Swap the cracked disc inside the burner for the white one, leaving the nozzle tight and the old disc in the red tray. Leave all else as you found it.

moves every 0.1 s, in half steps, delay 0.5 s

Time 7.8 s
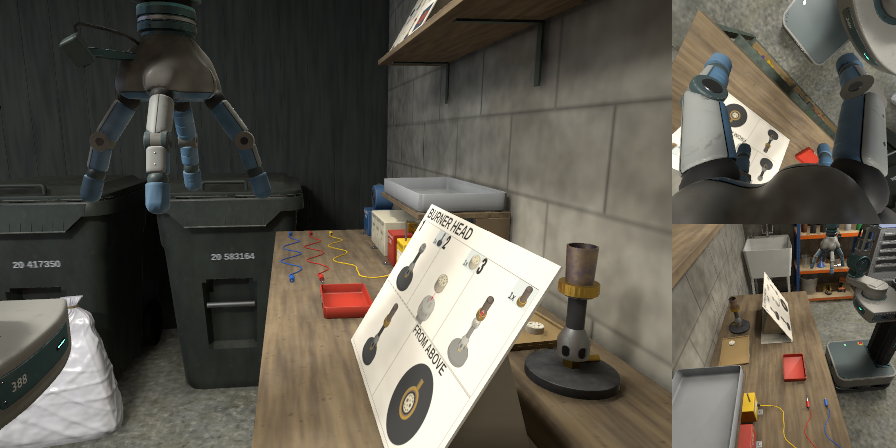C511 R457515383500600500487500599160t500407658i593500658m500593658r407500658e397459350

hold
B500500502
B501500509
B501500519
B502500529
B502500537
R501500502 B503500544
B503500551
B504500558
B504500564
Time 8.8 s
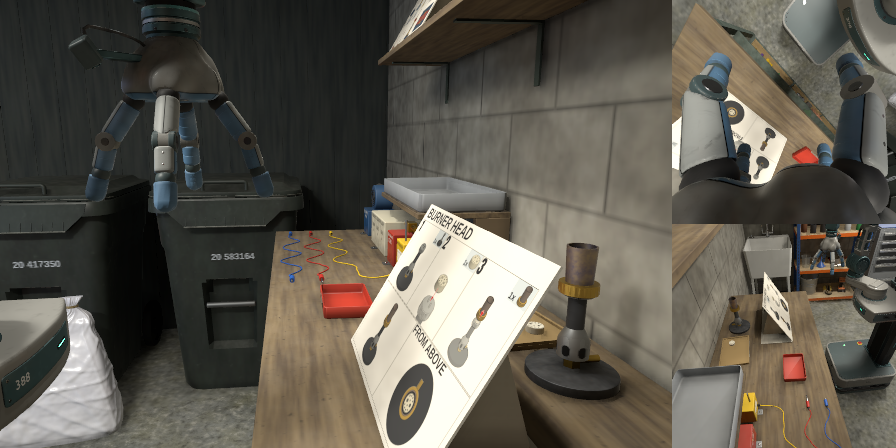C511 R457515387500600500484500599160t500407658i593500658m500593658r407500658e398459351

B504500569
B505500573
B505500577
R500500502 B505500579
B505500581
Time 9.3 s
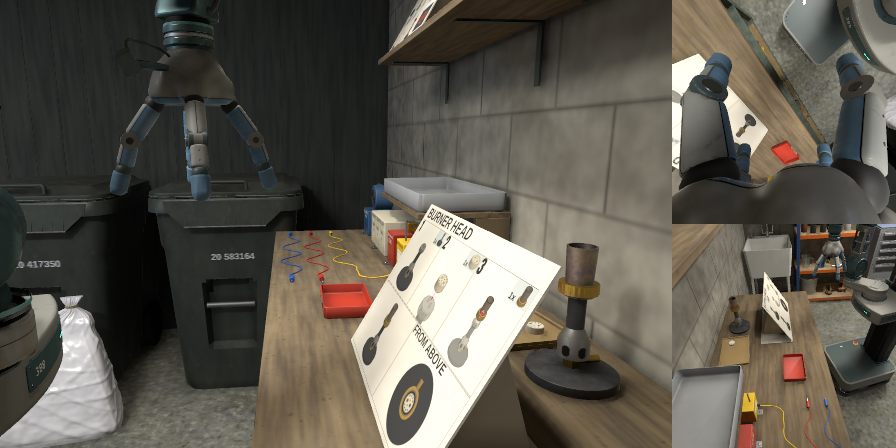C511 R455515408500600500462500593160t500407658i593500658m500593658r407500658e406459361

B506500581
B506500580
B505500578
B504500575
B505500570
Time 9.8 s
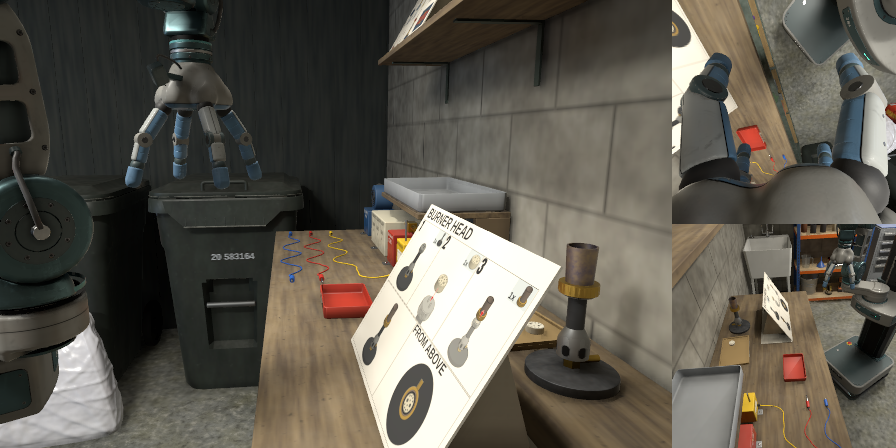C511 R447515433500600500440500580160t500407658i593500658m500593658r407500658e411459372

B505500565
B504500560
B503500554
B503500546
R503500500 B503500537
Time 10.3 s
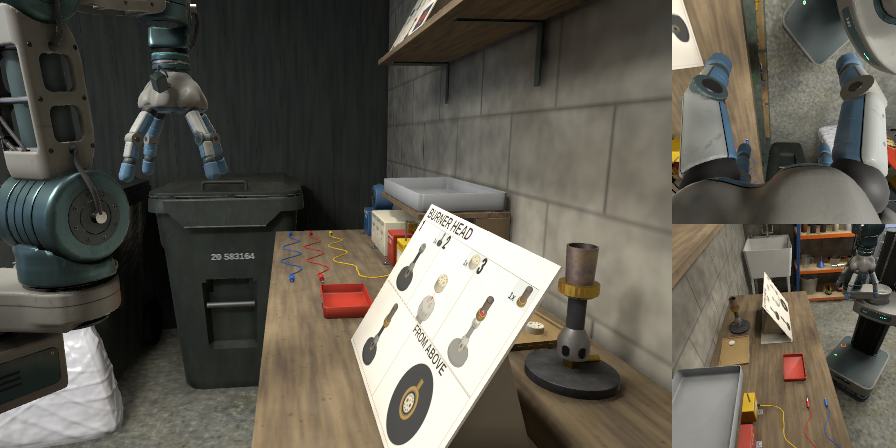C511 R430515457500600500419500558160t500407658i593500658m500593658r407500658e414459389

B502500529
B501500521
B501500512
R501500499 B501500502
B502500493
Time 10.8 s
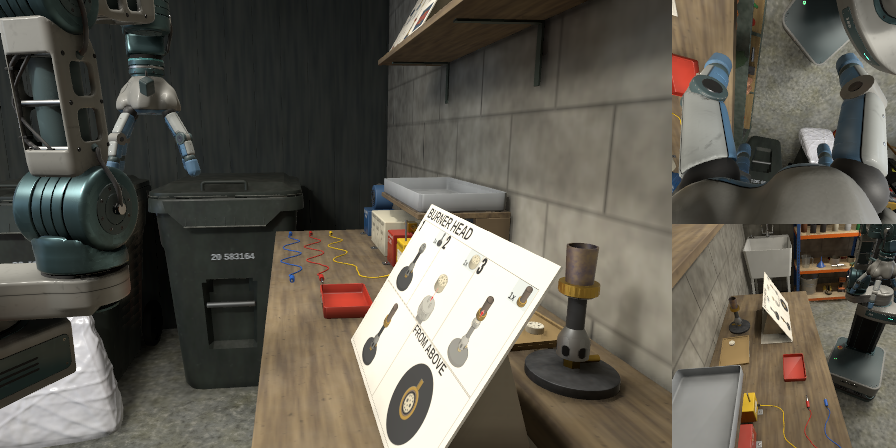C511 R415515471500600500408500540160t500407658i593500658m500593658r407500658e413459401

B505500483
B508500474
B510500466
B512500459
R501500498 B515499451
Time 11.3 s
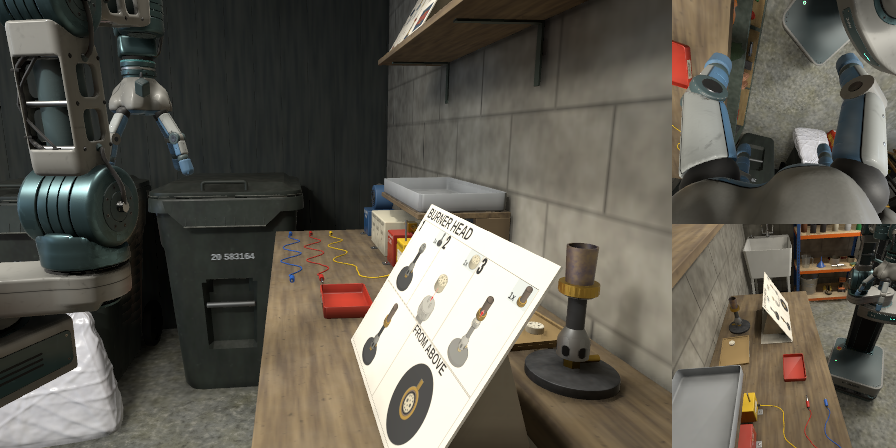C511 R412515473500600500407500535160t500407658i593500658m500593658r407500658e413459405

B517499445
B519499440
B520499435
B522499429
B523498425
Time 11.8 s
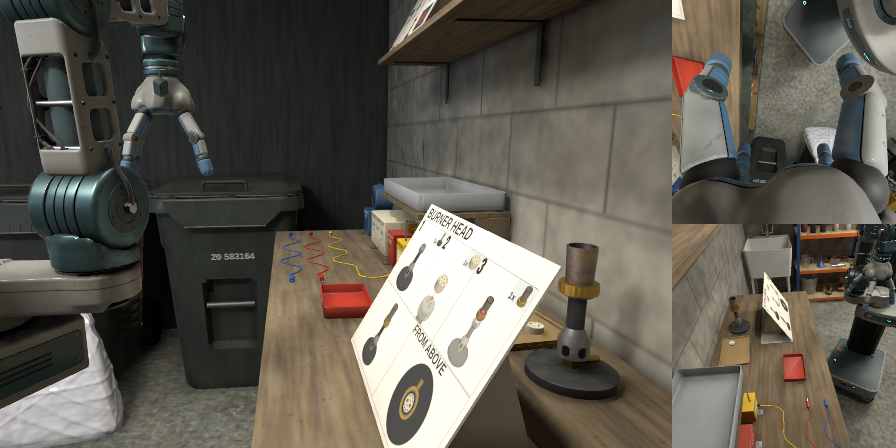C511 R424515472500600500411500546160t500407658i593500658m500593658r407500658e416459404

B524498422
B524498422
B524498422
B524498421
B524498423
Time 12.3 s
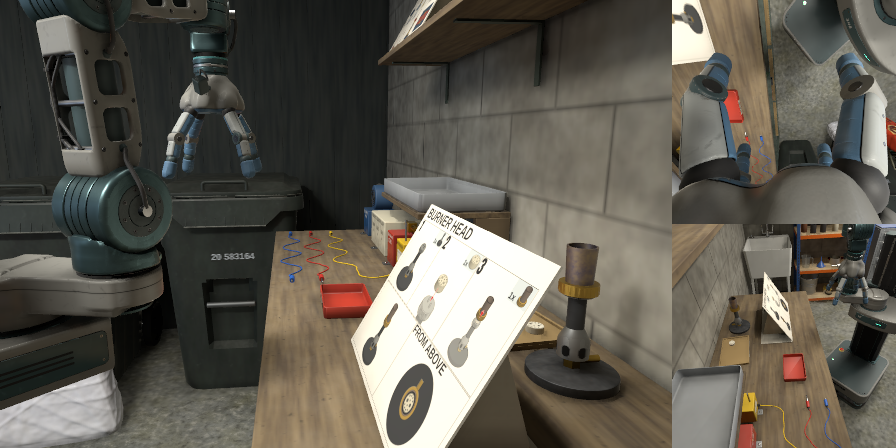C511 R449515465500600500426500567160t500407658i593500658m500593658r407500658e424459402

B524498426
B523498429
B521498432
B519498438
B517499444
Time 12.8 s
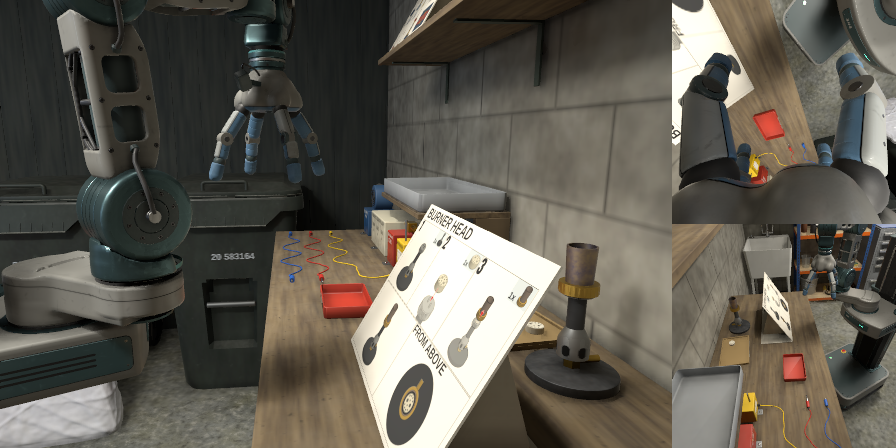C511 R475515449500600500450500587160t500407658i593500658m500593658r407500658e432459396

B515499451
B513499456
B511499464
B508499472
B505499481
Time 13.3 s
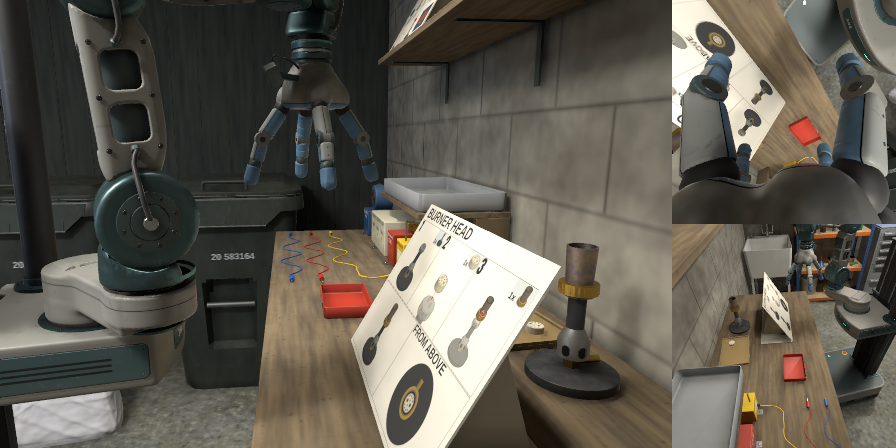C511 R495515427500600500476500597160t500407658i593500658m500593658r407500658e439459388

B503499490
R501500502
hold
hold
hold
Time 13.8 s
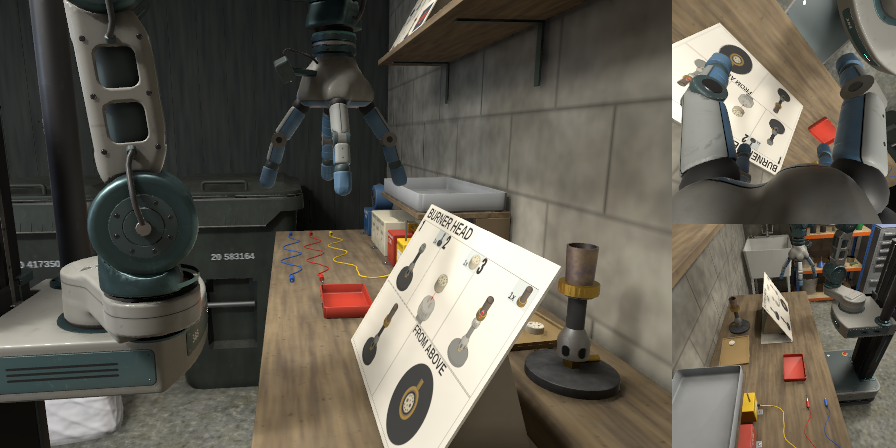C511 R501515416500600500489500599160t500407658i593500658m500593658r407500658e440459384

R500498500
hold
hold
hold
R500496500 B500500500
R500482500e500482500
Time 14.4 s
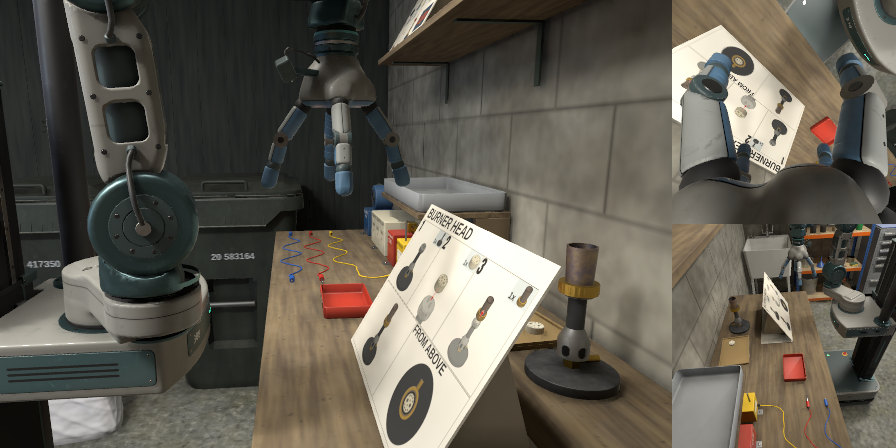C511 R501515416500600500489500599160t500407658i593500658m500593658r407500658e441459384

R500464500e500464500
R500452500e500454500
R500452500e500454500
R500460500e499460503
R500476500e501474502
hold
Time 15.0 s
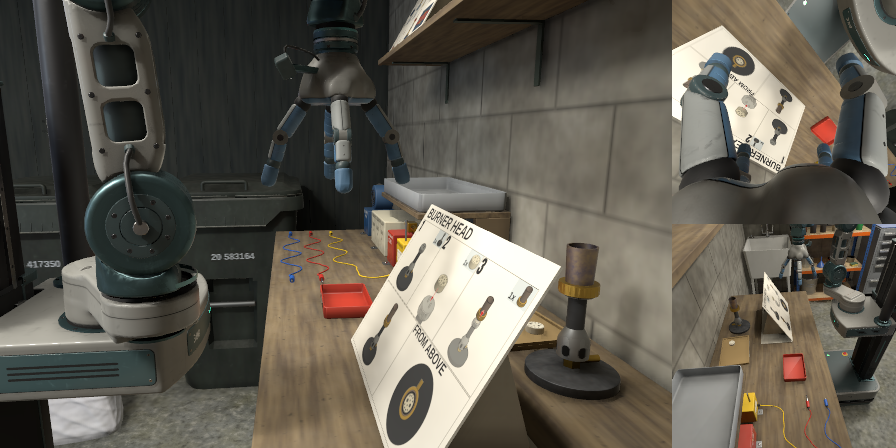C511 R501512416500600500489500599160t500407658i593500658m500593658r407500658e441455384

hold
hold
hold
R513506502500514500500t500506500i494500500m500494500r506500500e491506524
R525514504500528500500t500512500i488500500m500488500r512500500e484514554
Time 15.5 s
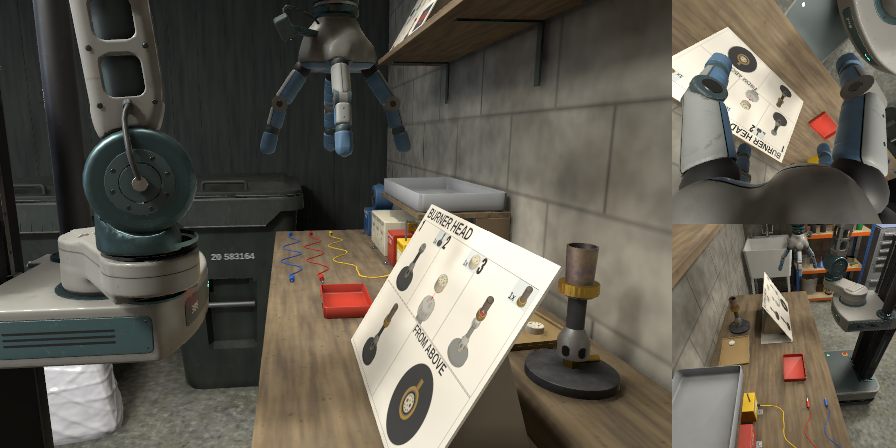C511 R501503416500600500489500599160t500407658i593500658m500593658r407500658e440447384

R530518509500536500500t500511500e485518579
R530514507498540501500t500511499i489500499m500489499r511500499e491516585
R530512502497542499500t500511500i489500500m500489500r511500500e504508568
R529512505499542498500t500511500i489500500m500489500r511500500e515500544
R547524507499560498500t500512500i488500500m500488500r512500500
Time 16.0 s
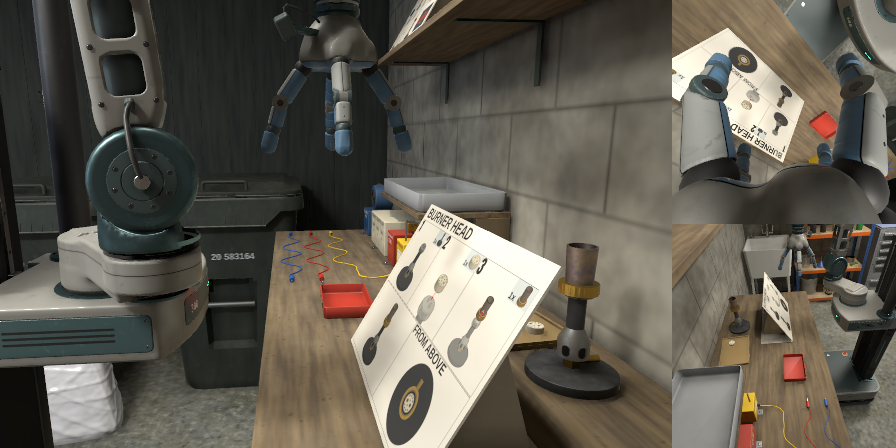C511 R503504415500600501496499600160t500410658i590500658m500590658r410500658e439448389

R569542510500586500500t500511500i489500500m500489500r511500500
R589546519498604501500t500512500i489500500m500489500r511500500
R598540522497610499500t500512500i489500500m500489500r511500500
R601528517499610498500t500512500i489500500m500489500r511500500
R602520514499610496500t500512500i488500500m500488500r512500500
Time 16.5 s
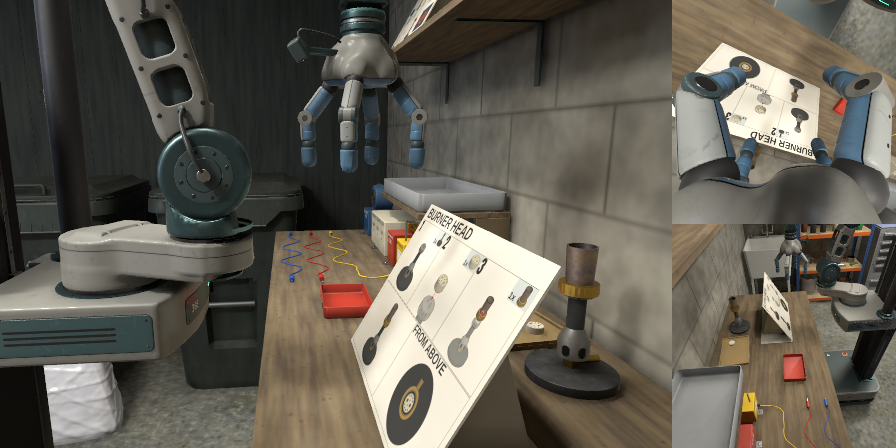C511 R511509417500600500529500596127t500428658i574500658m500574658r426500658e440449402

R603512511499610496500t500505500i488500500m500488500r512500500
R602506514499610498500t500504500i495500500m500495500r505500500
R601502512499610498500
R603500511499610496500t500507499i493500499m500493499r507500499
R606500513499610496500t500501499i498500499m500498499r502500499
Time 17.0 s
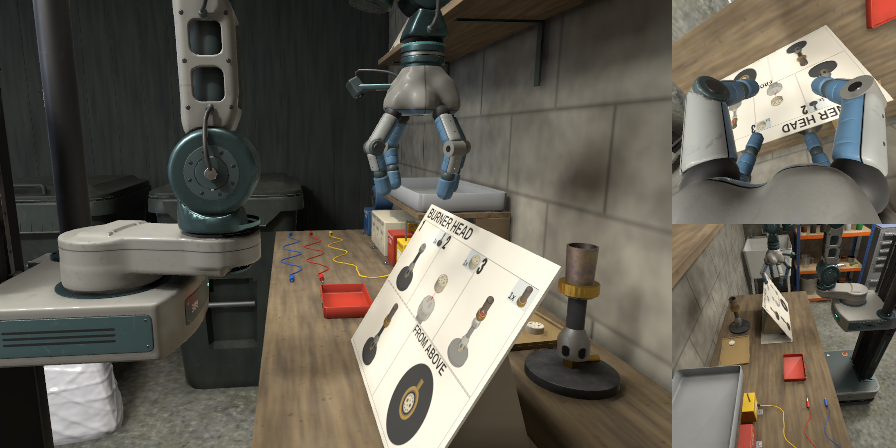C511 R536519421499600500596501526089t500448658i556500658m500556658r444500658e468447415

R611504515499610498500t500499500i498500500m500498500r502500500
R610512518501610496500e604582515
R603522518501610491500
R587532515502604489500
R573542509504598486500
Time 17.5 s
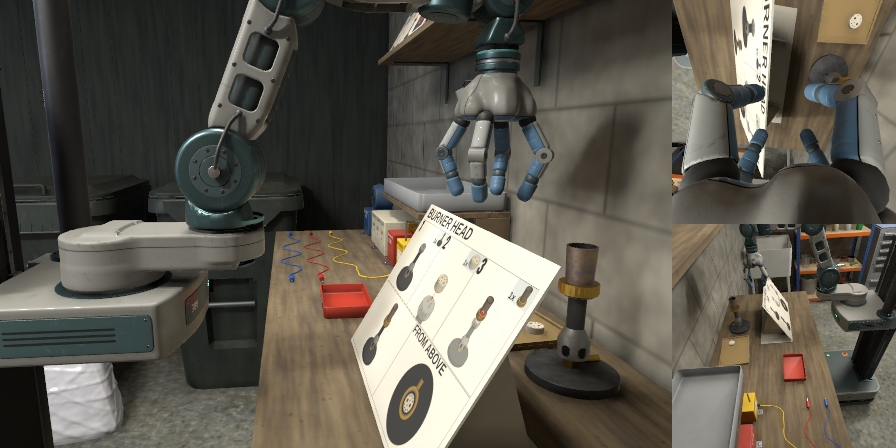C511 R563520424499600500573501432071t500456657i546500657m500546657r454500657e494455423

R553546507504580488500
R532542508504558492500e520540527
R517530507503536495500e512528528
R508516504501518497500e503514516
R503506501e499502504
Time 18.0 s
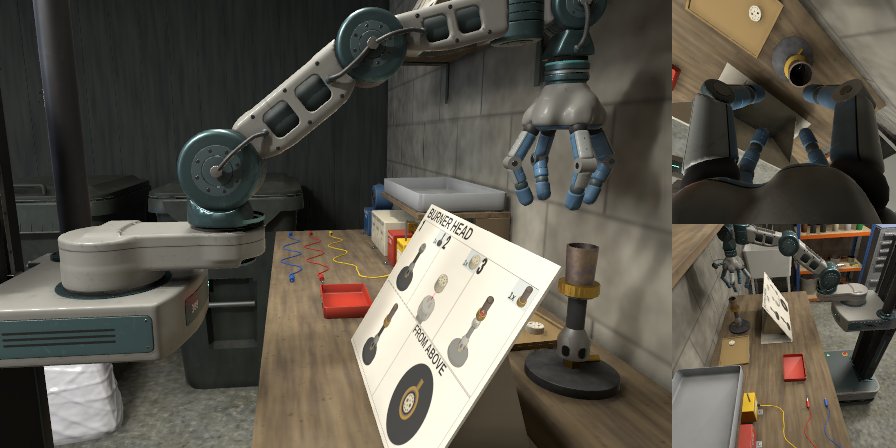C511 R588525428503600501484501401073t500454657i546500658m500546658r454500658e516477426

Re498498501
hold
hold
R506510498500512500500t500505500i495500500m500495500r505500500
R512522498502526499500
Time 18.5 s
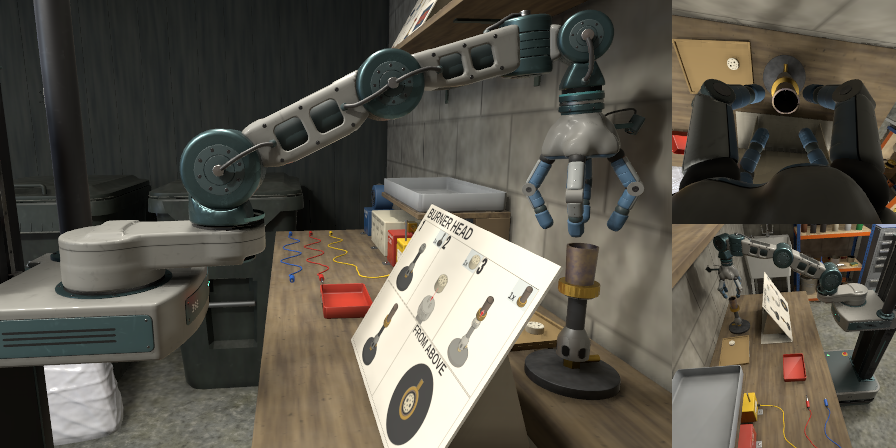C511 R594533429508600501447505416073t500454657i546500658m500546658r454500658e519484430

R511540496503536501500t500505500i495500500m500495500r505500500
R508552499503538503500t500505500i495500500m500495500r505500500
R502558499502536506500t500504499i493500498m500493498r507500498
R499554498502532506500t500502500i497500500m500497500r503500500
R500536500501524504500t500505499i492500498m500492498r508500498
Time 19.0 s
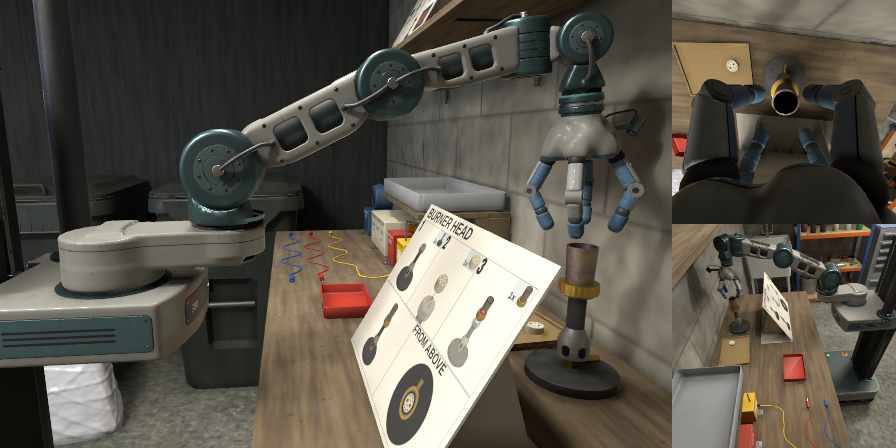C511 R595534430509600501444505417071t500455657i545500658m500545658r455500658e520484430

R501520502501514502500t500499501i501500501m500501501r499500501
R500508500t500499501
hold
hold
Rt500506500i495500500m500495500r505500500
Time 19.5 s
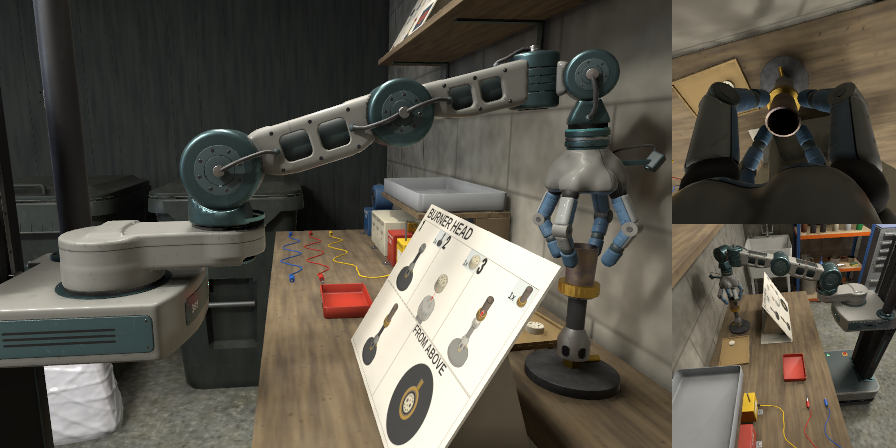C511 R596547429505600501421505439055t500462657i537500657m500537657r463500657e524494431

hold
Rt500506500i495500500m500495500r505500500
Rt500506500i495500500m500495500r505500500
Rt500506500i495500500m500495500r505500500
Rt500506500i495500500m500495500r505500500
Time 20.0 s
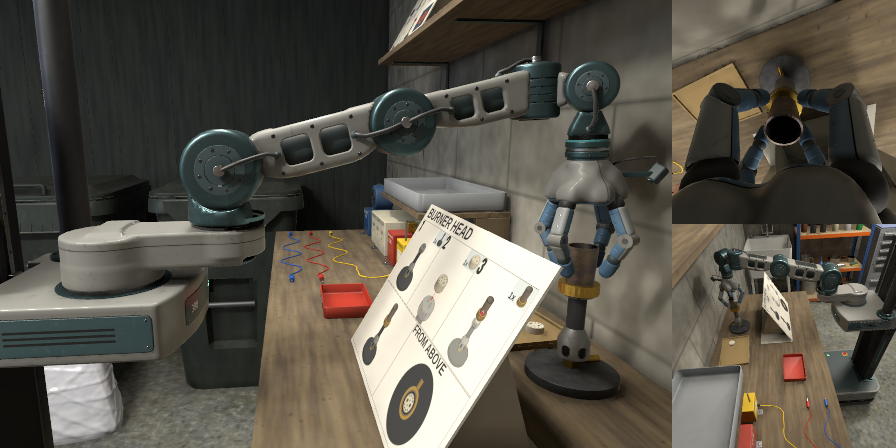C511 R596550429505600501417504445054t500463658i536500658m500536658r464500658e524497431

Rt500501499i495500500m500499500r501500500
Rt500506498i494500498m500494498r506500498
Rt500511495i486500494m500485494r515500494
Rt500516493i480500490m500479490r521500490
Rt500512495i484500493m500483493r517500493
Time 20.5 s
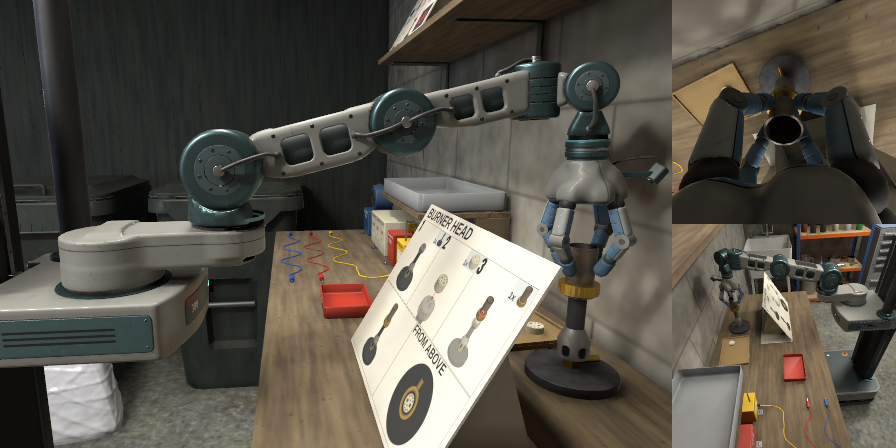C511 R596549429505600501417504444040t500471658i529500658m500530658r470500658e524497431

Rt500514494i481500491m500480491r520500491
R499498498500492500500t500516493i479500490m500478490r522500490
R499498498498480501500i478500489m500477489r523500489
R500498500498460501500
R500498500497438499500
R500498500497414499500
R500498500496394499500
R500498500494384500500
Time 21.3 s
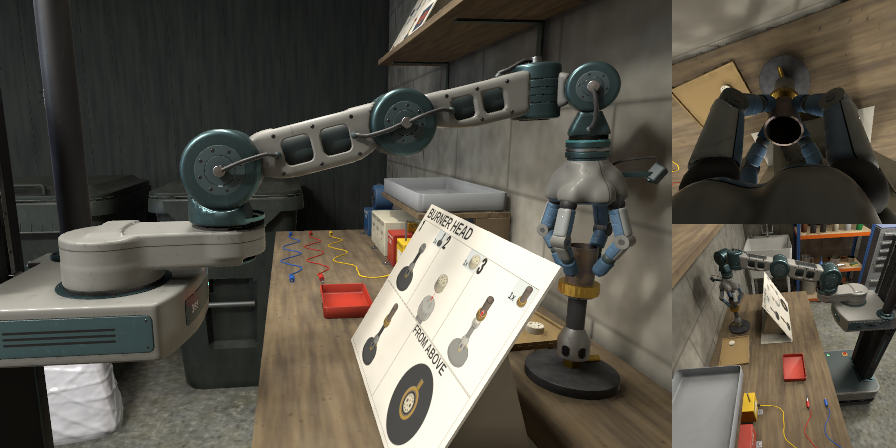C511 R596550429504600501419504441036t500473658i527500657m500528657r472500657e524497431

R501498502494382500500
R502498499496382499500
R502498499496384499500
R502498499496384499500e498512494
R502498499496384499500e501516497
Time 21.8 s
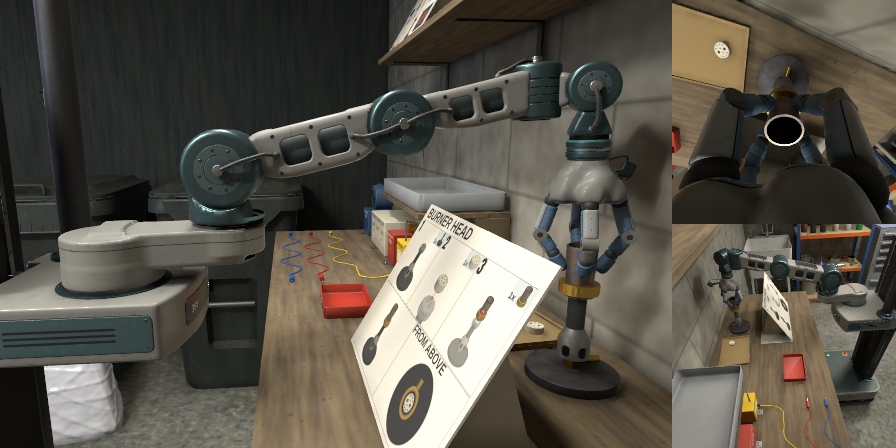C511 R596550429504600500489501401036t500473657i527500657m500528657r472500657e524496432

R502498499496384499500e502508499
R502498499495386497500e498498501
R504498499497388497500e497492499
R504496499497392499500e499500496
R504496499497392499500e503510497
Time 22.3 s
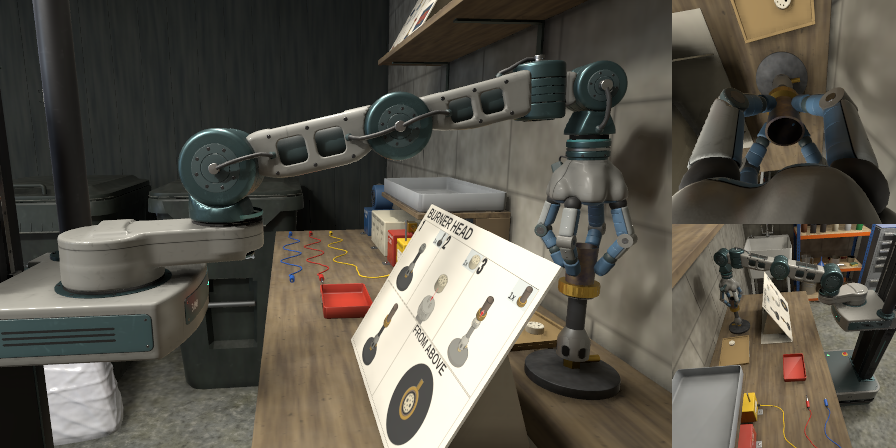C511 R596550429503600500576498435036t500473657i527500657m500528657r472500657e523498430

R504496499497388497500
R504496499497396497500e497498499
R503496501497410497500
R504496499497418497500e492470494
R503496501497408497500
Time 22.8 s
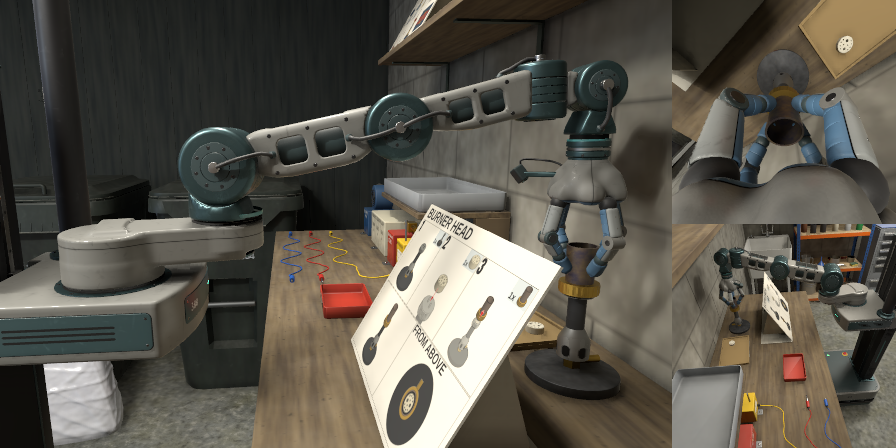C511 R596550429503600500591498542036t500473657i527500657m500528657r472500657e524499430

R503496501497394499500
R502496499497386497500e501494478
R504496499497384497500
R502496499497384497500
R504498499497386499500
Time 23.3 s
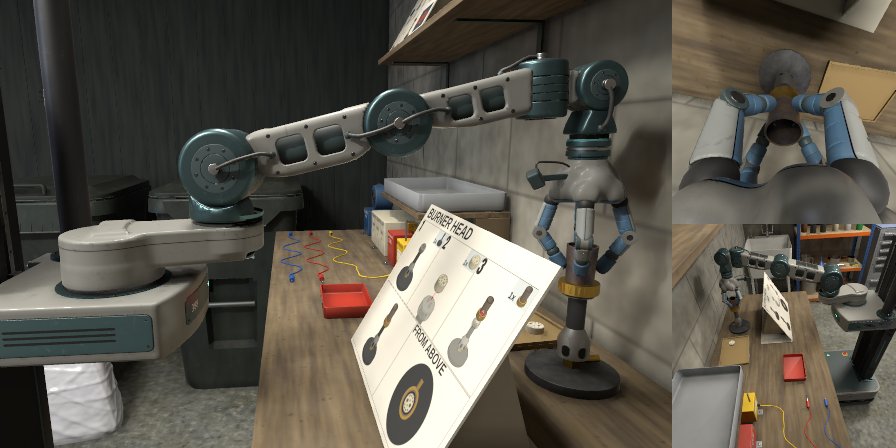C511 R596549429503600500525499597036t500473657i527500657m500528657r472500657e523496428

R502498499497404499500
R502498499497424499500
R502498499499456498500
Rt500515494m499477489
Rt500513495i482501492m499479491r521501491
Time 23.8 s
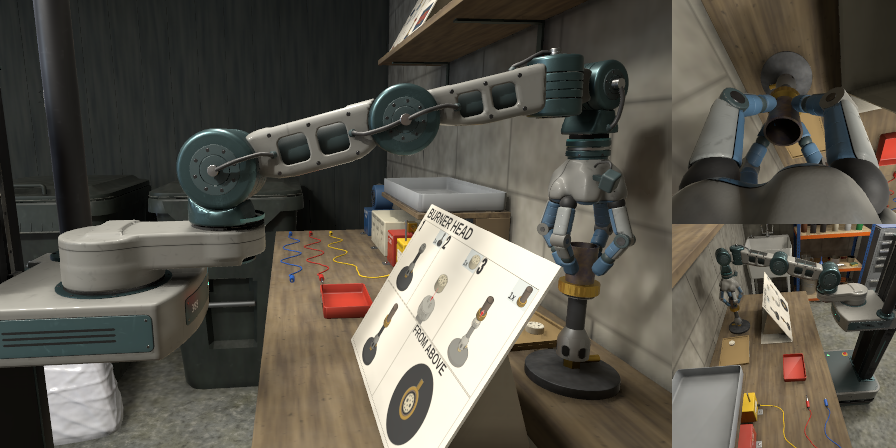C511 R596549429504600500428503569036t500473657i527500657m500528657r472500657e525496421

R502498499500500500500m499480491r520501491
Ri481501491m499479490r521501490
Rt500513495i483501492m499480491r520501491
Rt500508497i489500495m499486494r514500494
R500498500t500503499i496500498m500495498r505500498
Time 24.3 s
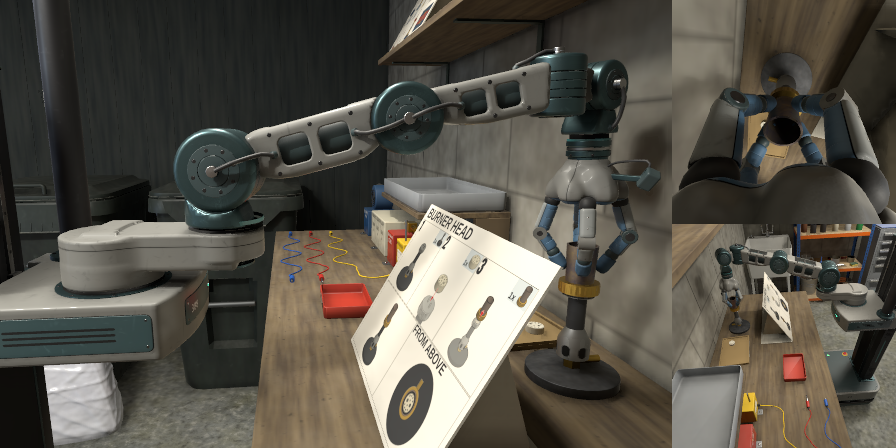C511 R596549429504600500408503539036t500473657i527500657m500528657r472500657e525496420

R500498500499502498500t500499500i501500500m500501500r499500500
R500498500501512497500t500497500i502500500m500503500r497500500
R502498499502524499500t500495500i504500500m500504500r495500500
R502500499503552501500t500493500i507500500m500507500r493500500
R501500502503578501500r496500500e498498518
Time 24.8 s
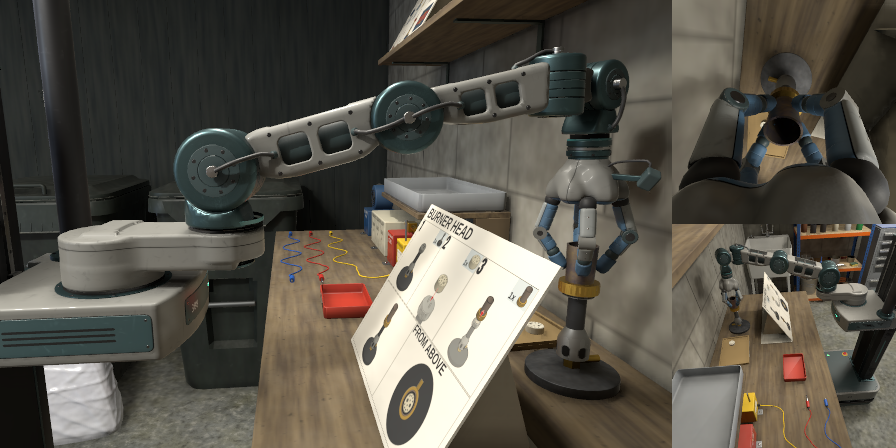C511 R596549429504600500408503539037t500472658i528500657m500529657r471500658e525495420

R500500500504598501500t500497500i503500501m500503500
R498500501504608501500m500500499
R498500501504612501500m500499500
R501498502504612499500
R501498502504612501500
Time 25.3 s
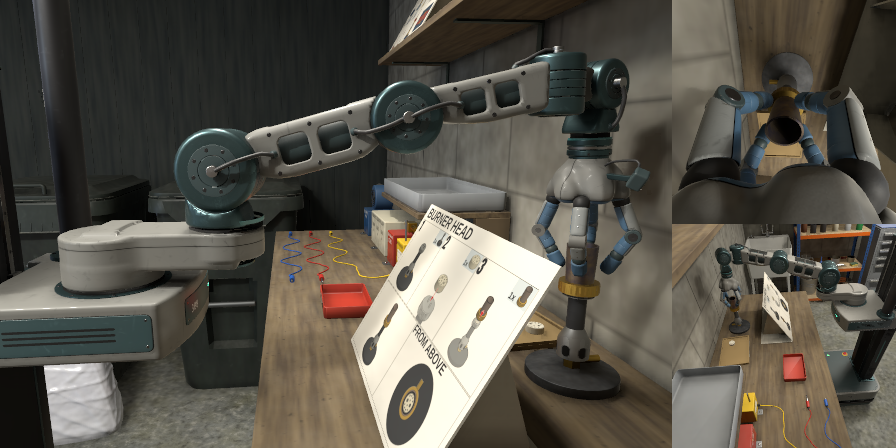C511 R597549429504600500422503563050t500466658i533500657m500535658r465500658e525495420

R501500502503612501500
R503498497503612501500e501498508
R501500502504612501500e501498502
R499500498504612501500
R497500499504612501500e500496500
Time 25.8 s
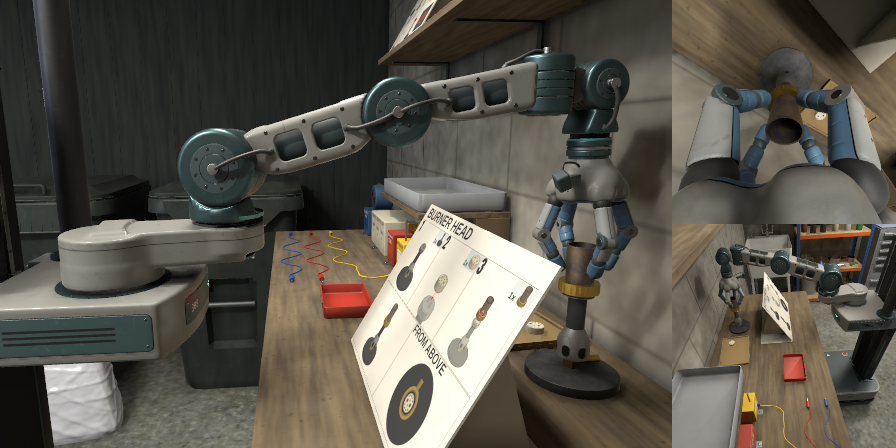C511 R597549429505600501511499599053t500464658i535500658m500536658r464500658e523493427

R499500503504612501500
R500498500504612501500e496496495
R500500500506612498500
R499500498506612498500
R498498501504612501500
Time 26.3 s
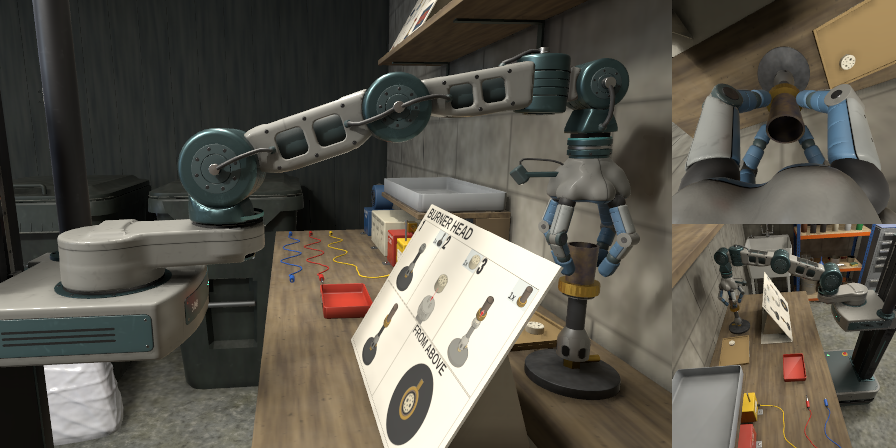C511 R597549429504600500591497540053t500464658i535500658m500536658r464500658e522492428

R500500500504614501500e503500497
R501502497506614500500
R500500500506612500500
R501498502504612501500
R500500500504614501500
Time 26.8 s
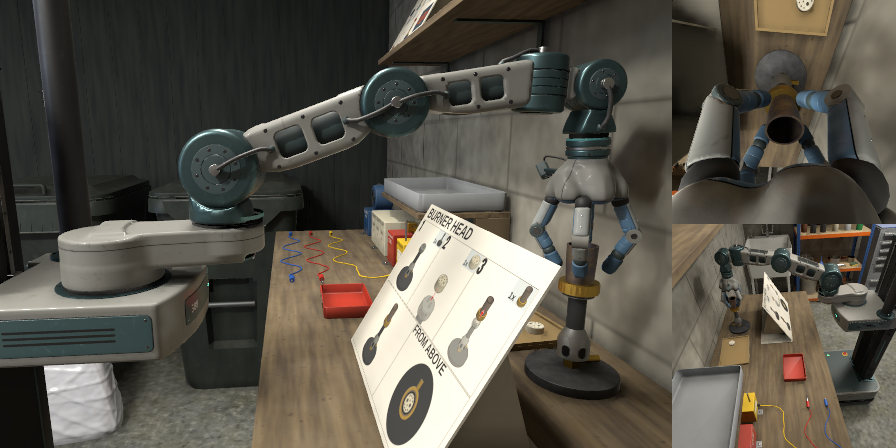C511 R596549429504600500581497441053t500464658i535500658m500536658r464500658e522490428

R500500500504614501500e496494499
R500498500504610499500
R499498498504596499500
R500500500504576499500
R500500500502544499500
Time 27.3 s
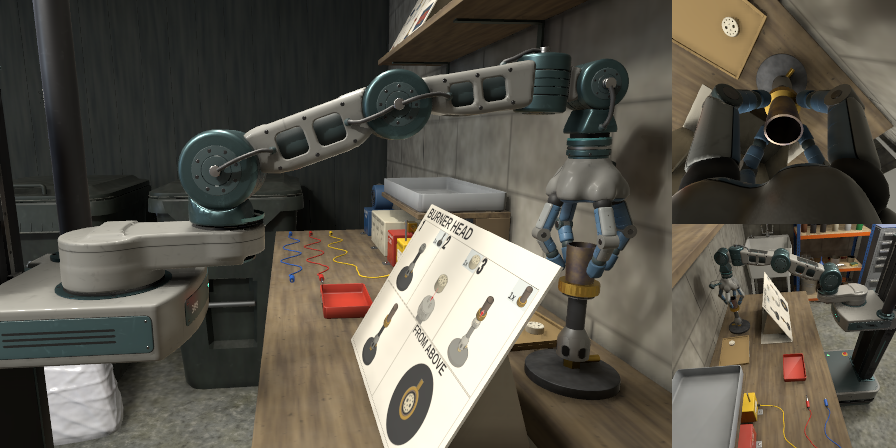C511 R597549429504600500479501402053t500464658i535500658m500536658r464500658e522491428

R499500498
R500500500500502500500
hold
hold
R500500500t500506500i494500500m500495500r506500500
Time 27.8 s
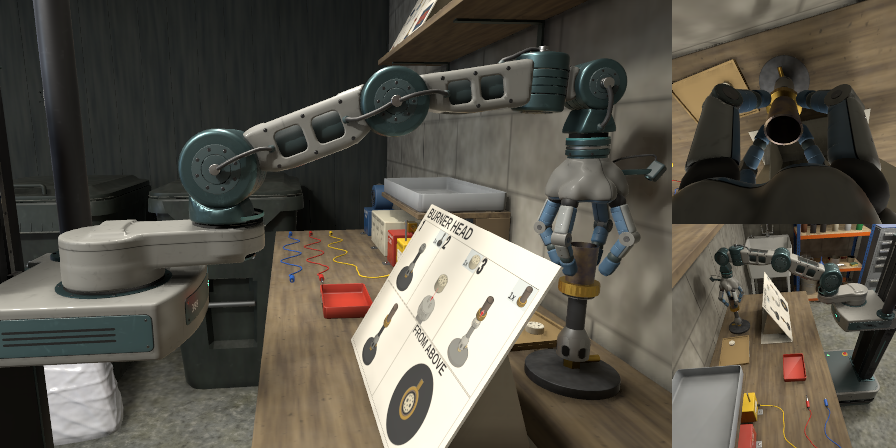C511 R597549429505600500419504442053t500464658i535500658m500536658r464500658e522490428

Rm500494500
R499500503501498502500t500506500i494500500r506500500
Rt500506500i494500500m500494500r506500500
R501500502500496500500t500506500i497500500m500494500r506500500
R501498502500492500500t500502499i497500499m500498499r503500499
R500500500500472500500t500506496i488500494m500489495r511500495
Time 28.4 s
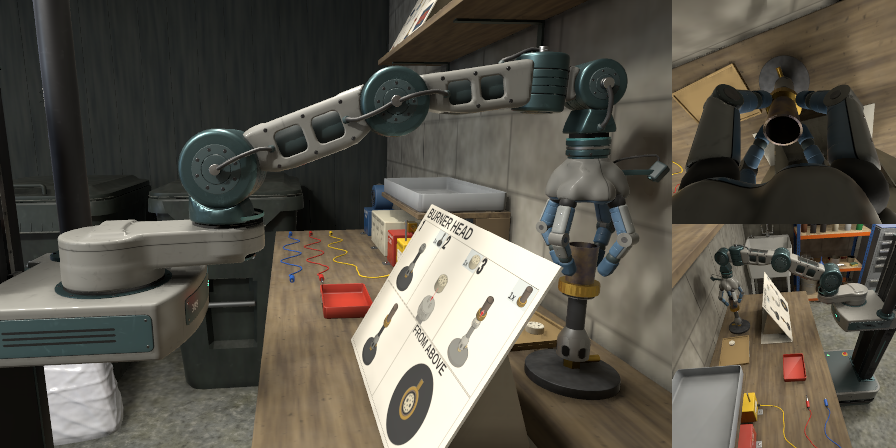C511 R597549429505600500417504445045t500468658i531500658m500532658r468500658e522490428

R500502500497448499500t500512494i479500490m500481491r519500491e499492503
R500500500497418499500t500515493i475500488m500476488r524500488
R500498500496394499500i476500489m500477489
R500498500496384499500
R499498498496382499500e497500503
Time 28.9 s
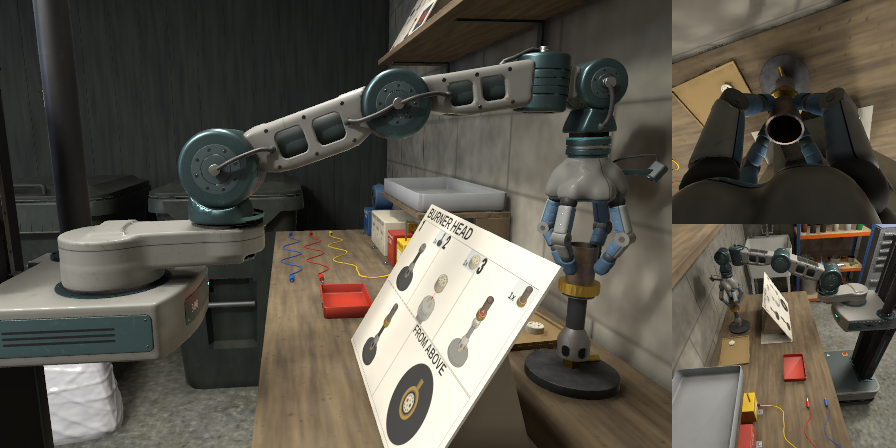C511 R597549429504600500420503440039t500472658i529500659m500530658r471500658e522491428

R500498500496382499500
R500498500496382499500e499502503
R502498499495382497500e499504504
R502498499495382497500e499504504
R502498499494382500500e501506508
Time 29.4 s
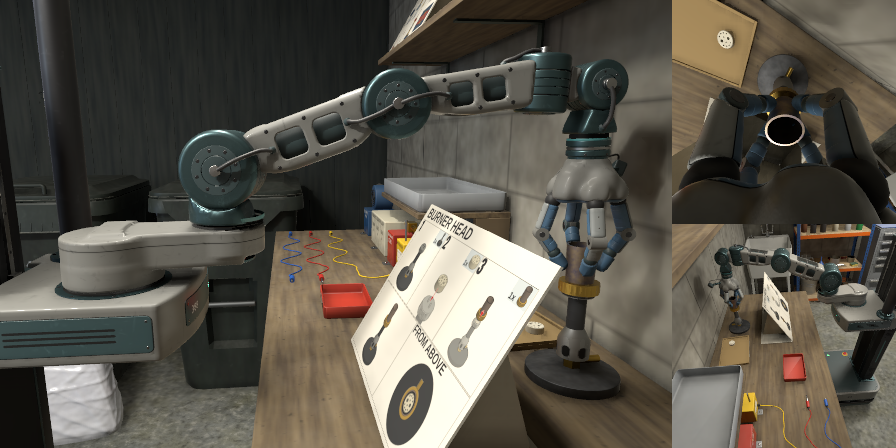C511 R596549429504600501505500400036t500473657i527500658m500528657r472500657e522490427

R502498499494382500500e503510508
R502498499495382497500e502520506
R502498499495382497500
R502498499495382497500
R502498499496382499500
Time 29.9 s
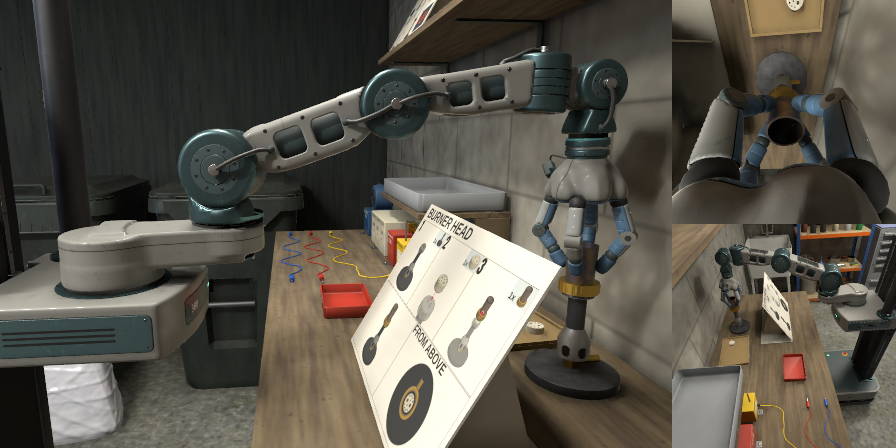C511 R596549429504600501585497448036t500473656i527500657m500529657r472500657e522491428

R503498501496382499500
R503498501495382497500
R503498501495382498500
R503498501495382498500
R503498501497382499500
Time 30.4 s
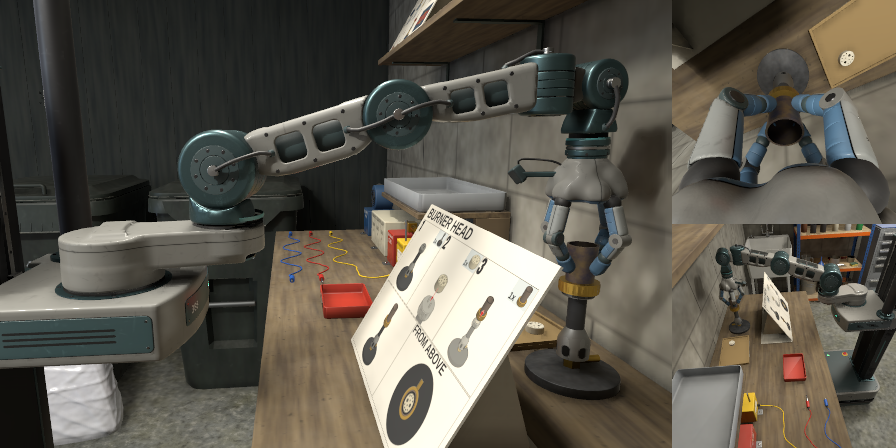C511 R596549429504600500585497552036t500474656i527500657m500529657r472500657e523494426

R503496501496382499500
R501498502495382498500
R501498502495384498500
R501498502497402499500
R501498502497426499500
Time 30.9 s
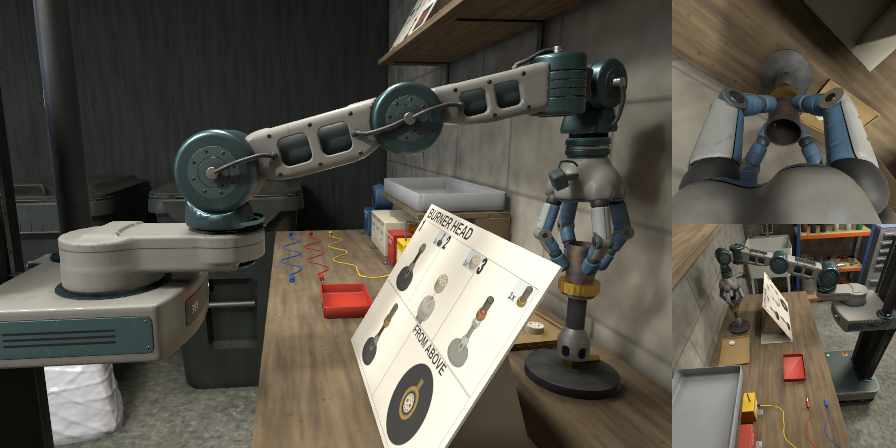C511 R596549429504600500493500600036t500474656i527500657m500528657r472500657e525496420

R501498502497458499500
hold
hold
hold
R501498502t500507498i488501495m500488495r512501495
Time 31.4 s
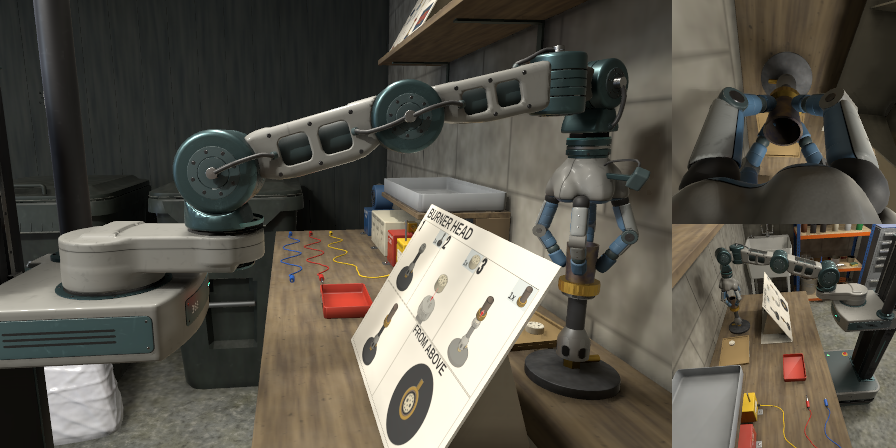C511 R596549429504600500413503550036t500473657i527500657m500528657r472500657e525495419

R501498502502504499500t500499500i501500500m500499500r501500500
R501498502502512499500t500498500i502500500m500502500r498500500
R501498502502526499500t500496500i504500500m500504500r496500500
R500500500503556501500t500494500i506500500m500506500r493500500
R499500498503582501500t500494500i506500500m500506500r494500500
R499500498503600501500m500503500
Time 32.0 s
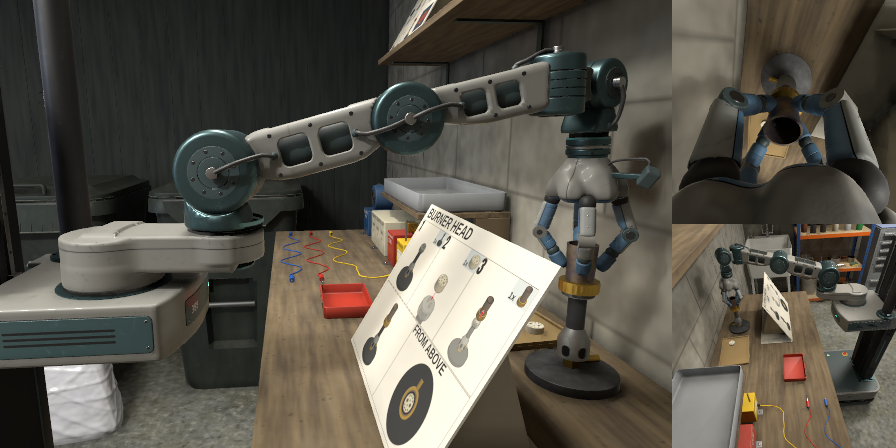C511 R596549429504600500408504539038t500472657i528500658m500529657r472500658e525495419

R502500499504608501500t500499500i502500500
R501500502504612501500e500500506
R500498500504614499500i499500500
R499500498504614501500
R498500501504612501500
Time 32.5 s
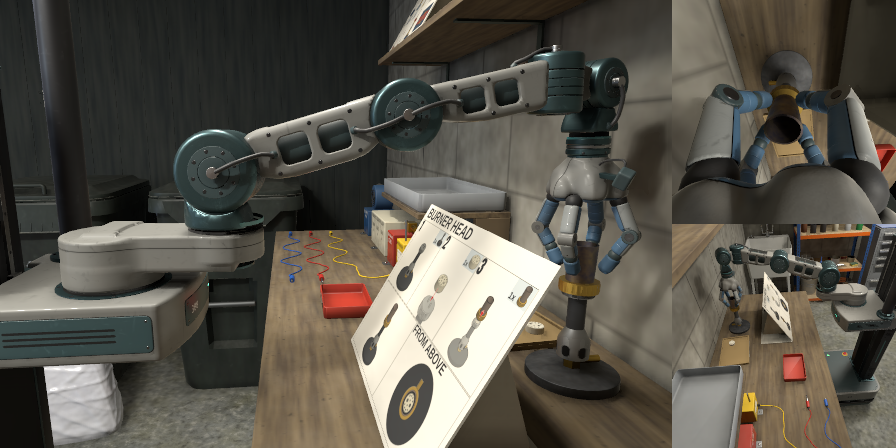C511 R596549429504600500444502583052t500465657i536500658m500535657r465500658e525495420

R499498503504612501500
R501498502504612501500
R501500497503612501500
R500500500503612501500
R501498504504606499500e502528525
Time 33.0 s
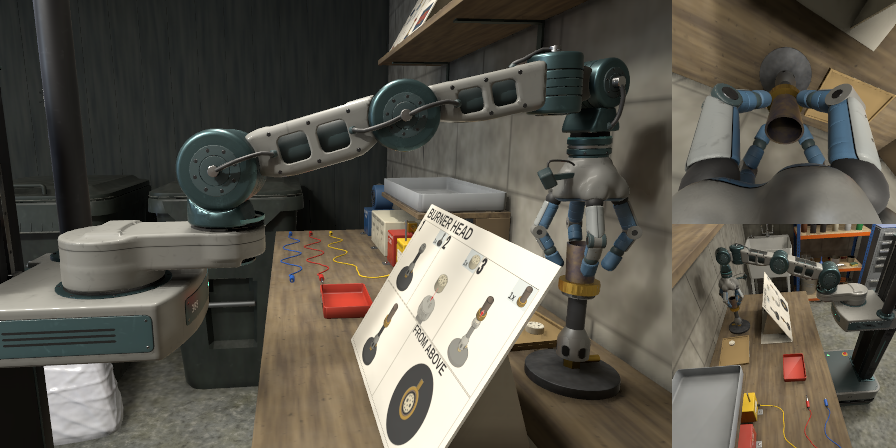C511 R597549429504600500543498590052t500465657i535500658m500535657r464500658e524494424

R501500502504600499500e503524516
R499504498504602501500
R499500498504608501500
R500502500504612501500
R501502497503612501500
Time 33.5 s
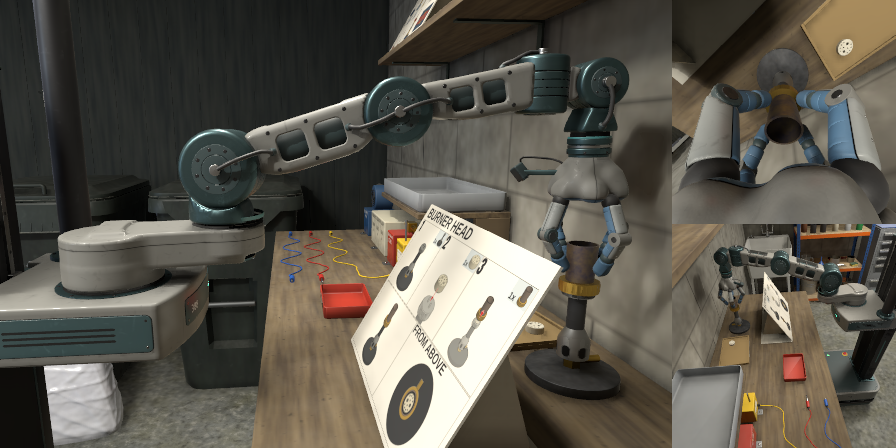C511 R597548430504600500598497519052t500465657i535500658m500535657r464500658e523493428

R499500496503612501500e499490496
R499498498504612501500
R502498506504612499500
R500500500504612499500
R499498496504614501500
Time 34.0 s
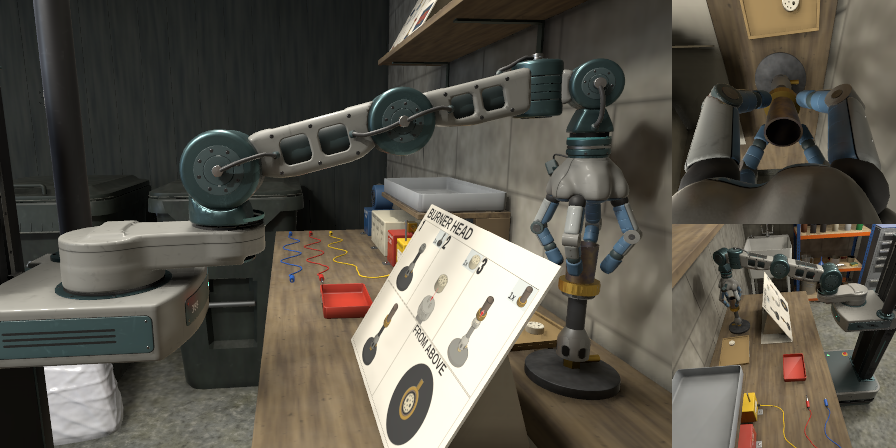C511 R597549430504600500570498428052t500465657i535500658m500535657r464500658e524496431

R499498503504612501500
R499500498504600501500
R500500500504580499500
R500500500502550499500
R500500500500520500500
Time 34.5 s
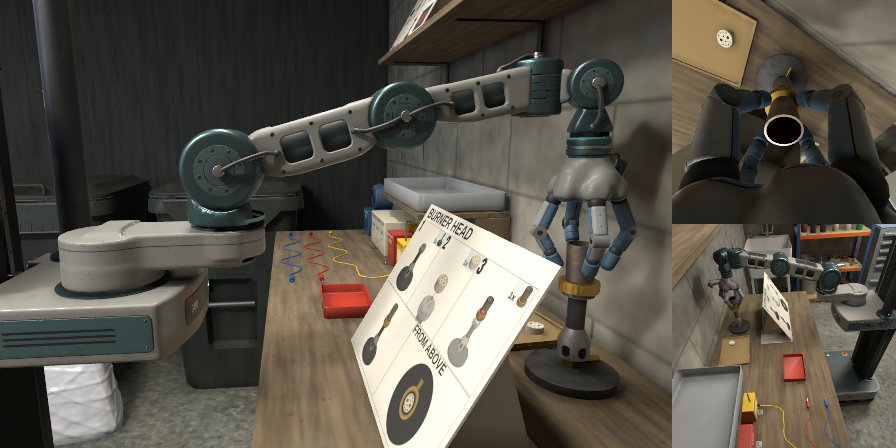C511 R596549430504600500463501407052t500465657i535500658m500535657r464500658e524495429

hold
hold
Rt500502500i497500500m500498500r503500500
Rt500504500i494500500m500495500r506500500
R500500500500498500500t500504500
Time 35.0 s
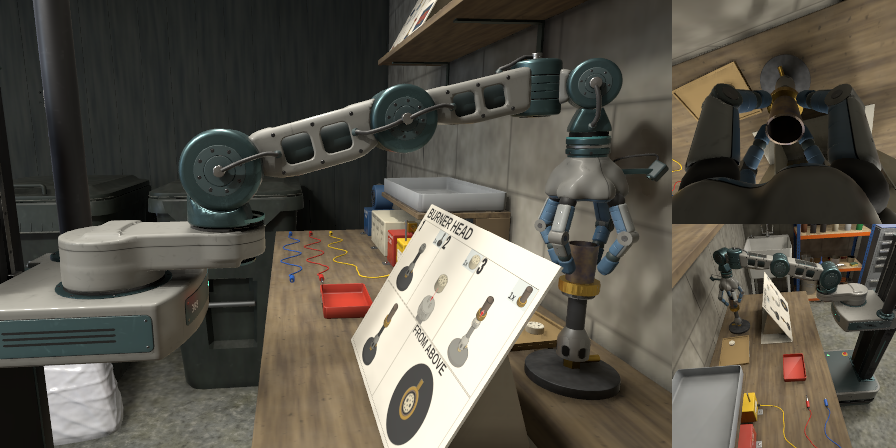C511 R596549429504600500417503445052t500465657i535500658m500535657r464500658e524495430

Rt500504500i494500500m500495500r506500500
R500500500500496500500t500504500i494500500m500495500r506500500
R499500498500492500500t500504500i499500499m500495500r506500499
R499500498499472498500t500504500i500500499m500501500r501500499
R500500500497448499500t500503499i492500497m500495498r507500497
R500502500496418499500t500508497i483500494m500486494r515500494
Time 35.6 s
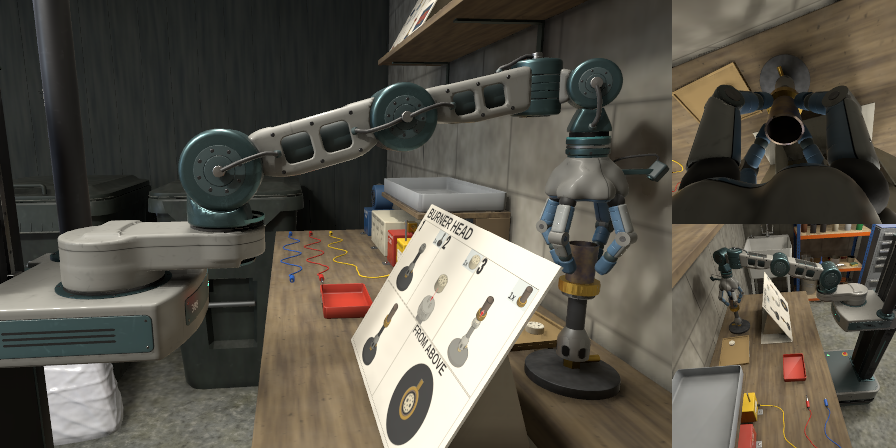C511 R596549429504600500417503444044t500469657i530500658m500531657r469500658e524495430

R499500498496394499500t500512494i476500490m500477490r523500490
R500500500496384499500t500513494i475500489m500476489r525500489
R499500498494382500500t500513494
R500498500494382500500
R500500500496382499500
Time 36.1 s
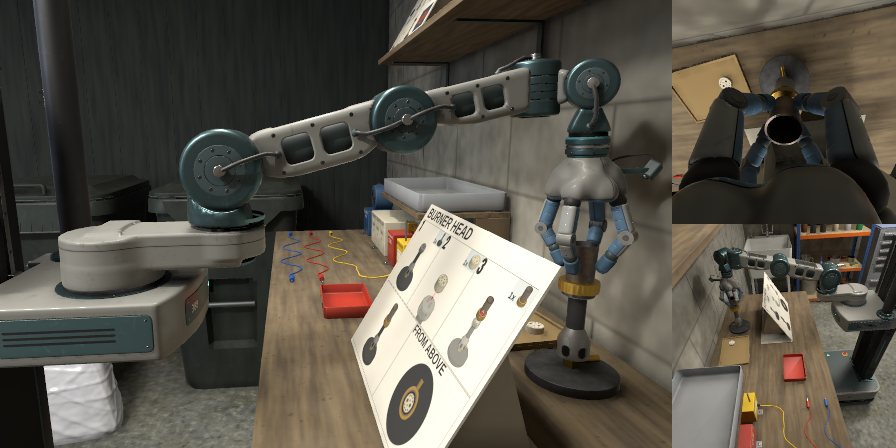C511 R596549429504600500431503428039t500472658i529500658m500530658r471500658e524496430

R500500500496382499500
R500498500494386500500
R502498499496404499500e492504496
R501498497497424499500
R501498497497434499500e493488492
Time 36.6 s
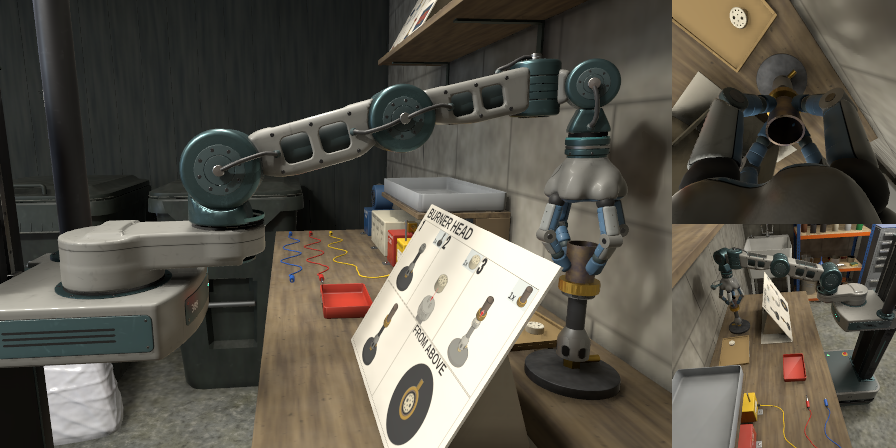C511 R596549429504600500536499407036t500473656i527500658m500528657r473500658e524496431

R501498497497428499500
R501498497497410499500
R502498499497392499500
R502498499495384497500t500512495i476501489m500476488r525501488
R503498501495382497500
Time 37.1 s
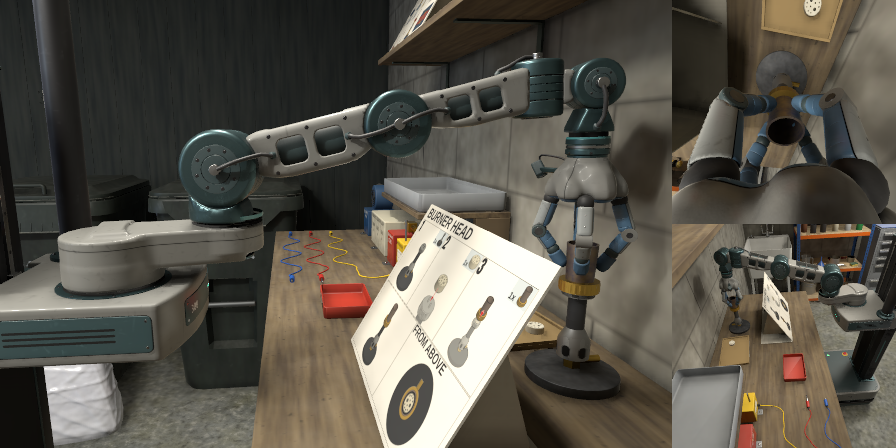C511 R596549429504600500595497470036t500474656i527500658m500528657r472500658e523497431

R503498501495382497500
R503498501496380499500
R503498501496382499500
R503498501495382498500
R503498501495382498500i477501489r525501487
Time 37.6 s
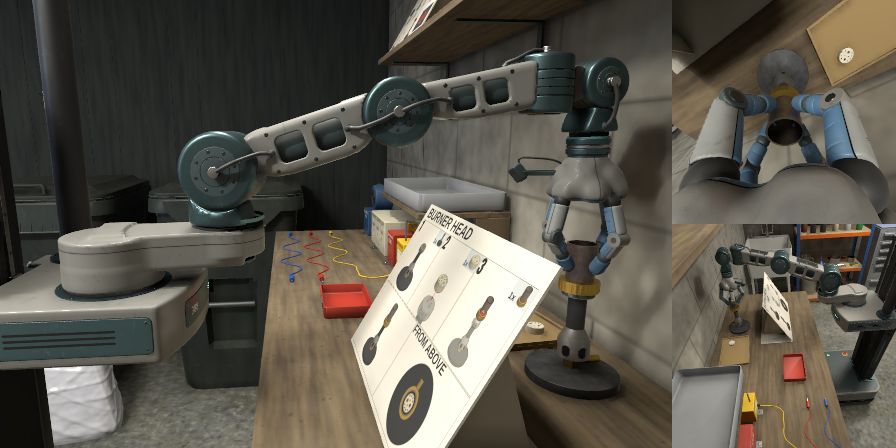C511 R596549429504600500588497548036t500474656i527500658m500528658r472500658e523494426

R503498501496382499500i477501489r525501487
R503498501496382499500i477501490r525501488
R501498502495390497500i477501490m499477489r525501488
R501498502497408497500i477501490m499477489r525501488
R501498502497434499500i477501489m499477489r525501487
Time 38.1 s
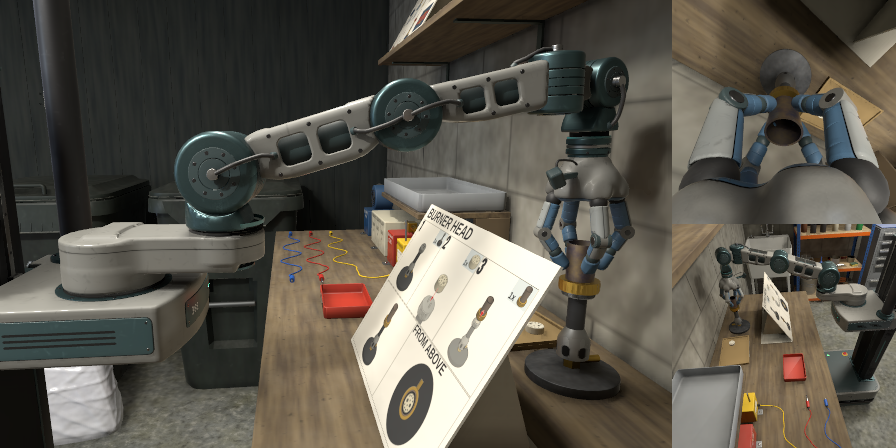C511 R596549429504600500487501599036t500473656i527500657m500528657r472500658e525495420

R501498502500468500500i477501489m499477489r525501487
R501498502500492500500i477501489m499477489r525501487
Ri477501489m499477489r525501487
Ri477501490m499477489r525501488
Rt500508497i486501494m499486494r515501493
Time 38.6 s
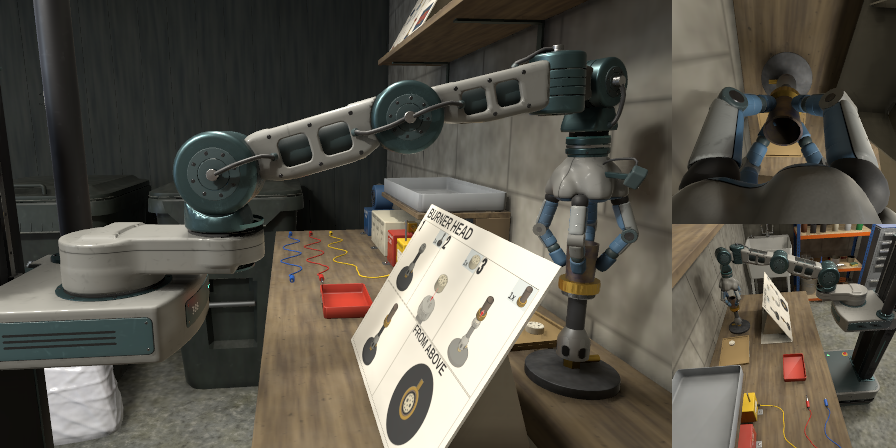C511 R596548429504600500411504546036t500473657i527500657m500528657r472500658e525495419

Rt500501499i498500499m500498499r503500499
R501498502501506497500t500498500i502500500m500502500r498500500
R501498502501516497500t500496500i503500500m500504500r496500500
R501498502502534499500t500494500i507500500m500506500r492500500
R500500500503564501500t500493500i507500499m500506500r493500499
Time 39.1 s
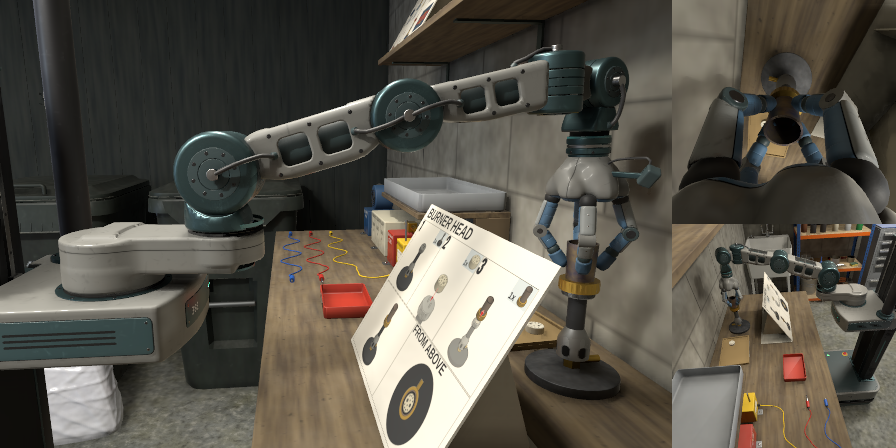C511 R596548429504600500408503538036t500473657i527500658m500528657r472500658e524495420

R500500500504590501500t500496500i505500499m500503500r496500499
R499500498504604501500i502500500
R499500496504610501500
R497500499504612501500i499500500e502502493
R498500501506612500500i499500500
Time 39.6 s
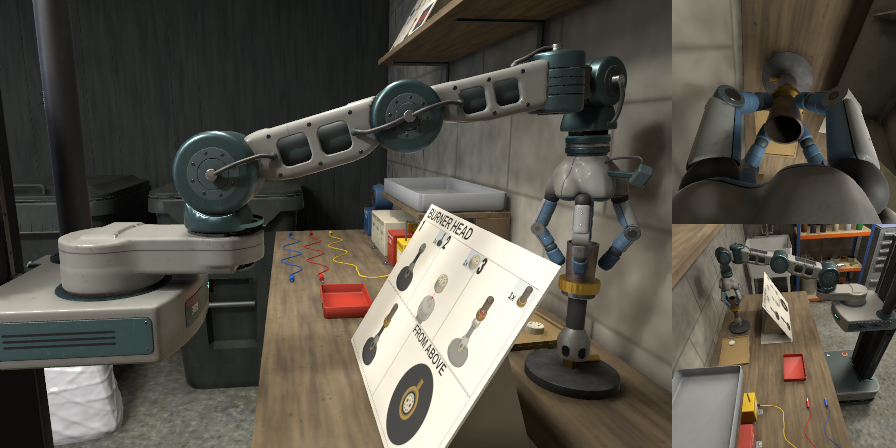C511 R597548430505600500416504555047t500467657i533500658m500533657r467500658e525495419

R499500498506614500500
R498502501506614500500e499498509
R499500503504612501500
R498500501504612501500
R499500498504614501500
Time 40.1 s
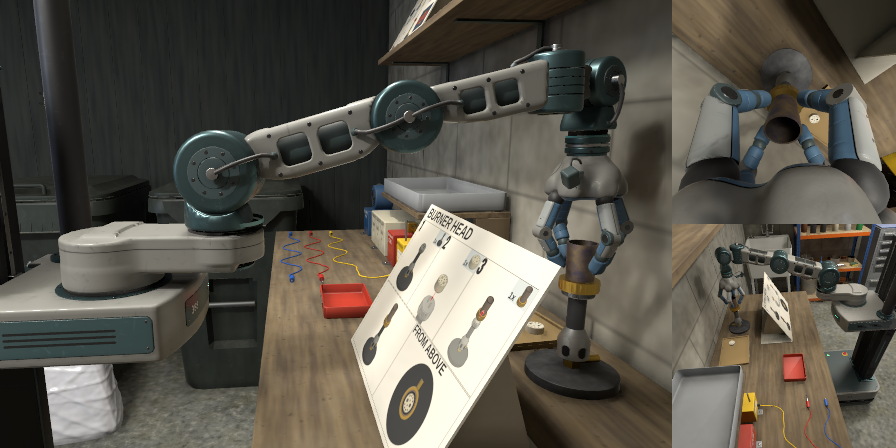C511 R596548429505600500498500600052t500464657i536500657m500535657r464500657e525495420

R499500498506614500500
R499500503506612500500
R500498500504612501500
R502498499504612501500
R502500499504612501500e496486514
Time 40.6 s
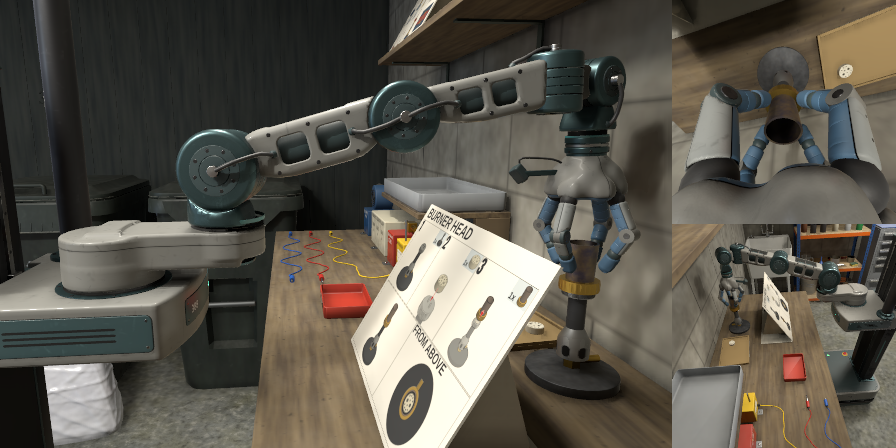C511 R596548429505600500591496542052t500464657i535500657m500535657r464500657e524495423

R503498501504612501500e499488503
R502498499504612501500
R502498499504612501500e497494499
R499498503506612498500
R500498500506612498500
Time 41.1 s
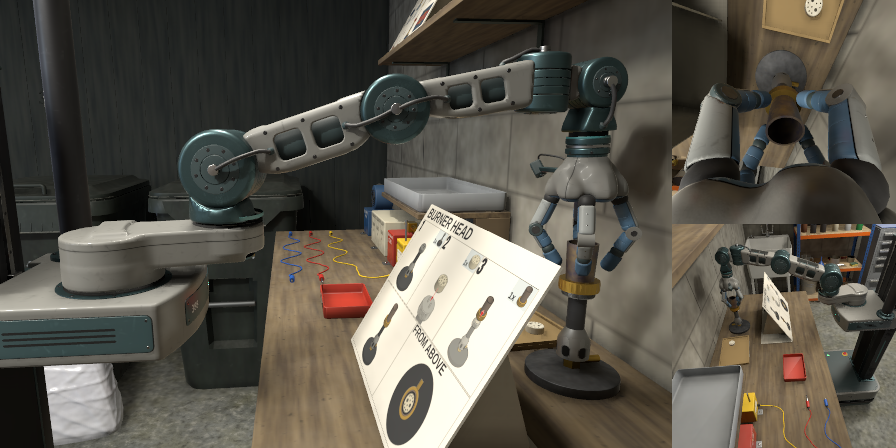C511 R596548429504600501587497451052t500464657i535500657m500535657r464500657e522492428

R500500500504612501500
R500502500504612501500
R500502500504606501500e499496496
R498498501504588501500
R499498498504564499500
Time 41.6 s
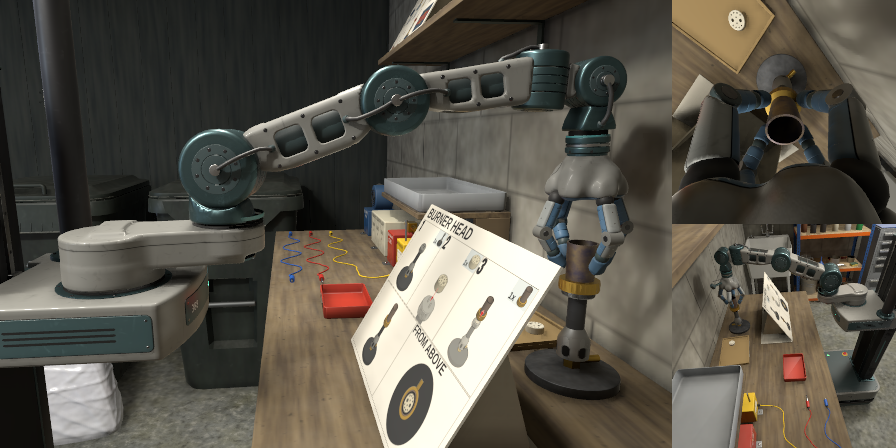C511 R596548429505600500492501400052t500464657i535500657m500535657r464500657e521489428

R500498500502532499500
hold
hold
R502500499500500500500
hold
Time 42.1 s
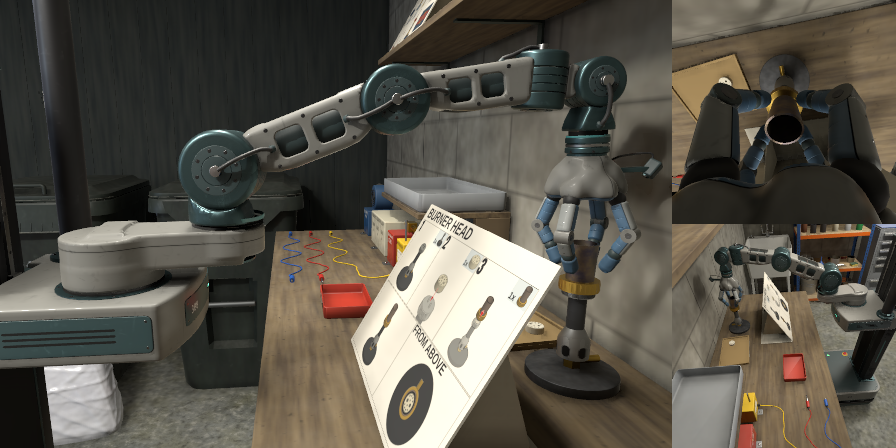C511 R596548429505600500419504441052t500464657i535500657m500535657r464500657e521488428

R500500500
Rt500503500i495500500m500495500r504500500
R499500498
R499500498500498500500t500503500i495500500m500495500r504500500
R500500500t500503500i495500500m500495500r504500500
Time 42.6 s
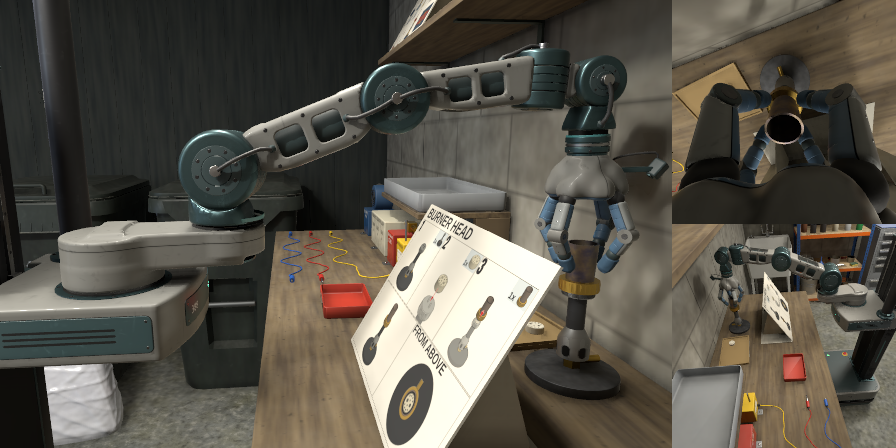C511 R596548430504600500417504445052t500464657i535500657m500535657r464500657e522489428

R500500500500498500500t500503500i495500500m500495500r504500500
R500500500500496500500t500503500i495500500m500495500r504500500
R500500500500486500500t500503501i501500500m500501500r499500501
R502500499497466499500t500503499i493500497m500493497r506500498
R502502499497440499500t500508497i484500493m500484493r515500494
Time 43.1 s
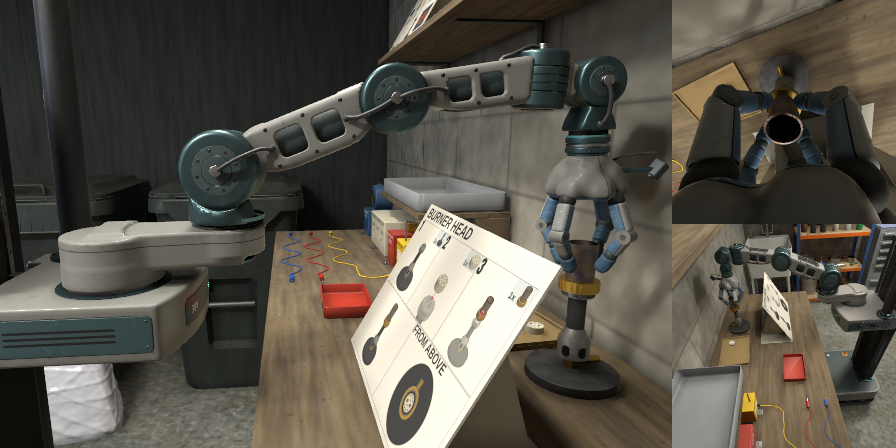C511 R596548429504600500417504444044t500468657i531500657m500530657r468500657e521489427

R500500500496410499500t500513494i477500489m500476489r524500489
R500500500496390499500t500512494e501508504
R500498500494382500500m500477489
R500498500494382500500e502510506
R499498498496382499500
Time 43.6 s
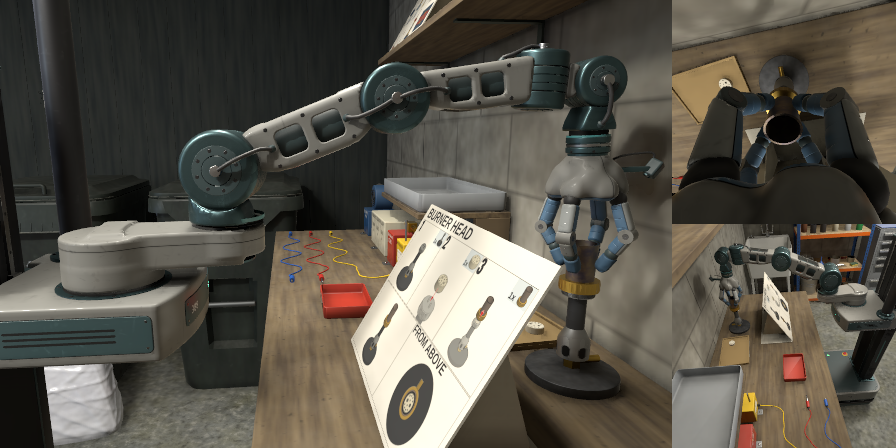C511 R596548429505600500434503425038t500471657i527500657m500528657r471500657e521489427

R499498498496382499500
R499498498494382500500e504522505
R499498498494382500500
R499498498494382500500
R499498498496382499500
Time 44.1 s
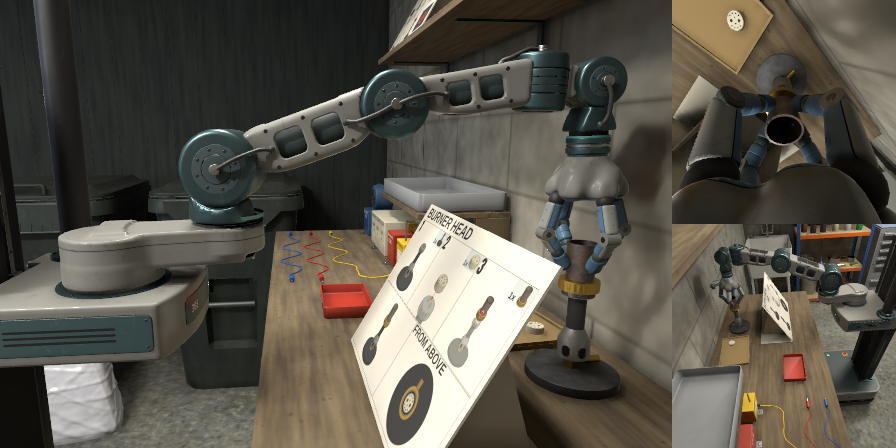C511 R597548429504600501533499405036t500472656i527500657m500527657r472500657e522490428

R499498498496382499500
R501498497496382499500
R501498497495382497500
R501498496495382497500
R501498496493382498500
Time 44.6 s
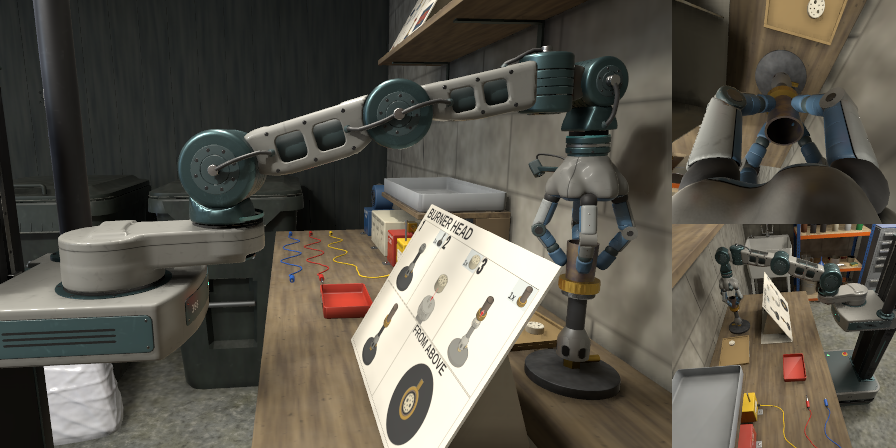C511 R596548429504600500599496485036t500472655i527500657m500527657r472500657e523494425

R503498497493384498500
R503498497496384499500
R503498497496382499500t500510496i480501491m499476488r523501489
R501498497493382498500
R501498497492382496500
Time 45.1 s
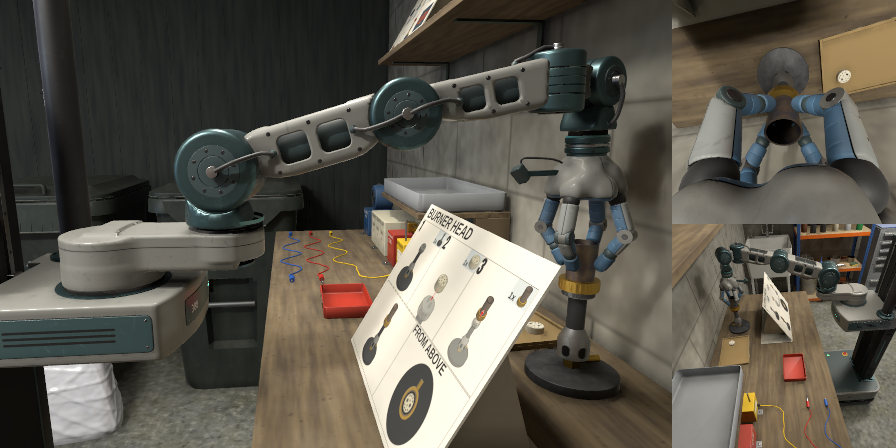C511 R596548429504600500558497581036t500472655i526500656m500527657r471500657e525495419

R504498499495382497500
R504498499496388499500i480501491m499477489r523501488
R504498499495408497500i480501491m499477489r523501488
R502498499497434497500i480501492m499477489r523501489
R502498499499468498500i480501492m499477489r523501489
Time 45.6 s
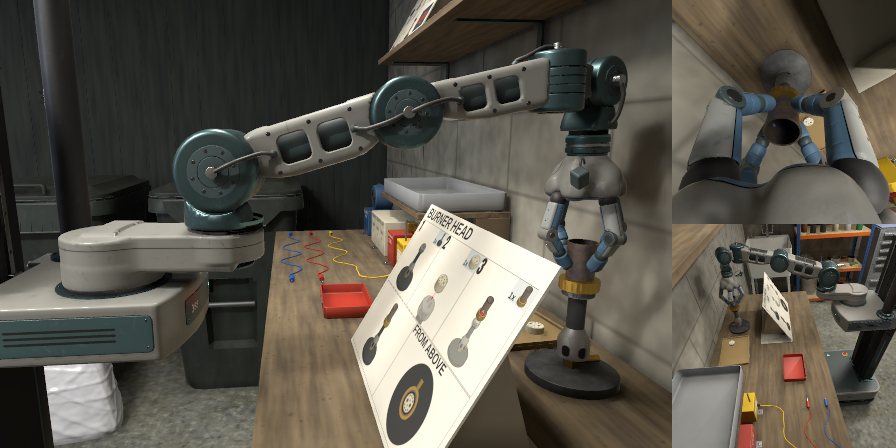C511 R596548429504600500466501594036t500472656i526500656m500527657r471500657e524494419

Ri480501492m499477489r523501489
Ri480501491m499477489r523501489
R502498499499500498500i480501491m499477489r523501489
Ri480501491m498477489r523501489
Ri480501491m498477489r523501488
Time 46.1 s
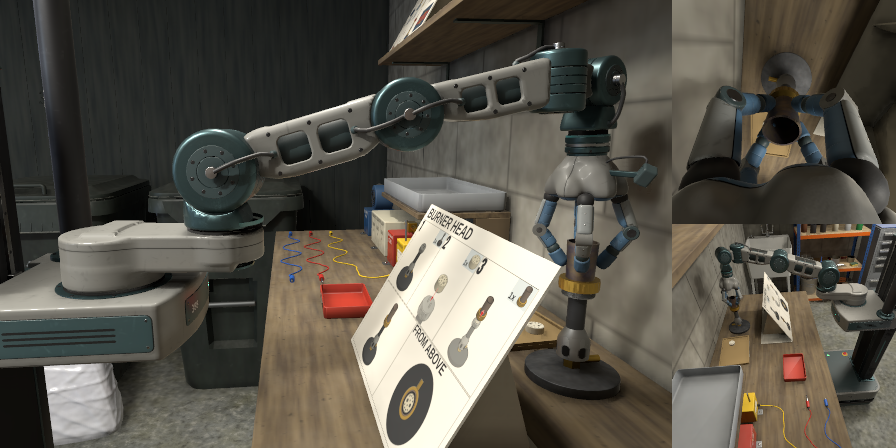C511 R596548429504600500408504540036t500472656i526500657m500527657r471500657e525494419

Rt500507498i488501495m499486494r514501494
Rt500501499i498500499m500498499r502500499
R502498499501506497500t500498500i502500500m500502500r498500500
R502498499502516499500t500496500i504500500m500504500r496500500
R502500499502534499500t500496500i504500500
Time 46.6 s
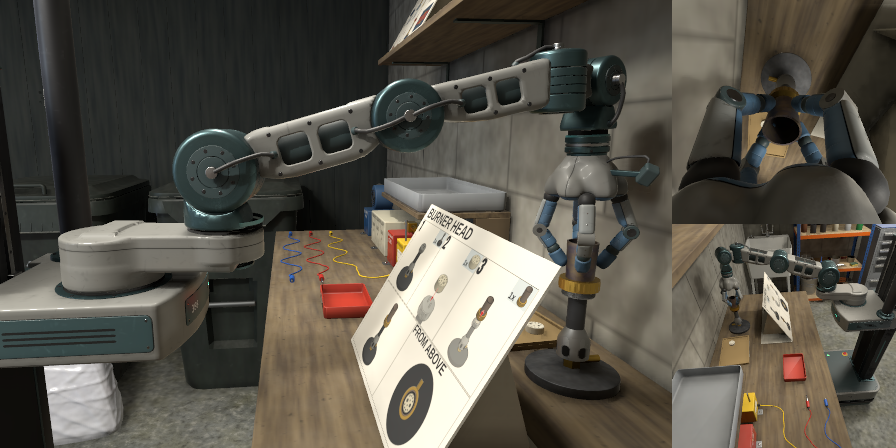C511 R596548429504600500408504539036t500472656i526500657m500527657r471500657e525495419

R501500502504562499500t500498500
R500500500504586499500t500501500m500501500r499500500
R500500500506602500500
R498502501506610500500t500501500
R500502500507614502500i501500500m500501500r499500500
R499500498507614502500t500498501i503500500m500503500r498500500
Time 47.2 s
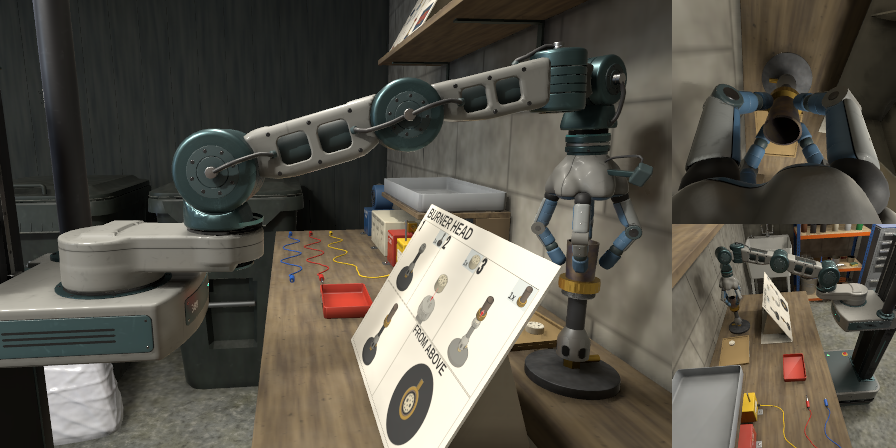C511 R596548429505600500421504562045t500467656i531500657m500531657r467500657e525495418

R498500501504614501500t500497501i503500500
R500500500504612501500t500497501i503500500m500503500
R500502500506612500500
R500500500506612500500e499498490
R500500500506614500500t500499500
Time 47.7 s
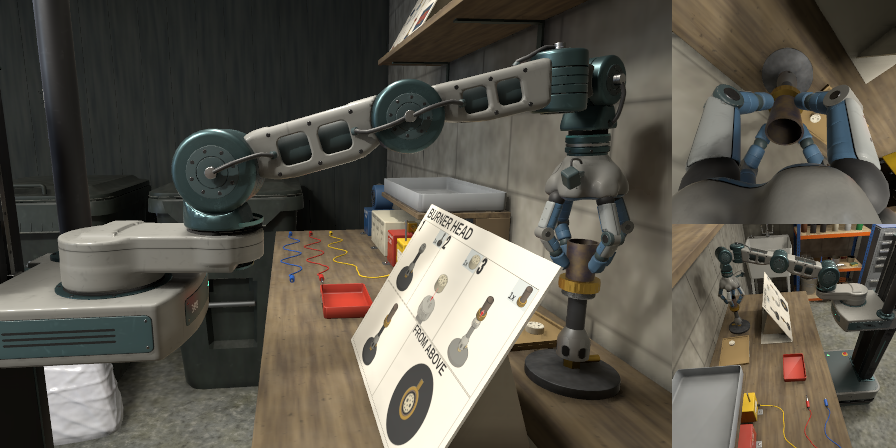C511 R596548429505600501509499600046t500468656i533500657m500533657r466500657e525495418

R499498498506614500500
R500500500506612500500
R501500502506612500500
R500500500506612500500
R500500500506612500500
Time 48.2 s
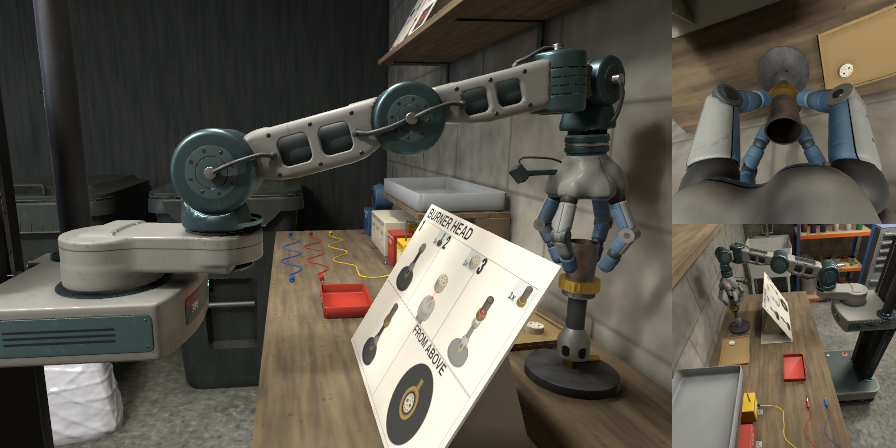C511 R597548429505600500591495542052t500465657i535500657m500536657r465500657e525496417

R500498500506612500500
R500498500506612500500
R500500500506612500500e500502500
R499500498504612501500e501500496
R501500497504612501500e502506499
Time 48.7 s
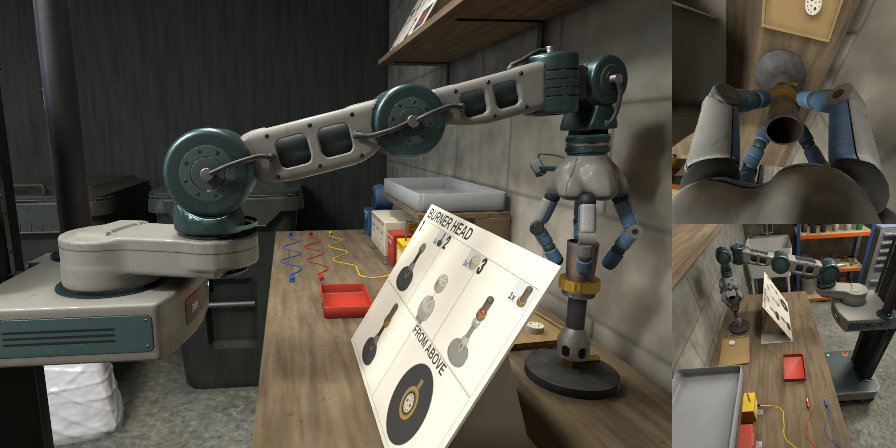C511 R596548429505600500582496443052t500465657i535500657m500536657r465500657e524497417

R500500500504612501500e501508502
R501498502504612501500e501506497
R500498500504606501500
R499500498504590499500e500504494
R498502501502564499500
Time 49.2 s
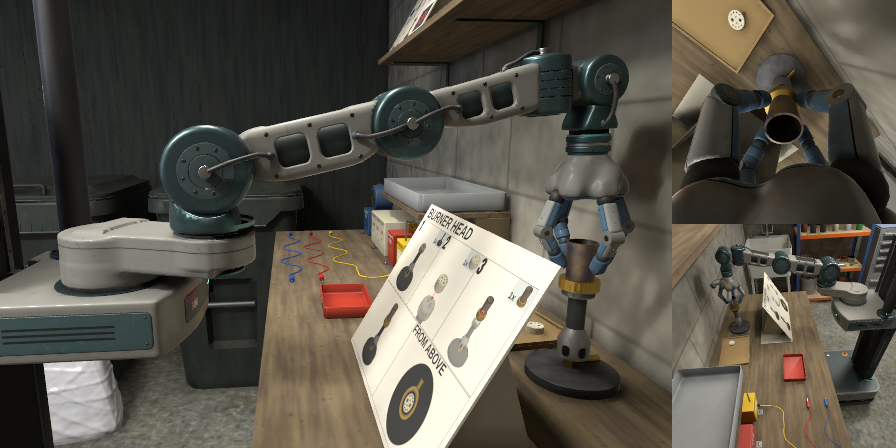C511 R596548429505600501492501400052t500465657i535500657m500536657r465500657e524498417

R499500498502532499500
hold
hold
hold
Rt500504500i496500500m500495500r505500500
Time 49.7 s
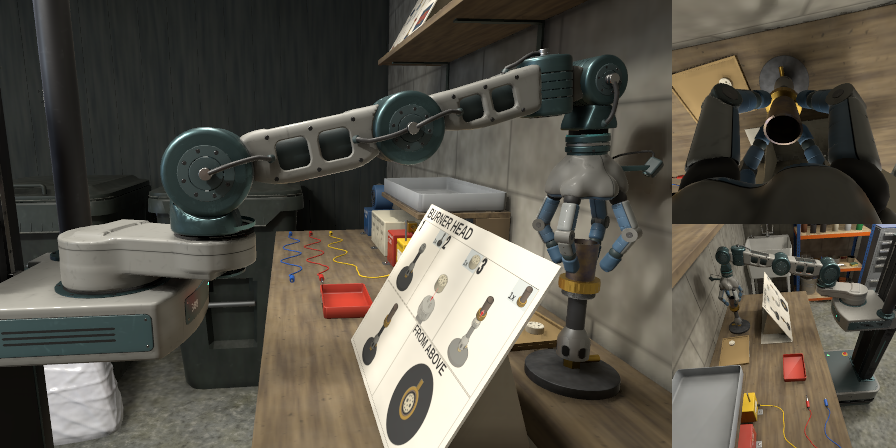C511 R596548429505600500419504441052t500465657i535500657m500536657r465500657e524500417

R500498500
R501498502500498500500t500504500i496500500m500495500
R501500502t500504500i496500500m500495500r505500500
R500500500500496500500t500504500i496500500m500495500r505500500
R500500500500492500500t500504500i496500500m500499500r501500500
R500500500498472501500t500499500i496500500m500501499
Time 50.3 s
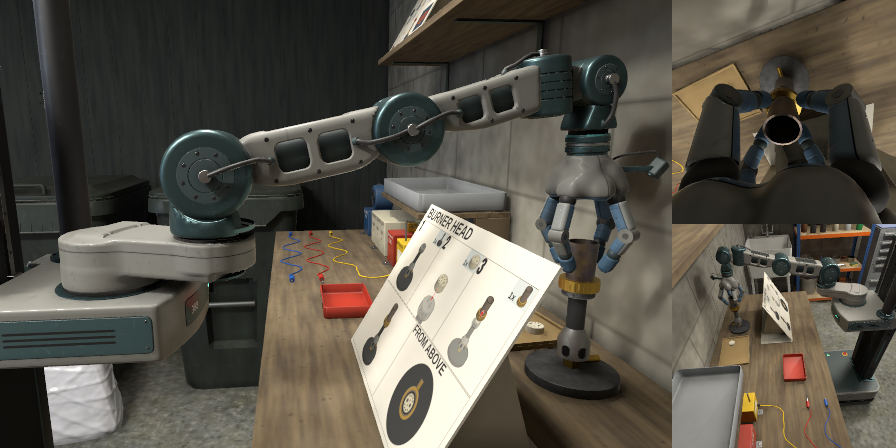C511 R596548429505600500417505445048t500466657i534500657m500534657r467500657e524499417

R500500500496448501500t500503498i496500498m500493497r507500497
R500500500496418501500t500509496i487500495m500484494r516500494
R500500500496396499500t500515494i480500491m500477491r524500490
R502498499496384499500i479500490m500477490r524500489
R502498499496382499500
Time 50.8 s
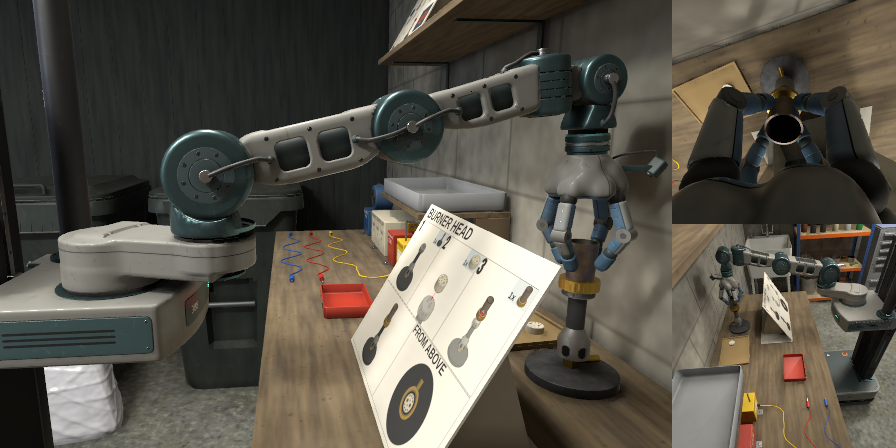C511 R596548429505600500423504436041t500471658i529500658m500530658r470500658e524498417

R502498499496382499500t500514494
R502498499496382499500
R502500499495384497500
R502500499495384497500
R502500499494382500500
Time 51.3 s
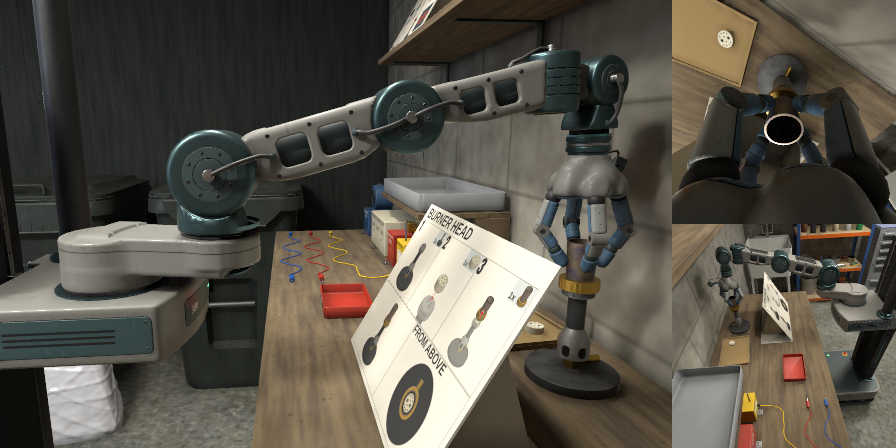C511 R596548429504600500494501400036t500472656i527500657m500527657r472500657e524495418

R502500499494382500500
R502500499493382498500
R502500499493382498500
R502500499493382498500
R502500499494382500500
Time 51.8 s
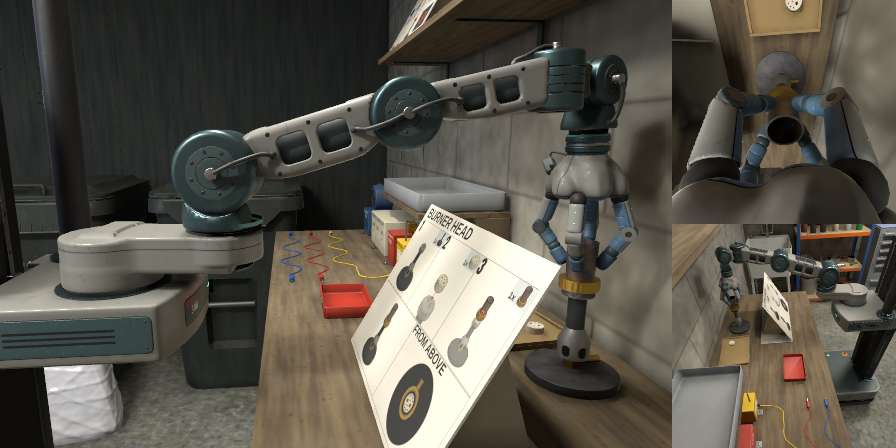C511 R596548429504600501591496458036t500473656i527500657m500527657r472500657e524494419

R502500499494382500500
R502500499495382497500
R502500499495382497500
R504500499493382498500t500512495i481500491m499477488
R504498501493382498500
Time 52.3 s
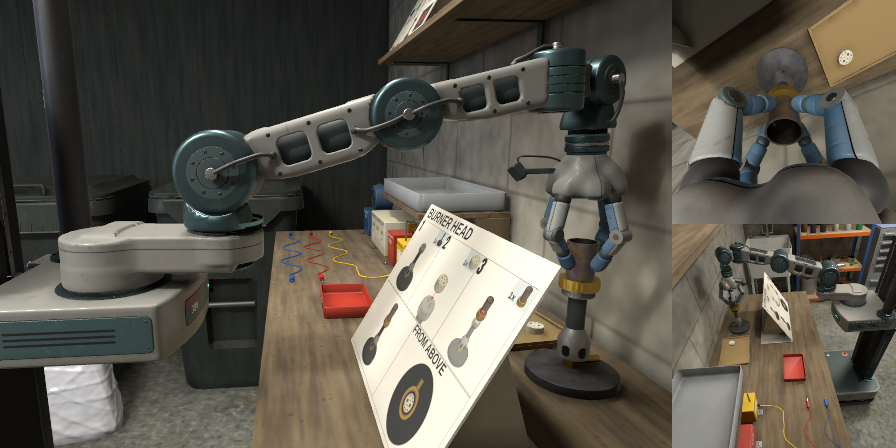C511 R596548429504600500579496561036t500473656i527500656m500528657r472500657e524494419

R503498501493382498500
R503496501495382497500t500513495m499477489
R503494501495386497500
R504490501495402497500m499478489
R503488501497424497500m499478489
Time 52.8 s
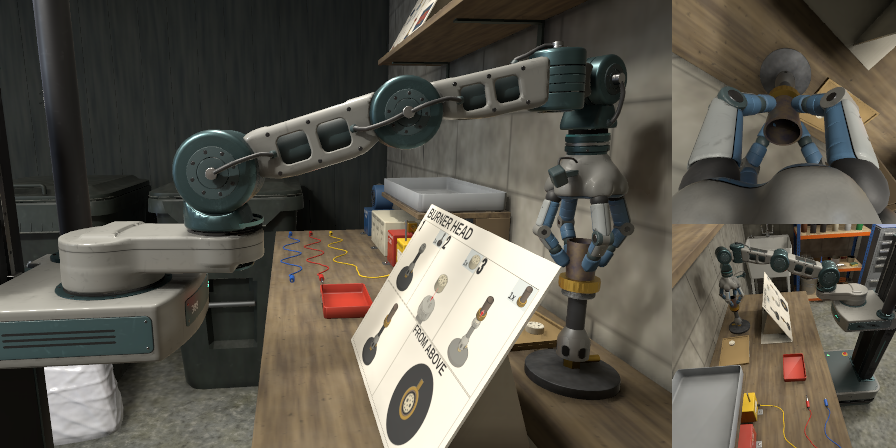C511 R596548429504600500482500598036t500472656i526500656m500527657r472500657e524494419

R503490501499458496500m499478489
R502494499499486498500i481499491m499477489
Ri481499491m499477489r524499489
Ri481499491m499477489r524499489
Ri481499491m498477489r523499489
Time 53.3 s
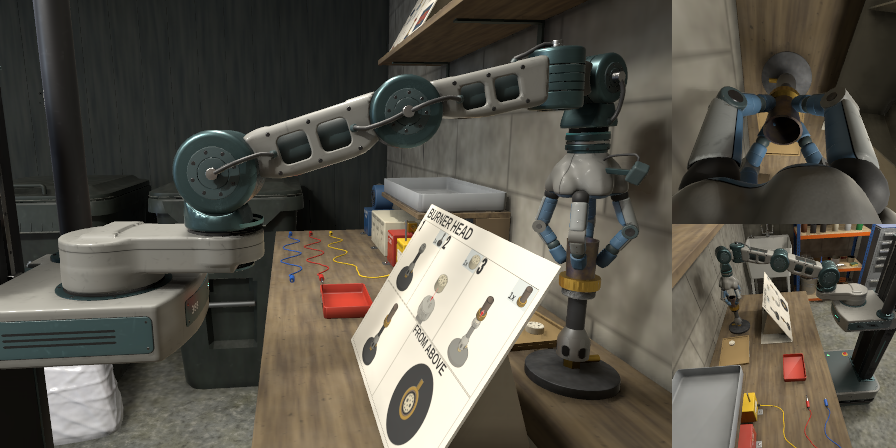C511 R596546429505600501410504544036t500472656i527500656m500527657r472500657e524493419

R501496502i481499491m498477489r523499489
R499482504499500498500i481499491m498477489
R498466513501502496500i481499491m498477489r523499488
R493464542i481499491m498477489r523499488
R487472574502504499500i481499491m498477489r524499488
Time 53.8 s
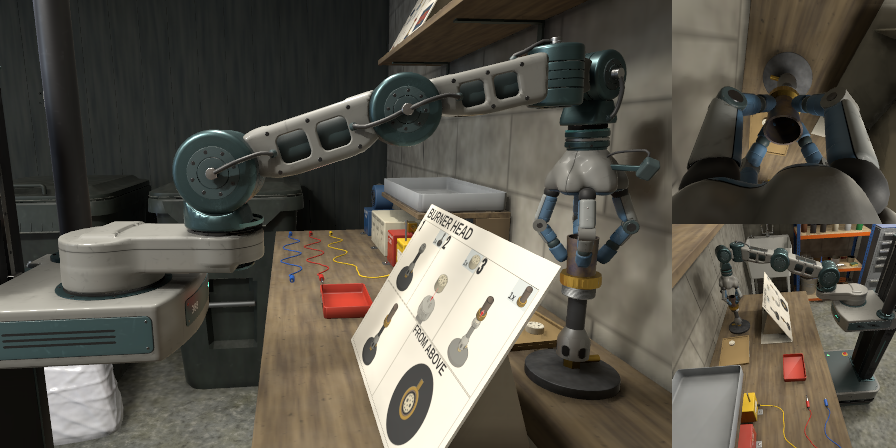C511 R596546429505600501408505538036t500472656i527500656m500527657r472500657e524493419

R484488603501506502500i481499491m498477489r523499489
R480504615501506502500i481499491m498477489r523499489
R477514620501506502500i481499491m498477489r523499489
R472518617501508504500i481499491m498477489r523499489
R463518614500508506500i481499491m498477489r523499489
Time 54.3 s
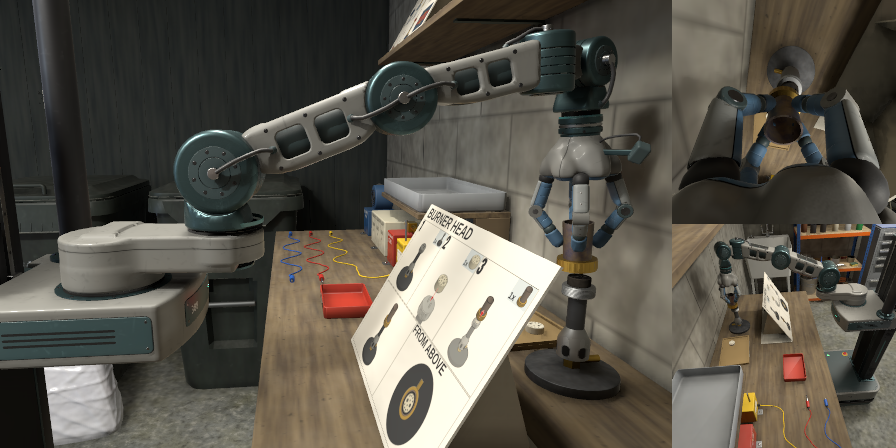C511 R596540435507600501408506540036t500472656i527500656m500527657r472500657e523489421

R452516607499506509500i481499491m498477489r523499489
R440518598498506507500i481499491m498477489r523499489e489508537
R429518590497508505500i481499491m498477489r523499489
R419520572499508503500i481499492m498477489r523499489
R408520565503506501500i481498492m498477489r523498489
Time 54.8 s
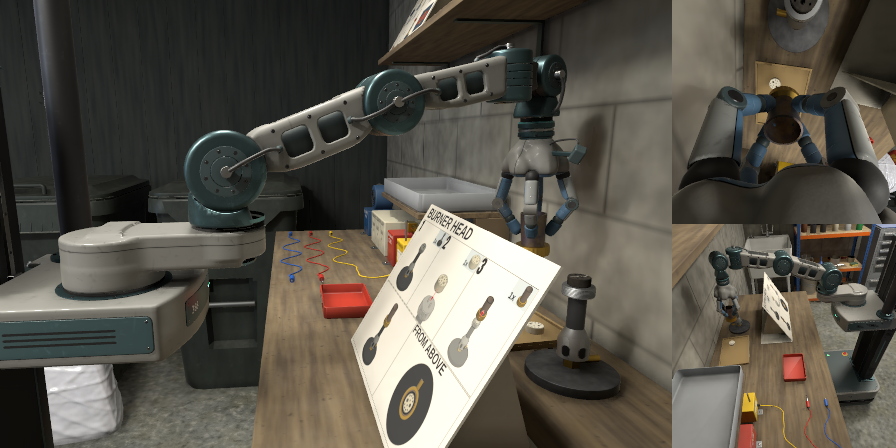C511 R589543466504600502411503546036t500472656i527500656m500527657r472500657e520489439

R403526563503504501500i481498492m498477489r523498489
R407534561501506502500i481498491m498477489r523498489
R421550559501506502500i481498491m498477489r523498489
R436568547501506502500i481498491m498477489r523498489
R461590528501508502500i481498491m498477489r523498489
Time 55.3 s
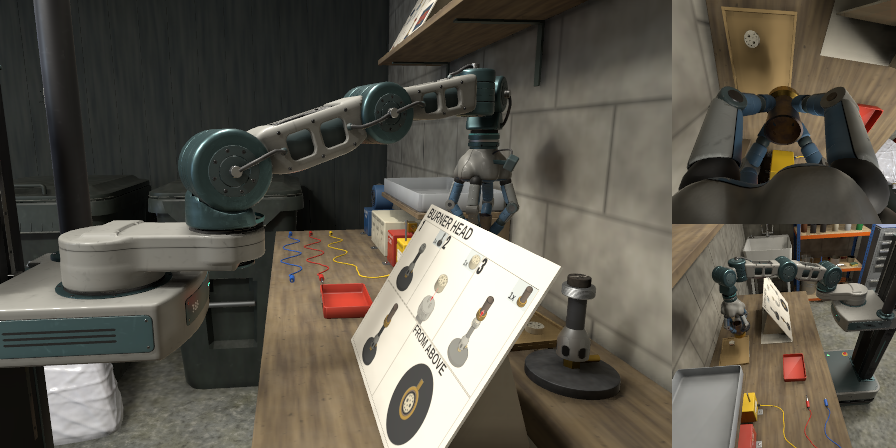C511 R571548490501600499414501551036t500472656i527500656m500527657r472500657e517493449

R482608515501506502500i481498491m498477489r523498489
R495594510503504501500i481498491m498477489r523498489e481582500
R497558505503502501500i481498491m498477489r523498489e464544500
R495528497i481498491m498477489r523498489e465514503
R497522497499502498500t500513495i481498491m497477488r524498488e479510501
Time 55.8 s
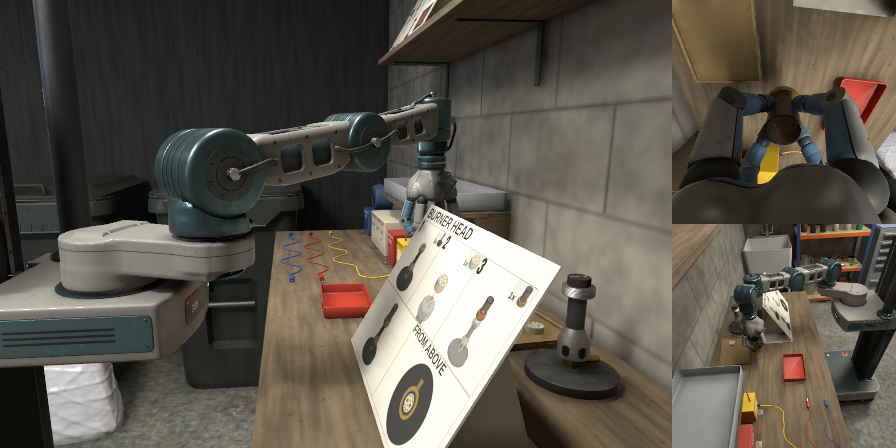C511 R551561505501600499417501556036t500472656i527500656m500527657r472500657e508504451

R499524498i481498491m497477488r523498488e491516499
R498526501i481498491m497477489r523498489e492506501
R498522501i481498491m497477489r523498489e494496500
R500520500i481498491m497477489r524498489e495496497
R499514498500502500500i481498491m497477488r524498488e496500495
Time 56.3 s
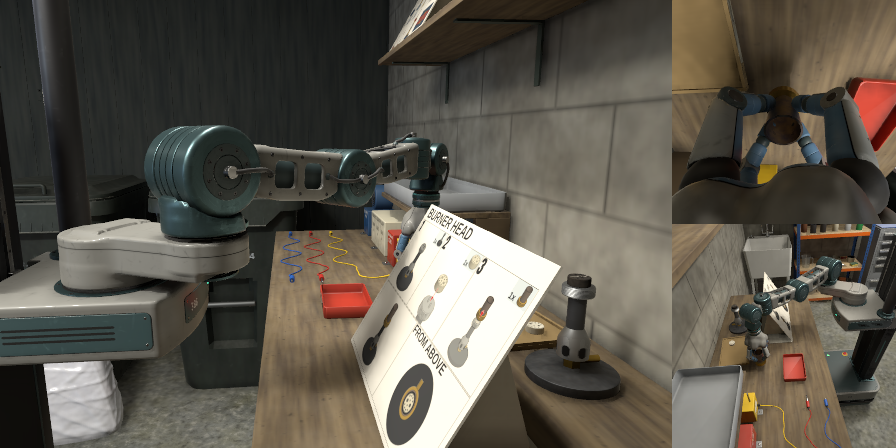C511 R549580506500600500419500559036t500472656i527500656m500527657r472500657e502520452

Ri481498492m497477489r523498489e500498500
Ri481498492m497477489r524498489
R499504498500500500500i481498492m497477489r524498489
Ri481497492m497477489r524498489
Ri481497492m497477489r524497489
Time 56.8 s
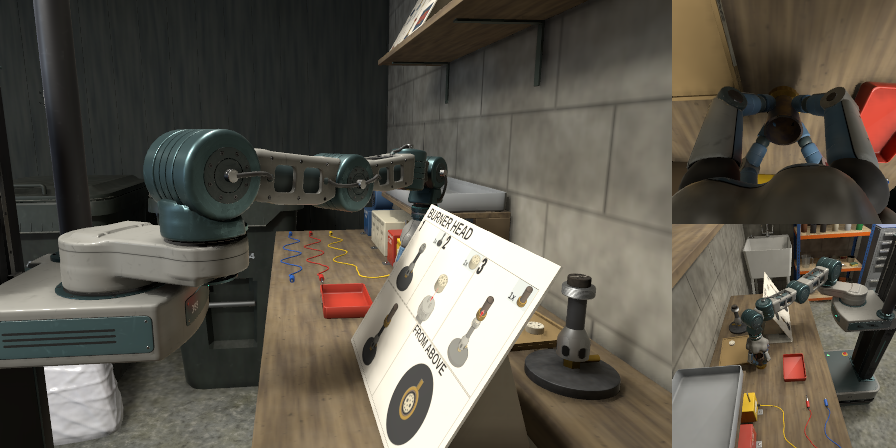C511 R549586506500600500420500560036t500472656i527500656m500527657r472500657e501521452

R500498500i481497492m497477489r524497489
Ri482497492m497477489r524497489
Ri481497492m497477489r524497488
Ri481497491m497477489r524497488
R500498500i481497491m497477489r524497488
Ri482497492m497477489r524497488
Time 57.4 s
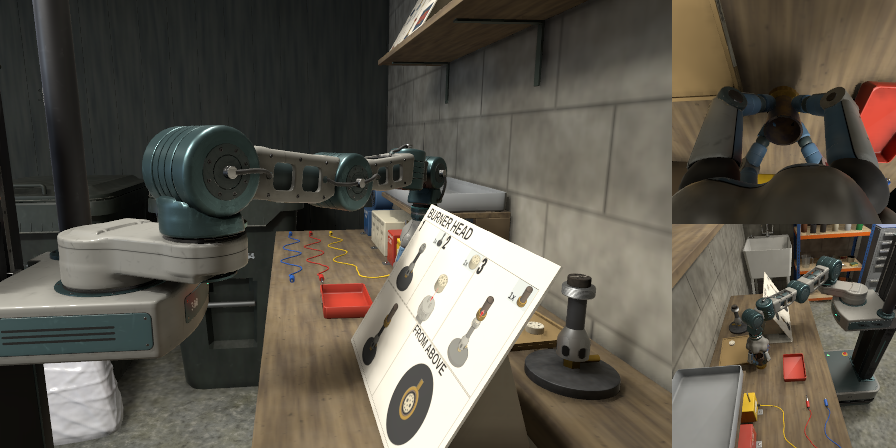C511 R549586506500600500420500560036t500472656i527500656m500527657r472500657e501520452

Ri482497492m497477489r525497488
Ri482497492m497477489r525497488
R500500500t500509497i487498495m498484493r518498493
R501500497t500503499i496499498m499495498r505499498
R501498496t500499500i501500500m500501500r499500500e501488497
R501496496t500497500i503500500m500503500r497500500e501482497
R501492497t500495500i506500500m500506500r494500500e501478497
R499478498t500490500i510500500m500510500r491500499e499470498
R499458498500502500500t500493500m500508500e499460498
R500428500500506500500t500496501i505500501r496500500e500438500
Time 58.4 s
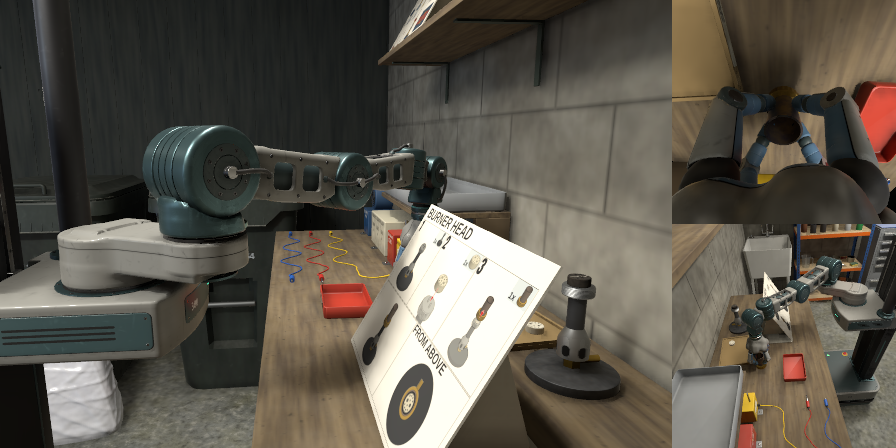C511 R549586506500600500420500560038t500471657i528500657m500529657r470500658e501519452

R502404499500508500500e500432500
R511390494500510500500e506424500
R524394483498512501500e512416498
R542416469498514501500e520420495
R559440457498518501500e527442491
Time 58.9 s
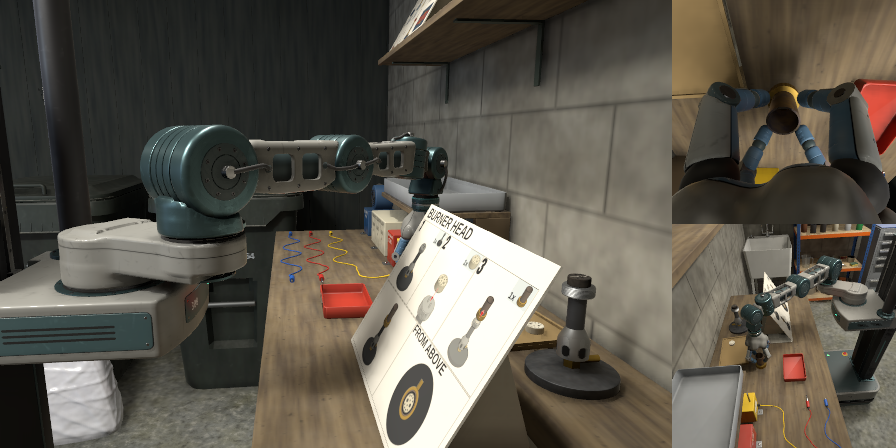C511 R549579506500600500421500561057t500462657i537500657m500538657r462500657e501513451

R577462442500520500500e536466488
R591478431500522500500e542480488
R593490426500524500500e546492493
R591494425500524500500e544502498
R586492416501524497500e537508492
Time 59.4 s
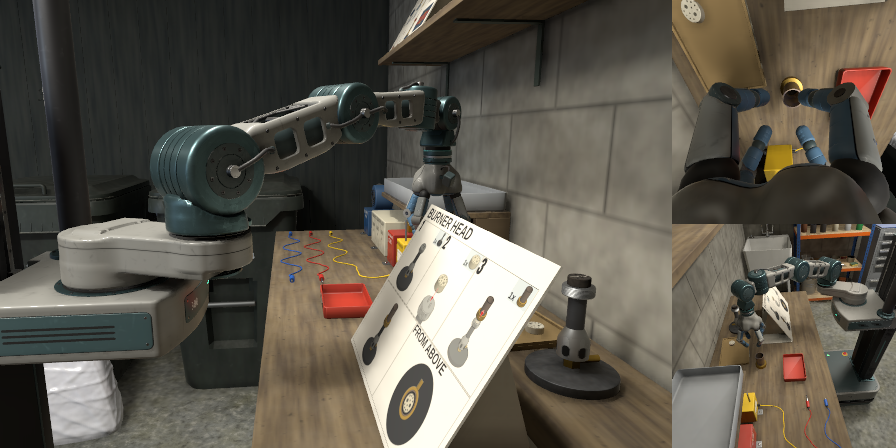C511 R558553500500600500429500571058t500462658i538500658m500539657r461500658e505490450

R578490406501524496500e530516481
R561490393502524493500e521504457
R546490385502526493500e512488437
R537490378501526496500e508488432
R530490378499524498500e510496437
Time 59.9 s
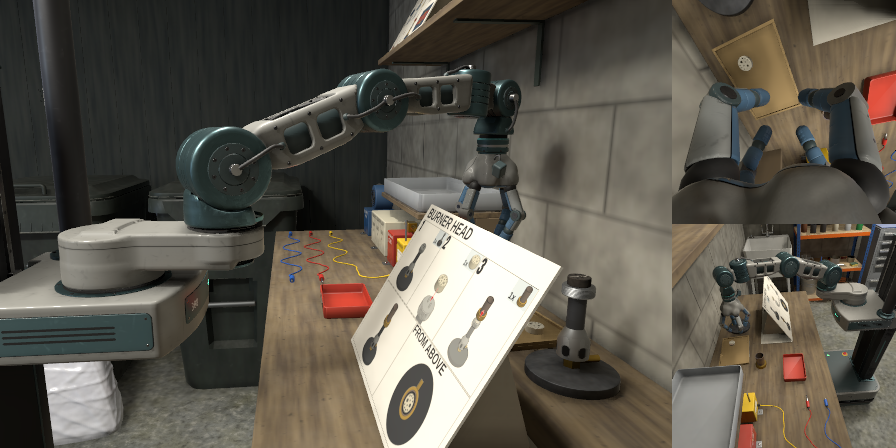C511 R579550482499600500444499583058t500462658i538500658m500539657r461500658e515488448

R525494380499522498500e508496436
R520496384499520498500
R513502407499516498500
R509508438500512500500
R505510471500508500500
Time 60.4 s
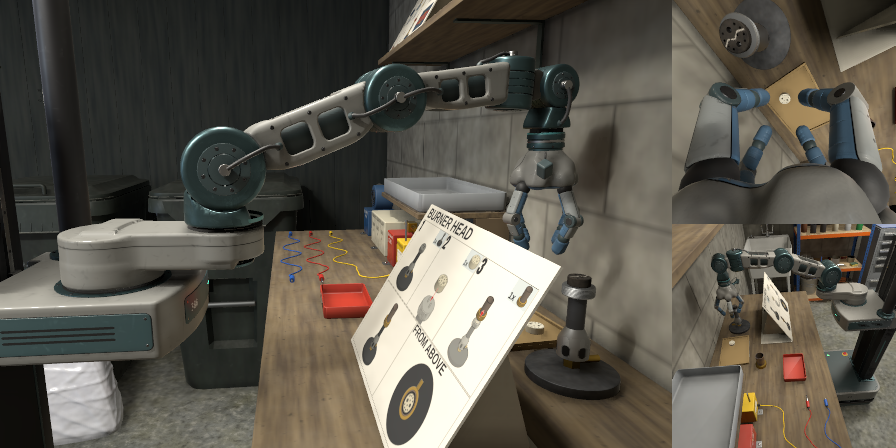C511 R593547450504600501466500594058t500462658i538500658m500539657r461500658e521488432

R502508489
hold
hold
R500500500
hold
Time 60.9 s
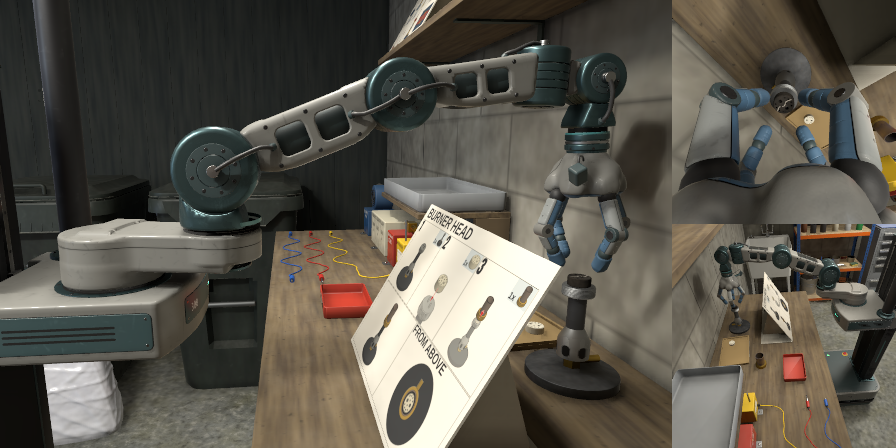C511 R596547429504600500479501598058t500462658i538500658m500539657r461500658e522488421

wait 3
R500502500
R500504500
hold
hold
R498502501t500502500i498500500r502500500
R498516501501500502500t500503499i496500499m500497499r504500499
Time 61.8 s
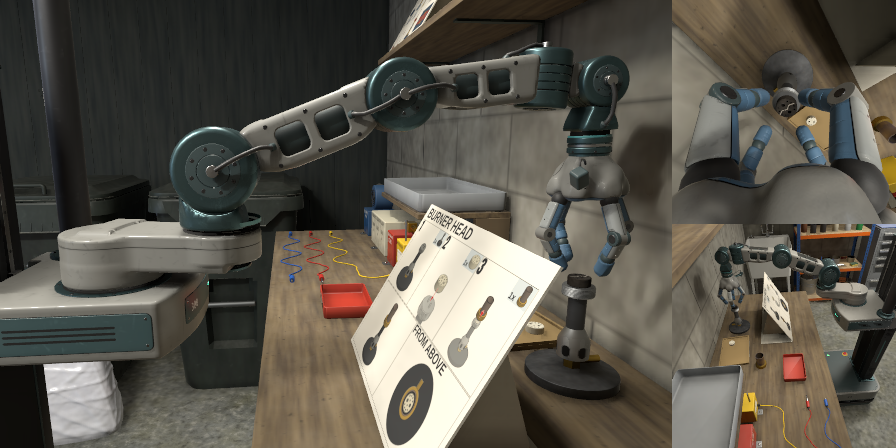C511 R597548428505600500479501598058t500462658i538500658m500539657r461500658e522488421

R499530503499500504500t500508498i489500497m500490498r511500497
R499532503t500503499i496500499m500497499r504500499
R499524503t500507498i490500497m500490497r510500497
R499510498t500498501i503500501m500502501r497500501
Ri504500502m500502502r496500502
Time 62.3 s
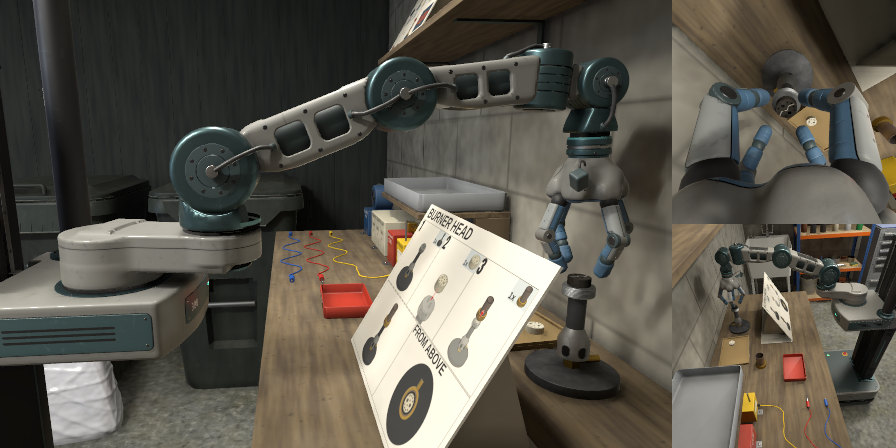C511 R596549429504600500479501598057t500463658i537500658m500539657r462500658e522488420

R501502502
hold
Rt500504500i496500500m500496500r504500500
R499498498i495500500m500495500r505500500
Rt500504500i495500500m500495500r505500500
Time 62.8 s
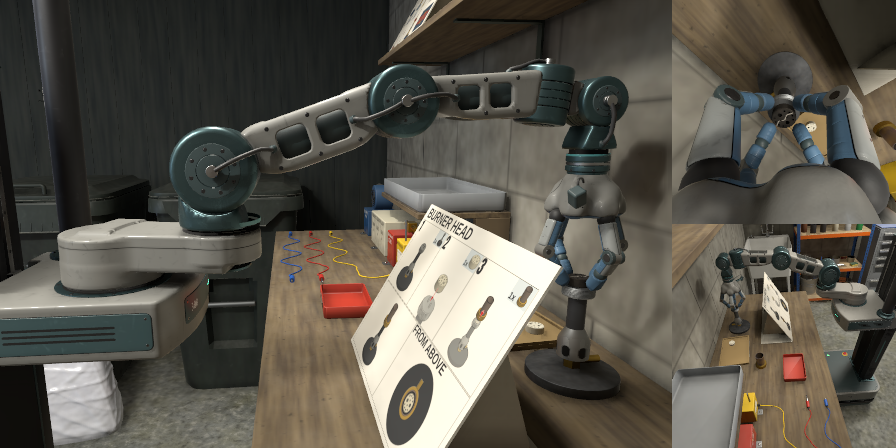C511 R596555429502600500479501598042t500469656i529500655m500530655r471500655e523490421

R500498500t500504500i495500500m500495500r505500500
Rt500504500i495500500m500495500r505500500
Rt500504500i495500500m500495500r505500500
Rt500504500i495500500m500495500r505500500
R500498500t500504500i495500500m500498500r501500500
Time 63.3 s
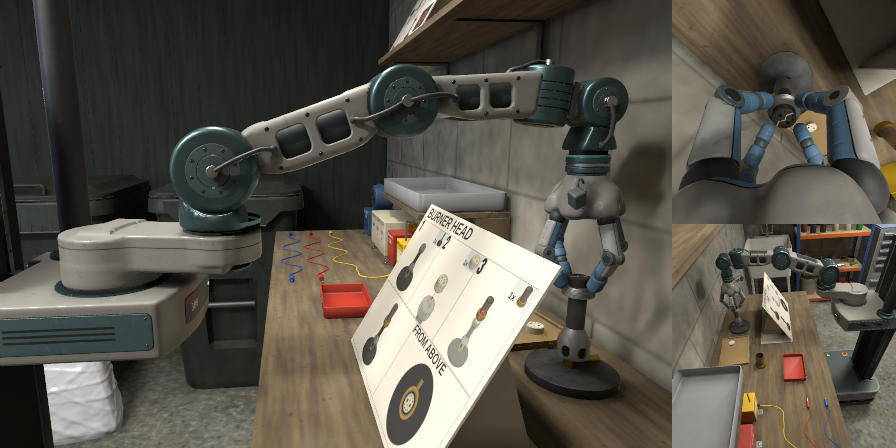C511 R596555429502600500479501598044t500469657i531500657m500532657r469500657e523490421

R503496501t500502501i500500499m500501500
R501484502500498500500t500505498i491500496m500491496r510500496
R499468509499496498500t500509495i483500492m500482492r519500492
R491454535499492498500t500509495i483500492m500482492r518500492
R485452566500488500500
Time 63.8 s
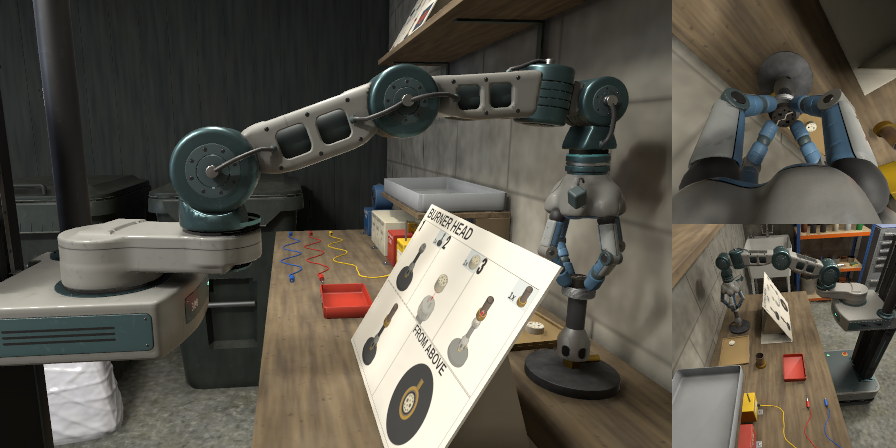C511 R596555429503600500479501598032t500475657i525500658m500525658r474500658e523490421

R478472592501486504500t500509496i483500492
R475494606499486504500m500483492r517500492
R470510610499486504500i482500491m500482491r519500491
R465514613499486504500e483488563
R465512613499488503500e483492563
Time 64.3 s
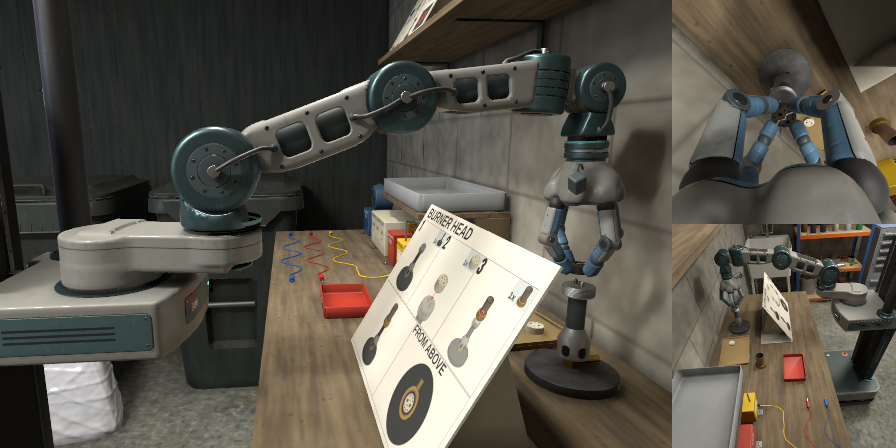C511 R595547434503600500475501597029t500477657i523500657m500524657r476500658e522488426

R464510612500488500500t500510496m500482492
R458514605500486500500
R449516600500486500500
R436516591500486500500
R423514585502486499500t500510495m500481491r520500490
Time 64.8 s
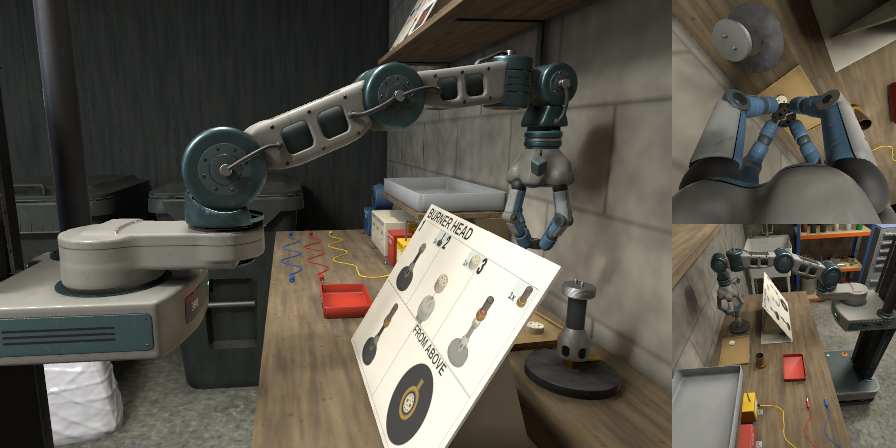C511 R588547459500600500464500593028t500477657i523500657m500524657r476500658e519487438

R411512574502486499500t500512494i479500490m500479489r522500489
R406512566500486500500t500513494i478500489m500477489r523500488
R401514557501484502500
R395516546501486502500
R388516532501486502500m500477488
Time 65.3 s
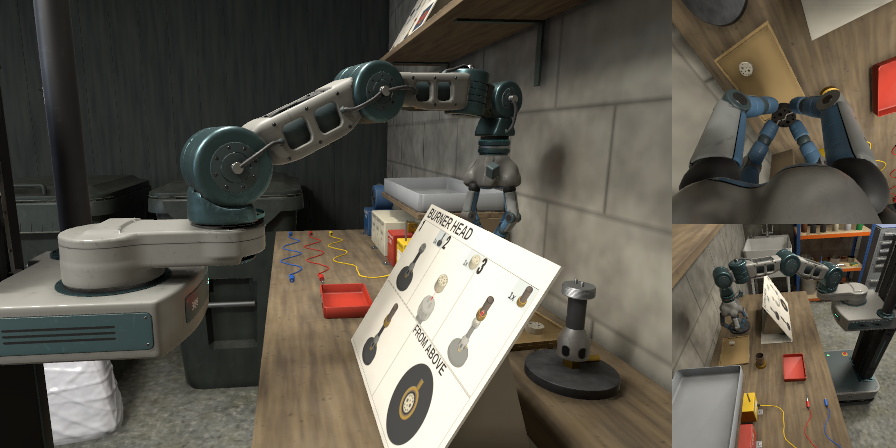C511 R576551487500600499453501588028t500477657i523500657m500524657r476500658e513483452

R383514523500486500500
R379512518501488502500e444468485
R381512515501488502500
R388524513501486502500
R399540513501486502500
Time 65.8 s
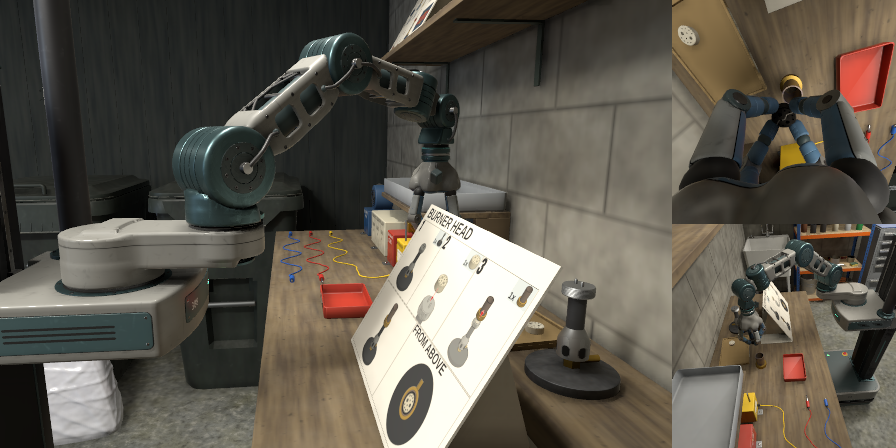C511 R550555504500600500442500581028t500477656i523500657m500524657r476500657e499472456

R419564511499486503500
R441584505500486500500
R466590501500488500500
R486582496500490500500
R497558499501494502500
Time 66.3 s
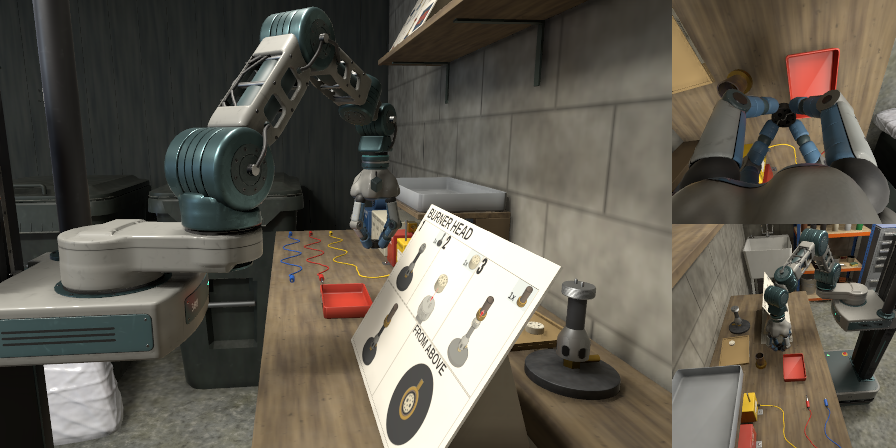C511 R516561509501600500431500572028t500477656i523500657m500524657r476500657e482463454

R501534502
R501514504
hold
hold
hold
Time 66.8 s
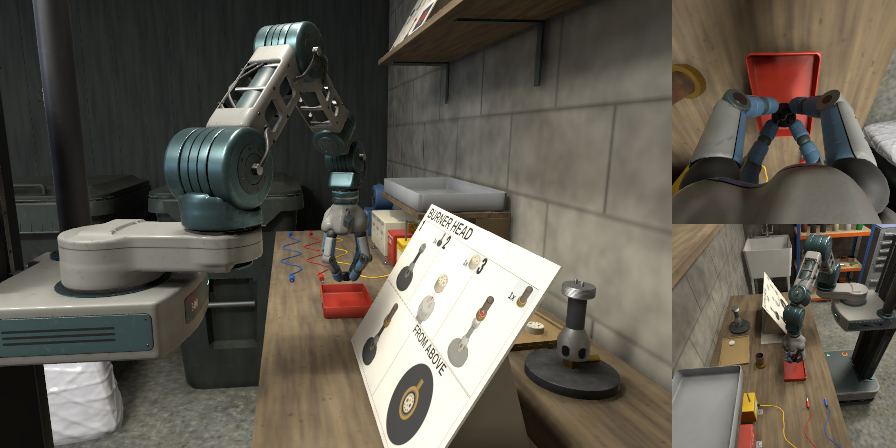C511 R505582510500600499424501565028t500477656i523500657m500524657r476500657e482470461

R502512499
R500526500
R501534502
R501532502t500512494i478501489r523501488
R501526502i478501489r523501488
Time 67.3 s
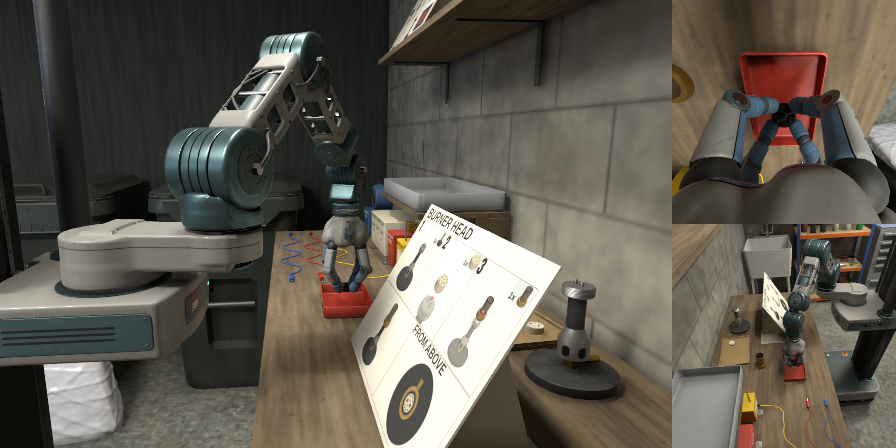C511 R505585510500600500424500565028t500477656i523500657m500524657r476500657e483471462

R500516500i478501489r523501488
Ri478501489r523501488
Ri478501489r523501488
Ri478501489r523501488
Ri478501489r523501488
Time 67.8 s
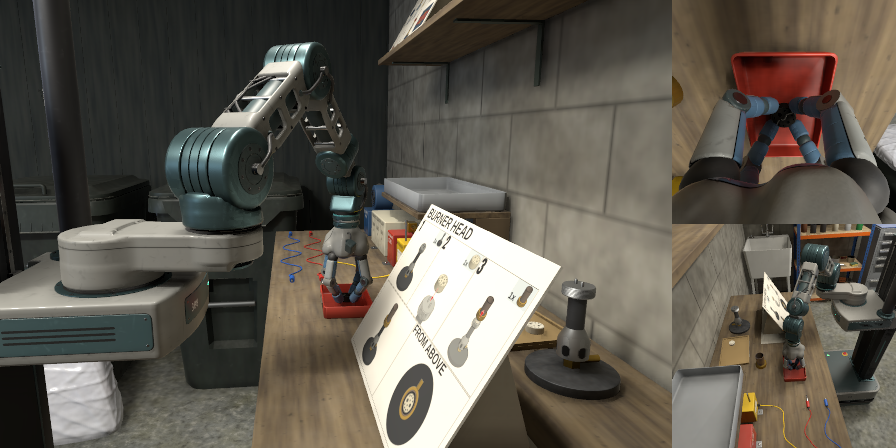C511 R506592511500600500424500565028t500477656i523500657m500524657r476500657e484474465

R500500500t500509496i484501492m500482491r518501491
R500500500500498500500t500503499i494500498m500494498r506500498
R499500503t500499500i501500500m500501500r499500500
Rt500497500i503500500m500503500r497500500
R500496500t500495500i505500500m500505500r495500500
R500484500500502500500t500491500i509500499m500508499r492500499
R502468499t500494501i507500500m500506500r494500500
R506442500500504500500
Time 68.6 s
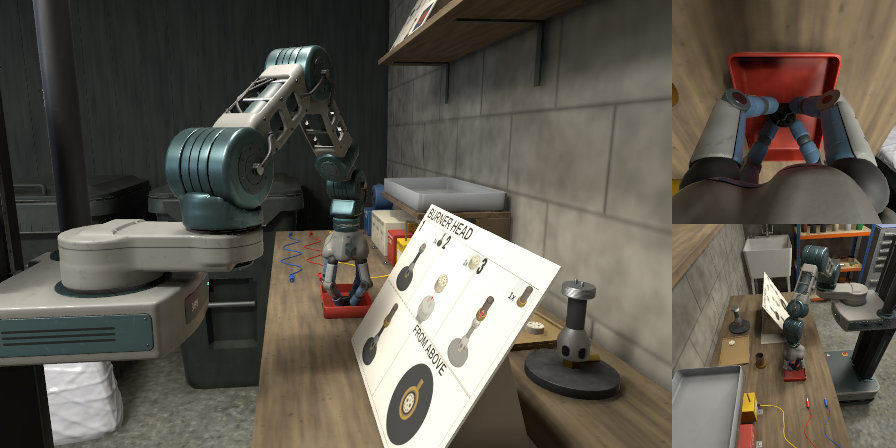C511 R506593511500600500423500564029t500476656i523500657m500525658r475500658e485475466

R517422501500508500500r499500500
R538416500500512500500
R561424500500512500500
R585446496498514501500
R601468493498516501500e542520494
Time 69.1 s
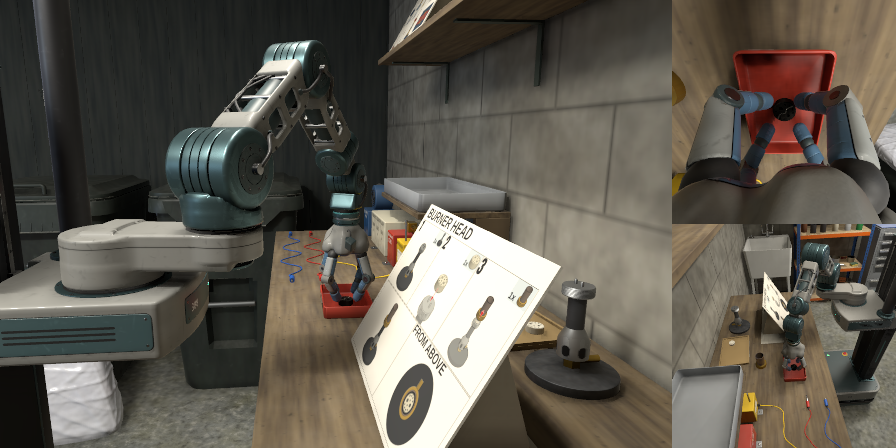C511 R506586511500600500424500565046t500467657i532500657m500533657r467500658e483472463

R611484490500516500500e552534497
R616492486500516500500
R614494482500516500500
R611496477499516498500
R607490468501516497500
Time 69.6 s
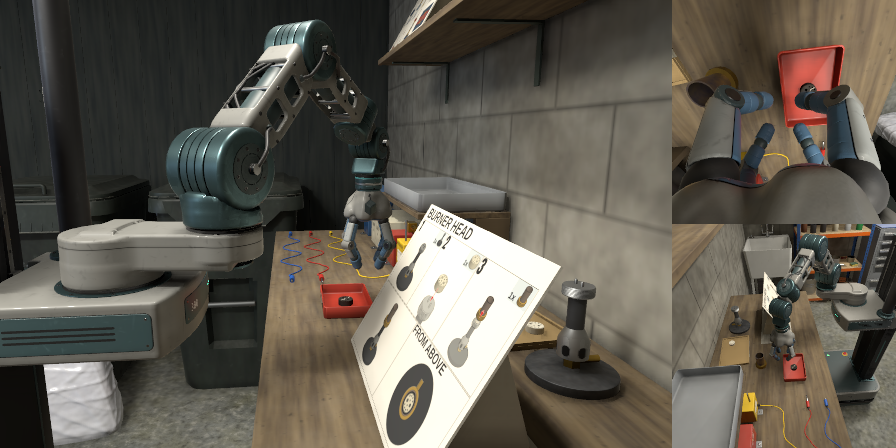C511 R521570511500600500431500573047t500467657i533500657m500533658r467500657e486467458

R604486458501516497500
R599488449499516498500
R592494441499516498500
R589498434501516497500
R588500428503516495500
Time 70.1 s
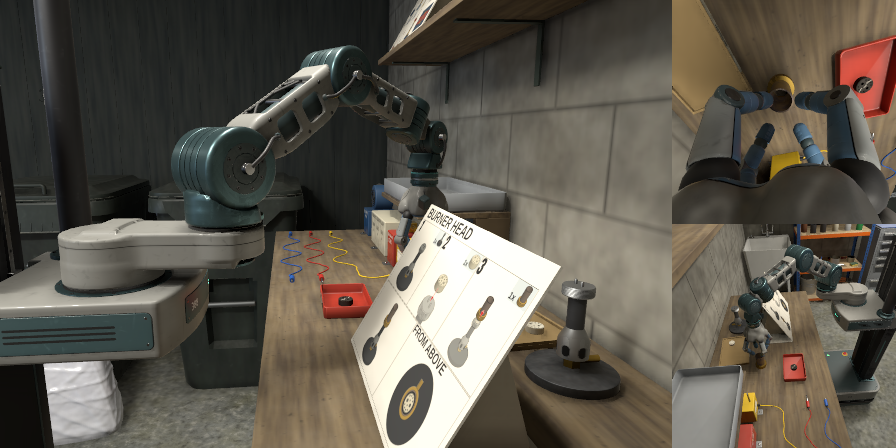C511 R551567506499600500443500582047t500467657i533500657m500533658r467500657e501477459

R584502425503516490500
R579506427504516488500
R574520431504518488500
R566538440504518488500
R549560458502516489500
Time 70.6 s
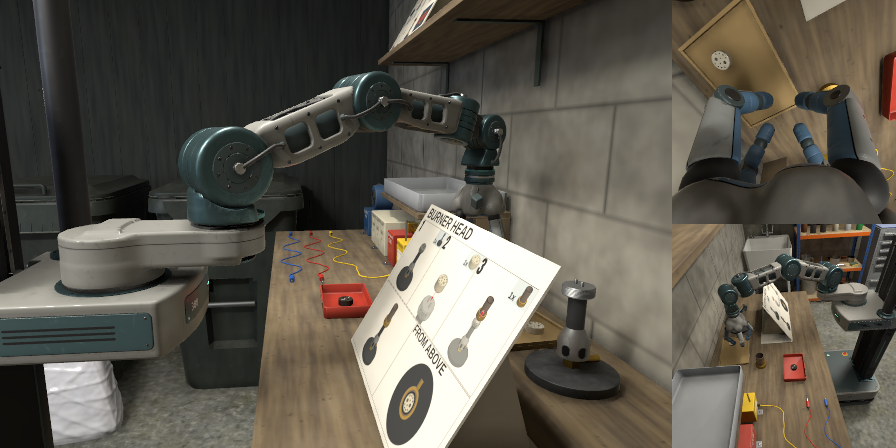C511 R576565491500600500456500590047t500467657i533500657m500533658r467500657e513488455

R531572475503514490500
R515570489503510495500
R506558494501508497500
R501534497
R500516500
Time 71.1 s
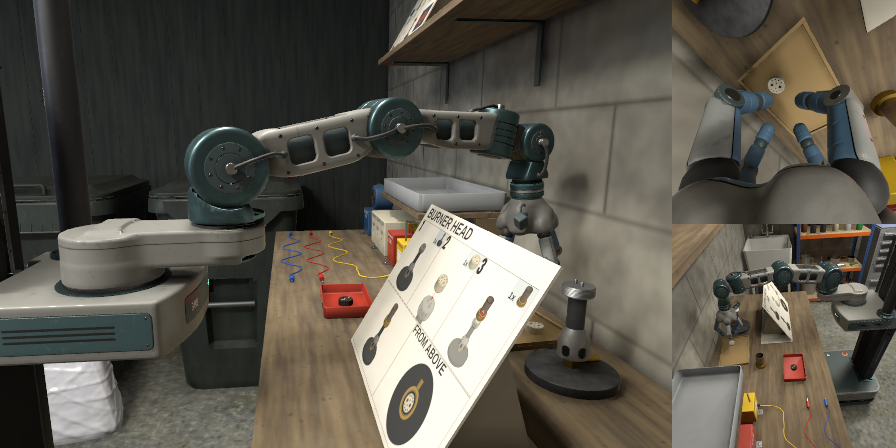C511 R596571473510599503470500595047t500467657i533500657m500533658r467500657e521498447

hold
hold
hold
hold
R496514499
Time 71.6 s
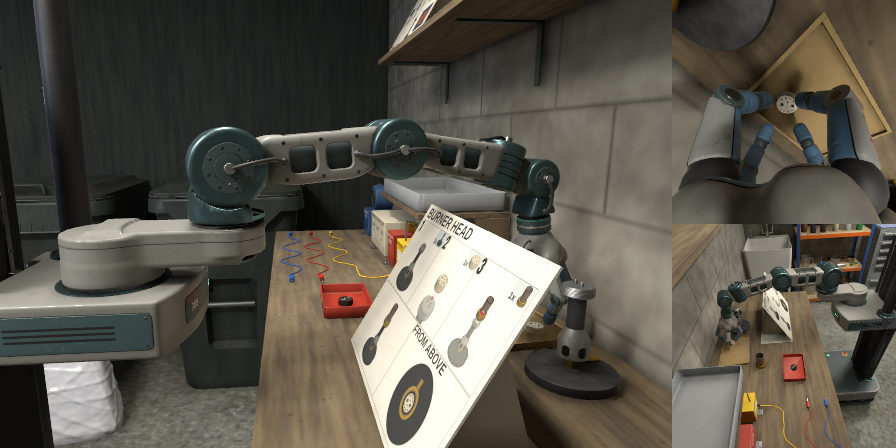C511 R599585470513599504477499597047t500467657i533500657m500533658r467500657e523507445

R494526500
R494528502
R499522503
R499512503
hold
hold
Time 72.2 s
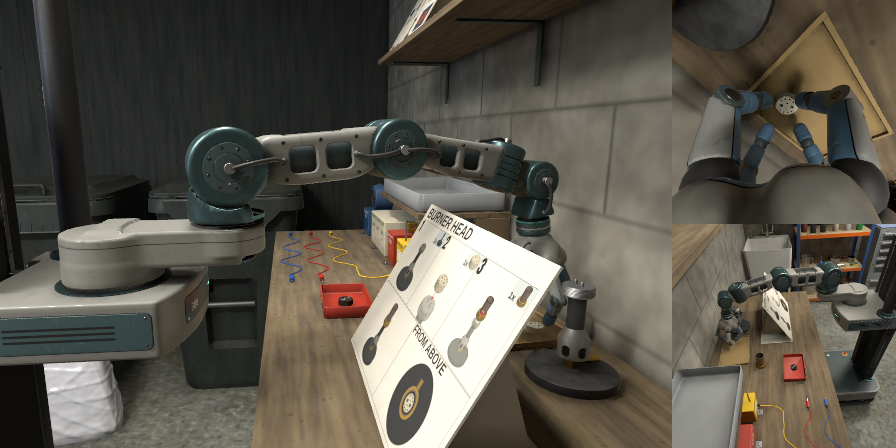C511 R598587470513599504477499597047t500467657i533500657m500533658r467500657e523507445

R499504498t500505500i496500501m500495500r505500500
R500504494
Rt500505500m500495500r505500500
R503506495501502497500t500505500i496500500m500495500r505500500
Rt500505500i496500500m500495500r505500500
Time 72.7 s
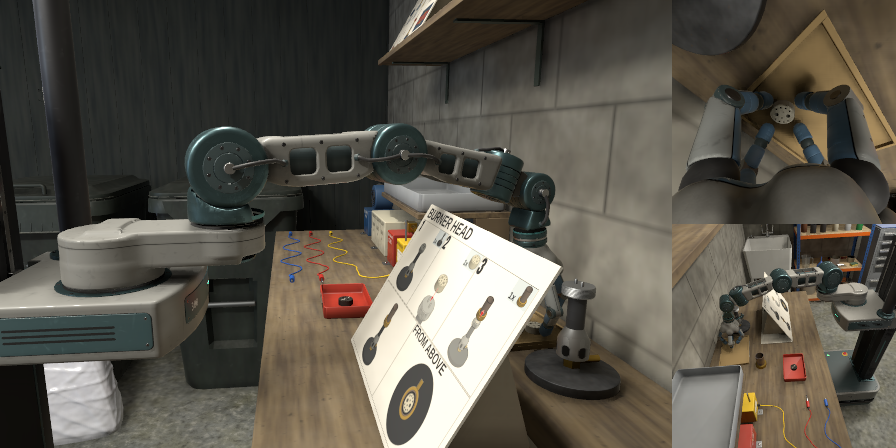C511 R597591470513599504477499597047t500467657i532500657m500533658r467500657e523509445

R502506499500498500500t500505500i496500500m500495500r505500500
R503506501500498500500t500501500i497500501m500499500r500500499
R500500500t500501499i501500500m500498499r501500499
R498486501500502500500t500507497i493500497m500489495r510500496
R500464500500506500500t500513494i485500492m500481491r519500492
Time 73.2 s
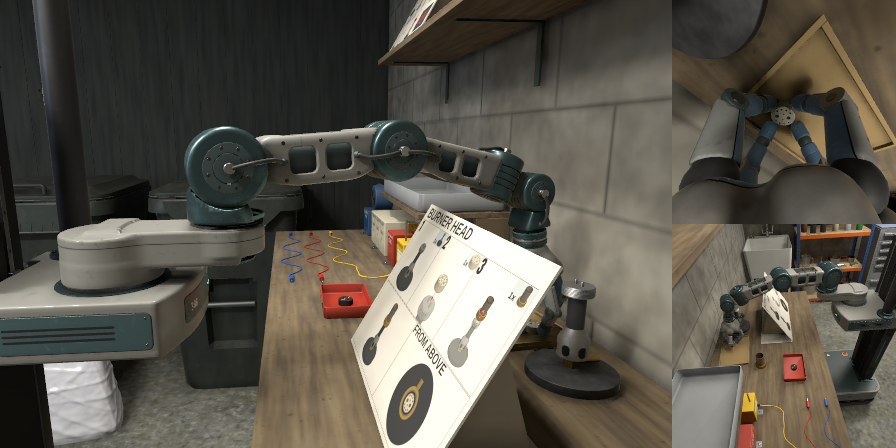C511 R597591469514599504478499598033t500474657i526500657m500527658r473500658e523507445

R499428498500508500500t500512495i485500493m500482492r517500493e493458492
R499402496500512500500e490448491
R501392491500514500500i486500494m500482492r512500495
R502396487500518500500t500513494i486500494m500479490
R500408477500520500500t500515493i484500492m500477488r512500494
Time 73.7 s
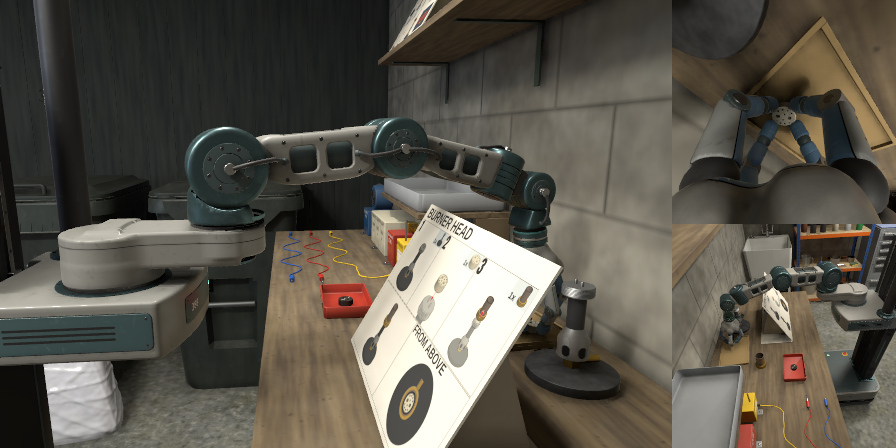C511 R597588469514599504479499598029t500477657i523500656m500525657r476500657e523504444

R498420463501524502500i483500492m500476488r513500494
R498436444499528503500i484500492r513500493
R497450429498534501500m501476488
R495462411500538500500
R496466396500542500500
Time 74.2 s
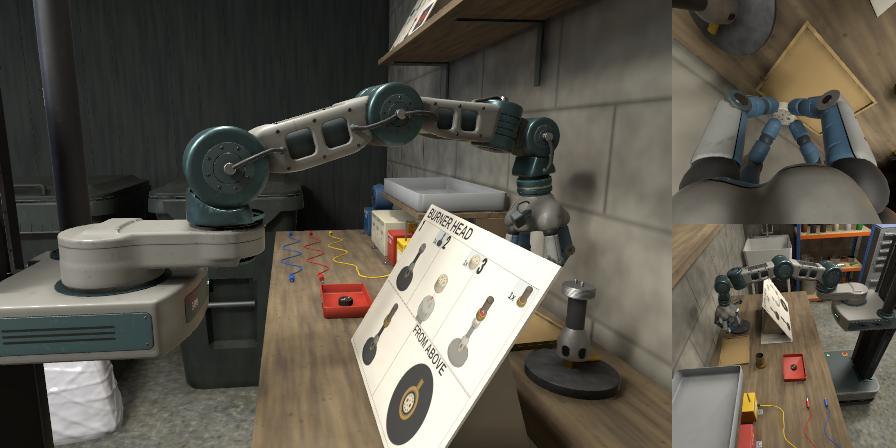C511 R598564467515599502491499600028t500477657i520500655m500524657r481500655e521493443

R497476391500544500500
R498488401501544502500
R496504425499536503500
R497516454498526501500
R498518482498514501500t500515493m501476488r514500493
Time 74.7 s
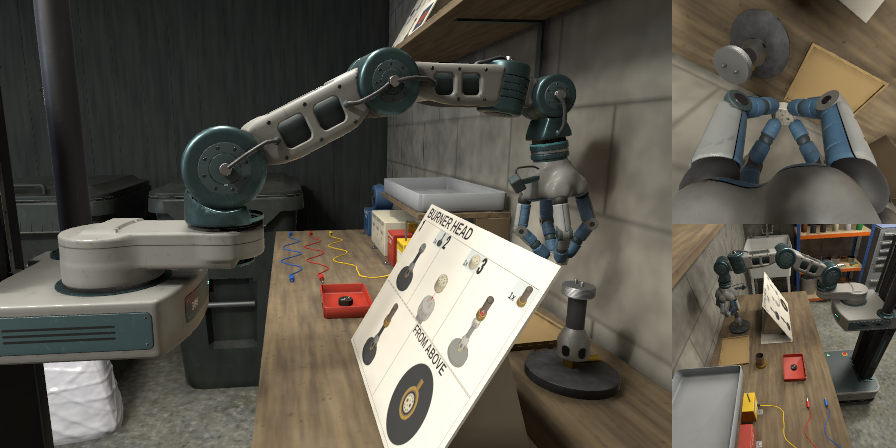C511 R597549446514599497525499597027t500478657i520500655m500524657r481500656e517480432

R500512494500506500500t500511496i492500497m501483492r507500497
Rm501483492
Rt500511495i492500496m501482492
Ri491500496m502482492
Rm502482492
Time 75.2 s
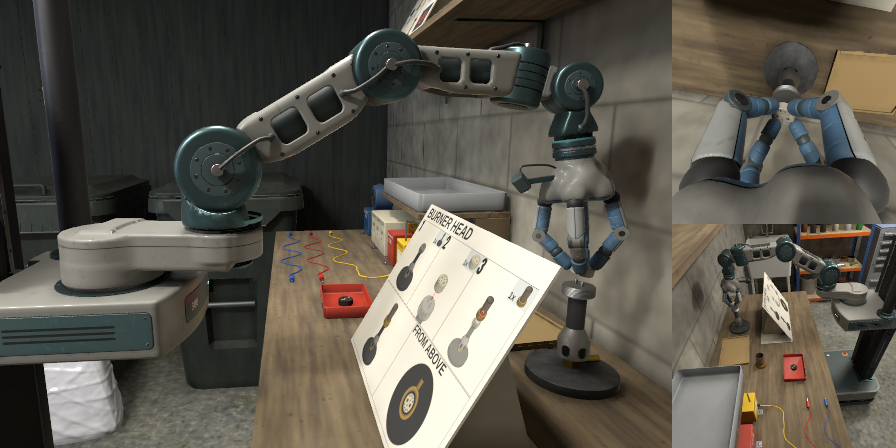C511 R596550429512599494551499586027t500478657i519500655m500524657r481500656e517478426

Rm502482491
Rm502482491
R498500501499500498500m502482491
R497502503494500494500m502482491
R496500506490500489500m502482491
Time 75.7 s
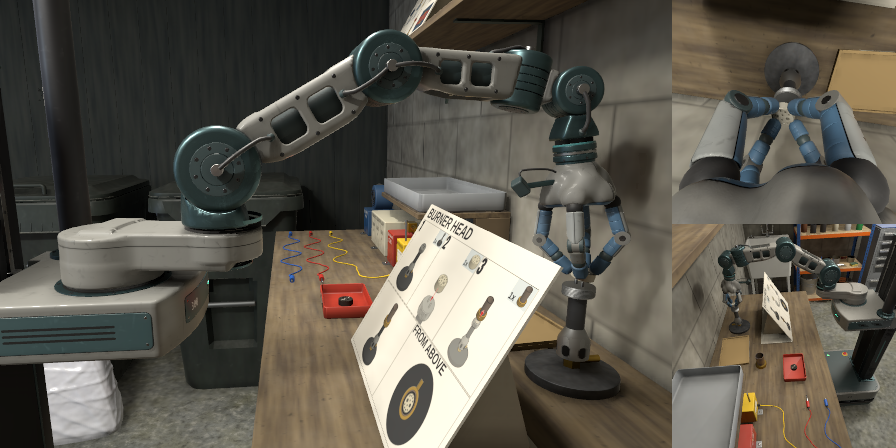C511 R596551429512599494552499585027t500478657i520500655m500524657r481500656e517479425

R492502509487498487500i490500495m502481490r508500496
R492500507487500487500t500513494i488500494m502478489r510500495
R493502504487500487500t500514493i486500493m502476488r512500494
R495502504488498489500t500513493i489500494m502479489r510500495
R497500503493498492500t500511495i492500496m502482491r507500497
R498498501497500497500m502482491
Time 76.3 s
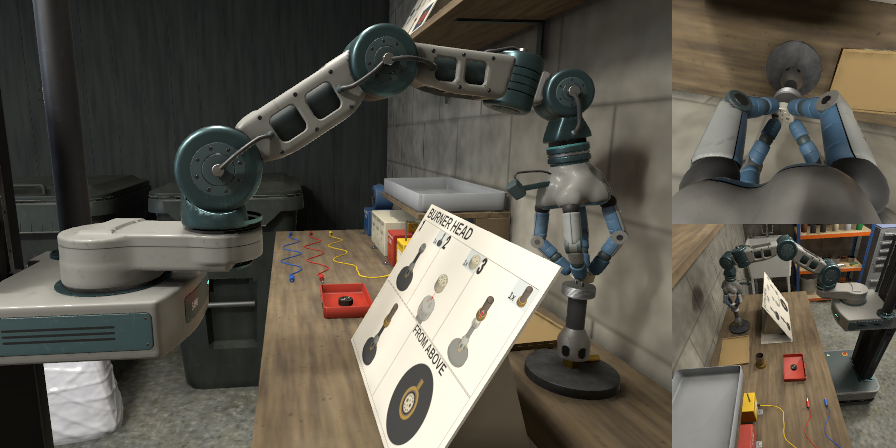C511 R596551429516598490552500585027t500478657i520500655m500524657r481500656e515476427

Rm502482491
Rm502482491
Rm502481491
Rm502481491r506500497
Rm502481491
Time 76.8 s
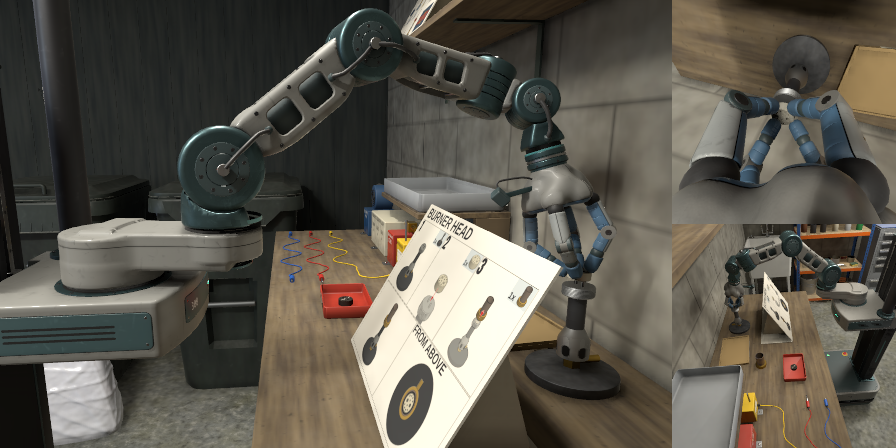C511 R595551430527594481551503586027t500478657i519500655m500524657r480500656e510470430

R500502500m502481491
R500504500i492500497m502481491
R503506501m503481491
R503510501m503481491
R501512502m503481491
R498514501m503481491
R501512502i492500496m503481491
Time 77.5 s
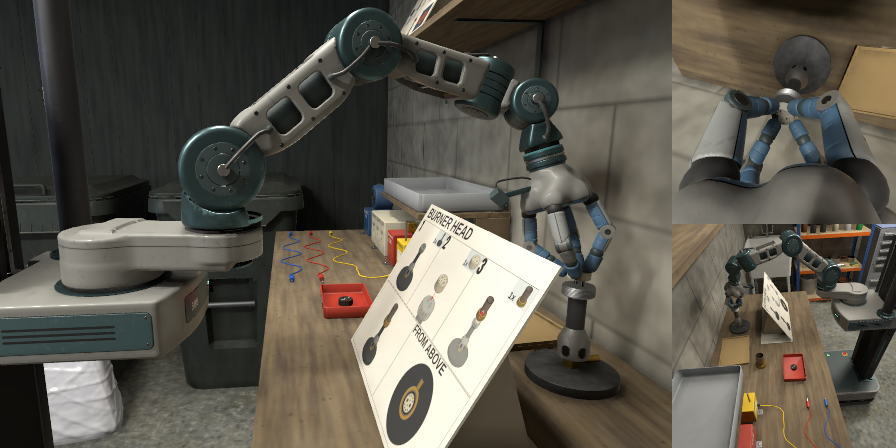C511 R595551430526594480551504586027t500478657i519500655m500524657r480500656e510470431

R500500500i492500496m503481490
R500498500t500512494i491500496m503479489r509500496
Rm503479489
Rm503479489
Rm503479489
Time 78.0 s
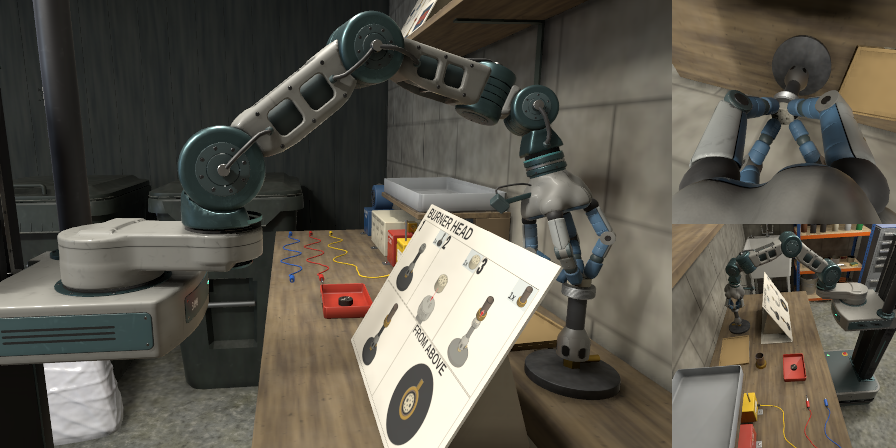C511 R595554430527594480552503586027t500478657i519500655m500524657r480500656e511471431

Rm503479489
Rt500511495i491500496m503481491r507500497
R501496502503500501500t500505498i496500498m501491496r503500499
R500496500504500505500t500499500i501500500m500501500r499500500
R500496500504500505500t500497500i503500500m500503500r497500500
R500498500504500507500t500496500i505500500m500504500r495500500
R500488500504496507500t500487500i514500501m500513500r486500501
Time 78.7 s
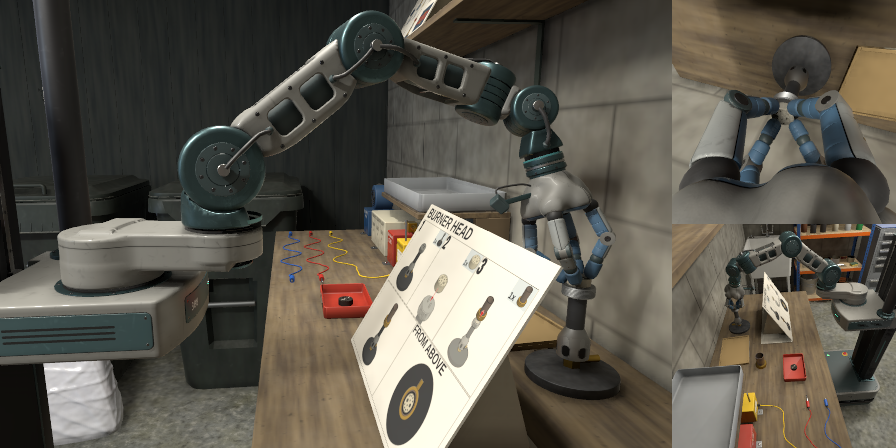C511 R595554430526594480551504586026t500478656i519500655m500524657r480500656e511471431

R499474498504490505500t500483501i518500502m500516500r481500501
R499460515502480506500i516500502
R496456537499470509500
R490468569497462510500r496500500
R483486592497458510500
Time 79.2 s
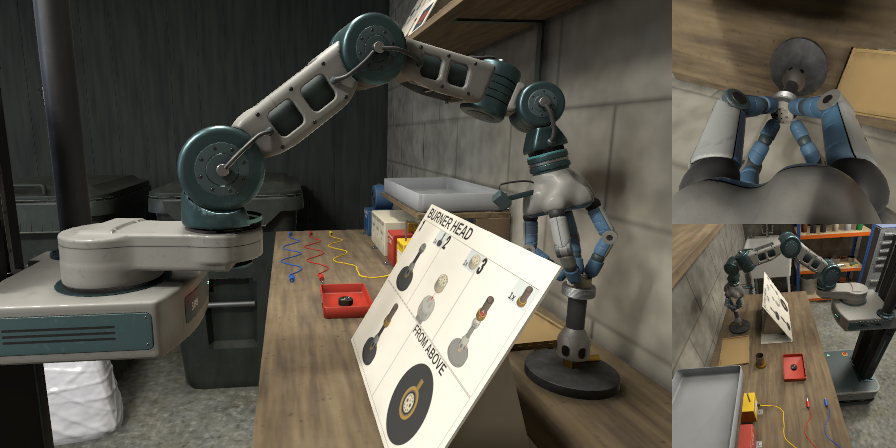C511 R595553431523596483551503586032t500475657i522500655m500526657r478500656e512472430

R481500606498458511500
R481512612499460511500i501500500
R477518613499460511500
R470516611498458513500
R461516608498458513500
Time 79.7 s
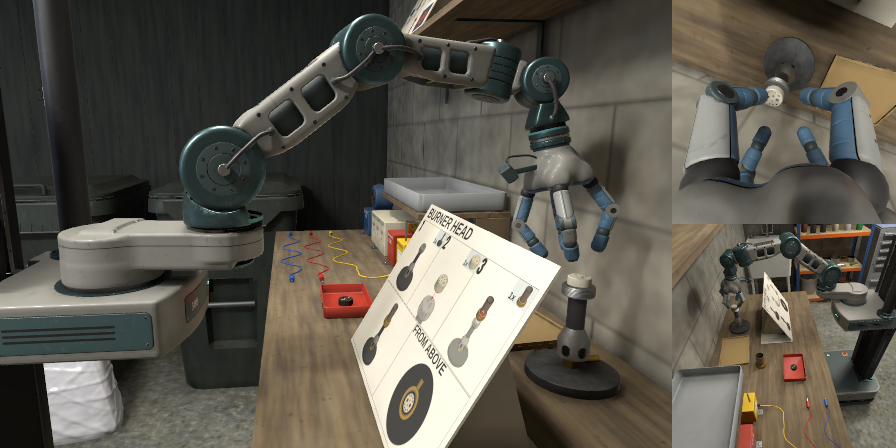C511 R594544438519597488532505595064t500459658i540500657m500542657r459500657e512472433

R449518604500458513500
R436516591502458512500
R425514585501456510500
R417516579503458509500
R410514571505460509500e467470496
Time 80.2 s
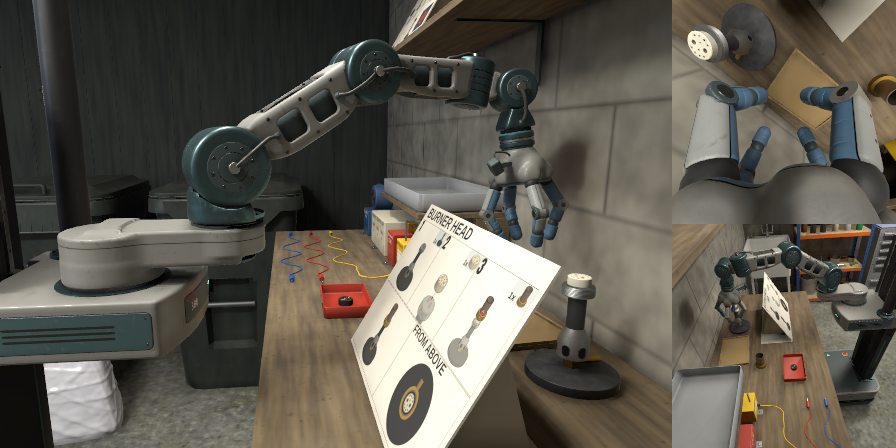C511 R586547471512599493489508599065t500458658i542500658m500542657r458500657e512480453

R412522559505460509500e473478494
R421536552505458509500
R436554543504460507500
R453566531503462503500
R474566515503470501500
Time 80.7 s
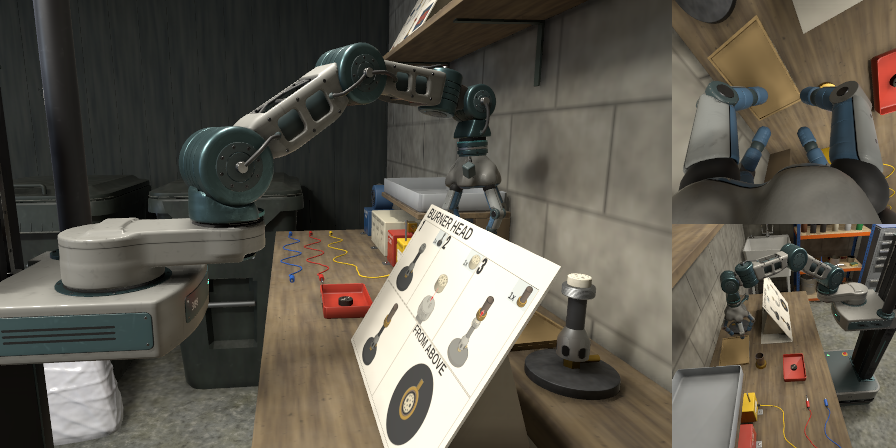C511 R569552493505600496454506589065t500458658i542500658m500542657r458500657e506476457

R489556506502480499500
R500538500500488500500
R499520498500494500500
hold
hold
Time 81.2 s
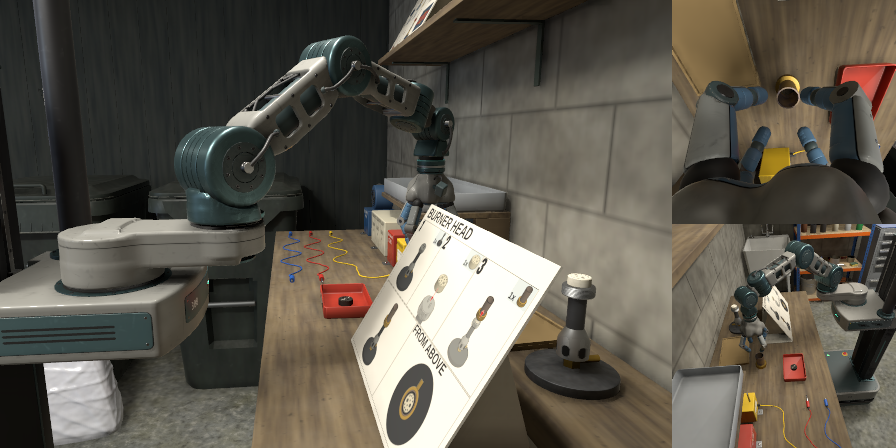C511 R550563506500600500425500566065t500458658i542500658m500542657r458500657e500474459

hold
hold
R500520500t500505500i495500500m500495500r504500500
R500542500
R500558500r504500500
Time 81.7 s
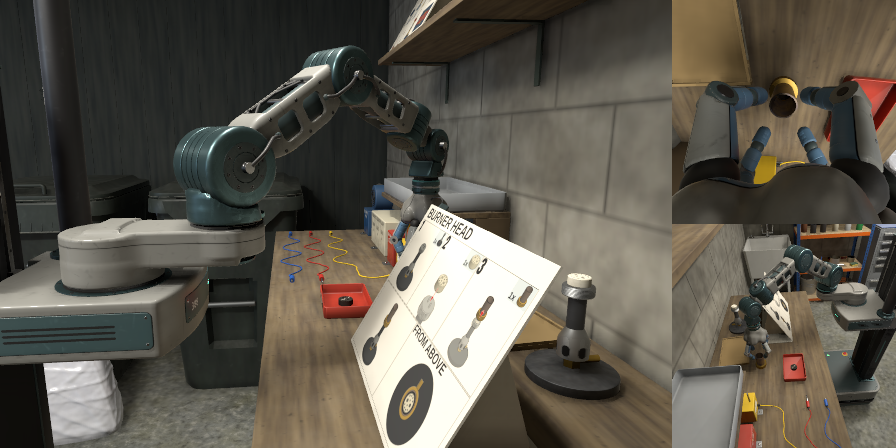C511 R549572506500600500418500557065t500458658i542500658m500542657r458500657e501477461

R498560501t500503499i496500499m500496499r504500499
R498546501t500507498i490500497m500490497r510500497
R500526500t500500501i499500500m500499500r501500500
R500510500t500498501i502500501
Rr496500502
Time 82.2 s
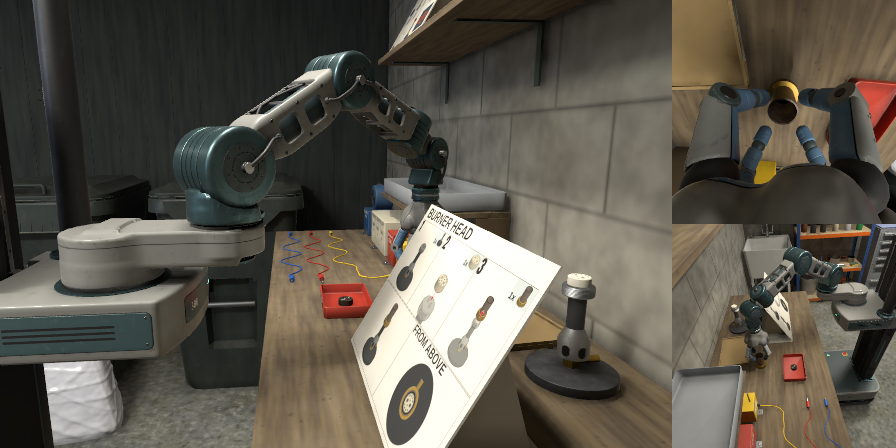C511 R549578506500600500418500557057t500463658i538500658m500538657r461500657e502479461

hold
hold
R502500499t500506500i495500500m500496501r505500500
R503500497
R503500497t500506500i495500500m500495500r505500500
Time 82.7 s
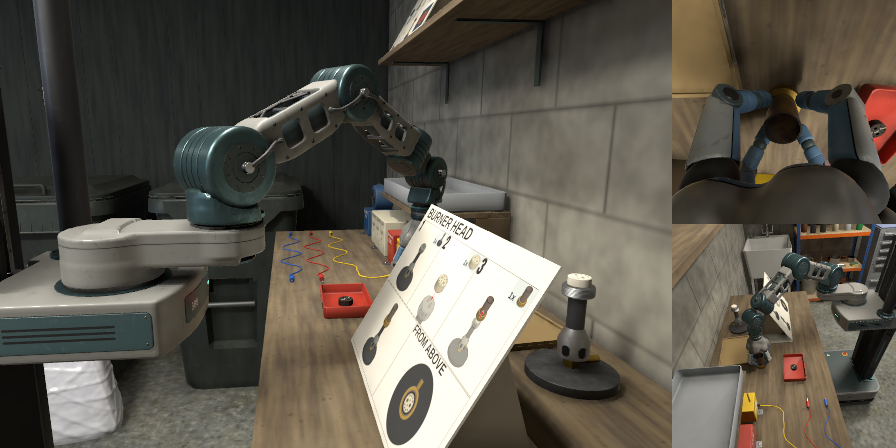C511 R549586506500600500418500557053t500464658i536500657m500536657r464500657e504484464

R503500497t500506500i495500500m500494500r505500500
Rt500506500i495500500m500494500r505500500
Rt500501500i495500500m500495500r505500500
Rt500504498i496500498m500495498r504500498
R499500498t500509496i488500495m500487494r512500495
Rt500515493i480500490m500479490r520500490
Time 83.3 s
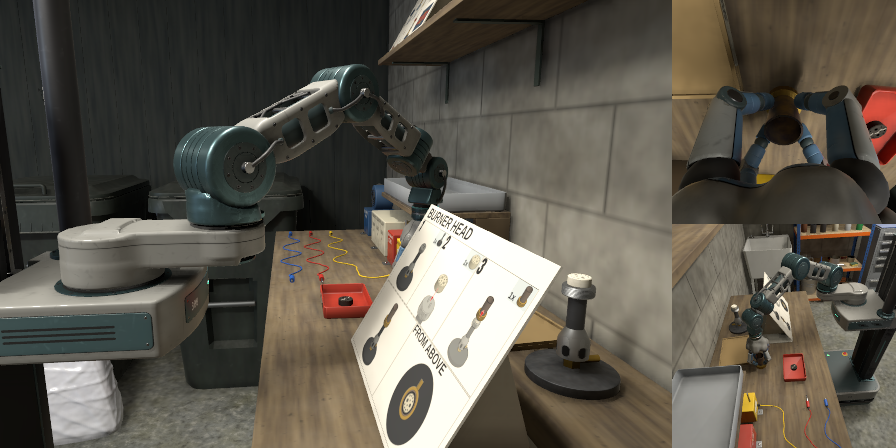C511 R549586506500600500418500557043t500470658i531500657m500532658r469500657e504484463

R499496498t500516492i477500489m500476488r523500489
R500480500t500516493m500477489r522500490
R501460502i478500490
R501428502500498500500t500515494
R504402501
R513388495500498500500
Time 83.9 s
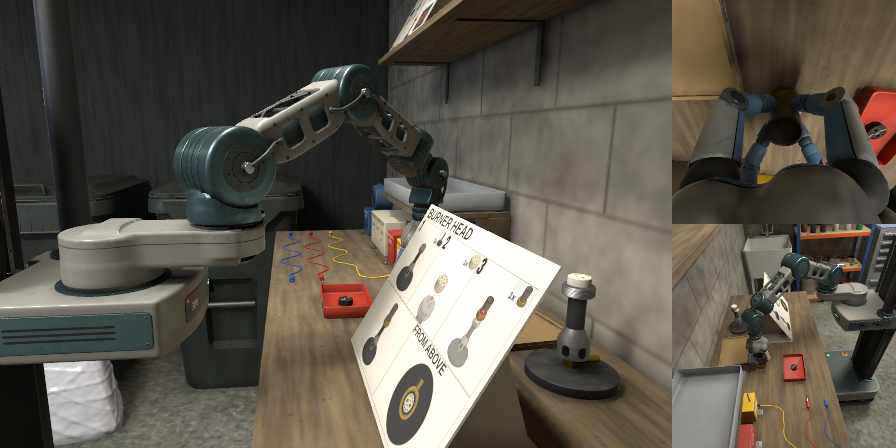C511 R549586506500600500418500557036t500474657i527500657m500528657r472500657e504484463

R524390483500496500500
R543406466
R560426452501496502500
R577450440501494502500
R587466432498494501500
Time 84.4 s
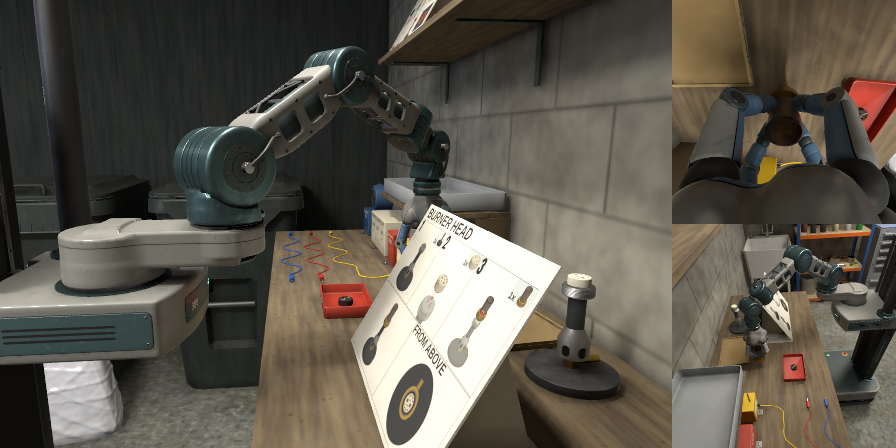C511 R550570506500600500417500556036t500474657i527500657m500528657r472500657e502477461

R590474423500494500500
R586476418499494498500
R580476407501494496500
R572476406502494493500
R560476397502496493500
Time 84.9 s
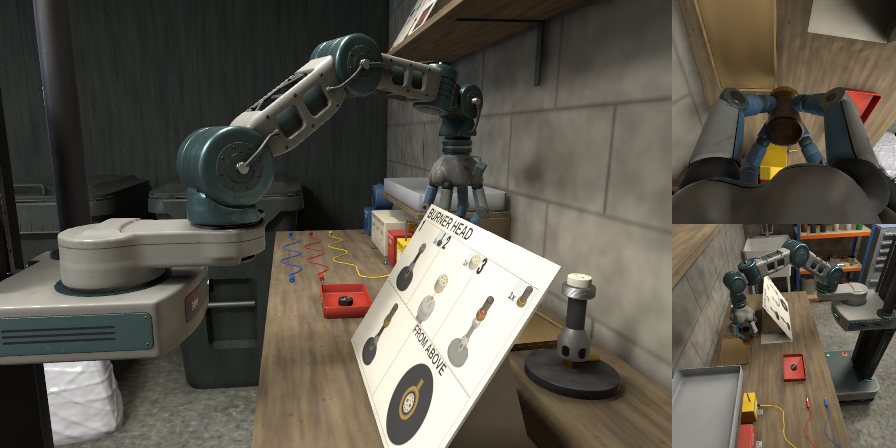C511 R565550494500600501415499553036t500474657i527500657m500528657r472500657e505474454

R548476393502496493500
R536476388500494494500
R527476387499494496500e517512425
R517480389499494496500e517516414
R511486391e507508415
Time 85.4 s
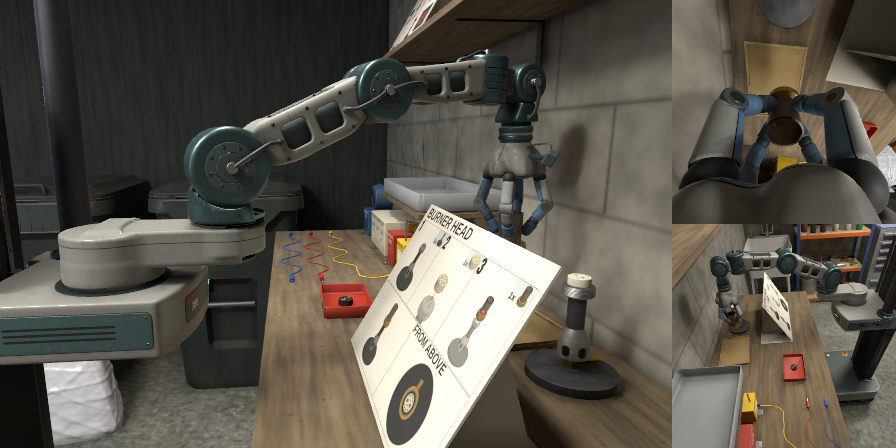C511 R587543468503600501412502548036t500474657i527500657m500528657r472500657e518485443

R507494409499496498500
R503500435
R506506466
R502506489
hold
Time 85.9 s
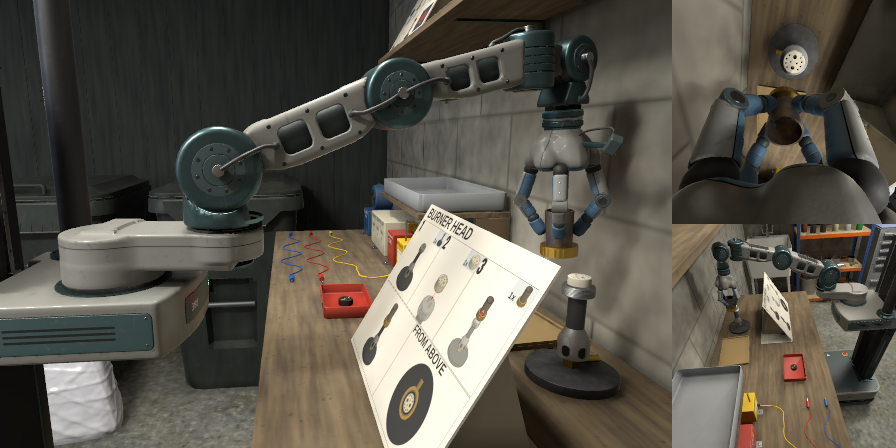C511 R595538438507600501410506543036t500474657i527500657m500528657r472500657e522487423

hold
hold
R499512496499500503500
R500528494499500504500
R501538497499500504500
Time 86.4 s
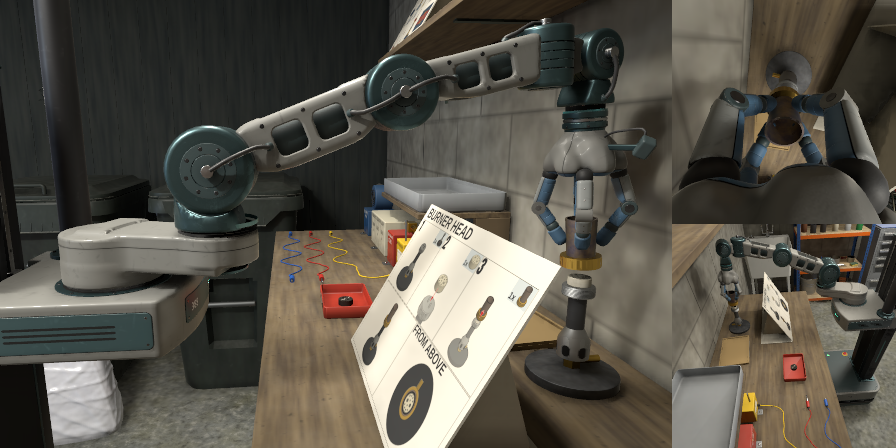C511 R596539430507600501409506542036t500474657i527500657m500528657r472500657e522488417

R501536502
R501526502501500502500
R503516497
hold
hold
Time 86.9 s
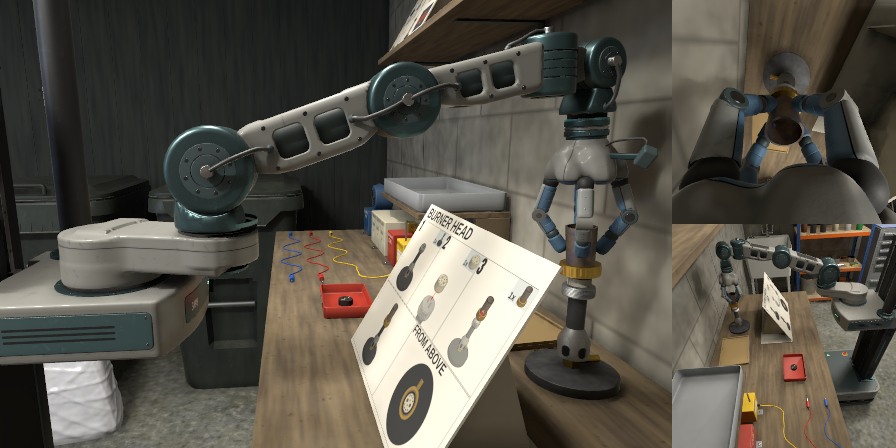C511 R596543429505600501409504542036t500474657i527500657m500528657r472500657e522490416

R499502498500508500500
R499502498500520500500
R501502497501540502500
R501502497503562501500
R501502497503588501500e499506498
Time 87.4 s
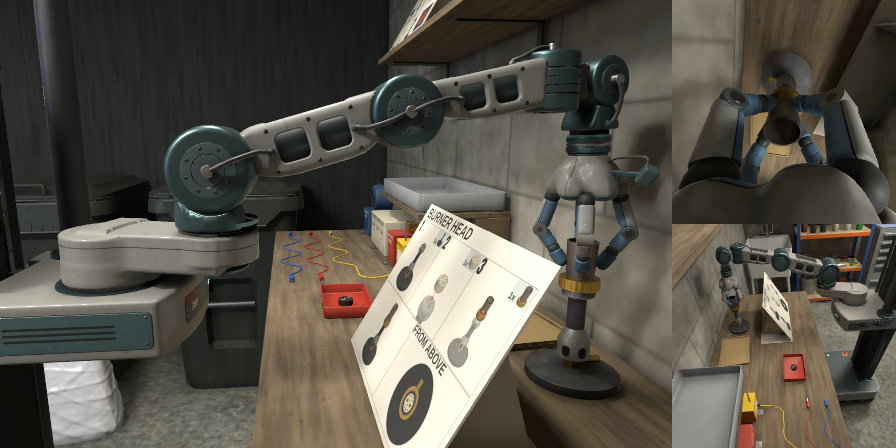C511 R596548429504600501409503542036t500473657i527500657m500528657r472500657e524494417

R501502497504606501500e501512496
R501504497504616501500e502510493
R501504496504616501500e502506493
R501504497504602501500
R501504496503586501500
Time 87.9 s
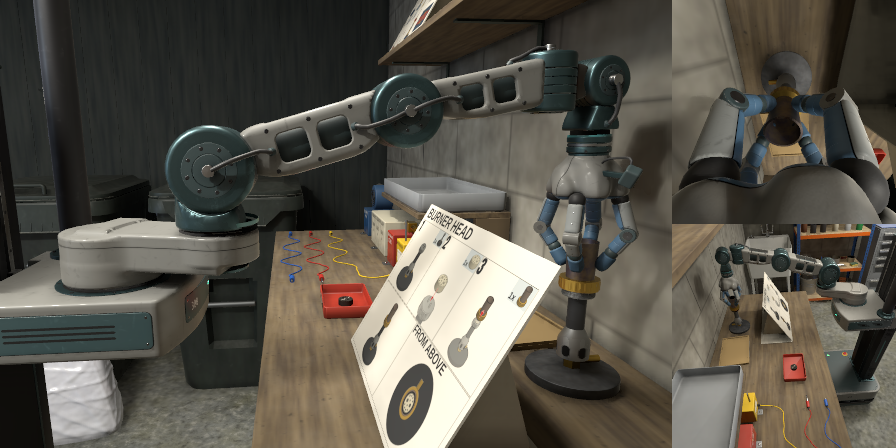C511 R596548429504600501430502571036t500473657i527500657m500528657r472500657e524493418

R503504495502582499500
R503504495502594499500e497490503
R503504495504608499500t500514494i479500490m499476489r523500489e499498496
R503502495504616501500
R503502495504618501500
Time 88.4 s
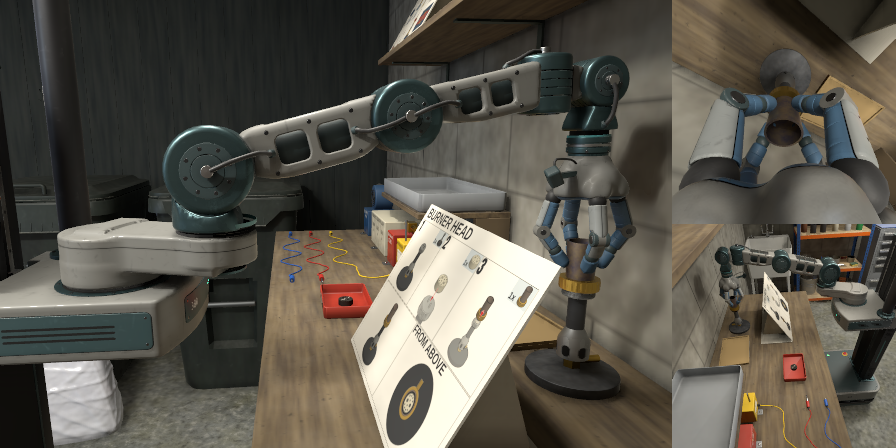C511 R596548429503600500526499597036t500474657i527500657m500528657r472500657e523494419

R503502495504618499500
R503502495504618499500
R503502495504618499500
R503502495504618499500
R503502495504618501500
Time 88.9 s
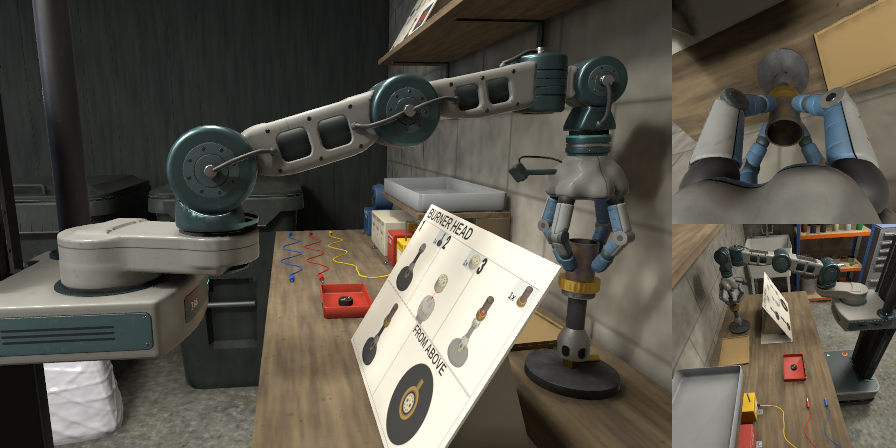C511 R596548429503600500594497533036t500474657i527500657m500528657r472500657e524494423

R502502493504618501500
R502502493504618499500
R503502495504618499500
R503502495504618501500
R503504495504616501500
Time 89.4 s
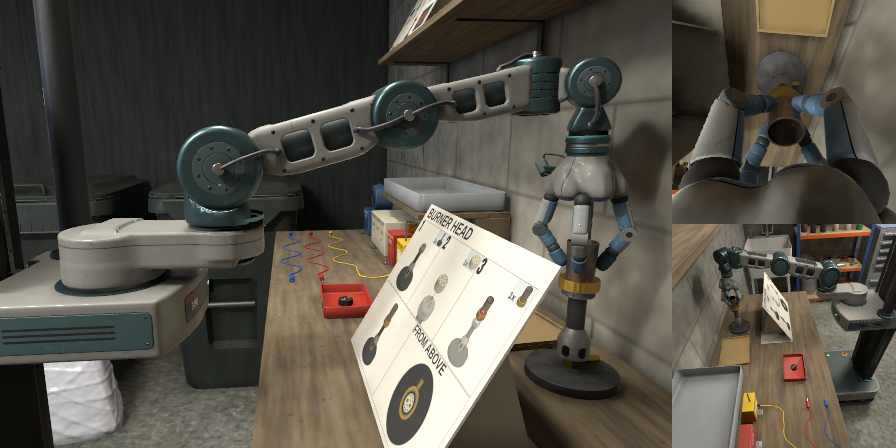C511 R596548429504600500581497441036t500474657i527500657m500528657r473500657e524494428

R503502495504616501500
R503502495504614499500
R503502495504598499500
R503502495502576499500
R503502495502542499500
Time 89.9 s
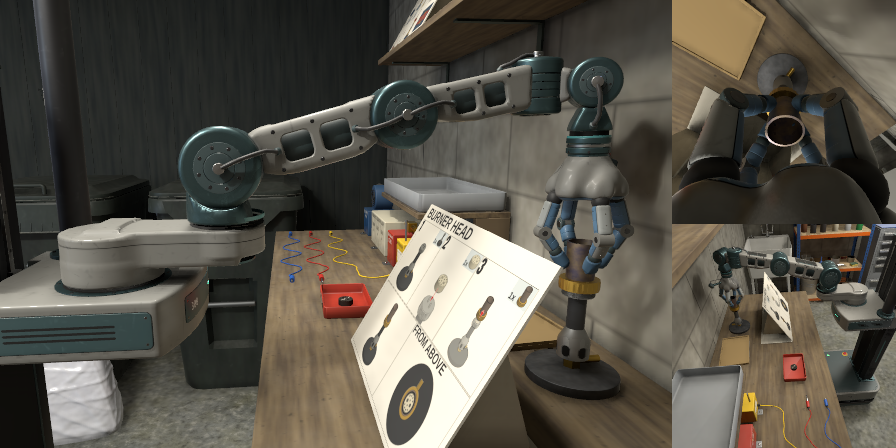C511 R596548429503600500487501401036t500473657i527500657m500528657r473500657e524494429

hold
R503502495500502500500
hold
hold
hold
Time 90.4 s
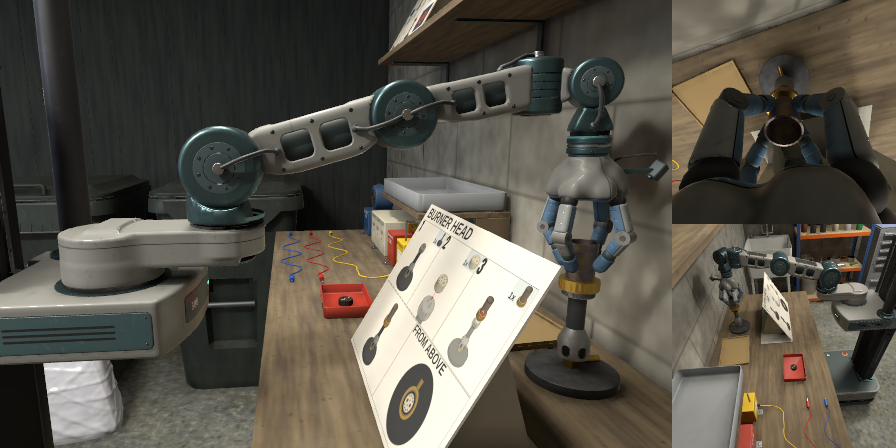C511 R596548429503600500417503445036t500473657i527500657m500528657r472500657e524494429

R500498500500500500500
hold
Rm499477489r522499490
hold
hold
hold
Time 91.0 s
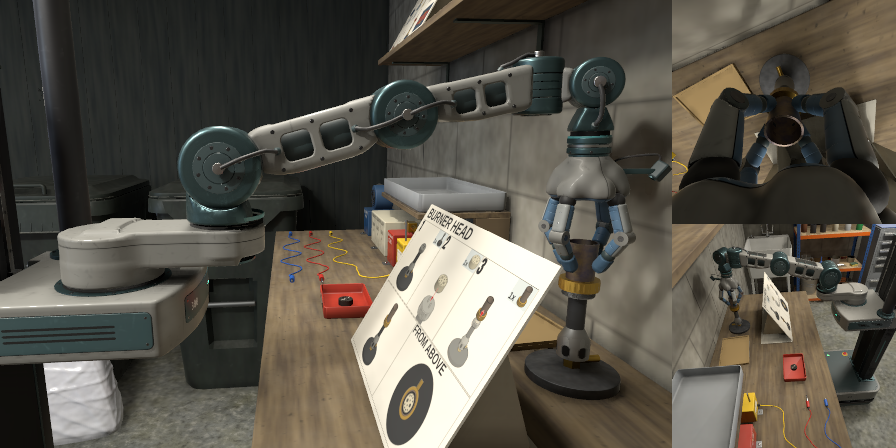C511 R596548429503600500415503447036t500473657i527500657m500528657r472500657e524494429

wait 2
Rt500514494i479499490m499478489r521499490
R501502497t500507498i490500496m500489496r510500496
R503502495499498498500t500499500i501500500m500501500r499500500
R503502495499488498500t500498500i503500500m500502500r498500500
R501504496500474500500t500496500i504500500m500504500r496500500
R501502497498446501500t500493500i507500500m500506500r494500500
R499500498497418499500t500493500r494500500
R498498501497400499500t500496500r495500500
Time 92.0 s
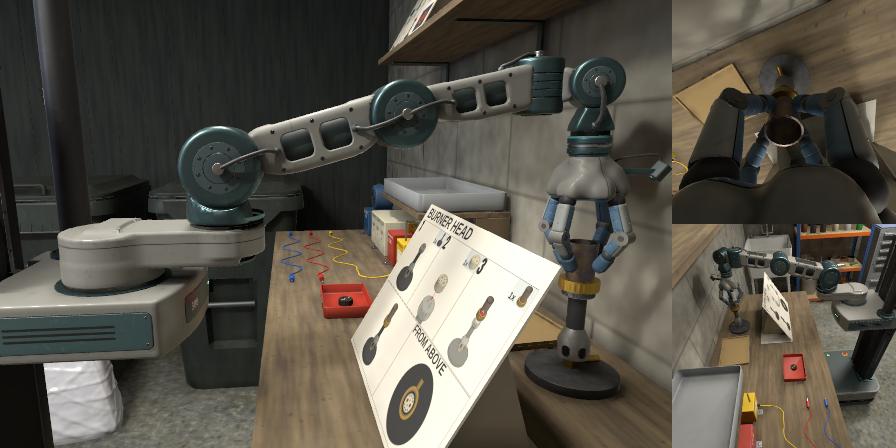C511 R596548429503600500415503447037t500472658i528500657m500528657r471500657e524494429

R499500504496390499500r499500500
R500500500494386500500r501500500
R499500498496386499500
R500500500496388499500e502504499
R500502500496388499500
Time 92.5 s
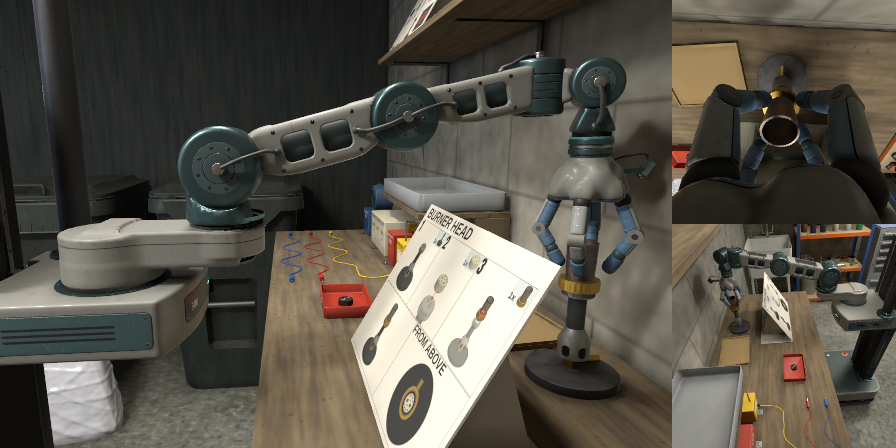C511 R597549428504600501449503414051t500464658i535500657m500535657r464500657e524495428

R498500501496388499500
R497500499496386501500
R499500498496386501500
R500498500496388499500
R500498500496388499500
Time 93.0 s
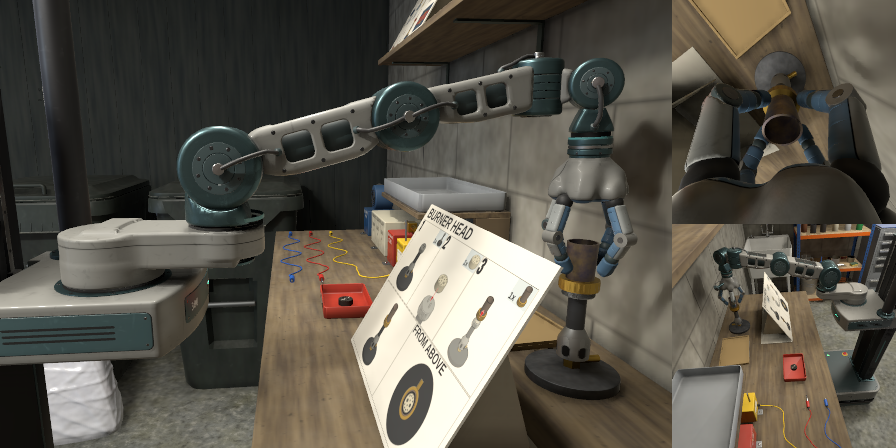C511 R597549429504600500557498418053t500464658i536500657m500536658r464500657e524495428

R497500499496388499500
R498500501496388499500
R501500502498392501500e504520482
R503498501498408501500e514554478
R501502496498426501500
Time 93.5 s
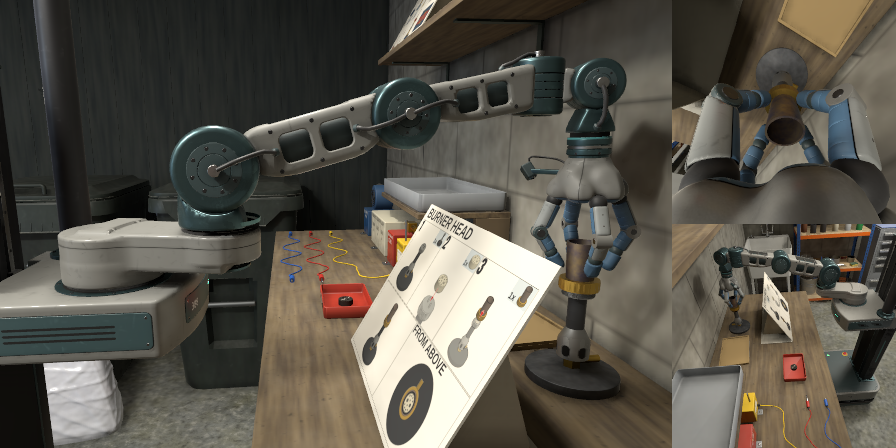C511 R597549429504600500600496498053t500464658i536500657m500536658r464500657e524494423

R499502496497434499500
R497498503497426499500
R500500500496406499500
R501502497496394501500
R500500500496388501500
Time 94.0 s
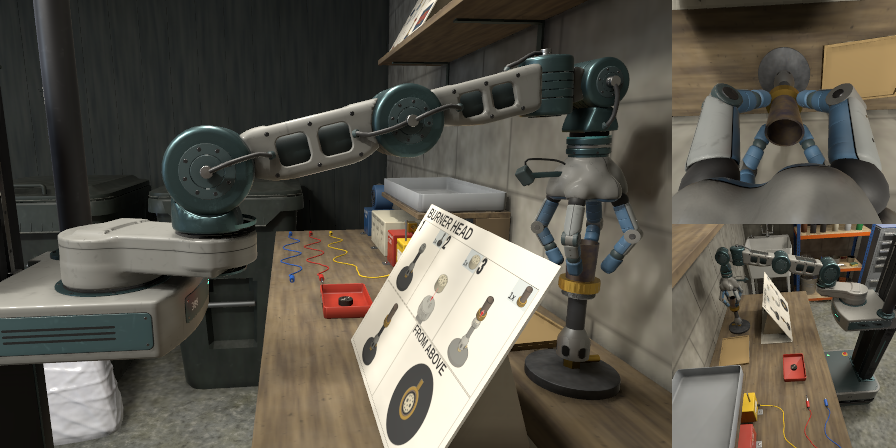C511 R597549428504600500555498583053t500464658i536500657m500536658r464500657e524497417

R498498501496388499500
R499500498496388499500
R501500497496398499500
R501498502497416499500
R501498502497442499500
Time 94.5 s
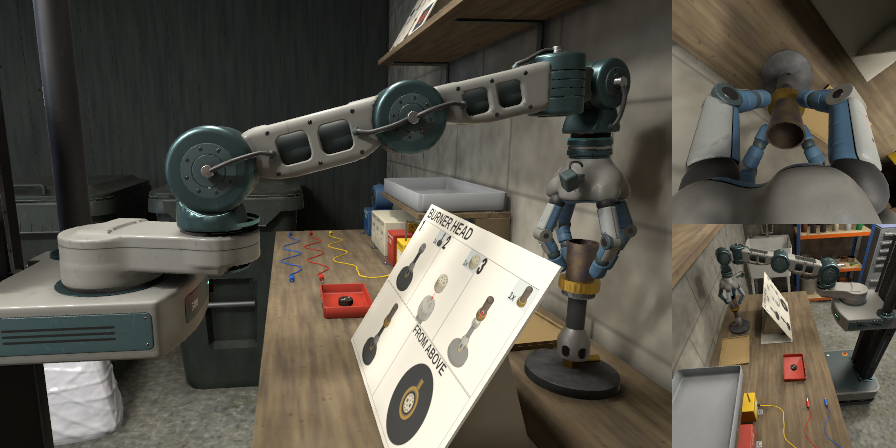C511 R596549429504600501472500596053t500464658i536500657m500536658r464500657e525495417

R502500499498474501500
hold
hold
hold
hold
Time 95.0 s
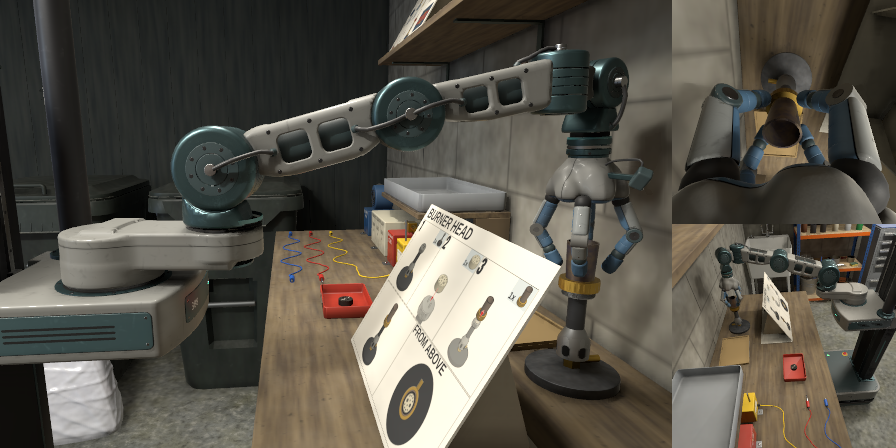C511 R596549428504600501410503544053t500464658i536500657m500536658r464500657e525495418

Rt500506500i495500500m500495500r505500500
hold
Rt500506500m500495500
R501500502500502500500t500506500i495500500m500495500r505500500
R501500502500504500500t500506500m500495500r499500500
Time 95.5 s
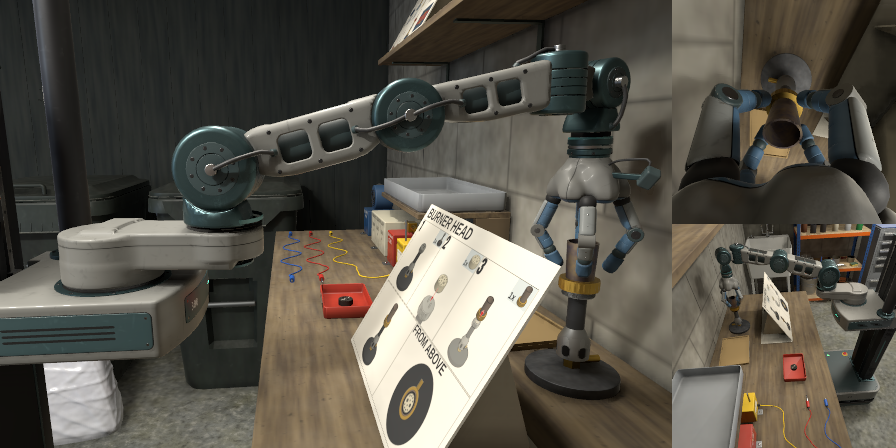C511 R596549428504600500409503542053t500464658i536500657m500536658r464500657e525495419

R501500502500510500500t500506500i496500500m500500499r499500500
R498500501502528499500t500500499i495500500m500500499
R498500501502552499500t500504498i497500499m500494498r504500499
R498498501503582501500t500510496i488500495m500484495r513500496
R499498503504604501500t500515494i481500491m500476491r521500492
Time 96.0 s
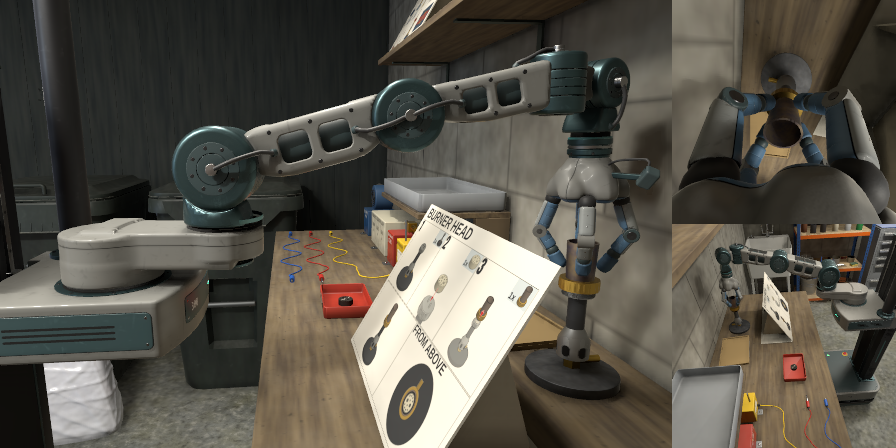C511 R597549429504600500410503543039t500472658i529500657m500531658r469500658e525495419

R501498502504614501500t500517493i479500490m500474489r523500490
R501500502504618501500i479500489r521500490
R501500502504620499500m500475488
R503500501504614499500
R503500501504590499500
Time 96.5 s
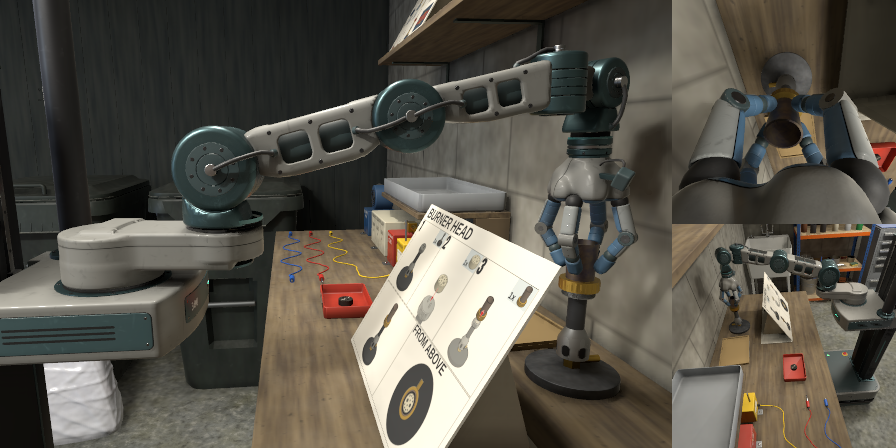C511 R596549429503600500439502580037t500474658i527500657m500530658r470500657e525495419

R503500501504564499500e492504496
R503500501504552499500
R503500501504550499500e491474511
R503500501502558499500
R504498501501582497500
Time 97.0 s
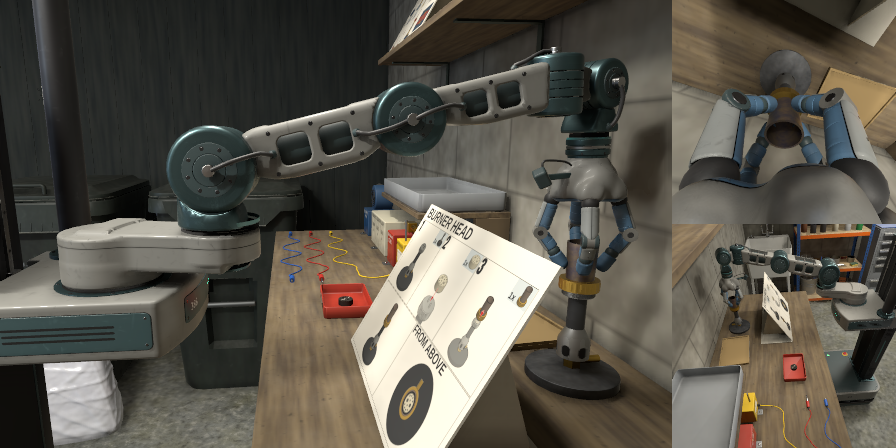C511 R596549429503600500538499592035t500475657i526500657m500529658r471500657e525496417

R506500498504604499500
R506500498504616499500
R505500496504620499500
R505498496504620499500
R503498497504618499500
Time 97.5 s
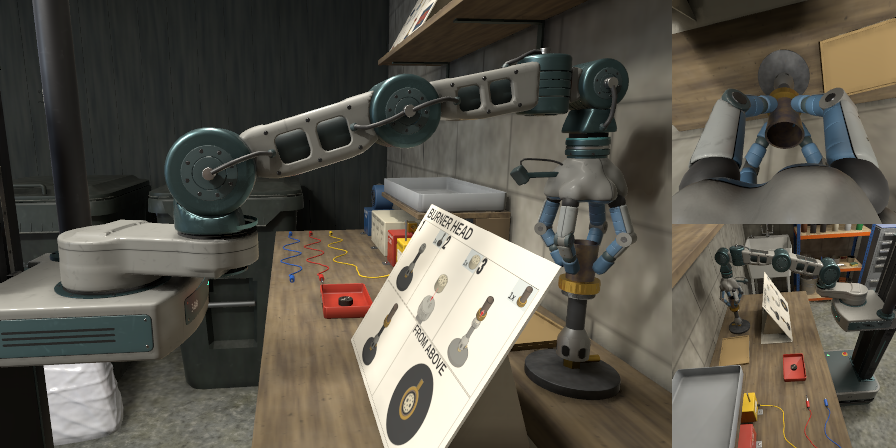C511 R596549429503600500586498551035t500475657i526500657m500529658r471500657e523492421

R504494494504618499500
R502494493504620499500
R502494493504620499500
R500494494504620499500
R500496494504618499500
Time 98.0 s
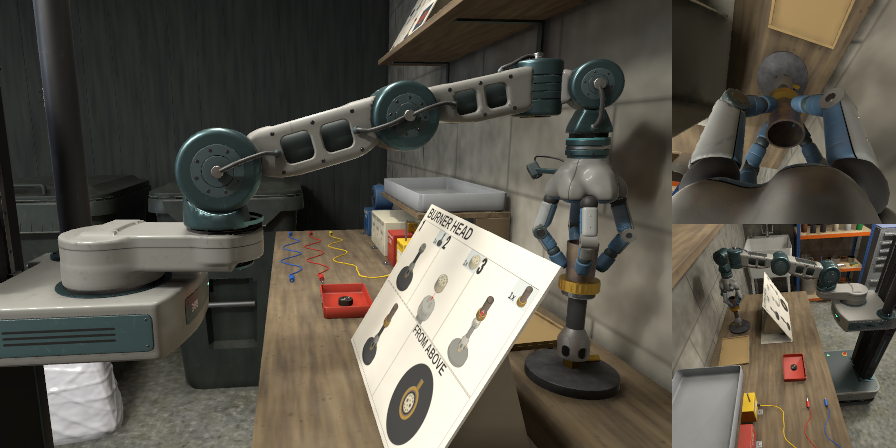C511 R596549430503600500591498458035t500475657i526500657m500529658r472500657e524495426

R503496495504618499500
R503500497504618499500
R501500497504614499500
R499500498502594499500
R499500498502568499500
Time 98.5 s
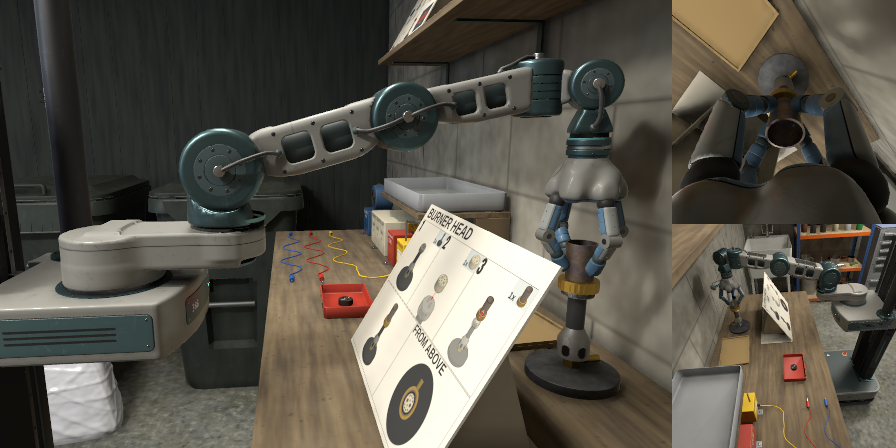C511 R596549430503600500505500400035t500475657i526500657m500529658r472500656e524495429

R499500498502536499500t500516493i478501490m501476489
Ri479501490m501476489
Rm501476489
Ri479501489m501476489r520501491
R500500500500500500500i478501489m502476489r520501491
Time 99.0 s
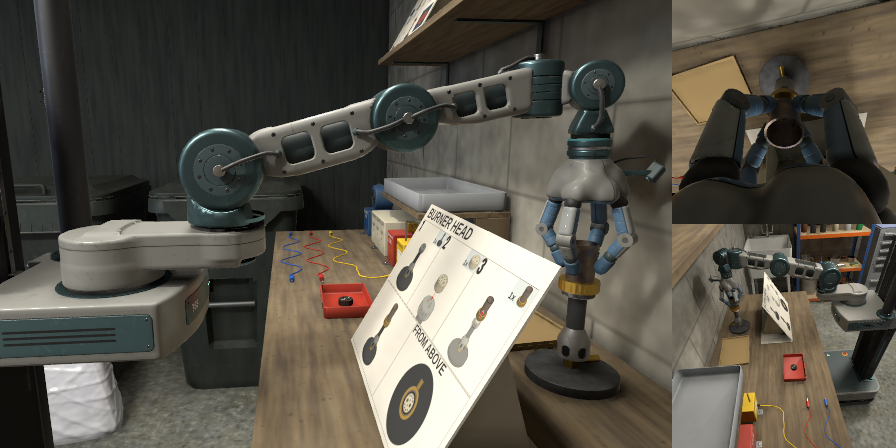C511 R597549429504600500418503443035t500474658i526500657m500529657r472500656e524495429

Ri478501489m502476489r520501491
Ri478501489m502476489r520501491
Ri478501489m502476489r520501491
Rt500512495i484501492m501481492r515500494
R497502499t500504499i494500498m500494498r505500499
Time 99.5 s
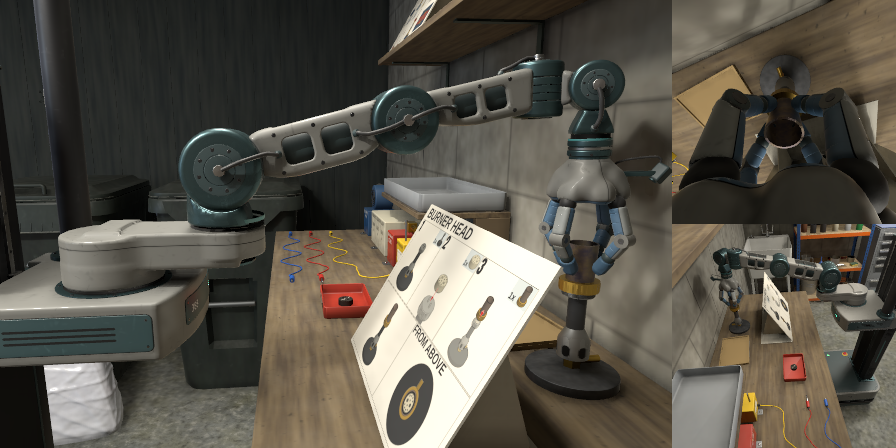C511 R597549429504600501415503448035t500475658i526500657m500529657r472500657e524496429

R497504499500494500500t500499500i501500500m500501500r499500500
R497504499498486501500t500497500i503500500m500503500r497500500
R497506499497472499500t500496500i505500500m500505500r495500500
R498502501497444499500t500491499i508500500m500508500r491500500
R499500503496418499500t500491499i506500500m500504500r493500500
R499500498496400499500t500495499r499500500
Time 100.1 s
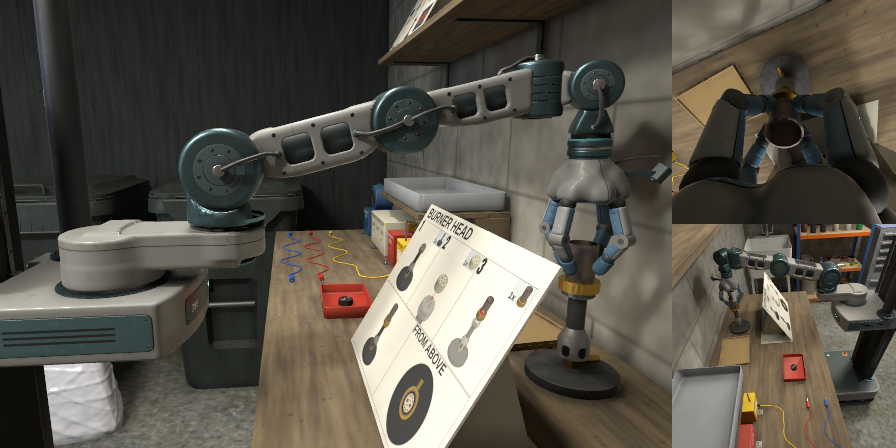C511 R597549429504600501415504447038t500473658i528500657m500530658r471500657e525496429

R499500498496390499500t500499500
R500500500496388499500t500502500
R500500500496388499500
R500500500494386500500
R500500500494386500500
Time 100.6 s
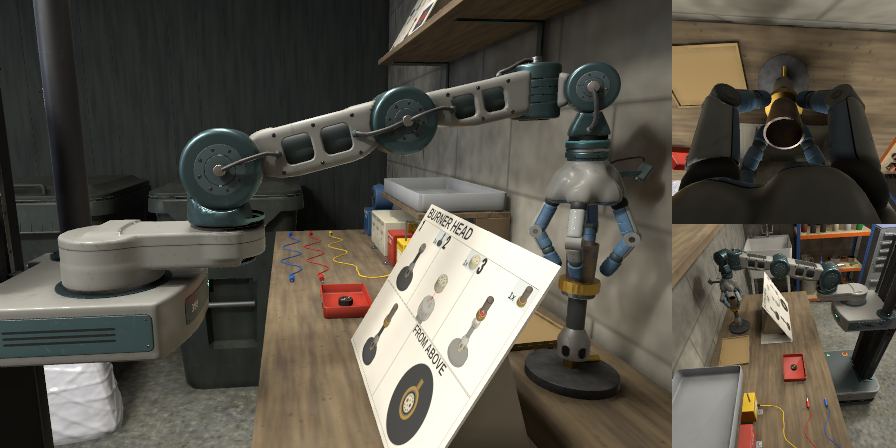C511 R596550429504600500457502410054t500463657i535500657m500536658r462500657e524496430

R498498501496388499500
R498498501496388499500
R500500500494386500500
R499502498494386500500
R499500498496388499500
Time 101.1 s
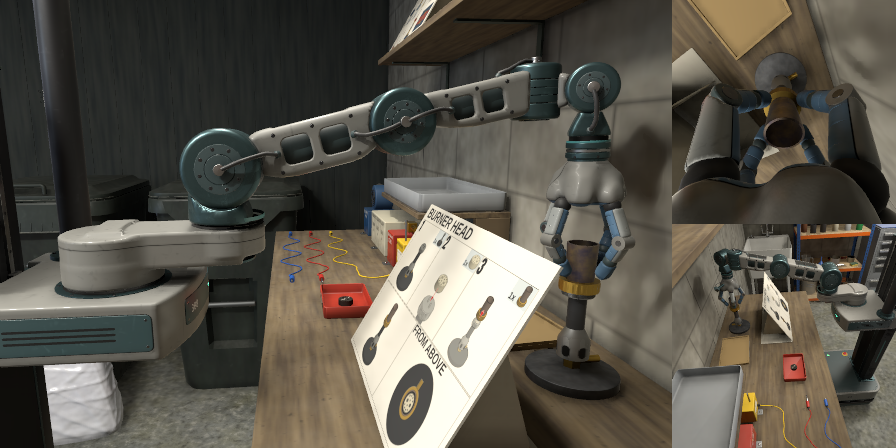C511 R597550429504600500557497418052t500465657i535500657m500536658r465500657e524496432

R499498503496388499500e498510501
R500500500494388500500
R500500500494388500500e501498497
R499500498496388499500e504506499
R501500502496388499500e505508503
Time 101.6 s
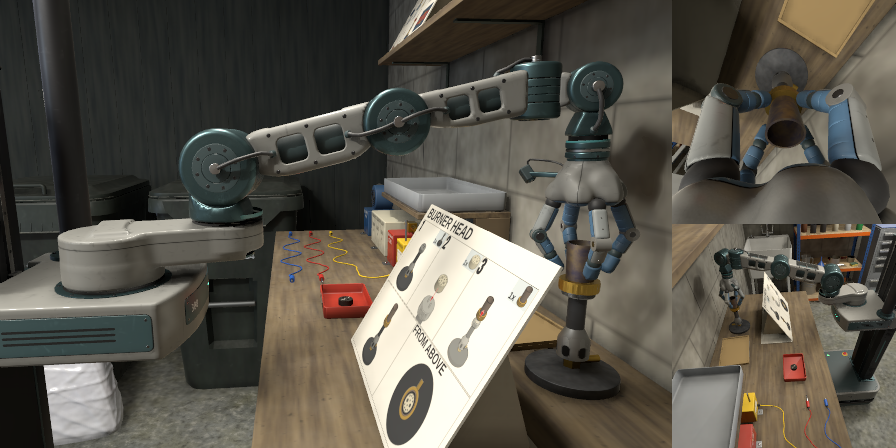C511 R596550429505600500600495508052t500465657i535500657m500536658r465500657e523498432

R500502500496388501500e504502501
R499500498496388501500
R500500500496388499500e501498502
R500500500496388499500e499496504
R500500500496386499500
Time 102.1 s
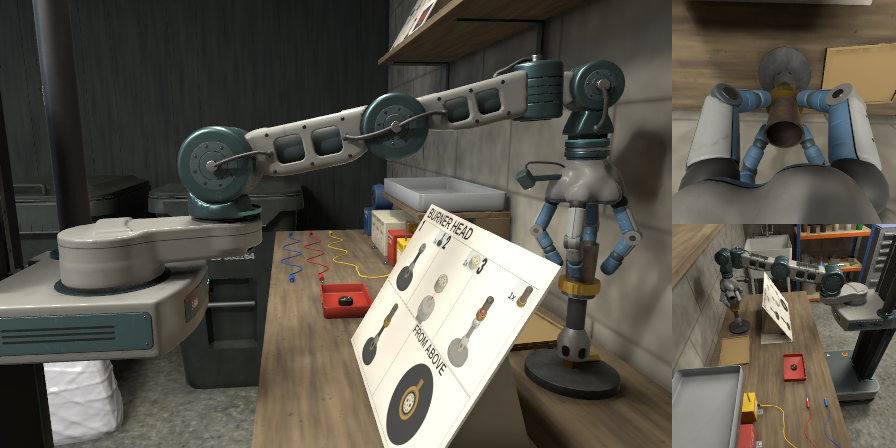C511 R596550429505600500543498590052t500465657i535500657m500536658r465500657e523499432

R499500498496390499500e502502499
R499500496497406499500
R499500503498428501500
R501500502498458501500e503500501
hold
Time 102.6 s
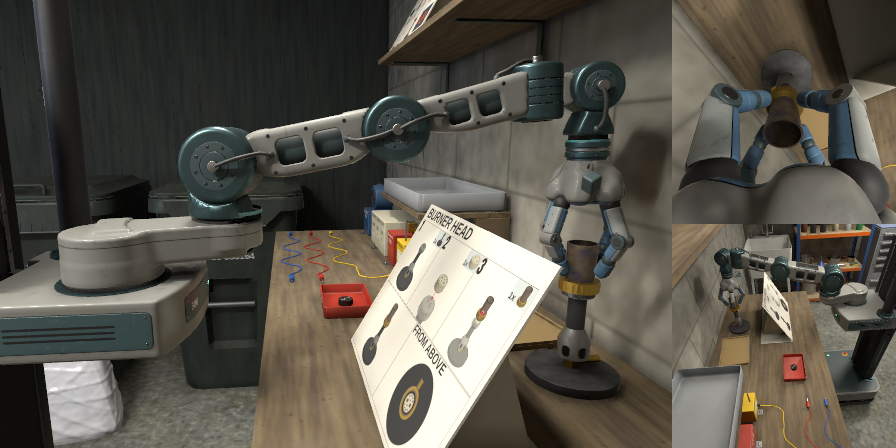C511 R596550429504600500444503583052t500465657i535500657m500536658r465500657e523499431

hold
hold
R500500500
hold
Rt500504500i496500500m500494499r504500500
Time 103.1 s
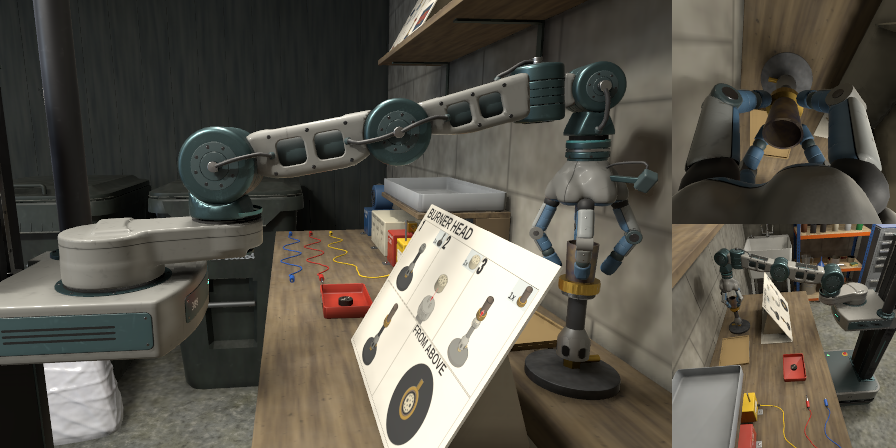C511 R596550429504600500409504541052t500465657i535500657m500536658r465500657e523500431

Rm500494499
R503500501t500504500i496500500m500495500
R503500501500502500500t500504500i496500500m500496500r504500500
R500500500501504502500t500504500i496500500m500496500
R498500501501504502500t500504500i496500500m500501500r504500500
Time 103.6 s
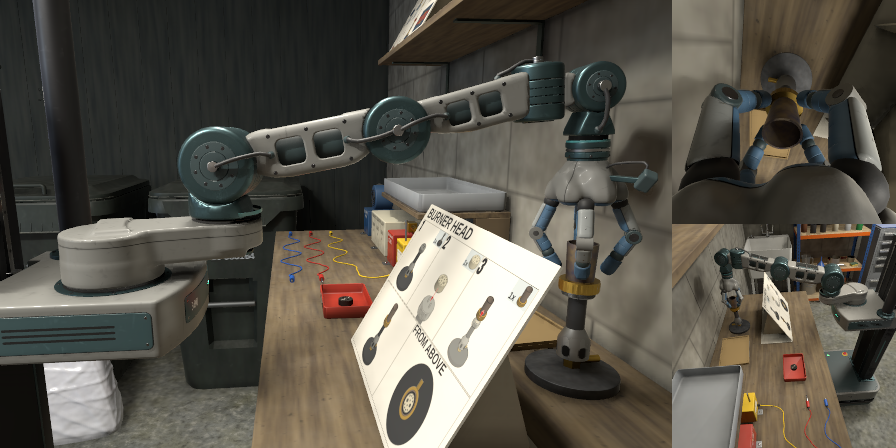C511 R596550429504600500409504542051t500465657i535500657m500535658r465500657e523499431

R500500500500516500500t500499500i501500500m500501500r504500500
R499500503502538499500t500502499i496500499m500495499r503500499
R499500503503568501500t500508497i487500495m500486495r511500495
R500500500504596501500t500514494i479500491m500478491r519500491
R499500498504612501500t500515493i477500489m500479490r520500490
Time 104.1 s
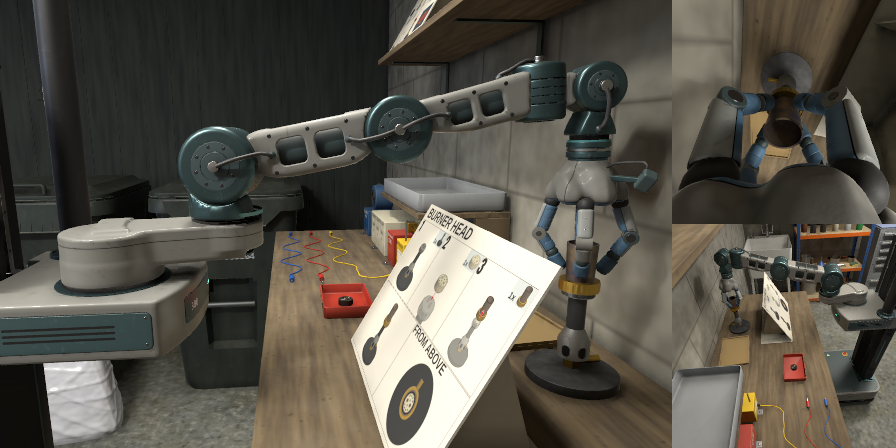C511 R596550429503600500410503544040t500471657i530500657m500530658r471500657e524499431

R499500498504616501500t500514494m500479490r520500491
R499500498503616501500
R498498501503618501500m500479490
R498498501504618501500
R498500501504618501500
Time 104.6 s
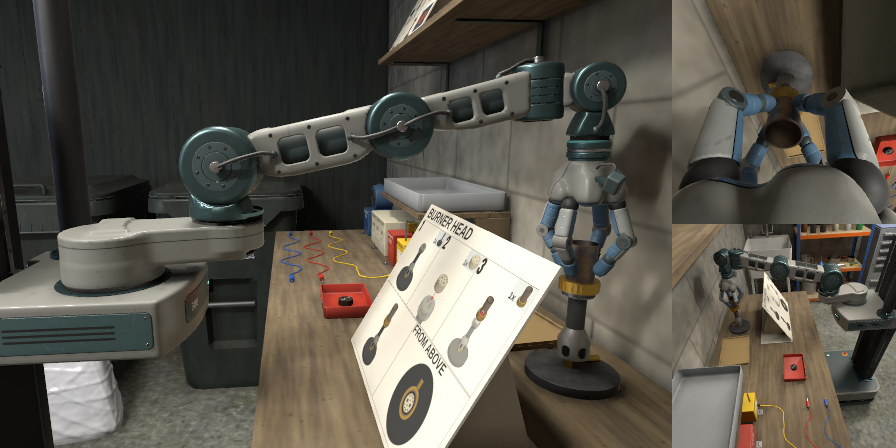C511 R596550429504600501458501591036t500472657i528500657m500527657r473500656e524498432

R498500501504618501500
R498498501504618501500
R498498501504618501500
R498500501504618501500
R499500503506618498500
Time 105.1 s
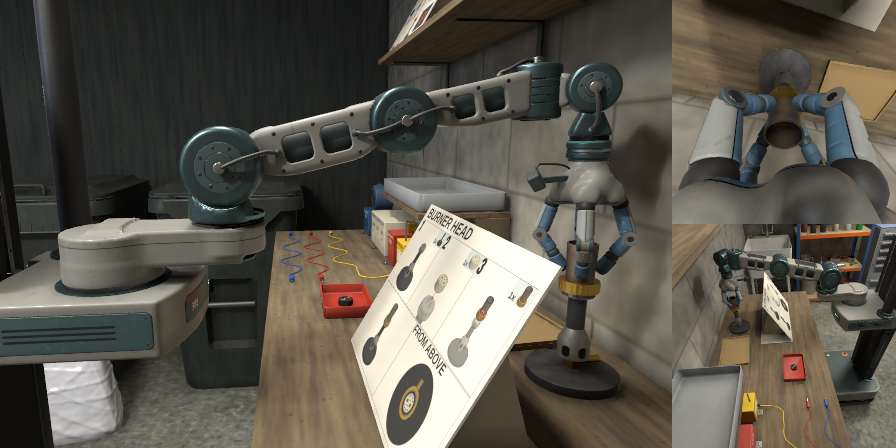C511 R596550429503600500561498580035t500473656i528500657m500527657r473500656e524496431

R501500502506618498500
R501500502504618501500
R501500502504616501500
R501498502506616498500m500478489r518500492
R501498502506618498500
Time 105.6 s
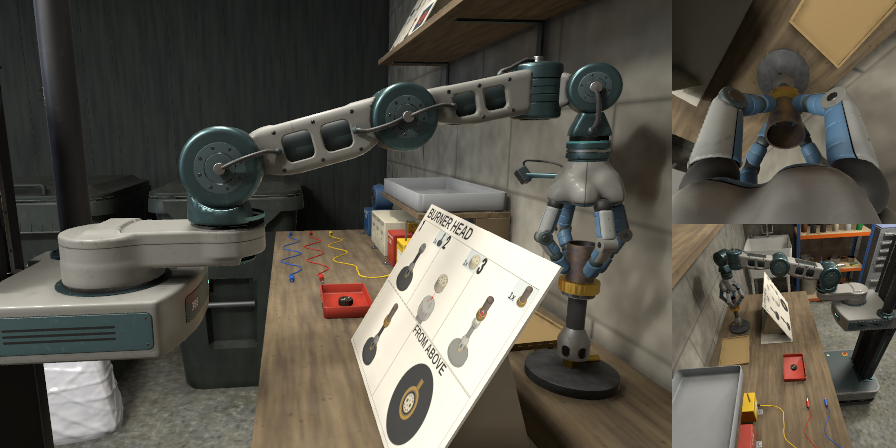C511 R596550429503600499600497493035t500473656i528500657m500527657r474500656e524495430

R503498501504618499500
R503498501504618501500
R503498501504618499500
R503498501504618499500
R503498501504606499500
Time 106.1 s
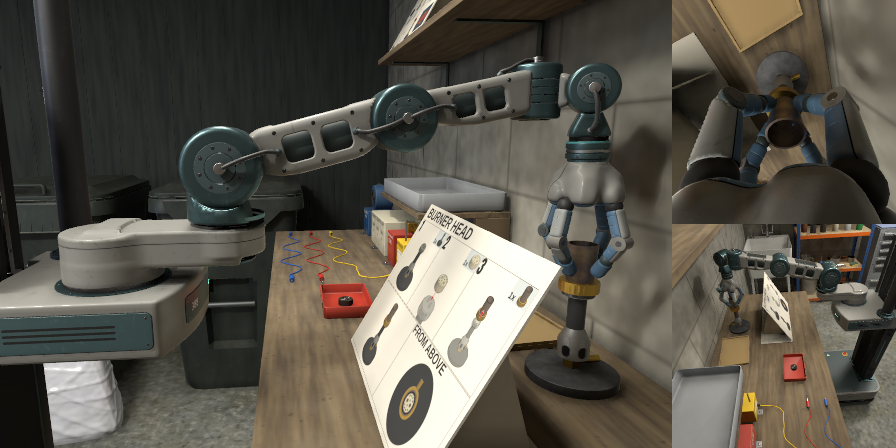C511 R596550429503600500541499409035t500473656i528500657m500527657r474500656e524495430

R503498501504586499500
R503498501501558497500
R503498501499526498500
hold
hold
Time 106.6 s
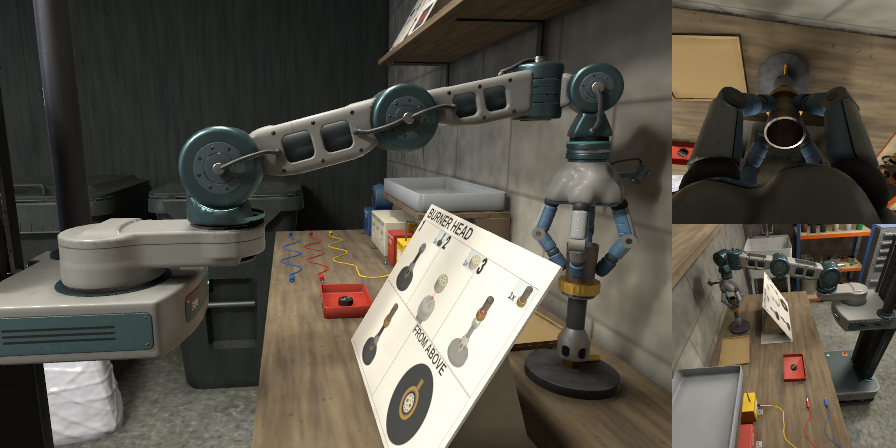C511 R596550429502600500432502427035t500473656i528500657m500527657r474500656e524496429

hold
Rt500507497i488500495m500489495r509500496
R502498499500498500500t500499500i499500500m500499500r499500500
R502498499499488498500t500498500i502500500m500502500r498500500
R502498499499472498500t500496500i504500500m500504500r496500500
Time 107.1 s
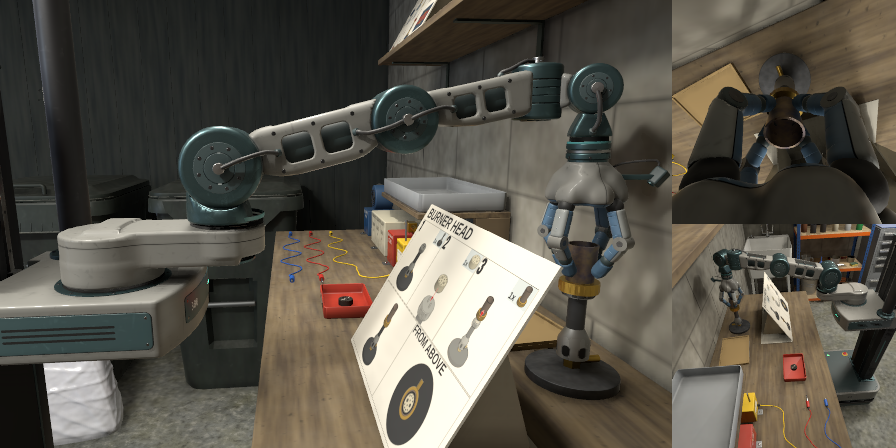C511 R596550429503600500415502447035t500473656i528500657m500527657r474500656e524496430

R502498499497446499500t500495500i506500500m500506500r495500500
R501500497498420501500i505500500m500506500r494500501
R500500500498400501500t500497501i503500500m500504500
R500500500496390499500
R501500502496386499500
R500500500496388499500t500499500
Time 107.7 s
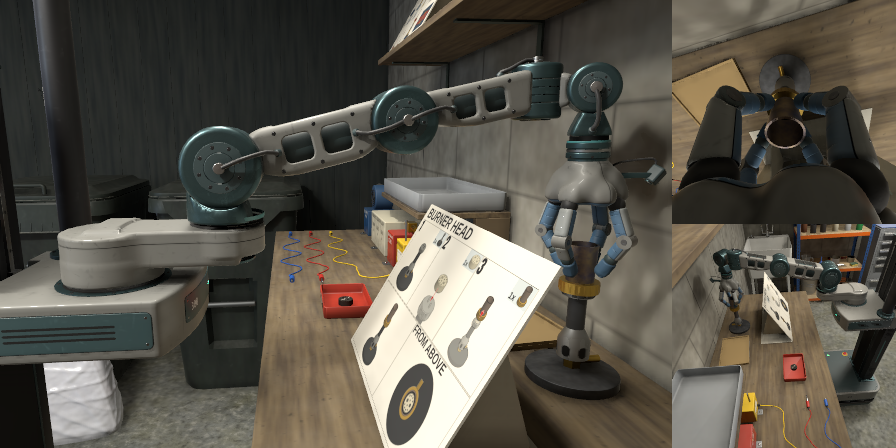C511 R597550429503600500428502430045t500468657i532500657m500532657r469500656e524496430

R499500498496388499500r499500500
R498500501496388501500
R498500501496386501500
R499500498498386501500e499502485
R499500498498388501500
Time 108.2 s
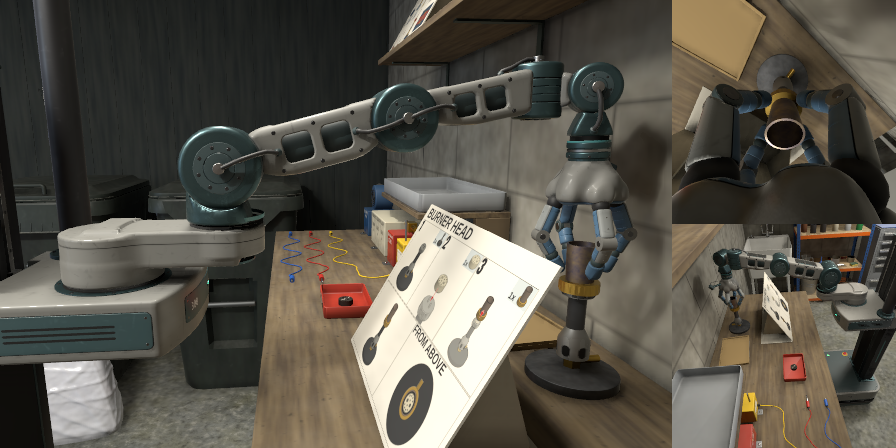C511 R597550429503600500519499402052t500465658i535500657m500536657r465500657e524495429

R499500503496388499500
R498500501496388499500
R499498498498388501500
R501500502498388501500e502494480
R501500497497388499500e500492487
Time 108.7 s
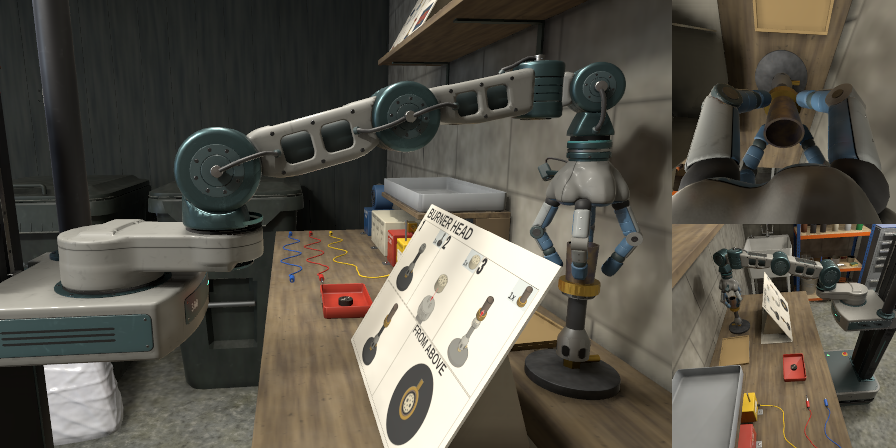C511 R597550429503600500594497467053t500464657i535500657m500536657r464500657e524495425

R499500498497388499500e498490494
R499500498496388499500e500494500
R500500500496388499500
R500500500496386499500
R500500500496388499500e504504501
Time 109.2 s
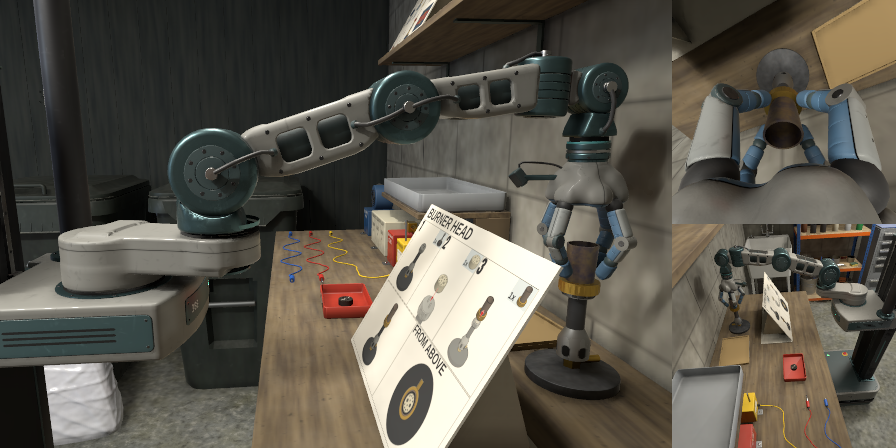C511 R596550429504600500576497565053t500464657i535500657m500536657r464500657e523492420

R501498502496388499500e504516494
R499498503496388499500
R499500498496390499500
R501502497496406499500
R501502502498428501500
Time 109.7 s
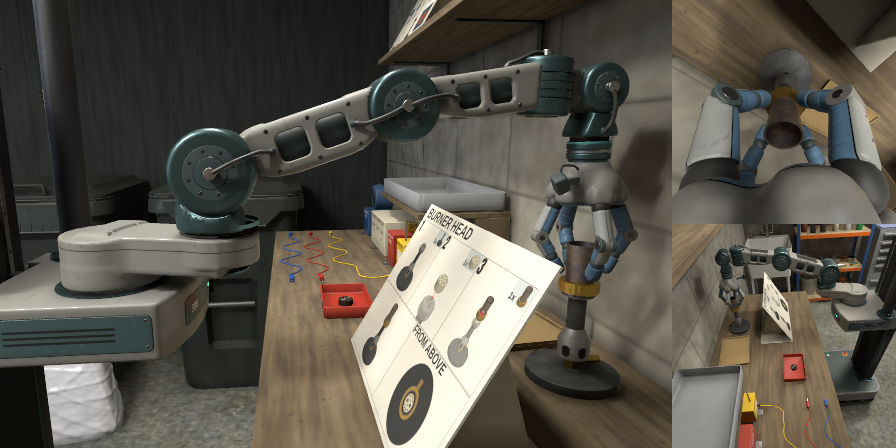C511 R596550429504600501482500598053t500464657i535500657m500536657r464500657e523492419

R500500500500460500500
R499500498500486500500
R499500498
hold
hold
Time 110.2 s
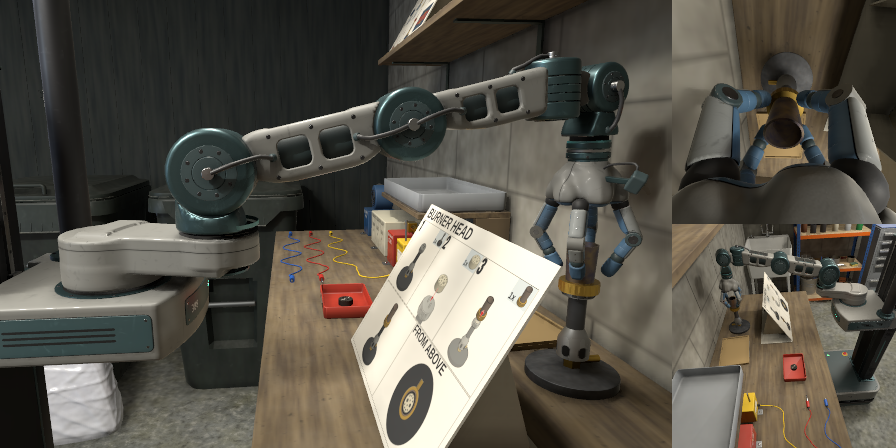C511 R597550429504600500414503552053t500464657i535500657m500536657r464500657e525498417

hold
R499498498
R499496498
R500496500
hold
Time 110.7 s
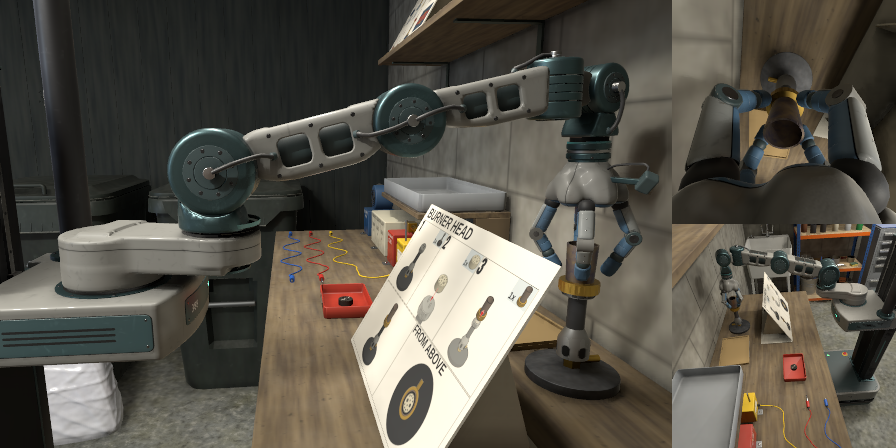C511 R596550429503600500409503541053t500464657i535500657m500536657r464500657e525497418

hold
hold
Rt500505500i495500500m500496500r505500500
hold
R500500500500502500500t500505500i495500500m500496500
Rt500505500i495500500m500496500r505500500
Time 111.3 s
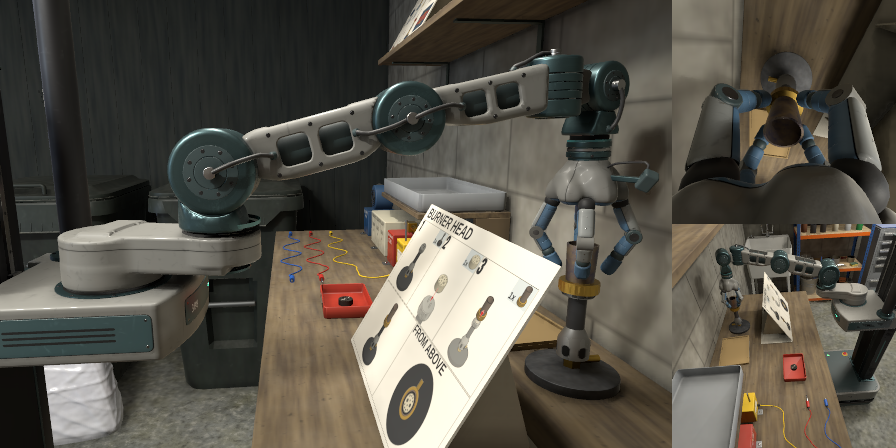C511 R596550429503600500409503541053t500464657i535500657m500536657r464500657e525496418

R499498498502504499500t500505500i495500500m500496500r505500500
R497500499501508497500t500505500i499500500m500496500
R498500501502528499500t500501500i498500500m500499500r501500500
R500500500503552501500t500507497i490500496m500491497r510500496
R501500502503582501500t500512494i482500492m500483492r519500491
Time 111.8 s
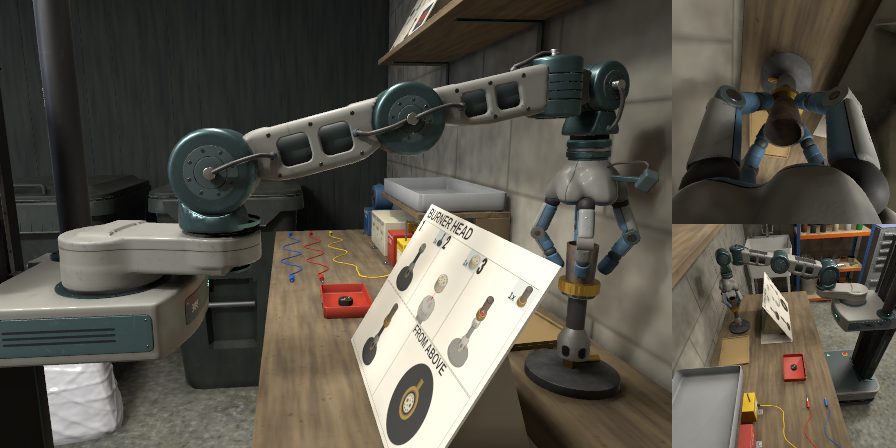C511 R596550429503600500409503542044t500469657i531500657m500532657r469500657e525496418

R500500500504604501500t500516492i477500488m500478489r524500488
R498498501504616501500t500515493i477500489m500479490r522500489e499510498
R499498503504618501500t500514494i478500490e503522497
R501498502504618501500e501514497
R501498502504618499500e502500499
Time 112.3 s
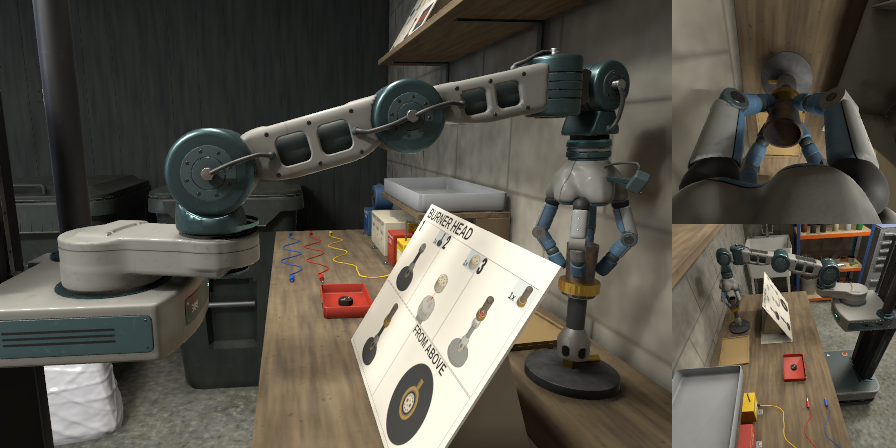C511 R596550429504600501425502566037t500473658i528500658m500529657r472500657e524495417

R501498502504618501500e501500497
R499498503504618501500e501498497
R501498502504618501500e501496496
R501498502504618499500e501494496
R501498502504618499500
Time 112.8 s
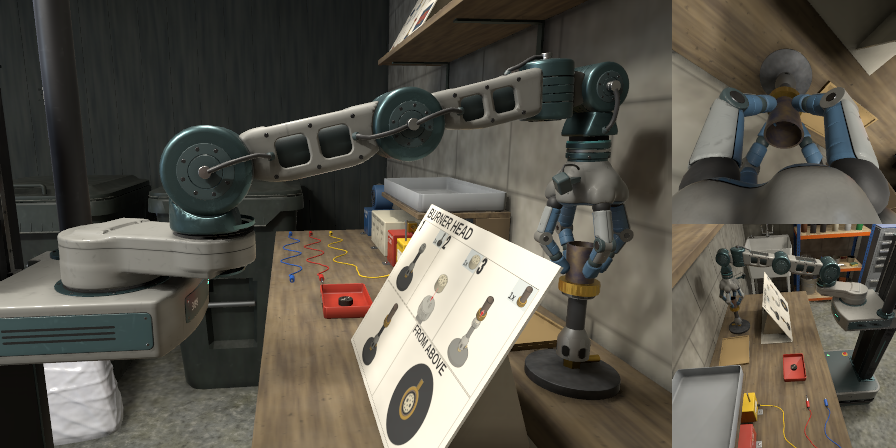C511 R596550429504600500521499598036t500474657i527500657m500528657r473500657e524498417

R501500502506618498500e499488498
R501498502506618498500e497484497
R501498502504618499500e499490498
R503498501504618499500e503490497
R502498499504620499500
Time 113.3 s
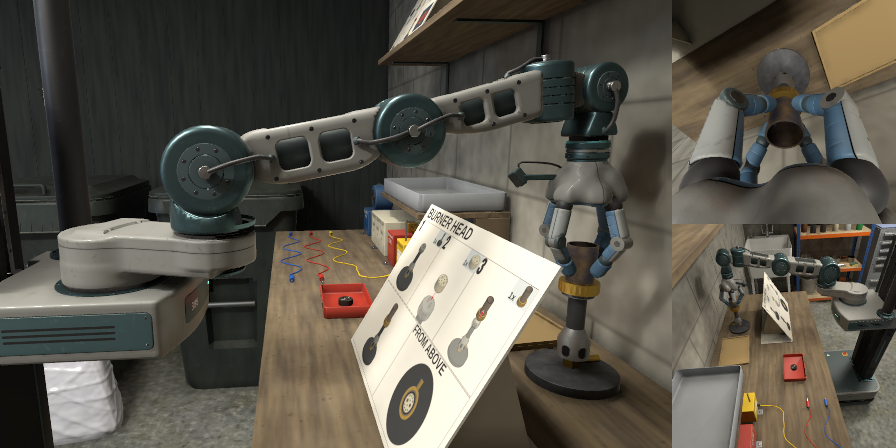C511 R596550429504600500596497527036t500474657i527500657m500528657r473500657e524501417

R502498499506620498500e497492499
R502498499506618498500e496486495
R502498499506618498500e499490498
R502498499504618499500
R500498500504618499500e501500497
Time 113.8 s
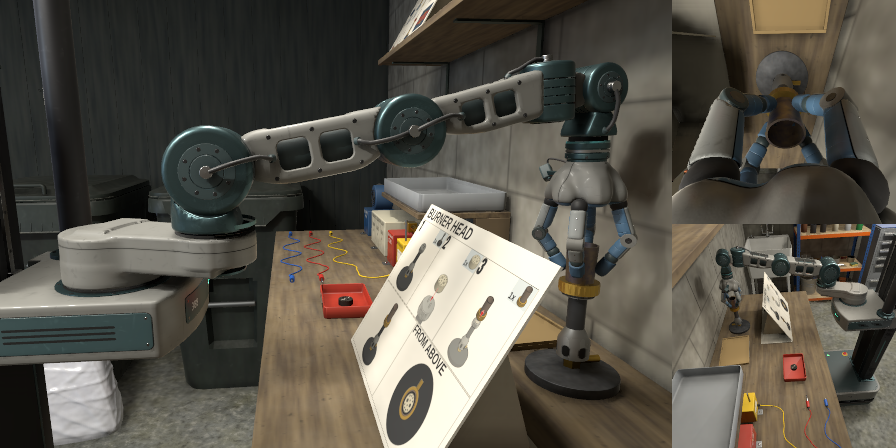C511 R596550429503600500576497435036t500474657i528500657m500528657r473500657e524500417

R499498498506614500500e496486499
R499498498506594498500e491474511
R500500500502572499500
R500500500500544500500e499492523
R499500498500518500500
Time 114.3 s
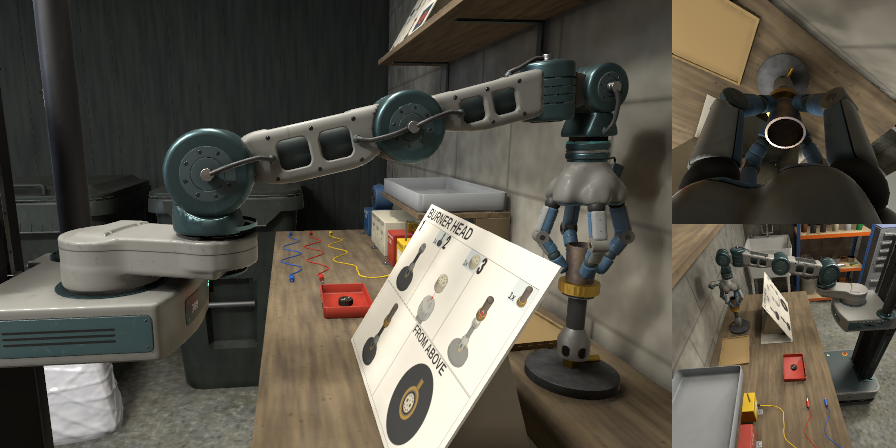C511 R596550429503600500466501406036t500474657i528500657m500528657r473500656e524499418

R498500501
hold
hold
R499498498t500513495i479500491m500481492r519500492
R499498498500496500500t500506498i490500496m500491497r509500497
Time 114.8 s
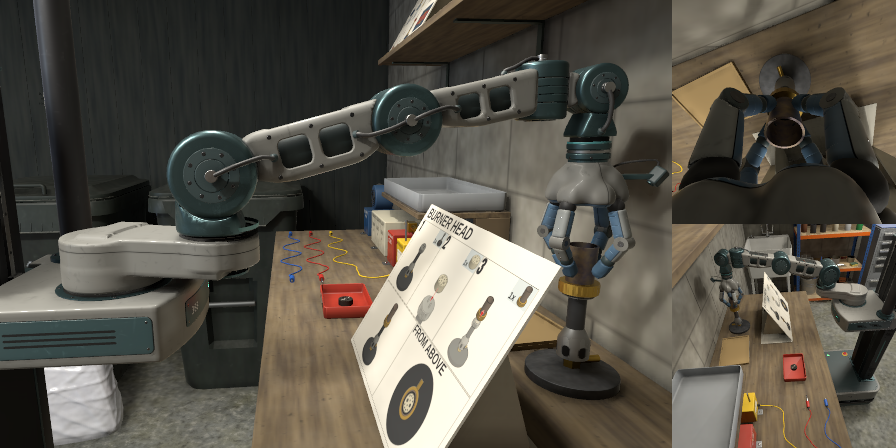C511 R596550429503600501416503446036t500473657i528500657m500528657r473500656e524497421

R499498498500486500500t500499500i501500500m500501500r499500500
R500498500500472500500t500498500i503500500m500503500r498500500
R500498500497446499500t500496500i504500500m500504500r496500500
R499500498496418499500t500493500i506500500m500507500r493500500e491468492
R497498499496400499500m500507500r493500500
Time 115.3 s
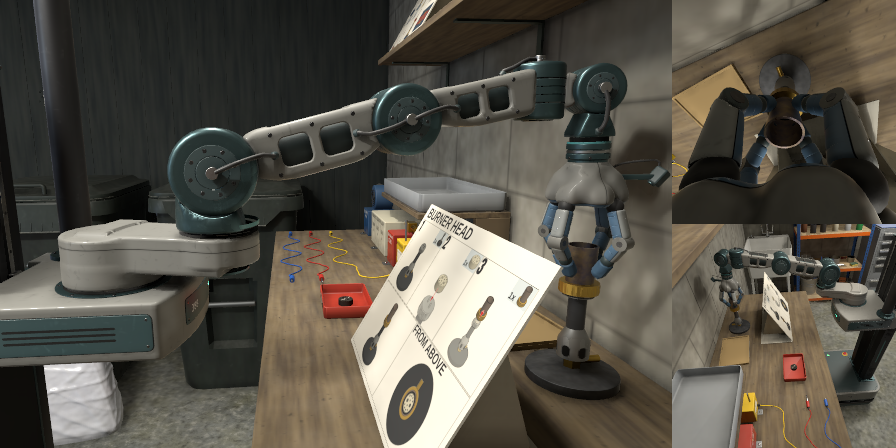C511 R596550429503600500415503448036t500473657i528500657m500528657r473500657e524496422

R501498502497392499500m500503500r496500500
R501500502498388501500t500499500
R501500497496388501500e501500508
R502500499496386499500
R499498504496386499500
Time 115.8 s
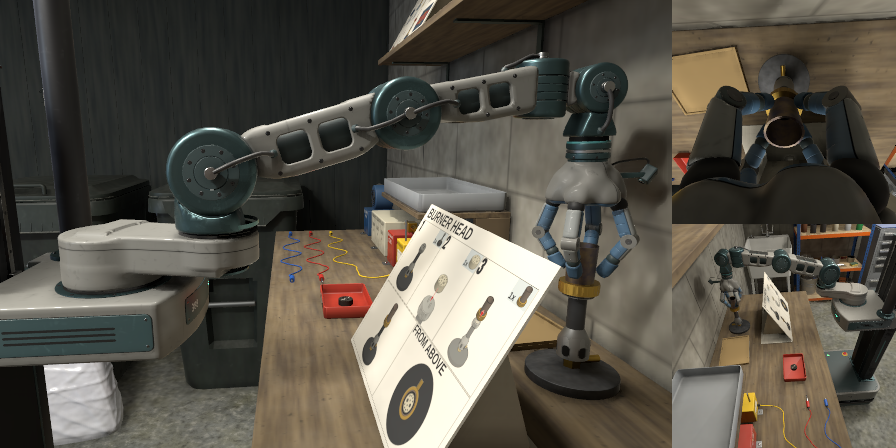C511 R596550429503600500441502419046t500468657i532500658m500533657r468500657e523493420

R499500498496388499500
R502500499496388499500
R501500502496386499500
R499498503496386499500
R499498498496388499500
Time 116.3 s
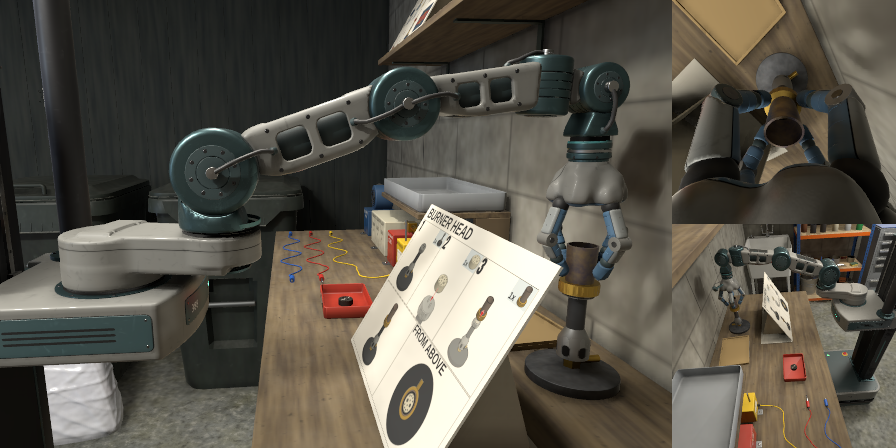C511 R596550429503600500539499408053t500464658i536500658m500536657r464500657e523491421

R499500498496388501500
R498502501496388501500
R498502501496388499500
R499500498496388499500
R500500500496386499500
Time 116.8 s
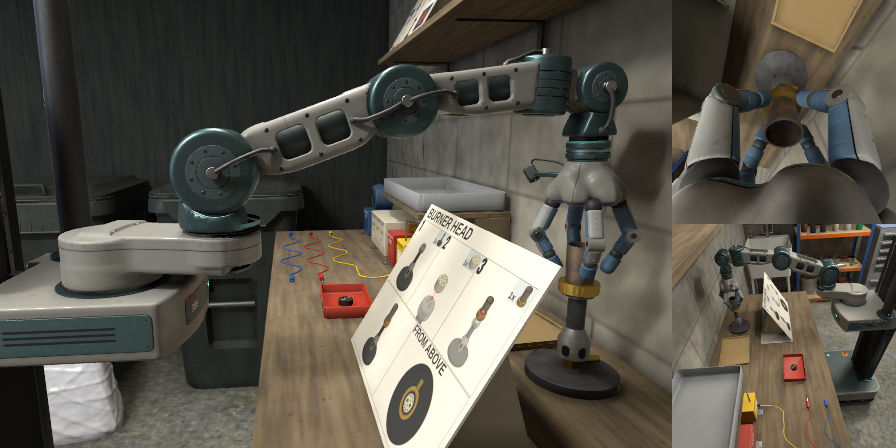C511 R597550429504600500600496498053t500464658i536500658m500536657r464500657e522490421

R501500502496386499500
R498500501496388499500
R497498499496388499500
R500500500496388499500
R500500500496388499500
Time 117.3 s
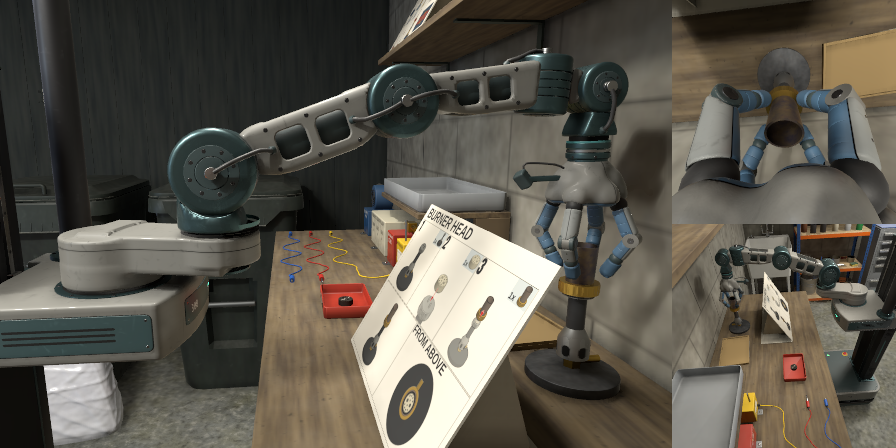C511 R596550429504600500561497579053t500464658i536500658m500536657r464500657e523490420

R500500500496392501500e507534489
R500500500498408501500
R501502497497426499500
R500500500497456499500
R500500500500484500500
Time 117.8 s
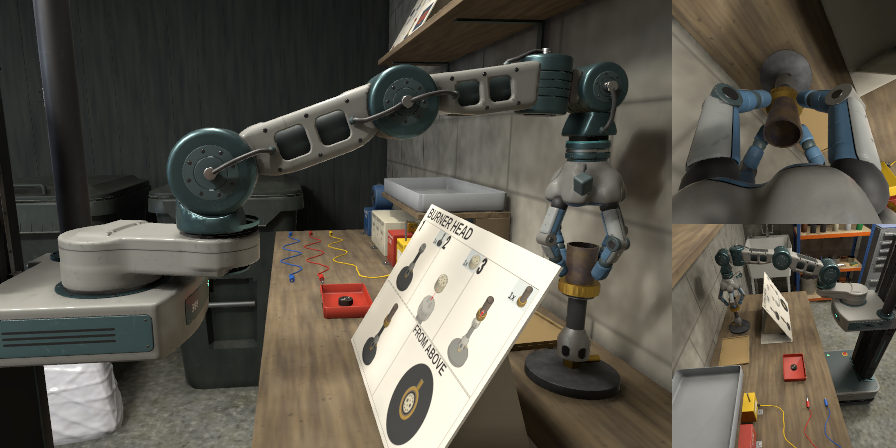C511 R596550429504600500463501593052t500464658i536500658m500536657r464500657e522491419

hold
hold
hold
R500502500t500505500i494500500m500497501r504500501
Rm500496501
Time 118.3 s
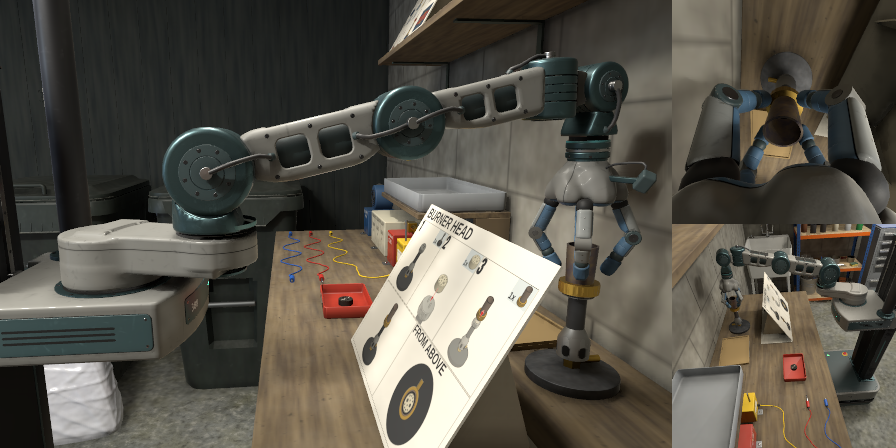C511 R596550429504600500409503542052t500464658i536500658m500536657r464500657e524498417

R498500501500502500500t500505500i494500499m500496500r504500500
Rt500505500i494500500m500495500r506500500
R500500500500504500500t500505500i494500500m500494500r506500500
R500500500500508500500t500500499i499500500r505500500
R498500501500528500500t500499500m500498500r500500499
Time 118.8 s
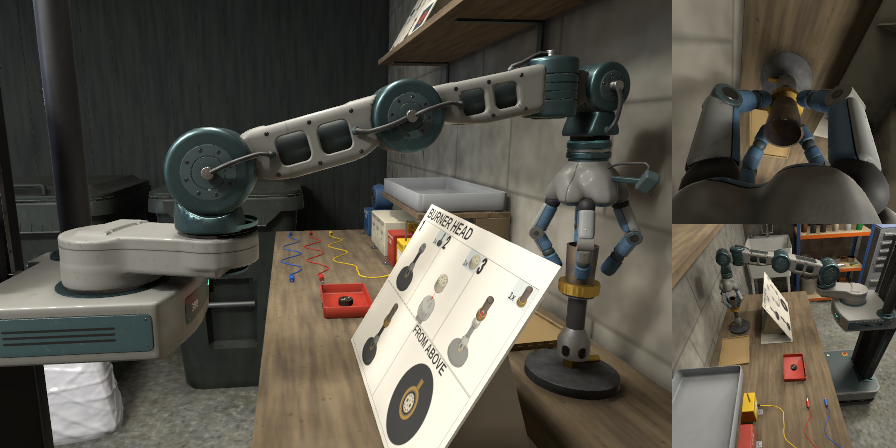C511 R596550429504600501409503541049t500467658i533500658m500535657r466500658e524495417

R498500501503552501500t500507497i489500495m500492496r509500496
R499500498503576501500t500513495i481500492m500485493r516500493e500498500
R498500501503594501500t500518493i475500488m500478489r524500489e503506495
R498500501504602501500i476500489e503508495
R498498501504606501500e501502497
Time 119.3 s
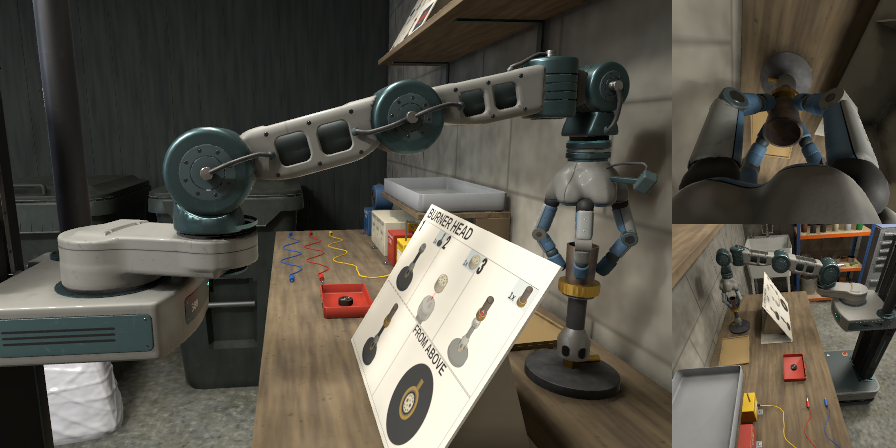C511 R596550429504600501412503547040t500470658i529500658m500529658r471500658e524497417

R500498500504606501500t500515494e501500497
R500498500504604501500e503498497
R500498500504604501500e503498497
R500498500504606501500e503498495
R500498500504606501500e501496496
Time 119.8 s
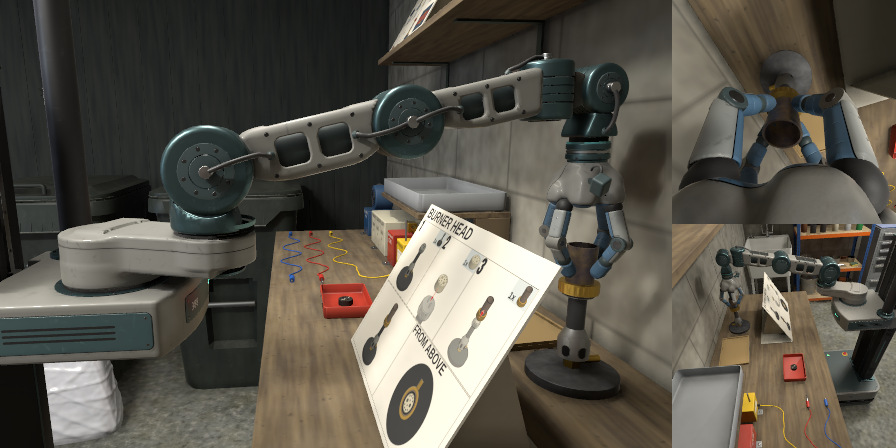C511 R596550429504600501471501596036t500473657i527500657m500527657r472500657e523497417

R499498498504606501500e501496497
R499498498504606501500e501494497
R500498500504606499500e501494496
R500498500504604499500e501498497
R499498498502604499500e501496497
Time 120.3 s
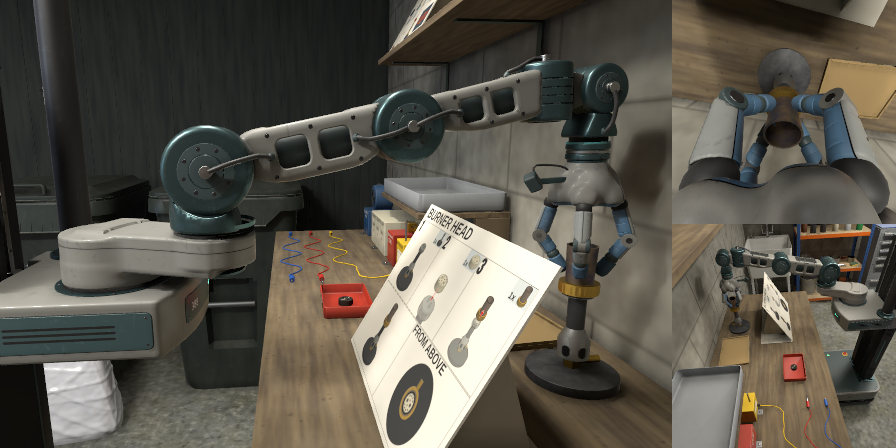C511 R596550429504600500554498584036t500473657i527500657m500527657r472500657e524498417

R500498500502606499500e501494497
R500498500504606499500
R500498500504604499500e499494498
R500498500502602499500e501494496
R498498501502590499500
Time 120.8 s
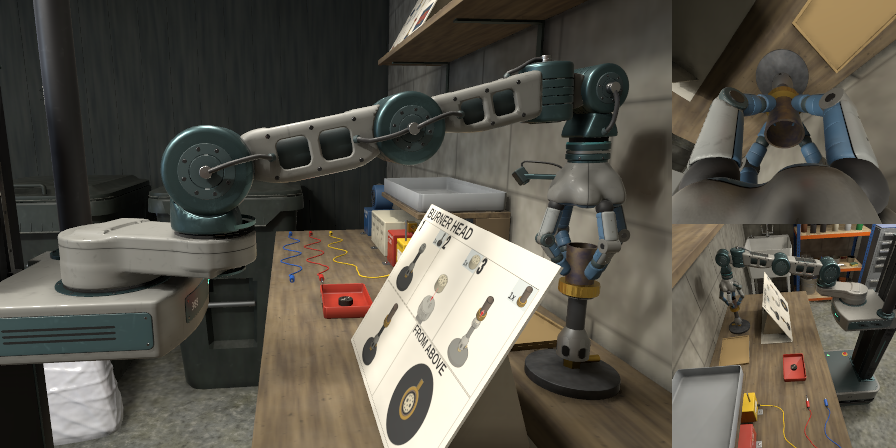C511 R596551429503600500600497503036t500473657i527500658m500527657r472500657e524499418

R498498501502574499500e498498494
R498498501502558499500
R498498501502544499500i475499488r522499490
R498498501502538499500
R498498501500538500500e500500494
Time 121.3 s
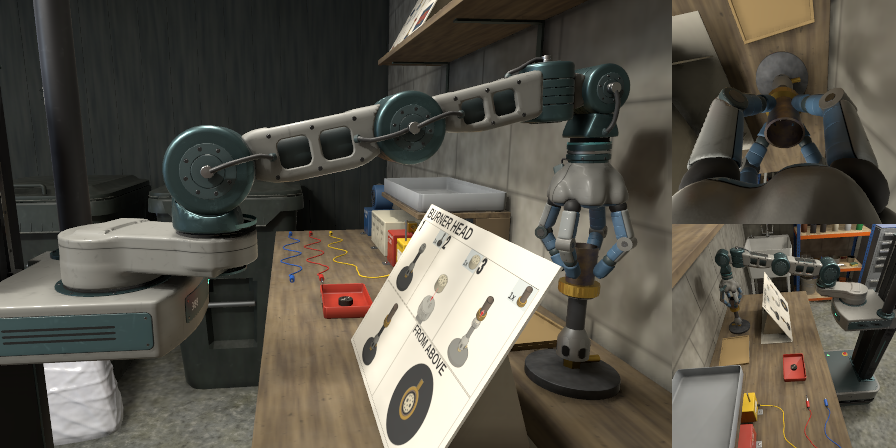C511 R596551429503600500552499415036t500473657i527500658m500527657r473500657e524499418

R498498501500538500500
R499498503500536500500
R499498503502536499500i475499488r522499490e501498496
R499498503501536497500i475499488r522499490
R499498503502538499500i475499488r522499490
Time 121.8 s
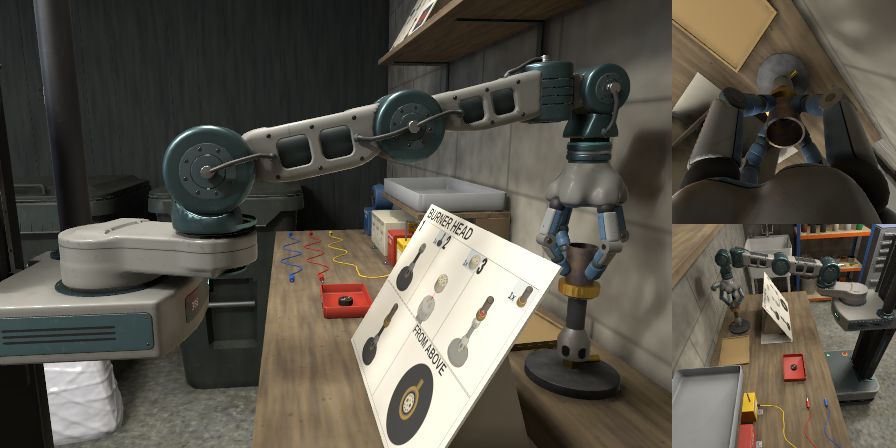C511 R596551429503600501511500401036t500473657i527500658m500527657r473500657e524498418

R499498503500538500500i475499488r522499490e502498499
R499498503500538500500i475499488r522498490
R498498501500536500500i475498488r522498490
R498498501500528500500i475498488m501479490r522498490
R498498501500520500500i475498488m501479490r522498490
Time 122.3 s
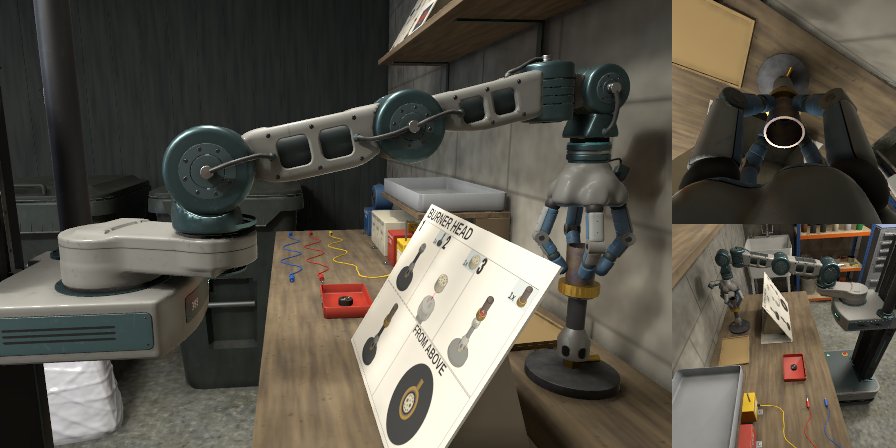C511 R596551429503600500477501403036t500473657i527500658m500527657r473500657e524498418

R498498501502514499500i475498488m501479490r522498490e496492501
R499498503502514499500i475498488m501479490r522498490
R498498501500498500500i475498488m501479490r522498490e502506499
Ri475498488m501478490r522498491
Ri475498487m501478489r522498490
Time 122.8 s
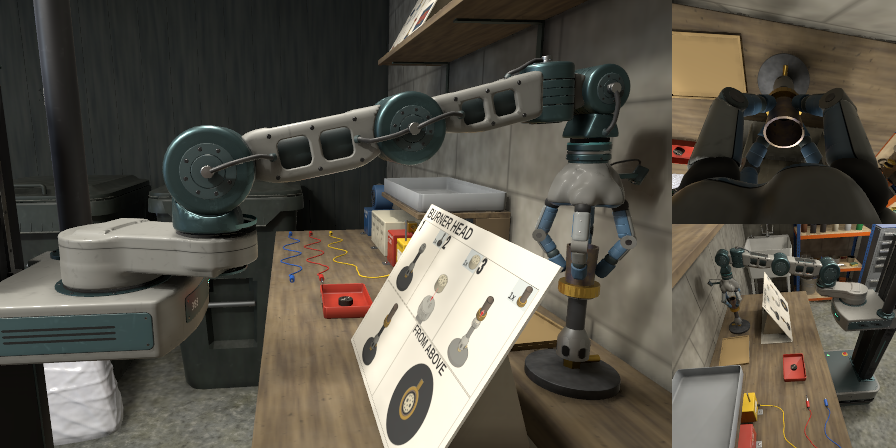C511 R596551429503600500448502415036t500472657i527500658m500527657r473500657e524499418

Ri475498487m501479489r522498490
Ri475498488m501479490r522498490
R500498500t500510496i483499493m501486494r514499494
R500496500t500502499i496500499m500497499r503500499
R500494500500500500500t500498500i502500500m500502500r498500500
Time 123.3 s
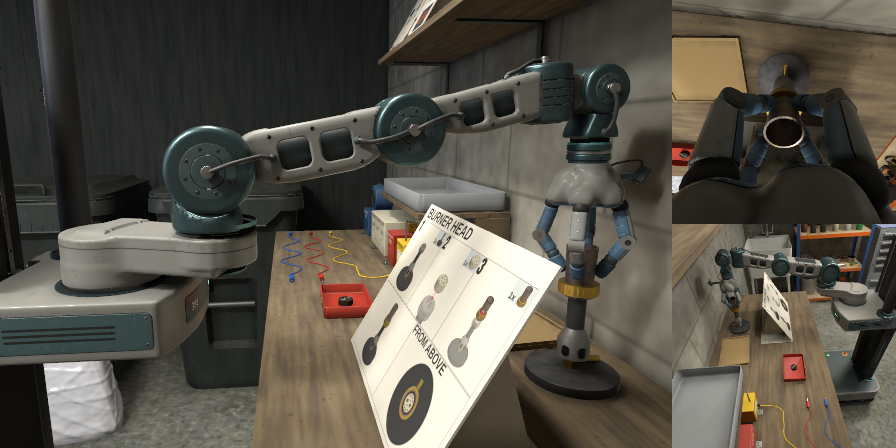C511 R596551429503600500445502416036t500472657i527500658m500527657r473500657e524499418

Rt500496500i504500500m500503500r497500500
R500490500t500494500i508500499m500506500r494500500
R500482500499502498500t500482500i520500499m500520500r481500500
R498468501499502496500t500480500i521500499m500521500r479500500
R495448497501500496500i515500500
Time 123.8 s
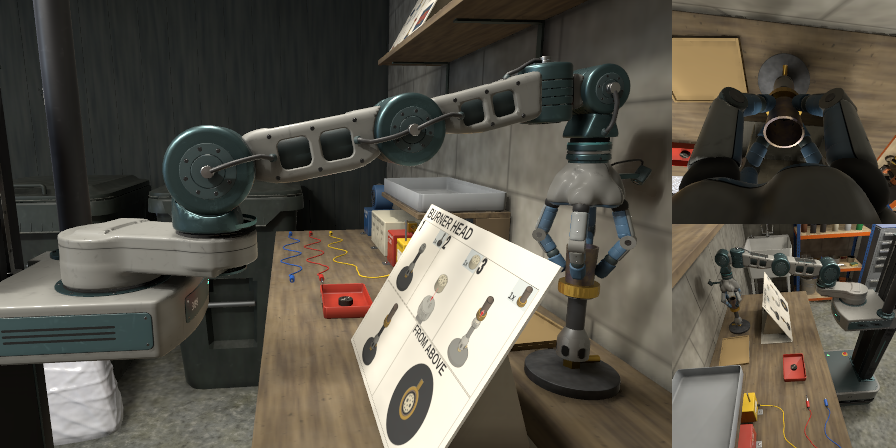C511 R596551429503600500445502416038t500471657i528500658m500528657r472500657e524499419

R494436500501500496500
R486440515i502500500
R477454531499500503500e486464515
R461470547501500508500e482464521
R448476564499500511500e477472525
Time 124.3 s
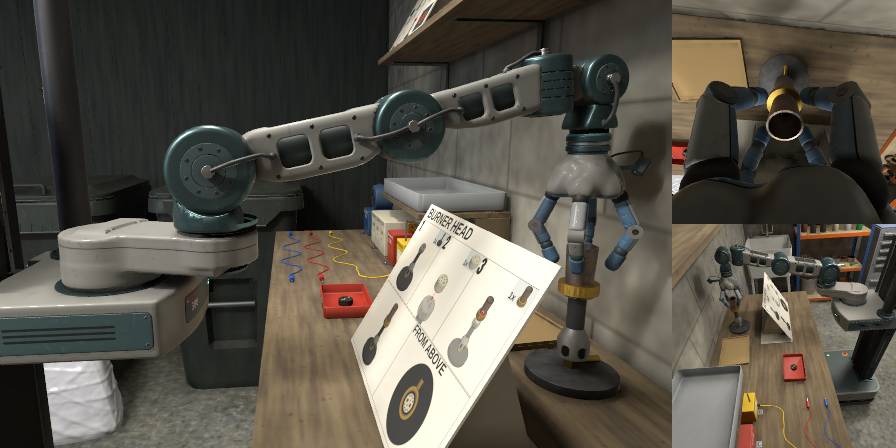C511 R596546429504600500445502417071t500455658i545500658m500544658r456500658e524498418

R440480579e473470526
R444482583499500504500e467470526
R448486570
R459490554
R476494534
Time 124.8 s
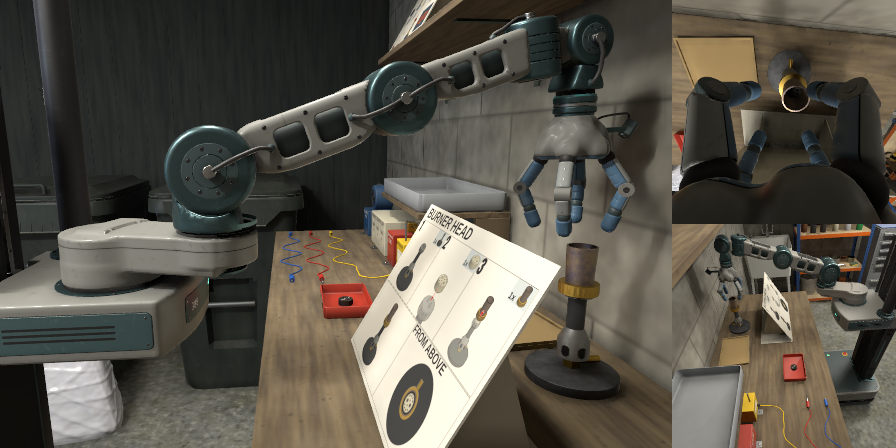C511 R589533437503600500444502417085t500448657i552500658m500552657r448500657e520487422

R487496519
R494498508
hold
hold
hold
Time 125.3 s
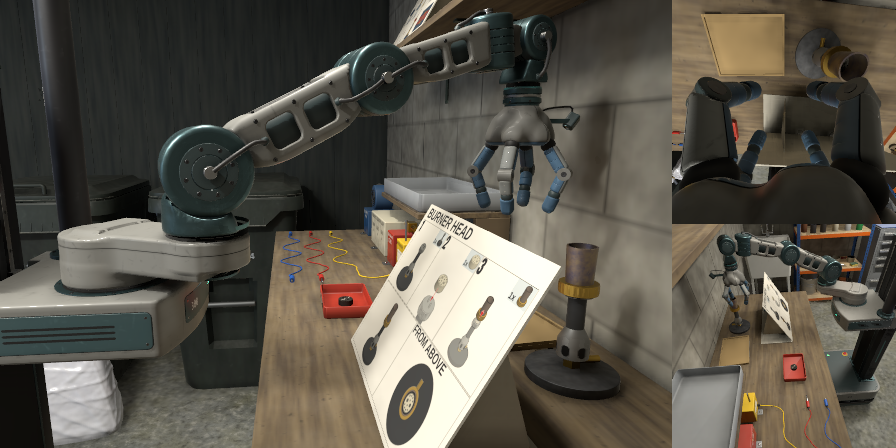C511 R577529455500600500445500417085t500448657i552500658m500552657r448500657e512481427

hold
hold
R500502500
R501506502
hold
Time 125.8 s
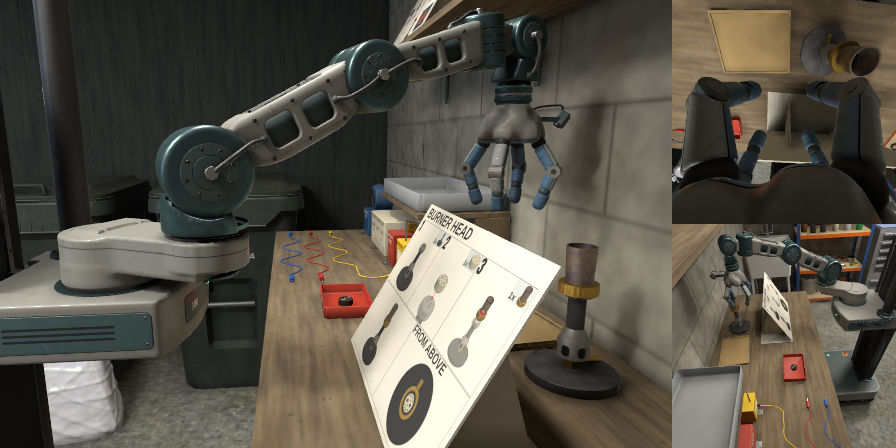C511 R575528456500600500445500417085t500448657i552500658m500552657r448500657e512481427

hold
hold
hold
hold
hold
hold
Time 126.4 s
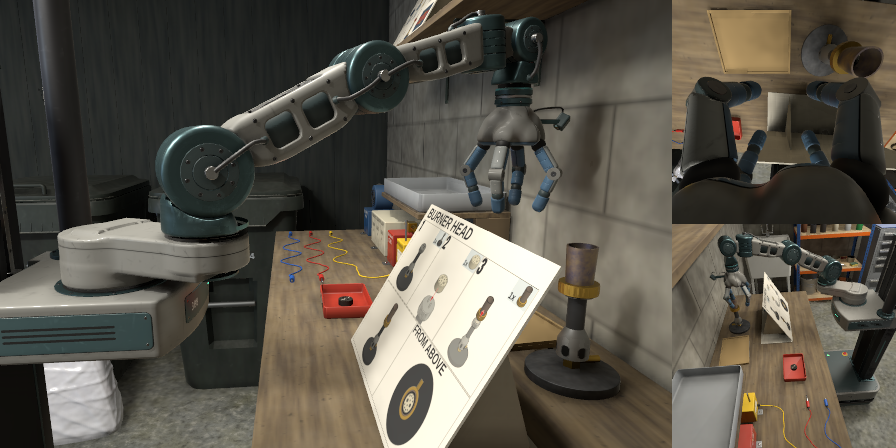C511 R576529456500600500445500417085t500448657i552500658m500552657r448500657e512481427

hold
hold
hold
hold
hold
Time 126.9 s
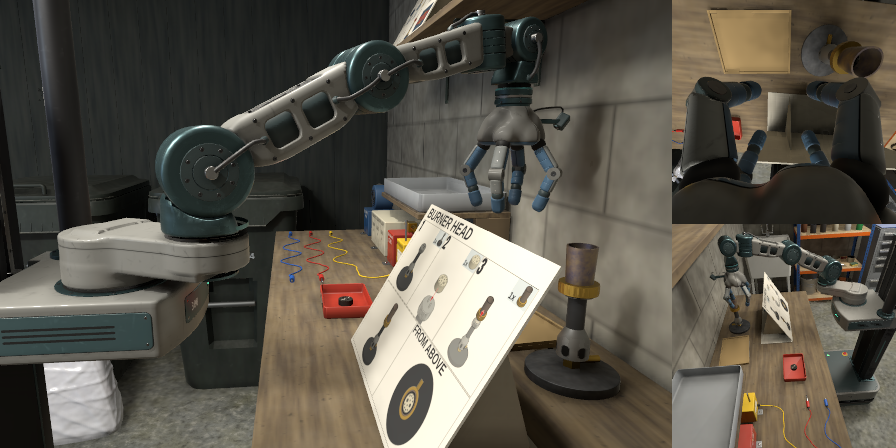C511 R576529456500600500445500417085t500448657i552500658m500552657r448500657e512481427

hold
hold
hold
hold
hold
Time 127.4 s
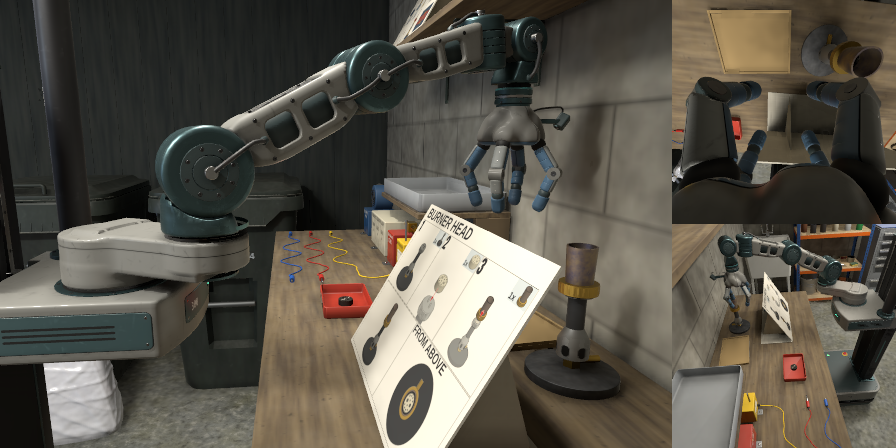C511 R576529456500600500445500417085t500448657i552500658m500552657r448500657e512481427

done
